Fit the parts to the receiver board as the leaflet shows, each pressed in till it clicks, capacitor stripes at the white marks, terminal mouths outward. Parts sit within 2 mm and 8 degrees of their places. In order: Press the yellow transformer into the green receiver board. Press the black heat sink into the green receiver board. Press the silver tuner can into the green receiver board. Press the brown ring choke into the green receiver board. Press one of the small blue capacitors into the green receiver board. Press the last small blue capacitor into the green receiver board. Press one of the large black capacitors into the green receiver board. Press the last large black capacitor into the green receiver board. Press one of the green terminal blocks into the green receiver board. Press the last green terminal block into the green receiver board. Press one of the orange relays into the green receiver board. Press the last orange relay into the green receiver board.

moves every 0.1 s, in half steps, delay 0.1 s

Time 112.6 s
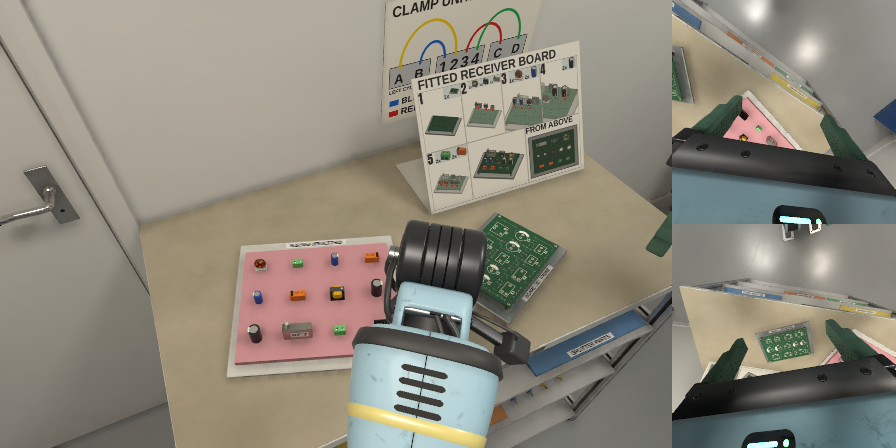C548 R611618353500600500429500430110e676599373 L524639313500600500429500429110e512610241

hold
B501501496
B505502487
B511505475
B517507462
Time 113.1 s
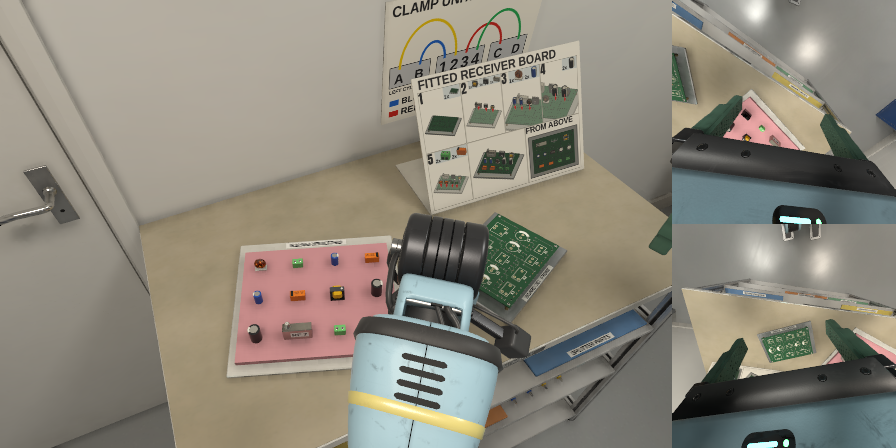C548 R613618354500600500427500431110e677599372 L525638316500600500427500431110e511610244

B521509451
B525510441
B529511433
B531512428
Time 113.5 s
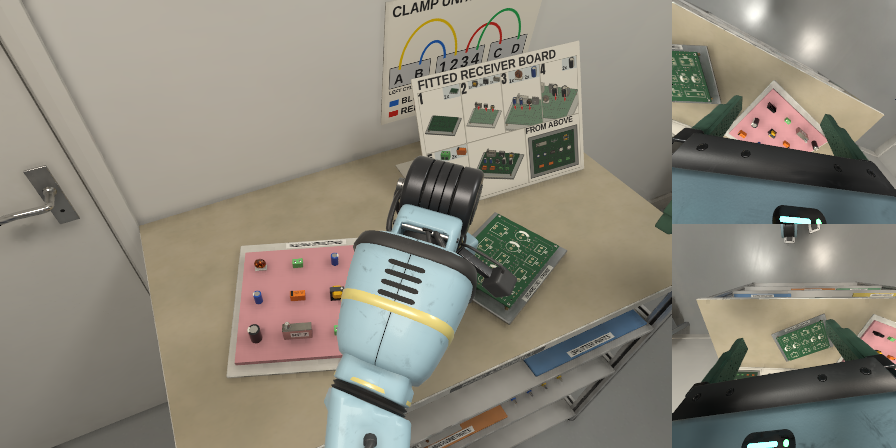C548 R621618361500600500417500444110e687599370 L529639338500600500417500444110e504610266

B532512425
B532512424
B532512425
B531512429
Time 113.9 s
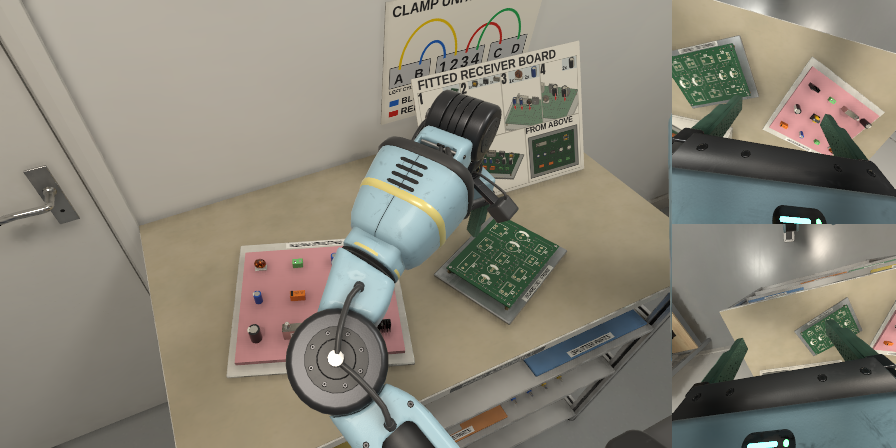C548 R636618370500600500407500464110e702599363 L540639368500600500407500464110e501610302

B528511435
B524509443
B520508452
B516507463
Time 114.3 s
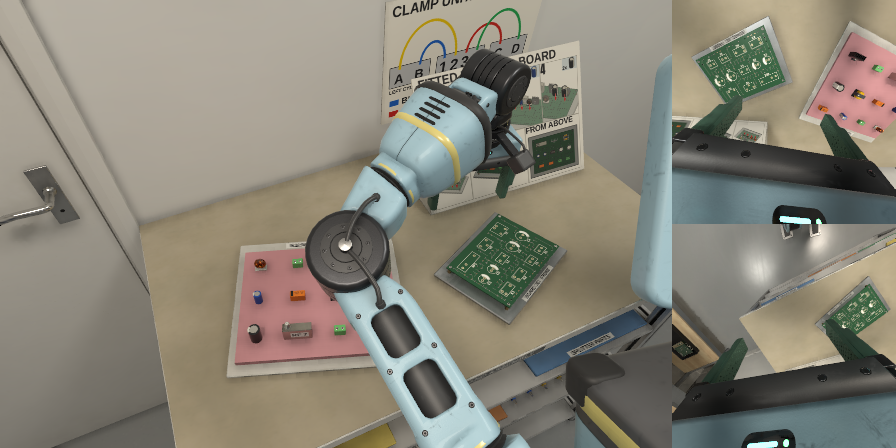C548 R649618374500600500402500482110e713599355 L555639390500600500402500482110e504610335

B511505475
B505502488
hold
hold
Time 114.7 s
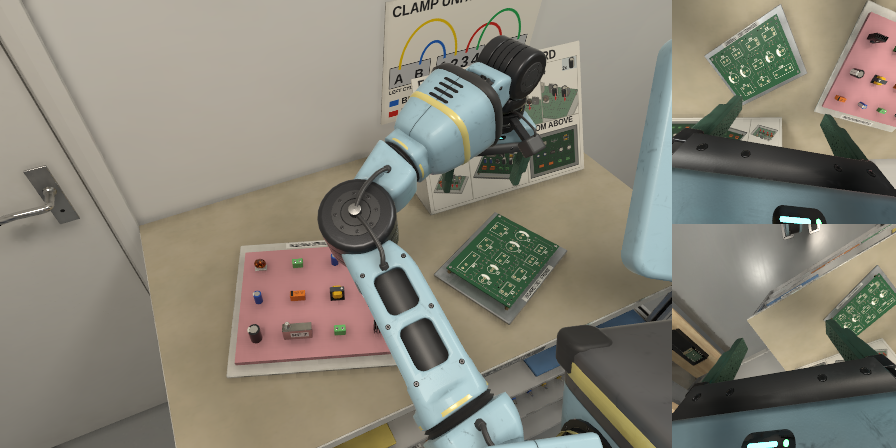C548 R654618375500600500401500488110e718599350 L561639398500600500401500488110e508610348

hold
hold
hold
hold
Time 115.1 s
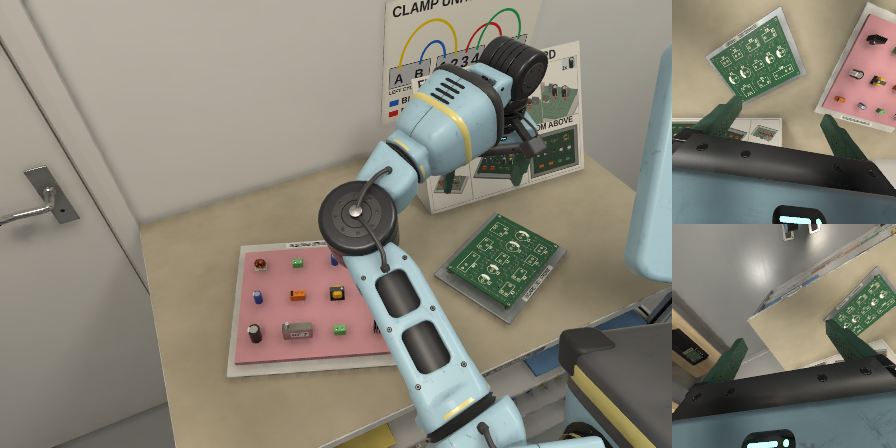C548 R654618375500600500401500488110e718599350 L561639397500600500401500488110e508610348

hold
E504499
E522497
E553492
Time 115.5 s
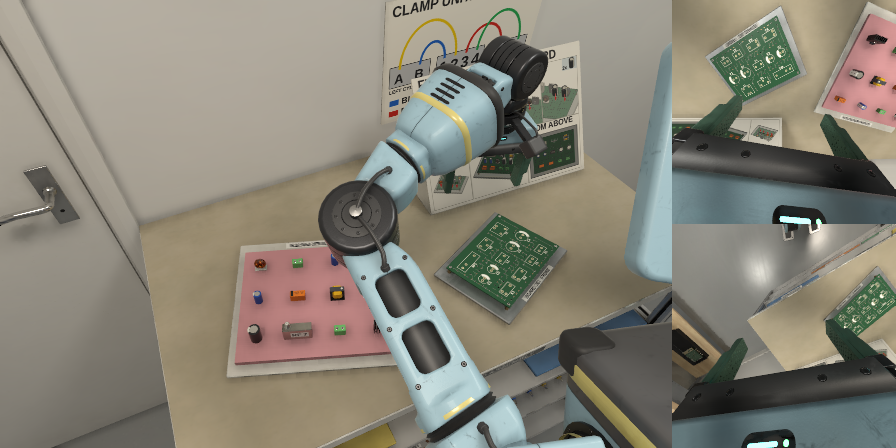C548 R654618375500600500401500488110e718599350 L561639397500600500401500488110e508610348

E587487
E615482
E628480
E624480
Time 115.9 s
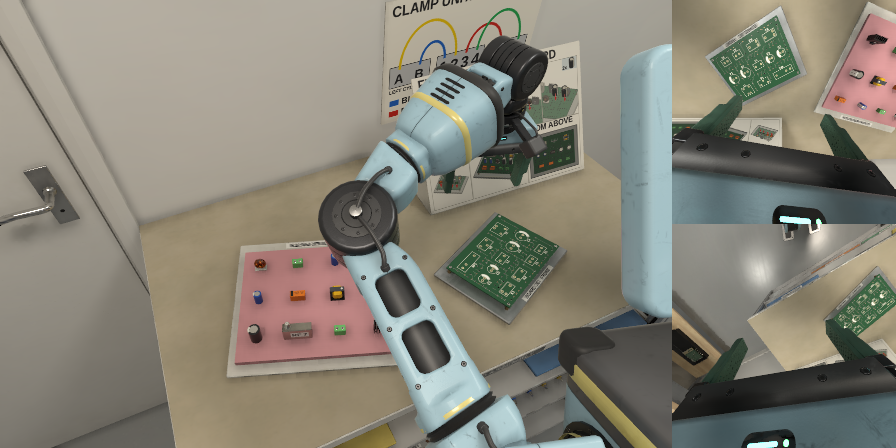C548 R654618375500600500401500488110e718599350 L561639397500600500401500488110e508610348

E604484
E571489
hold
hold
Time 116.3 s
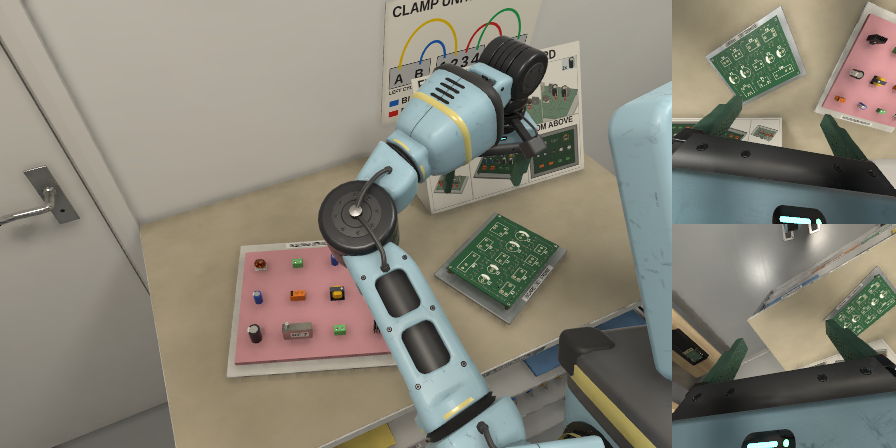C548 R654618375500600500401500488110e718599350 L561639397500600500401500488110e508610348

hold
hold
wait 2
L498500499500498500460
L488506496500492500460e487494491
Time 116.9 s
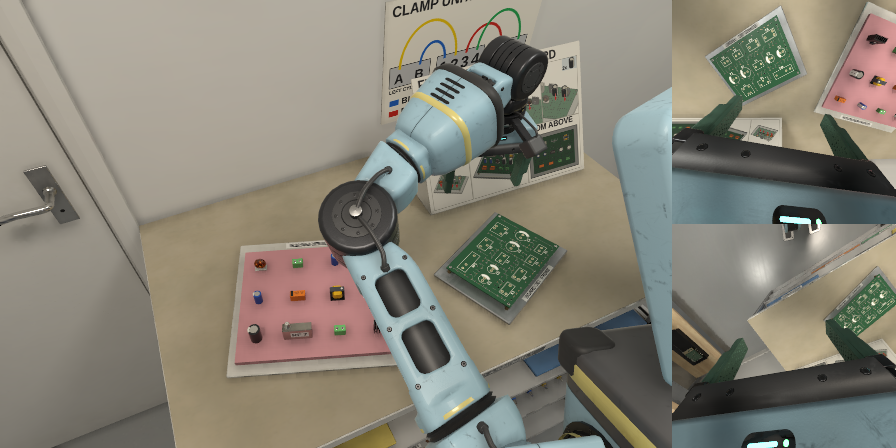C548 R654618375500600500401500488110e718599350 L561639397500600500401500488110e508610348

L474514492500482500460e472486480
L450526484500466500460e451484466
L425536474500450500469e431492452
L401548467500434500500
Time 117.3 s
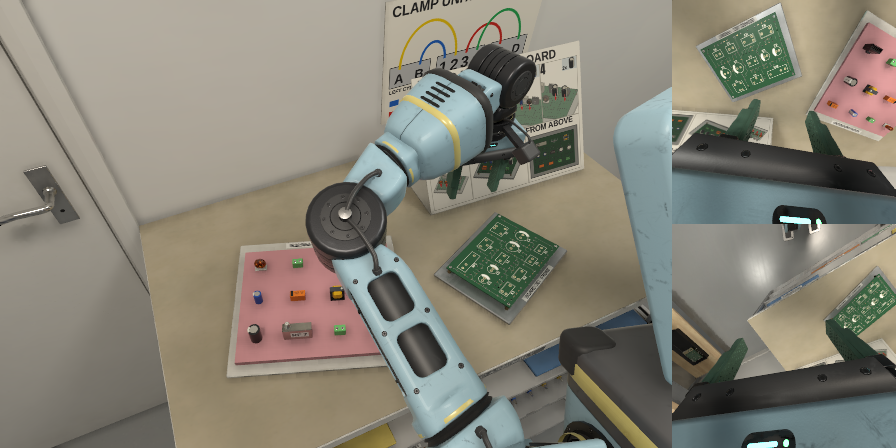C548 R654618375500600500401500488110e718599350 L555642395500600500403500474057e502608344

L385552461501422498500
L379554459500418500500
L378552458498416499500e419532417
L378552458498416499500e430526415
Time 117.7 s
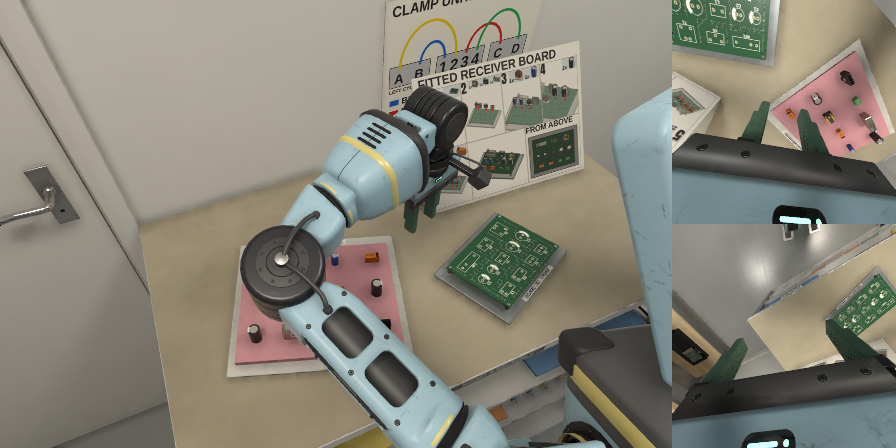C548 R654618375500600500401500488110e717599351 L532653387500600500431500427041e483613329

L382552459500420500500
L399548463500430500500
L415542472499440502500
L442528481499458502500
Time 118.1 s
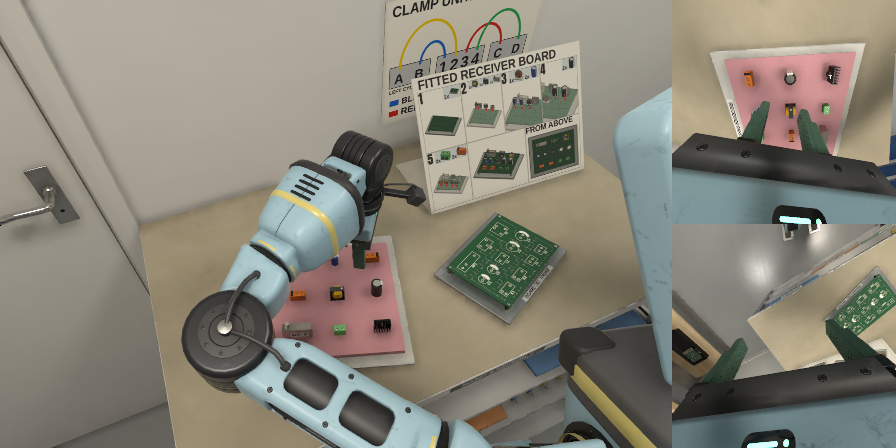C548 R654618375500600500401500488110e718599350 L507664379501600500484501401041e469620312

L466518489500476500500
L483508496500490500500
hold
L500500500
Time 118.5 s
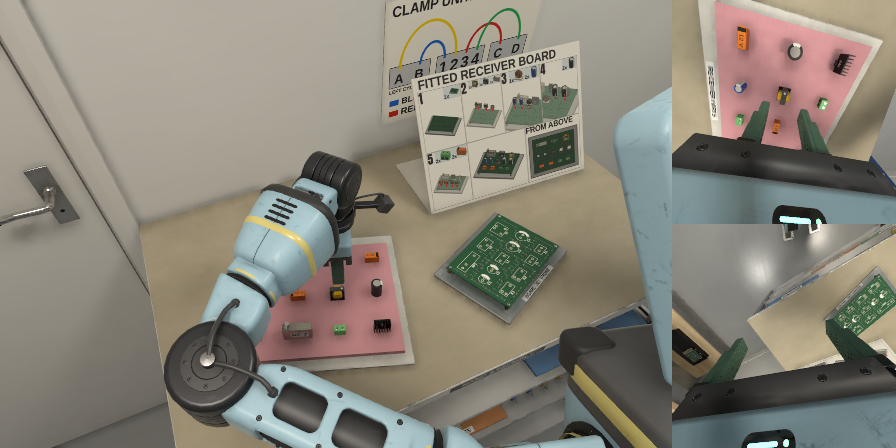C548 R654618375500600500401500488110e718599350 L498669376501600500506500400041e466623306

hold
hold
L500508500
L498520499
L498536499
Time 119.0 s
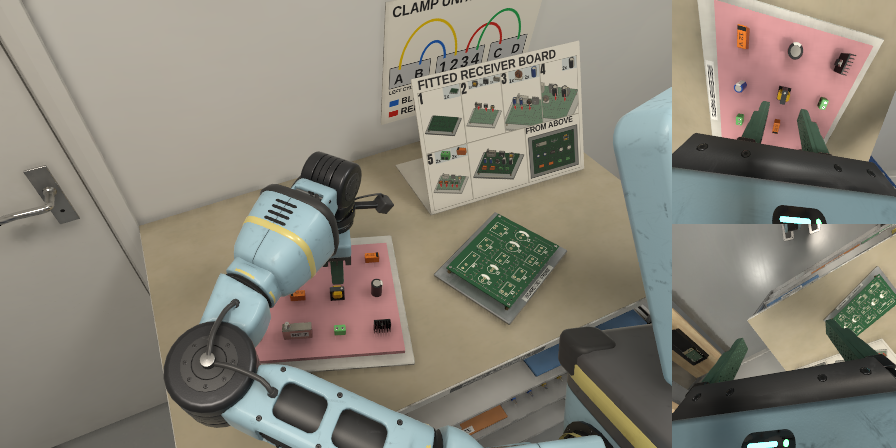C548 R654618375500600500401500488110e718599350 L498669376500600500506500400041e466623306

L497550500
L497558500
L499558502
L502546501e501506506
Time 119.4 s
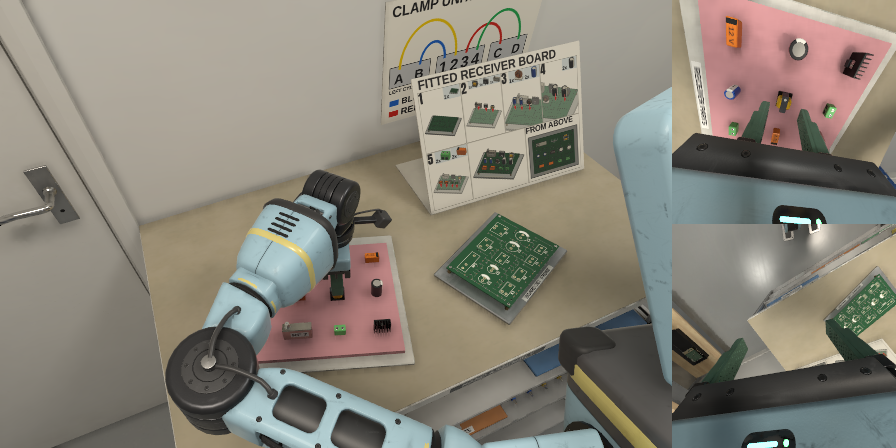C548 R654618375500600500401500488110e718599350 L497679376500600500506500400041e466626305

L502532501
L500518500
L500510500
hold
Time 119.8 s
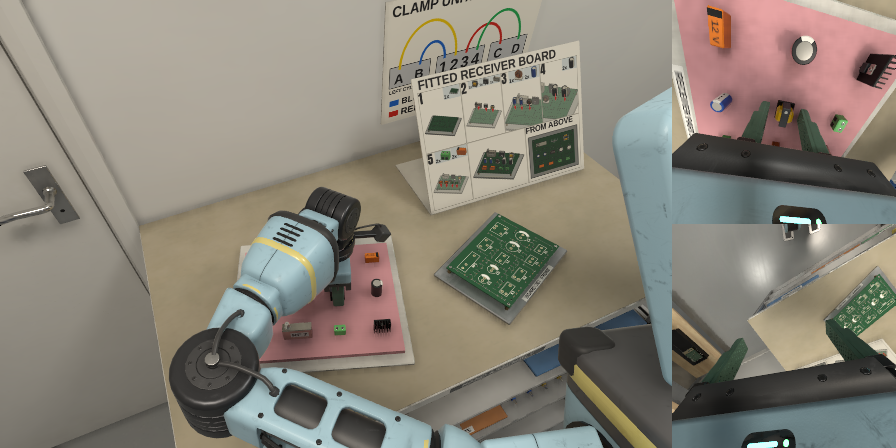C548 R654618375500600500401500488110e718599350 L498687376500600500506500400041e466628305

hold
L500500500500498500460
hold
hold
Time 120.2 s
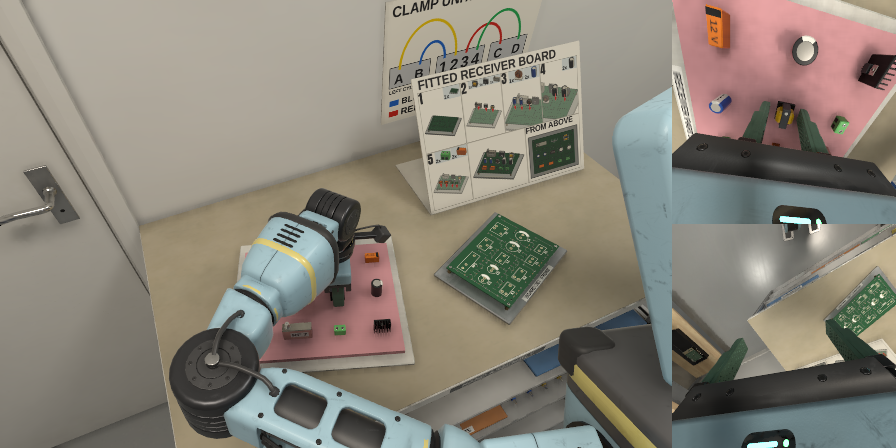C548 R654618375500600500401500488110e718599350 L498687376500600500506500400032e466628306

hold
hold
hold
L499476502
L499452502
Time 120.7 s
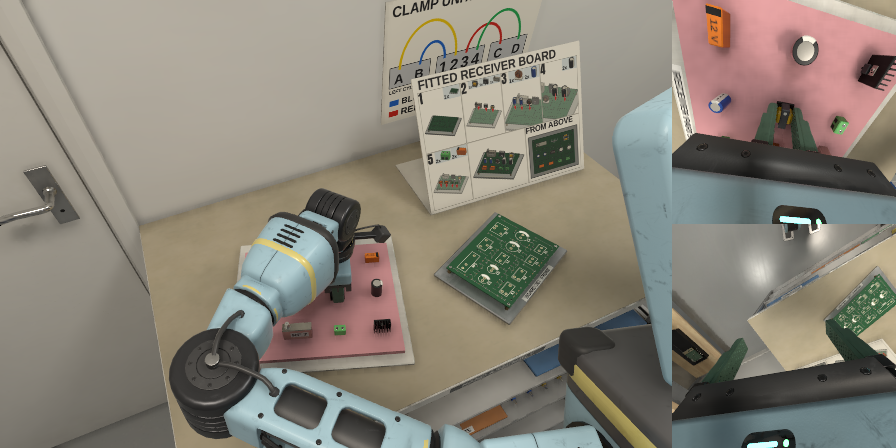C548 R654618375500600500401500488110e718599350 L498687376500600500506500400021e466628306

L504434501500504500500
L514434505499512502500
L542452520499534502500
L575478533500558500500e527482556
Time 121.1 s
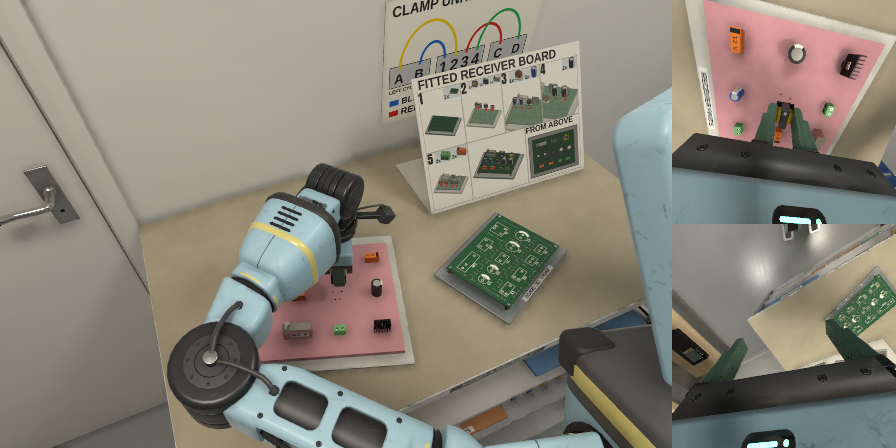C548 R654618375500600500401500488110e718599350 L500673377500600500499500400021e466624306

L603496545500580500500e540480575
L620500552500596500500e555484589
L627504555500602500500e567490596
L629504556500602500500
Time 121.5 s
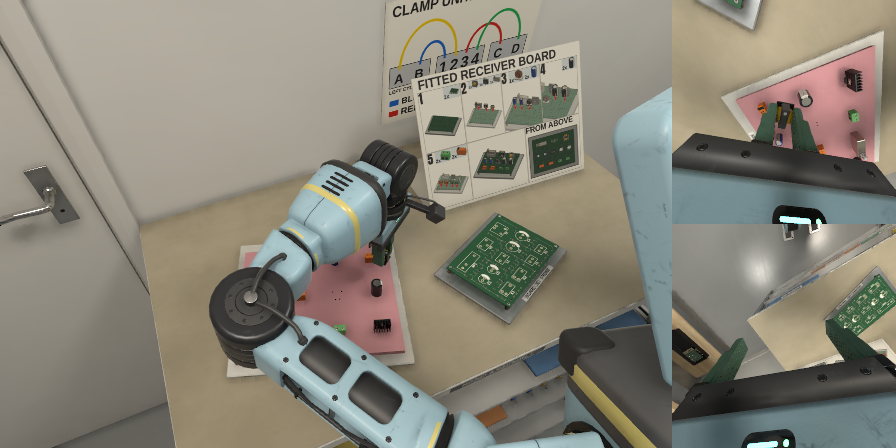C548 R654618375500600500401500488110e717599350 L523672387500600500440500420021e475621322

L626502557500600500500
L624498557501602498500
L625498556501602498500e603498577
L626496557501602498500e613494569
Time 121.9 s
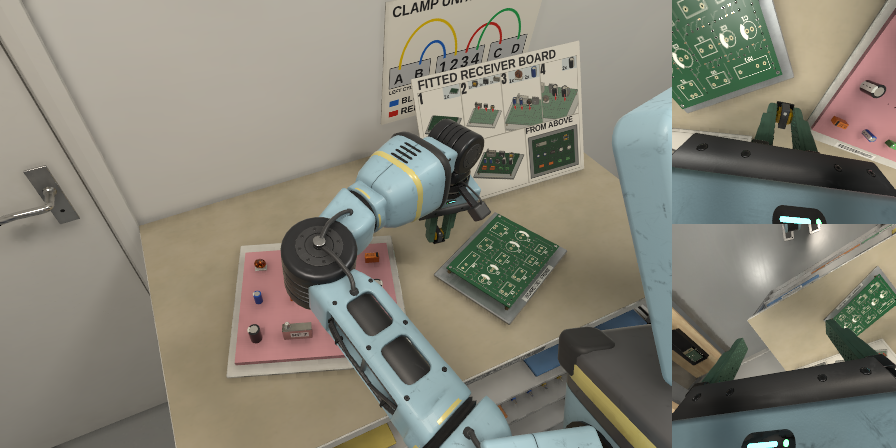C548 R654618375500600500401500488110e717599351 L550672399500600499401500484021e494621342

L626498557502600501500
L621506553502596501500
L597520543501578498500
L565530533501556498500
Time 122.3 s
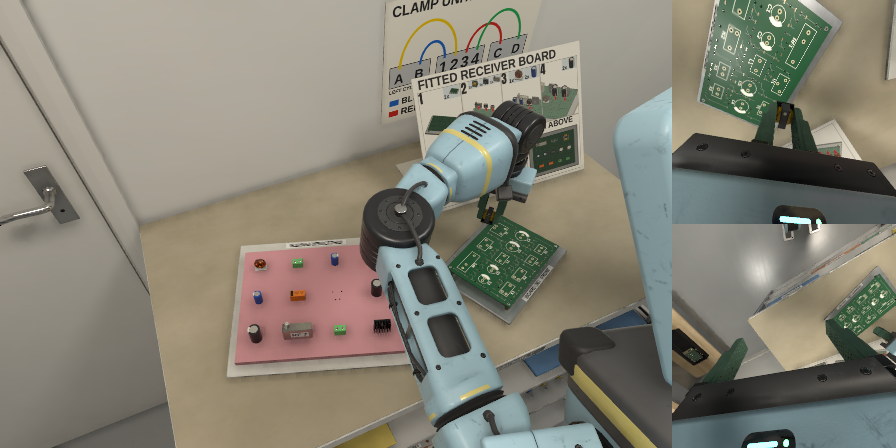C548 R654618375500600500401500488110e717599350 L577673411499600499415500553021e520621355

L532536520503530500500
L511534508502510501500
L500526503500502500500
L500518503
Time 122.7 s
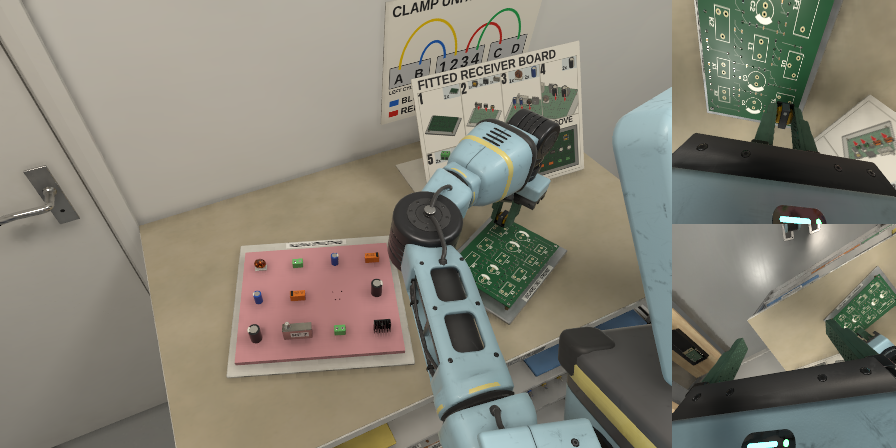C548 R654618375500600500401500488110e717599350 L583680414499600500427500569021e530626358

L502510501e503500502
L503508500e503494500
Le500500500
hold
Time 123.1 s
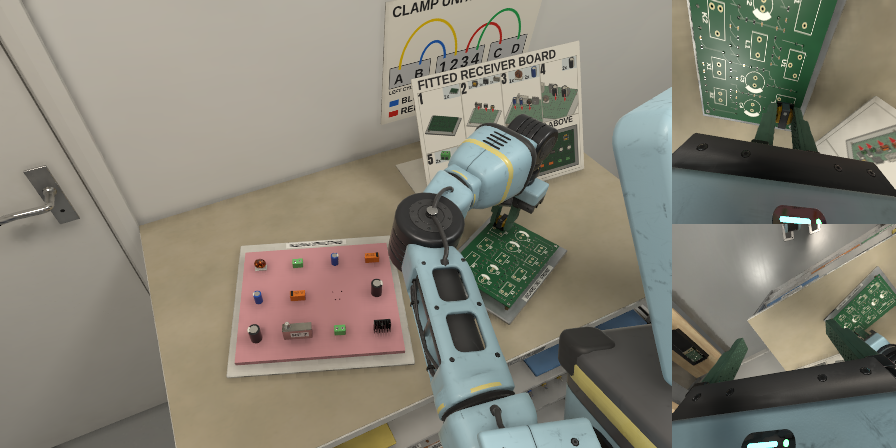C548 R654618375500600500401500488110e717599351 L584682414500600500428500569021e531627359

hold
L499496502
hold
hold
L500504497
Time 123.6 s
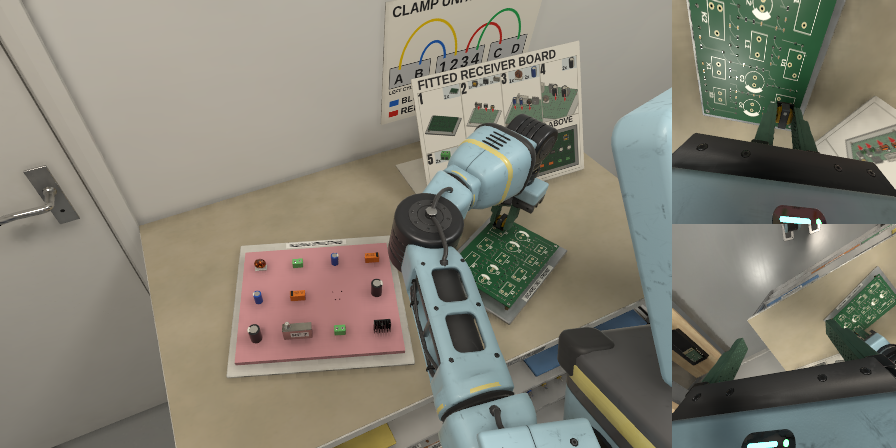C548 R654618375500600500401500488110e717599351 L584683414500600500428500569021e531627359

L498506496
L497506498
L498504499
L498508499
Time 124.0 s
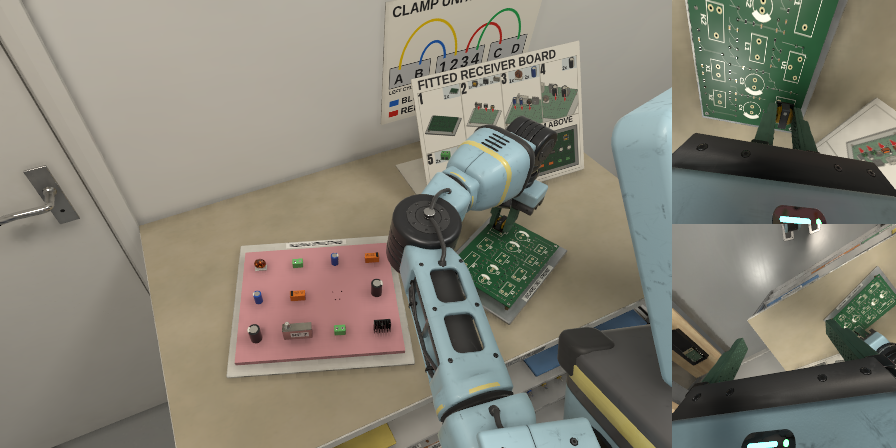C548 R654618375500600500401500488110e717599351 L583683414500600500428500569021e530628359

L500510500
L500510500
L501510498
L500508500
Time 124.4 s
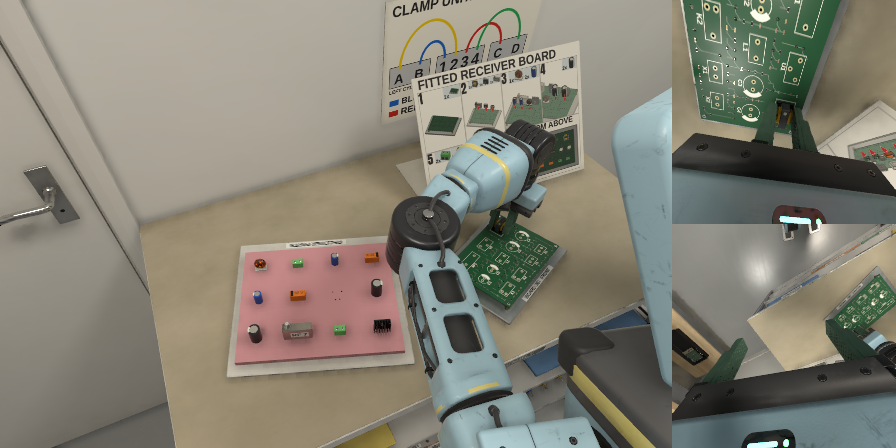C548 R654618375500600500401500488110e717599351 L583685414500600500428500569021e530628359

hold
hold
L500500500
hold
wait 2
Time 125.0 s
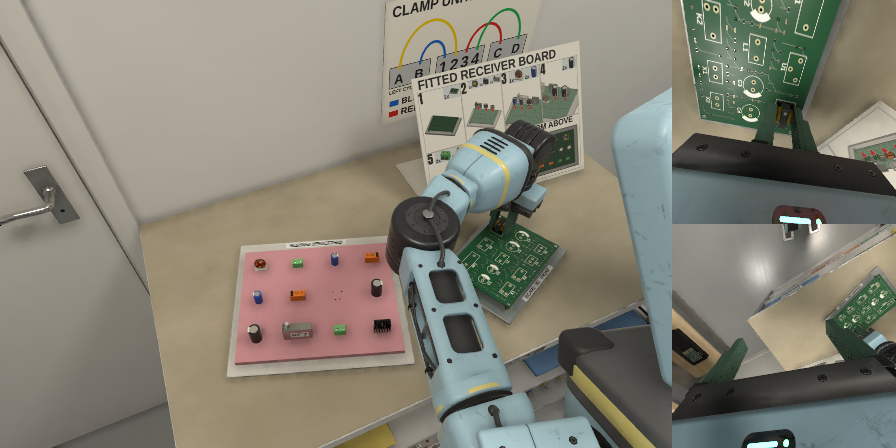C548 R654618375500600500401500488110e717599351 L583685414500600500427500569021e530629359

L500500500500500500514
L500500500500500500511
hold
hold
L500494500
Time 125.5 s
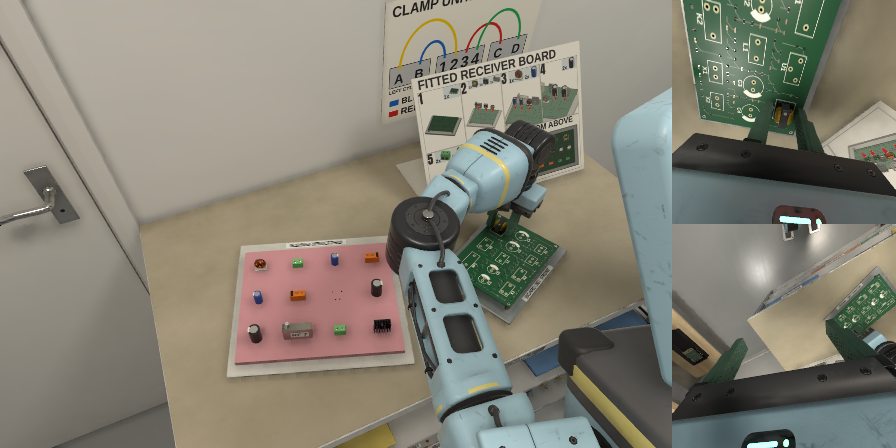C548 R654618375500600500401500488110e717599351 L583685414500600500427500569032e530629359

L500480500
L496462495500498500515
L488446486500494500500
L471442472500490500500
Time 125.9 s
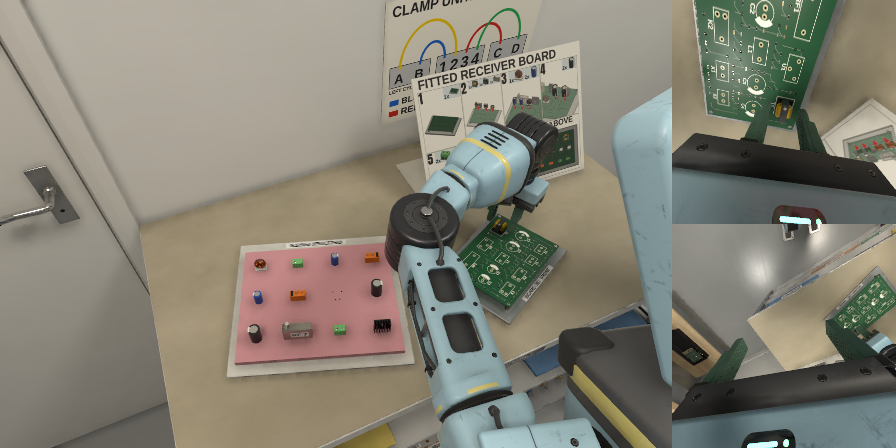C548 R654618375500600500401500488110e717599351 L583679413500600500427500568043e529627358

L444460451500480500500e423474478
L421482435500472500500e396484464
L406494422500468500500e382490449
L400496416500466500500
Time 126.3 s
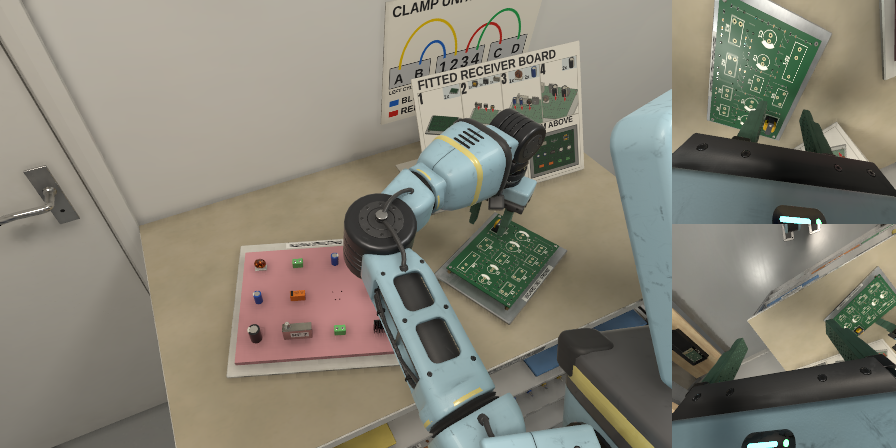C548 R654618375500600500401500488110e717600351 L569672402500600501417499555047e514622353

L398502412497464500500
L401498411497464500500
L400498413498464499500
L400500413498464499500e408504404
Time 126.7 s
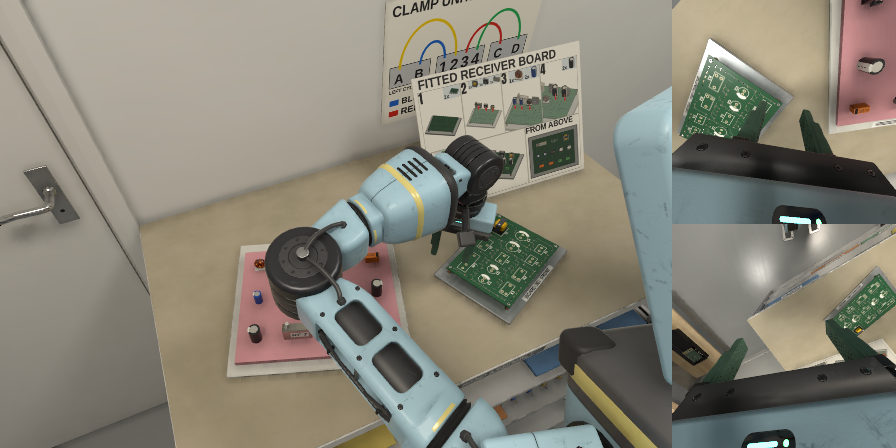C548 R654618375500600500401500488110e718599350 L548671383499600501405499532047e489621339

L403502412497466500500e417506398
L406502415497466500500e429510392
L411504421498468499500e440512390
L425506433500472500500
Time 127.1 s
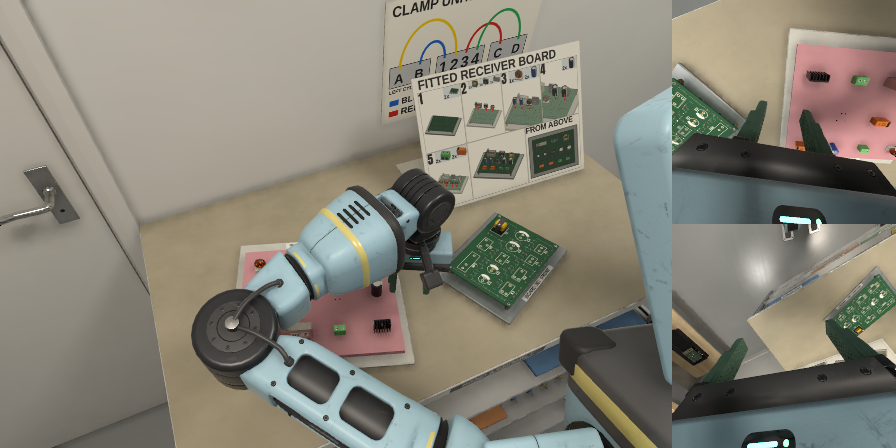C548 R654618375500600500401500488110e718599350 L527671365500600501400500506047e471623316

L449510454499482502500
L472516478497490500500
L489522495
L496520502
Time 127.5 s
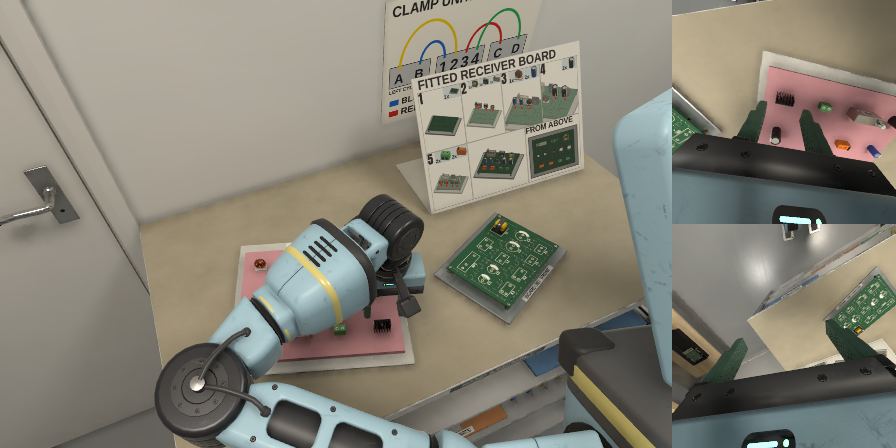C548 R654618375500600500401500488110e717599350 L518674356500600500400500494047e464626301

hold
L500504500
hold
hold
L502512501
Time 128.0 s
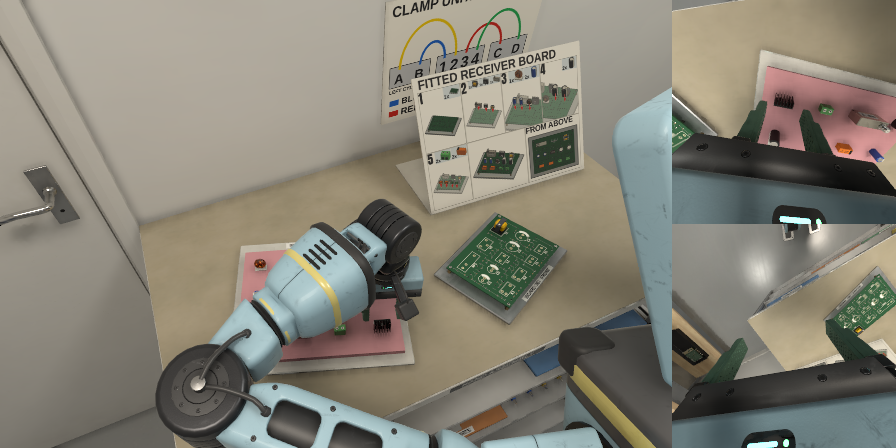C548 R654618375500600500401500488110e717599350 L517676356500600500400500494047e464627301

L503526500
L500536500
L499538502
L499534502
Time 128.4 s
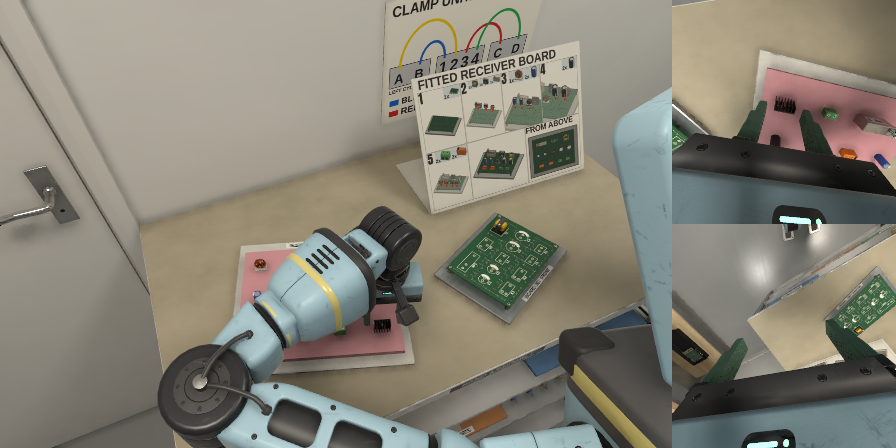C548 R654618375500600500401500488110e717599350 L518681357500600500400500494047e464628301

L500524500
L500514500
L500508500
hold
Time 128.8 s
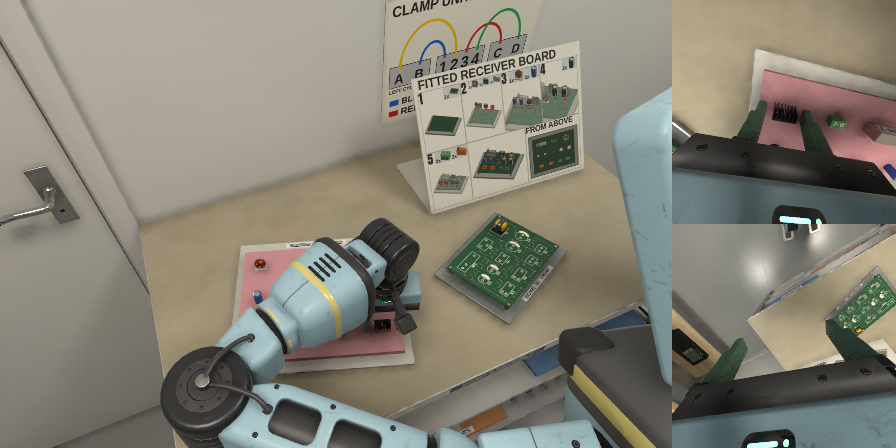C548 R654618375500600500401500488110e717599351 L518687357500600500400500494047e464630301

hold
L500500500500500500460
L500500500500500500460
L500500500500500500460
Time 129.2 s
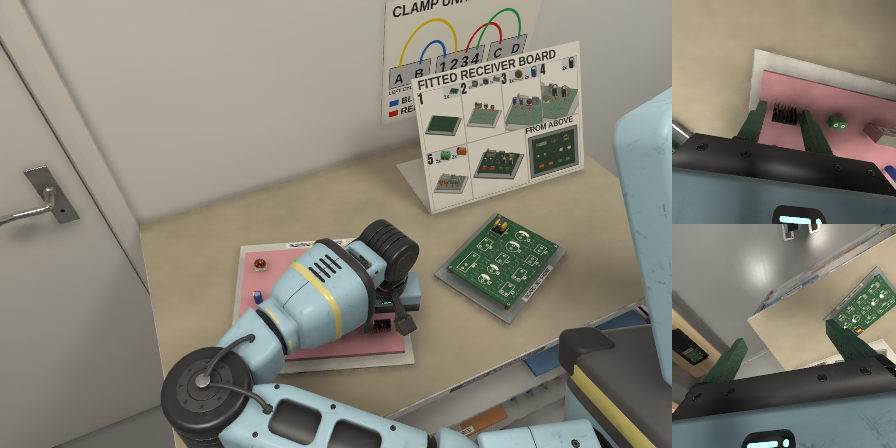C548 R654618375500600500401500488110e717599351 L518687357500600500400500494040e464630301

L500500500500500500467
hold
hold
L502476501
L502452501
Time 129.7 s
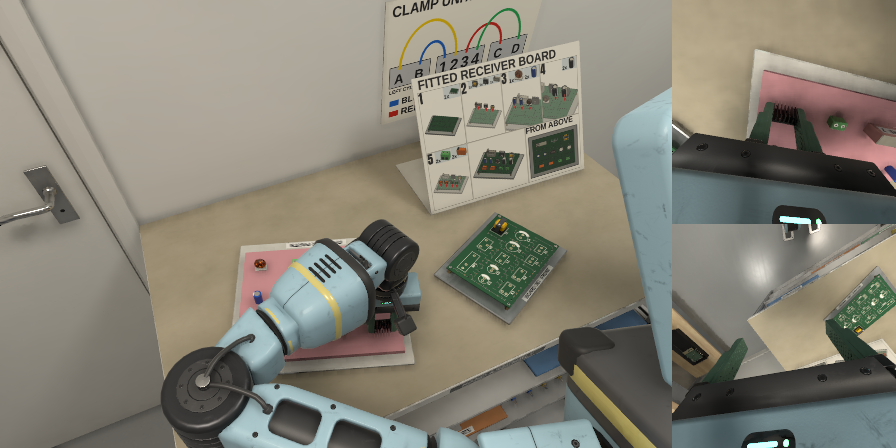C548 R654618375500600500401500488110e717599350 L518687357500600499400500494029e464630301

L505436503500504500500
L510434510500512500500e506474516
L529454525500536500500e515476542
L552480541500560500500e526482567
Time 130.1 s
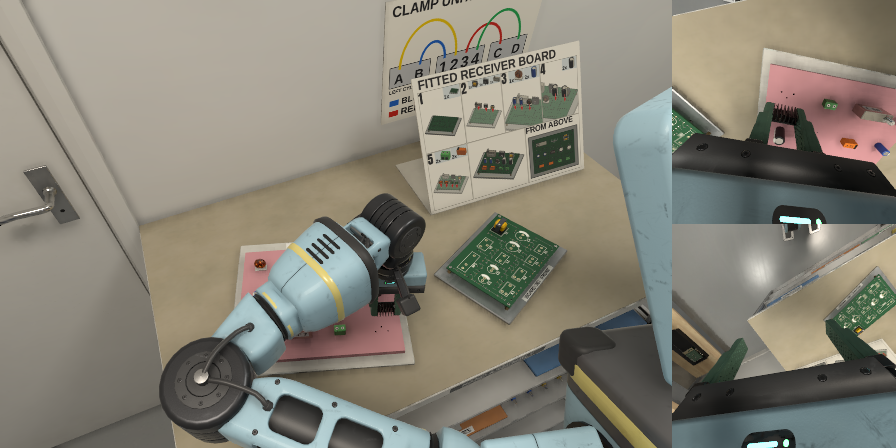C548 R654618375500600500401500488110e718599350 L519673358500600500400500502029e465626303

L570496557499582502500e540488589
L581500569500596500500e553490598
L583504573500602500500e563494595
L583504573503602500500e569498590
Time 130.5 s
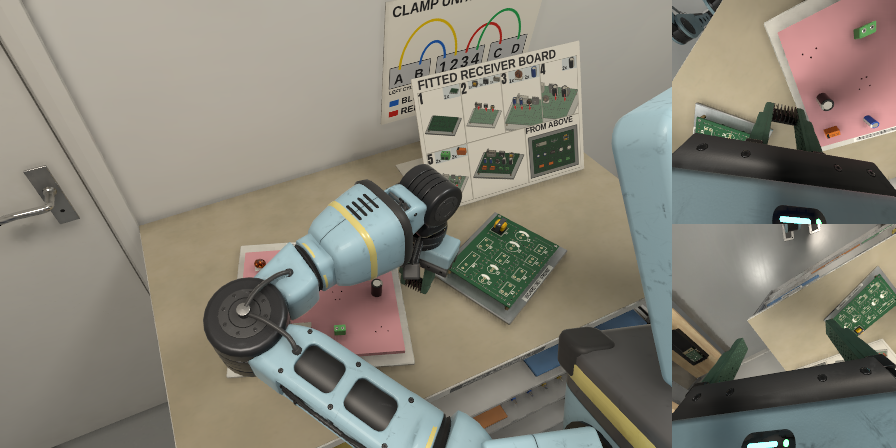C548 R654618375500600500401500488110e717599351 L535673371500600499421500561029e474623321

L584502571503604500500e574500583
L584502571501604498500e576500576
L584500571501604498500e581498569
L584498571500602500500
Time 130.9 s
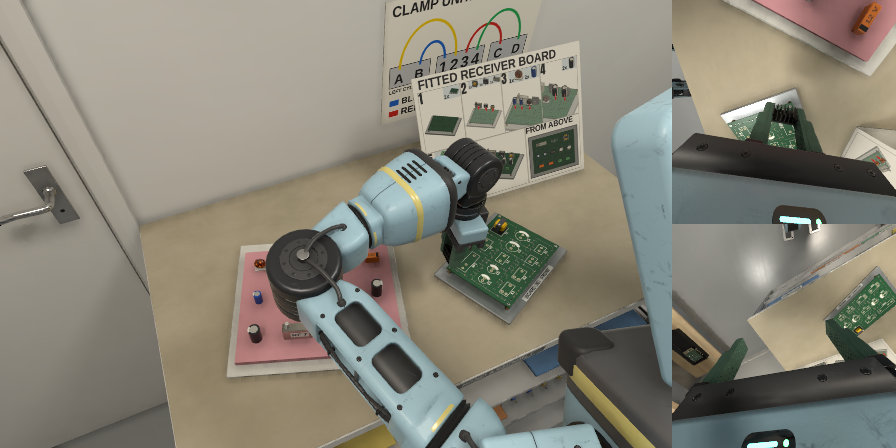C548 R654618375500600500401500488110e717599351 L553673387500600499486501599029e489623339

L583498570502600501500
L578500567503596500500
L559512551501576498500
L538526534501550498500e545508519
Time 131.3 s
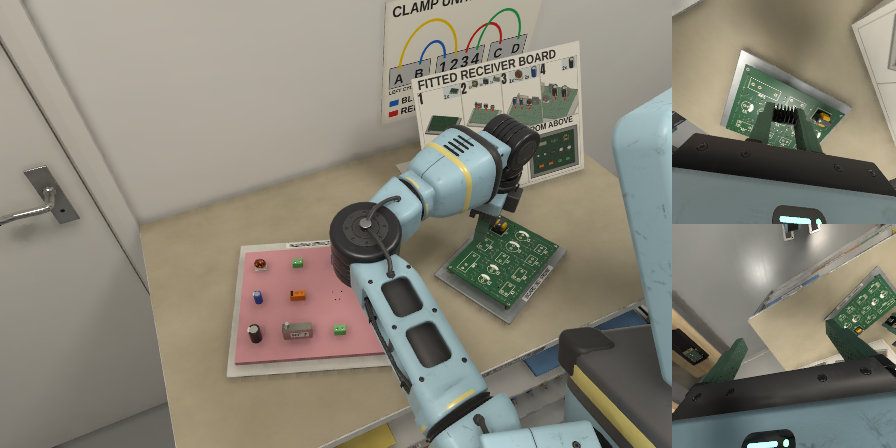C548 R654618375500600500401500488110e717599351 L571673401500600500556501583029e509624352

L516534516503526500500e517510507
L504534505
L500528500500500500500
L500516500
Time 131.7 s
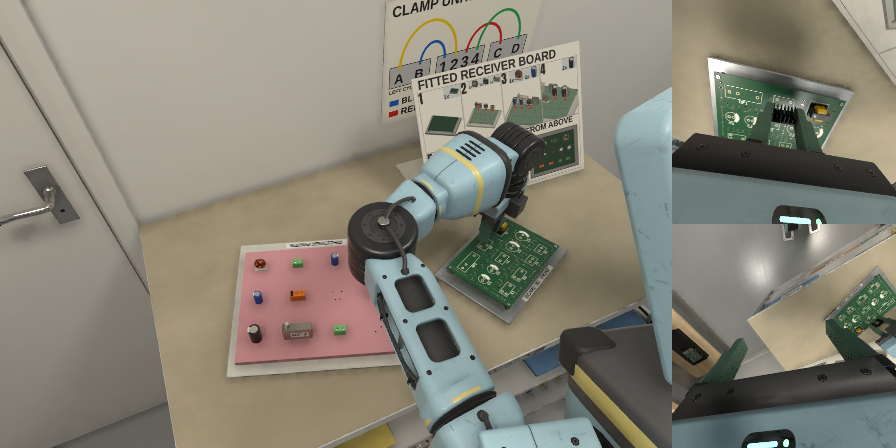C548 R654618375500600500401500488110e718599350 L574680404500600500569500572029e515627354

L501510498
L501506498
L500504500
hold
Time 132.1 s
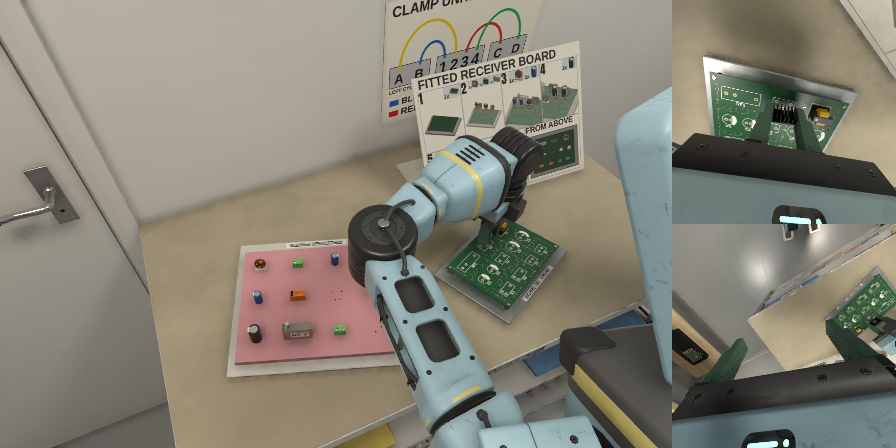C548 R654618375500600500401500488110e718599350 L574682404500600500569500573029e515628355

hold
hold
L498504499
L497508498
L498512499
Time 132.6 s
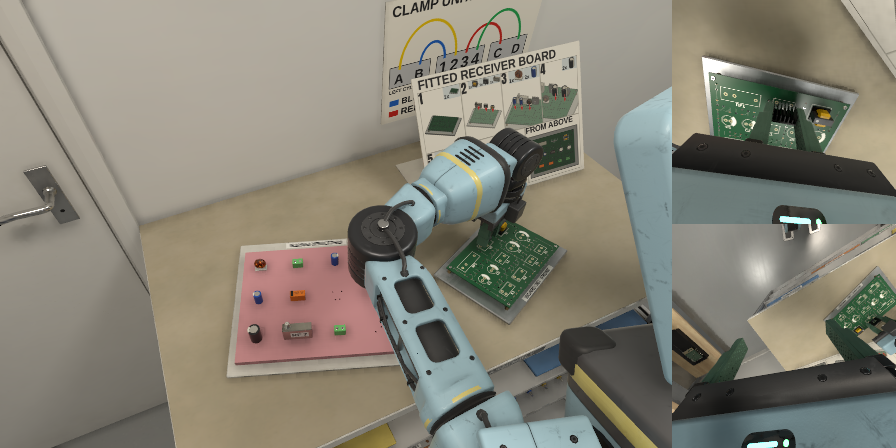C548 R654618375500600500401500488110e718599350 L574683404500600500569500573029e515629355

L500514500
L500514500
L500510500
L500508500
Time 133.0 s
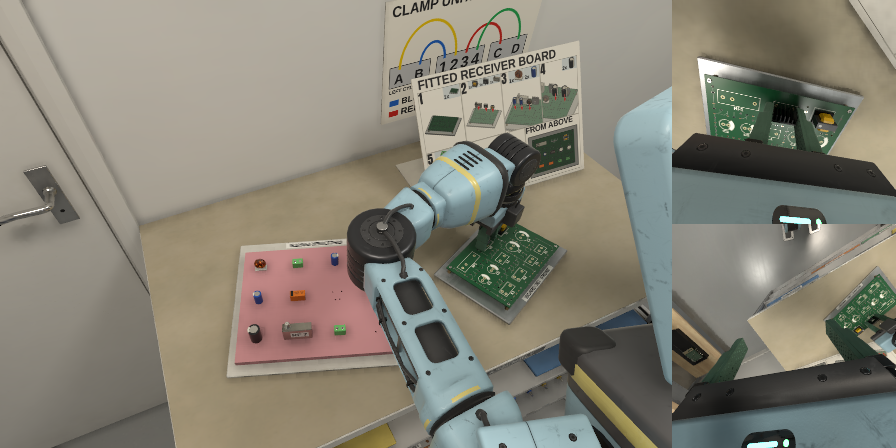C548 R654618375500600500401500488110e718599350 L574685404500600500569500573029e515630354

hold
hold
L500500500
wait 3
L500500500500500500514
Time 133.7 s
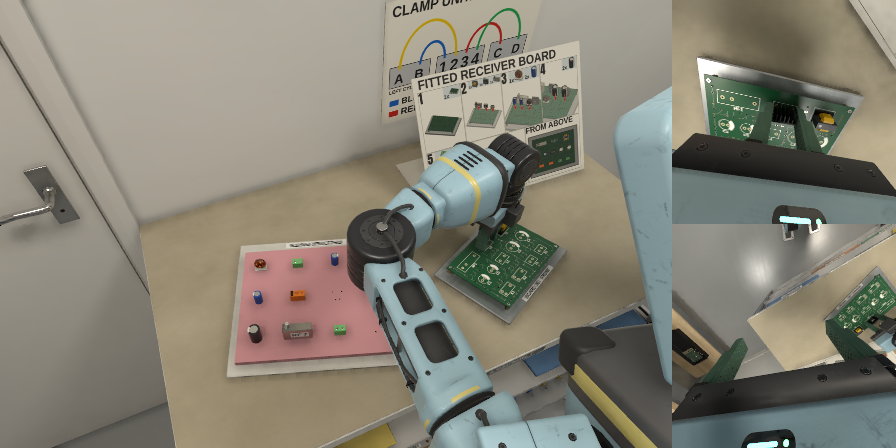C548 R654618375500600500401500488110e718599350 L574685404500600500569500573029e515630355

L500500500500500500510
hold
hold
L499494502
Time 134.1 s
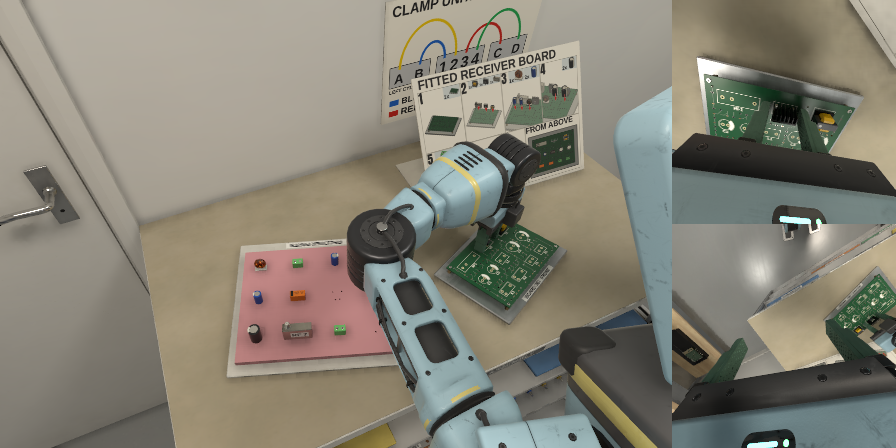C548 R654618375500600500401500488110e718599350 L574685404500600500569500573039e515630355

L499476502
L497456500500500500494
L488442496500498500500
L467442484500492500500
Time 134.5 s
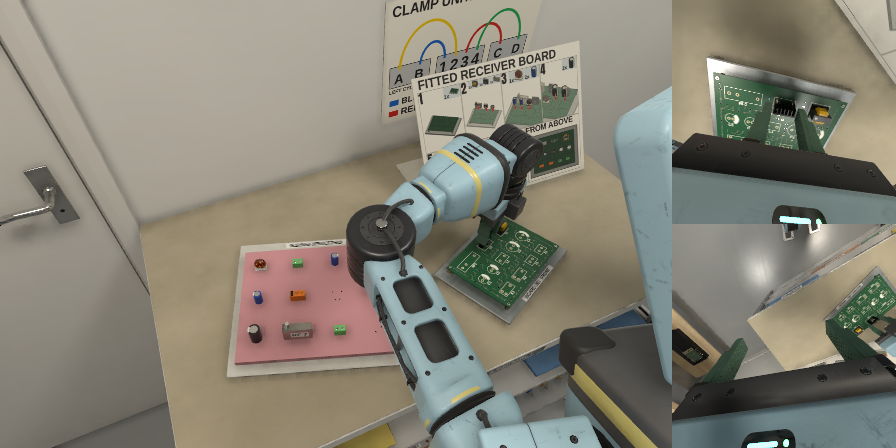C548 R654618375500600500401500488110e718599350 L573679404500600500569500573033e515628354

L435462467500484500500e439480472
L407486452500476500500e410488451
L386500442500472500500
L380502438498470499500
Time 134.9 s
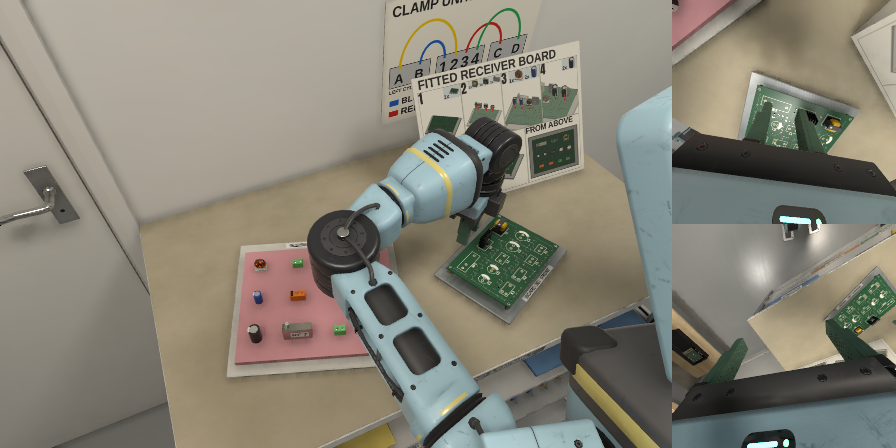C548 R654618375500600500401500488110e718599350 L558671396500600501558499582033e502624348

L379504432497470500500
L381496433499470502500e411502411
L381496436499470502500e418498401
L380498438498470499500
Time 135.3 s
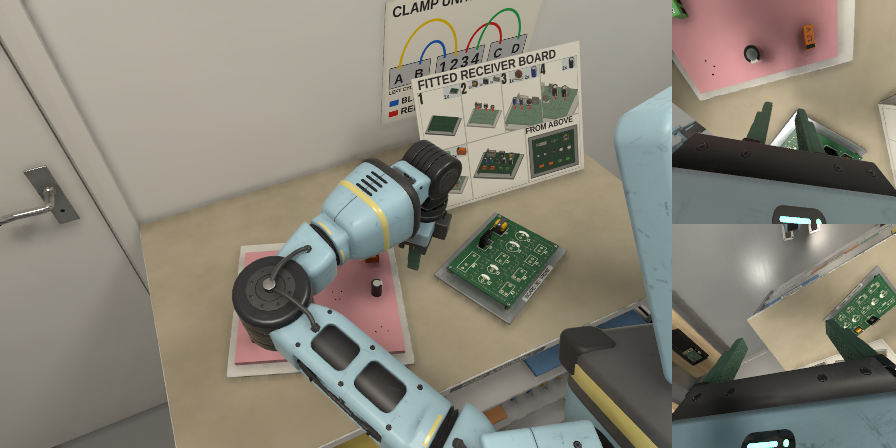C548 R654619375500600500401500488110e718599350 L532672382499600501538500592033e480625330

L378498437498470499500
L378506434497470500500
L380500438499470502500
L382502439500470500500
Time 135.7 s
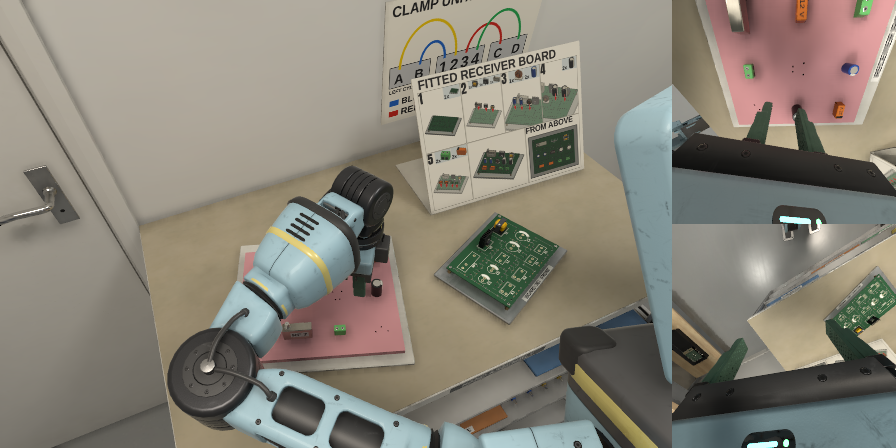C548 R654618375500600500401500488110e718599350 L505672368500600500516500599033e466627306

L387500438500472500500
L403500444499476502500
L432506462499484502500
L461514480500490500500
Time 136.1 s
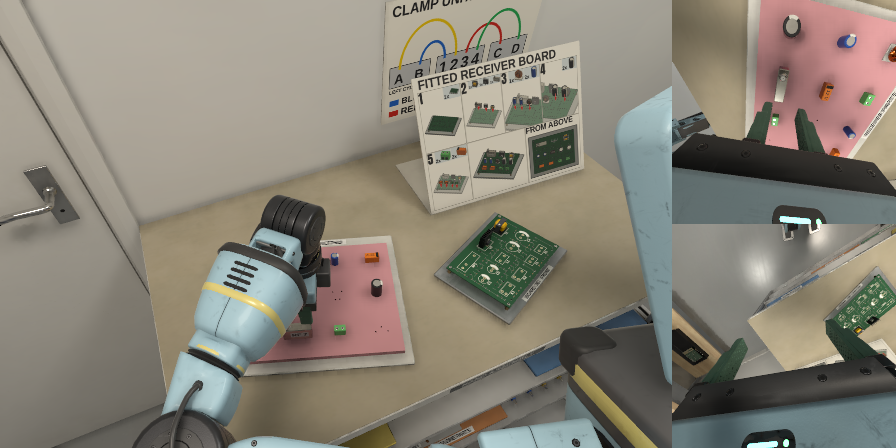C548 R654618375500600500401500488110e718599350 L483672356500600500497500600033e461630285

L484520491
L497520498
L500512500
hold
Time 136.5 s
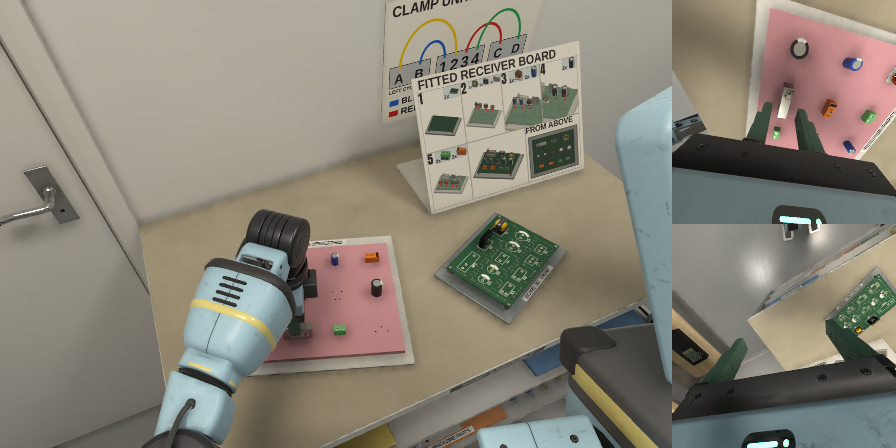C548 R654618375500600500401500488110e718599350 L480676354500600500494500600033e460631280

hold
L502512501
L502526501499502502500
L500536503499504502500
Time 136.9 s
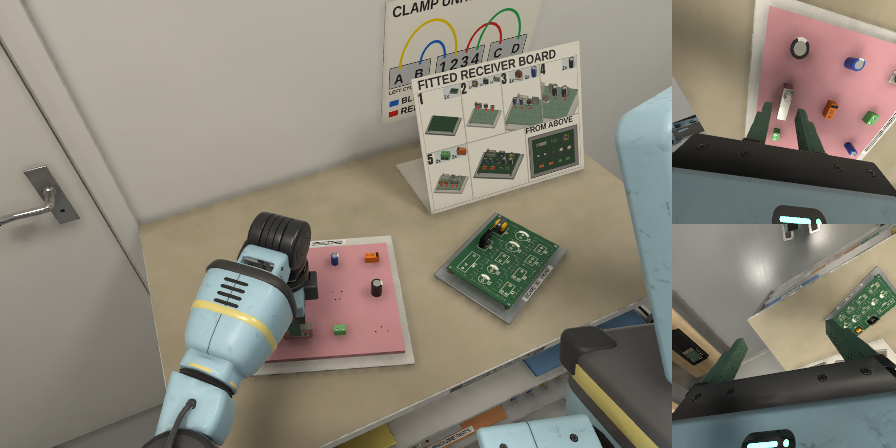C548 R654618375500600500401500488110e718599350 L480678354500600500494500600033e460631280

L500538503
L500534500
L500524500
L500516500
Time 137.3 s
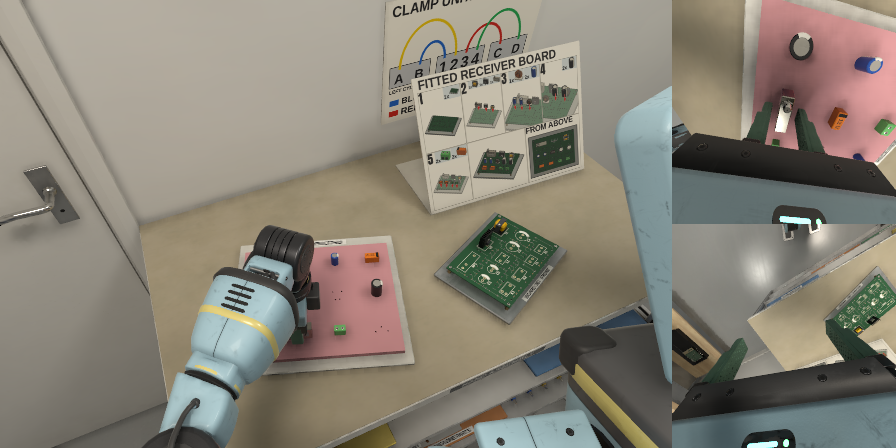C548 R654618375500600500401500488110e718599350 L480685354499600500496500600033e460632280

L500508500
hold
L500500500
L500500500500500500467
hold
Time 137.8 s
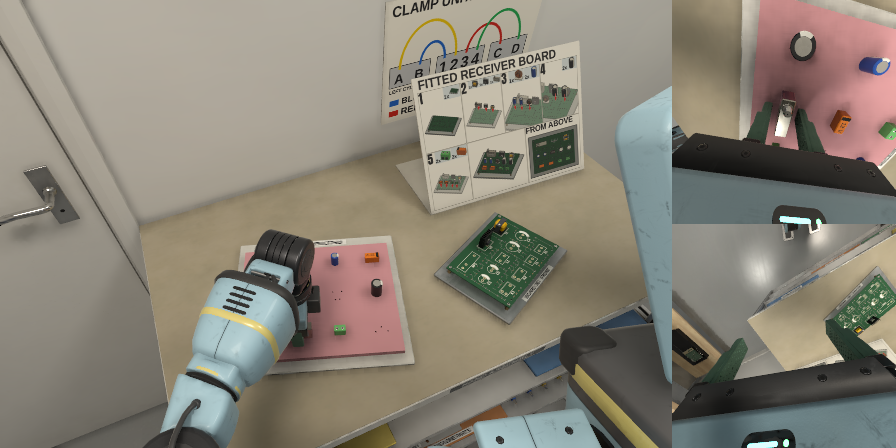C548 R654618375500600500401500488110e718599350 L480687354499600500496500600033e460632280

hold
hold
hold
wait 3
L500480500
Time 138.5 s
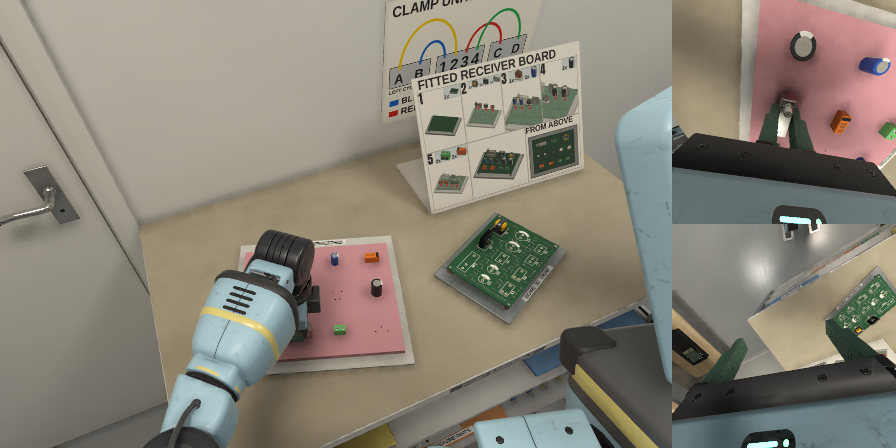C548 R654618375500600500401500488110e718599350 L480687354499600500496500600015e460632280

L500460500
L502442501
L508436503500498500500
L531450515500492500500
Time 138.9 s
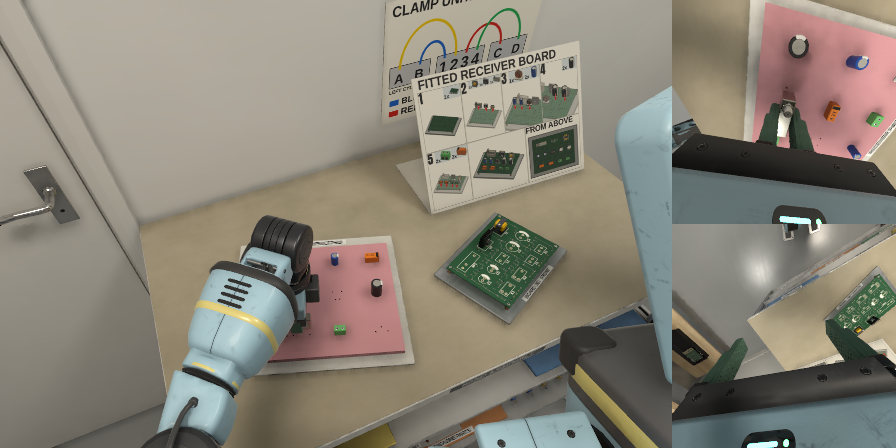C548 R654618375500600500401500488110e718599350 L480677355499600500496500600015e460631280

L559474527500484500500e503488548
L591490541500478500500e508484572
L612498549500472500500e516484589
L618500551498470499500e526488602
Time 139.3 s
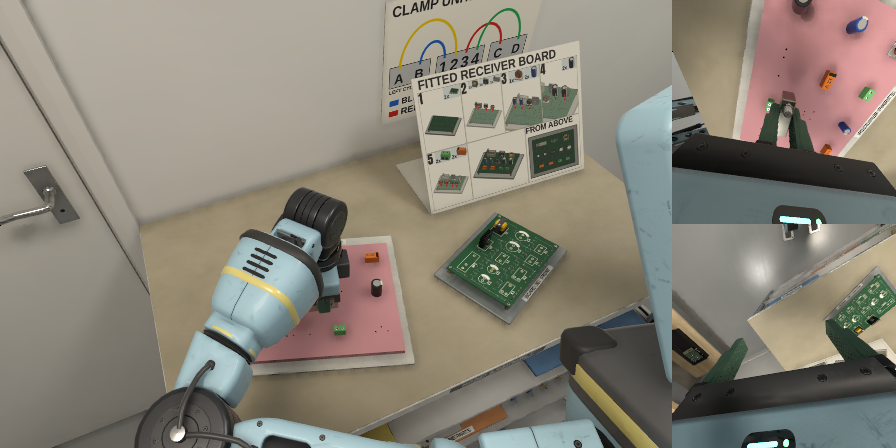C548 R654618375500600500401500488110e718599350 L495672361499600500482500598015e462629290

L617498553501468498500e534488602
L617498553501468498500e544484604
L616498554501468498500
L616498554501468498500
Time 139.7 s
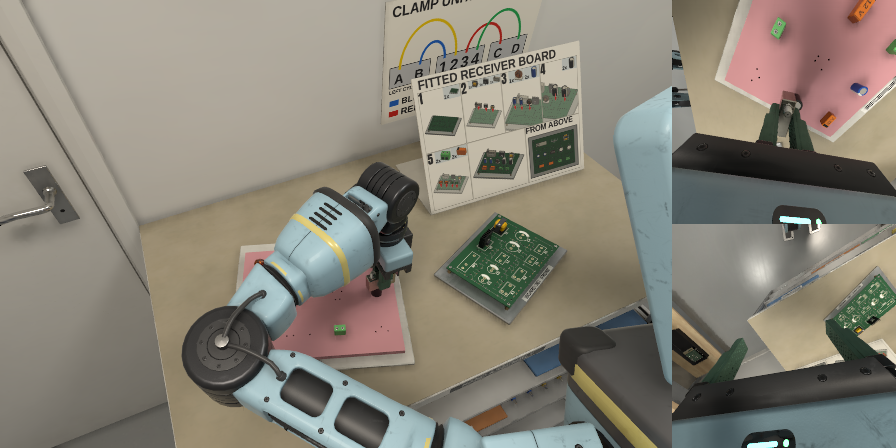C548 R654618375500600500401500488110e718599350 L521672373499600500460500592015e469626312

L617498553501470498500
L619498554500470500500e578484591
L617500555500468500500
L606502550501472498500
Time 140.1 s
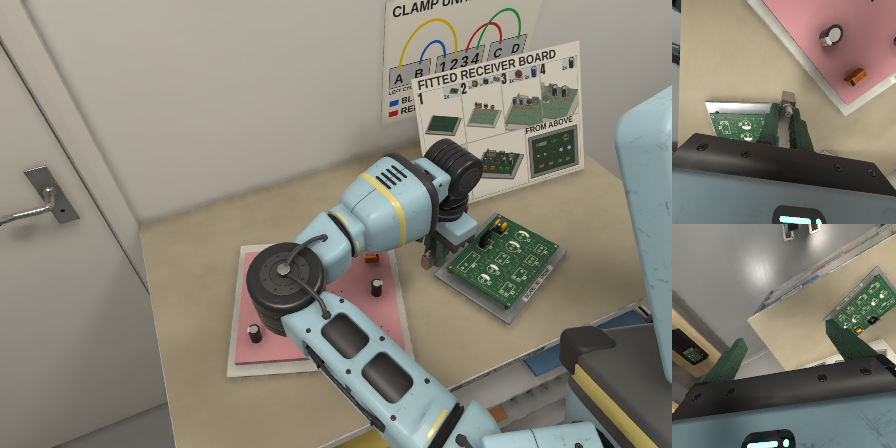C548 R654618375500600500401500488110e718599350 L546671385499600500440500580015e484623334

L590506539501476498500
L558516526503484500500
L529530515503492500500
L508536506
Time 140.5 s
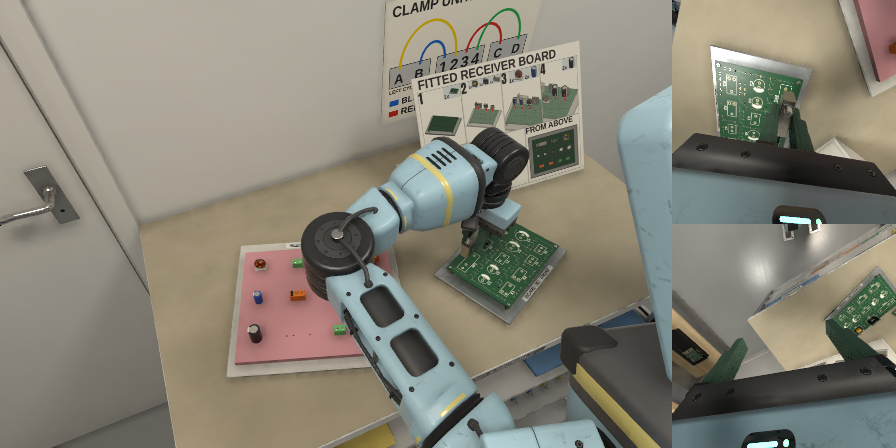C548 R654618375500600500401500488110e718599350 L563674392499600500428499570015e500623347

L500532503
L502524501500500500500e502504501
L502518501
L502512501
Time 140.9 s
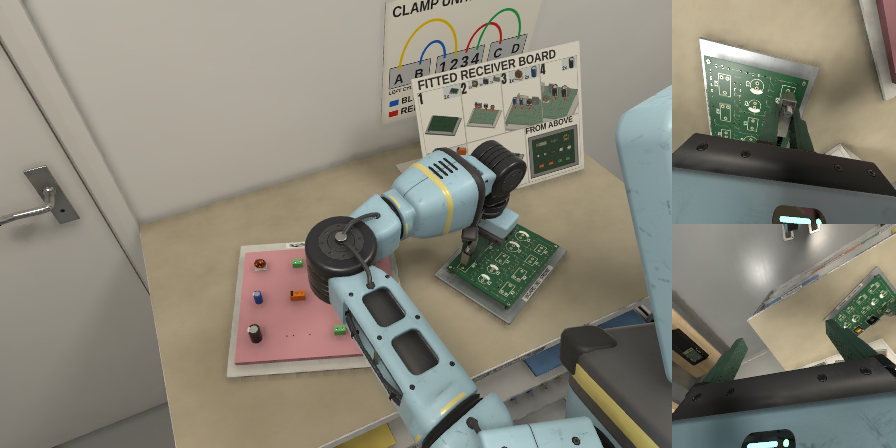C548 R654618375500600500401500488110e718599350 L564680393500600500427500569015e501626348

L502510501
hold
L499500502
hold
hold
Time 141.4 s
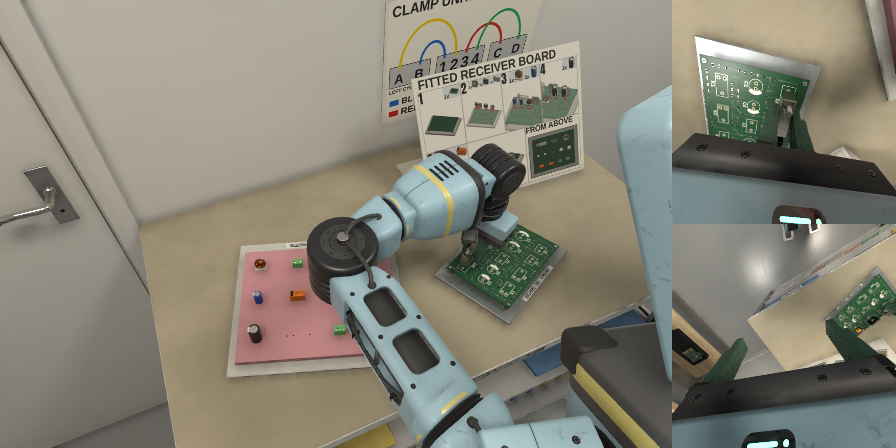C548 R654618375500600500401500488110e718599350 L564682393500600500428500569015e501627348

L498504499
L498510499
L497514500
L497512500
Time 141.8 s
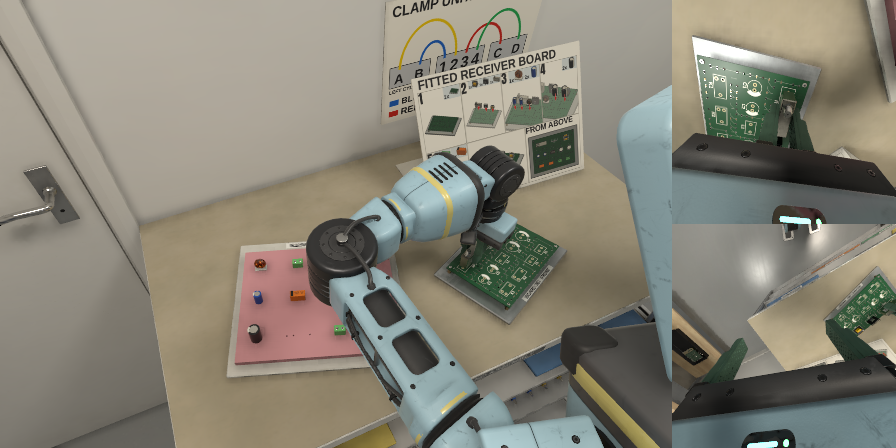C548 R654618375500600500401500488110e718599350 L564683393500600500428500569015e501627348

L498514499
L499516502
L499516502
hold
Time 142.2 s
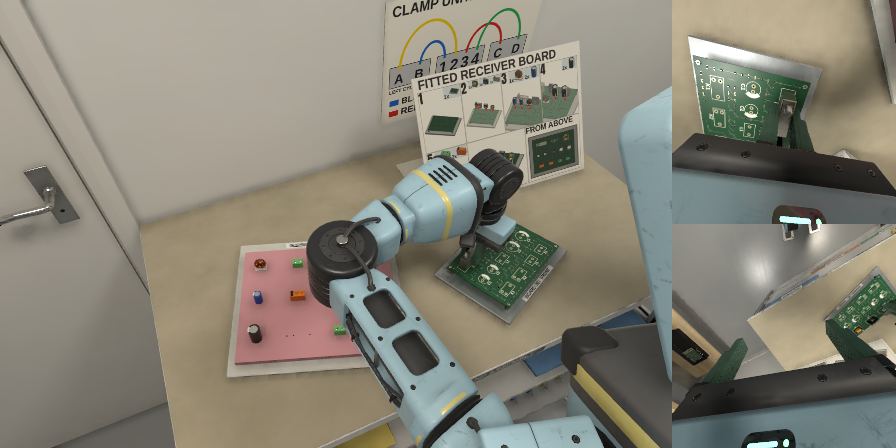C548 R654618375500600500401500488110e718599350 L564685393500600500428500569015e501628348

hold
L499500502
hold
hold
hold
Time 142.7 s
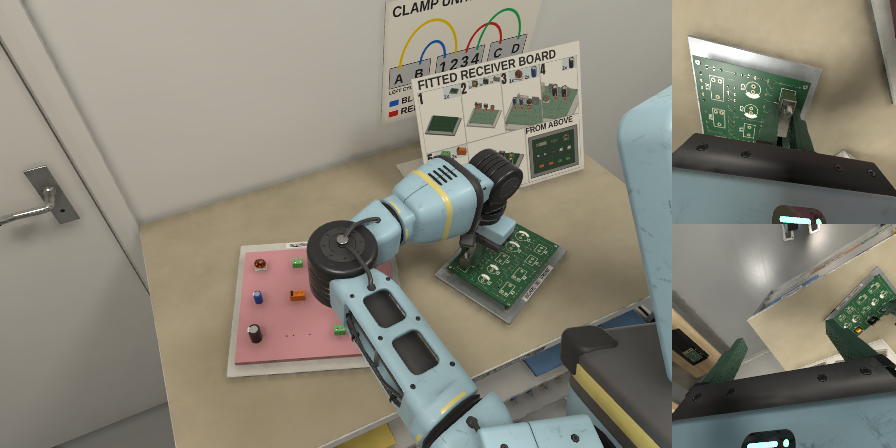C548 R654618375500600500401500488110e718599350 L564685393500600500428500569015e501629348

L500500500500500500500
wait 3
L500500500500500500515
L500500500500500500510
hold
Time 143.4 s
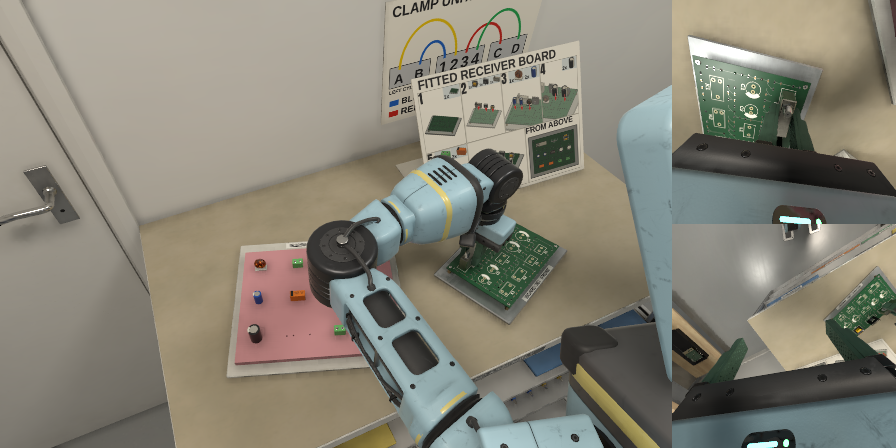C548 R654618375500600500401500488110e718599350 L564685393500600500428500569022e501629348

hold
L500496500
L498480499
L497462498500498500500
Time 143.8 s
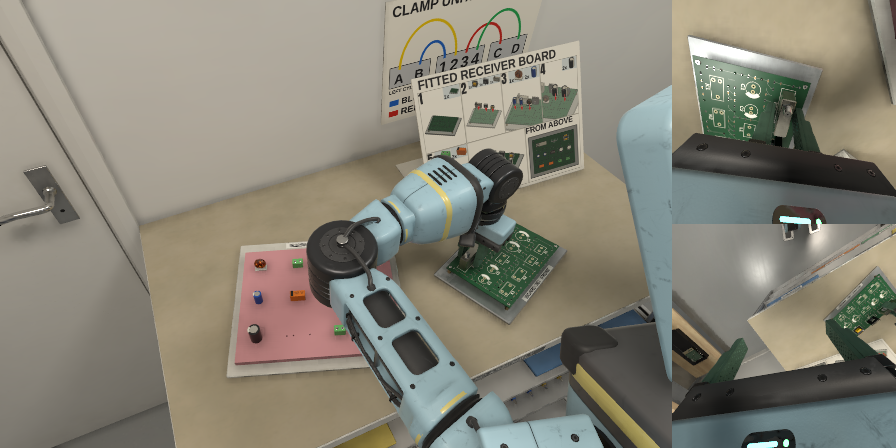C548 R654618375500600500401500488110e718599350 L564684393500600500428500569025e501629348

L492444497500496500500
L481438499500490500504
L453458501500470500500
L418484501500448500500e452490467
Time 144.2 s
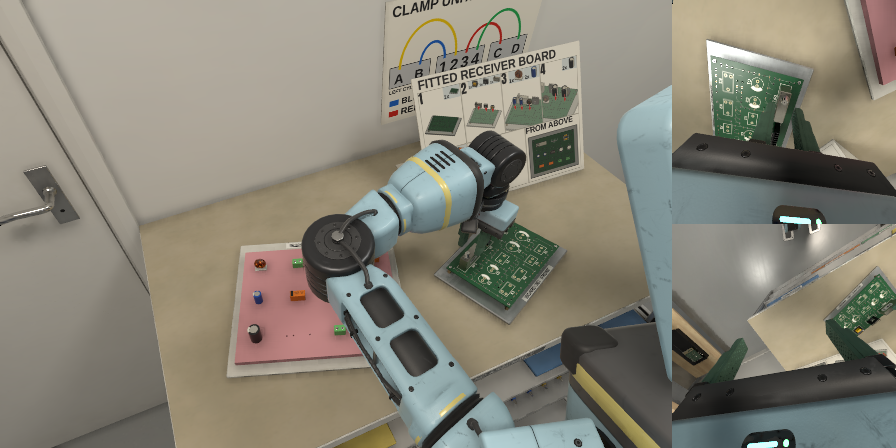C548 R654618375500600500401500488110e718599350 L561674393500600500425500566029e500624347

L388500500500428500500e435494450
L370500501500414500500
L361498503500410500500
L360502502500410500500
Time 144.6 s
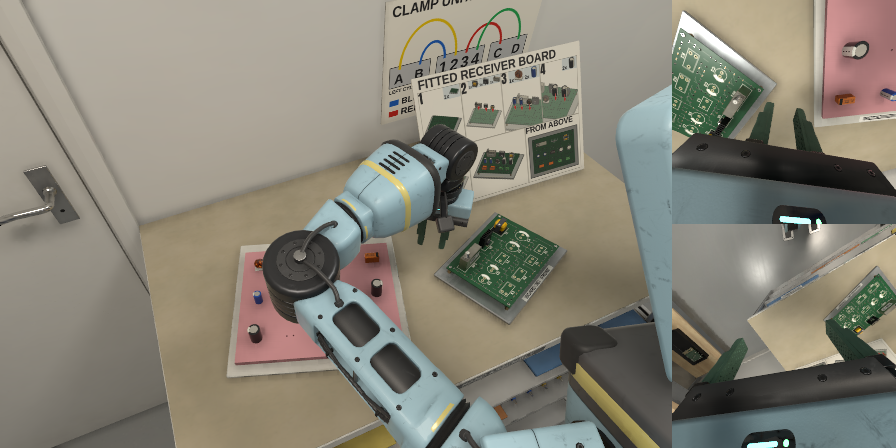C548 R654618375500600500401500488110e718598350 L539671393500600500402500521029e487623336

L360500502500408500500e449504440
L357502498500408500500e457500443
L357502498499410502500e467498453
L358498501499410502500
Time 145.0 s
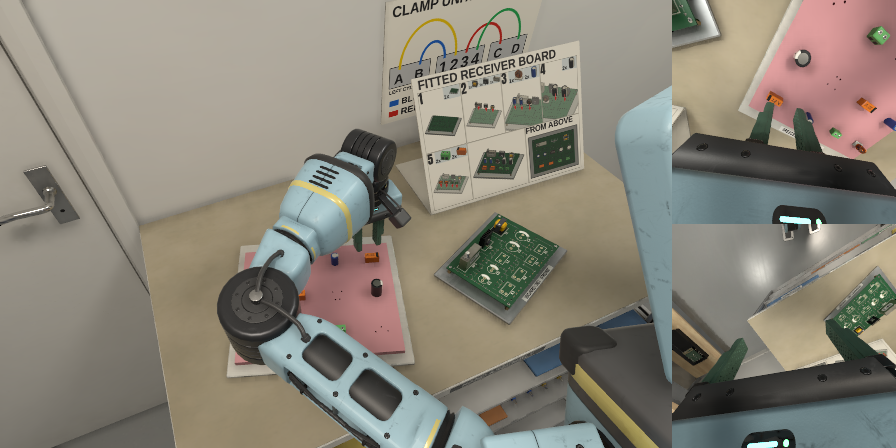C548 R654618375500600500401500488110e718599350 L508672393500600500411500454029e475624323

L361496503500410500500
L364494502502410501500
L370494501500412503500
L381498502499422502500
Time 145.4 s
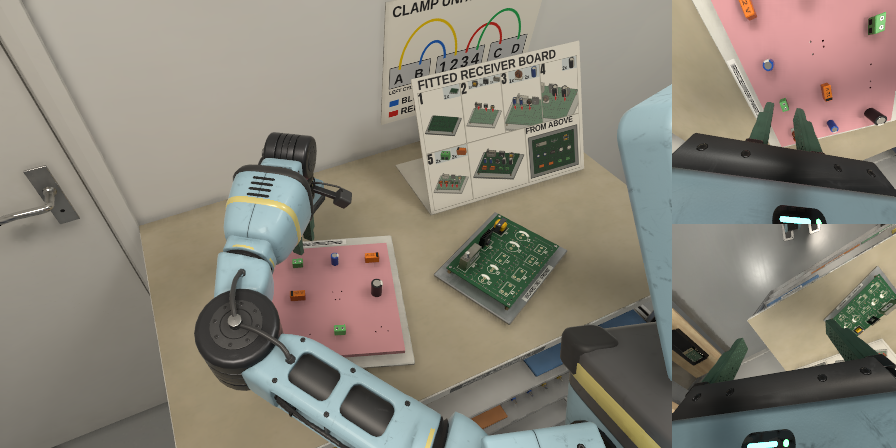C548 R654618375500600500401500488110e718599350 L478671393501600500460500408029e471625317

L416506502500444500500e504496508
L450514502502466501500
L479520502500484503500
L494524501
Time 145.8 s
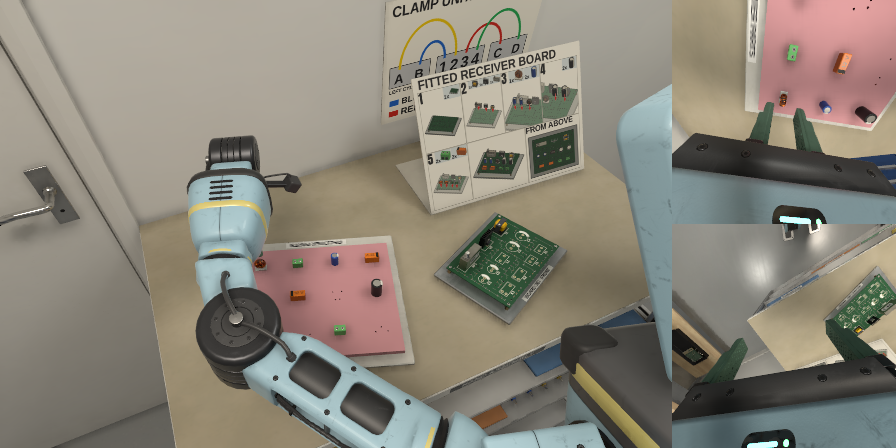C548 R654618375500600500401500488110e718599350 L459672393501600500504500400029e472625318

L500516500
L500506500
hold
hold
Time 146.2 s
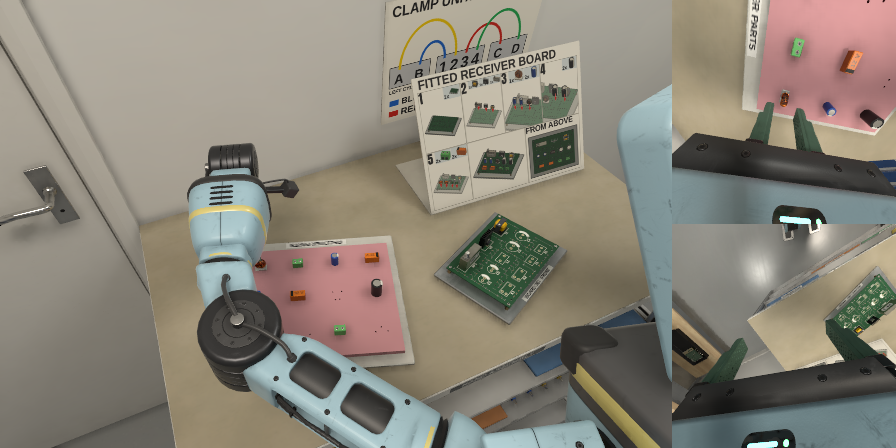C548 R654618375500600500401500488110e718599350 L458675393500600500506500400029e472626318

L502512501
L501526498
L501538498
L500542500
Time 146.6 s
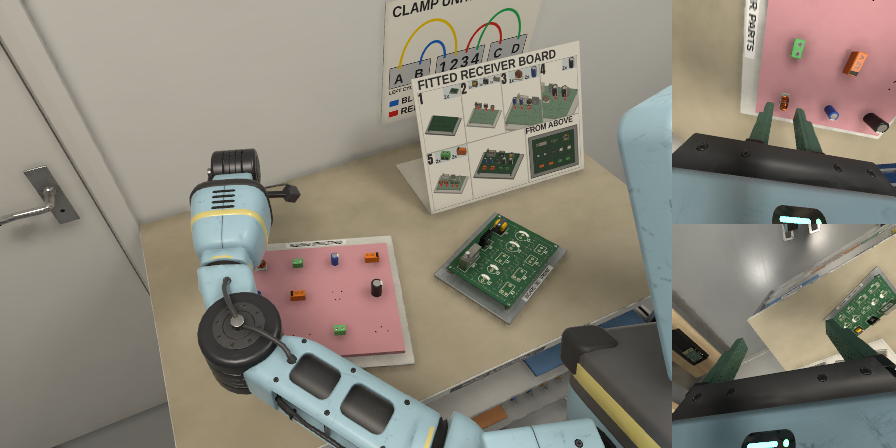C548 R654618375500600500401500488110e718599350 L458679393500600500506500400029e472627317

L500536500
L500526500
L500514500
L500508500
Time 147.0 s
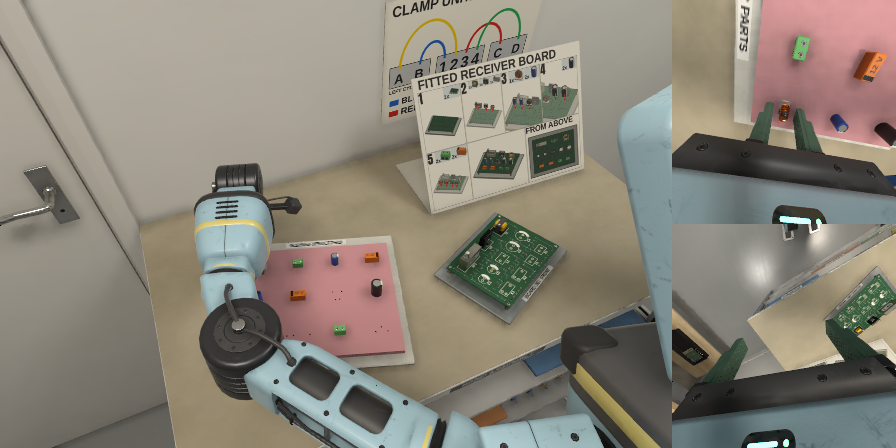C548 R654618375500600500401500488110e718599350 L458686393500600500506500400029e471630317

hold
hold
L500500500501500498471
hold
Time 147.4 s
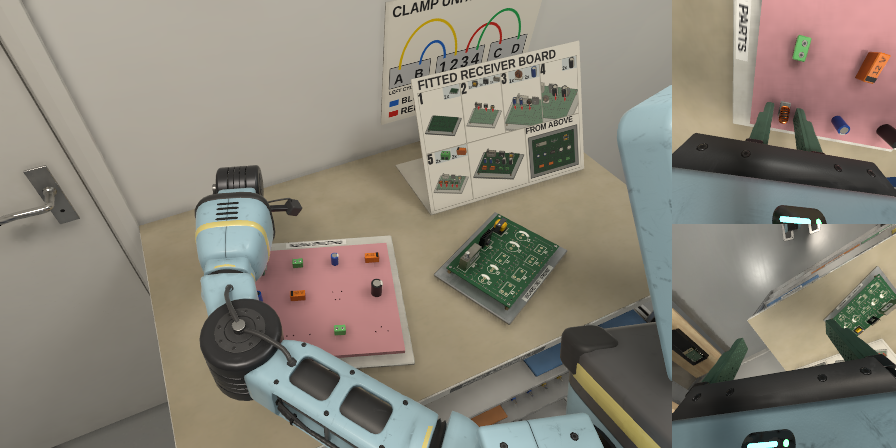C548 R654618375500600500401500488110e718599350 L458687393500600500506500400029e471630317

hold
hold
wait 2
L500478500
L500454500500502500500
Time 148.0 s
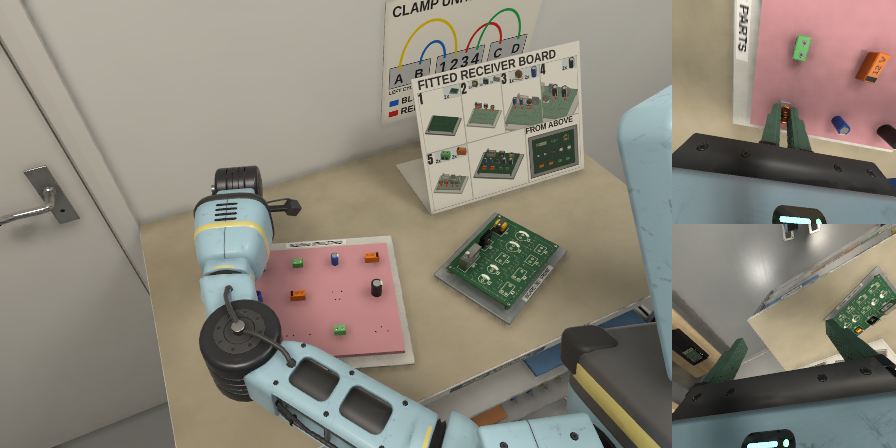C548 R654618375500600500401500488110e718599350 L458687393500600500506500400011e471631317

L506432499499504502500e502470504
L516424499499508502500e503466500
L544436499500522500500e500474500
L574460498500540500500e498484496
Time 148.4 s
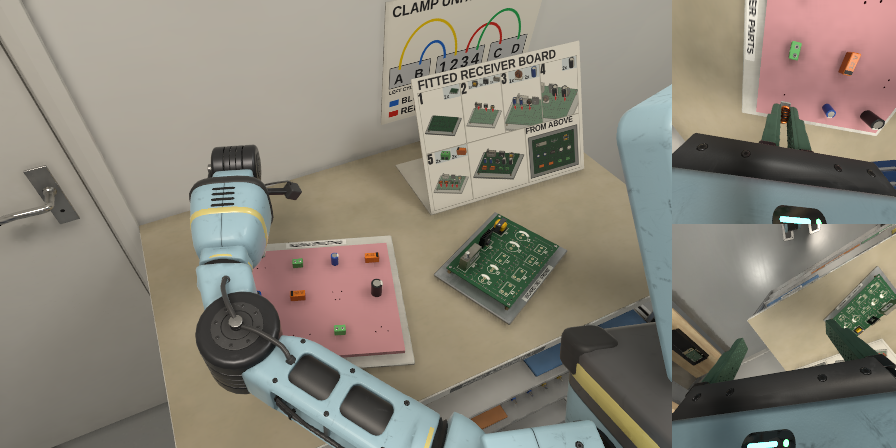C548 R654618375500600500401500488110e718598350 L459674393500600500503500400011e471625317

L602482498500558500500
L620492499498570499500
L633500503498576499500
L637502503498576499500e519496533
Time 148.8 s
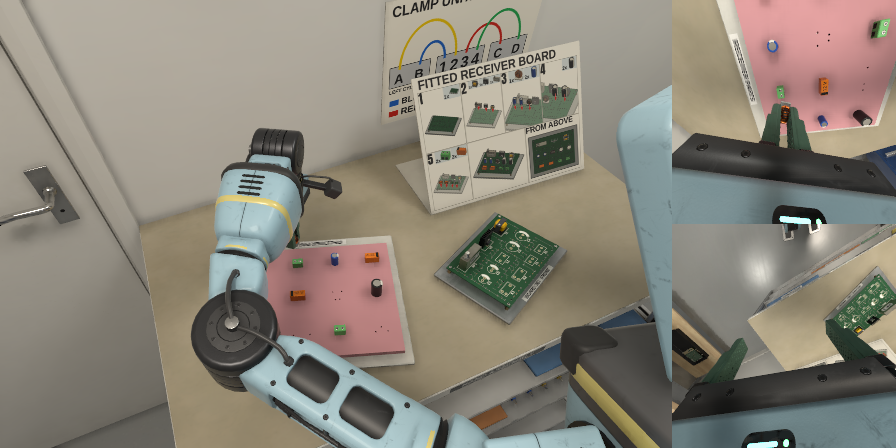C548 R654618375500600500401500488110e718599350 L480668393499600500463500407011e471623317

L639504504498576499500e524490536
L639502504501576498500
L638500502500576500500
L635500502498576499500
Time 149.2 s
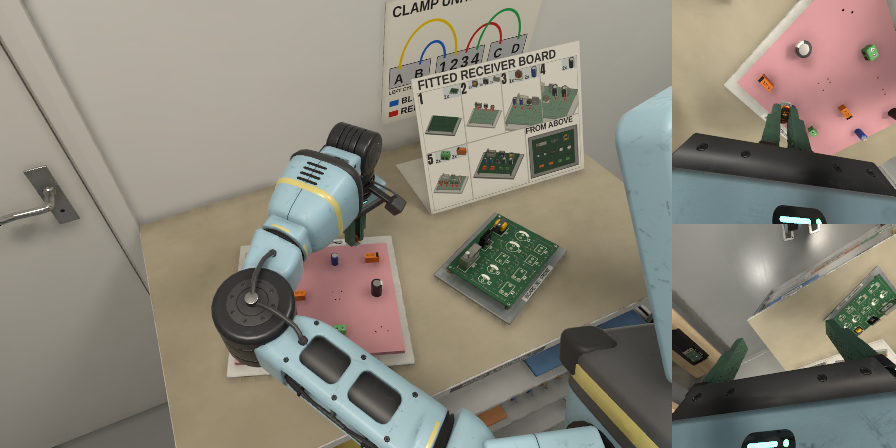C548 R654618375500600500401500488110e718599350 L510669394499600500418500442011e476622324

L633504503498576499500e554494560
L633504503500574500500e561490560
L635500502501574498500
L635498502500576497500
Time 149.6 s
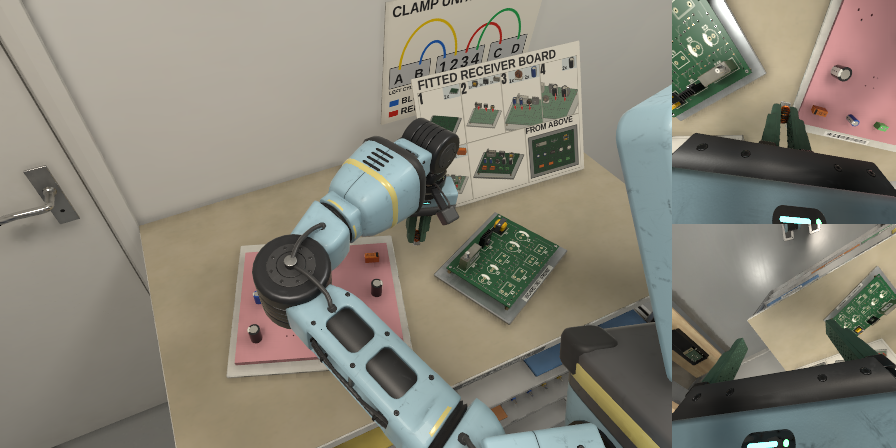C548 R654618375500600500401500488110e718599350 L539669394499600500400499496011e488621337

L634498501500576500500
L629500500500572500500e588494552
L609504501500560500500e577496540
L582508501501546498500e561500528
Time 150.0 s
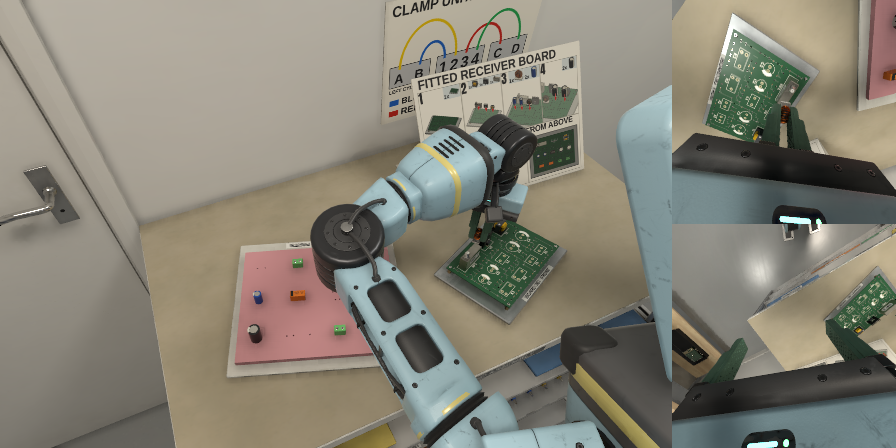C548 R654618375500600500401500488110e718599350 L568669394499600500414500550011e506621350

L548528502501528498500
L519544501
L504546501500502500500
L502538501
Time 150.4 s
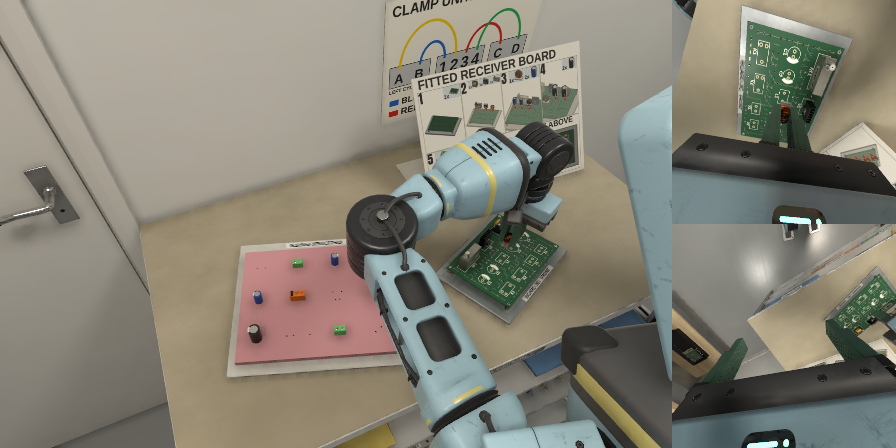C548 R654618375500600500401500488110e718599350 L580674394500600500427500569011e515623354

L502528501
L500520500
L500512500
L500508500
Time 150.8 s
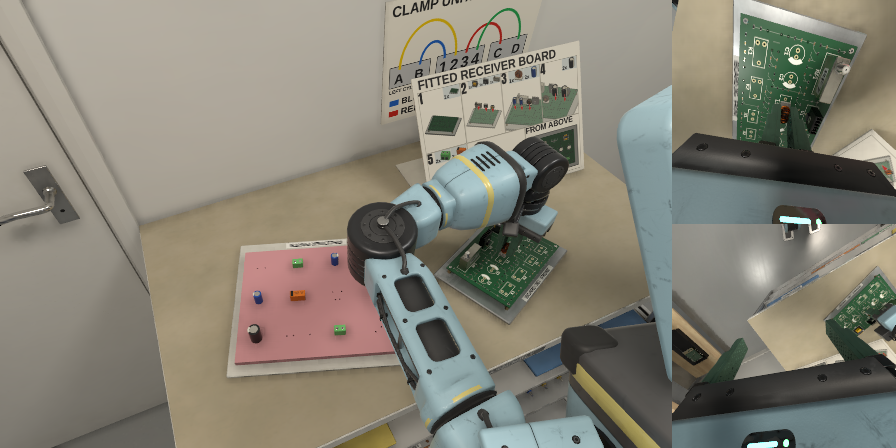C548 R654618375500600500401500488110e718599350 L581681394500600500428500569011e515627354

hold
hold
hold
L500504500
L500508500
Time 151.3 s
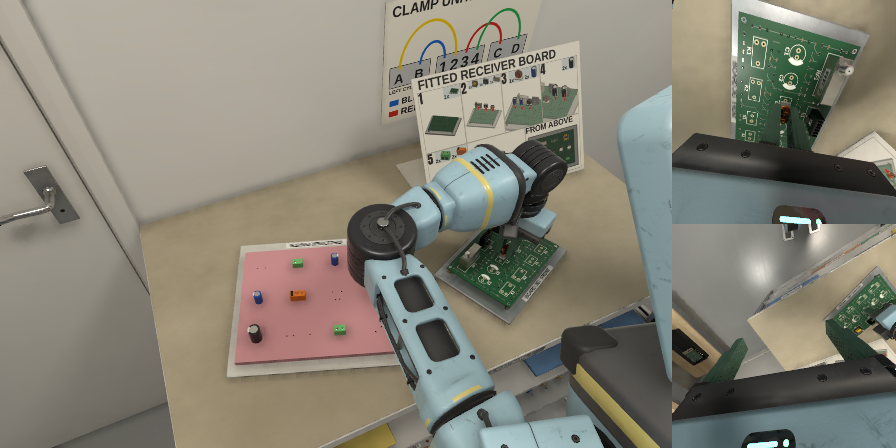C548 R654618375500600500401500488110e718599350 L581682394500600500428500569011e515628354

L500512500
L500512500
L498512499
L498512499
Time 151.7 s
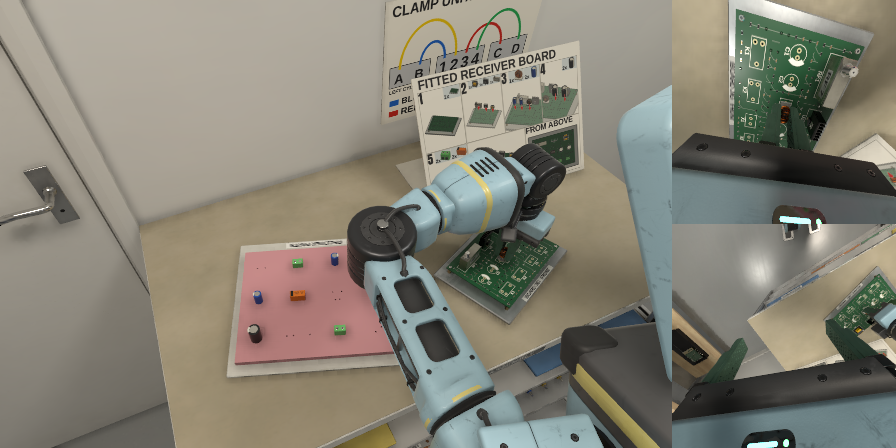C548 R654618375500600500401500488110e718599350 L581684394500600500428500569011e515629354

L500510500
hold
hold
L500500500
hold
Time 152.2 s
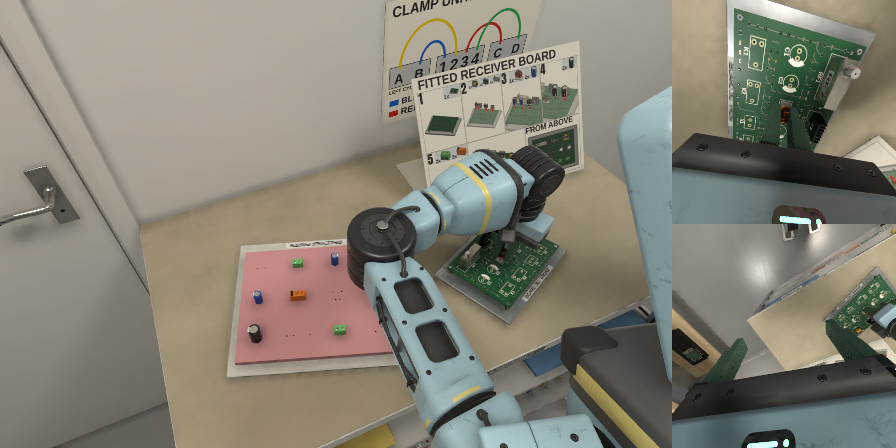C548 R654618375500600500401500488110e718599350 L580685394500600500428500569011e515629354

hold
hold
L500500500500500500515
L500500500500500500511
hold
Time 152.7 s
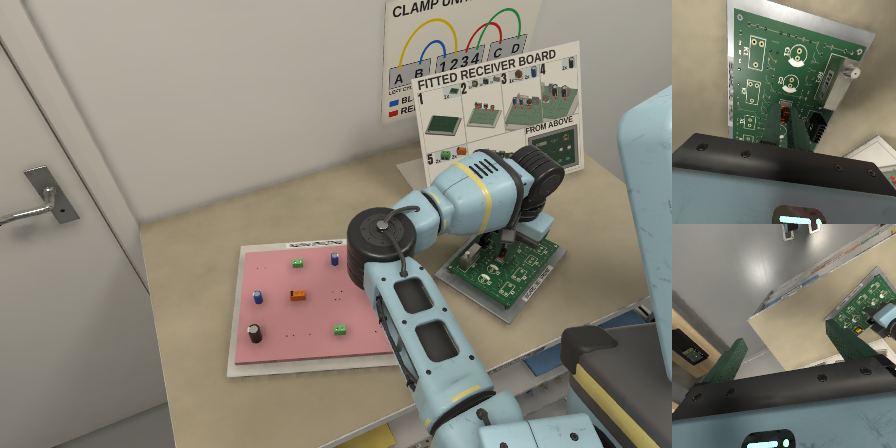C548 R654618375500600500401500488110e718599350 L580685394500600500428500569018e515629354

hold
hold
L500486500
L500468500
L500450500
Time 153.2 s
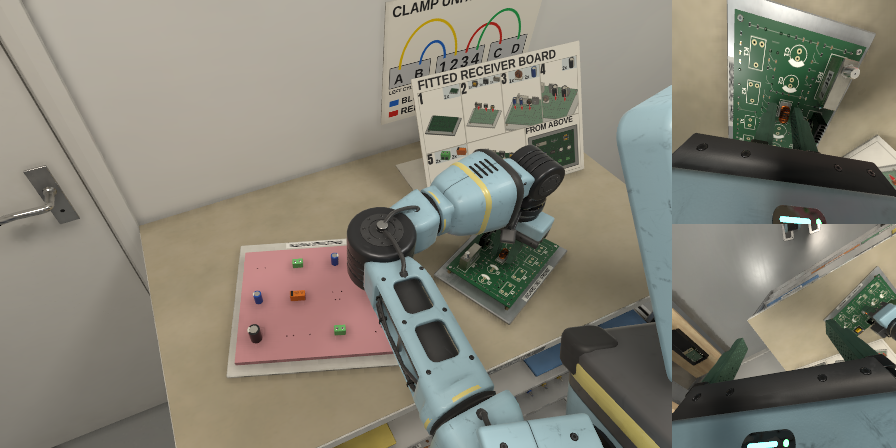C548 R654618375500600500401500488110e718599350 L580684394500600500428500569022e515629354

L493440500500502500512
L470452501500508500500
L438476501500516500500
L404494504500524500500e431494466
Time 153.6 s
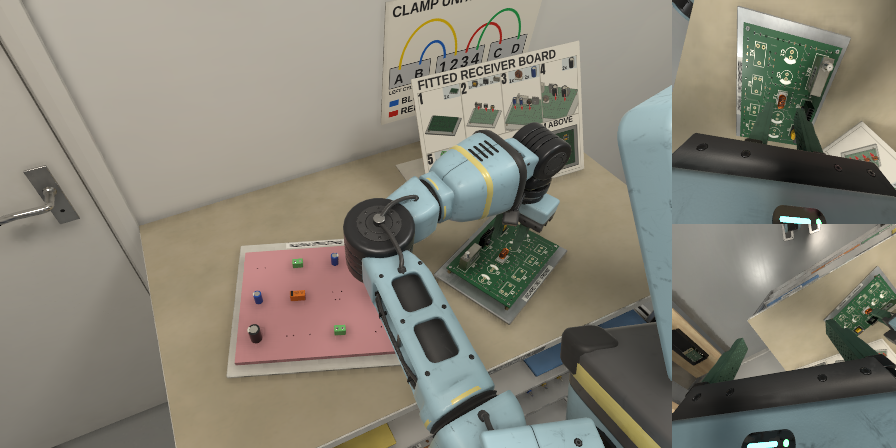C548 R654618375500600500401500488110e718599350 L578673394500600500429500571034e513624353

L377498504500530500500
L367498502500534500500
L368500500499534502500
L368498500499534502500
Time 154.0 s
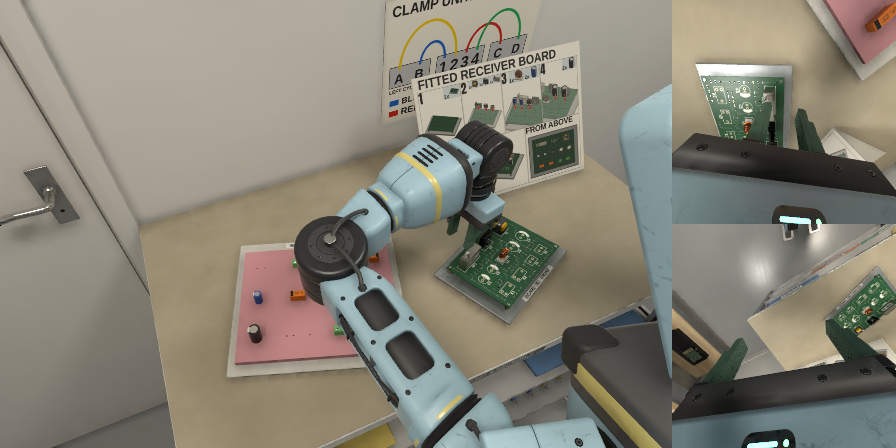C548 R654618375500600500401500488110e718598350 L553672395500600501446500584034e496624344

L368498500500534500500e437502444
L366498499500534500500e444496444
L365498501499534502500
L371498503500534500500
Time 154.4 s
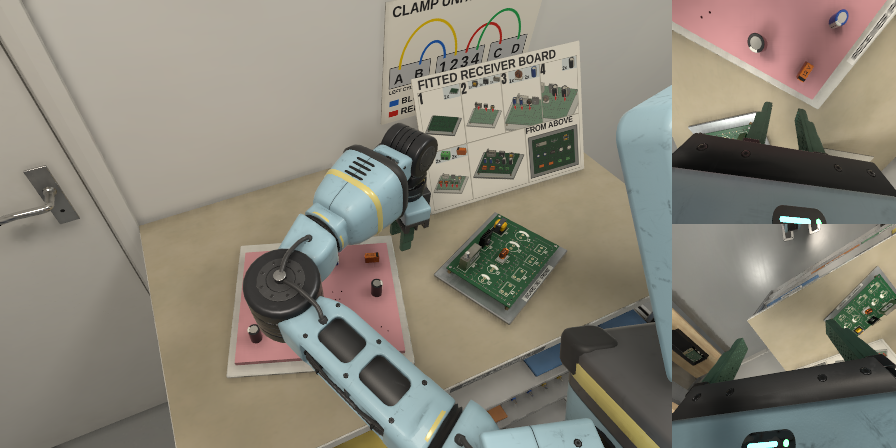C548 R654618375500600500401500488110e718599350 L524671395500600500469500595034e482625331

L382502498500532500500
L411506498500524503500
L444514500500514503500
L474520502
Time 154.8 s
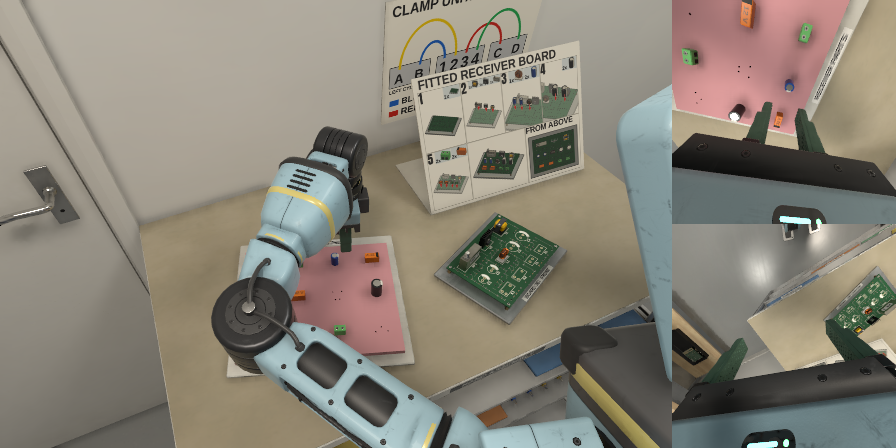C548 R654618375500600500401500488110e718599350 L500672395500600500491500600034e475627323

L492522501500502500500
L499516502
hold
hold
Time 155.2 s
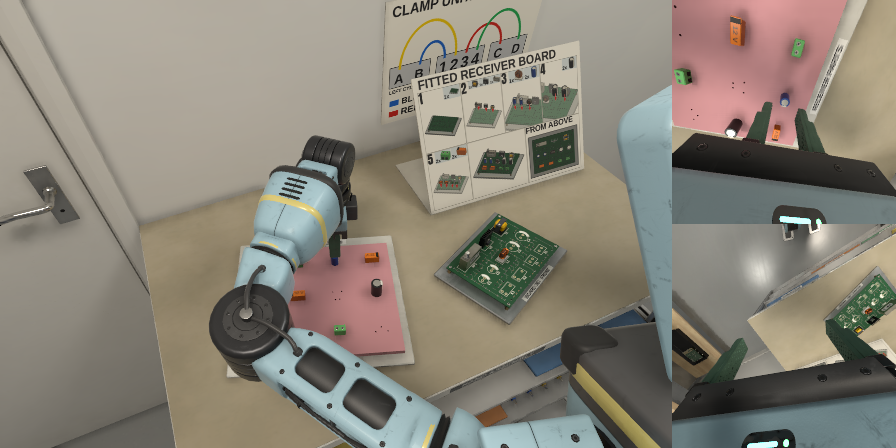C548 R654618375500600500401500488110e718599350 L496676395500600500494500600034e474629322

hold
L502514501e500498500
L500528503
L499536502
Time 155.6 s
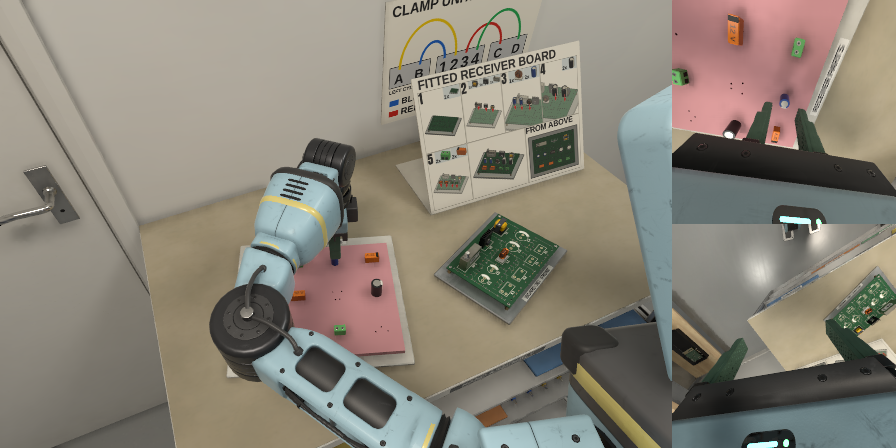C548 R654618375500600500401500488110e718599350 L496678395500600500494500600034e474628322

L499540502
L500536500
L500528500
L498516499
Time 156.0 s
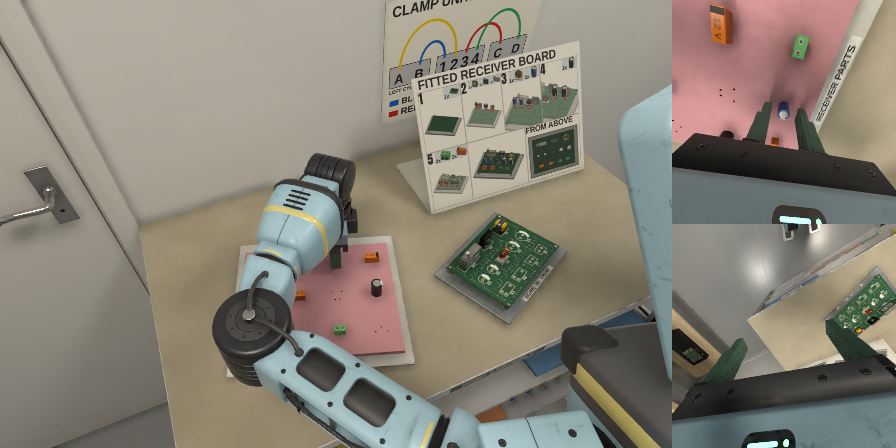C548 R654618375500600500401500488110e718599350 L496686396500600500494500600034e474631322

L498508499
L500504500
hold
L500500500500500500467
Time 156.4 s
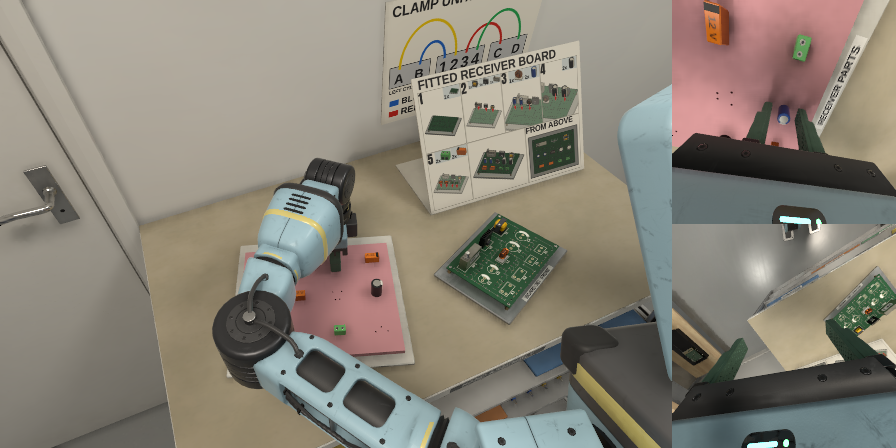C548 R654618375500600500401500488110e718598350 L496687396500600500494500600034e474632322

hold
hold
hold
hold
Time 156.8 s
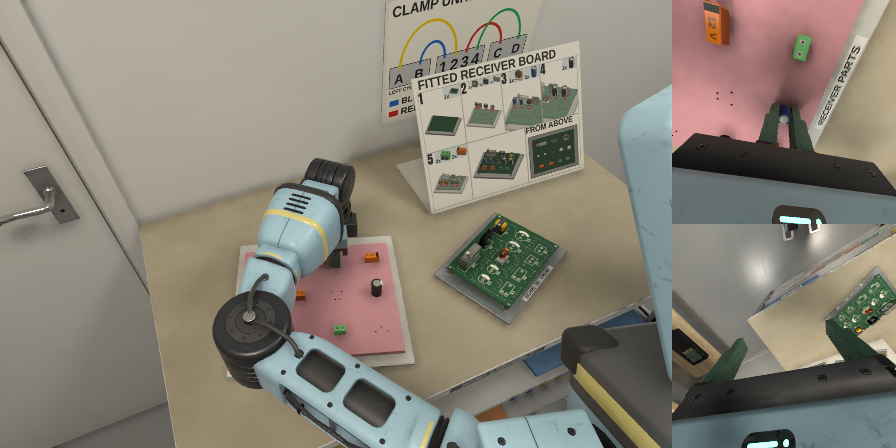C548 R654618375500600500401500488110e718598350 L496687396500600500494500600015e474632322

hold
L500480500
L502456501
L504434501
L511426498500496500500e504468505
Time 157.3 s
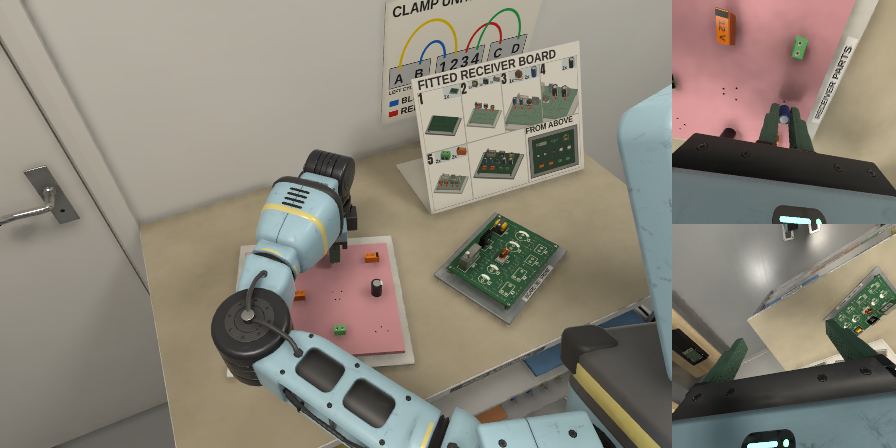C548 R654618375500600500401500488110e718598350 L496681396500600500494500600015e474631322

L536436491500488500500e505468506
L566456485500480500500
L597476483500472500500
L617492479498466499500
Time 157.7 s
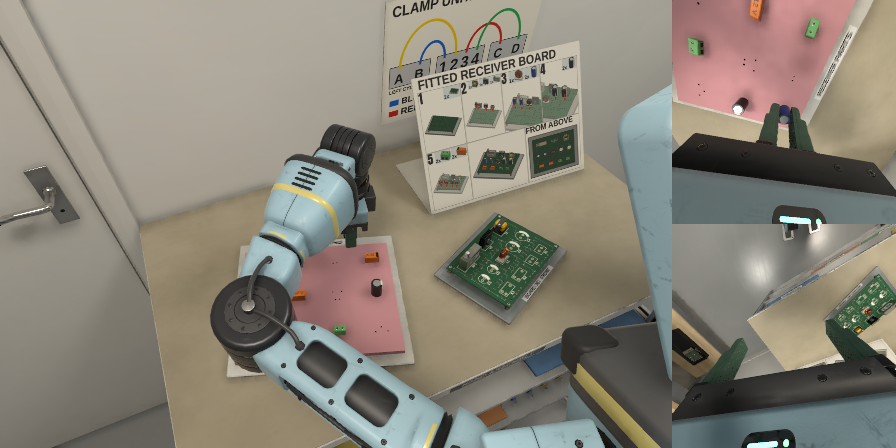C548 R654618375500600500401500488110e718598350 L506669393500600501482499598015e475625323

L628498477498462499500e530492538
L631498477500462500500e536486542
L632498475500462500500
L632500475498462499500
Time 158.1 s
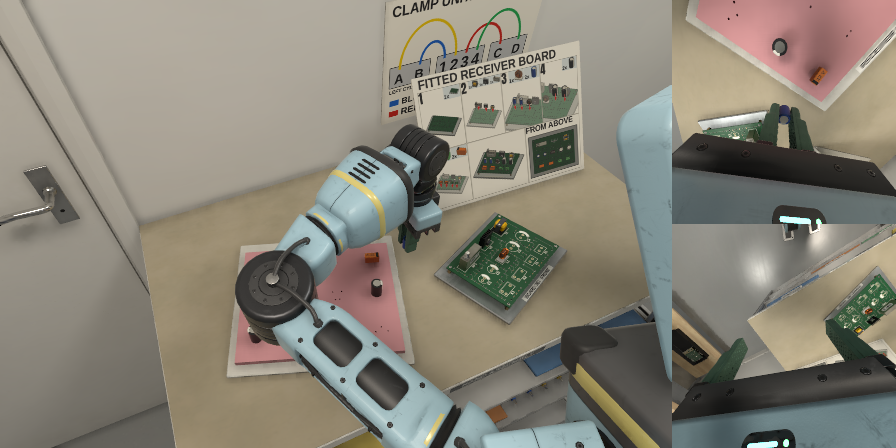C548 R654618375500600500401500488110e718599350 L534668389499600501456499590015e481623331

L629502476500462497500
L620504479501462498500e559492549
L596508482500470500500e553492540
L569512485498478499500e539498528
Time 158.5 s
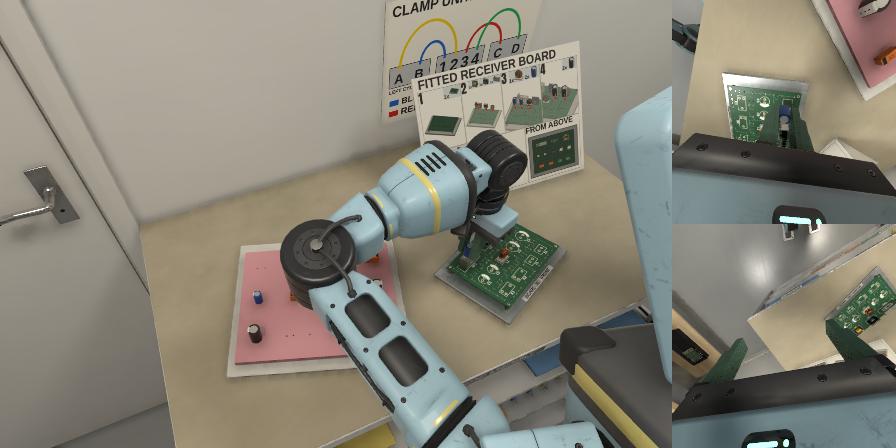C548 R654618375500600500401500488110e718599350 L561669384499600500433499575015e494622342

L537528492500488497500e520510514
L512548496500496500500e504524505
L501550498e499524502
L498542499500500500500e496522499
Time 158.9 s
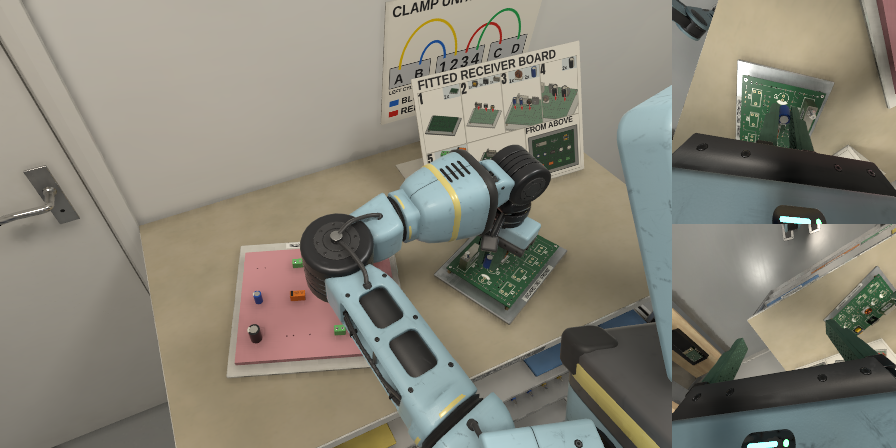C548 R654618375500600500401500488110e718599350 L568676382499600500428500569015e500624347

L500528500e500512500
L503518500
L503510500
L502508501
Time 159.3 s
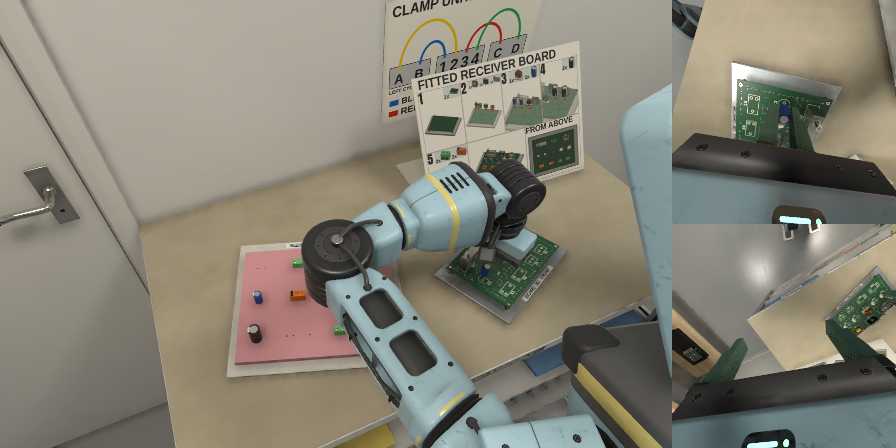C548 R654618375500600500401500488110e718598350 L568682382500600500428500569015e500627347

L500504500
L500502500
hold
hold
L500502500
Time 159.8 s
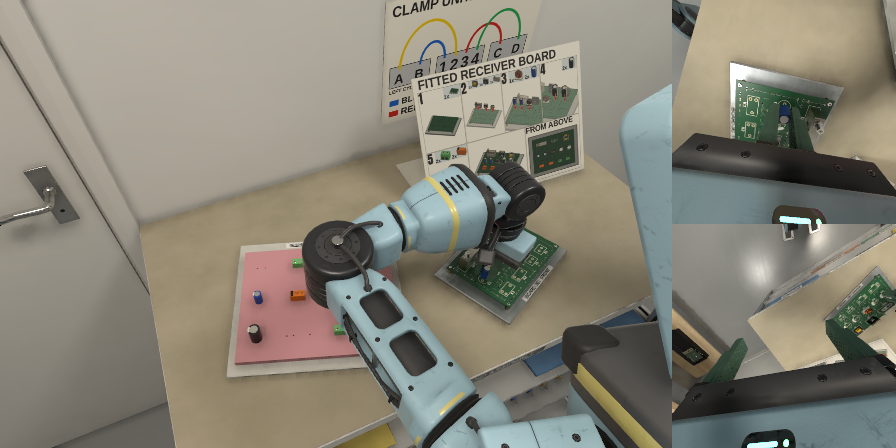C548 R654618375500600500401500488110e718598350 L568683382500600500428500569015e500628347

L500508500500498500500
L500510500
L499512502
L500514500
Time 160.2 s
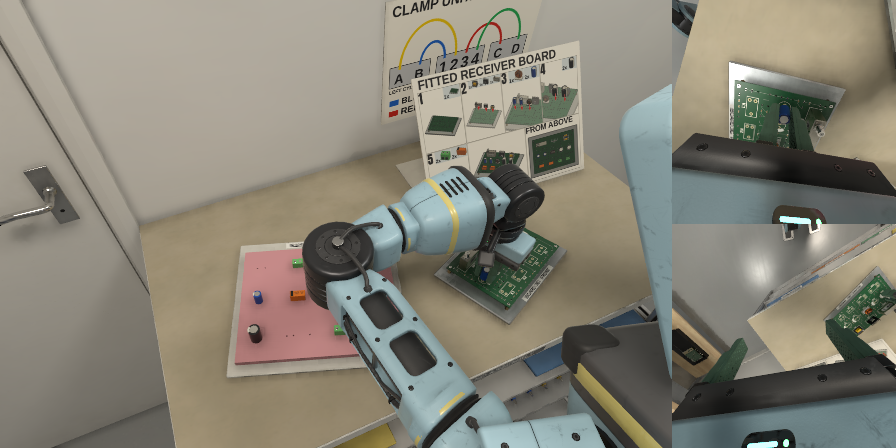C548 R654618375500600500401500488110e718598350 L568684382500600500427500569015e500628347

L498514499
L498514499
hold
hold
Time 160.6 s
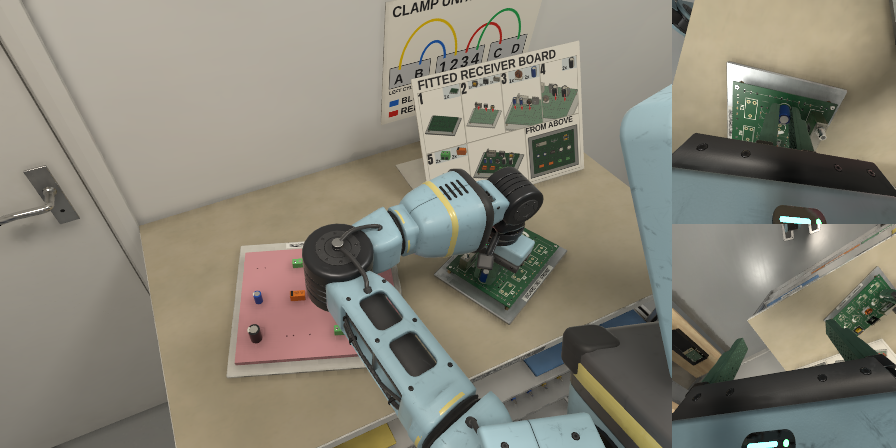C548 R654618375500600500401500488110e718598350 L568685382500600500427500569015e500629347

L500500500500500500500
hold
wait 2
L500500500500500500514
L500500500500500500510
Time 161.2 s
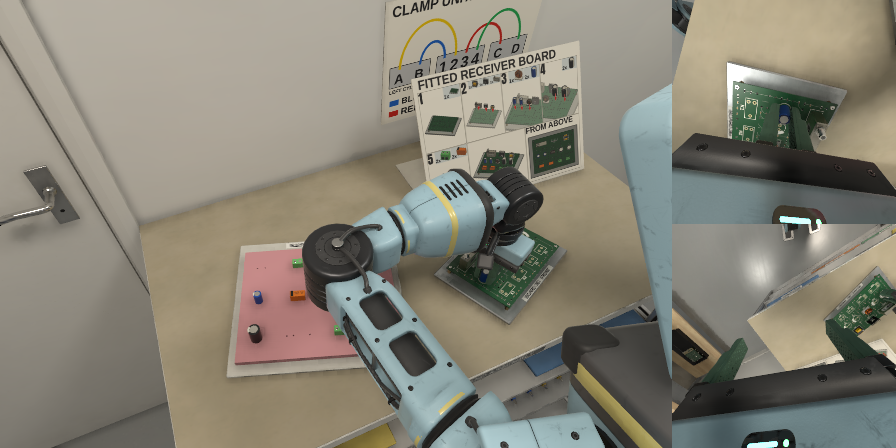C548 R654618375500600500401500488110e718598350 L568685382500600500427500569015e500629347

hold
L500486500
L500468500
L500450500
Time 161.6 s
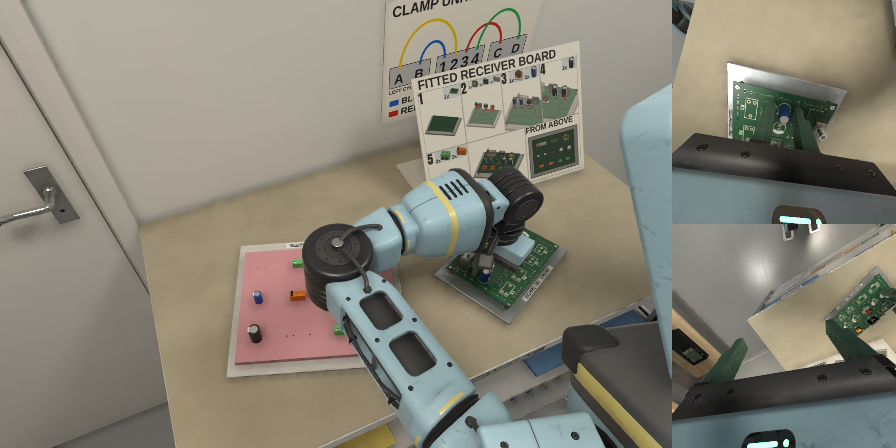C548 R654618375500600500401500488110e718598350 L568684382500600500427500569025e500629347

L498438499500496500509
L477450498500482500500
L446472494500466500500
L411490491498446499500e437490451
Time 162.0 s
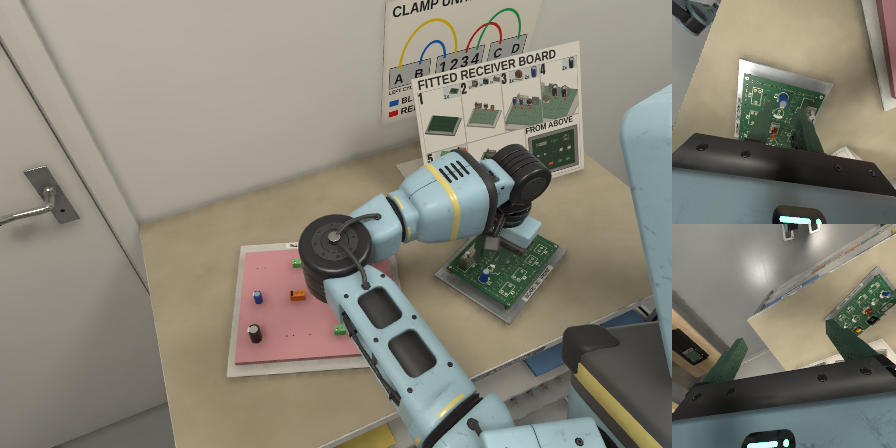C548 R654618375500600500401500488110e718598350 L567673382500600501423499564034e498624346

L383498489498430499500
L372500488500420500500
L370500487499418502500
L370496487500418500500
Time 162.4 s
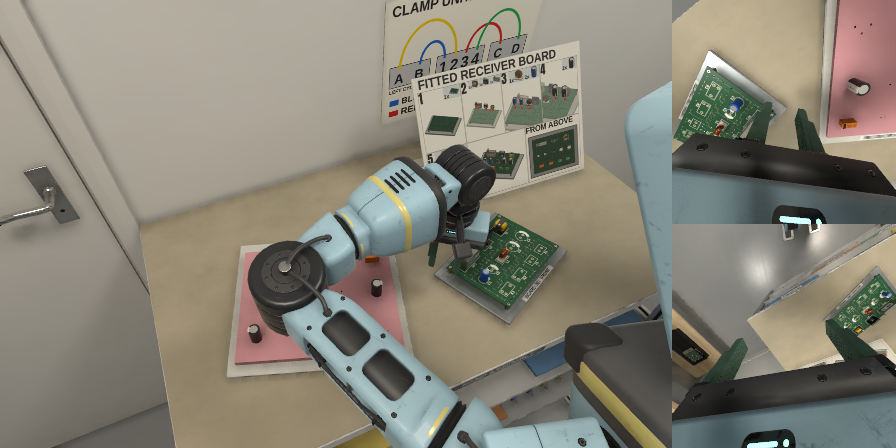C548 R654618375500600500401500488110e718598350 L544672379500600500402500521034e483623332

L370500487500418500500
L370502490500418500500e453502423
L370500494499418502500e463498430
L370500494499418502500
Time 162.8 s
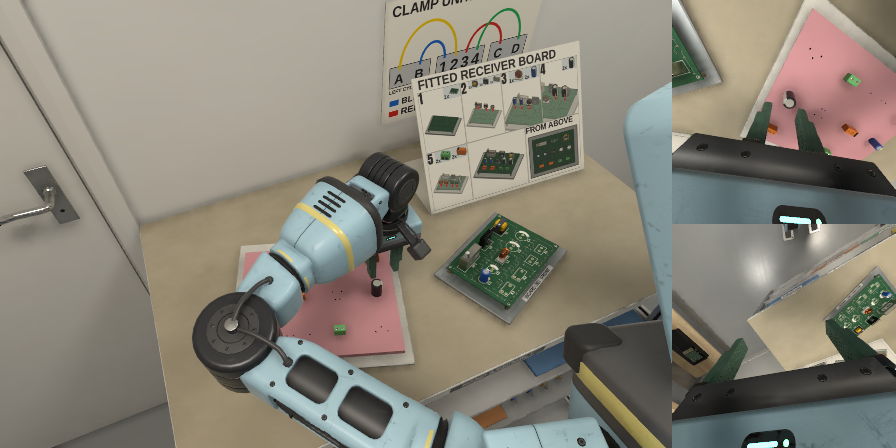C548 R654618375500600500401500488110e718598350 L515672377500600500409500459034e470625314

L368500490500418500500
L367504488500418500500
L368500490502420501500
L375500493499424502500
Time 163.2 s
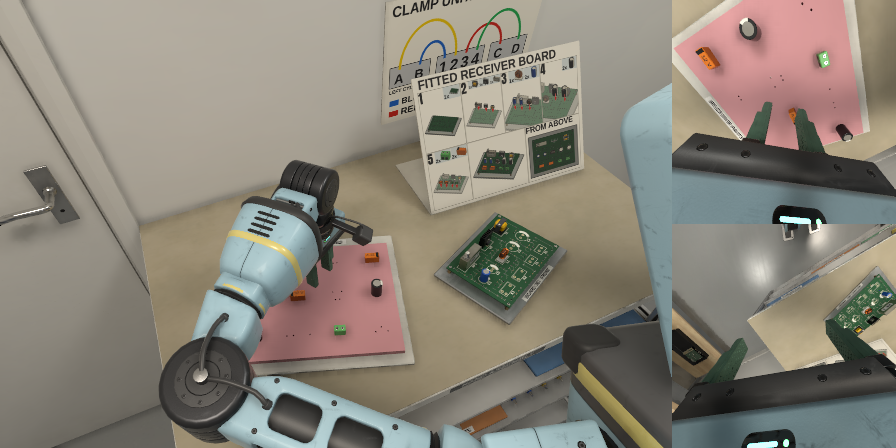C548 R654618375500600500401500488110e718598350 L486672375501600500450500413034e465626301

L384500492499428502500
L413506495500446503500e495494489
L448512498502466501500
L477516501502484501500
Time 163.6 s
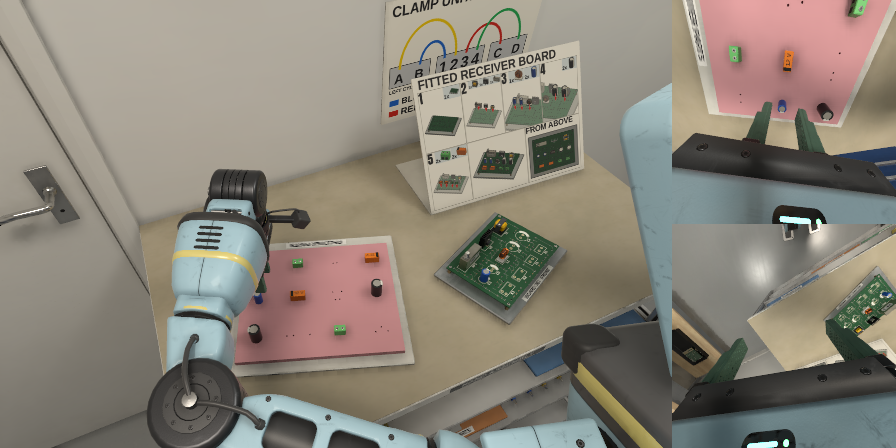C548 R654618375500600500401500488110e718598350 L462672373500600500499500400034e463627297

L494522498
L500516500
hold
hold
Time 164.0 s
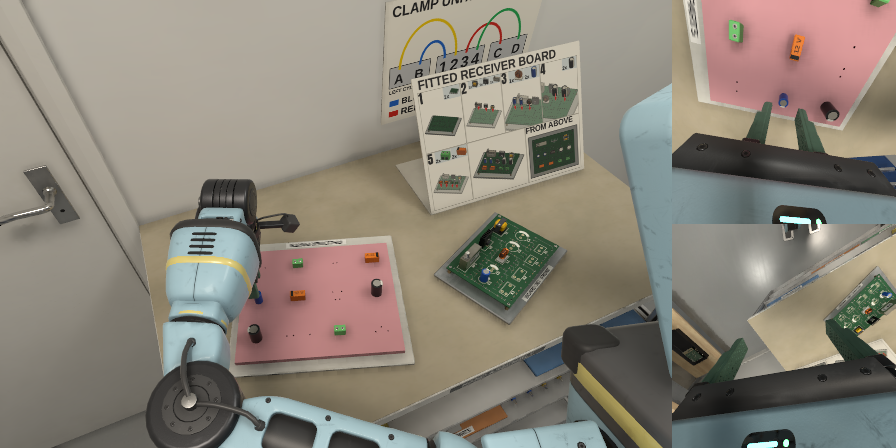C548 R654618375500600500401500488110e718598350 L459676373500600500507500400034e463627296

Re496508502 L502512501e499514502
L502526501
L499536502498498499500
L499536504
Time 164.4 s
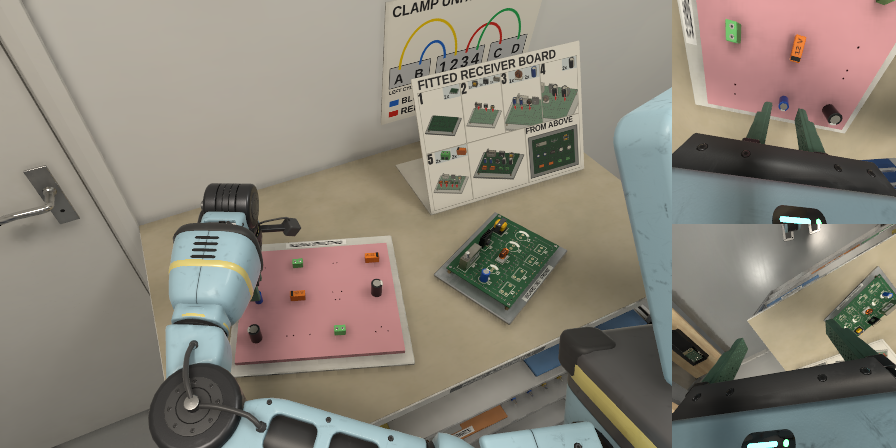C548 R654618375500600500401500488110e718600351 L459679373500600500506500400034e463630296

L500536503
L502528501
L503516500
L501508498
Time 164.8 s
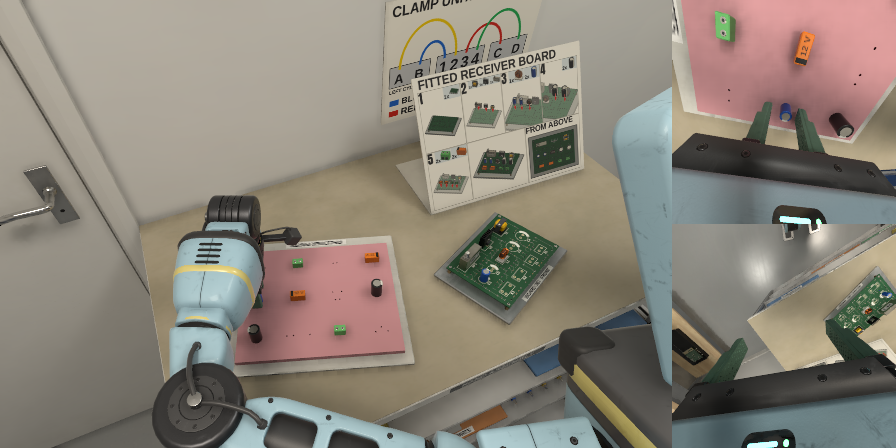C548 R654618375500600500401500488110e717599350 L459686374500600500507500400034e463631297

hold
hold
L499500502500500500467
hold
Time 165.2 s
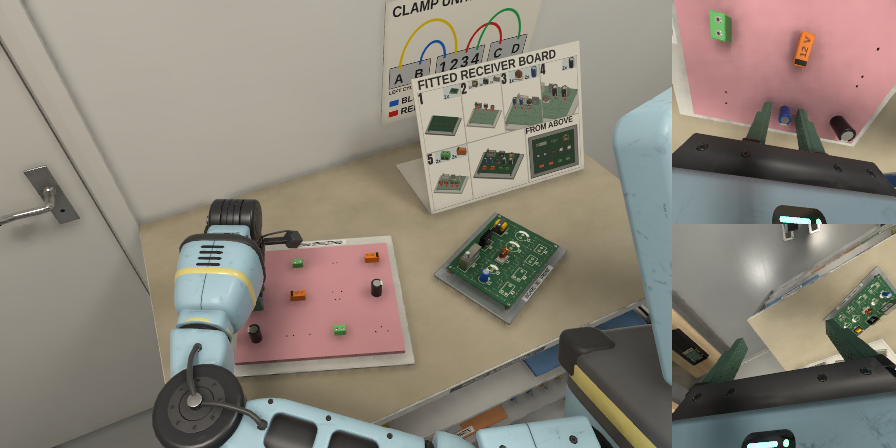C548 R654618375500600500401500488110e718599350 L459687374500600500507500400034e463632297

hold
hold
hold
hold
L502480501
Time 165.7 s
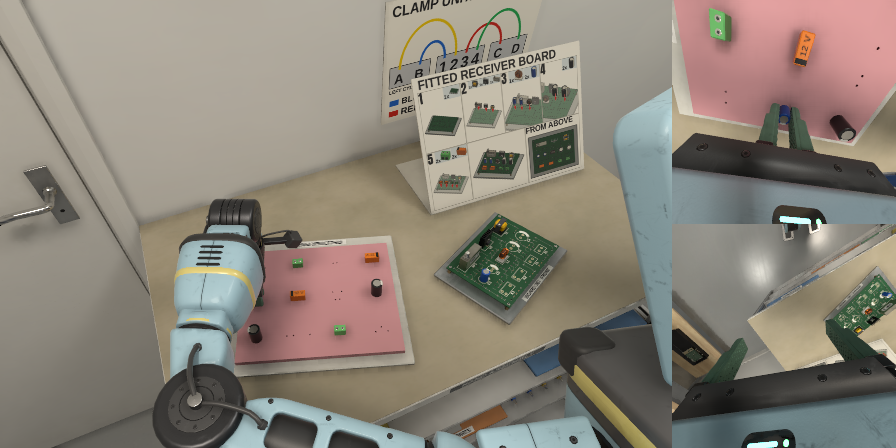C548 R654618375500600500401500488110e718599350 L459687374500600500507500400015e463632297

L502456501
L503434500502502501500
L510426497500506500500
L536436501500522500500
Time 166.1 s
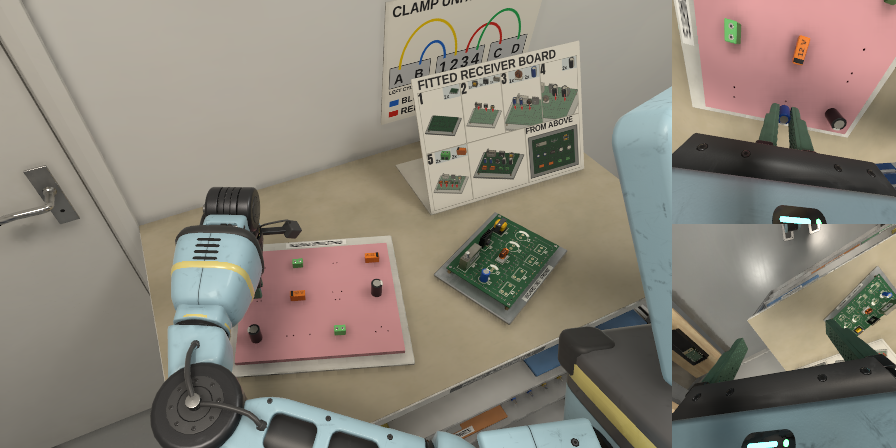C548 R654618375500600500401500488110e718599350 L460679374500600500507500400015e463630297

L566458507500540500500
L594482512499558502500e505488521
L616496515498572499500e508490530
L629502515498578499500e513492541
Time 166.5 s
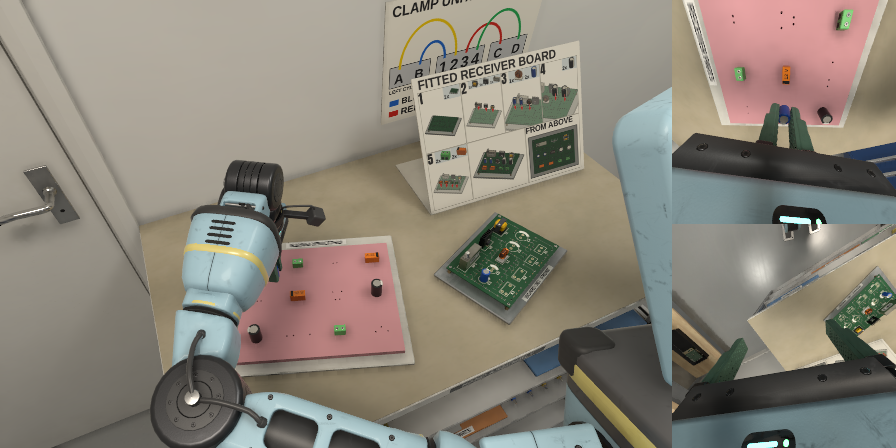C548 R654618375500600500401500488110e718599350 L473669375499600501479500402015e464627299

L633504515498578499500e519494550
L631500516500578500500e523492558
L627502518500578500500e530490565
L628502519498576499500
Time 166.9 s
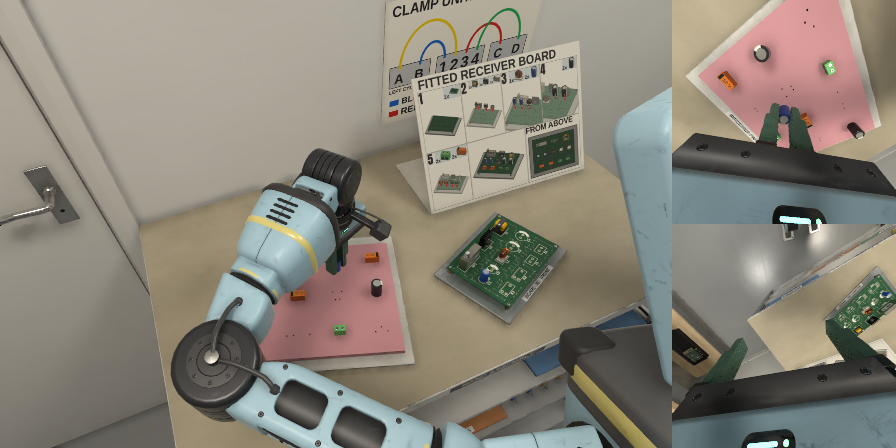C548 R654618375500600500401500488110e717599350 L501669378499600500428500431015e468625310

L630500520500576497500
L631500519501578498500
L631500516500578500500e561494580
L630500513500578500500e570492578
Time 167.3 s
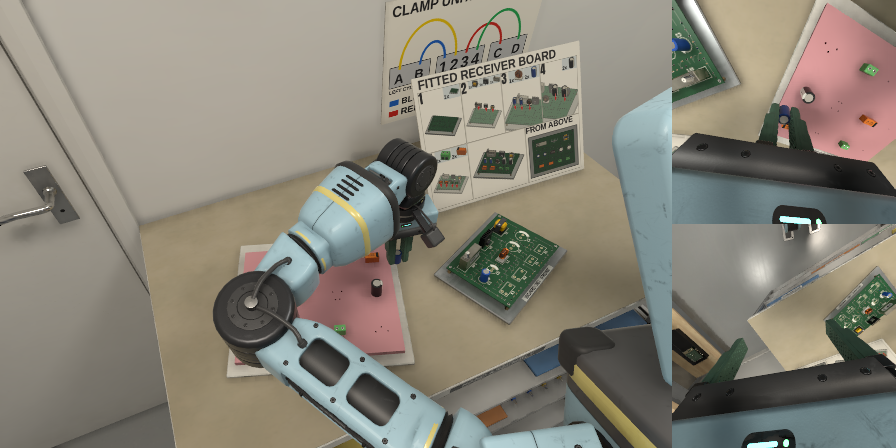C548 R654618375500600500401500488110e717599350 L529669382500600500402500483015e477624326

L629498515500578500500e574488572
L626496515501576498500
L620498513501572498500
L597506512498560499500
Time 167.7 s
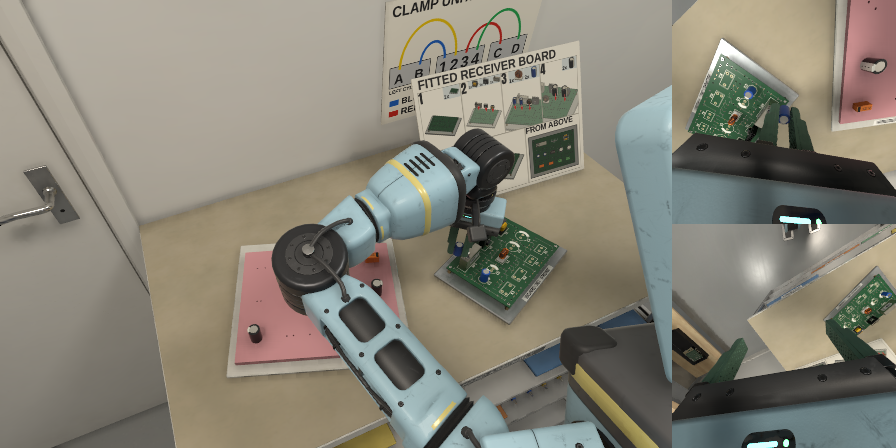C548 R654618375500600500401500488110e718598350 L557668385499600500408499540015e494622342

L568508511500544500500
L535528505500524500500
L512546501
L501548498e499518502
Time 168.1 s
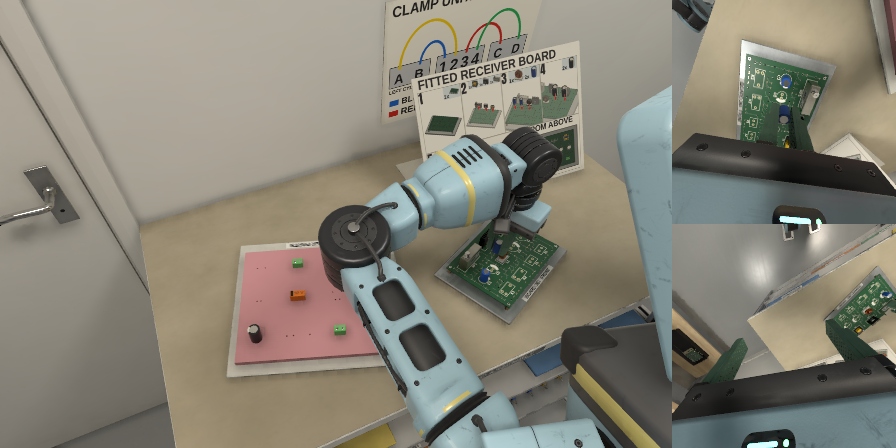C548 R654618375500600500401500488110e718599350 L573672387499600500427500569015e506624350

L500540500
L502526501
L502518501
L502512501
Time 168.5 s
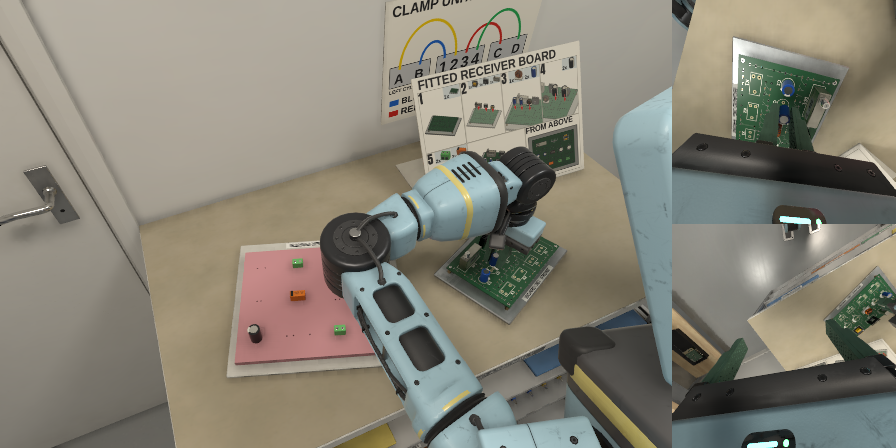C548 R654618375500600500401500488110e718599350 L573680387500600500427500569015e506628351

L502506501
L503502500
hold
hold
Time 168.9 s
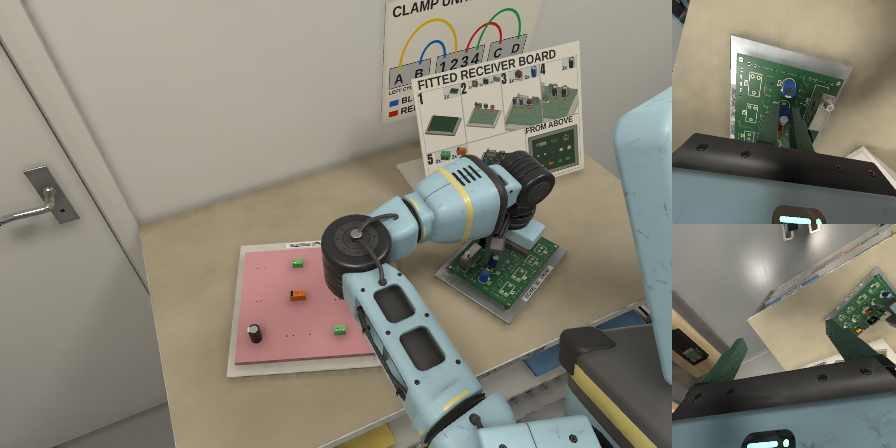C548 R654618375500600500401500488110e718599350 L574682388500600500427500569015e506629351

hold
L499506502500502500500
L499510502
L500512500
L498512499
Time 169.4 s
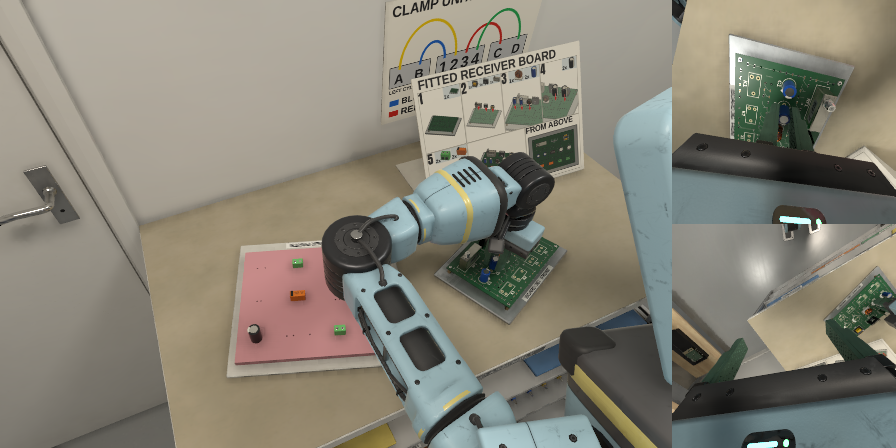C548 R654618375500600500401500488110e718599350 L574683388500600500428500569015e506630351

L498514499
L498516499
L498514499500500500500
hold
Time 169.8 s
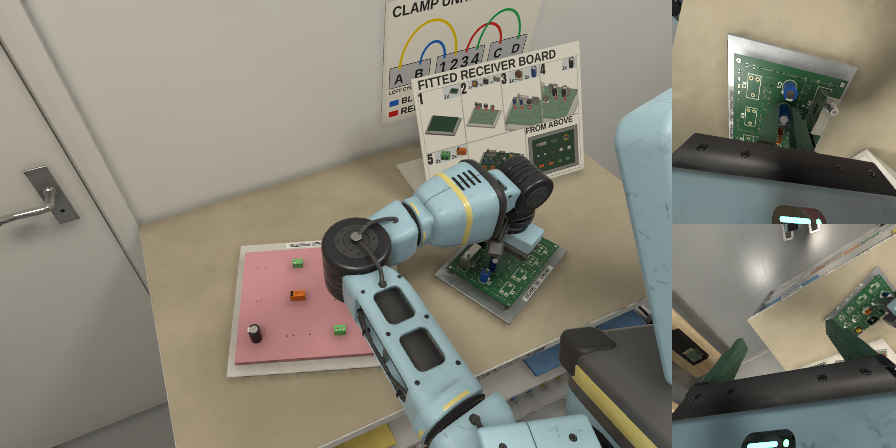C548 R654618375500600500401500488110e718599350 L574685387500600500428500569015e506631351

hold
L500500500
hold
hold
hold
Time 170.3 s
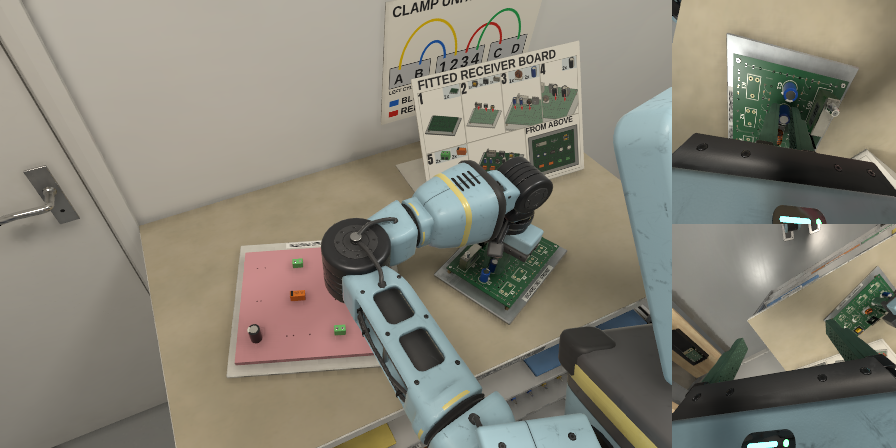C548 R654618375500600500401500488110e718599350 L574685387500600500428500569015e506631351

L500500500500500500515
L500500500500500500510
hold
hold
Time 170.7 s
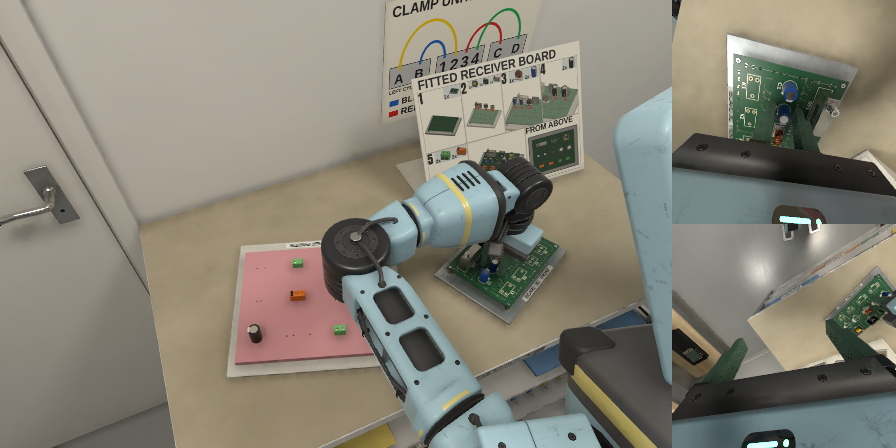C548 R654618375500600500401500488110e718599350 L574685387500600500428500569025e506631351

L500494500
L498476499
L497458498
L495440497500498500500
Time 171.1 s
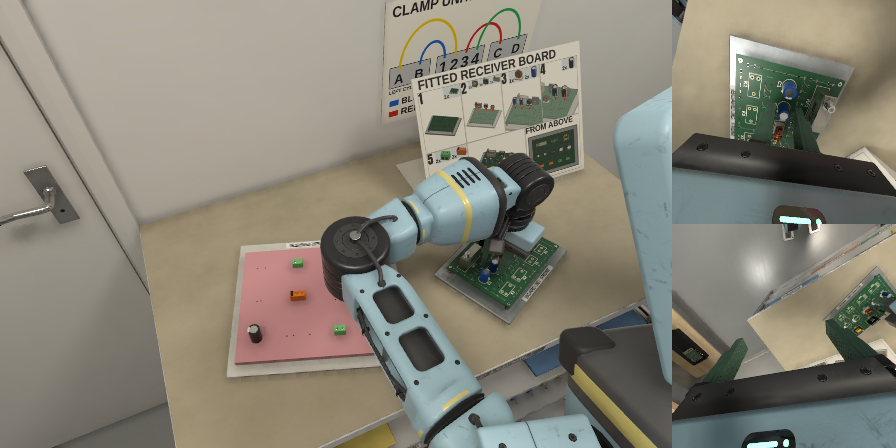C548 R654618375500600500401500488110e718599350 L574681387500600500428500569025e506630351

L482442495500488500515
L452462488500470500500
L417486479500452500500e432492457
L389498471500436500500e412496438
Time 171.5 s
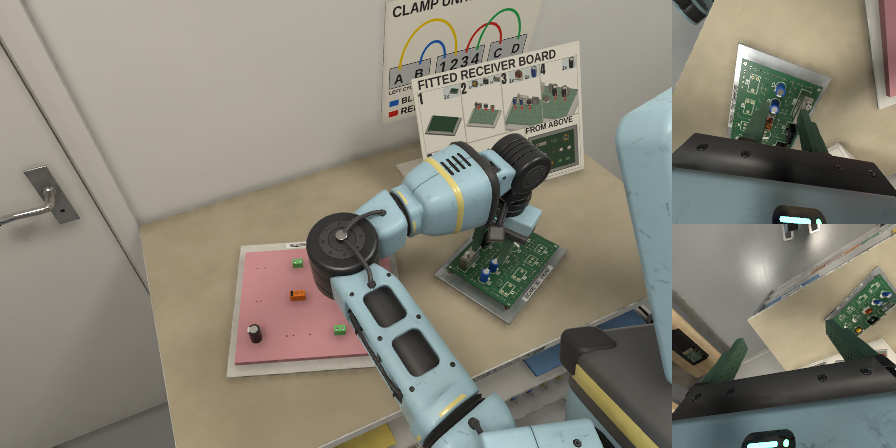C548 R654618375500600500401500488110e718599350 L566672385500600501418500557040e502625348

L374500463498424499500e404498421
L369498460498420499500
L368496459500420500500
L366504458499420502500
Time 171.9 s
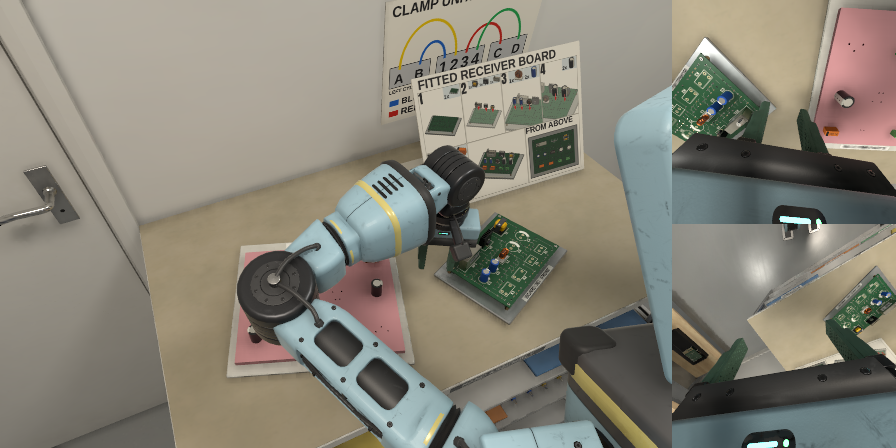C548 R654618375500600500401500488110e718599350 L539671377500600501400500504040e482624331

L365500459499420502500
L366502458497420500500e444506392
L369502457500420500500e455502393
L373502458500420500500
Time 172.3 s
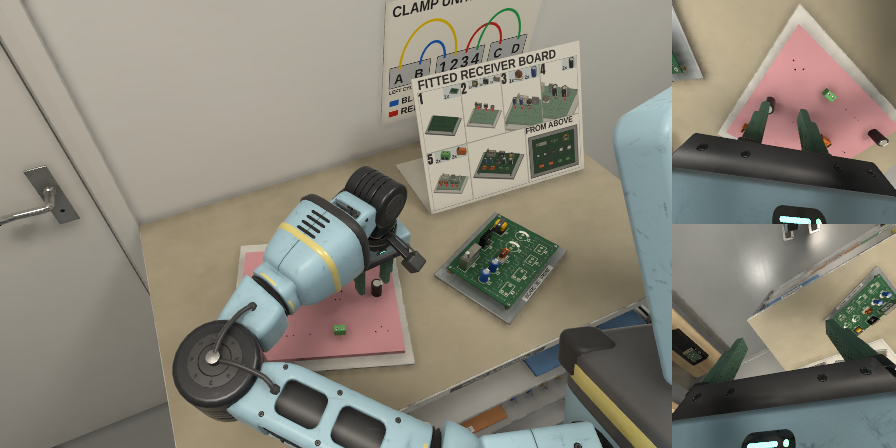C548 R654618375500600500401500488110e718599350 L510672368500600500416500446040e467627309

L374502460499420502500
L371502461499420502500
L370500463500422500500
L374498463500426500500
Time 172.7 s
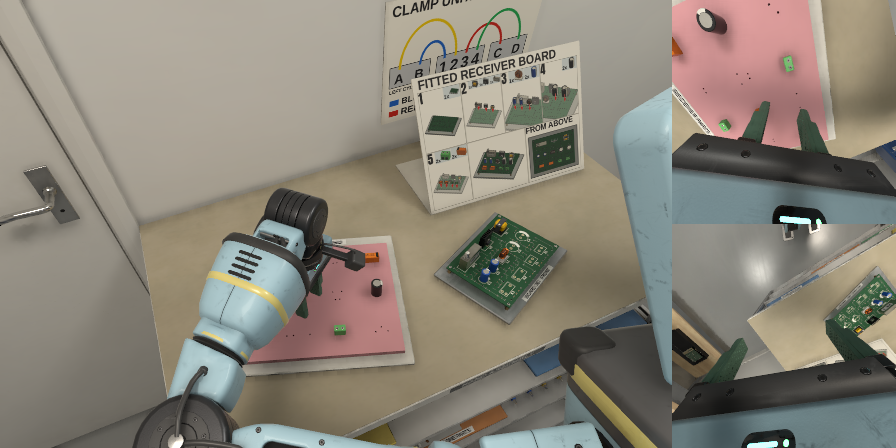C548 R654618375500600500401500488110e718599350 L482672359500600500462500408040e461629288

L393500469499434502500
L424506479499454502500
L456514489500474503500
L483522496502490501500
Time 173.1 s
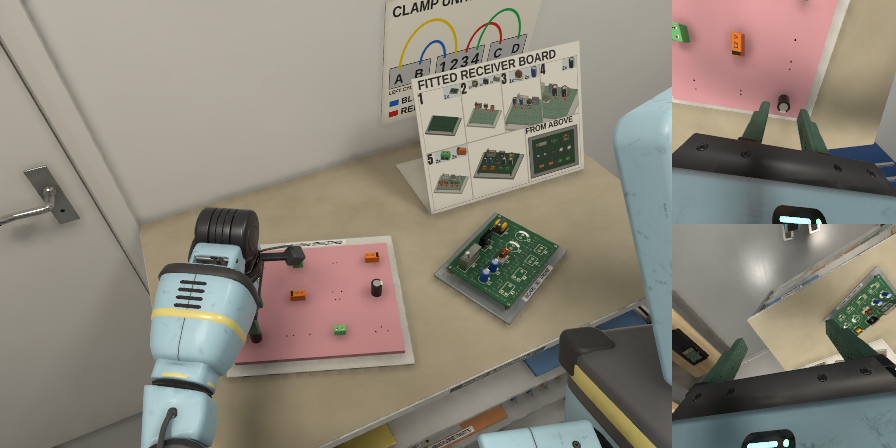C548 R654618375500600500401500488110e718599350 L462673354500600500503500400040e460631278

L496522499500498500500
hold
hold
hold
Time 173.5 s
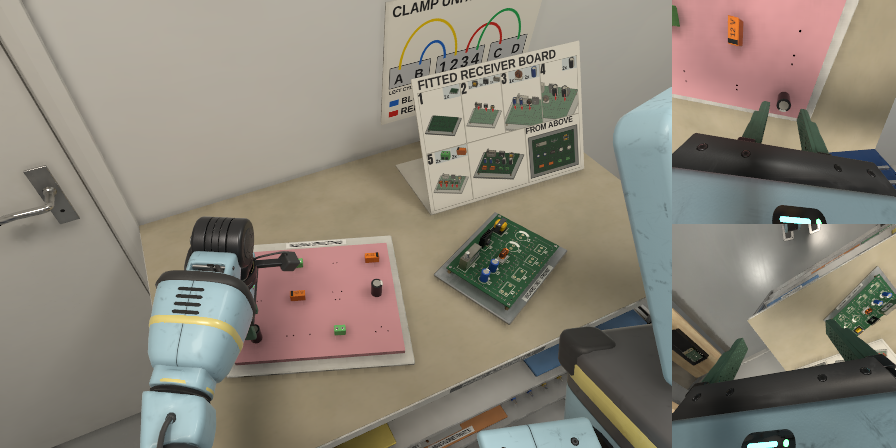C548 R654618375500600500401500488110e718599350 L460676353500600500506500400040e460631277

L502512501500498500500
L502526501
L499536502500498500500
L499538502
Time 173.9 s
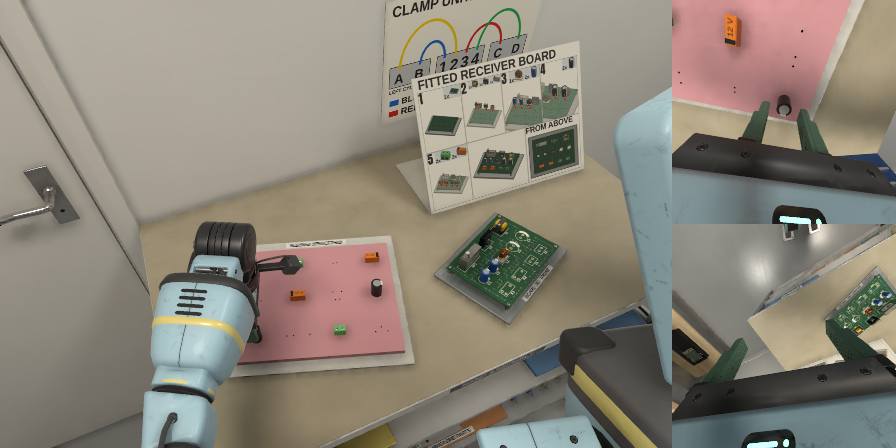C548 R654618375500600500401500488110e718599350 L461680353500600500507500400040e460632277

L500534500
L500526500
L500516500
L499508502
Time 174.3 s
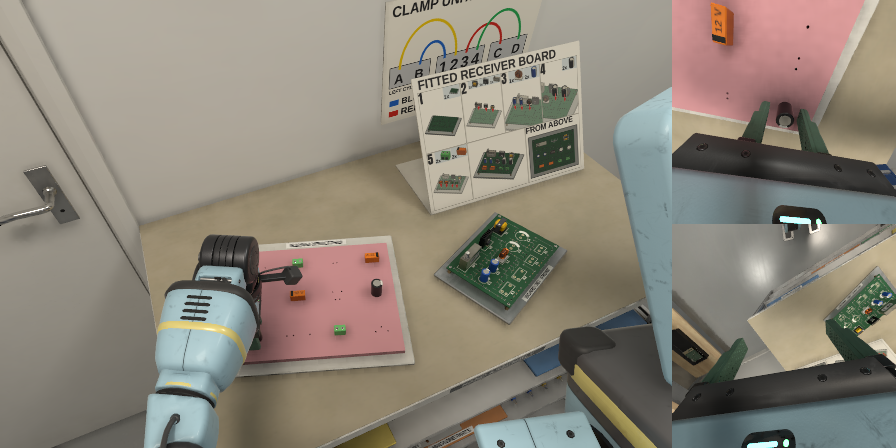C548 R654618375500600500401500488110e718599350 L460686354500600500507500400040e460632276

hold
hold
L500500500500500500461
hold
hold
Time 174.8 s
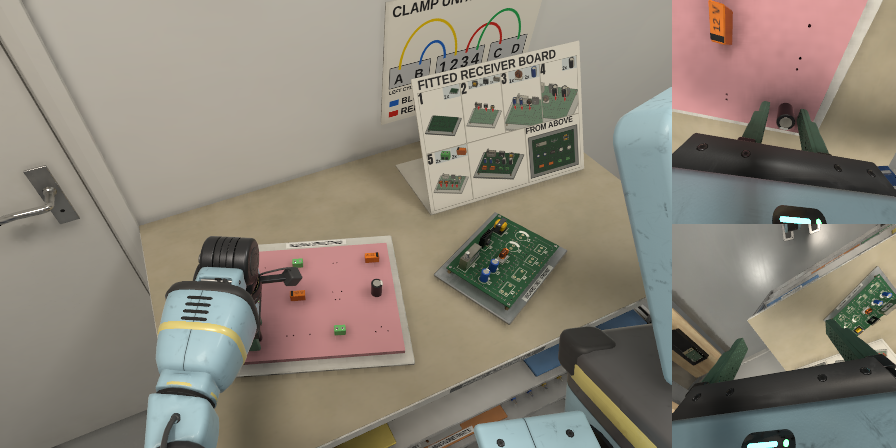C548 R654618375500600500401500488110e718599350 L460687354500600500507500400039e460632277

hold
hold
hold
L502478501
L502456501
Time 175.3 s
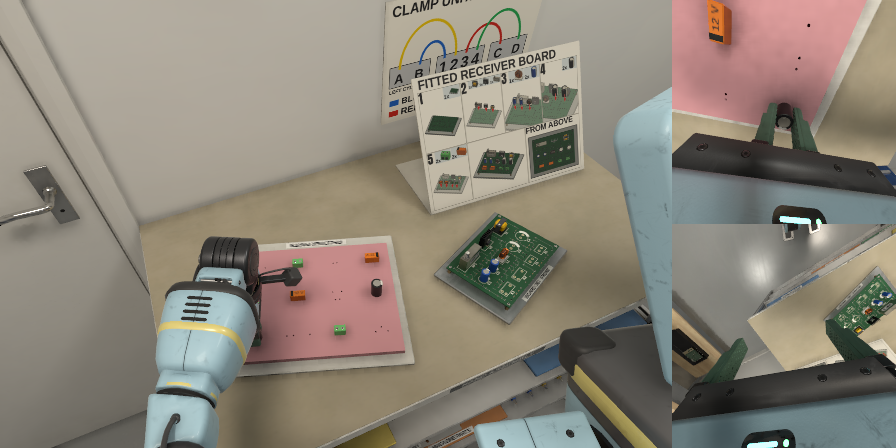C548 R654618375500600500401500488110e718599350 L460687354500600500507500400021e460632276

L504434501500502500500
L513424502500506500500
L541436514500522500500
L571460528500538500500
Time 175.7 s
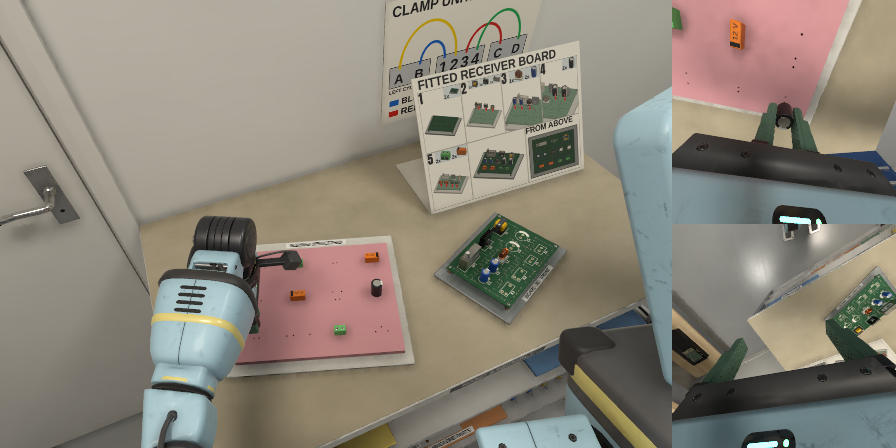C548 R654618375500600500401500488110e718599350 L462674354500600501505501400021e460631277

Re500500500 L596486541499554502500e504486554
L614502546499564502500e507484566
L626502547500566500500e513486575
L628502543500568497500e519490584
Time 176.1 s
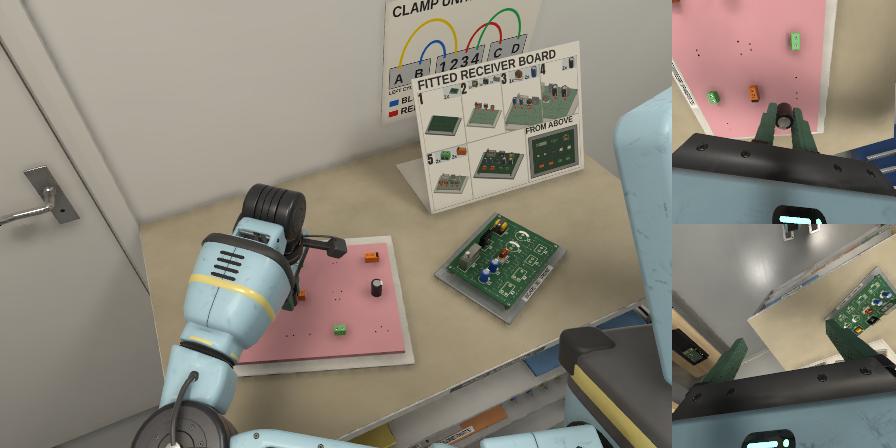C548 R654618375500600500401500488110e718599350 L481669362499600500468500405021e461628289

L627500545500568497500e526488589
L627500545500568500500
L627498545500568500500
L624498546500568500500
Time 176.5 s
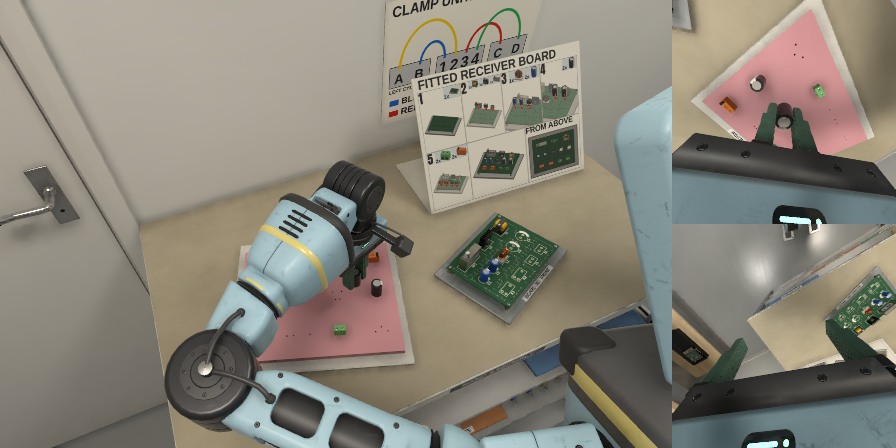C548 R654618375500600500401500488110e718599350 L509669372499600500425500433021e467626308

L623498547501568498500e560488596
L624498550501566498500e569484593
L623498552500566500500
L623500552500568500500
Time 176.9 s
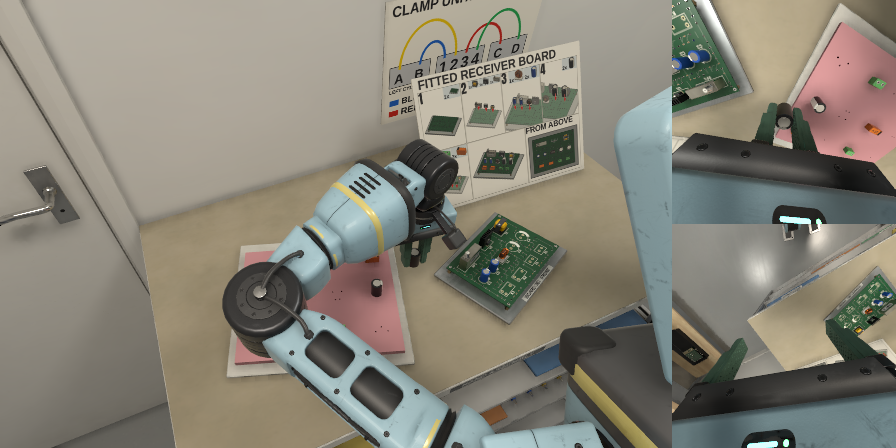C548 R654618375500600500401500488110e718599350 L536669382500600500402500478021e480624330

L623500552500568500500
L624498550501568498500e602498571
L623500547501568498500e610492562
L619498547501564498500
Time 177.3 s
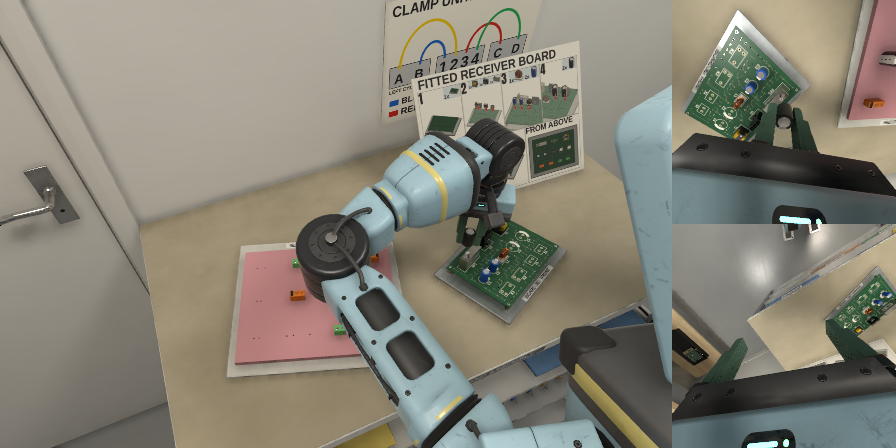C548 R654618375500600500401500488110e718599350 L563669393500600499404500530021e502623348

L599500540503554500500
L573516529502542501500
L539528518503524500500
L514546508501508498500
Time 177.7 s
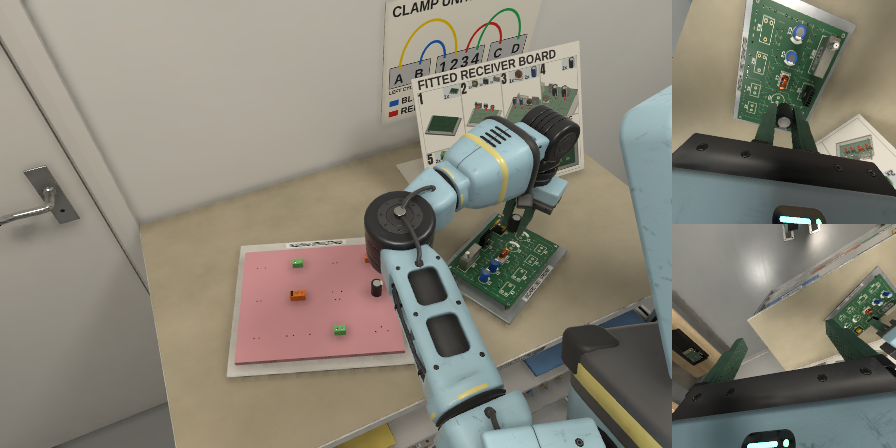C548 R654618375500600500401500488110e718599350 L585670401499600500425500566021e523623356

L500548503
L500540500500500500500
L500528500
L503518500
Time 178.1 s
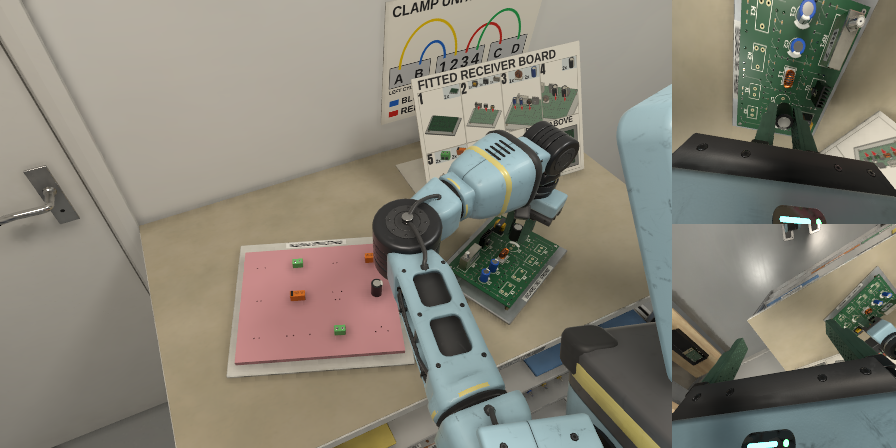C548 R654618375500600500401500488110e718598350 L587679402500600500427500569021e524629357

L503510500
L500506500
Le499494502
hold
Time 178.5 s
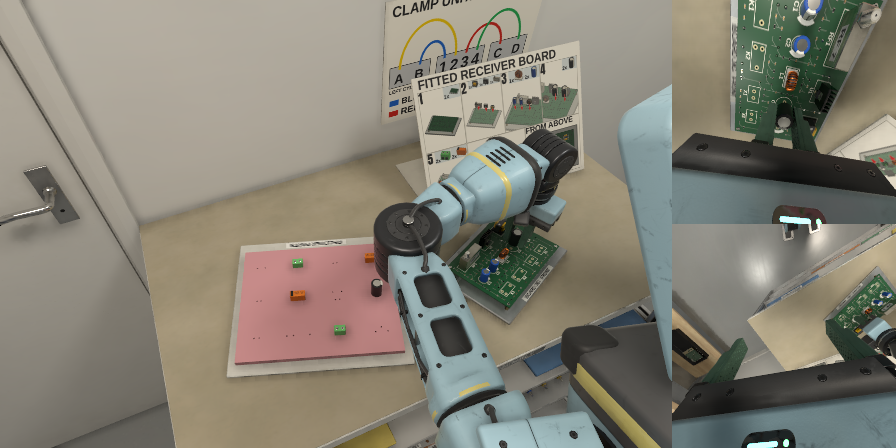C548 R654618375500600500401500488110e718598350 L587682402500600500427500569021e524630357

hold
hold
L501506498
L502510497
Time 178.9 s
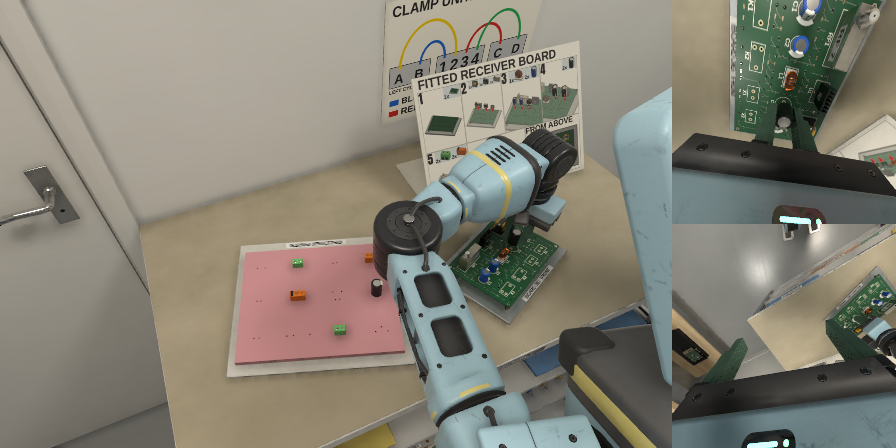C548 R654618375500600500401500488110e717599350 L587682402500600500427500569021e524629357

L502512497
L500512497
L500514497
L500514500
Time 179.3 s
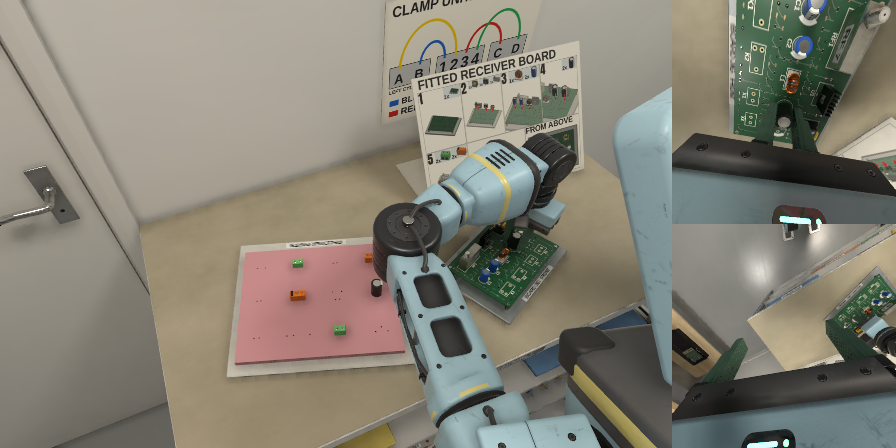C548 R654618375500600500401500488110e718599350 L587684402500600501427499568021e524630357

L500512500
hold
hold
hold
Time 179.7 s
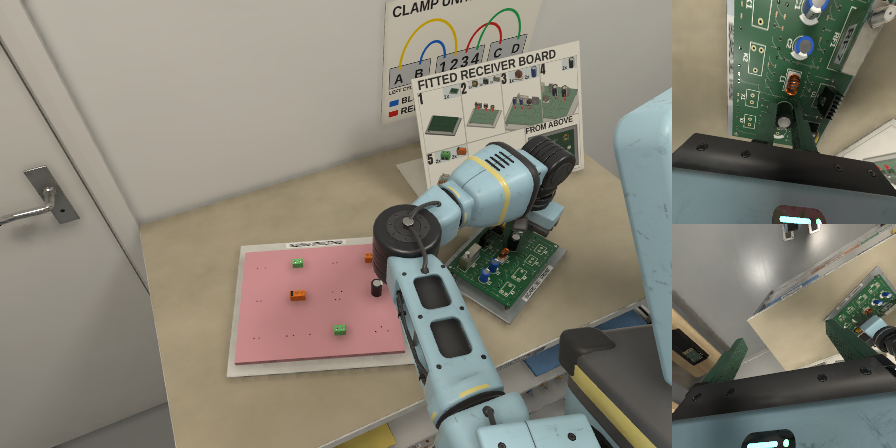C548 R654618375500600500401500488110e718599350 L587685402500600500427500568021e524631357

L500500500
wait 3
L500500500500500500515
L500500500500500500510
hold
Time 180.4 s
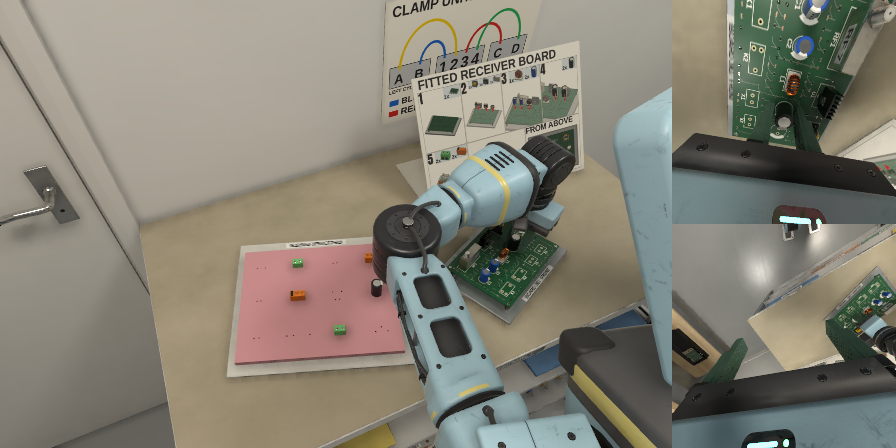C548 R654618375500600500401500488110e718599350 L587685402500600500427500568035e524631357

hold
L500492500
L502476501
L500456500
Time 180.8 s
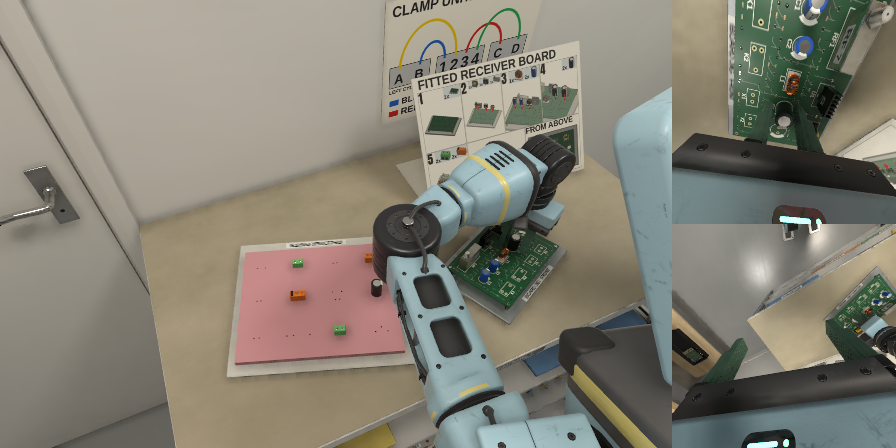C548 R654618375500600500401500488110e718599350 L587684402500600500427500568031e524631357

L496440499
L477440494500506500508
L448462483500516500500
L416486470500526500500e419492473
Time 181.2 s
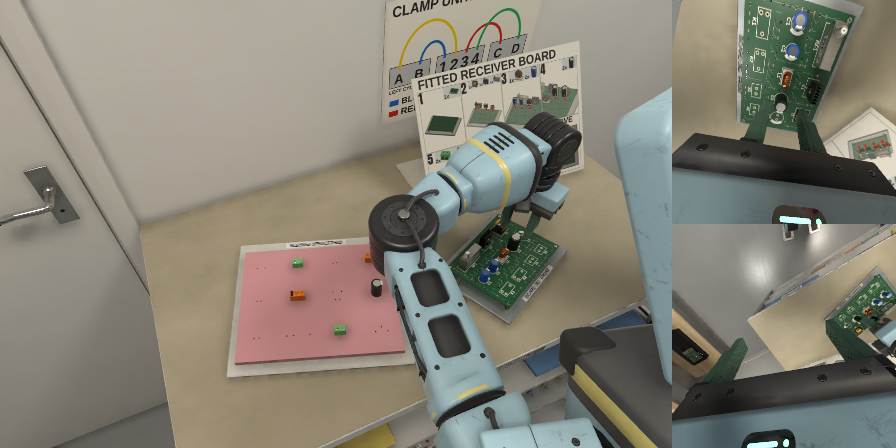C548 R654618375500600500401500488110e718599350 L584672401500600501429499571039e523626357

L388496461500534500500e395500458
L376498454499538502500e386500442
L371502451497540500500
L370500453498542499500
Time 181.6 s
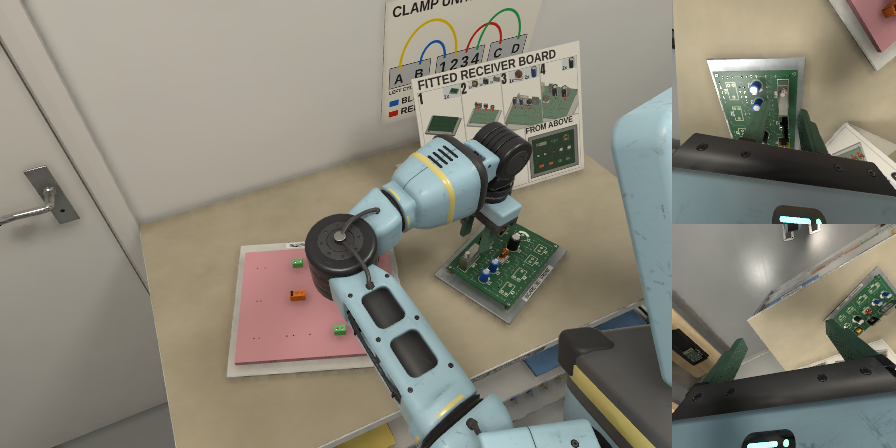C548 R654618375500600500401500488110e717599351 L560671392500600501450499586039e502625348

L364506451497542500500
L364500454499540502500
L372498457500538500500e423502407
L392500463499534502500
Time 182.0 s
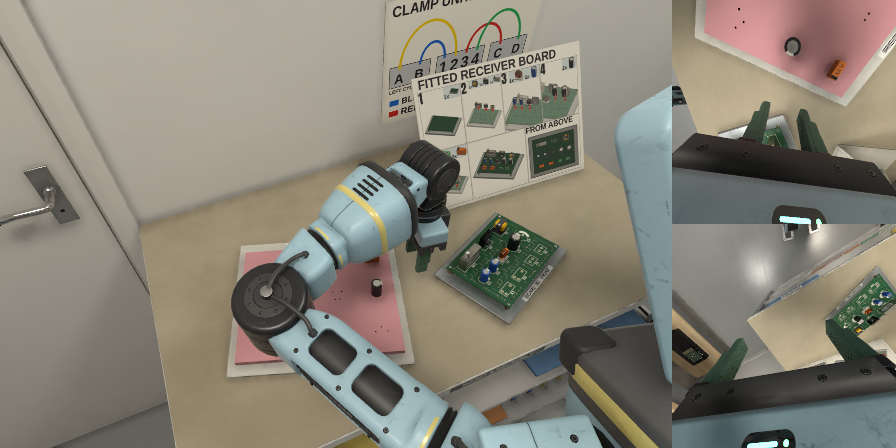C548 R654618375500600500401500488110e718599350 L531671382500600500478500598039e480628330

L423504473499524502500
L455514483499514502500
L481524492
L497522498
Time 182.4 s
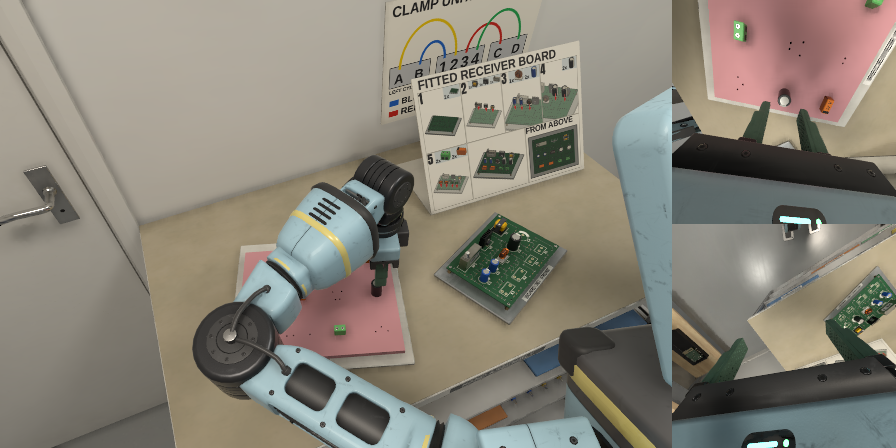C548 R654618375500600500401500488110e718599350 L516673376500600500494500600039e471629316

L502512501500500500500
hold
hold
L499514502
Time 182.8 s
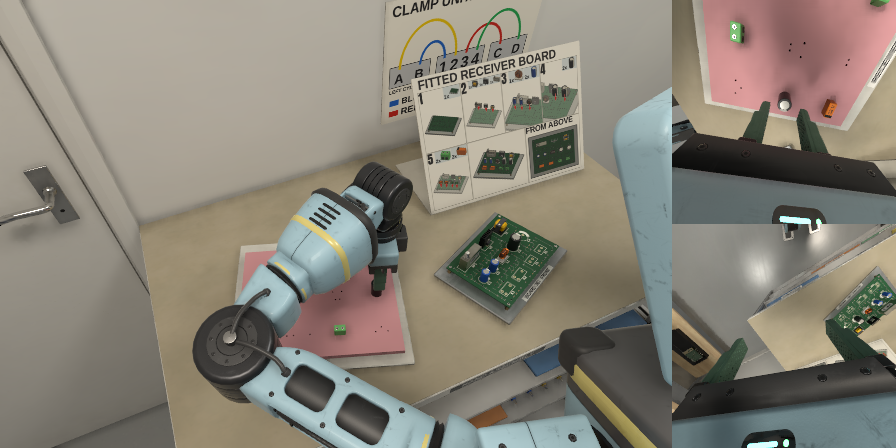C548 R654618375500600500401500488110e718599350 L516676376500600500494500600039e470630316

L499528502
L499538502500498500500
L502540501
L500534500
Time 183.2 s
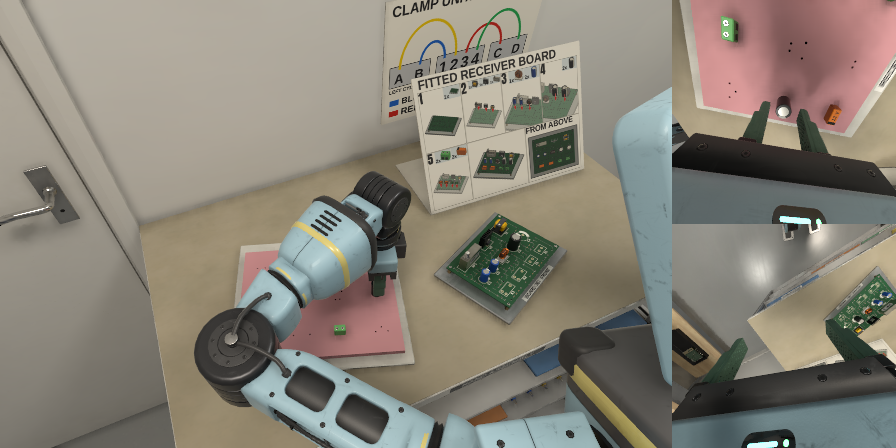C548 R654618375500600500401500488110e718599350 L516682377500600500493500600039e470632315

L500526500
L500516500
L500508500
hold
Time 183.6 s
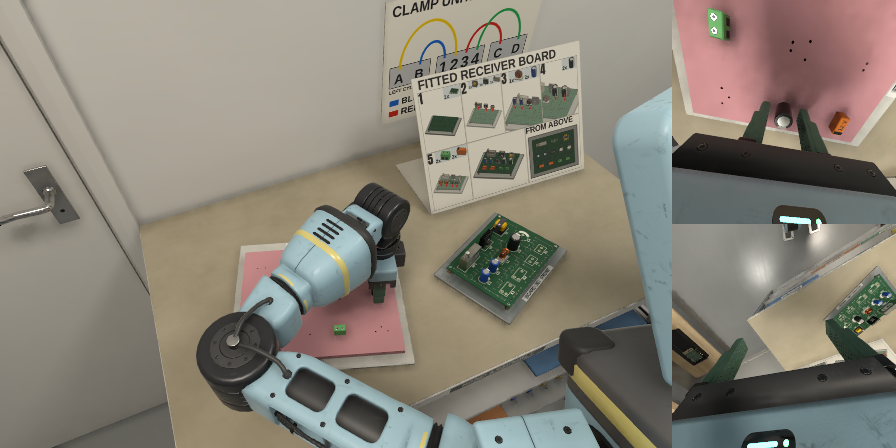C548 R654618375500600500401500488110e718599350 L516687377500600500493500600039e470635315

hold
L500500500500500500461
hold
hold
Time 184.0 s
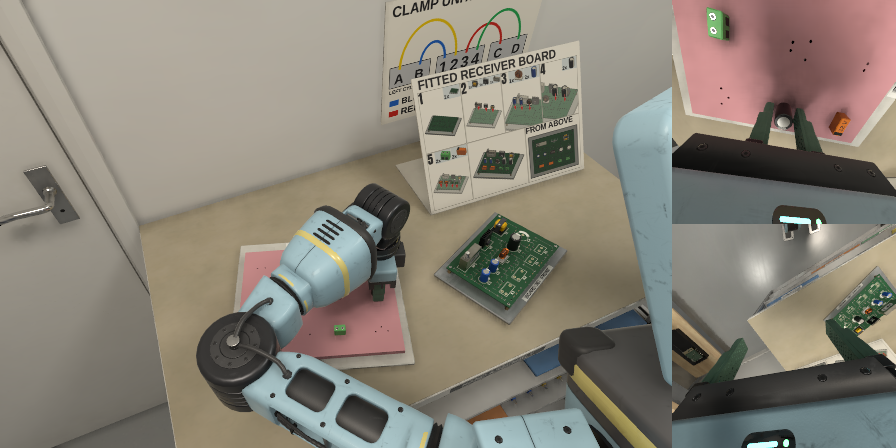C548 R654618375500600500401500488110e718599350 L516687377500600500493500600023e470635315

hold
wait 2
L501478498
L501452498e500478500
L504430501500498500500e502466504
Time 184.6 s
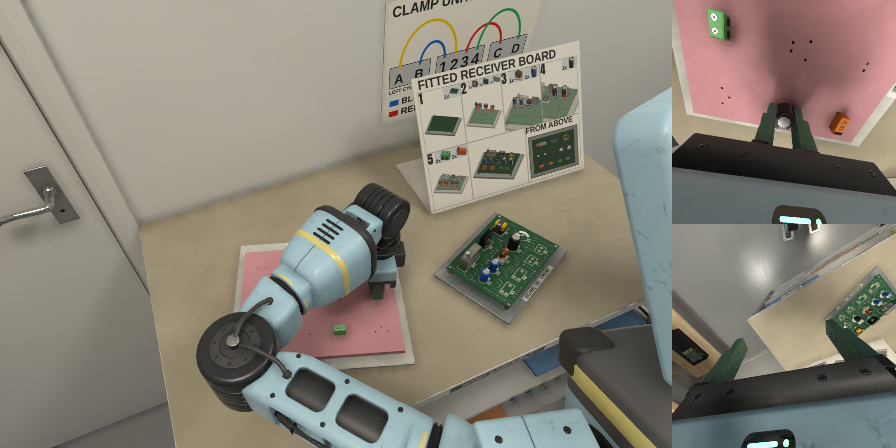C548 R654618375500600500401500488110e718599350 L516685377500600500493500600021e470634315

L517424504500496500500
L548442519500488500500
L579464533500478500500
L605486545500470500500
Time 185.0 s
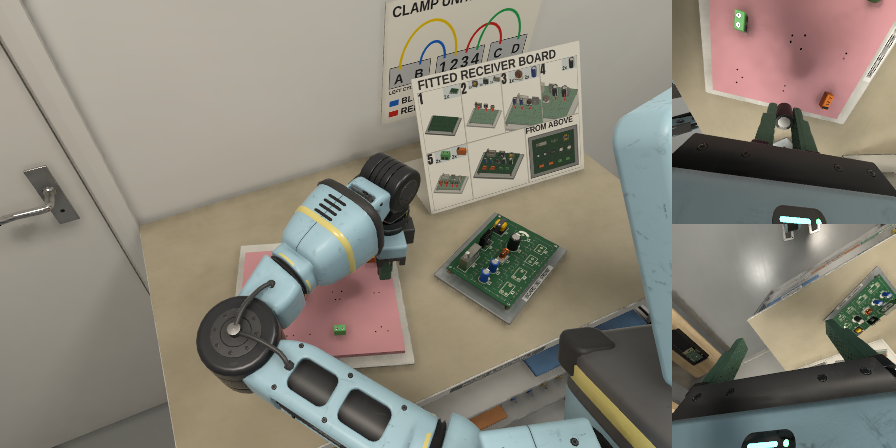C548 R654618375500600500401500488110e718599350 L521671378500600501489499599021e473628319

L621496553500466500500e578486591
L627502555500464500500
L629500553501464498500
L630504552501464498500
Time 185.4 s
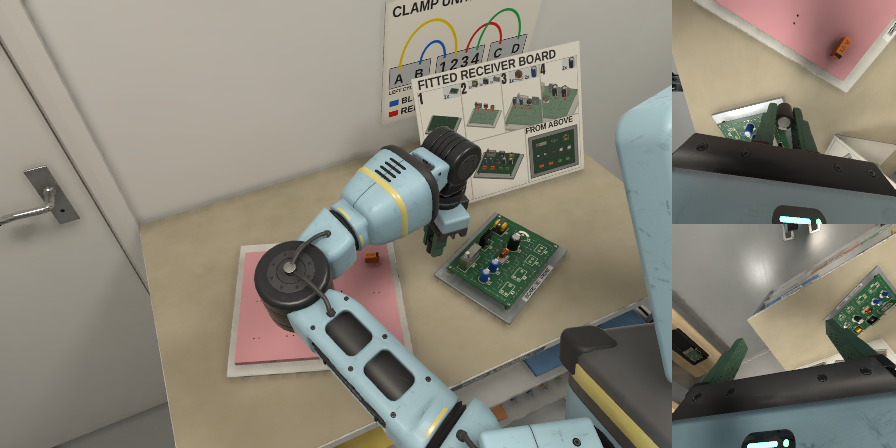C548 R654618375500600500401500488110e718599350 L546669389499600500465500594021e489625339

L630502555501464498500e615490569
L629500556502466501500e625484558
L626496554502466501500
L609498547503470500500
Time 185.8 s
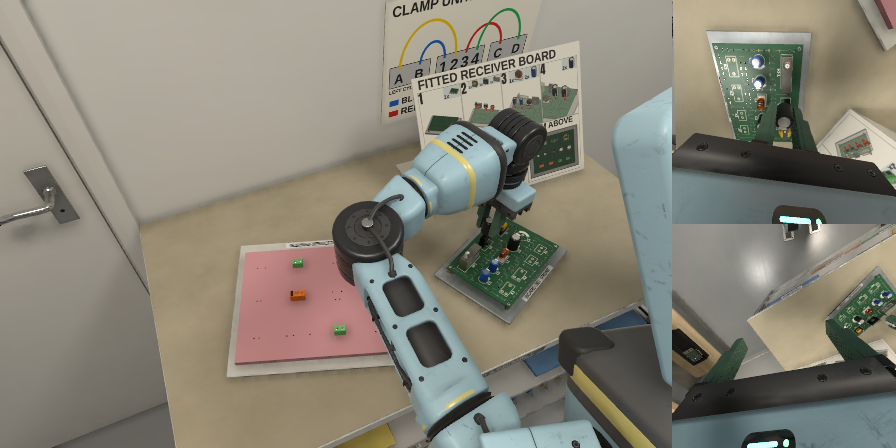C548 R654618375500600500401500488110e718599350 L574670401499600499441500581021e514624354

L585512535501476498500
L551530521501486498500
L520546509
L502548504
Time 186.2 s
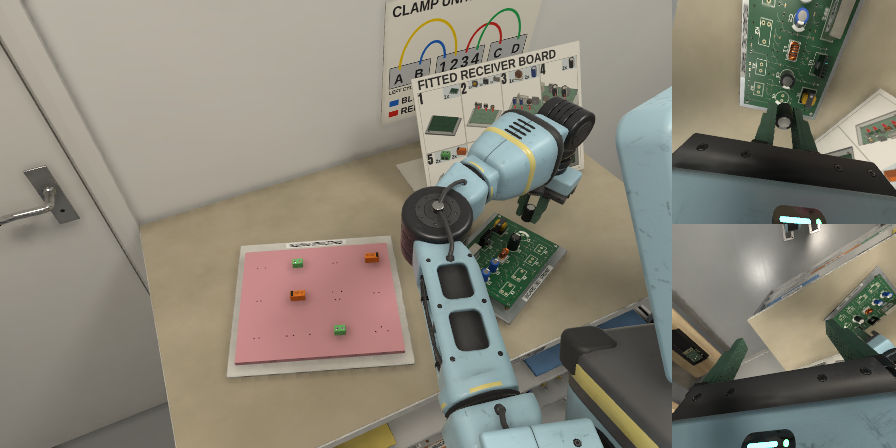C548 R654618375500600500401500488110e718599350 L593672408500600499428500569021e535625359

L499542502
L500528500e497508500
L502518501
L502510501
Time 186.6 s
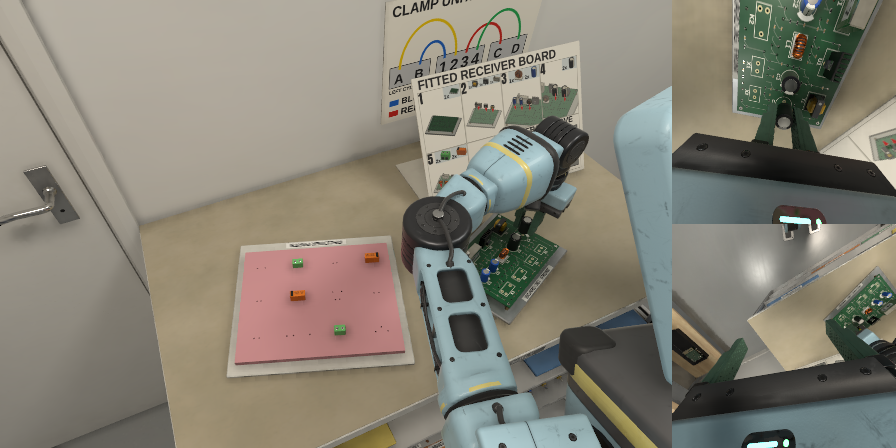C548 R654618375500600500401500488110e718599350 L594681409500600500428500569021e535629359

L502508501
hold
hold
hold
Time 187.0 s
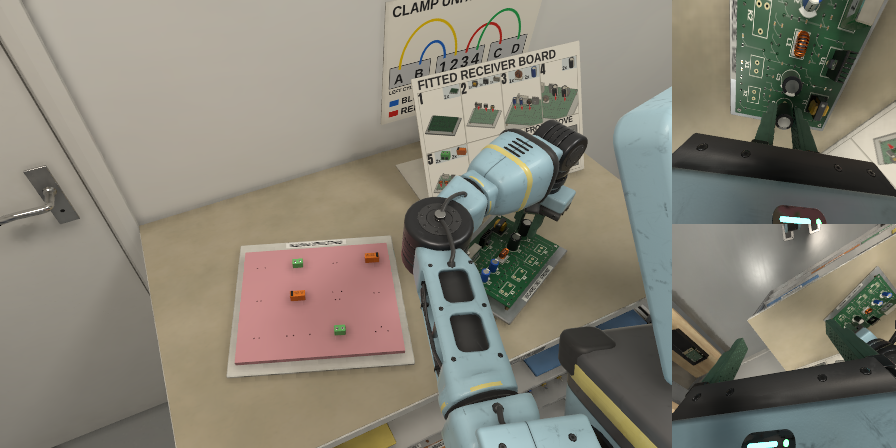C548 R654618375500600500401500488110e718599350 L594682409500600500428500569021e535630359

L500504500500498500500
L500508500
L500510500
L500510500
L500514500
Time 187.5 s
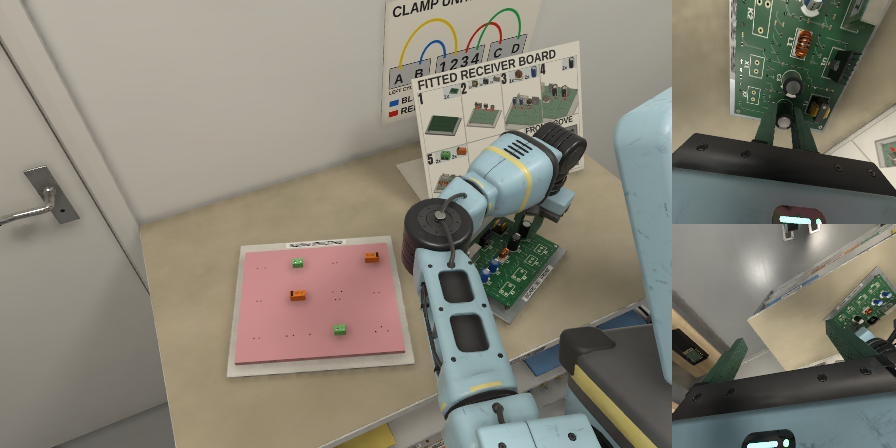C548 R654618375500600500401500488110e718599350 L594684409500600500427500569021e535630359

L498516499
hold
hold
hold
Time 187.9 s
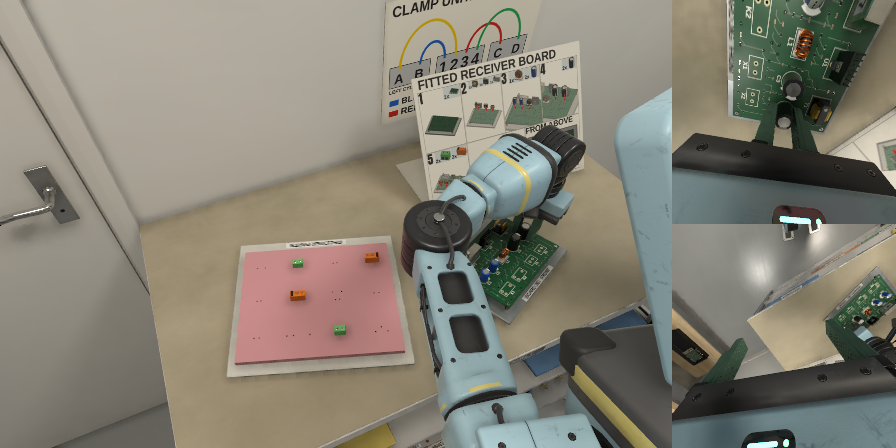C548 R654618375500600500401500488110e718599350 L594685409500600500427500569021e535631359

L500500500
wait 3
L500500500500500500514
L500500500500500500510
hold
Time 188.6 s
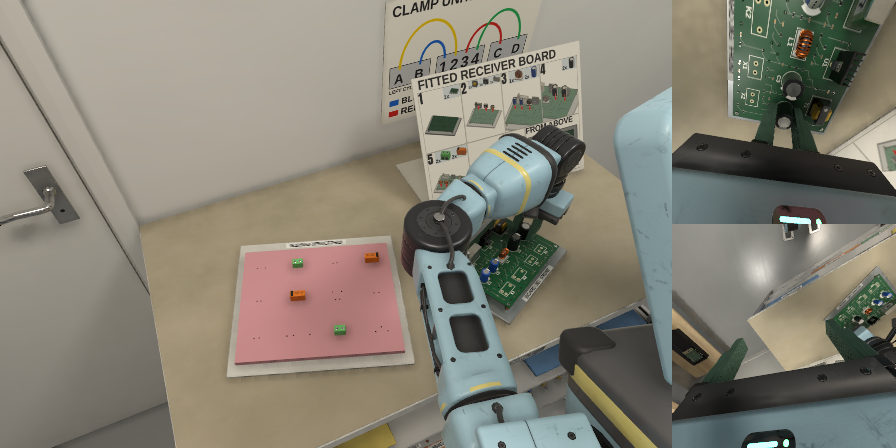C548 R654618375500600500401500488110e718599350 L594685409500600500427500569024e535631359

hold
hold
L500484500
L500466500
L498446499500498500500
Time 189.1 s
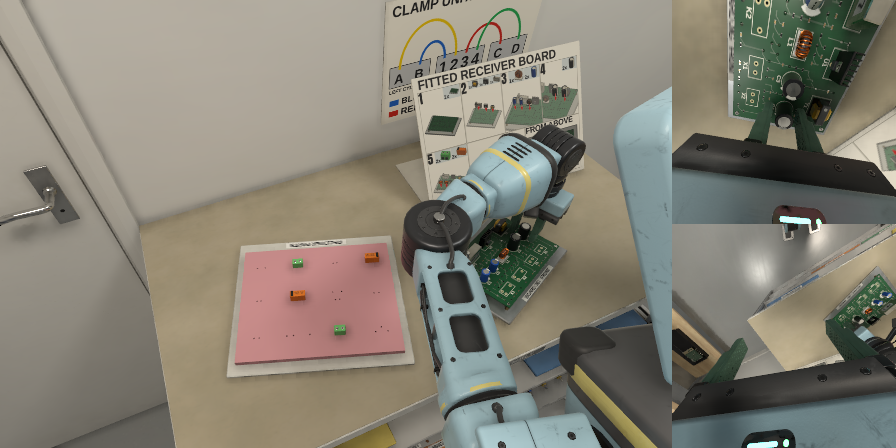C548 R654618375500600500401500488110e718599350 L594684409500600500427500569031e535631359

L493438495500494500500
L466452489500480500500
L433476480500462500500e429486487
L401492474500442500500e401490477
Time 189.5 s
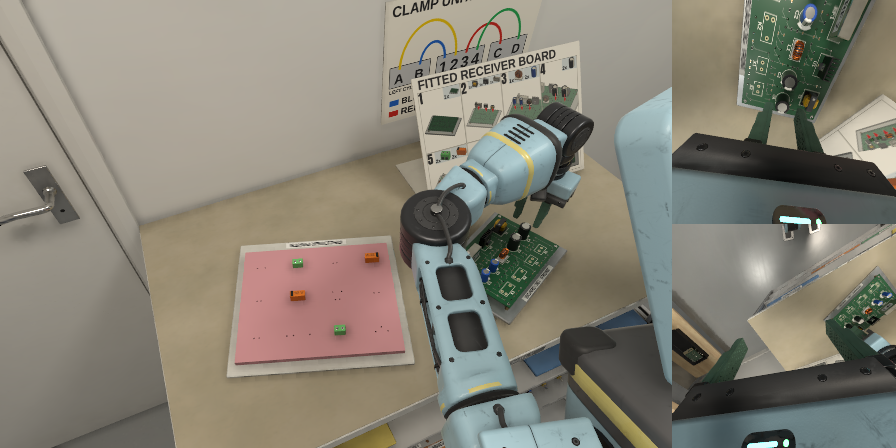C548 R654618375500600500401500488110e718599350 L591672408500600500423500563031e532625359

L379496471500428500500e386498467
L368498469500422500500e381500453
L363500470498420499500e387502445
L360498473498420499500e396502439
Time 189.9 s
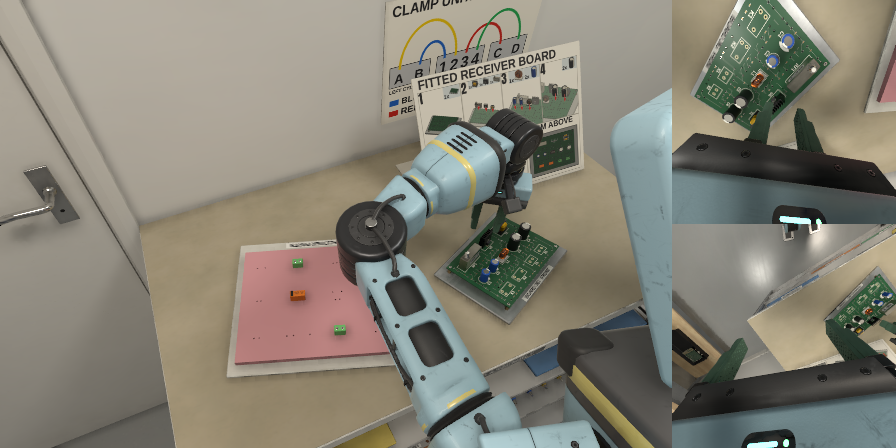C548 R654618375500600500401500488110e717600351 L567671401500600501402500518031e508625351

L359504472497420500500e402510431
L362498477500420500500e416502431
L366498482500420500500e429500433
L365504484499420502500e440502436
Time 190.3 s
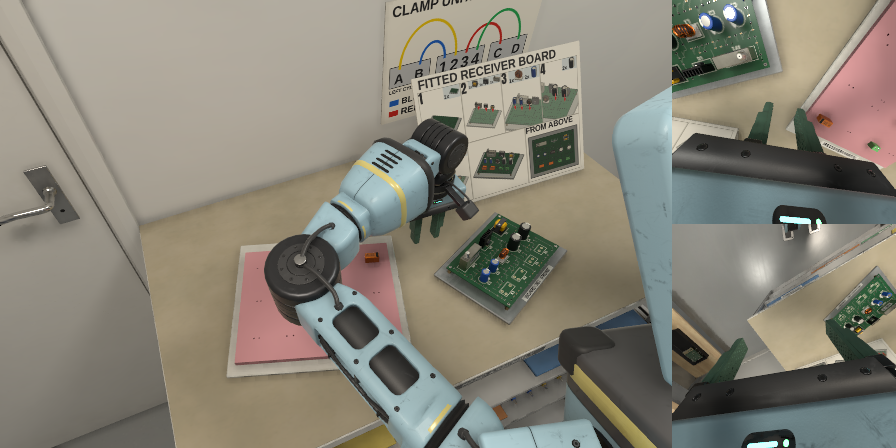C548 R654618375500600500401500488110e718599350 L537671396500600501409501459031e487625337

L364504488499420502500
L364504492500420500500
L364504495500420500500
L368500503500424500500
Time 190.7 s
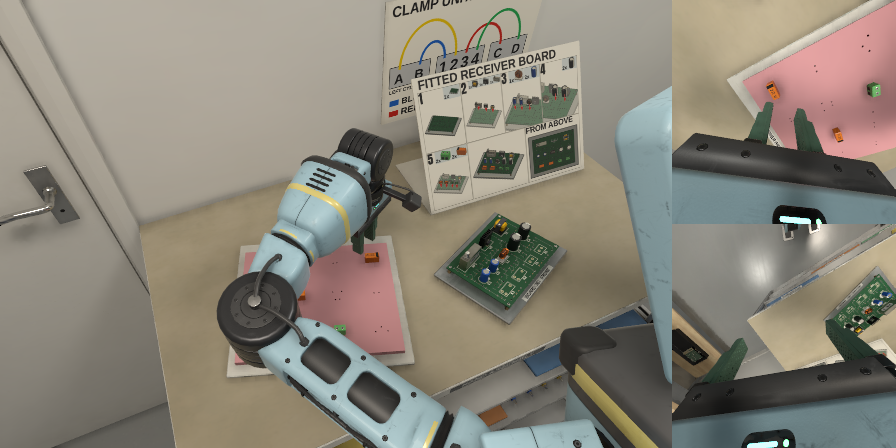C548 R654618375500600500401500488110e718599350 L507672393500600500449500414031e475627323

L377498509500428500500e488496482
L405502507499444502500e494494488
L439508506500464503500
L471516504502484501500
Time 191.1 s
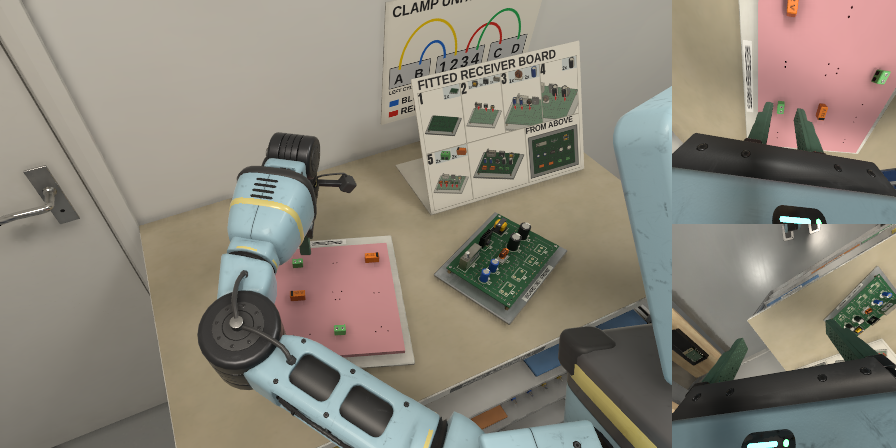C548 R654618375500600500401500488110e718599350 L481672394501600500499500400031e472627318

L489522502
L497520500
hold
hold
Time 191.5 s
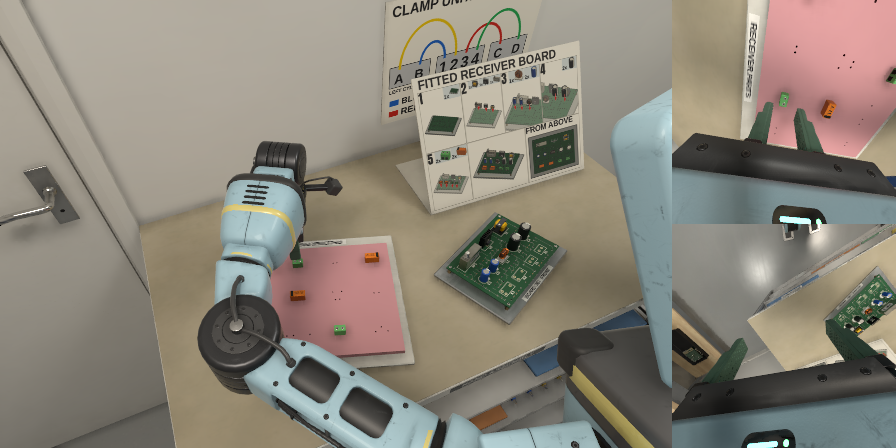C548 R654618375500600500401500488110e717600351 L477676394500600500506500400031e471628318

L500514500
L500528500
L498536499
L498536499
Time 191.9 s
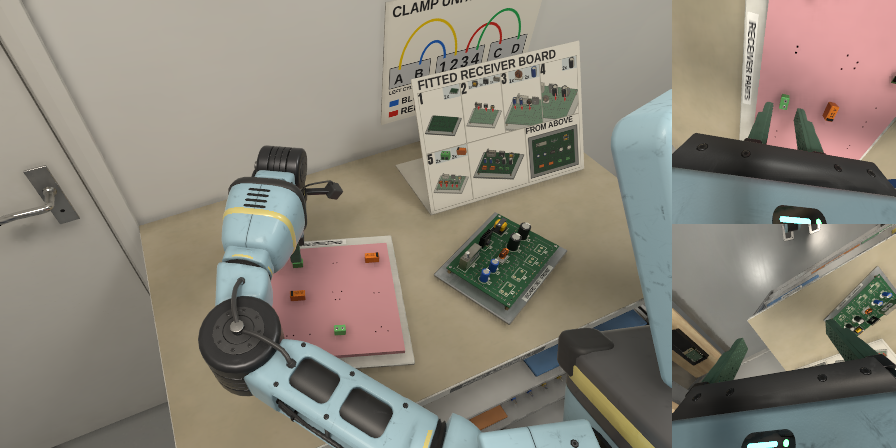C548 R654618375500600500401500488110e717600351 L477679394500600500506500400031e471629318

L498534499
L500526500
L502516501
L501508498
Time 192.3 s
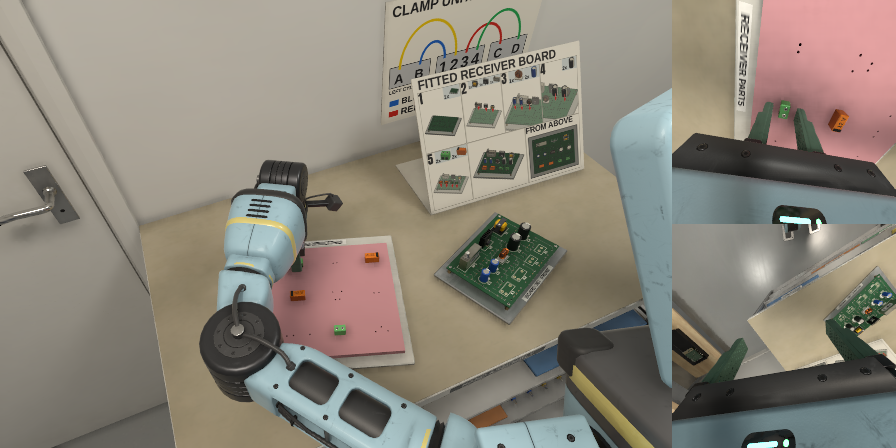C548 R654618375500600500401500488110e717600351 L477686394500600500506500400031e471632317

hold
L500500500
hold
L502500501500498500469
hold
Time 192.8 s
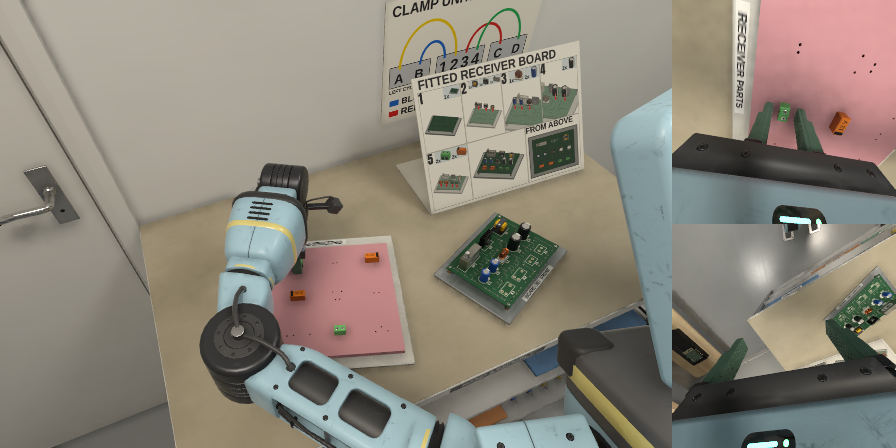C548 R654618375500600500401500488110e717600351 L477687394500600500506500400031e471633317

hold
hold
hold
hold
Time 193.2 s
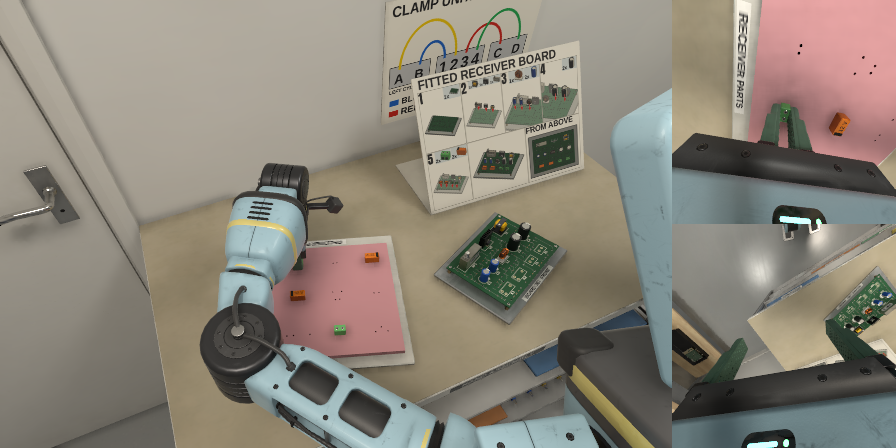C548 R654618375500600500401500488110e717600351 L477687394500600500507500400012e471633317

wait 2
L498478499
L500456497500502500500
L502434497e502470501
L510426500500508500500
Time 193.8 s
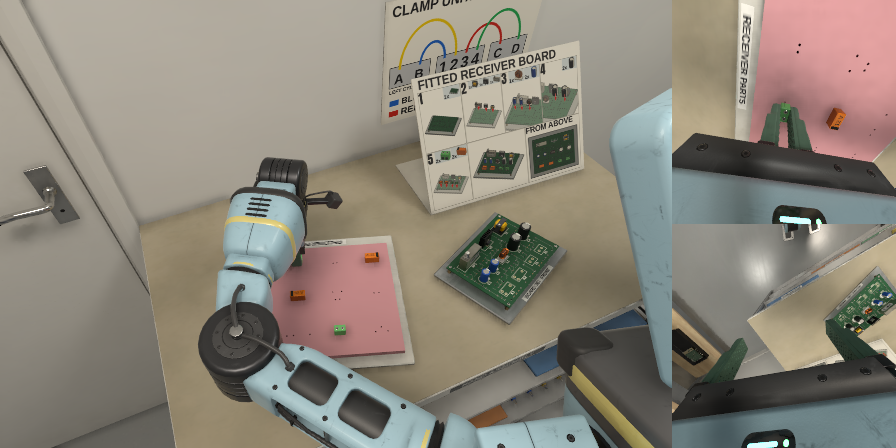C548 R654618375500600500401500488110e717600351 L477682394500600501506501400012e471631317

L539436503500524500500
L572462502497542500500
L602480501499558502500
L623494498500570500500e518494530
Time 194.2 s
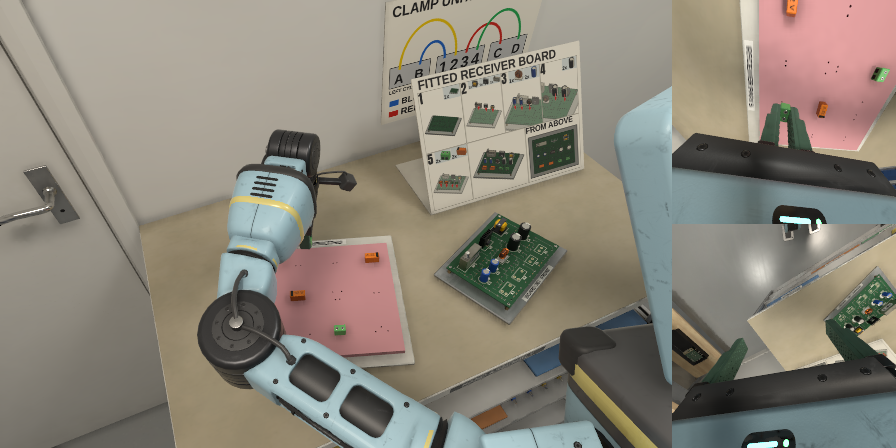C548 R654618375500600500401500488110e718599350 L485670394500600500489500401012e472626319

L632500497498576499500e523494533
L632500497498578499500e528496539
L630500499500578500500e537496548
L629500500500576500500e545496554
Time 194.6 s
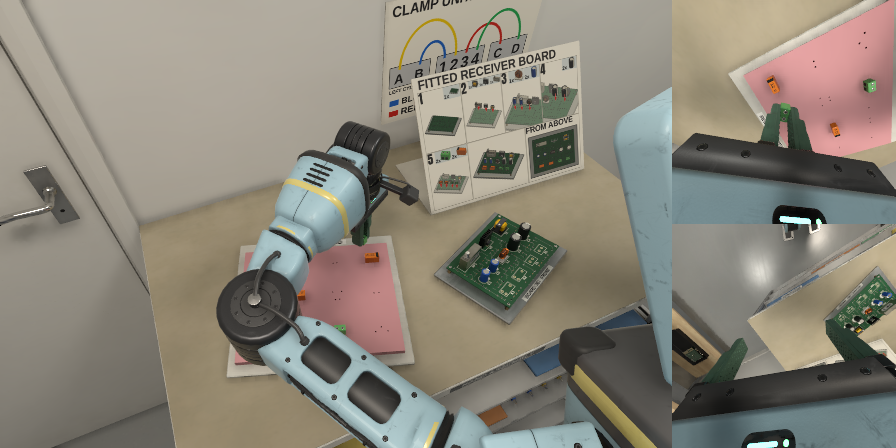C548 R654618375500600500401500488110e718599350 L513669394500600500438500422012e477625326

L632500500498576499500e553494557
L633504498498576499500e562498561
L632502500501576498500e568500560
L632500500501578498500e575498557
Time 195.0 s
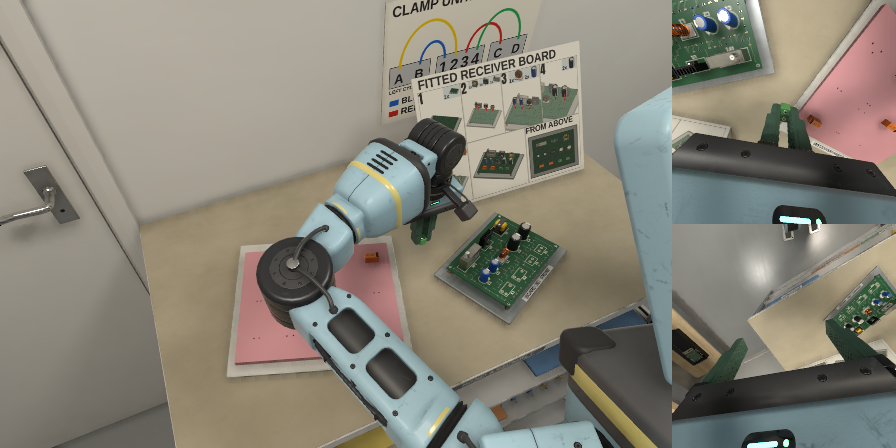C548 R654618375500600500401500488110e718599350 L541669393499600500405499469012e489624338

L633500498500578500500e585498557
L634500496500576500500e593496553
L633502498500576500500e599496547
L625496502501572498500
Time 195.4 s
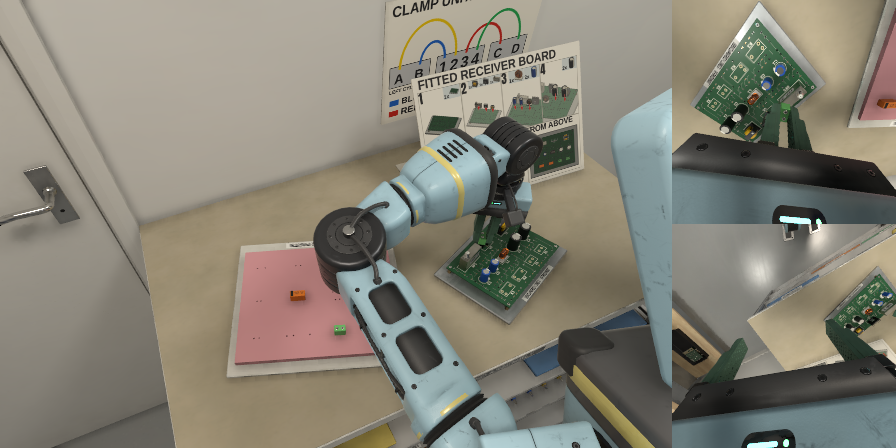C548 R654618375500600500401500488110e717599351 L570669393499600500404499527012e507624351

L600506500498558499500
L572510499500544500500
L537528499501524498500
L513542499501508498500
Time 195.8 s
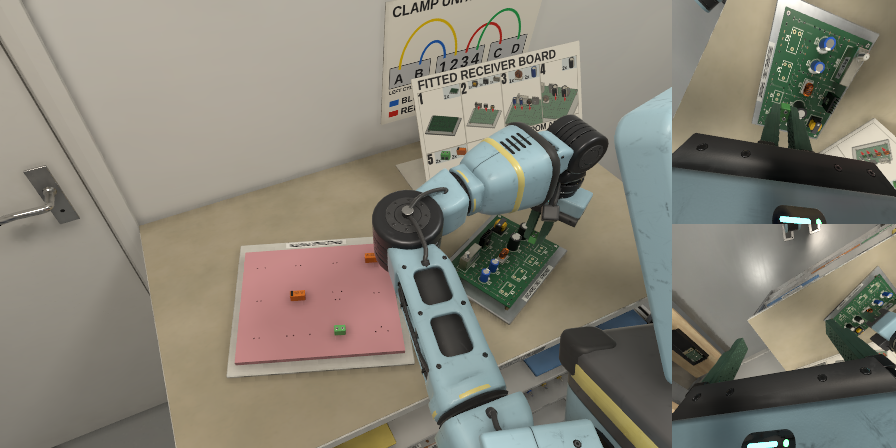C548 R654618375500600500401500488110e718599350 L593670393499600500425500566012e525624357

L502546501
L500540503
L502530501
L503520500
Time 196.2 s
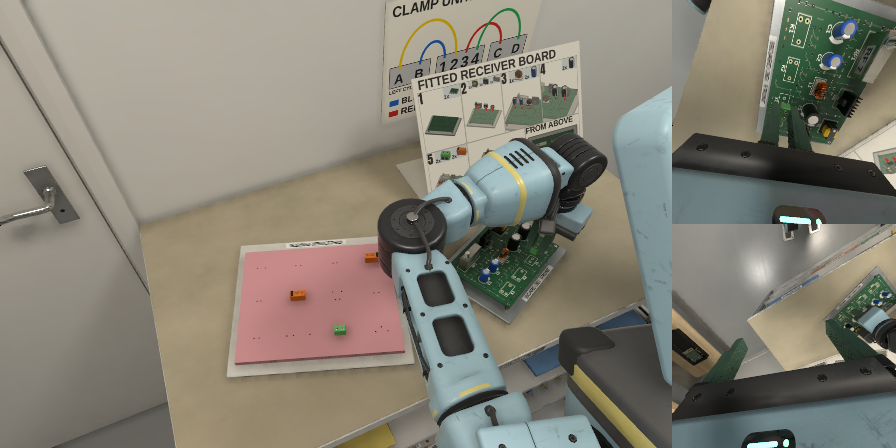C548 R654618375500600500401500488110e718599350 L594679393500600500427500569012e526629358

L503510500
L500506500
hold
hold
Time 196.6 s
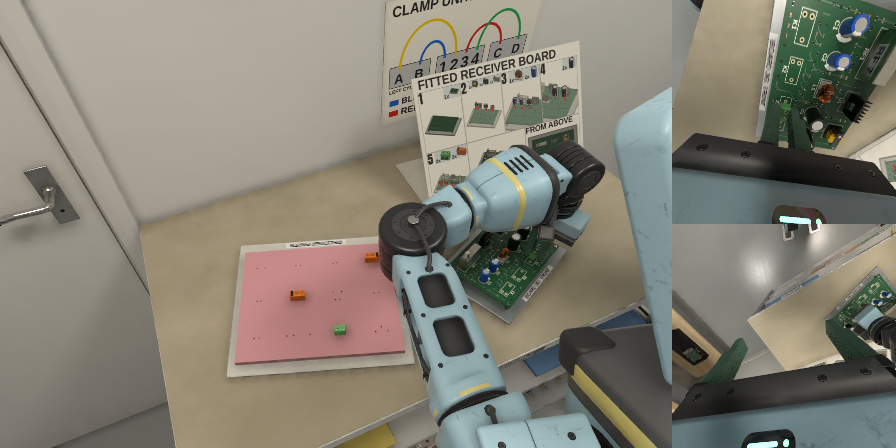C548 R654618375500600500401500488110e718599350 L595682393500600500427500569012e526631358

hold
L498504499
L497510498e494498498
L497514498
L498512499500502500500
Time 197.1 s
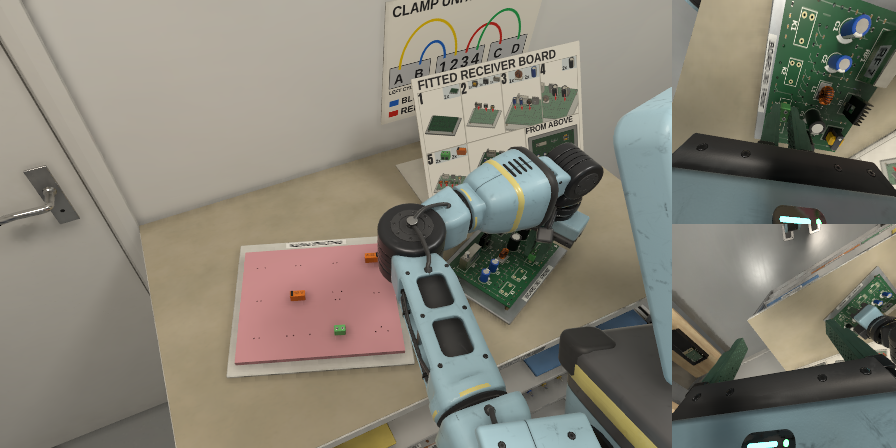C548 R654618375500600500401500488110e718599350 L594683393500600500427500569012e526631358

L498514499
L500512500
L497512500
hold
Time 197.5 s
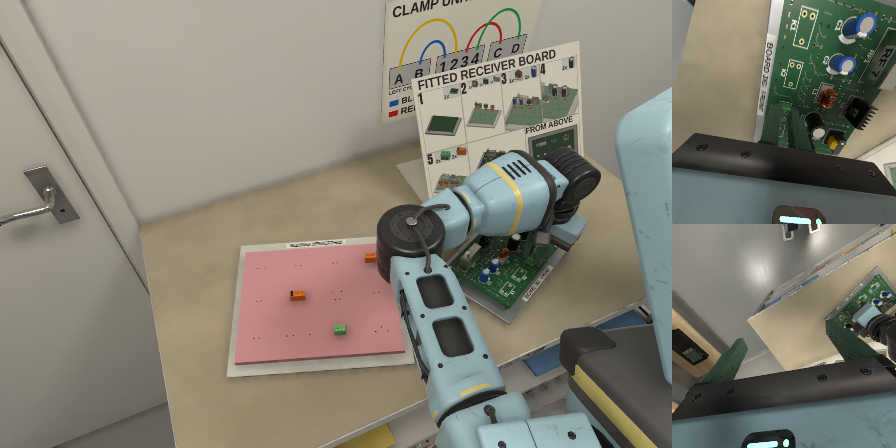C548 R654618375500600500401500488110e718599350 L594685393500600500428500569012e526632358

hold
L499500502
hold
hold
hold
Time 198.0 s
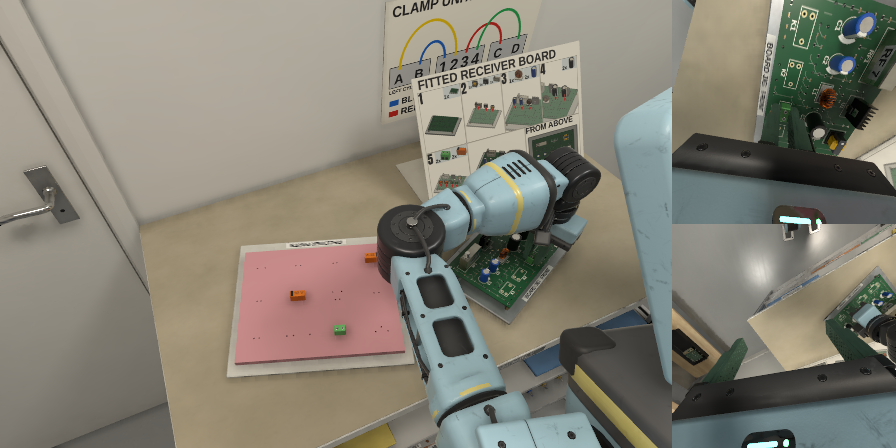C548 R654618375500600500401500488110e718599350 L594685393500600500428500569012e526632358

L500500500
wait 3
L500500500500500500514
L500500500500500500510
hold
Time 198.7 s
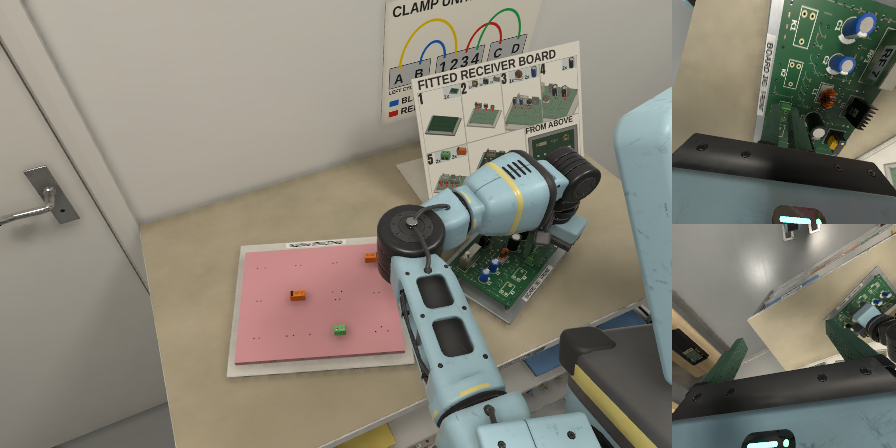C548 R654618375500600500401500488110e718599350 L594685393500600500428500569019e526632358

hold
L500496500
L500482500
L498462499
L497442498500498500500
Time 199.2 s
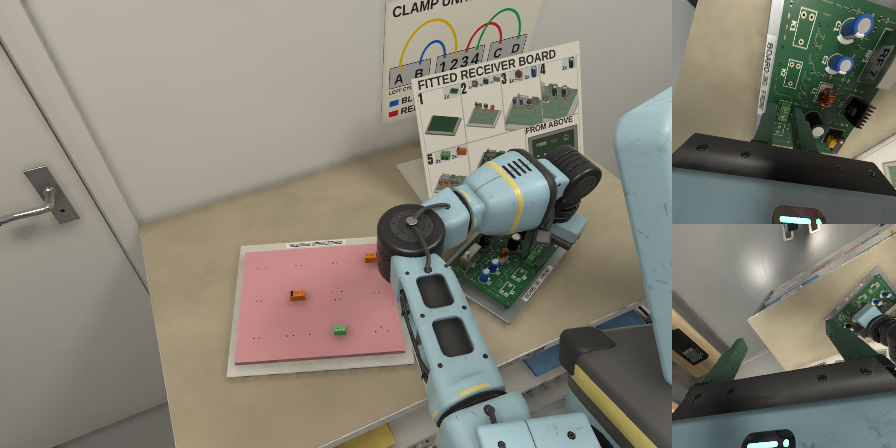C548 R654618375500600500401500488110e718599350 L594683393500600500428500569022e526631358

L489436495500490500508
L463454484500470500500
L429480472500450500500e430482478
L398496465500430500500
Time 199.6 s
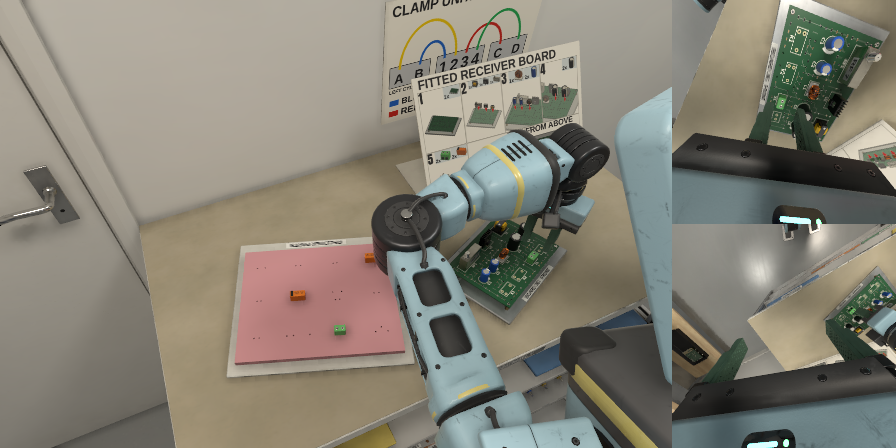C548 R654618375500600500401500488110e718599350 L591672391500600500421500561030e522626357

L379500459500414500500
L372500452498408499500
L369498447498408499500
L368500444499408502500e389496410
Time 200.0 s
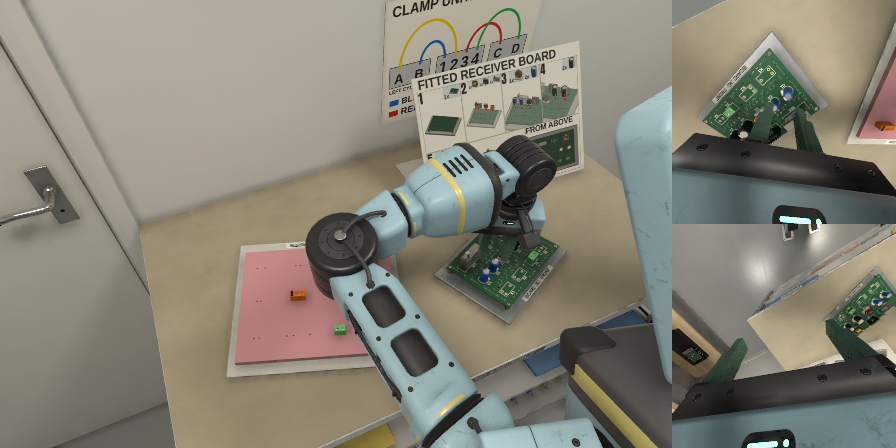C548 R654618375500600500401500488110e718599350 L566671382500600501400500506030e499625346

L367500446499406502500
L369500450498406499500
L371500454498408499500
L372500452499408502500
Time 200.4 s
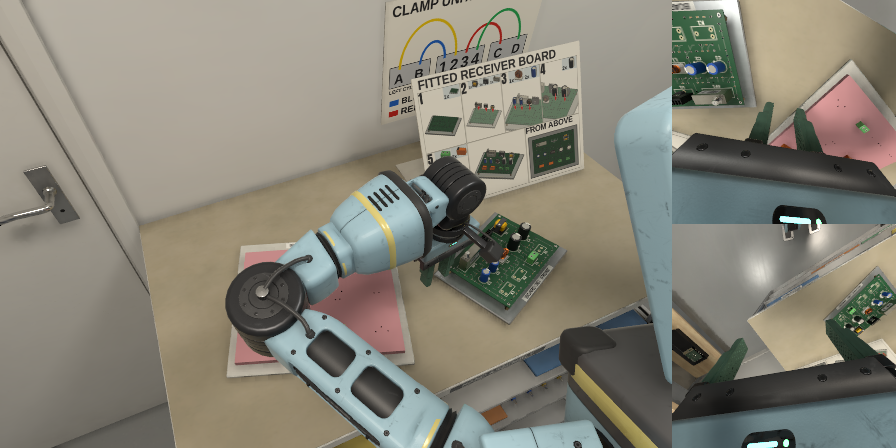C548 R654618375500600500401500488110e718599350 L538671371500600501420501440030e476626325

L376502450499408502500
L381504451500412500500
L392506456500420500500
L420508468499442502500
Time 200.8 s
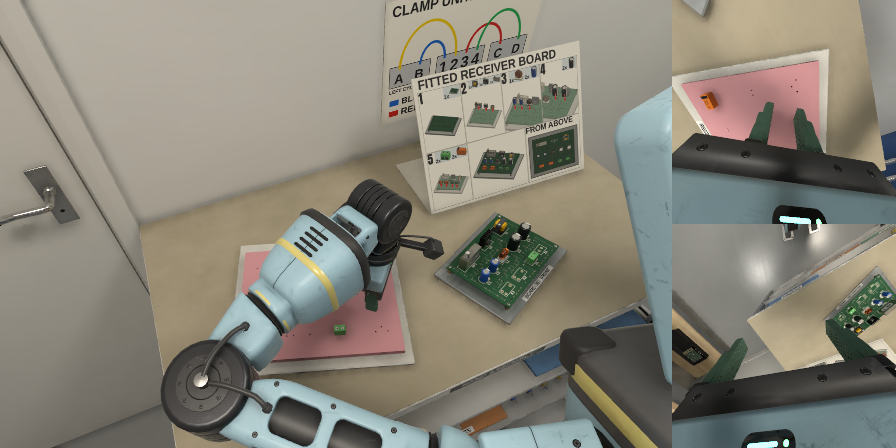C548 R654618375500600500401500488110e718599350 L511671360500600501476501403030e464628300

L449514482499466502500
L477520494500484500500
L494522498
L500514500
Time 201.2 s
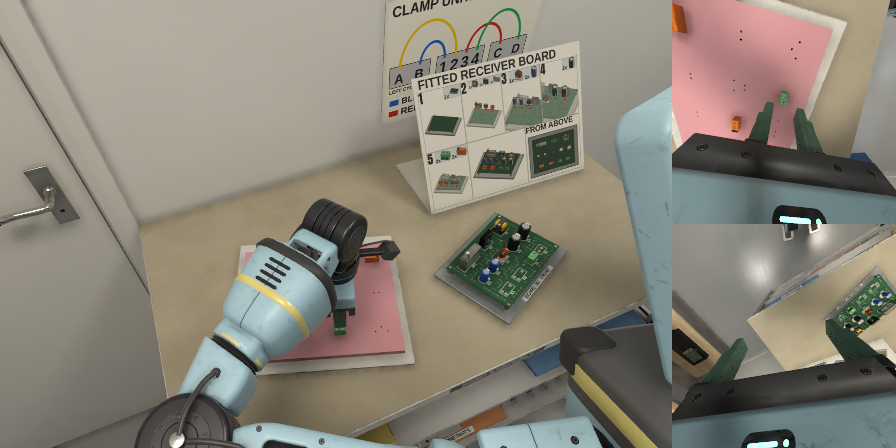C548 R654618375500600500401500488110e718599350 L499674356500600500506500400030e461630289

hold
hold
L500502500
L502514501
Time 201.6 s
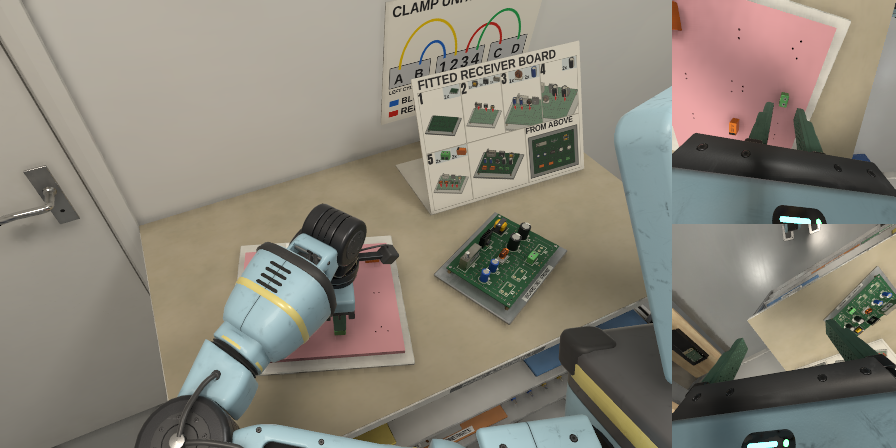C548 R654618375500600500401500488110e718599350 L499676356500600500506500400030e461631288

L503528500
L501536498
L500538500
L500534500
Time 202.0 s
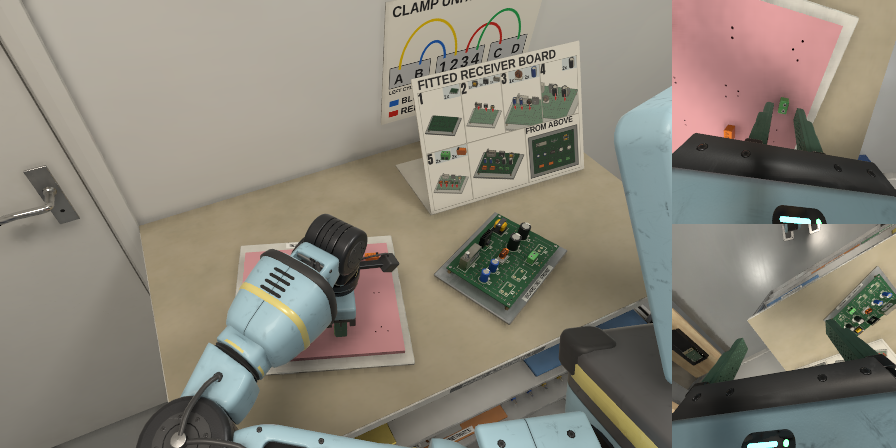C548 R654618375500600500401500488110e718599350 L499682355500600500506500400030e461632288

L500526500
L500516500
hold
L498502499
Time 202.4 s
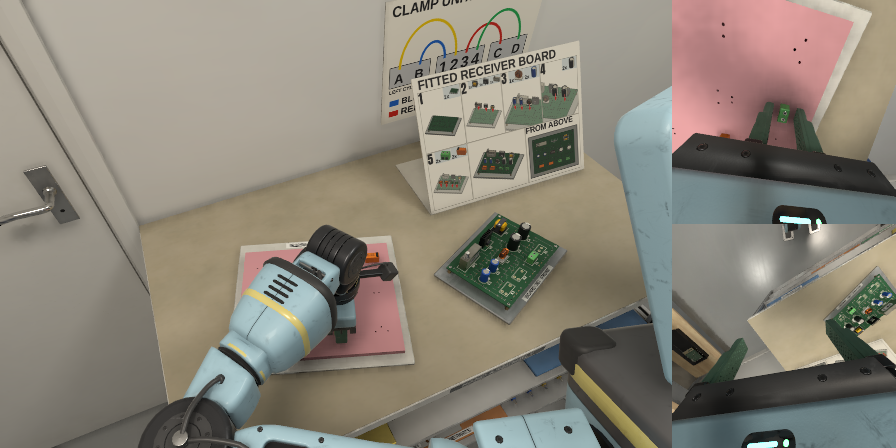C548 R654618375500600500401500488110e718599350 L499687356500600500506500400030e461633288

L498502499500500500470
L500500500
hold
hold
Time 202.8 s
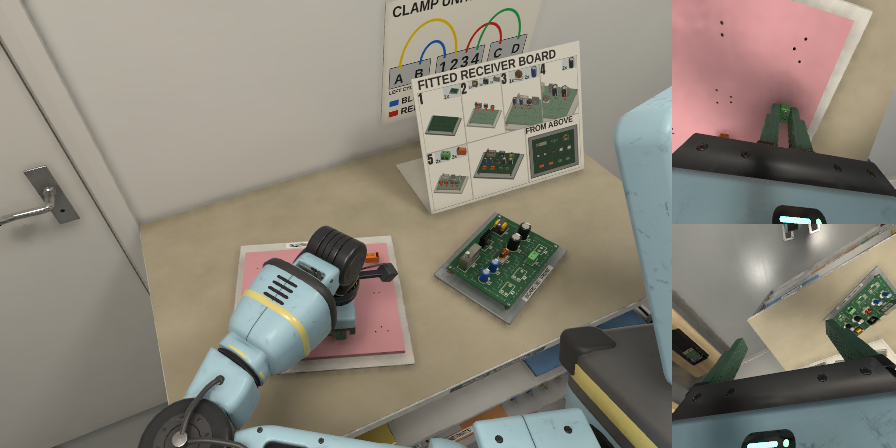C548 R654618375500600500401500488110e718599350 L499687355500600500506500400013e461633288

hold
hold
L500478500
L500454500e499484504
L503430502500504500500
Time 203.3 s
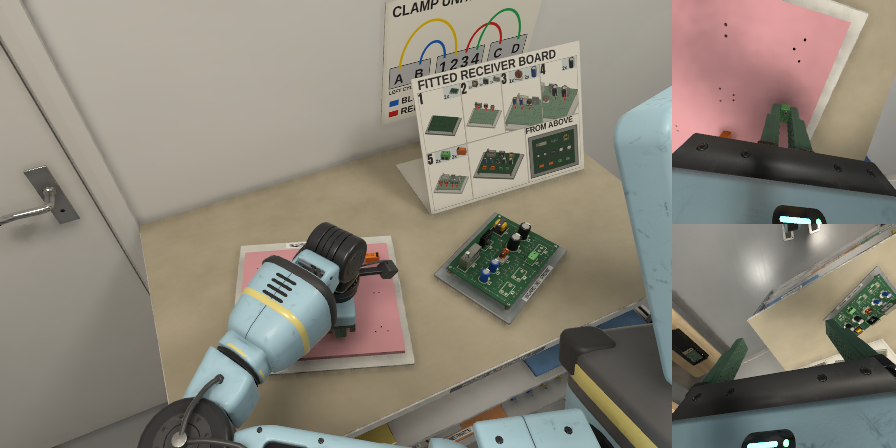C548 R654618375500600500401500488110e718599350 L499684355500600500506500400012e461633288

L511420508500510500500
L541438521499528502500
L575464536497550500500
L603484545500568500500e529482598
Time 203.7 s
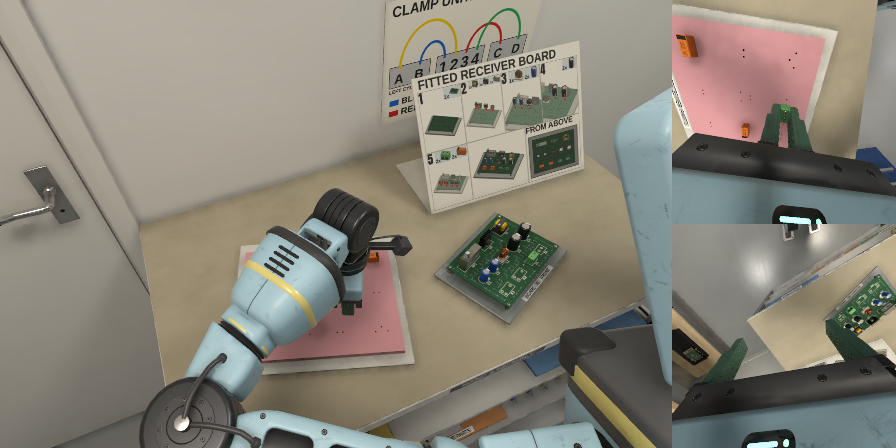C548 R654618375500600500401500488110e718599350 L505670359500600500491500400012e462629293

L620496552500580500500e541480609
L625500556500586500500
L625500558500586500500
L627500555501584498500
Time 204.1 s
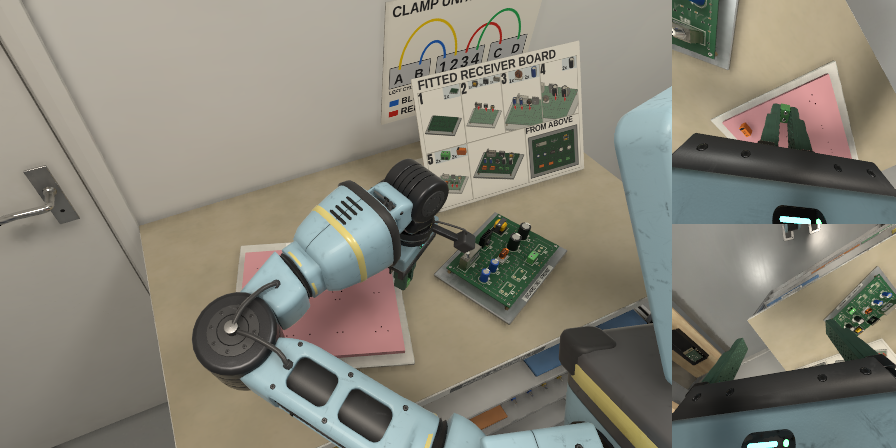C548 R654618375500600500401500488110e718599350 L530669370499600500436499423012e471625317

L630500552501584498500e590492605
L628500551500586500500e595490594
L627500552500586500500
L625502556501586498500
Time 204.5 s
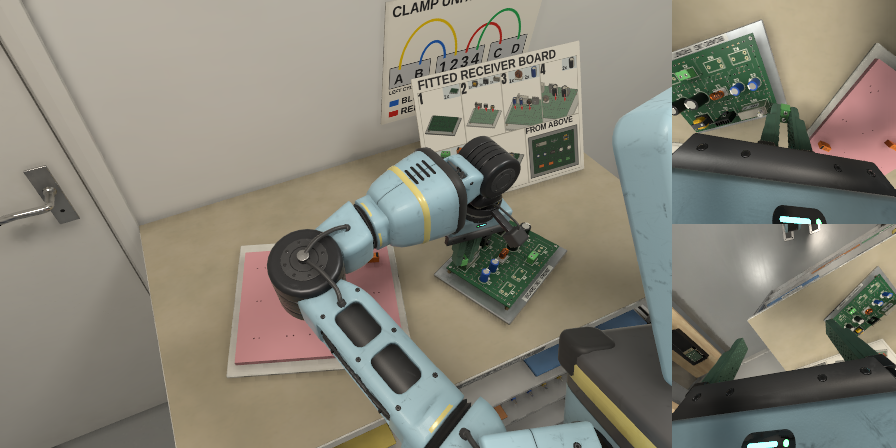C548 R654618375500600500401500488110e717599351 L558669381499600499403499477012e490624340

L624506557501586498500
L624504557501584498500e620500555
L621500553501582498500e624492543
L603498545503570500500
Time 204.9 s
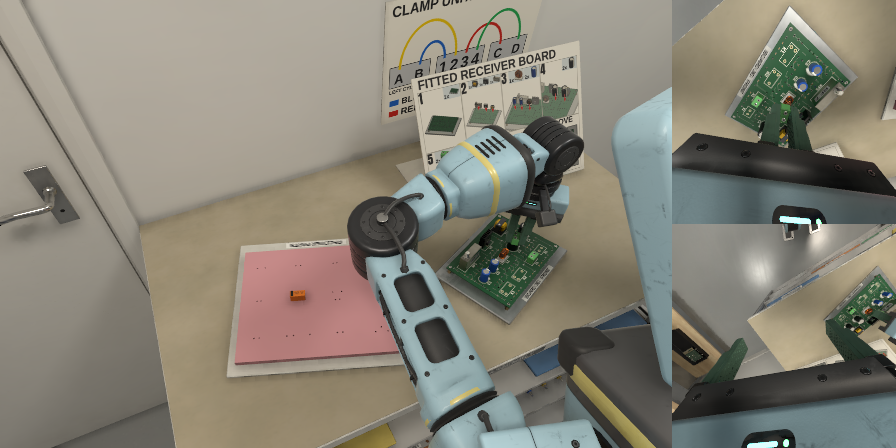C548 R654618375500600500401500488110e717599350 L585669393500600499408500540012e516624355

L579504533503554500500
L545526519501530498500
L516544509501512498500
L499550504
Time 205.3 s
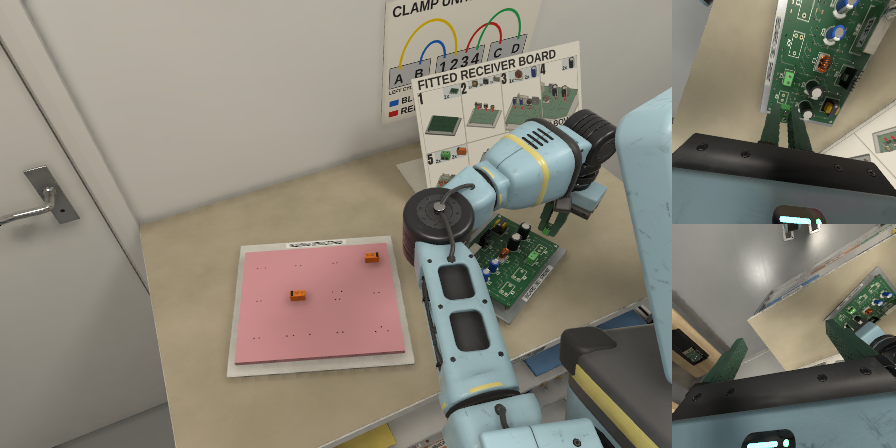C548 R654618375500600500401500488110e718599350 L600673399500600500427500568012e535625359

L499544502500500500500
L502530501
L504520501
L502510501
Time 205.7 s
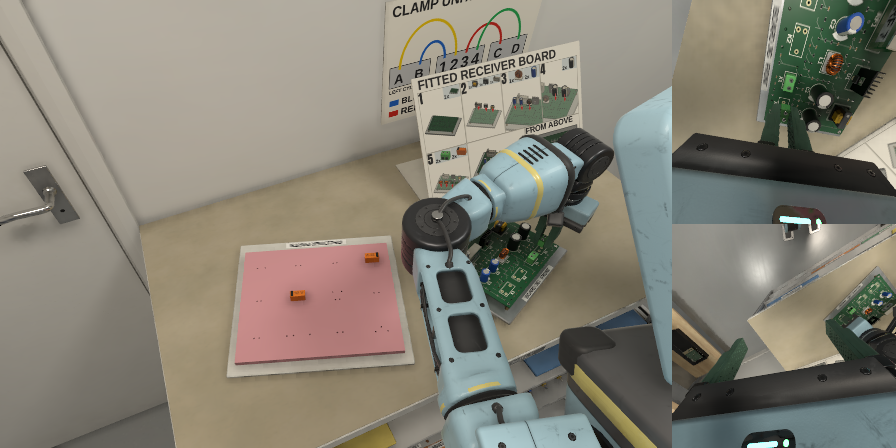C548 R654618375500600500401500488110e718599350 L600681400500600500428500569012e535630359

L502506501
hold
L500502500
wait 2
L500506500
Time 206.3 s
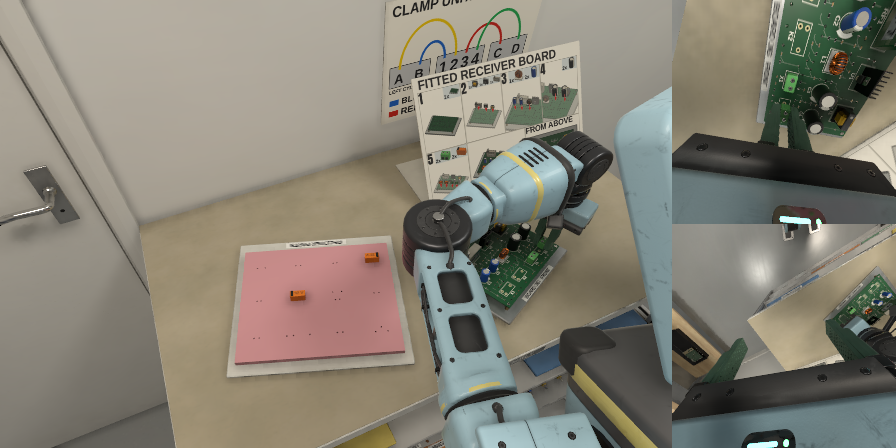C548 R654618375500600500401500488110e718599350 L601682400500600500427500569012e535631359

L500512500
L500514500
L500512500
L501512498
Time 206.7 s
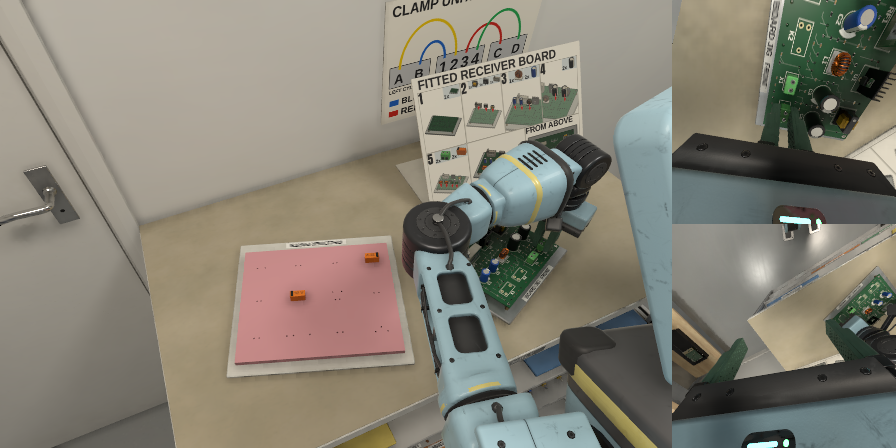C548 R654618375500600500401500488110e718599350 L601684400500600500427500569012e535632359

L501512498
hold
hold
L500500500500500500500
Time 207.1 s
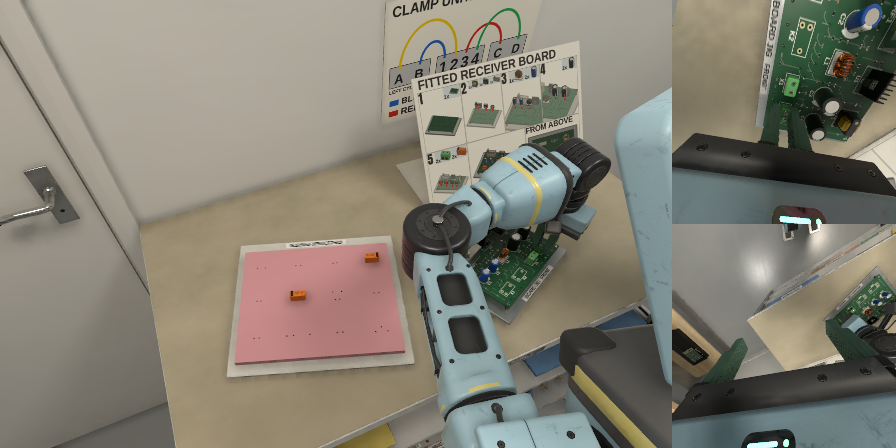C548 R654618375500600500401500488110e718599350 L601685400500600500427499569012e535633359

hold
hold
hold
L502500501500500500514
L502500501500500500510
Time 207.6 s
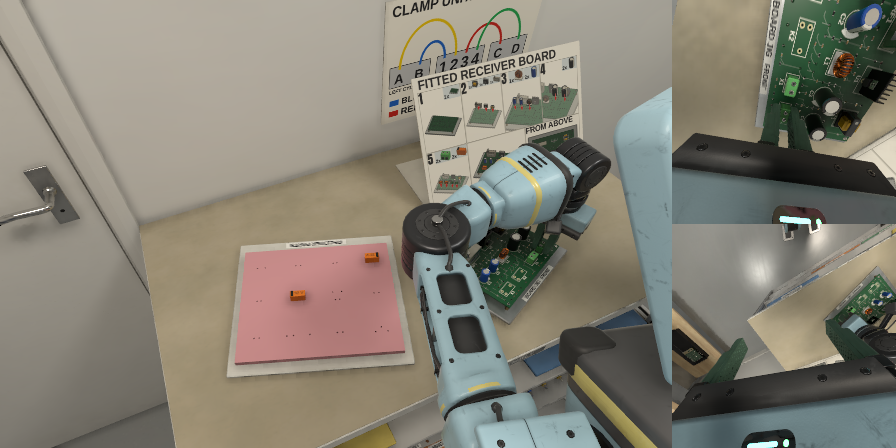C548 R654618375500600500401500488110e718599350 L601685400499600500427499569012e535633359

hold
hold
hold
L500488500
L501472498
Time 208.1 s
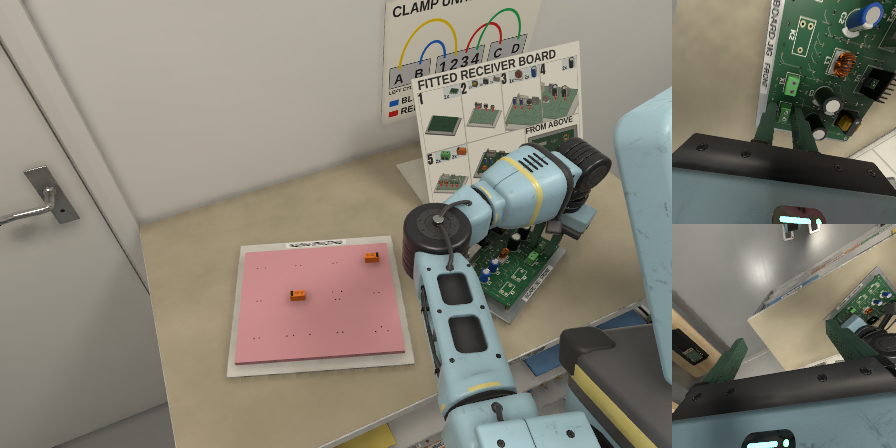C548 R654618375500600500401500488110e718599350 L601685400499600500427499569022e535633359

L500452497
L495438497500502500508
L475446494498504499500
L448470488498508499500
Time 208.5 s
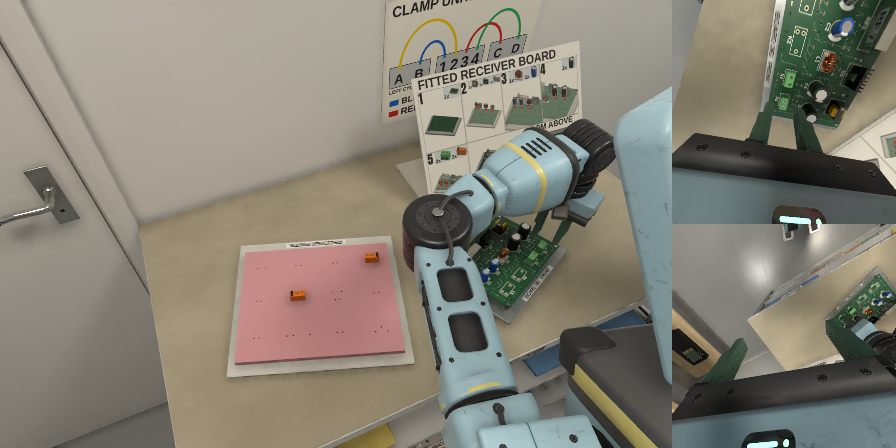C548 R654618375500600500401500488110e718599350 L600674399500600501428500570030e535628359

L414490484500516500500e418492484
L389496481500520500500
L376498474500522500500
L373502469499522502500
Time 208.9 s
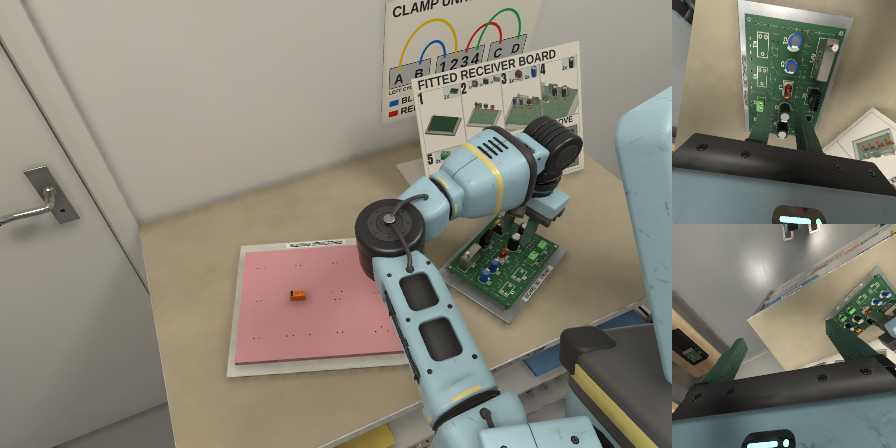C548 R654618375500600500401500488110e718599350 L580671395500600501437500578030e518626356

L371500471499522502500e394506445
L369500474497524500500e400500437
L368500476497524500500
L366500472500522500500
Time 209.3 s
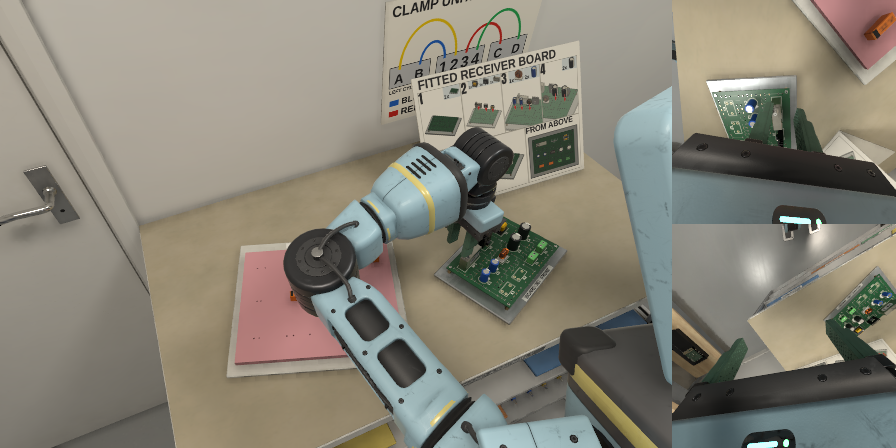C548 R654618375500600500401500488110e718599350 L552671389500600500452500587030e495628344

L367504470500522500500
L369502471499522502500
L369502474499522502500e440498419
L371502475500524500500
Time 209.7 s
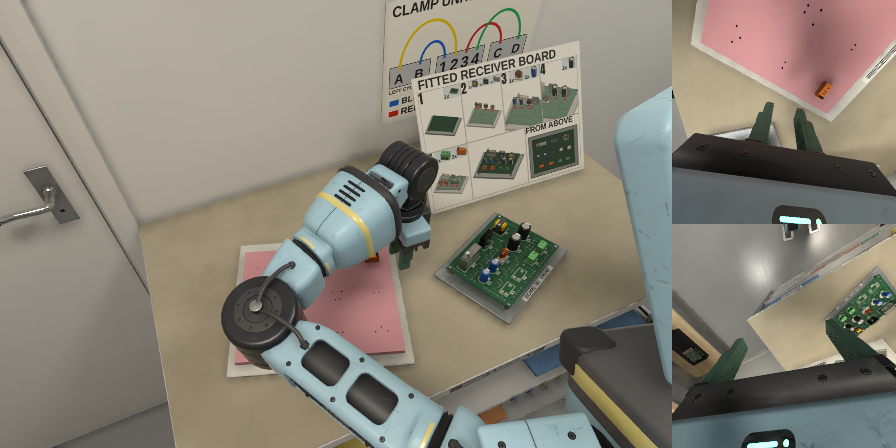C548 R654618375500600500401500488110e718599350 L523672383500600500467500594030e477630326

L371500475500524500500
L372500474499522502500
L378500476499522502500
L387498480502520501500
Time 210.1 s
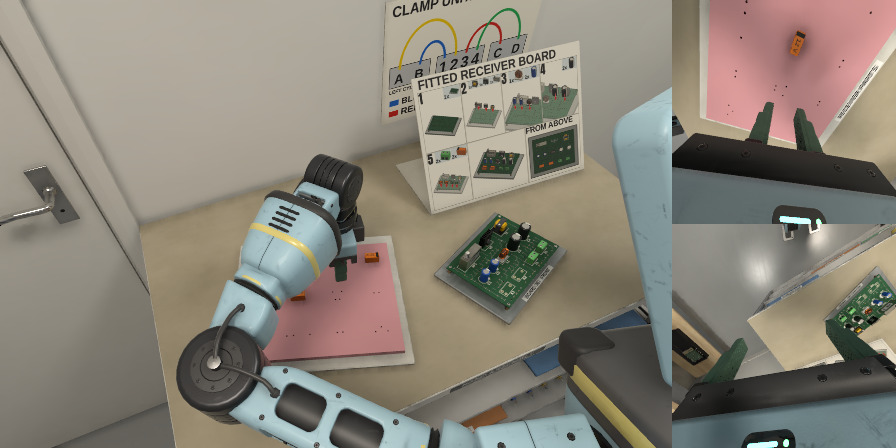C548 R654618375500600500401500488110e718599350 L495672377500600500483500599030e467631309

L415504485502516501500e485496458
L446514489499510502500
L473518493
L490522498
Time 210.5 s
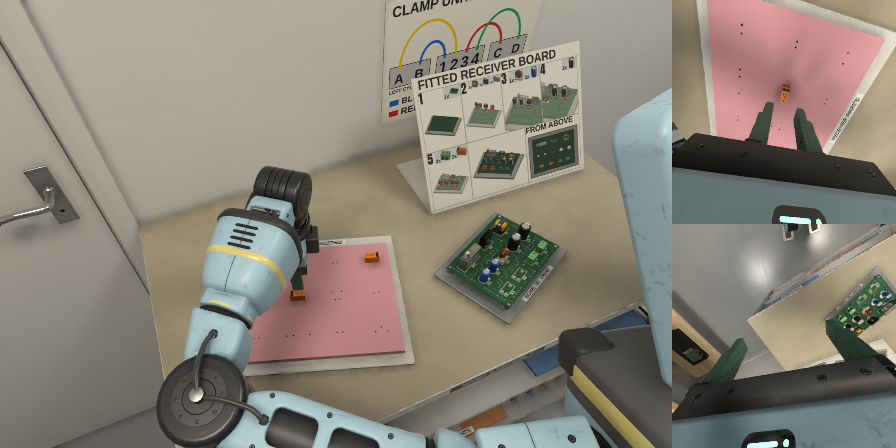C548 R654618375500600500401500488110e717599350 L479674374500600500494500600030e464631300

L498518499
L500508500
hold
hold
L502512501
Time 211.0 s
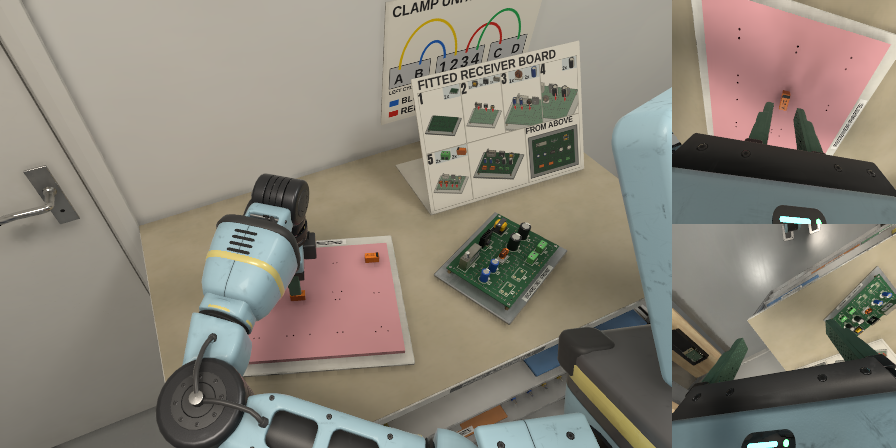C548 R654618375500600500401500488110e717599350 L478676374500600500494500600030e464632299

L502526501
L500536500500502500500
L499536502
L499532502
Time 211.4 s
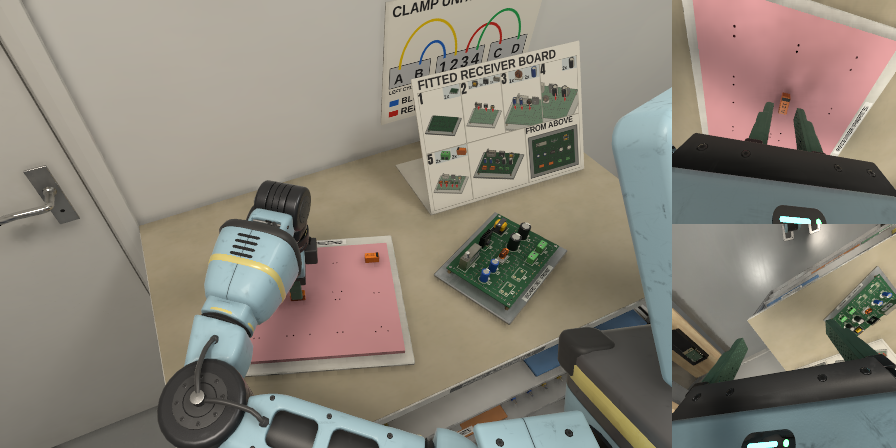C548 R654618375500600500401500488110e717599350 L478681374500600500494500600030e464633299

L500524500
L501516498
L500508500
hold
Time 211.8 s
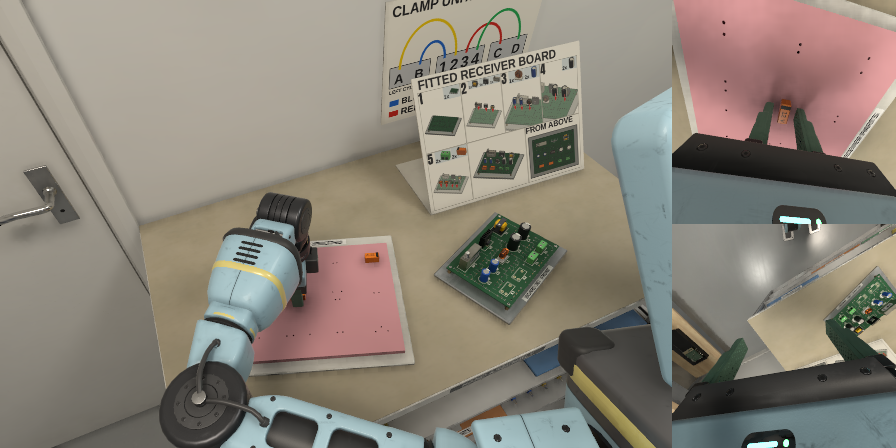C548 R654618375500600500401500488110e717599350 L478687374500600500494500600030e463634299

L500500500
L500500500500500500470
hold
hold
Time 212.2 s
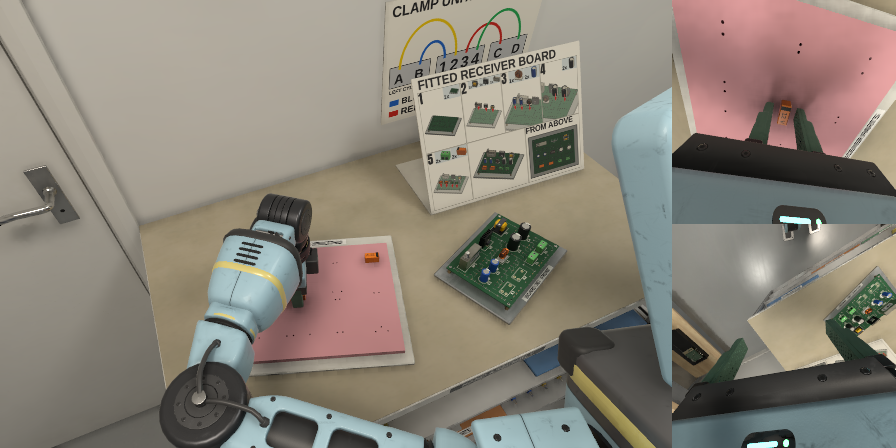C548 R654618375500600500401500488110e717599350 L478687374500600500494500600024e463634299

hold
hold
hold
L500478500
L503452500
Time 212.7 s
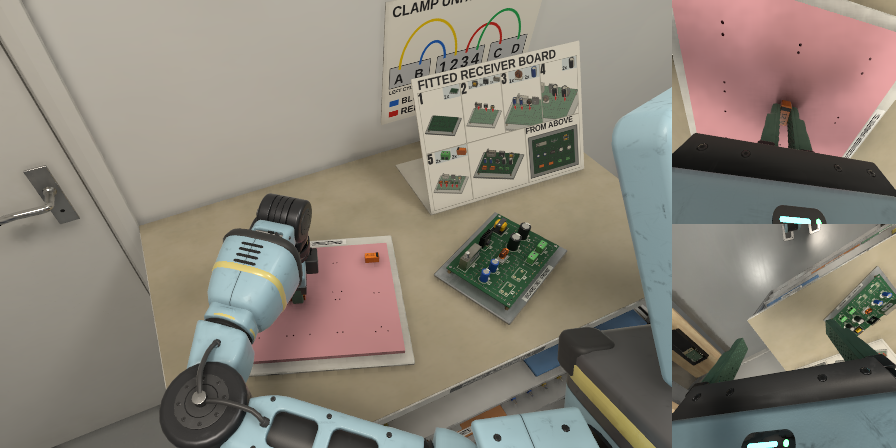C548 R654618375500600500401500488110e717599351 L478687374500600500494500600012e464635299

L506432499500498500500
L516426499500496500500
L549440500500490500500e506478519
L585462501500482500500
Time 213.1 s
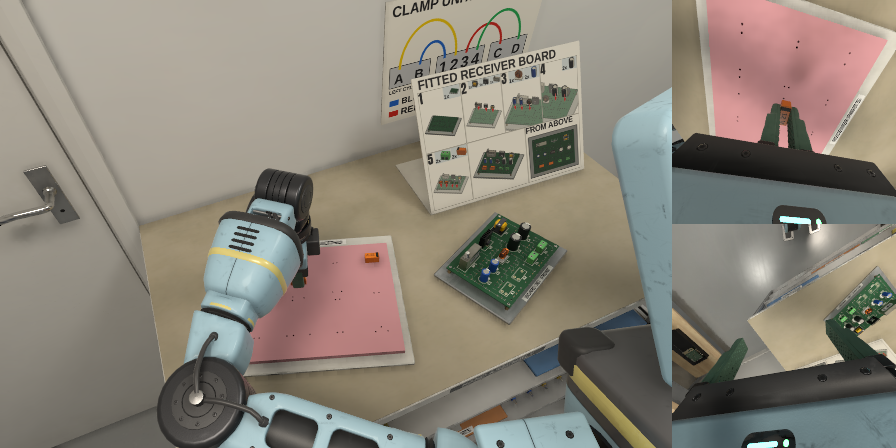C548 R654618375500600500401500488110e717599350 L481672374500600501492499600012e464632300

L616482501500474500500
L635494502498470499500
L640496503498470499500e529490567
L641498504500470497500
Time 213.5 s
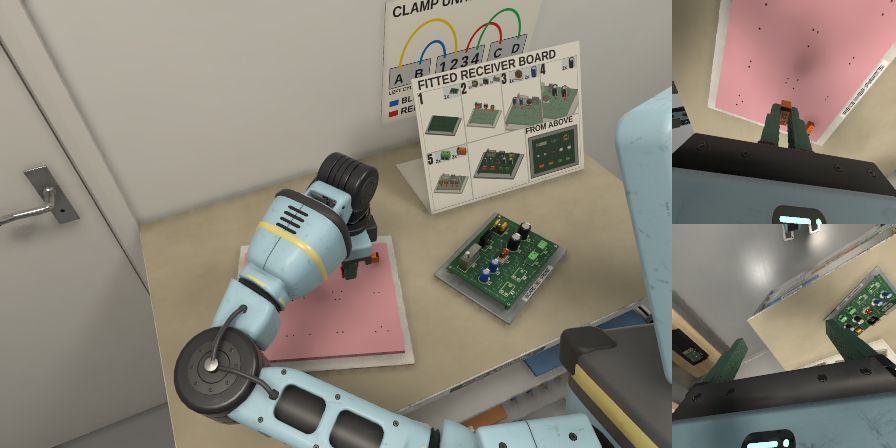C548 R654618375500600500401500488110e718599350 L507669375499600500473500596012e467630308

L641498504501470498500
L643502502500470500500
L641502504498468499500e567492589
L640502505500468497500e575486584
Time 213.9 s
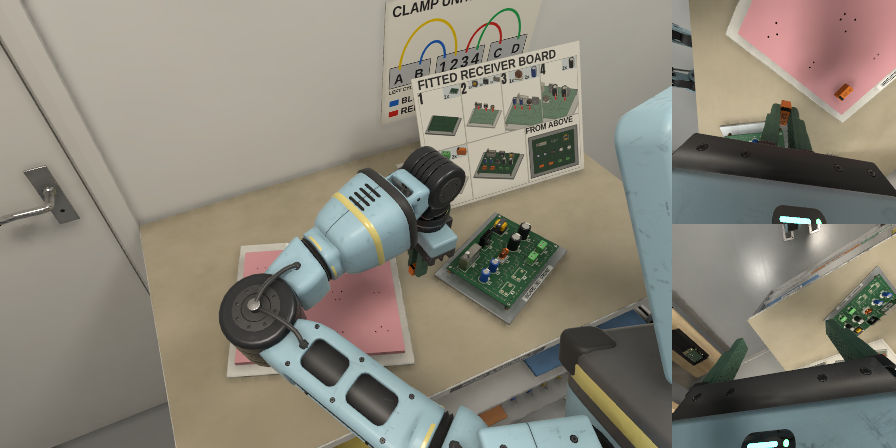C548 R654618375500600500401500488110e718599350 L538669375499600500452499588012e477628326

L637500506501468498500e581488579
L635498502501470498500e594486575
L619500501500474500500
L595506501500480500500
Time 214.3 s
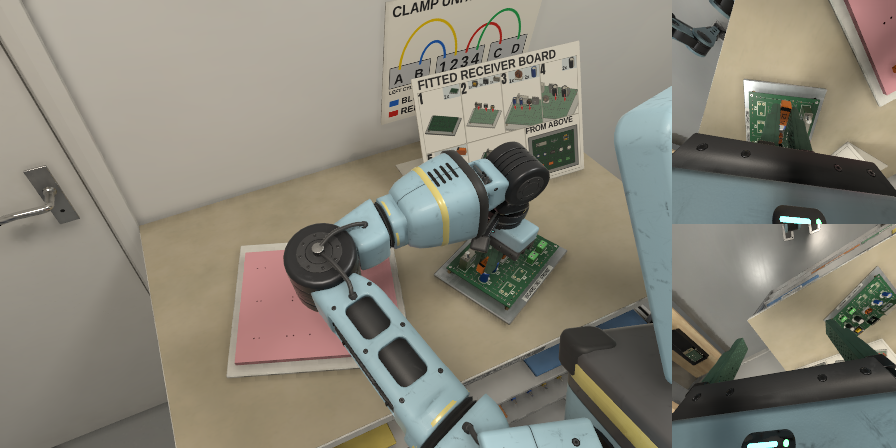C548 R654618375500600500401500488110e718599350 L567668376499600500433500575012e495625344

L556528500501488498500
L523546499501494498500
L503548500
L500542500
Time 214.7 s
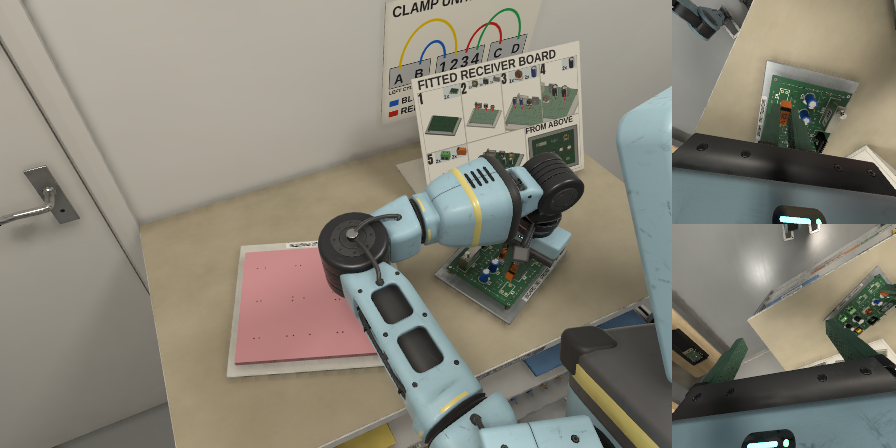C548 R654618375500600500401500488110e718599350 L578675376500600500427500569012e506627350

L501532498
L503520500
L501512498
L500508500
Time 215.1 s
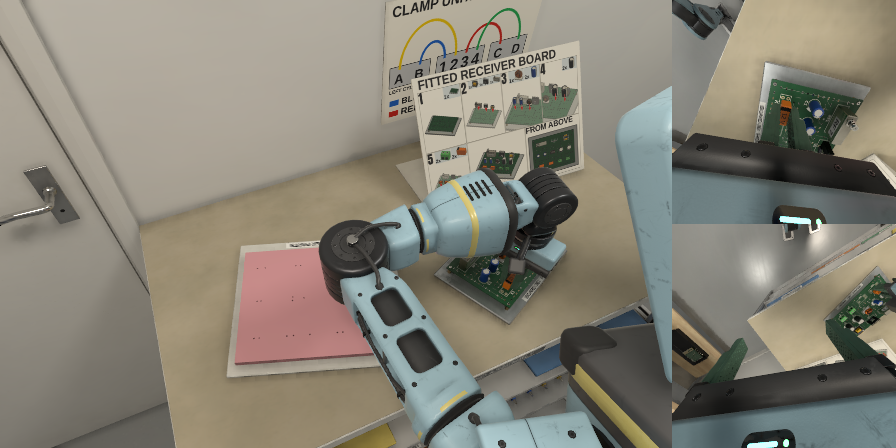C548 R654618375500600500401500488110e718599350 L578681376500600500427500569012e506631350

hold
hold
hold
L501504498
L500510497
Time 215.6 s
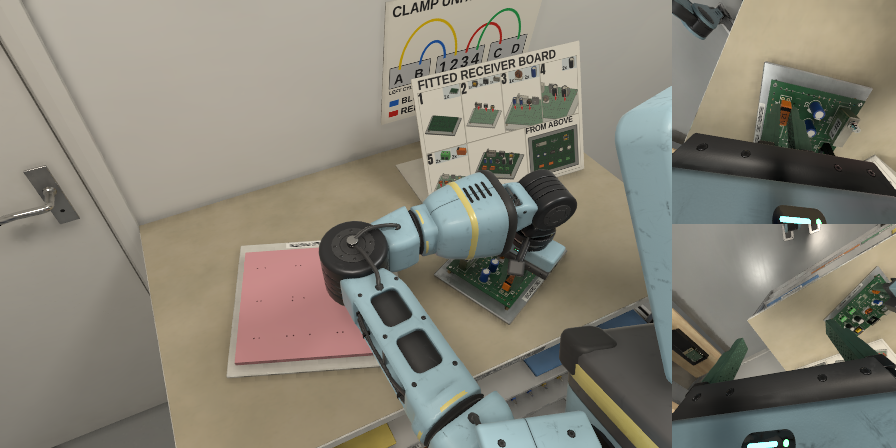C548 R654618375500600500401500488110e718599350 L578682376500600500427500569012e506632350

L498512499
L499512502e500500500
L500516500
L498516499
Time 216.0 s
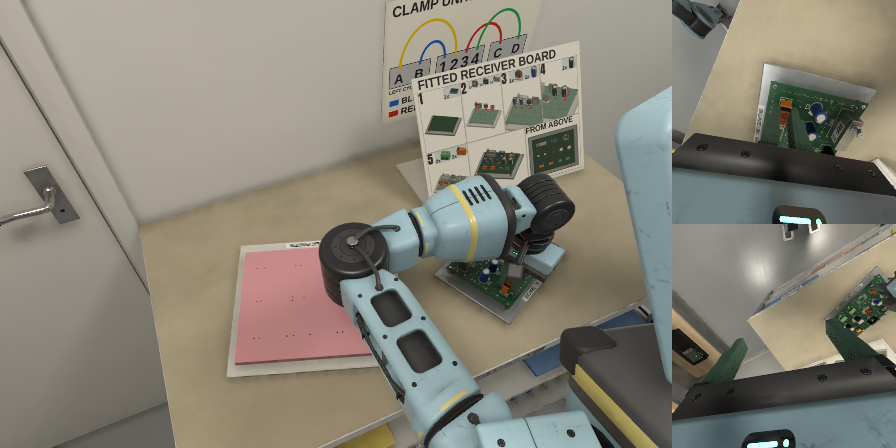C548 R654618375500600500401500488110e718599350 L578684376500600500427500569012e505633350

hold
hold
hold
L500500500500500500500
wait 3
L500500500500500500514
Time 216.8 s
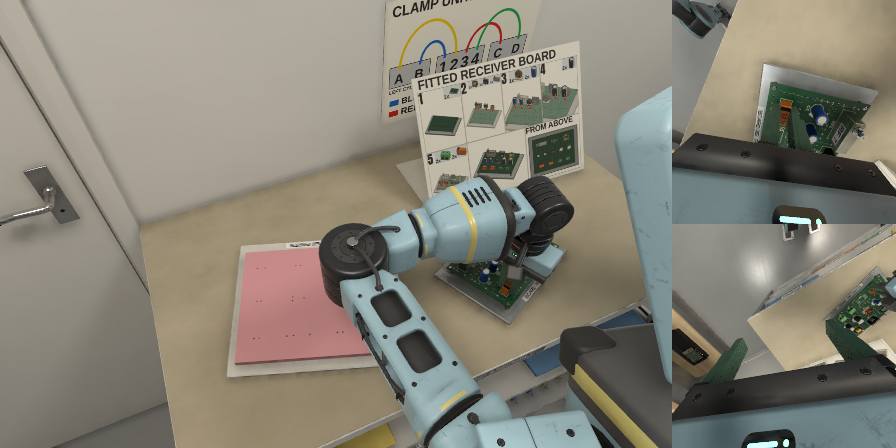C548 R654618375500600500401500488110e718599350 L578685376500600500427500569012e505633350

L500500500500500500510
hold
hold
hold
L500486500
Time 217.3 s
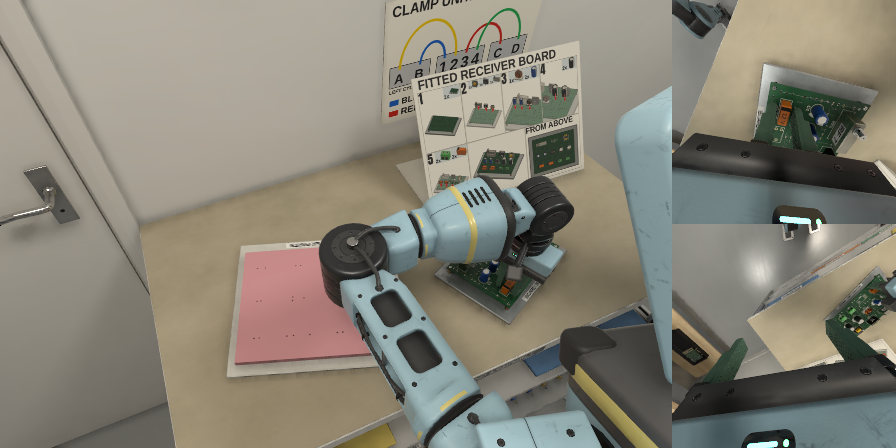C548 R654618375500600500401500488110e718599350 L578685376500600500427500569022e505633350

L500470497
L498450499
L494440501499502502508
L474450509500510500500
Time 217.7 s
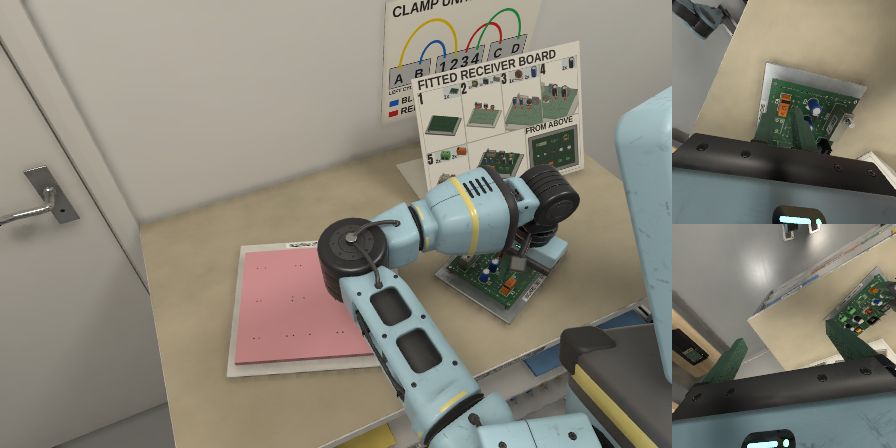C548 R654618375500600500401500488110e718599350 L578677376500600501427500569022e505630350

L448472515500518500500
L417490527500528500500
L395496539500536500500e437502458
L380500543500540500500e436502452
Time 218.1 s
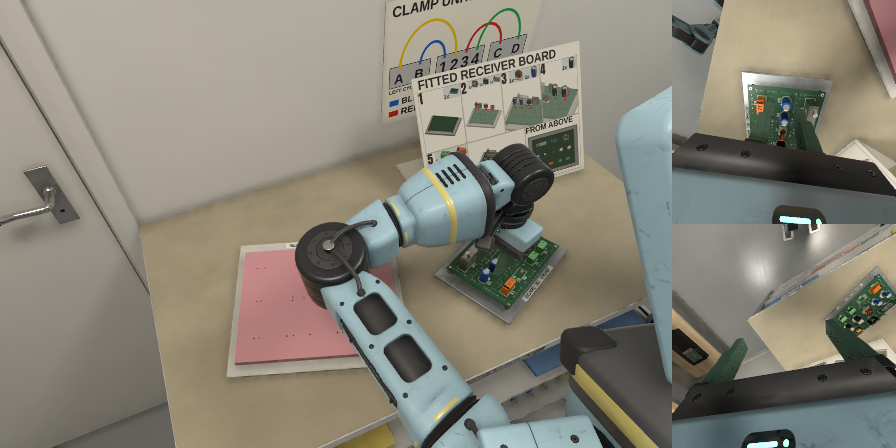C548 R654618375500600500401500488110e718599350 L565672380500600501440500580030e498628346

L374498541499542502500e440502450
L373498538499544502500e449504454
L379494537500544500500e458498459
L384496536500540500500
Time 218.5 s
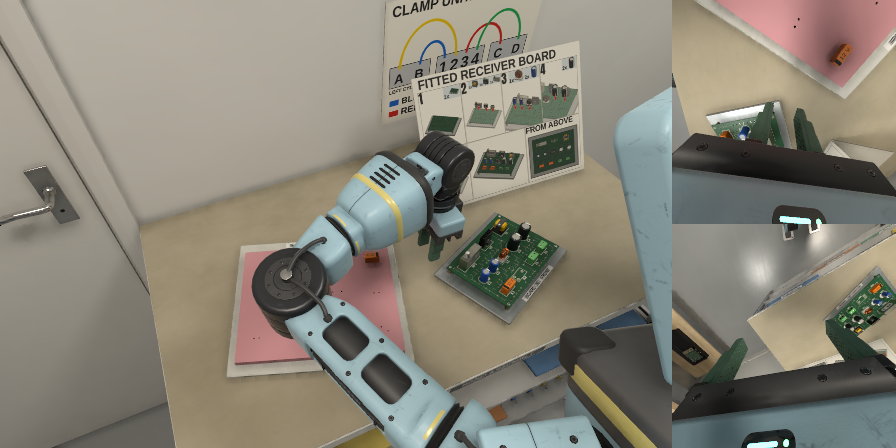C548 R654618375500600500401500488110e718599350 L537671389500600500468500595030e485628336

L392496536502538501500
L417508527502530501500
L449514518502518501500
L477522508
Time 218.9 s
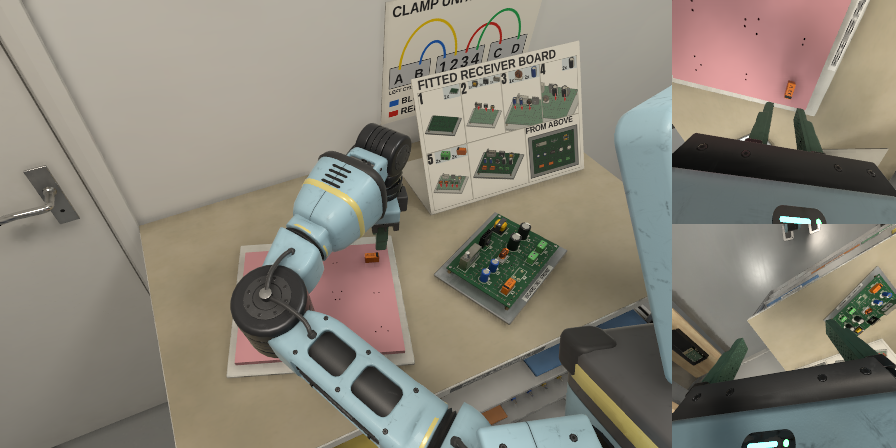C548 R654618375500600500401500488110e718599350 L517671395500600500492500600030e480629329

L493522503
L498516499
L500508500500502500500
L500502500
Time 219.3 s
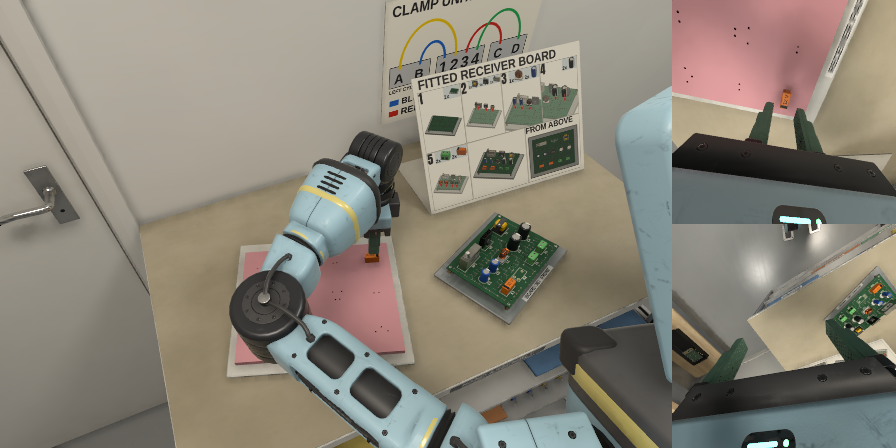C548 R654618375500600500401500488110e718599350 L515675396500600500493500600030e479631328

L502500501500500500500
hold
L502510501
L500524503
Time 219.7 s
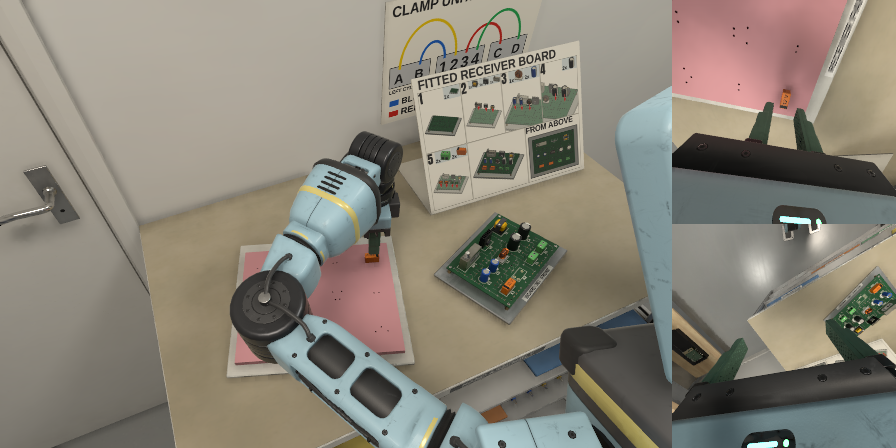C548 R654618375500600500401500488110e718599350 L515675396500600500494500600030e479631329

L500536503
L499542502
L499540502
L499530502e500506500
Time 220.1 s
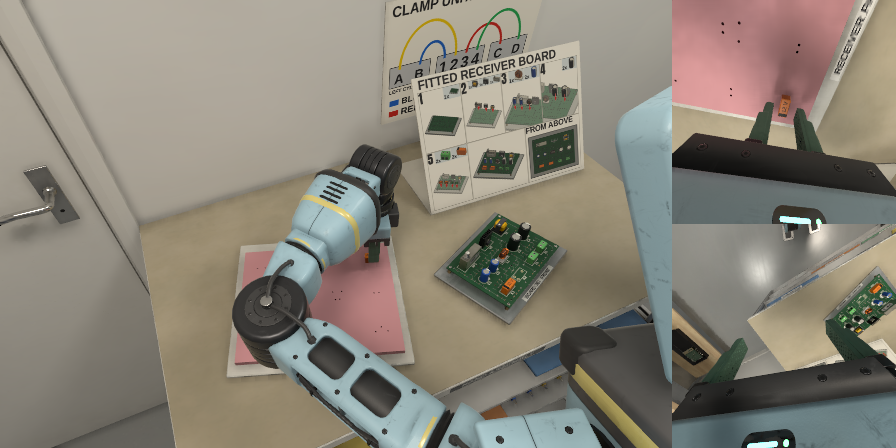C548 R654618375500600500401500488110e718599350 L515683397500600500494500600030e479634329

L499520502
L499508502
hold
L499502502500500500470
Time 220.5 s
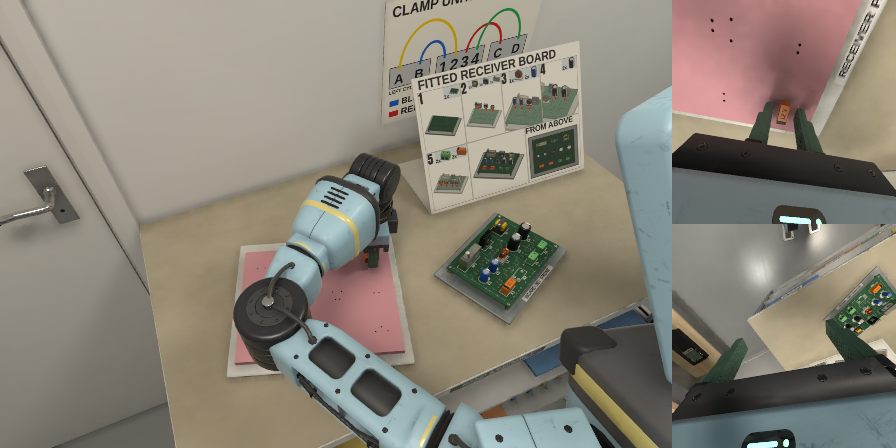C548 R654618375500600500401500488110e718599350 L515687397500600500494500600030e479635329

hold
L500500500
hold
hold
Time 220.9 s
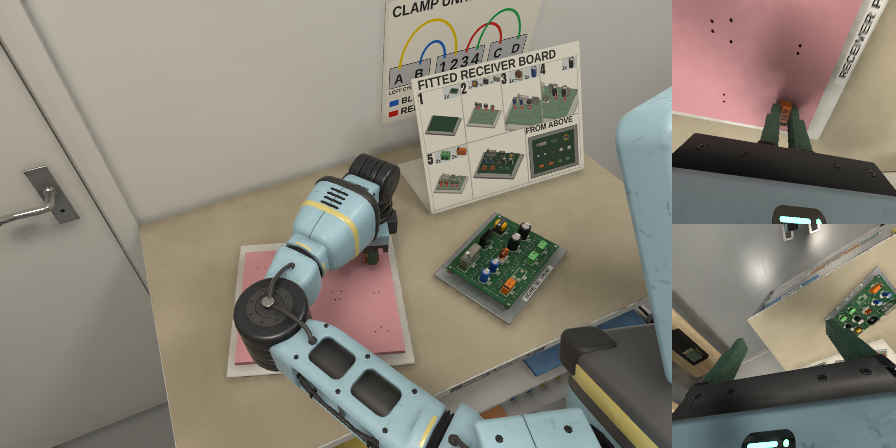C548 R654618375500600500401500488110e718599350 L515687397500600500494500600012e479635329

hold
L500478500
L502454501
L506432499500504500500
L512422496500510500500
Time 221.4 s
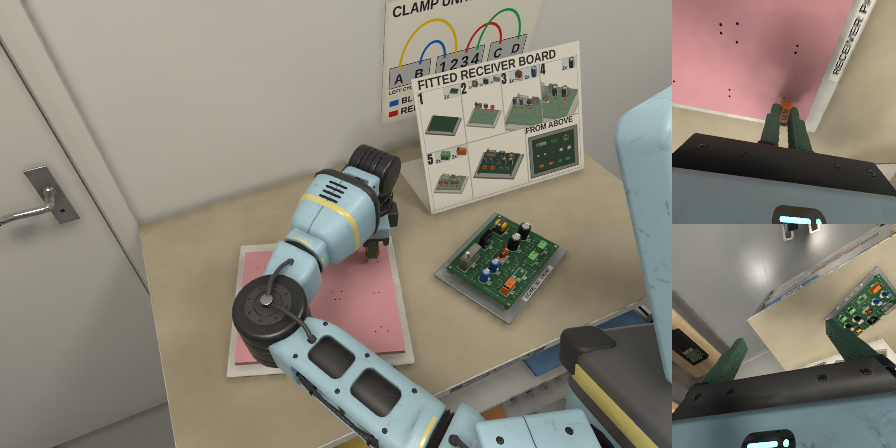C548 R654618375500600500401500488110e718599350 L515681397500600500494500600012e479633329

L533436494499532502500
L558460490499558502500e518480520
L581482486500580500500e525484527
L594496481498592499500e528494530
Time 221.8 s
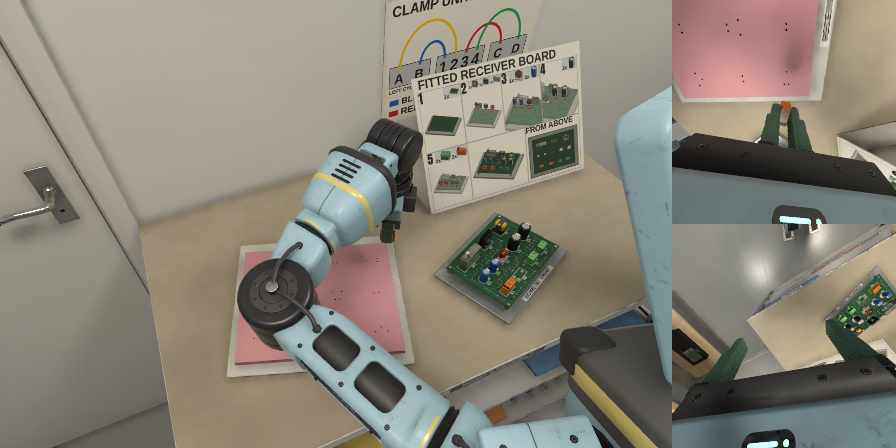C548 R654618375500600500401500488110e718599350 L524669395499600501526500597012e481628332

L603502479498598499500e535498534
L607504480500600500500
L606500481500600500500
L603502482500600500500
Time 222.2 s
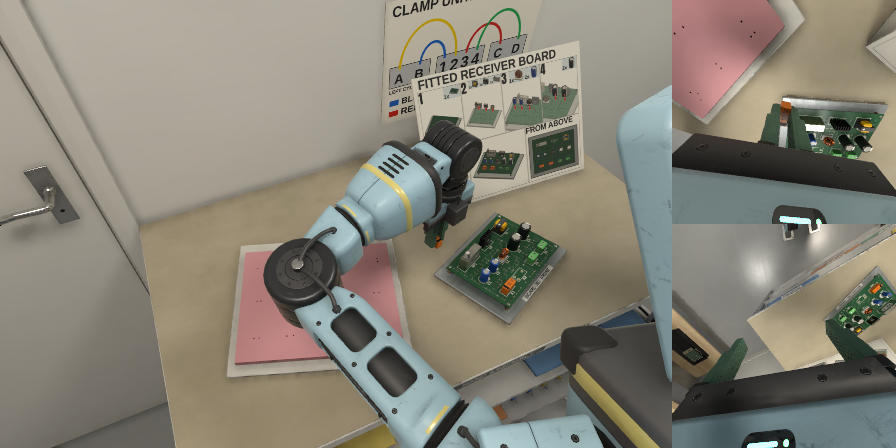C548 R654618375500600500401500488110e718599350 L547669391499600500584500554012e489627339

L603502482500600500500e555502541
L606502481498598499500e560498540
L603500482498598499500e570494539
L598496486501596498500
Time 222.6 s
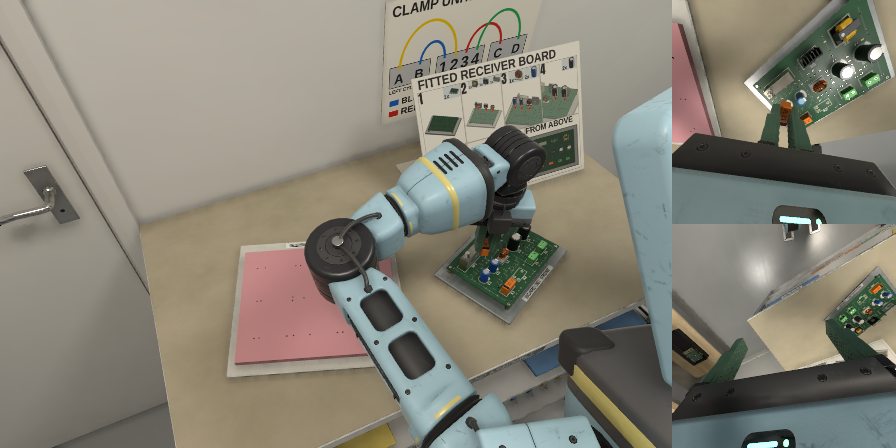C548 R654618375500600500401500488110e718599351 L569669387500600500598500482012e502628348

L581504486501582498500
L560512488500562500500
L533528494500534500500
L512546496500514500500
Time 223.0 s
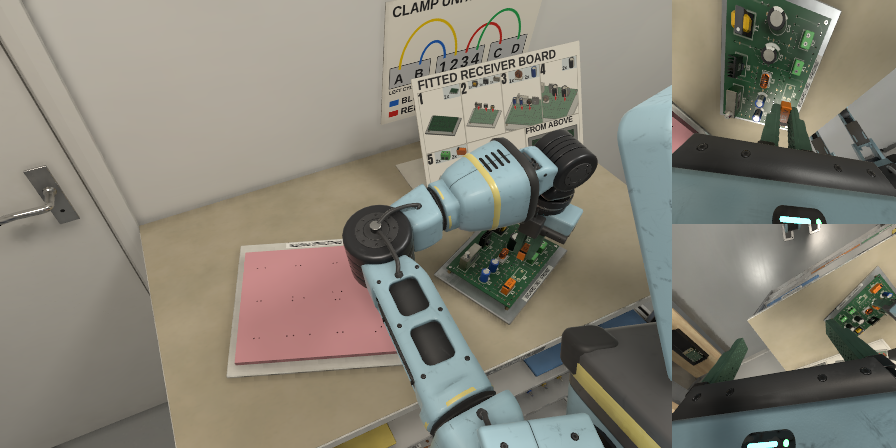C548 R654618375500600500401500488110e718599350 L585671384500600500574501433012e514628354

L501550498
L499542502
L502530501
L503518500
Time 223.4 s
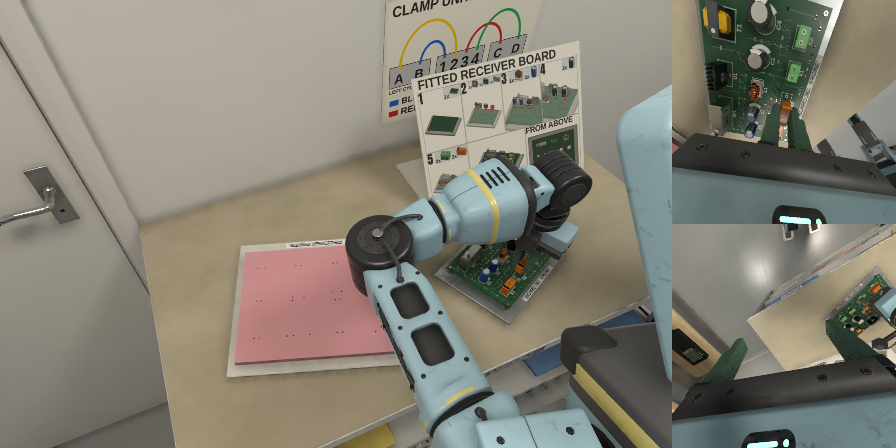C548 R654618375500600500401500488110e718599350 L586680384500600500572500431012e515633355

L503510500
L501506498
L500504500
hold
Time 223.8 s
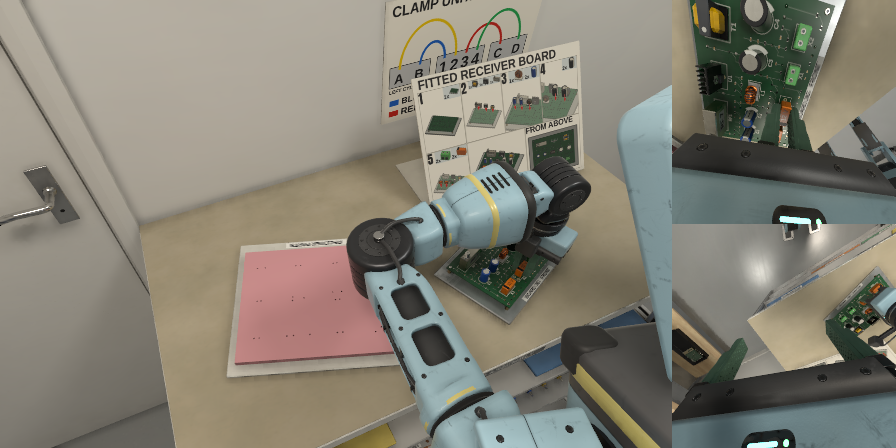C548 R654618375500600500401500488110e718599350 L586683384500600500572500431012e515635355

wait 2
L500502500
L499506502
L499510502e497498500
L499512502
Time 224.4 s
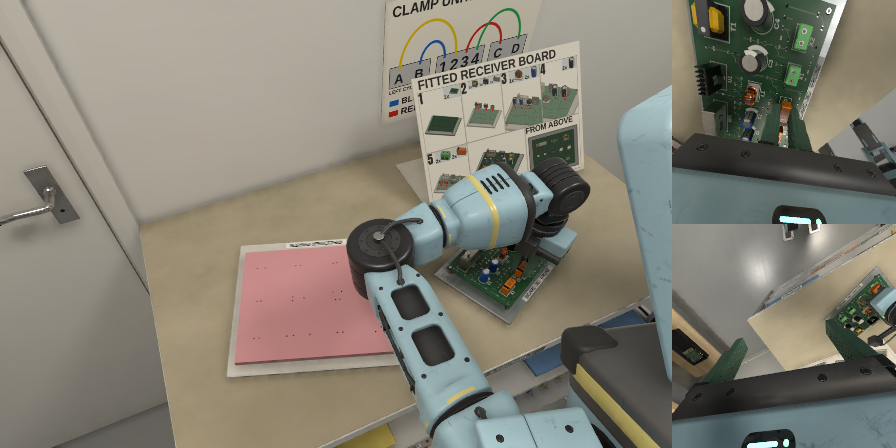C548 R654618375500600500401500488110e718599350 L586683384500600500572500431012e515636355

L499514502
L499514502500500500500
hold
hold
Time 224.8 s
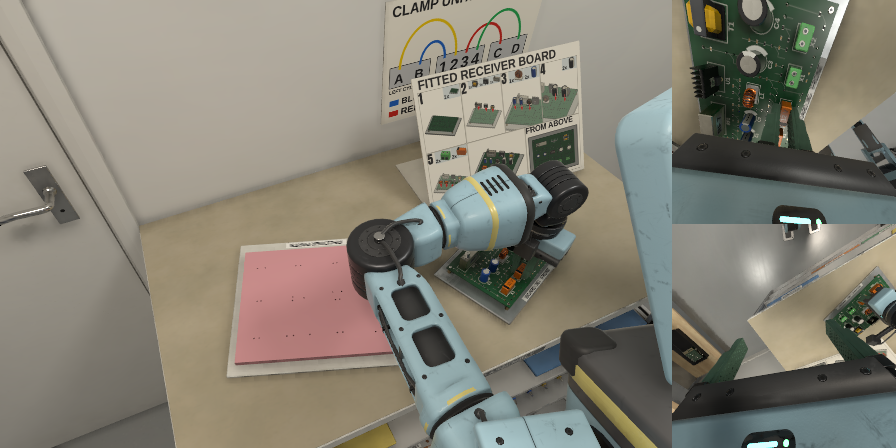C548 R654618375500600500401500488110e718599350 L586685384500600500573500431012e515636355

L499508502
hold
L500500500
hold
hold
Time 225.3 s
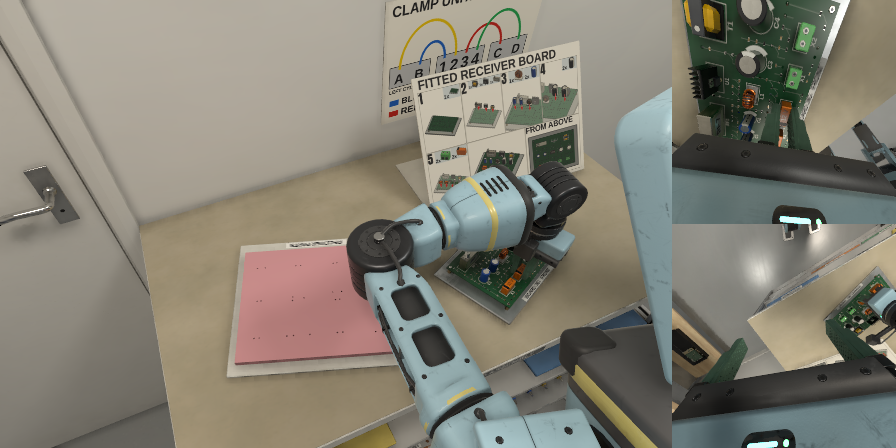C548 R654618375500600500401500488110e718599350 L586685384500600500573500431012e515636355

hold
L500500500500500500514
L500500500500500500510
hold
hold
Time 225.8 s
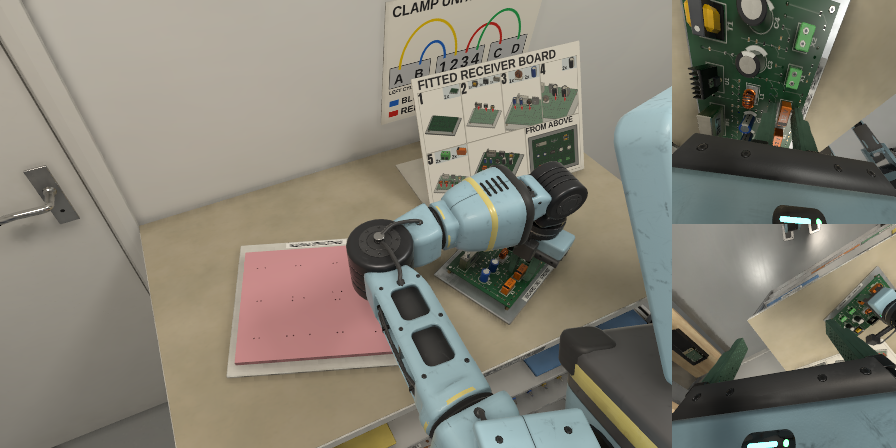C548 R654618375500600500401500488110e718599350 L586685384500600500573500431022e515636355

hold
L500490500
L499474502500500500540
L499446502500500500540
L500422503500500500540
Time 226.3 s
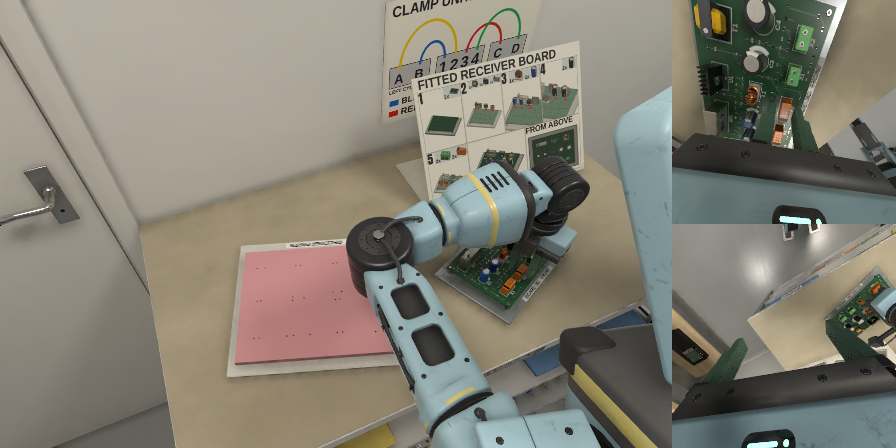C548 R654618375500600500401500488110e718599350 L586681384500600500573500431031e515635355

L503412519500500500540
L507414542500500500540
L511428564500500500540e546454511
L514450578500500500529e558458511
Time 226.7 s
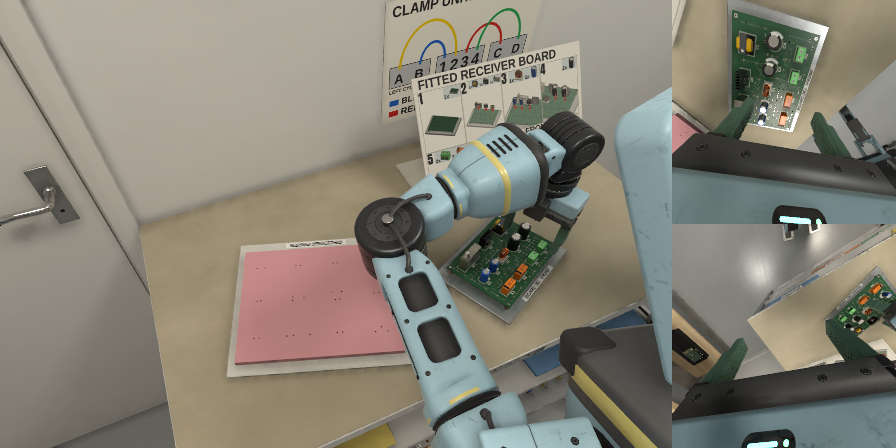C548 R654618375500600500401500488110e718599350 L587663391500600500573500431088e519626356

L511474568e549478510
L507492546e533492506
L503504524
hold
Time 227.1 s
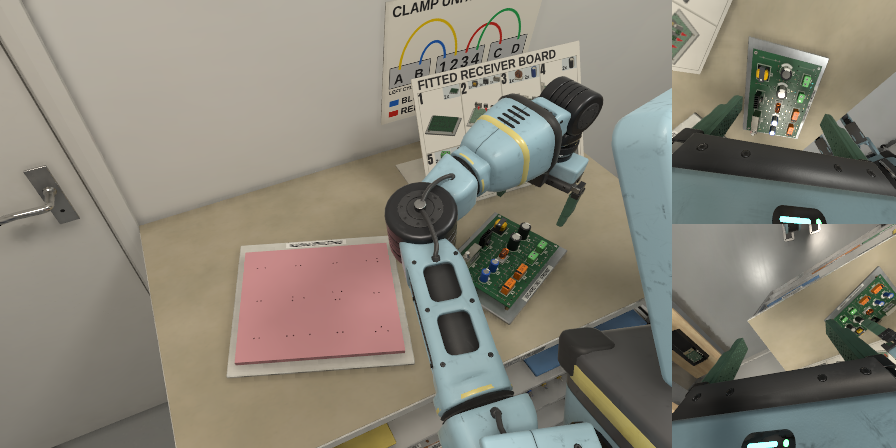C548 R654618375500600500401500488110e717600351 L589658403500600500573500431110e529621358

hold
hold
hold
hold
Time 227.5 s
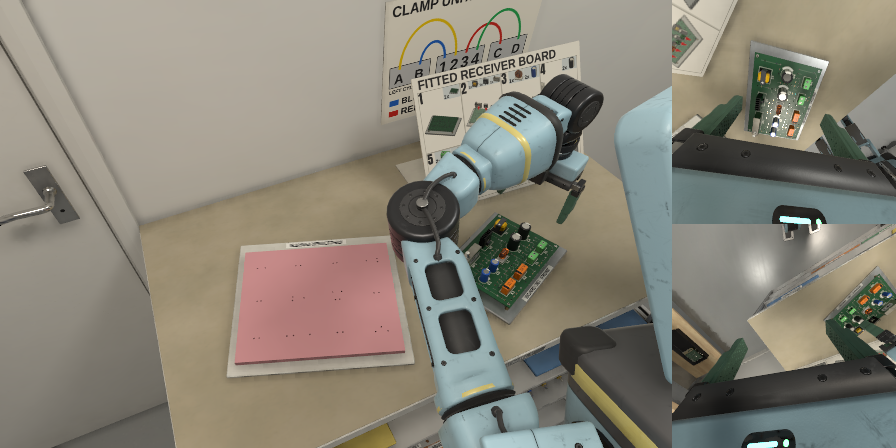C548 R654618375500600500401500488110e718599350 L589658404500600500573500431110e530620358

hold
hold
hold
hold
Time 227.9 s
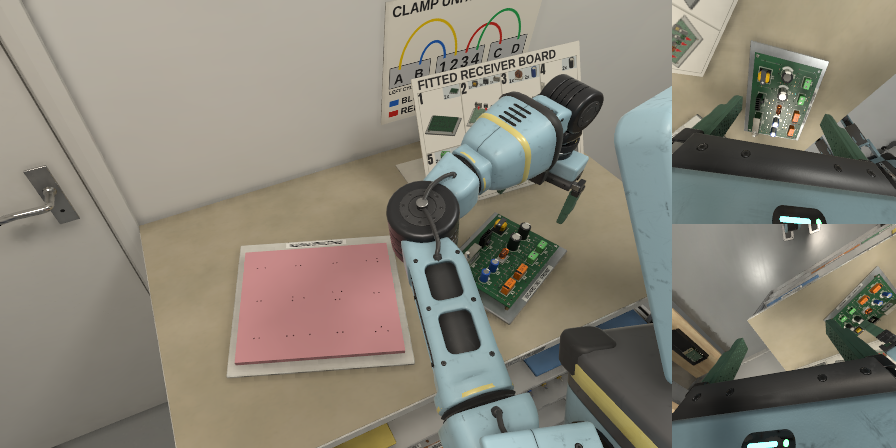C548 R654618375500600500401500488110e718599350 L589658404500600500573500431110e530620358

hold
hold
hold
hold
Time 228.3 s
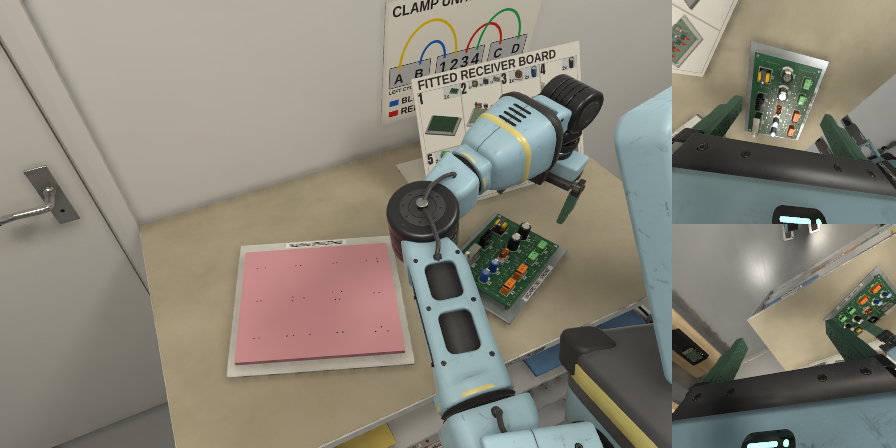C548 R654618375500600500401500488110e718599350 L589658404500600500573500431110e530620358

done
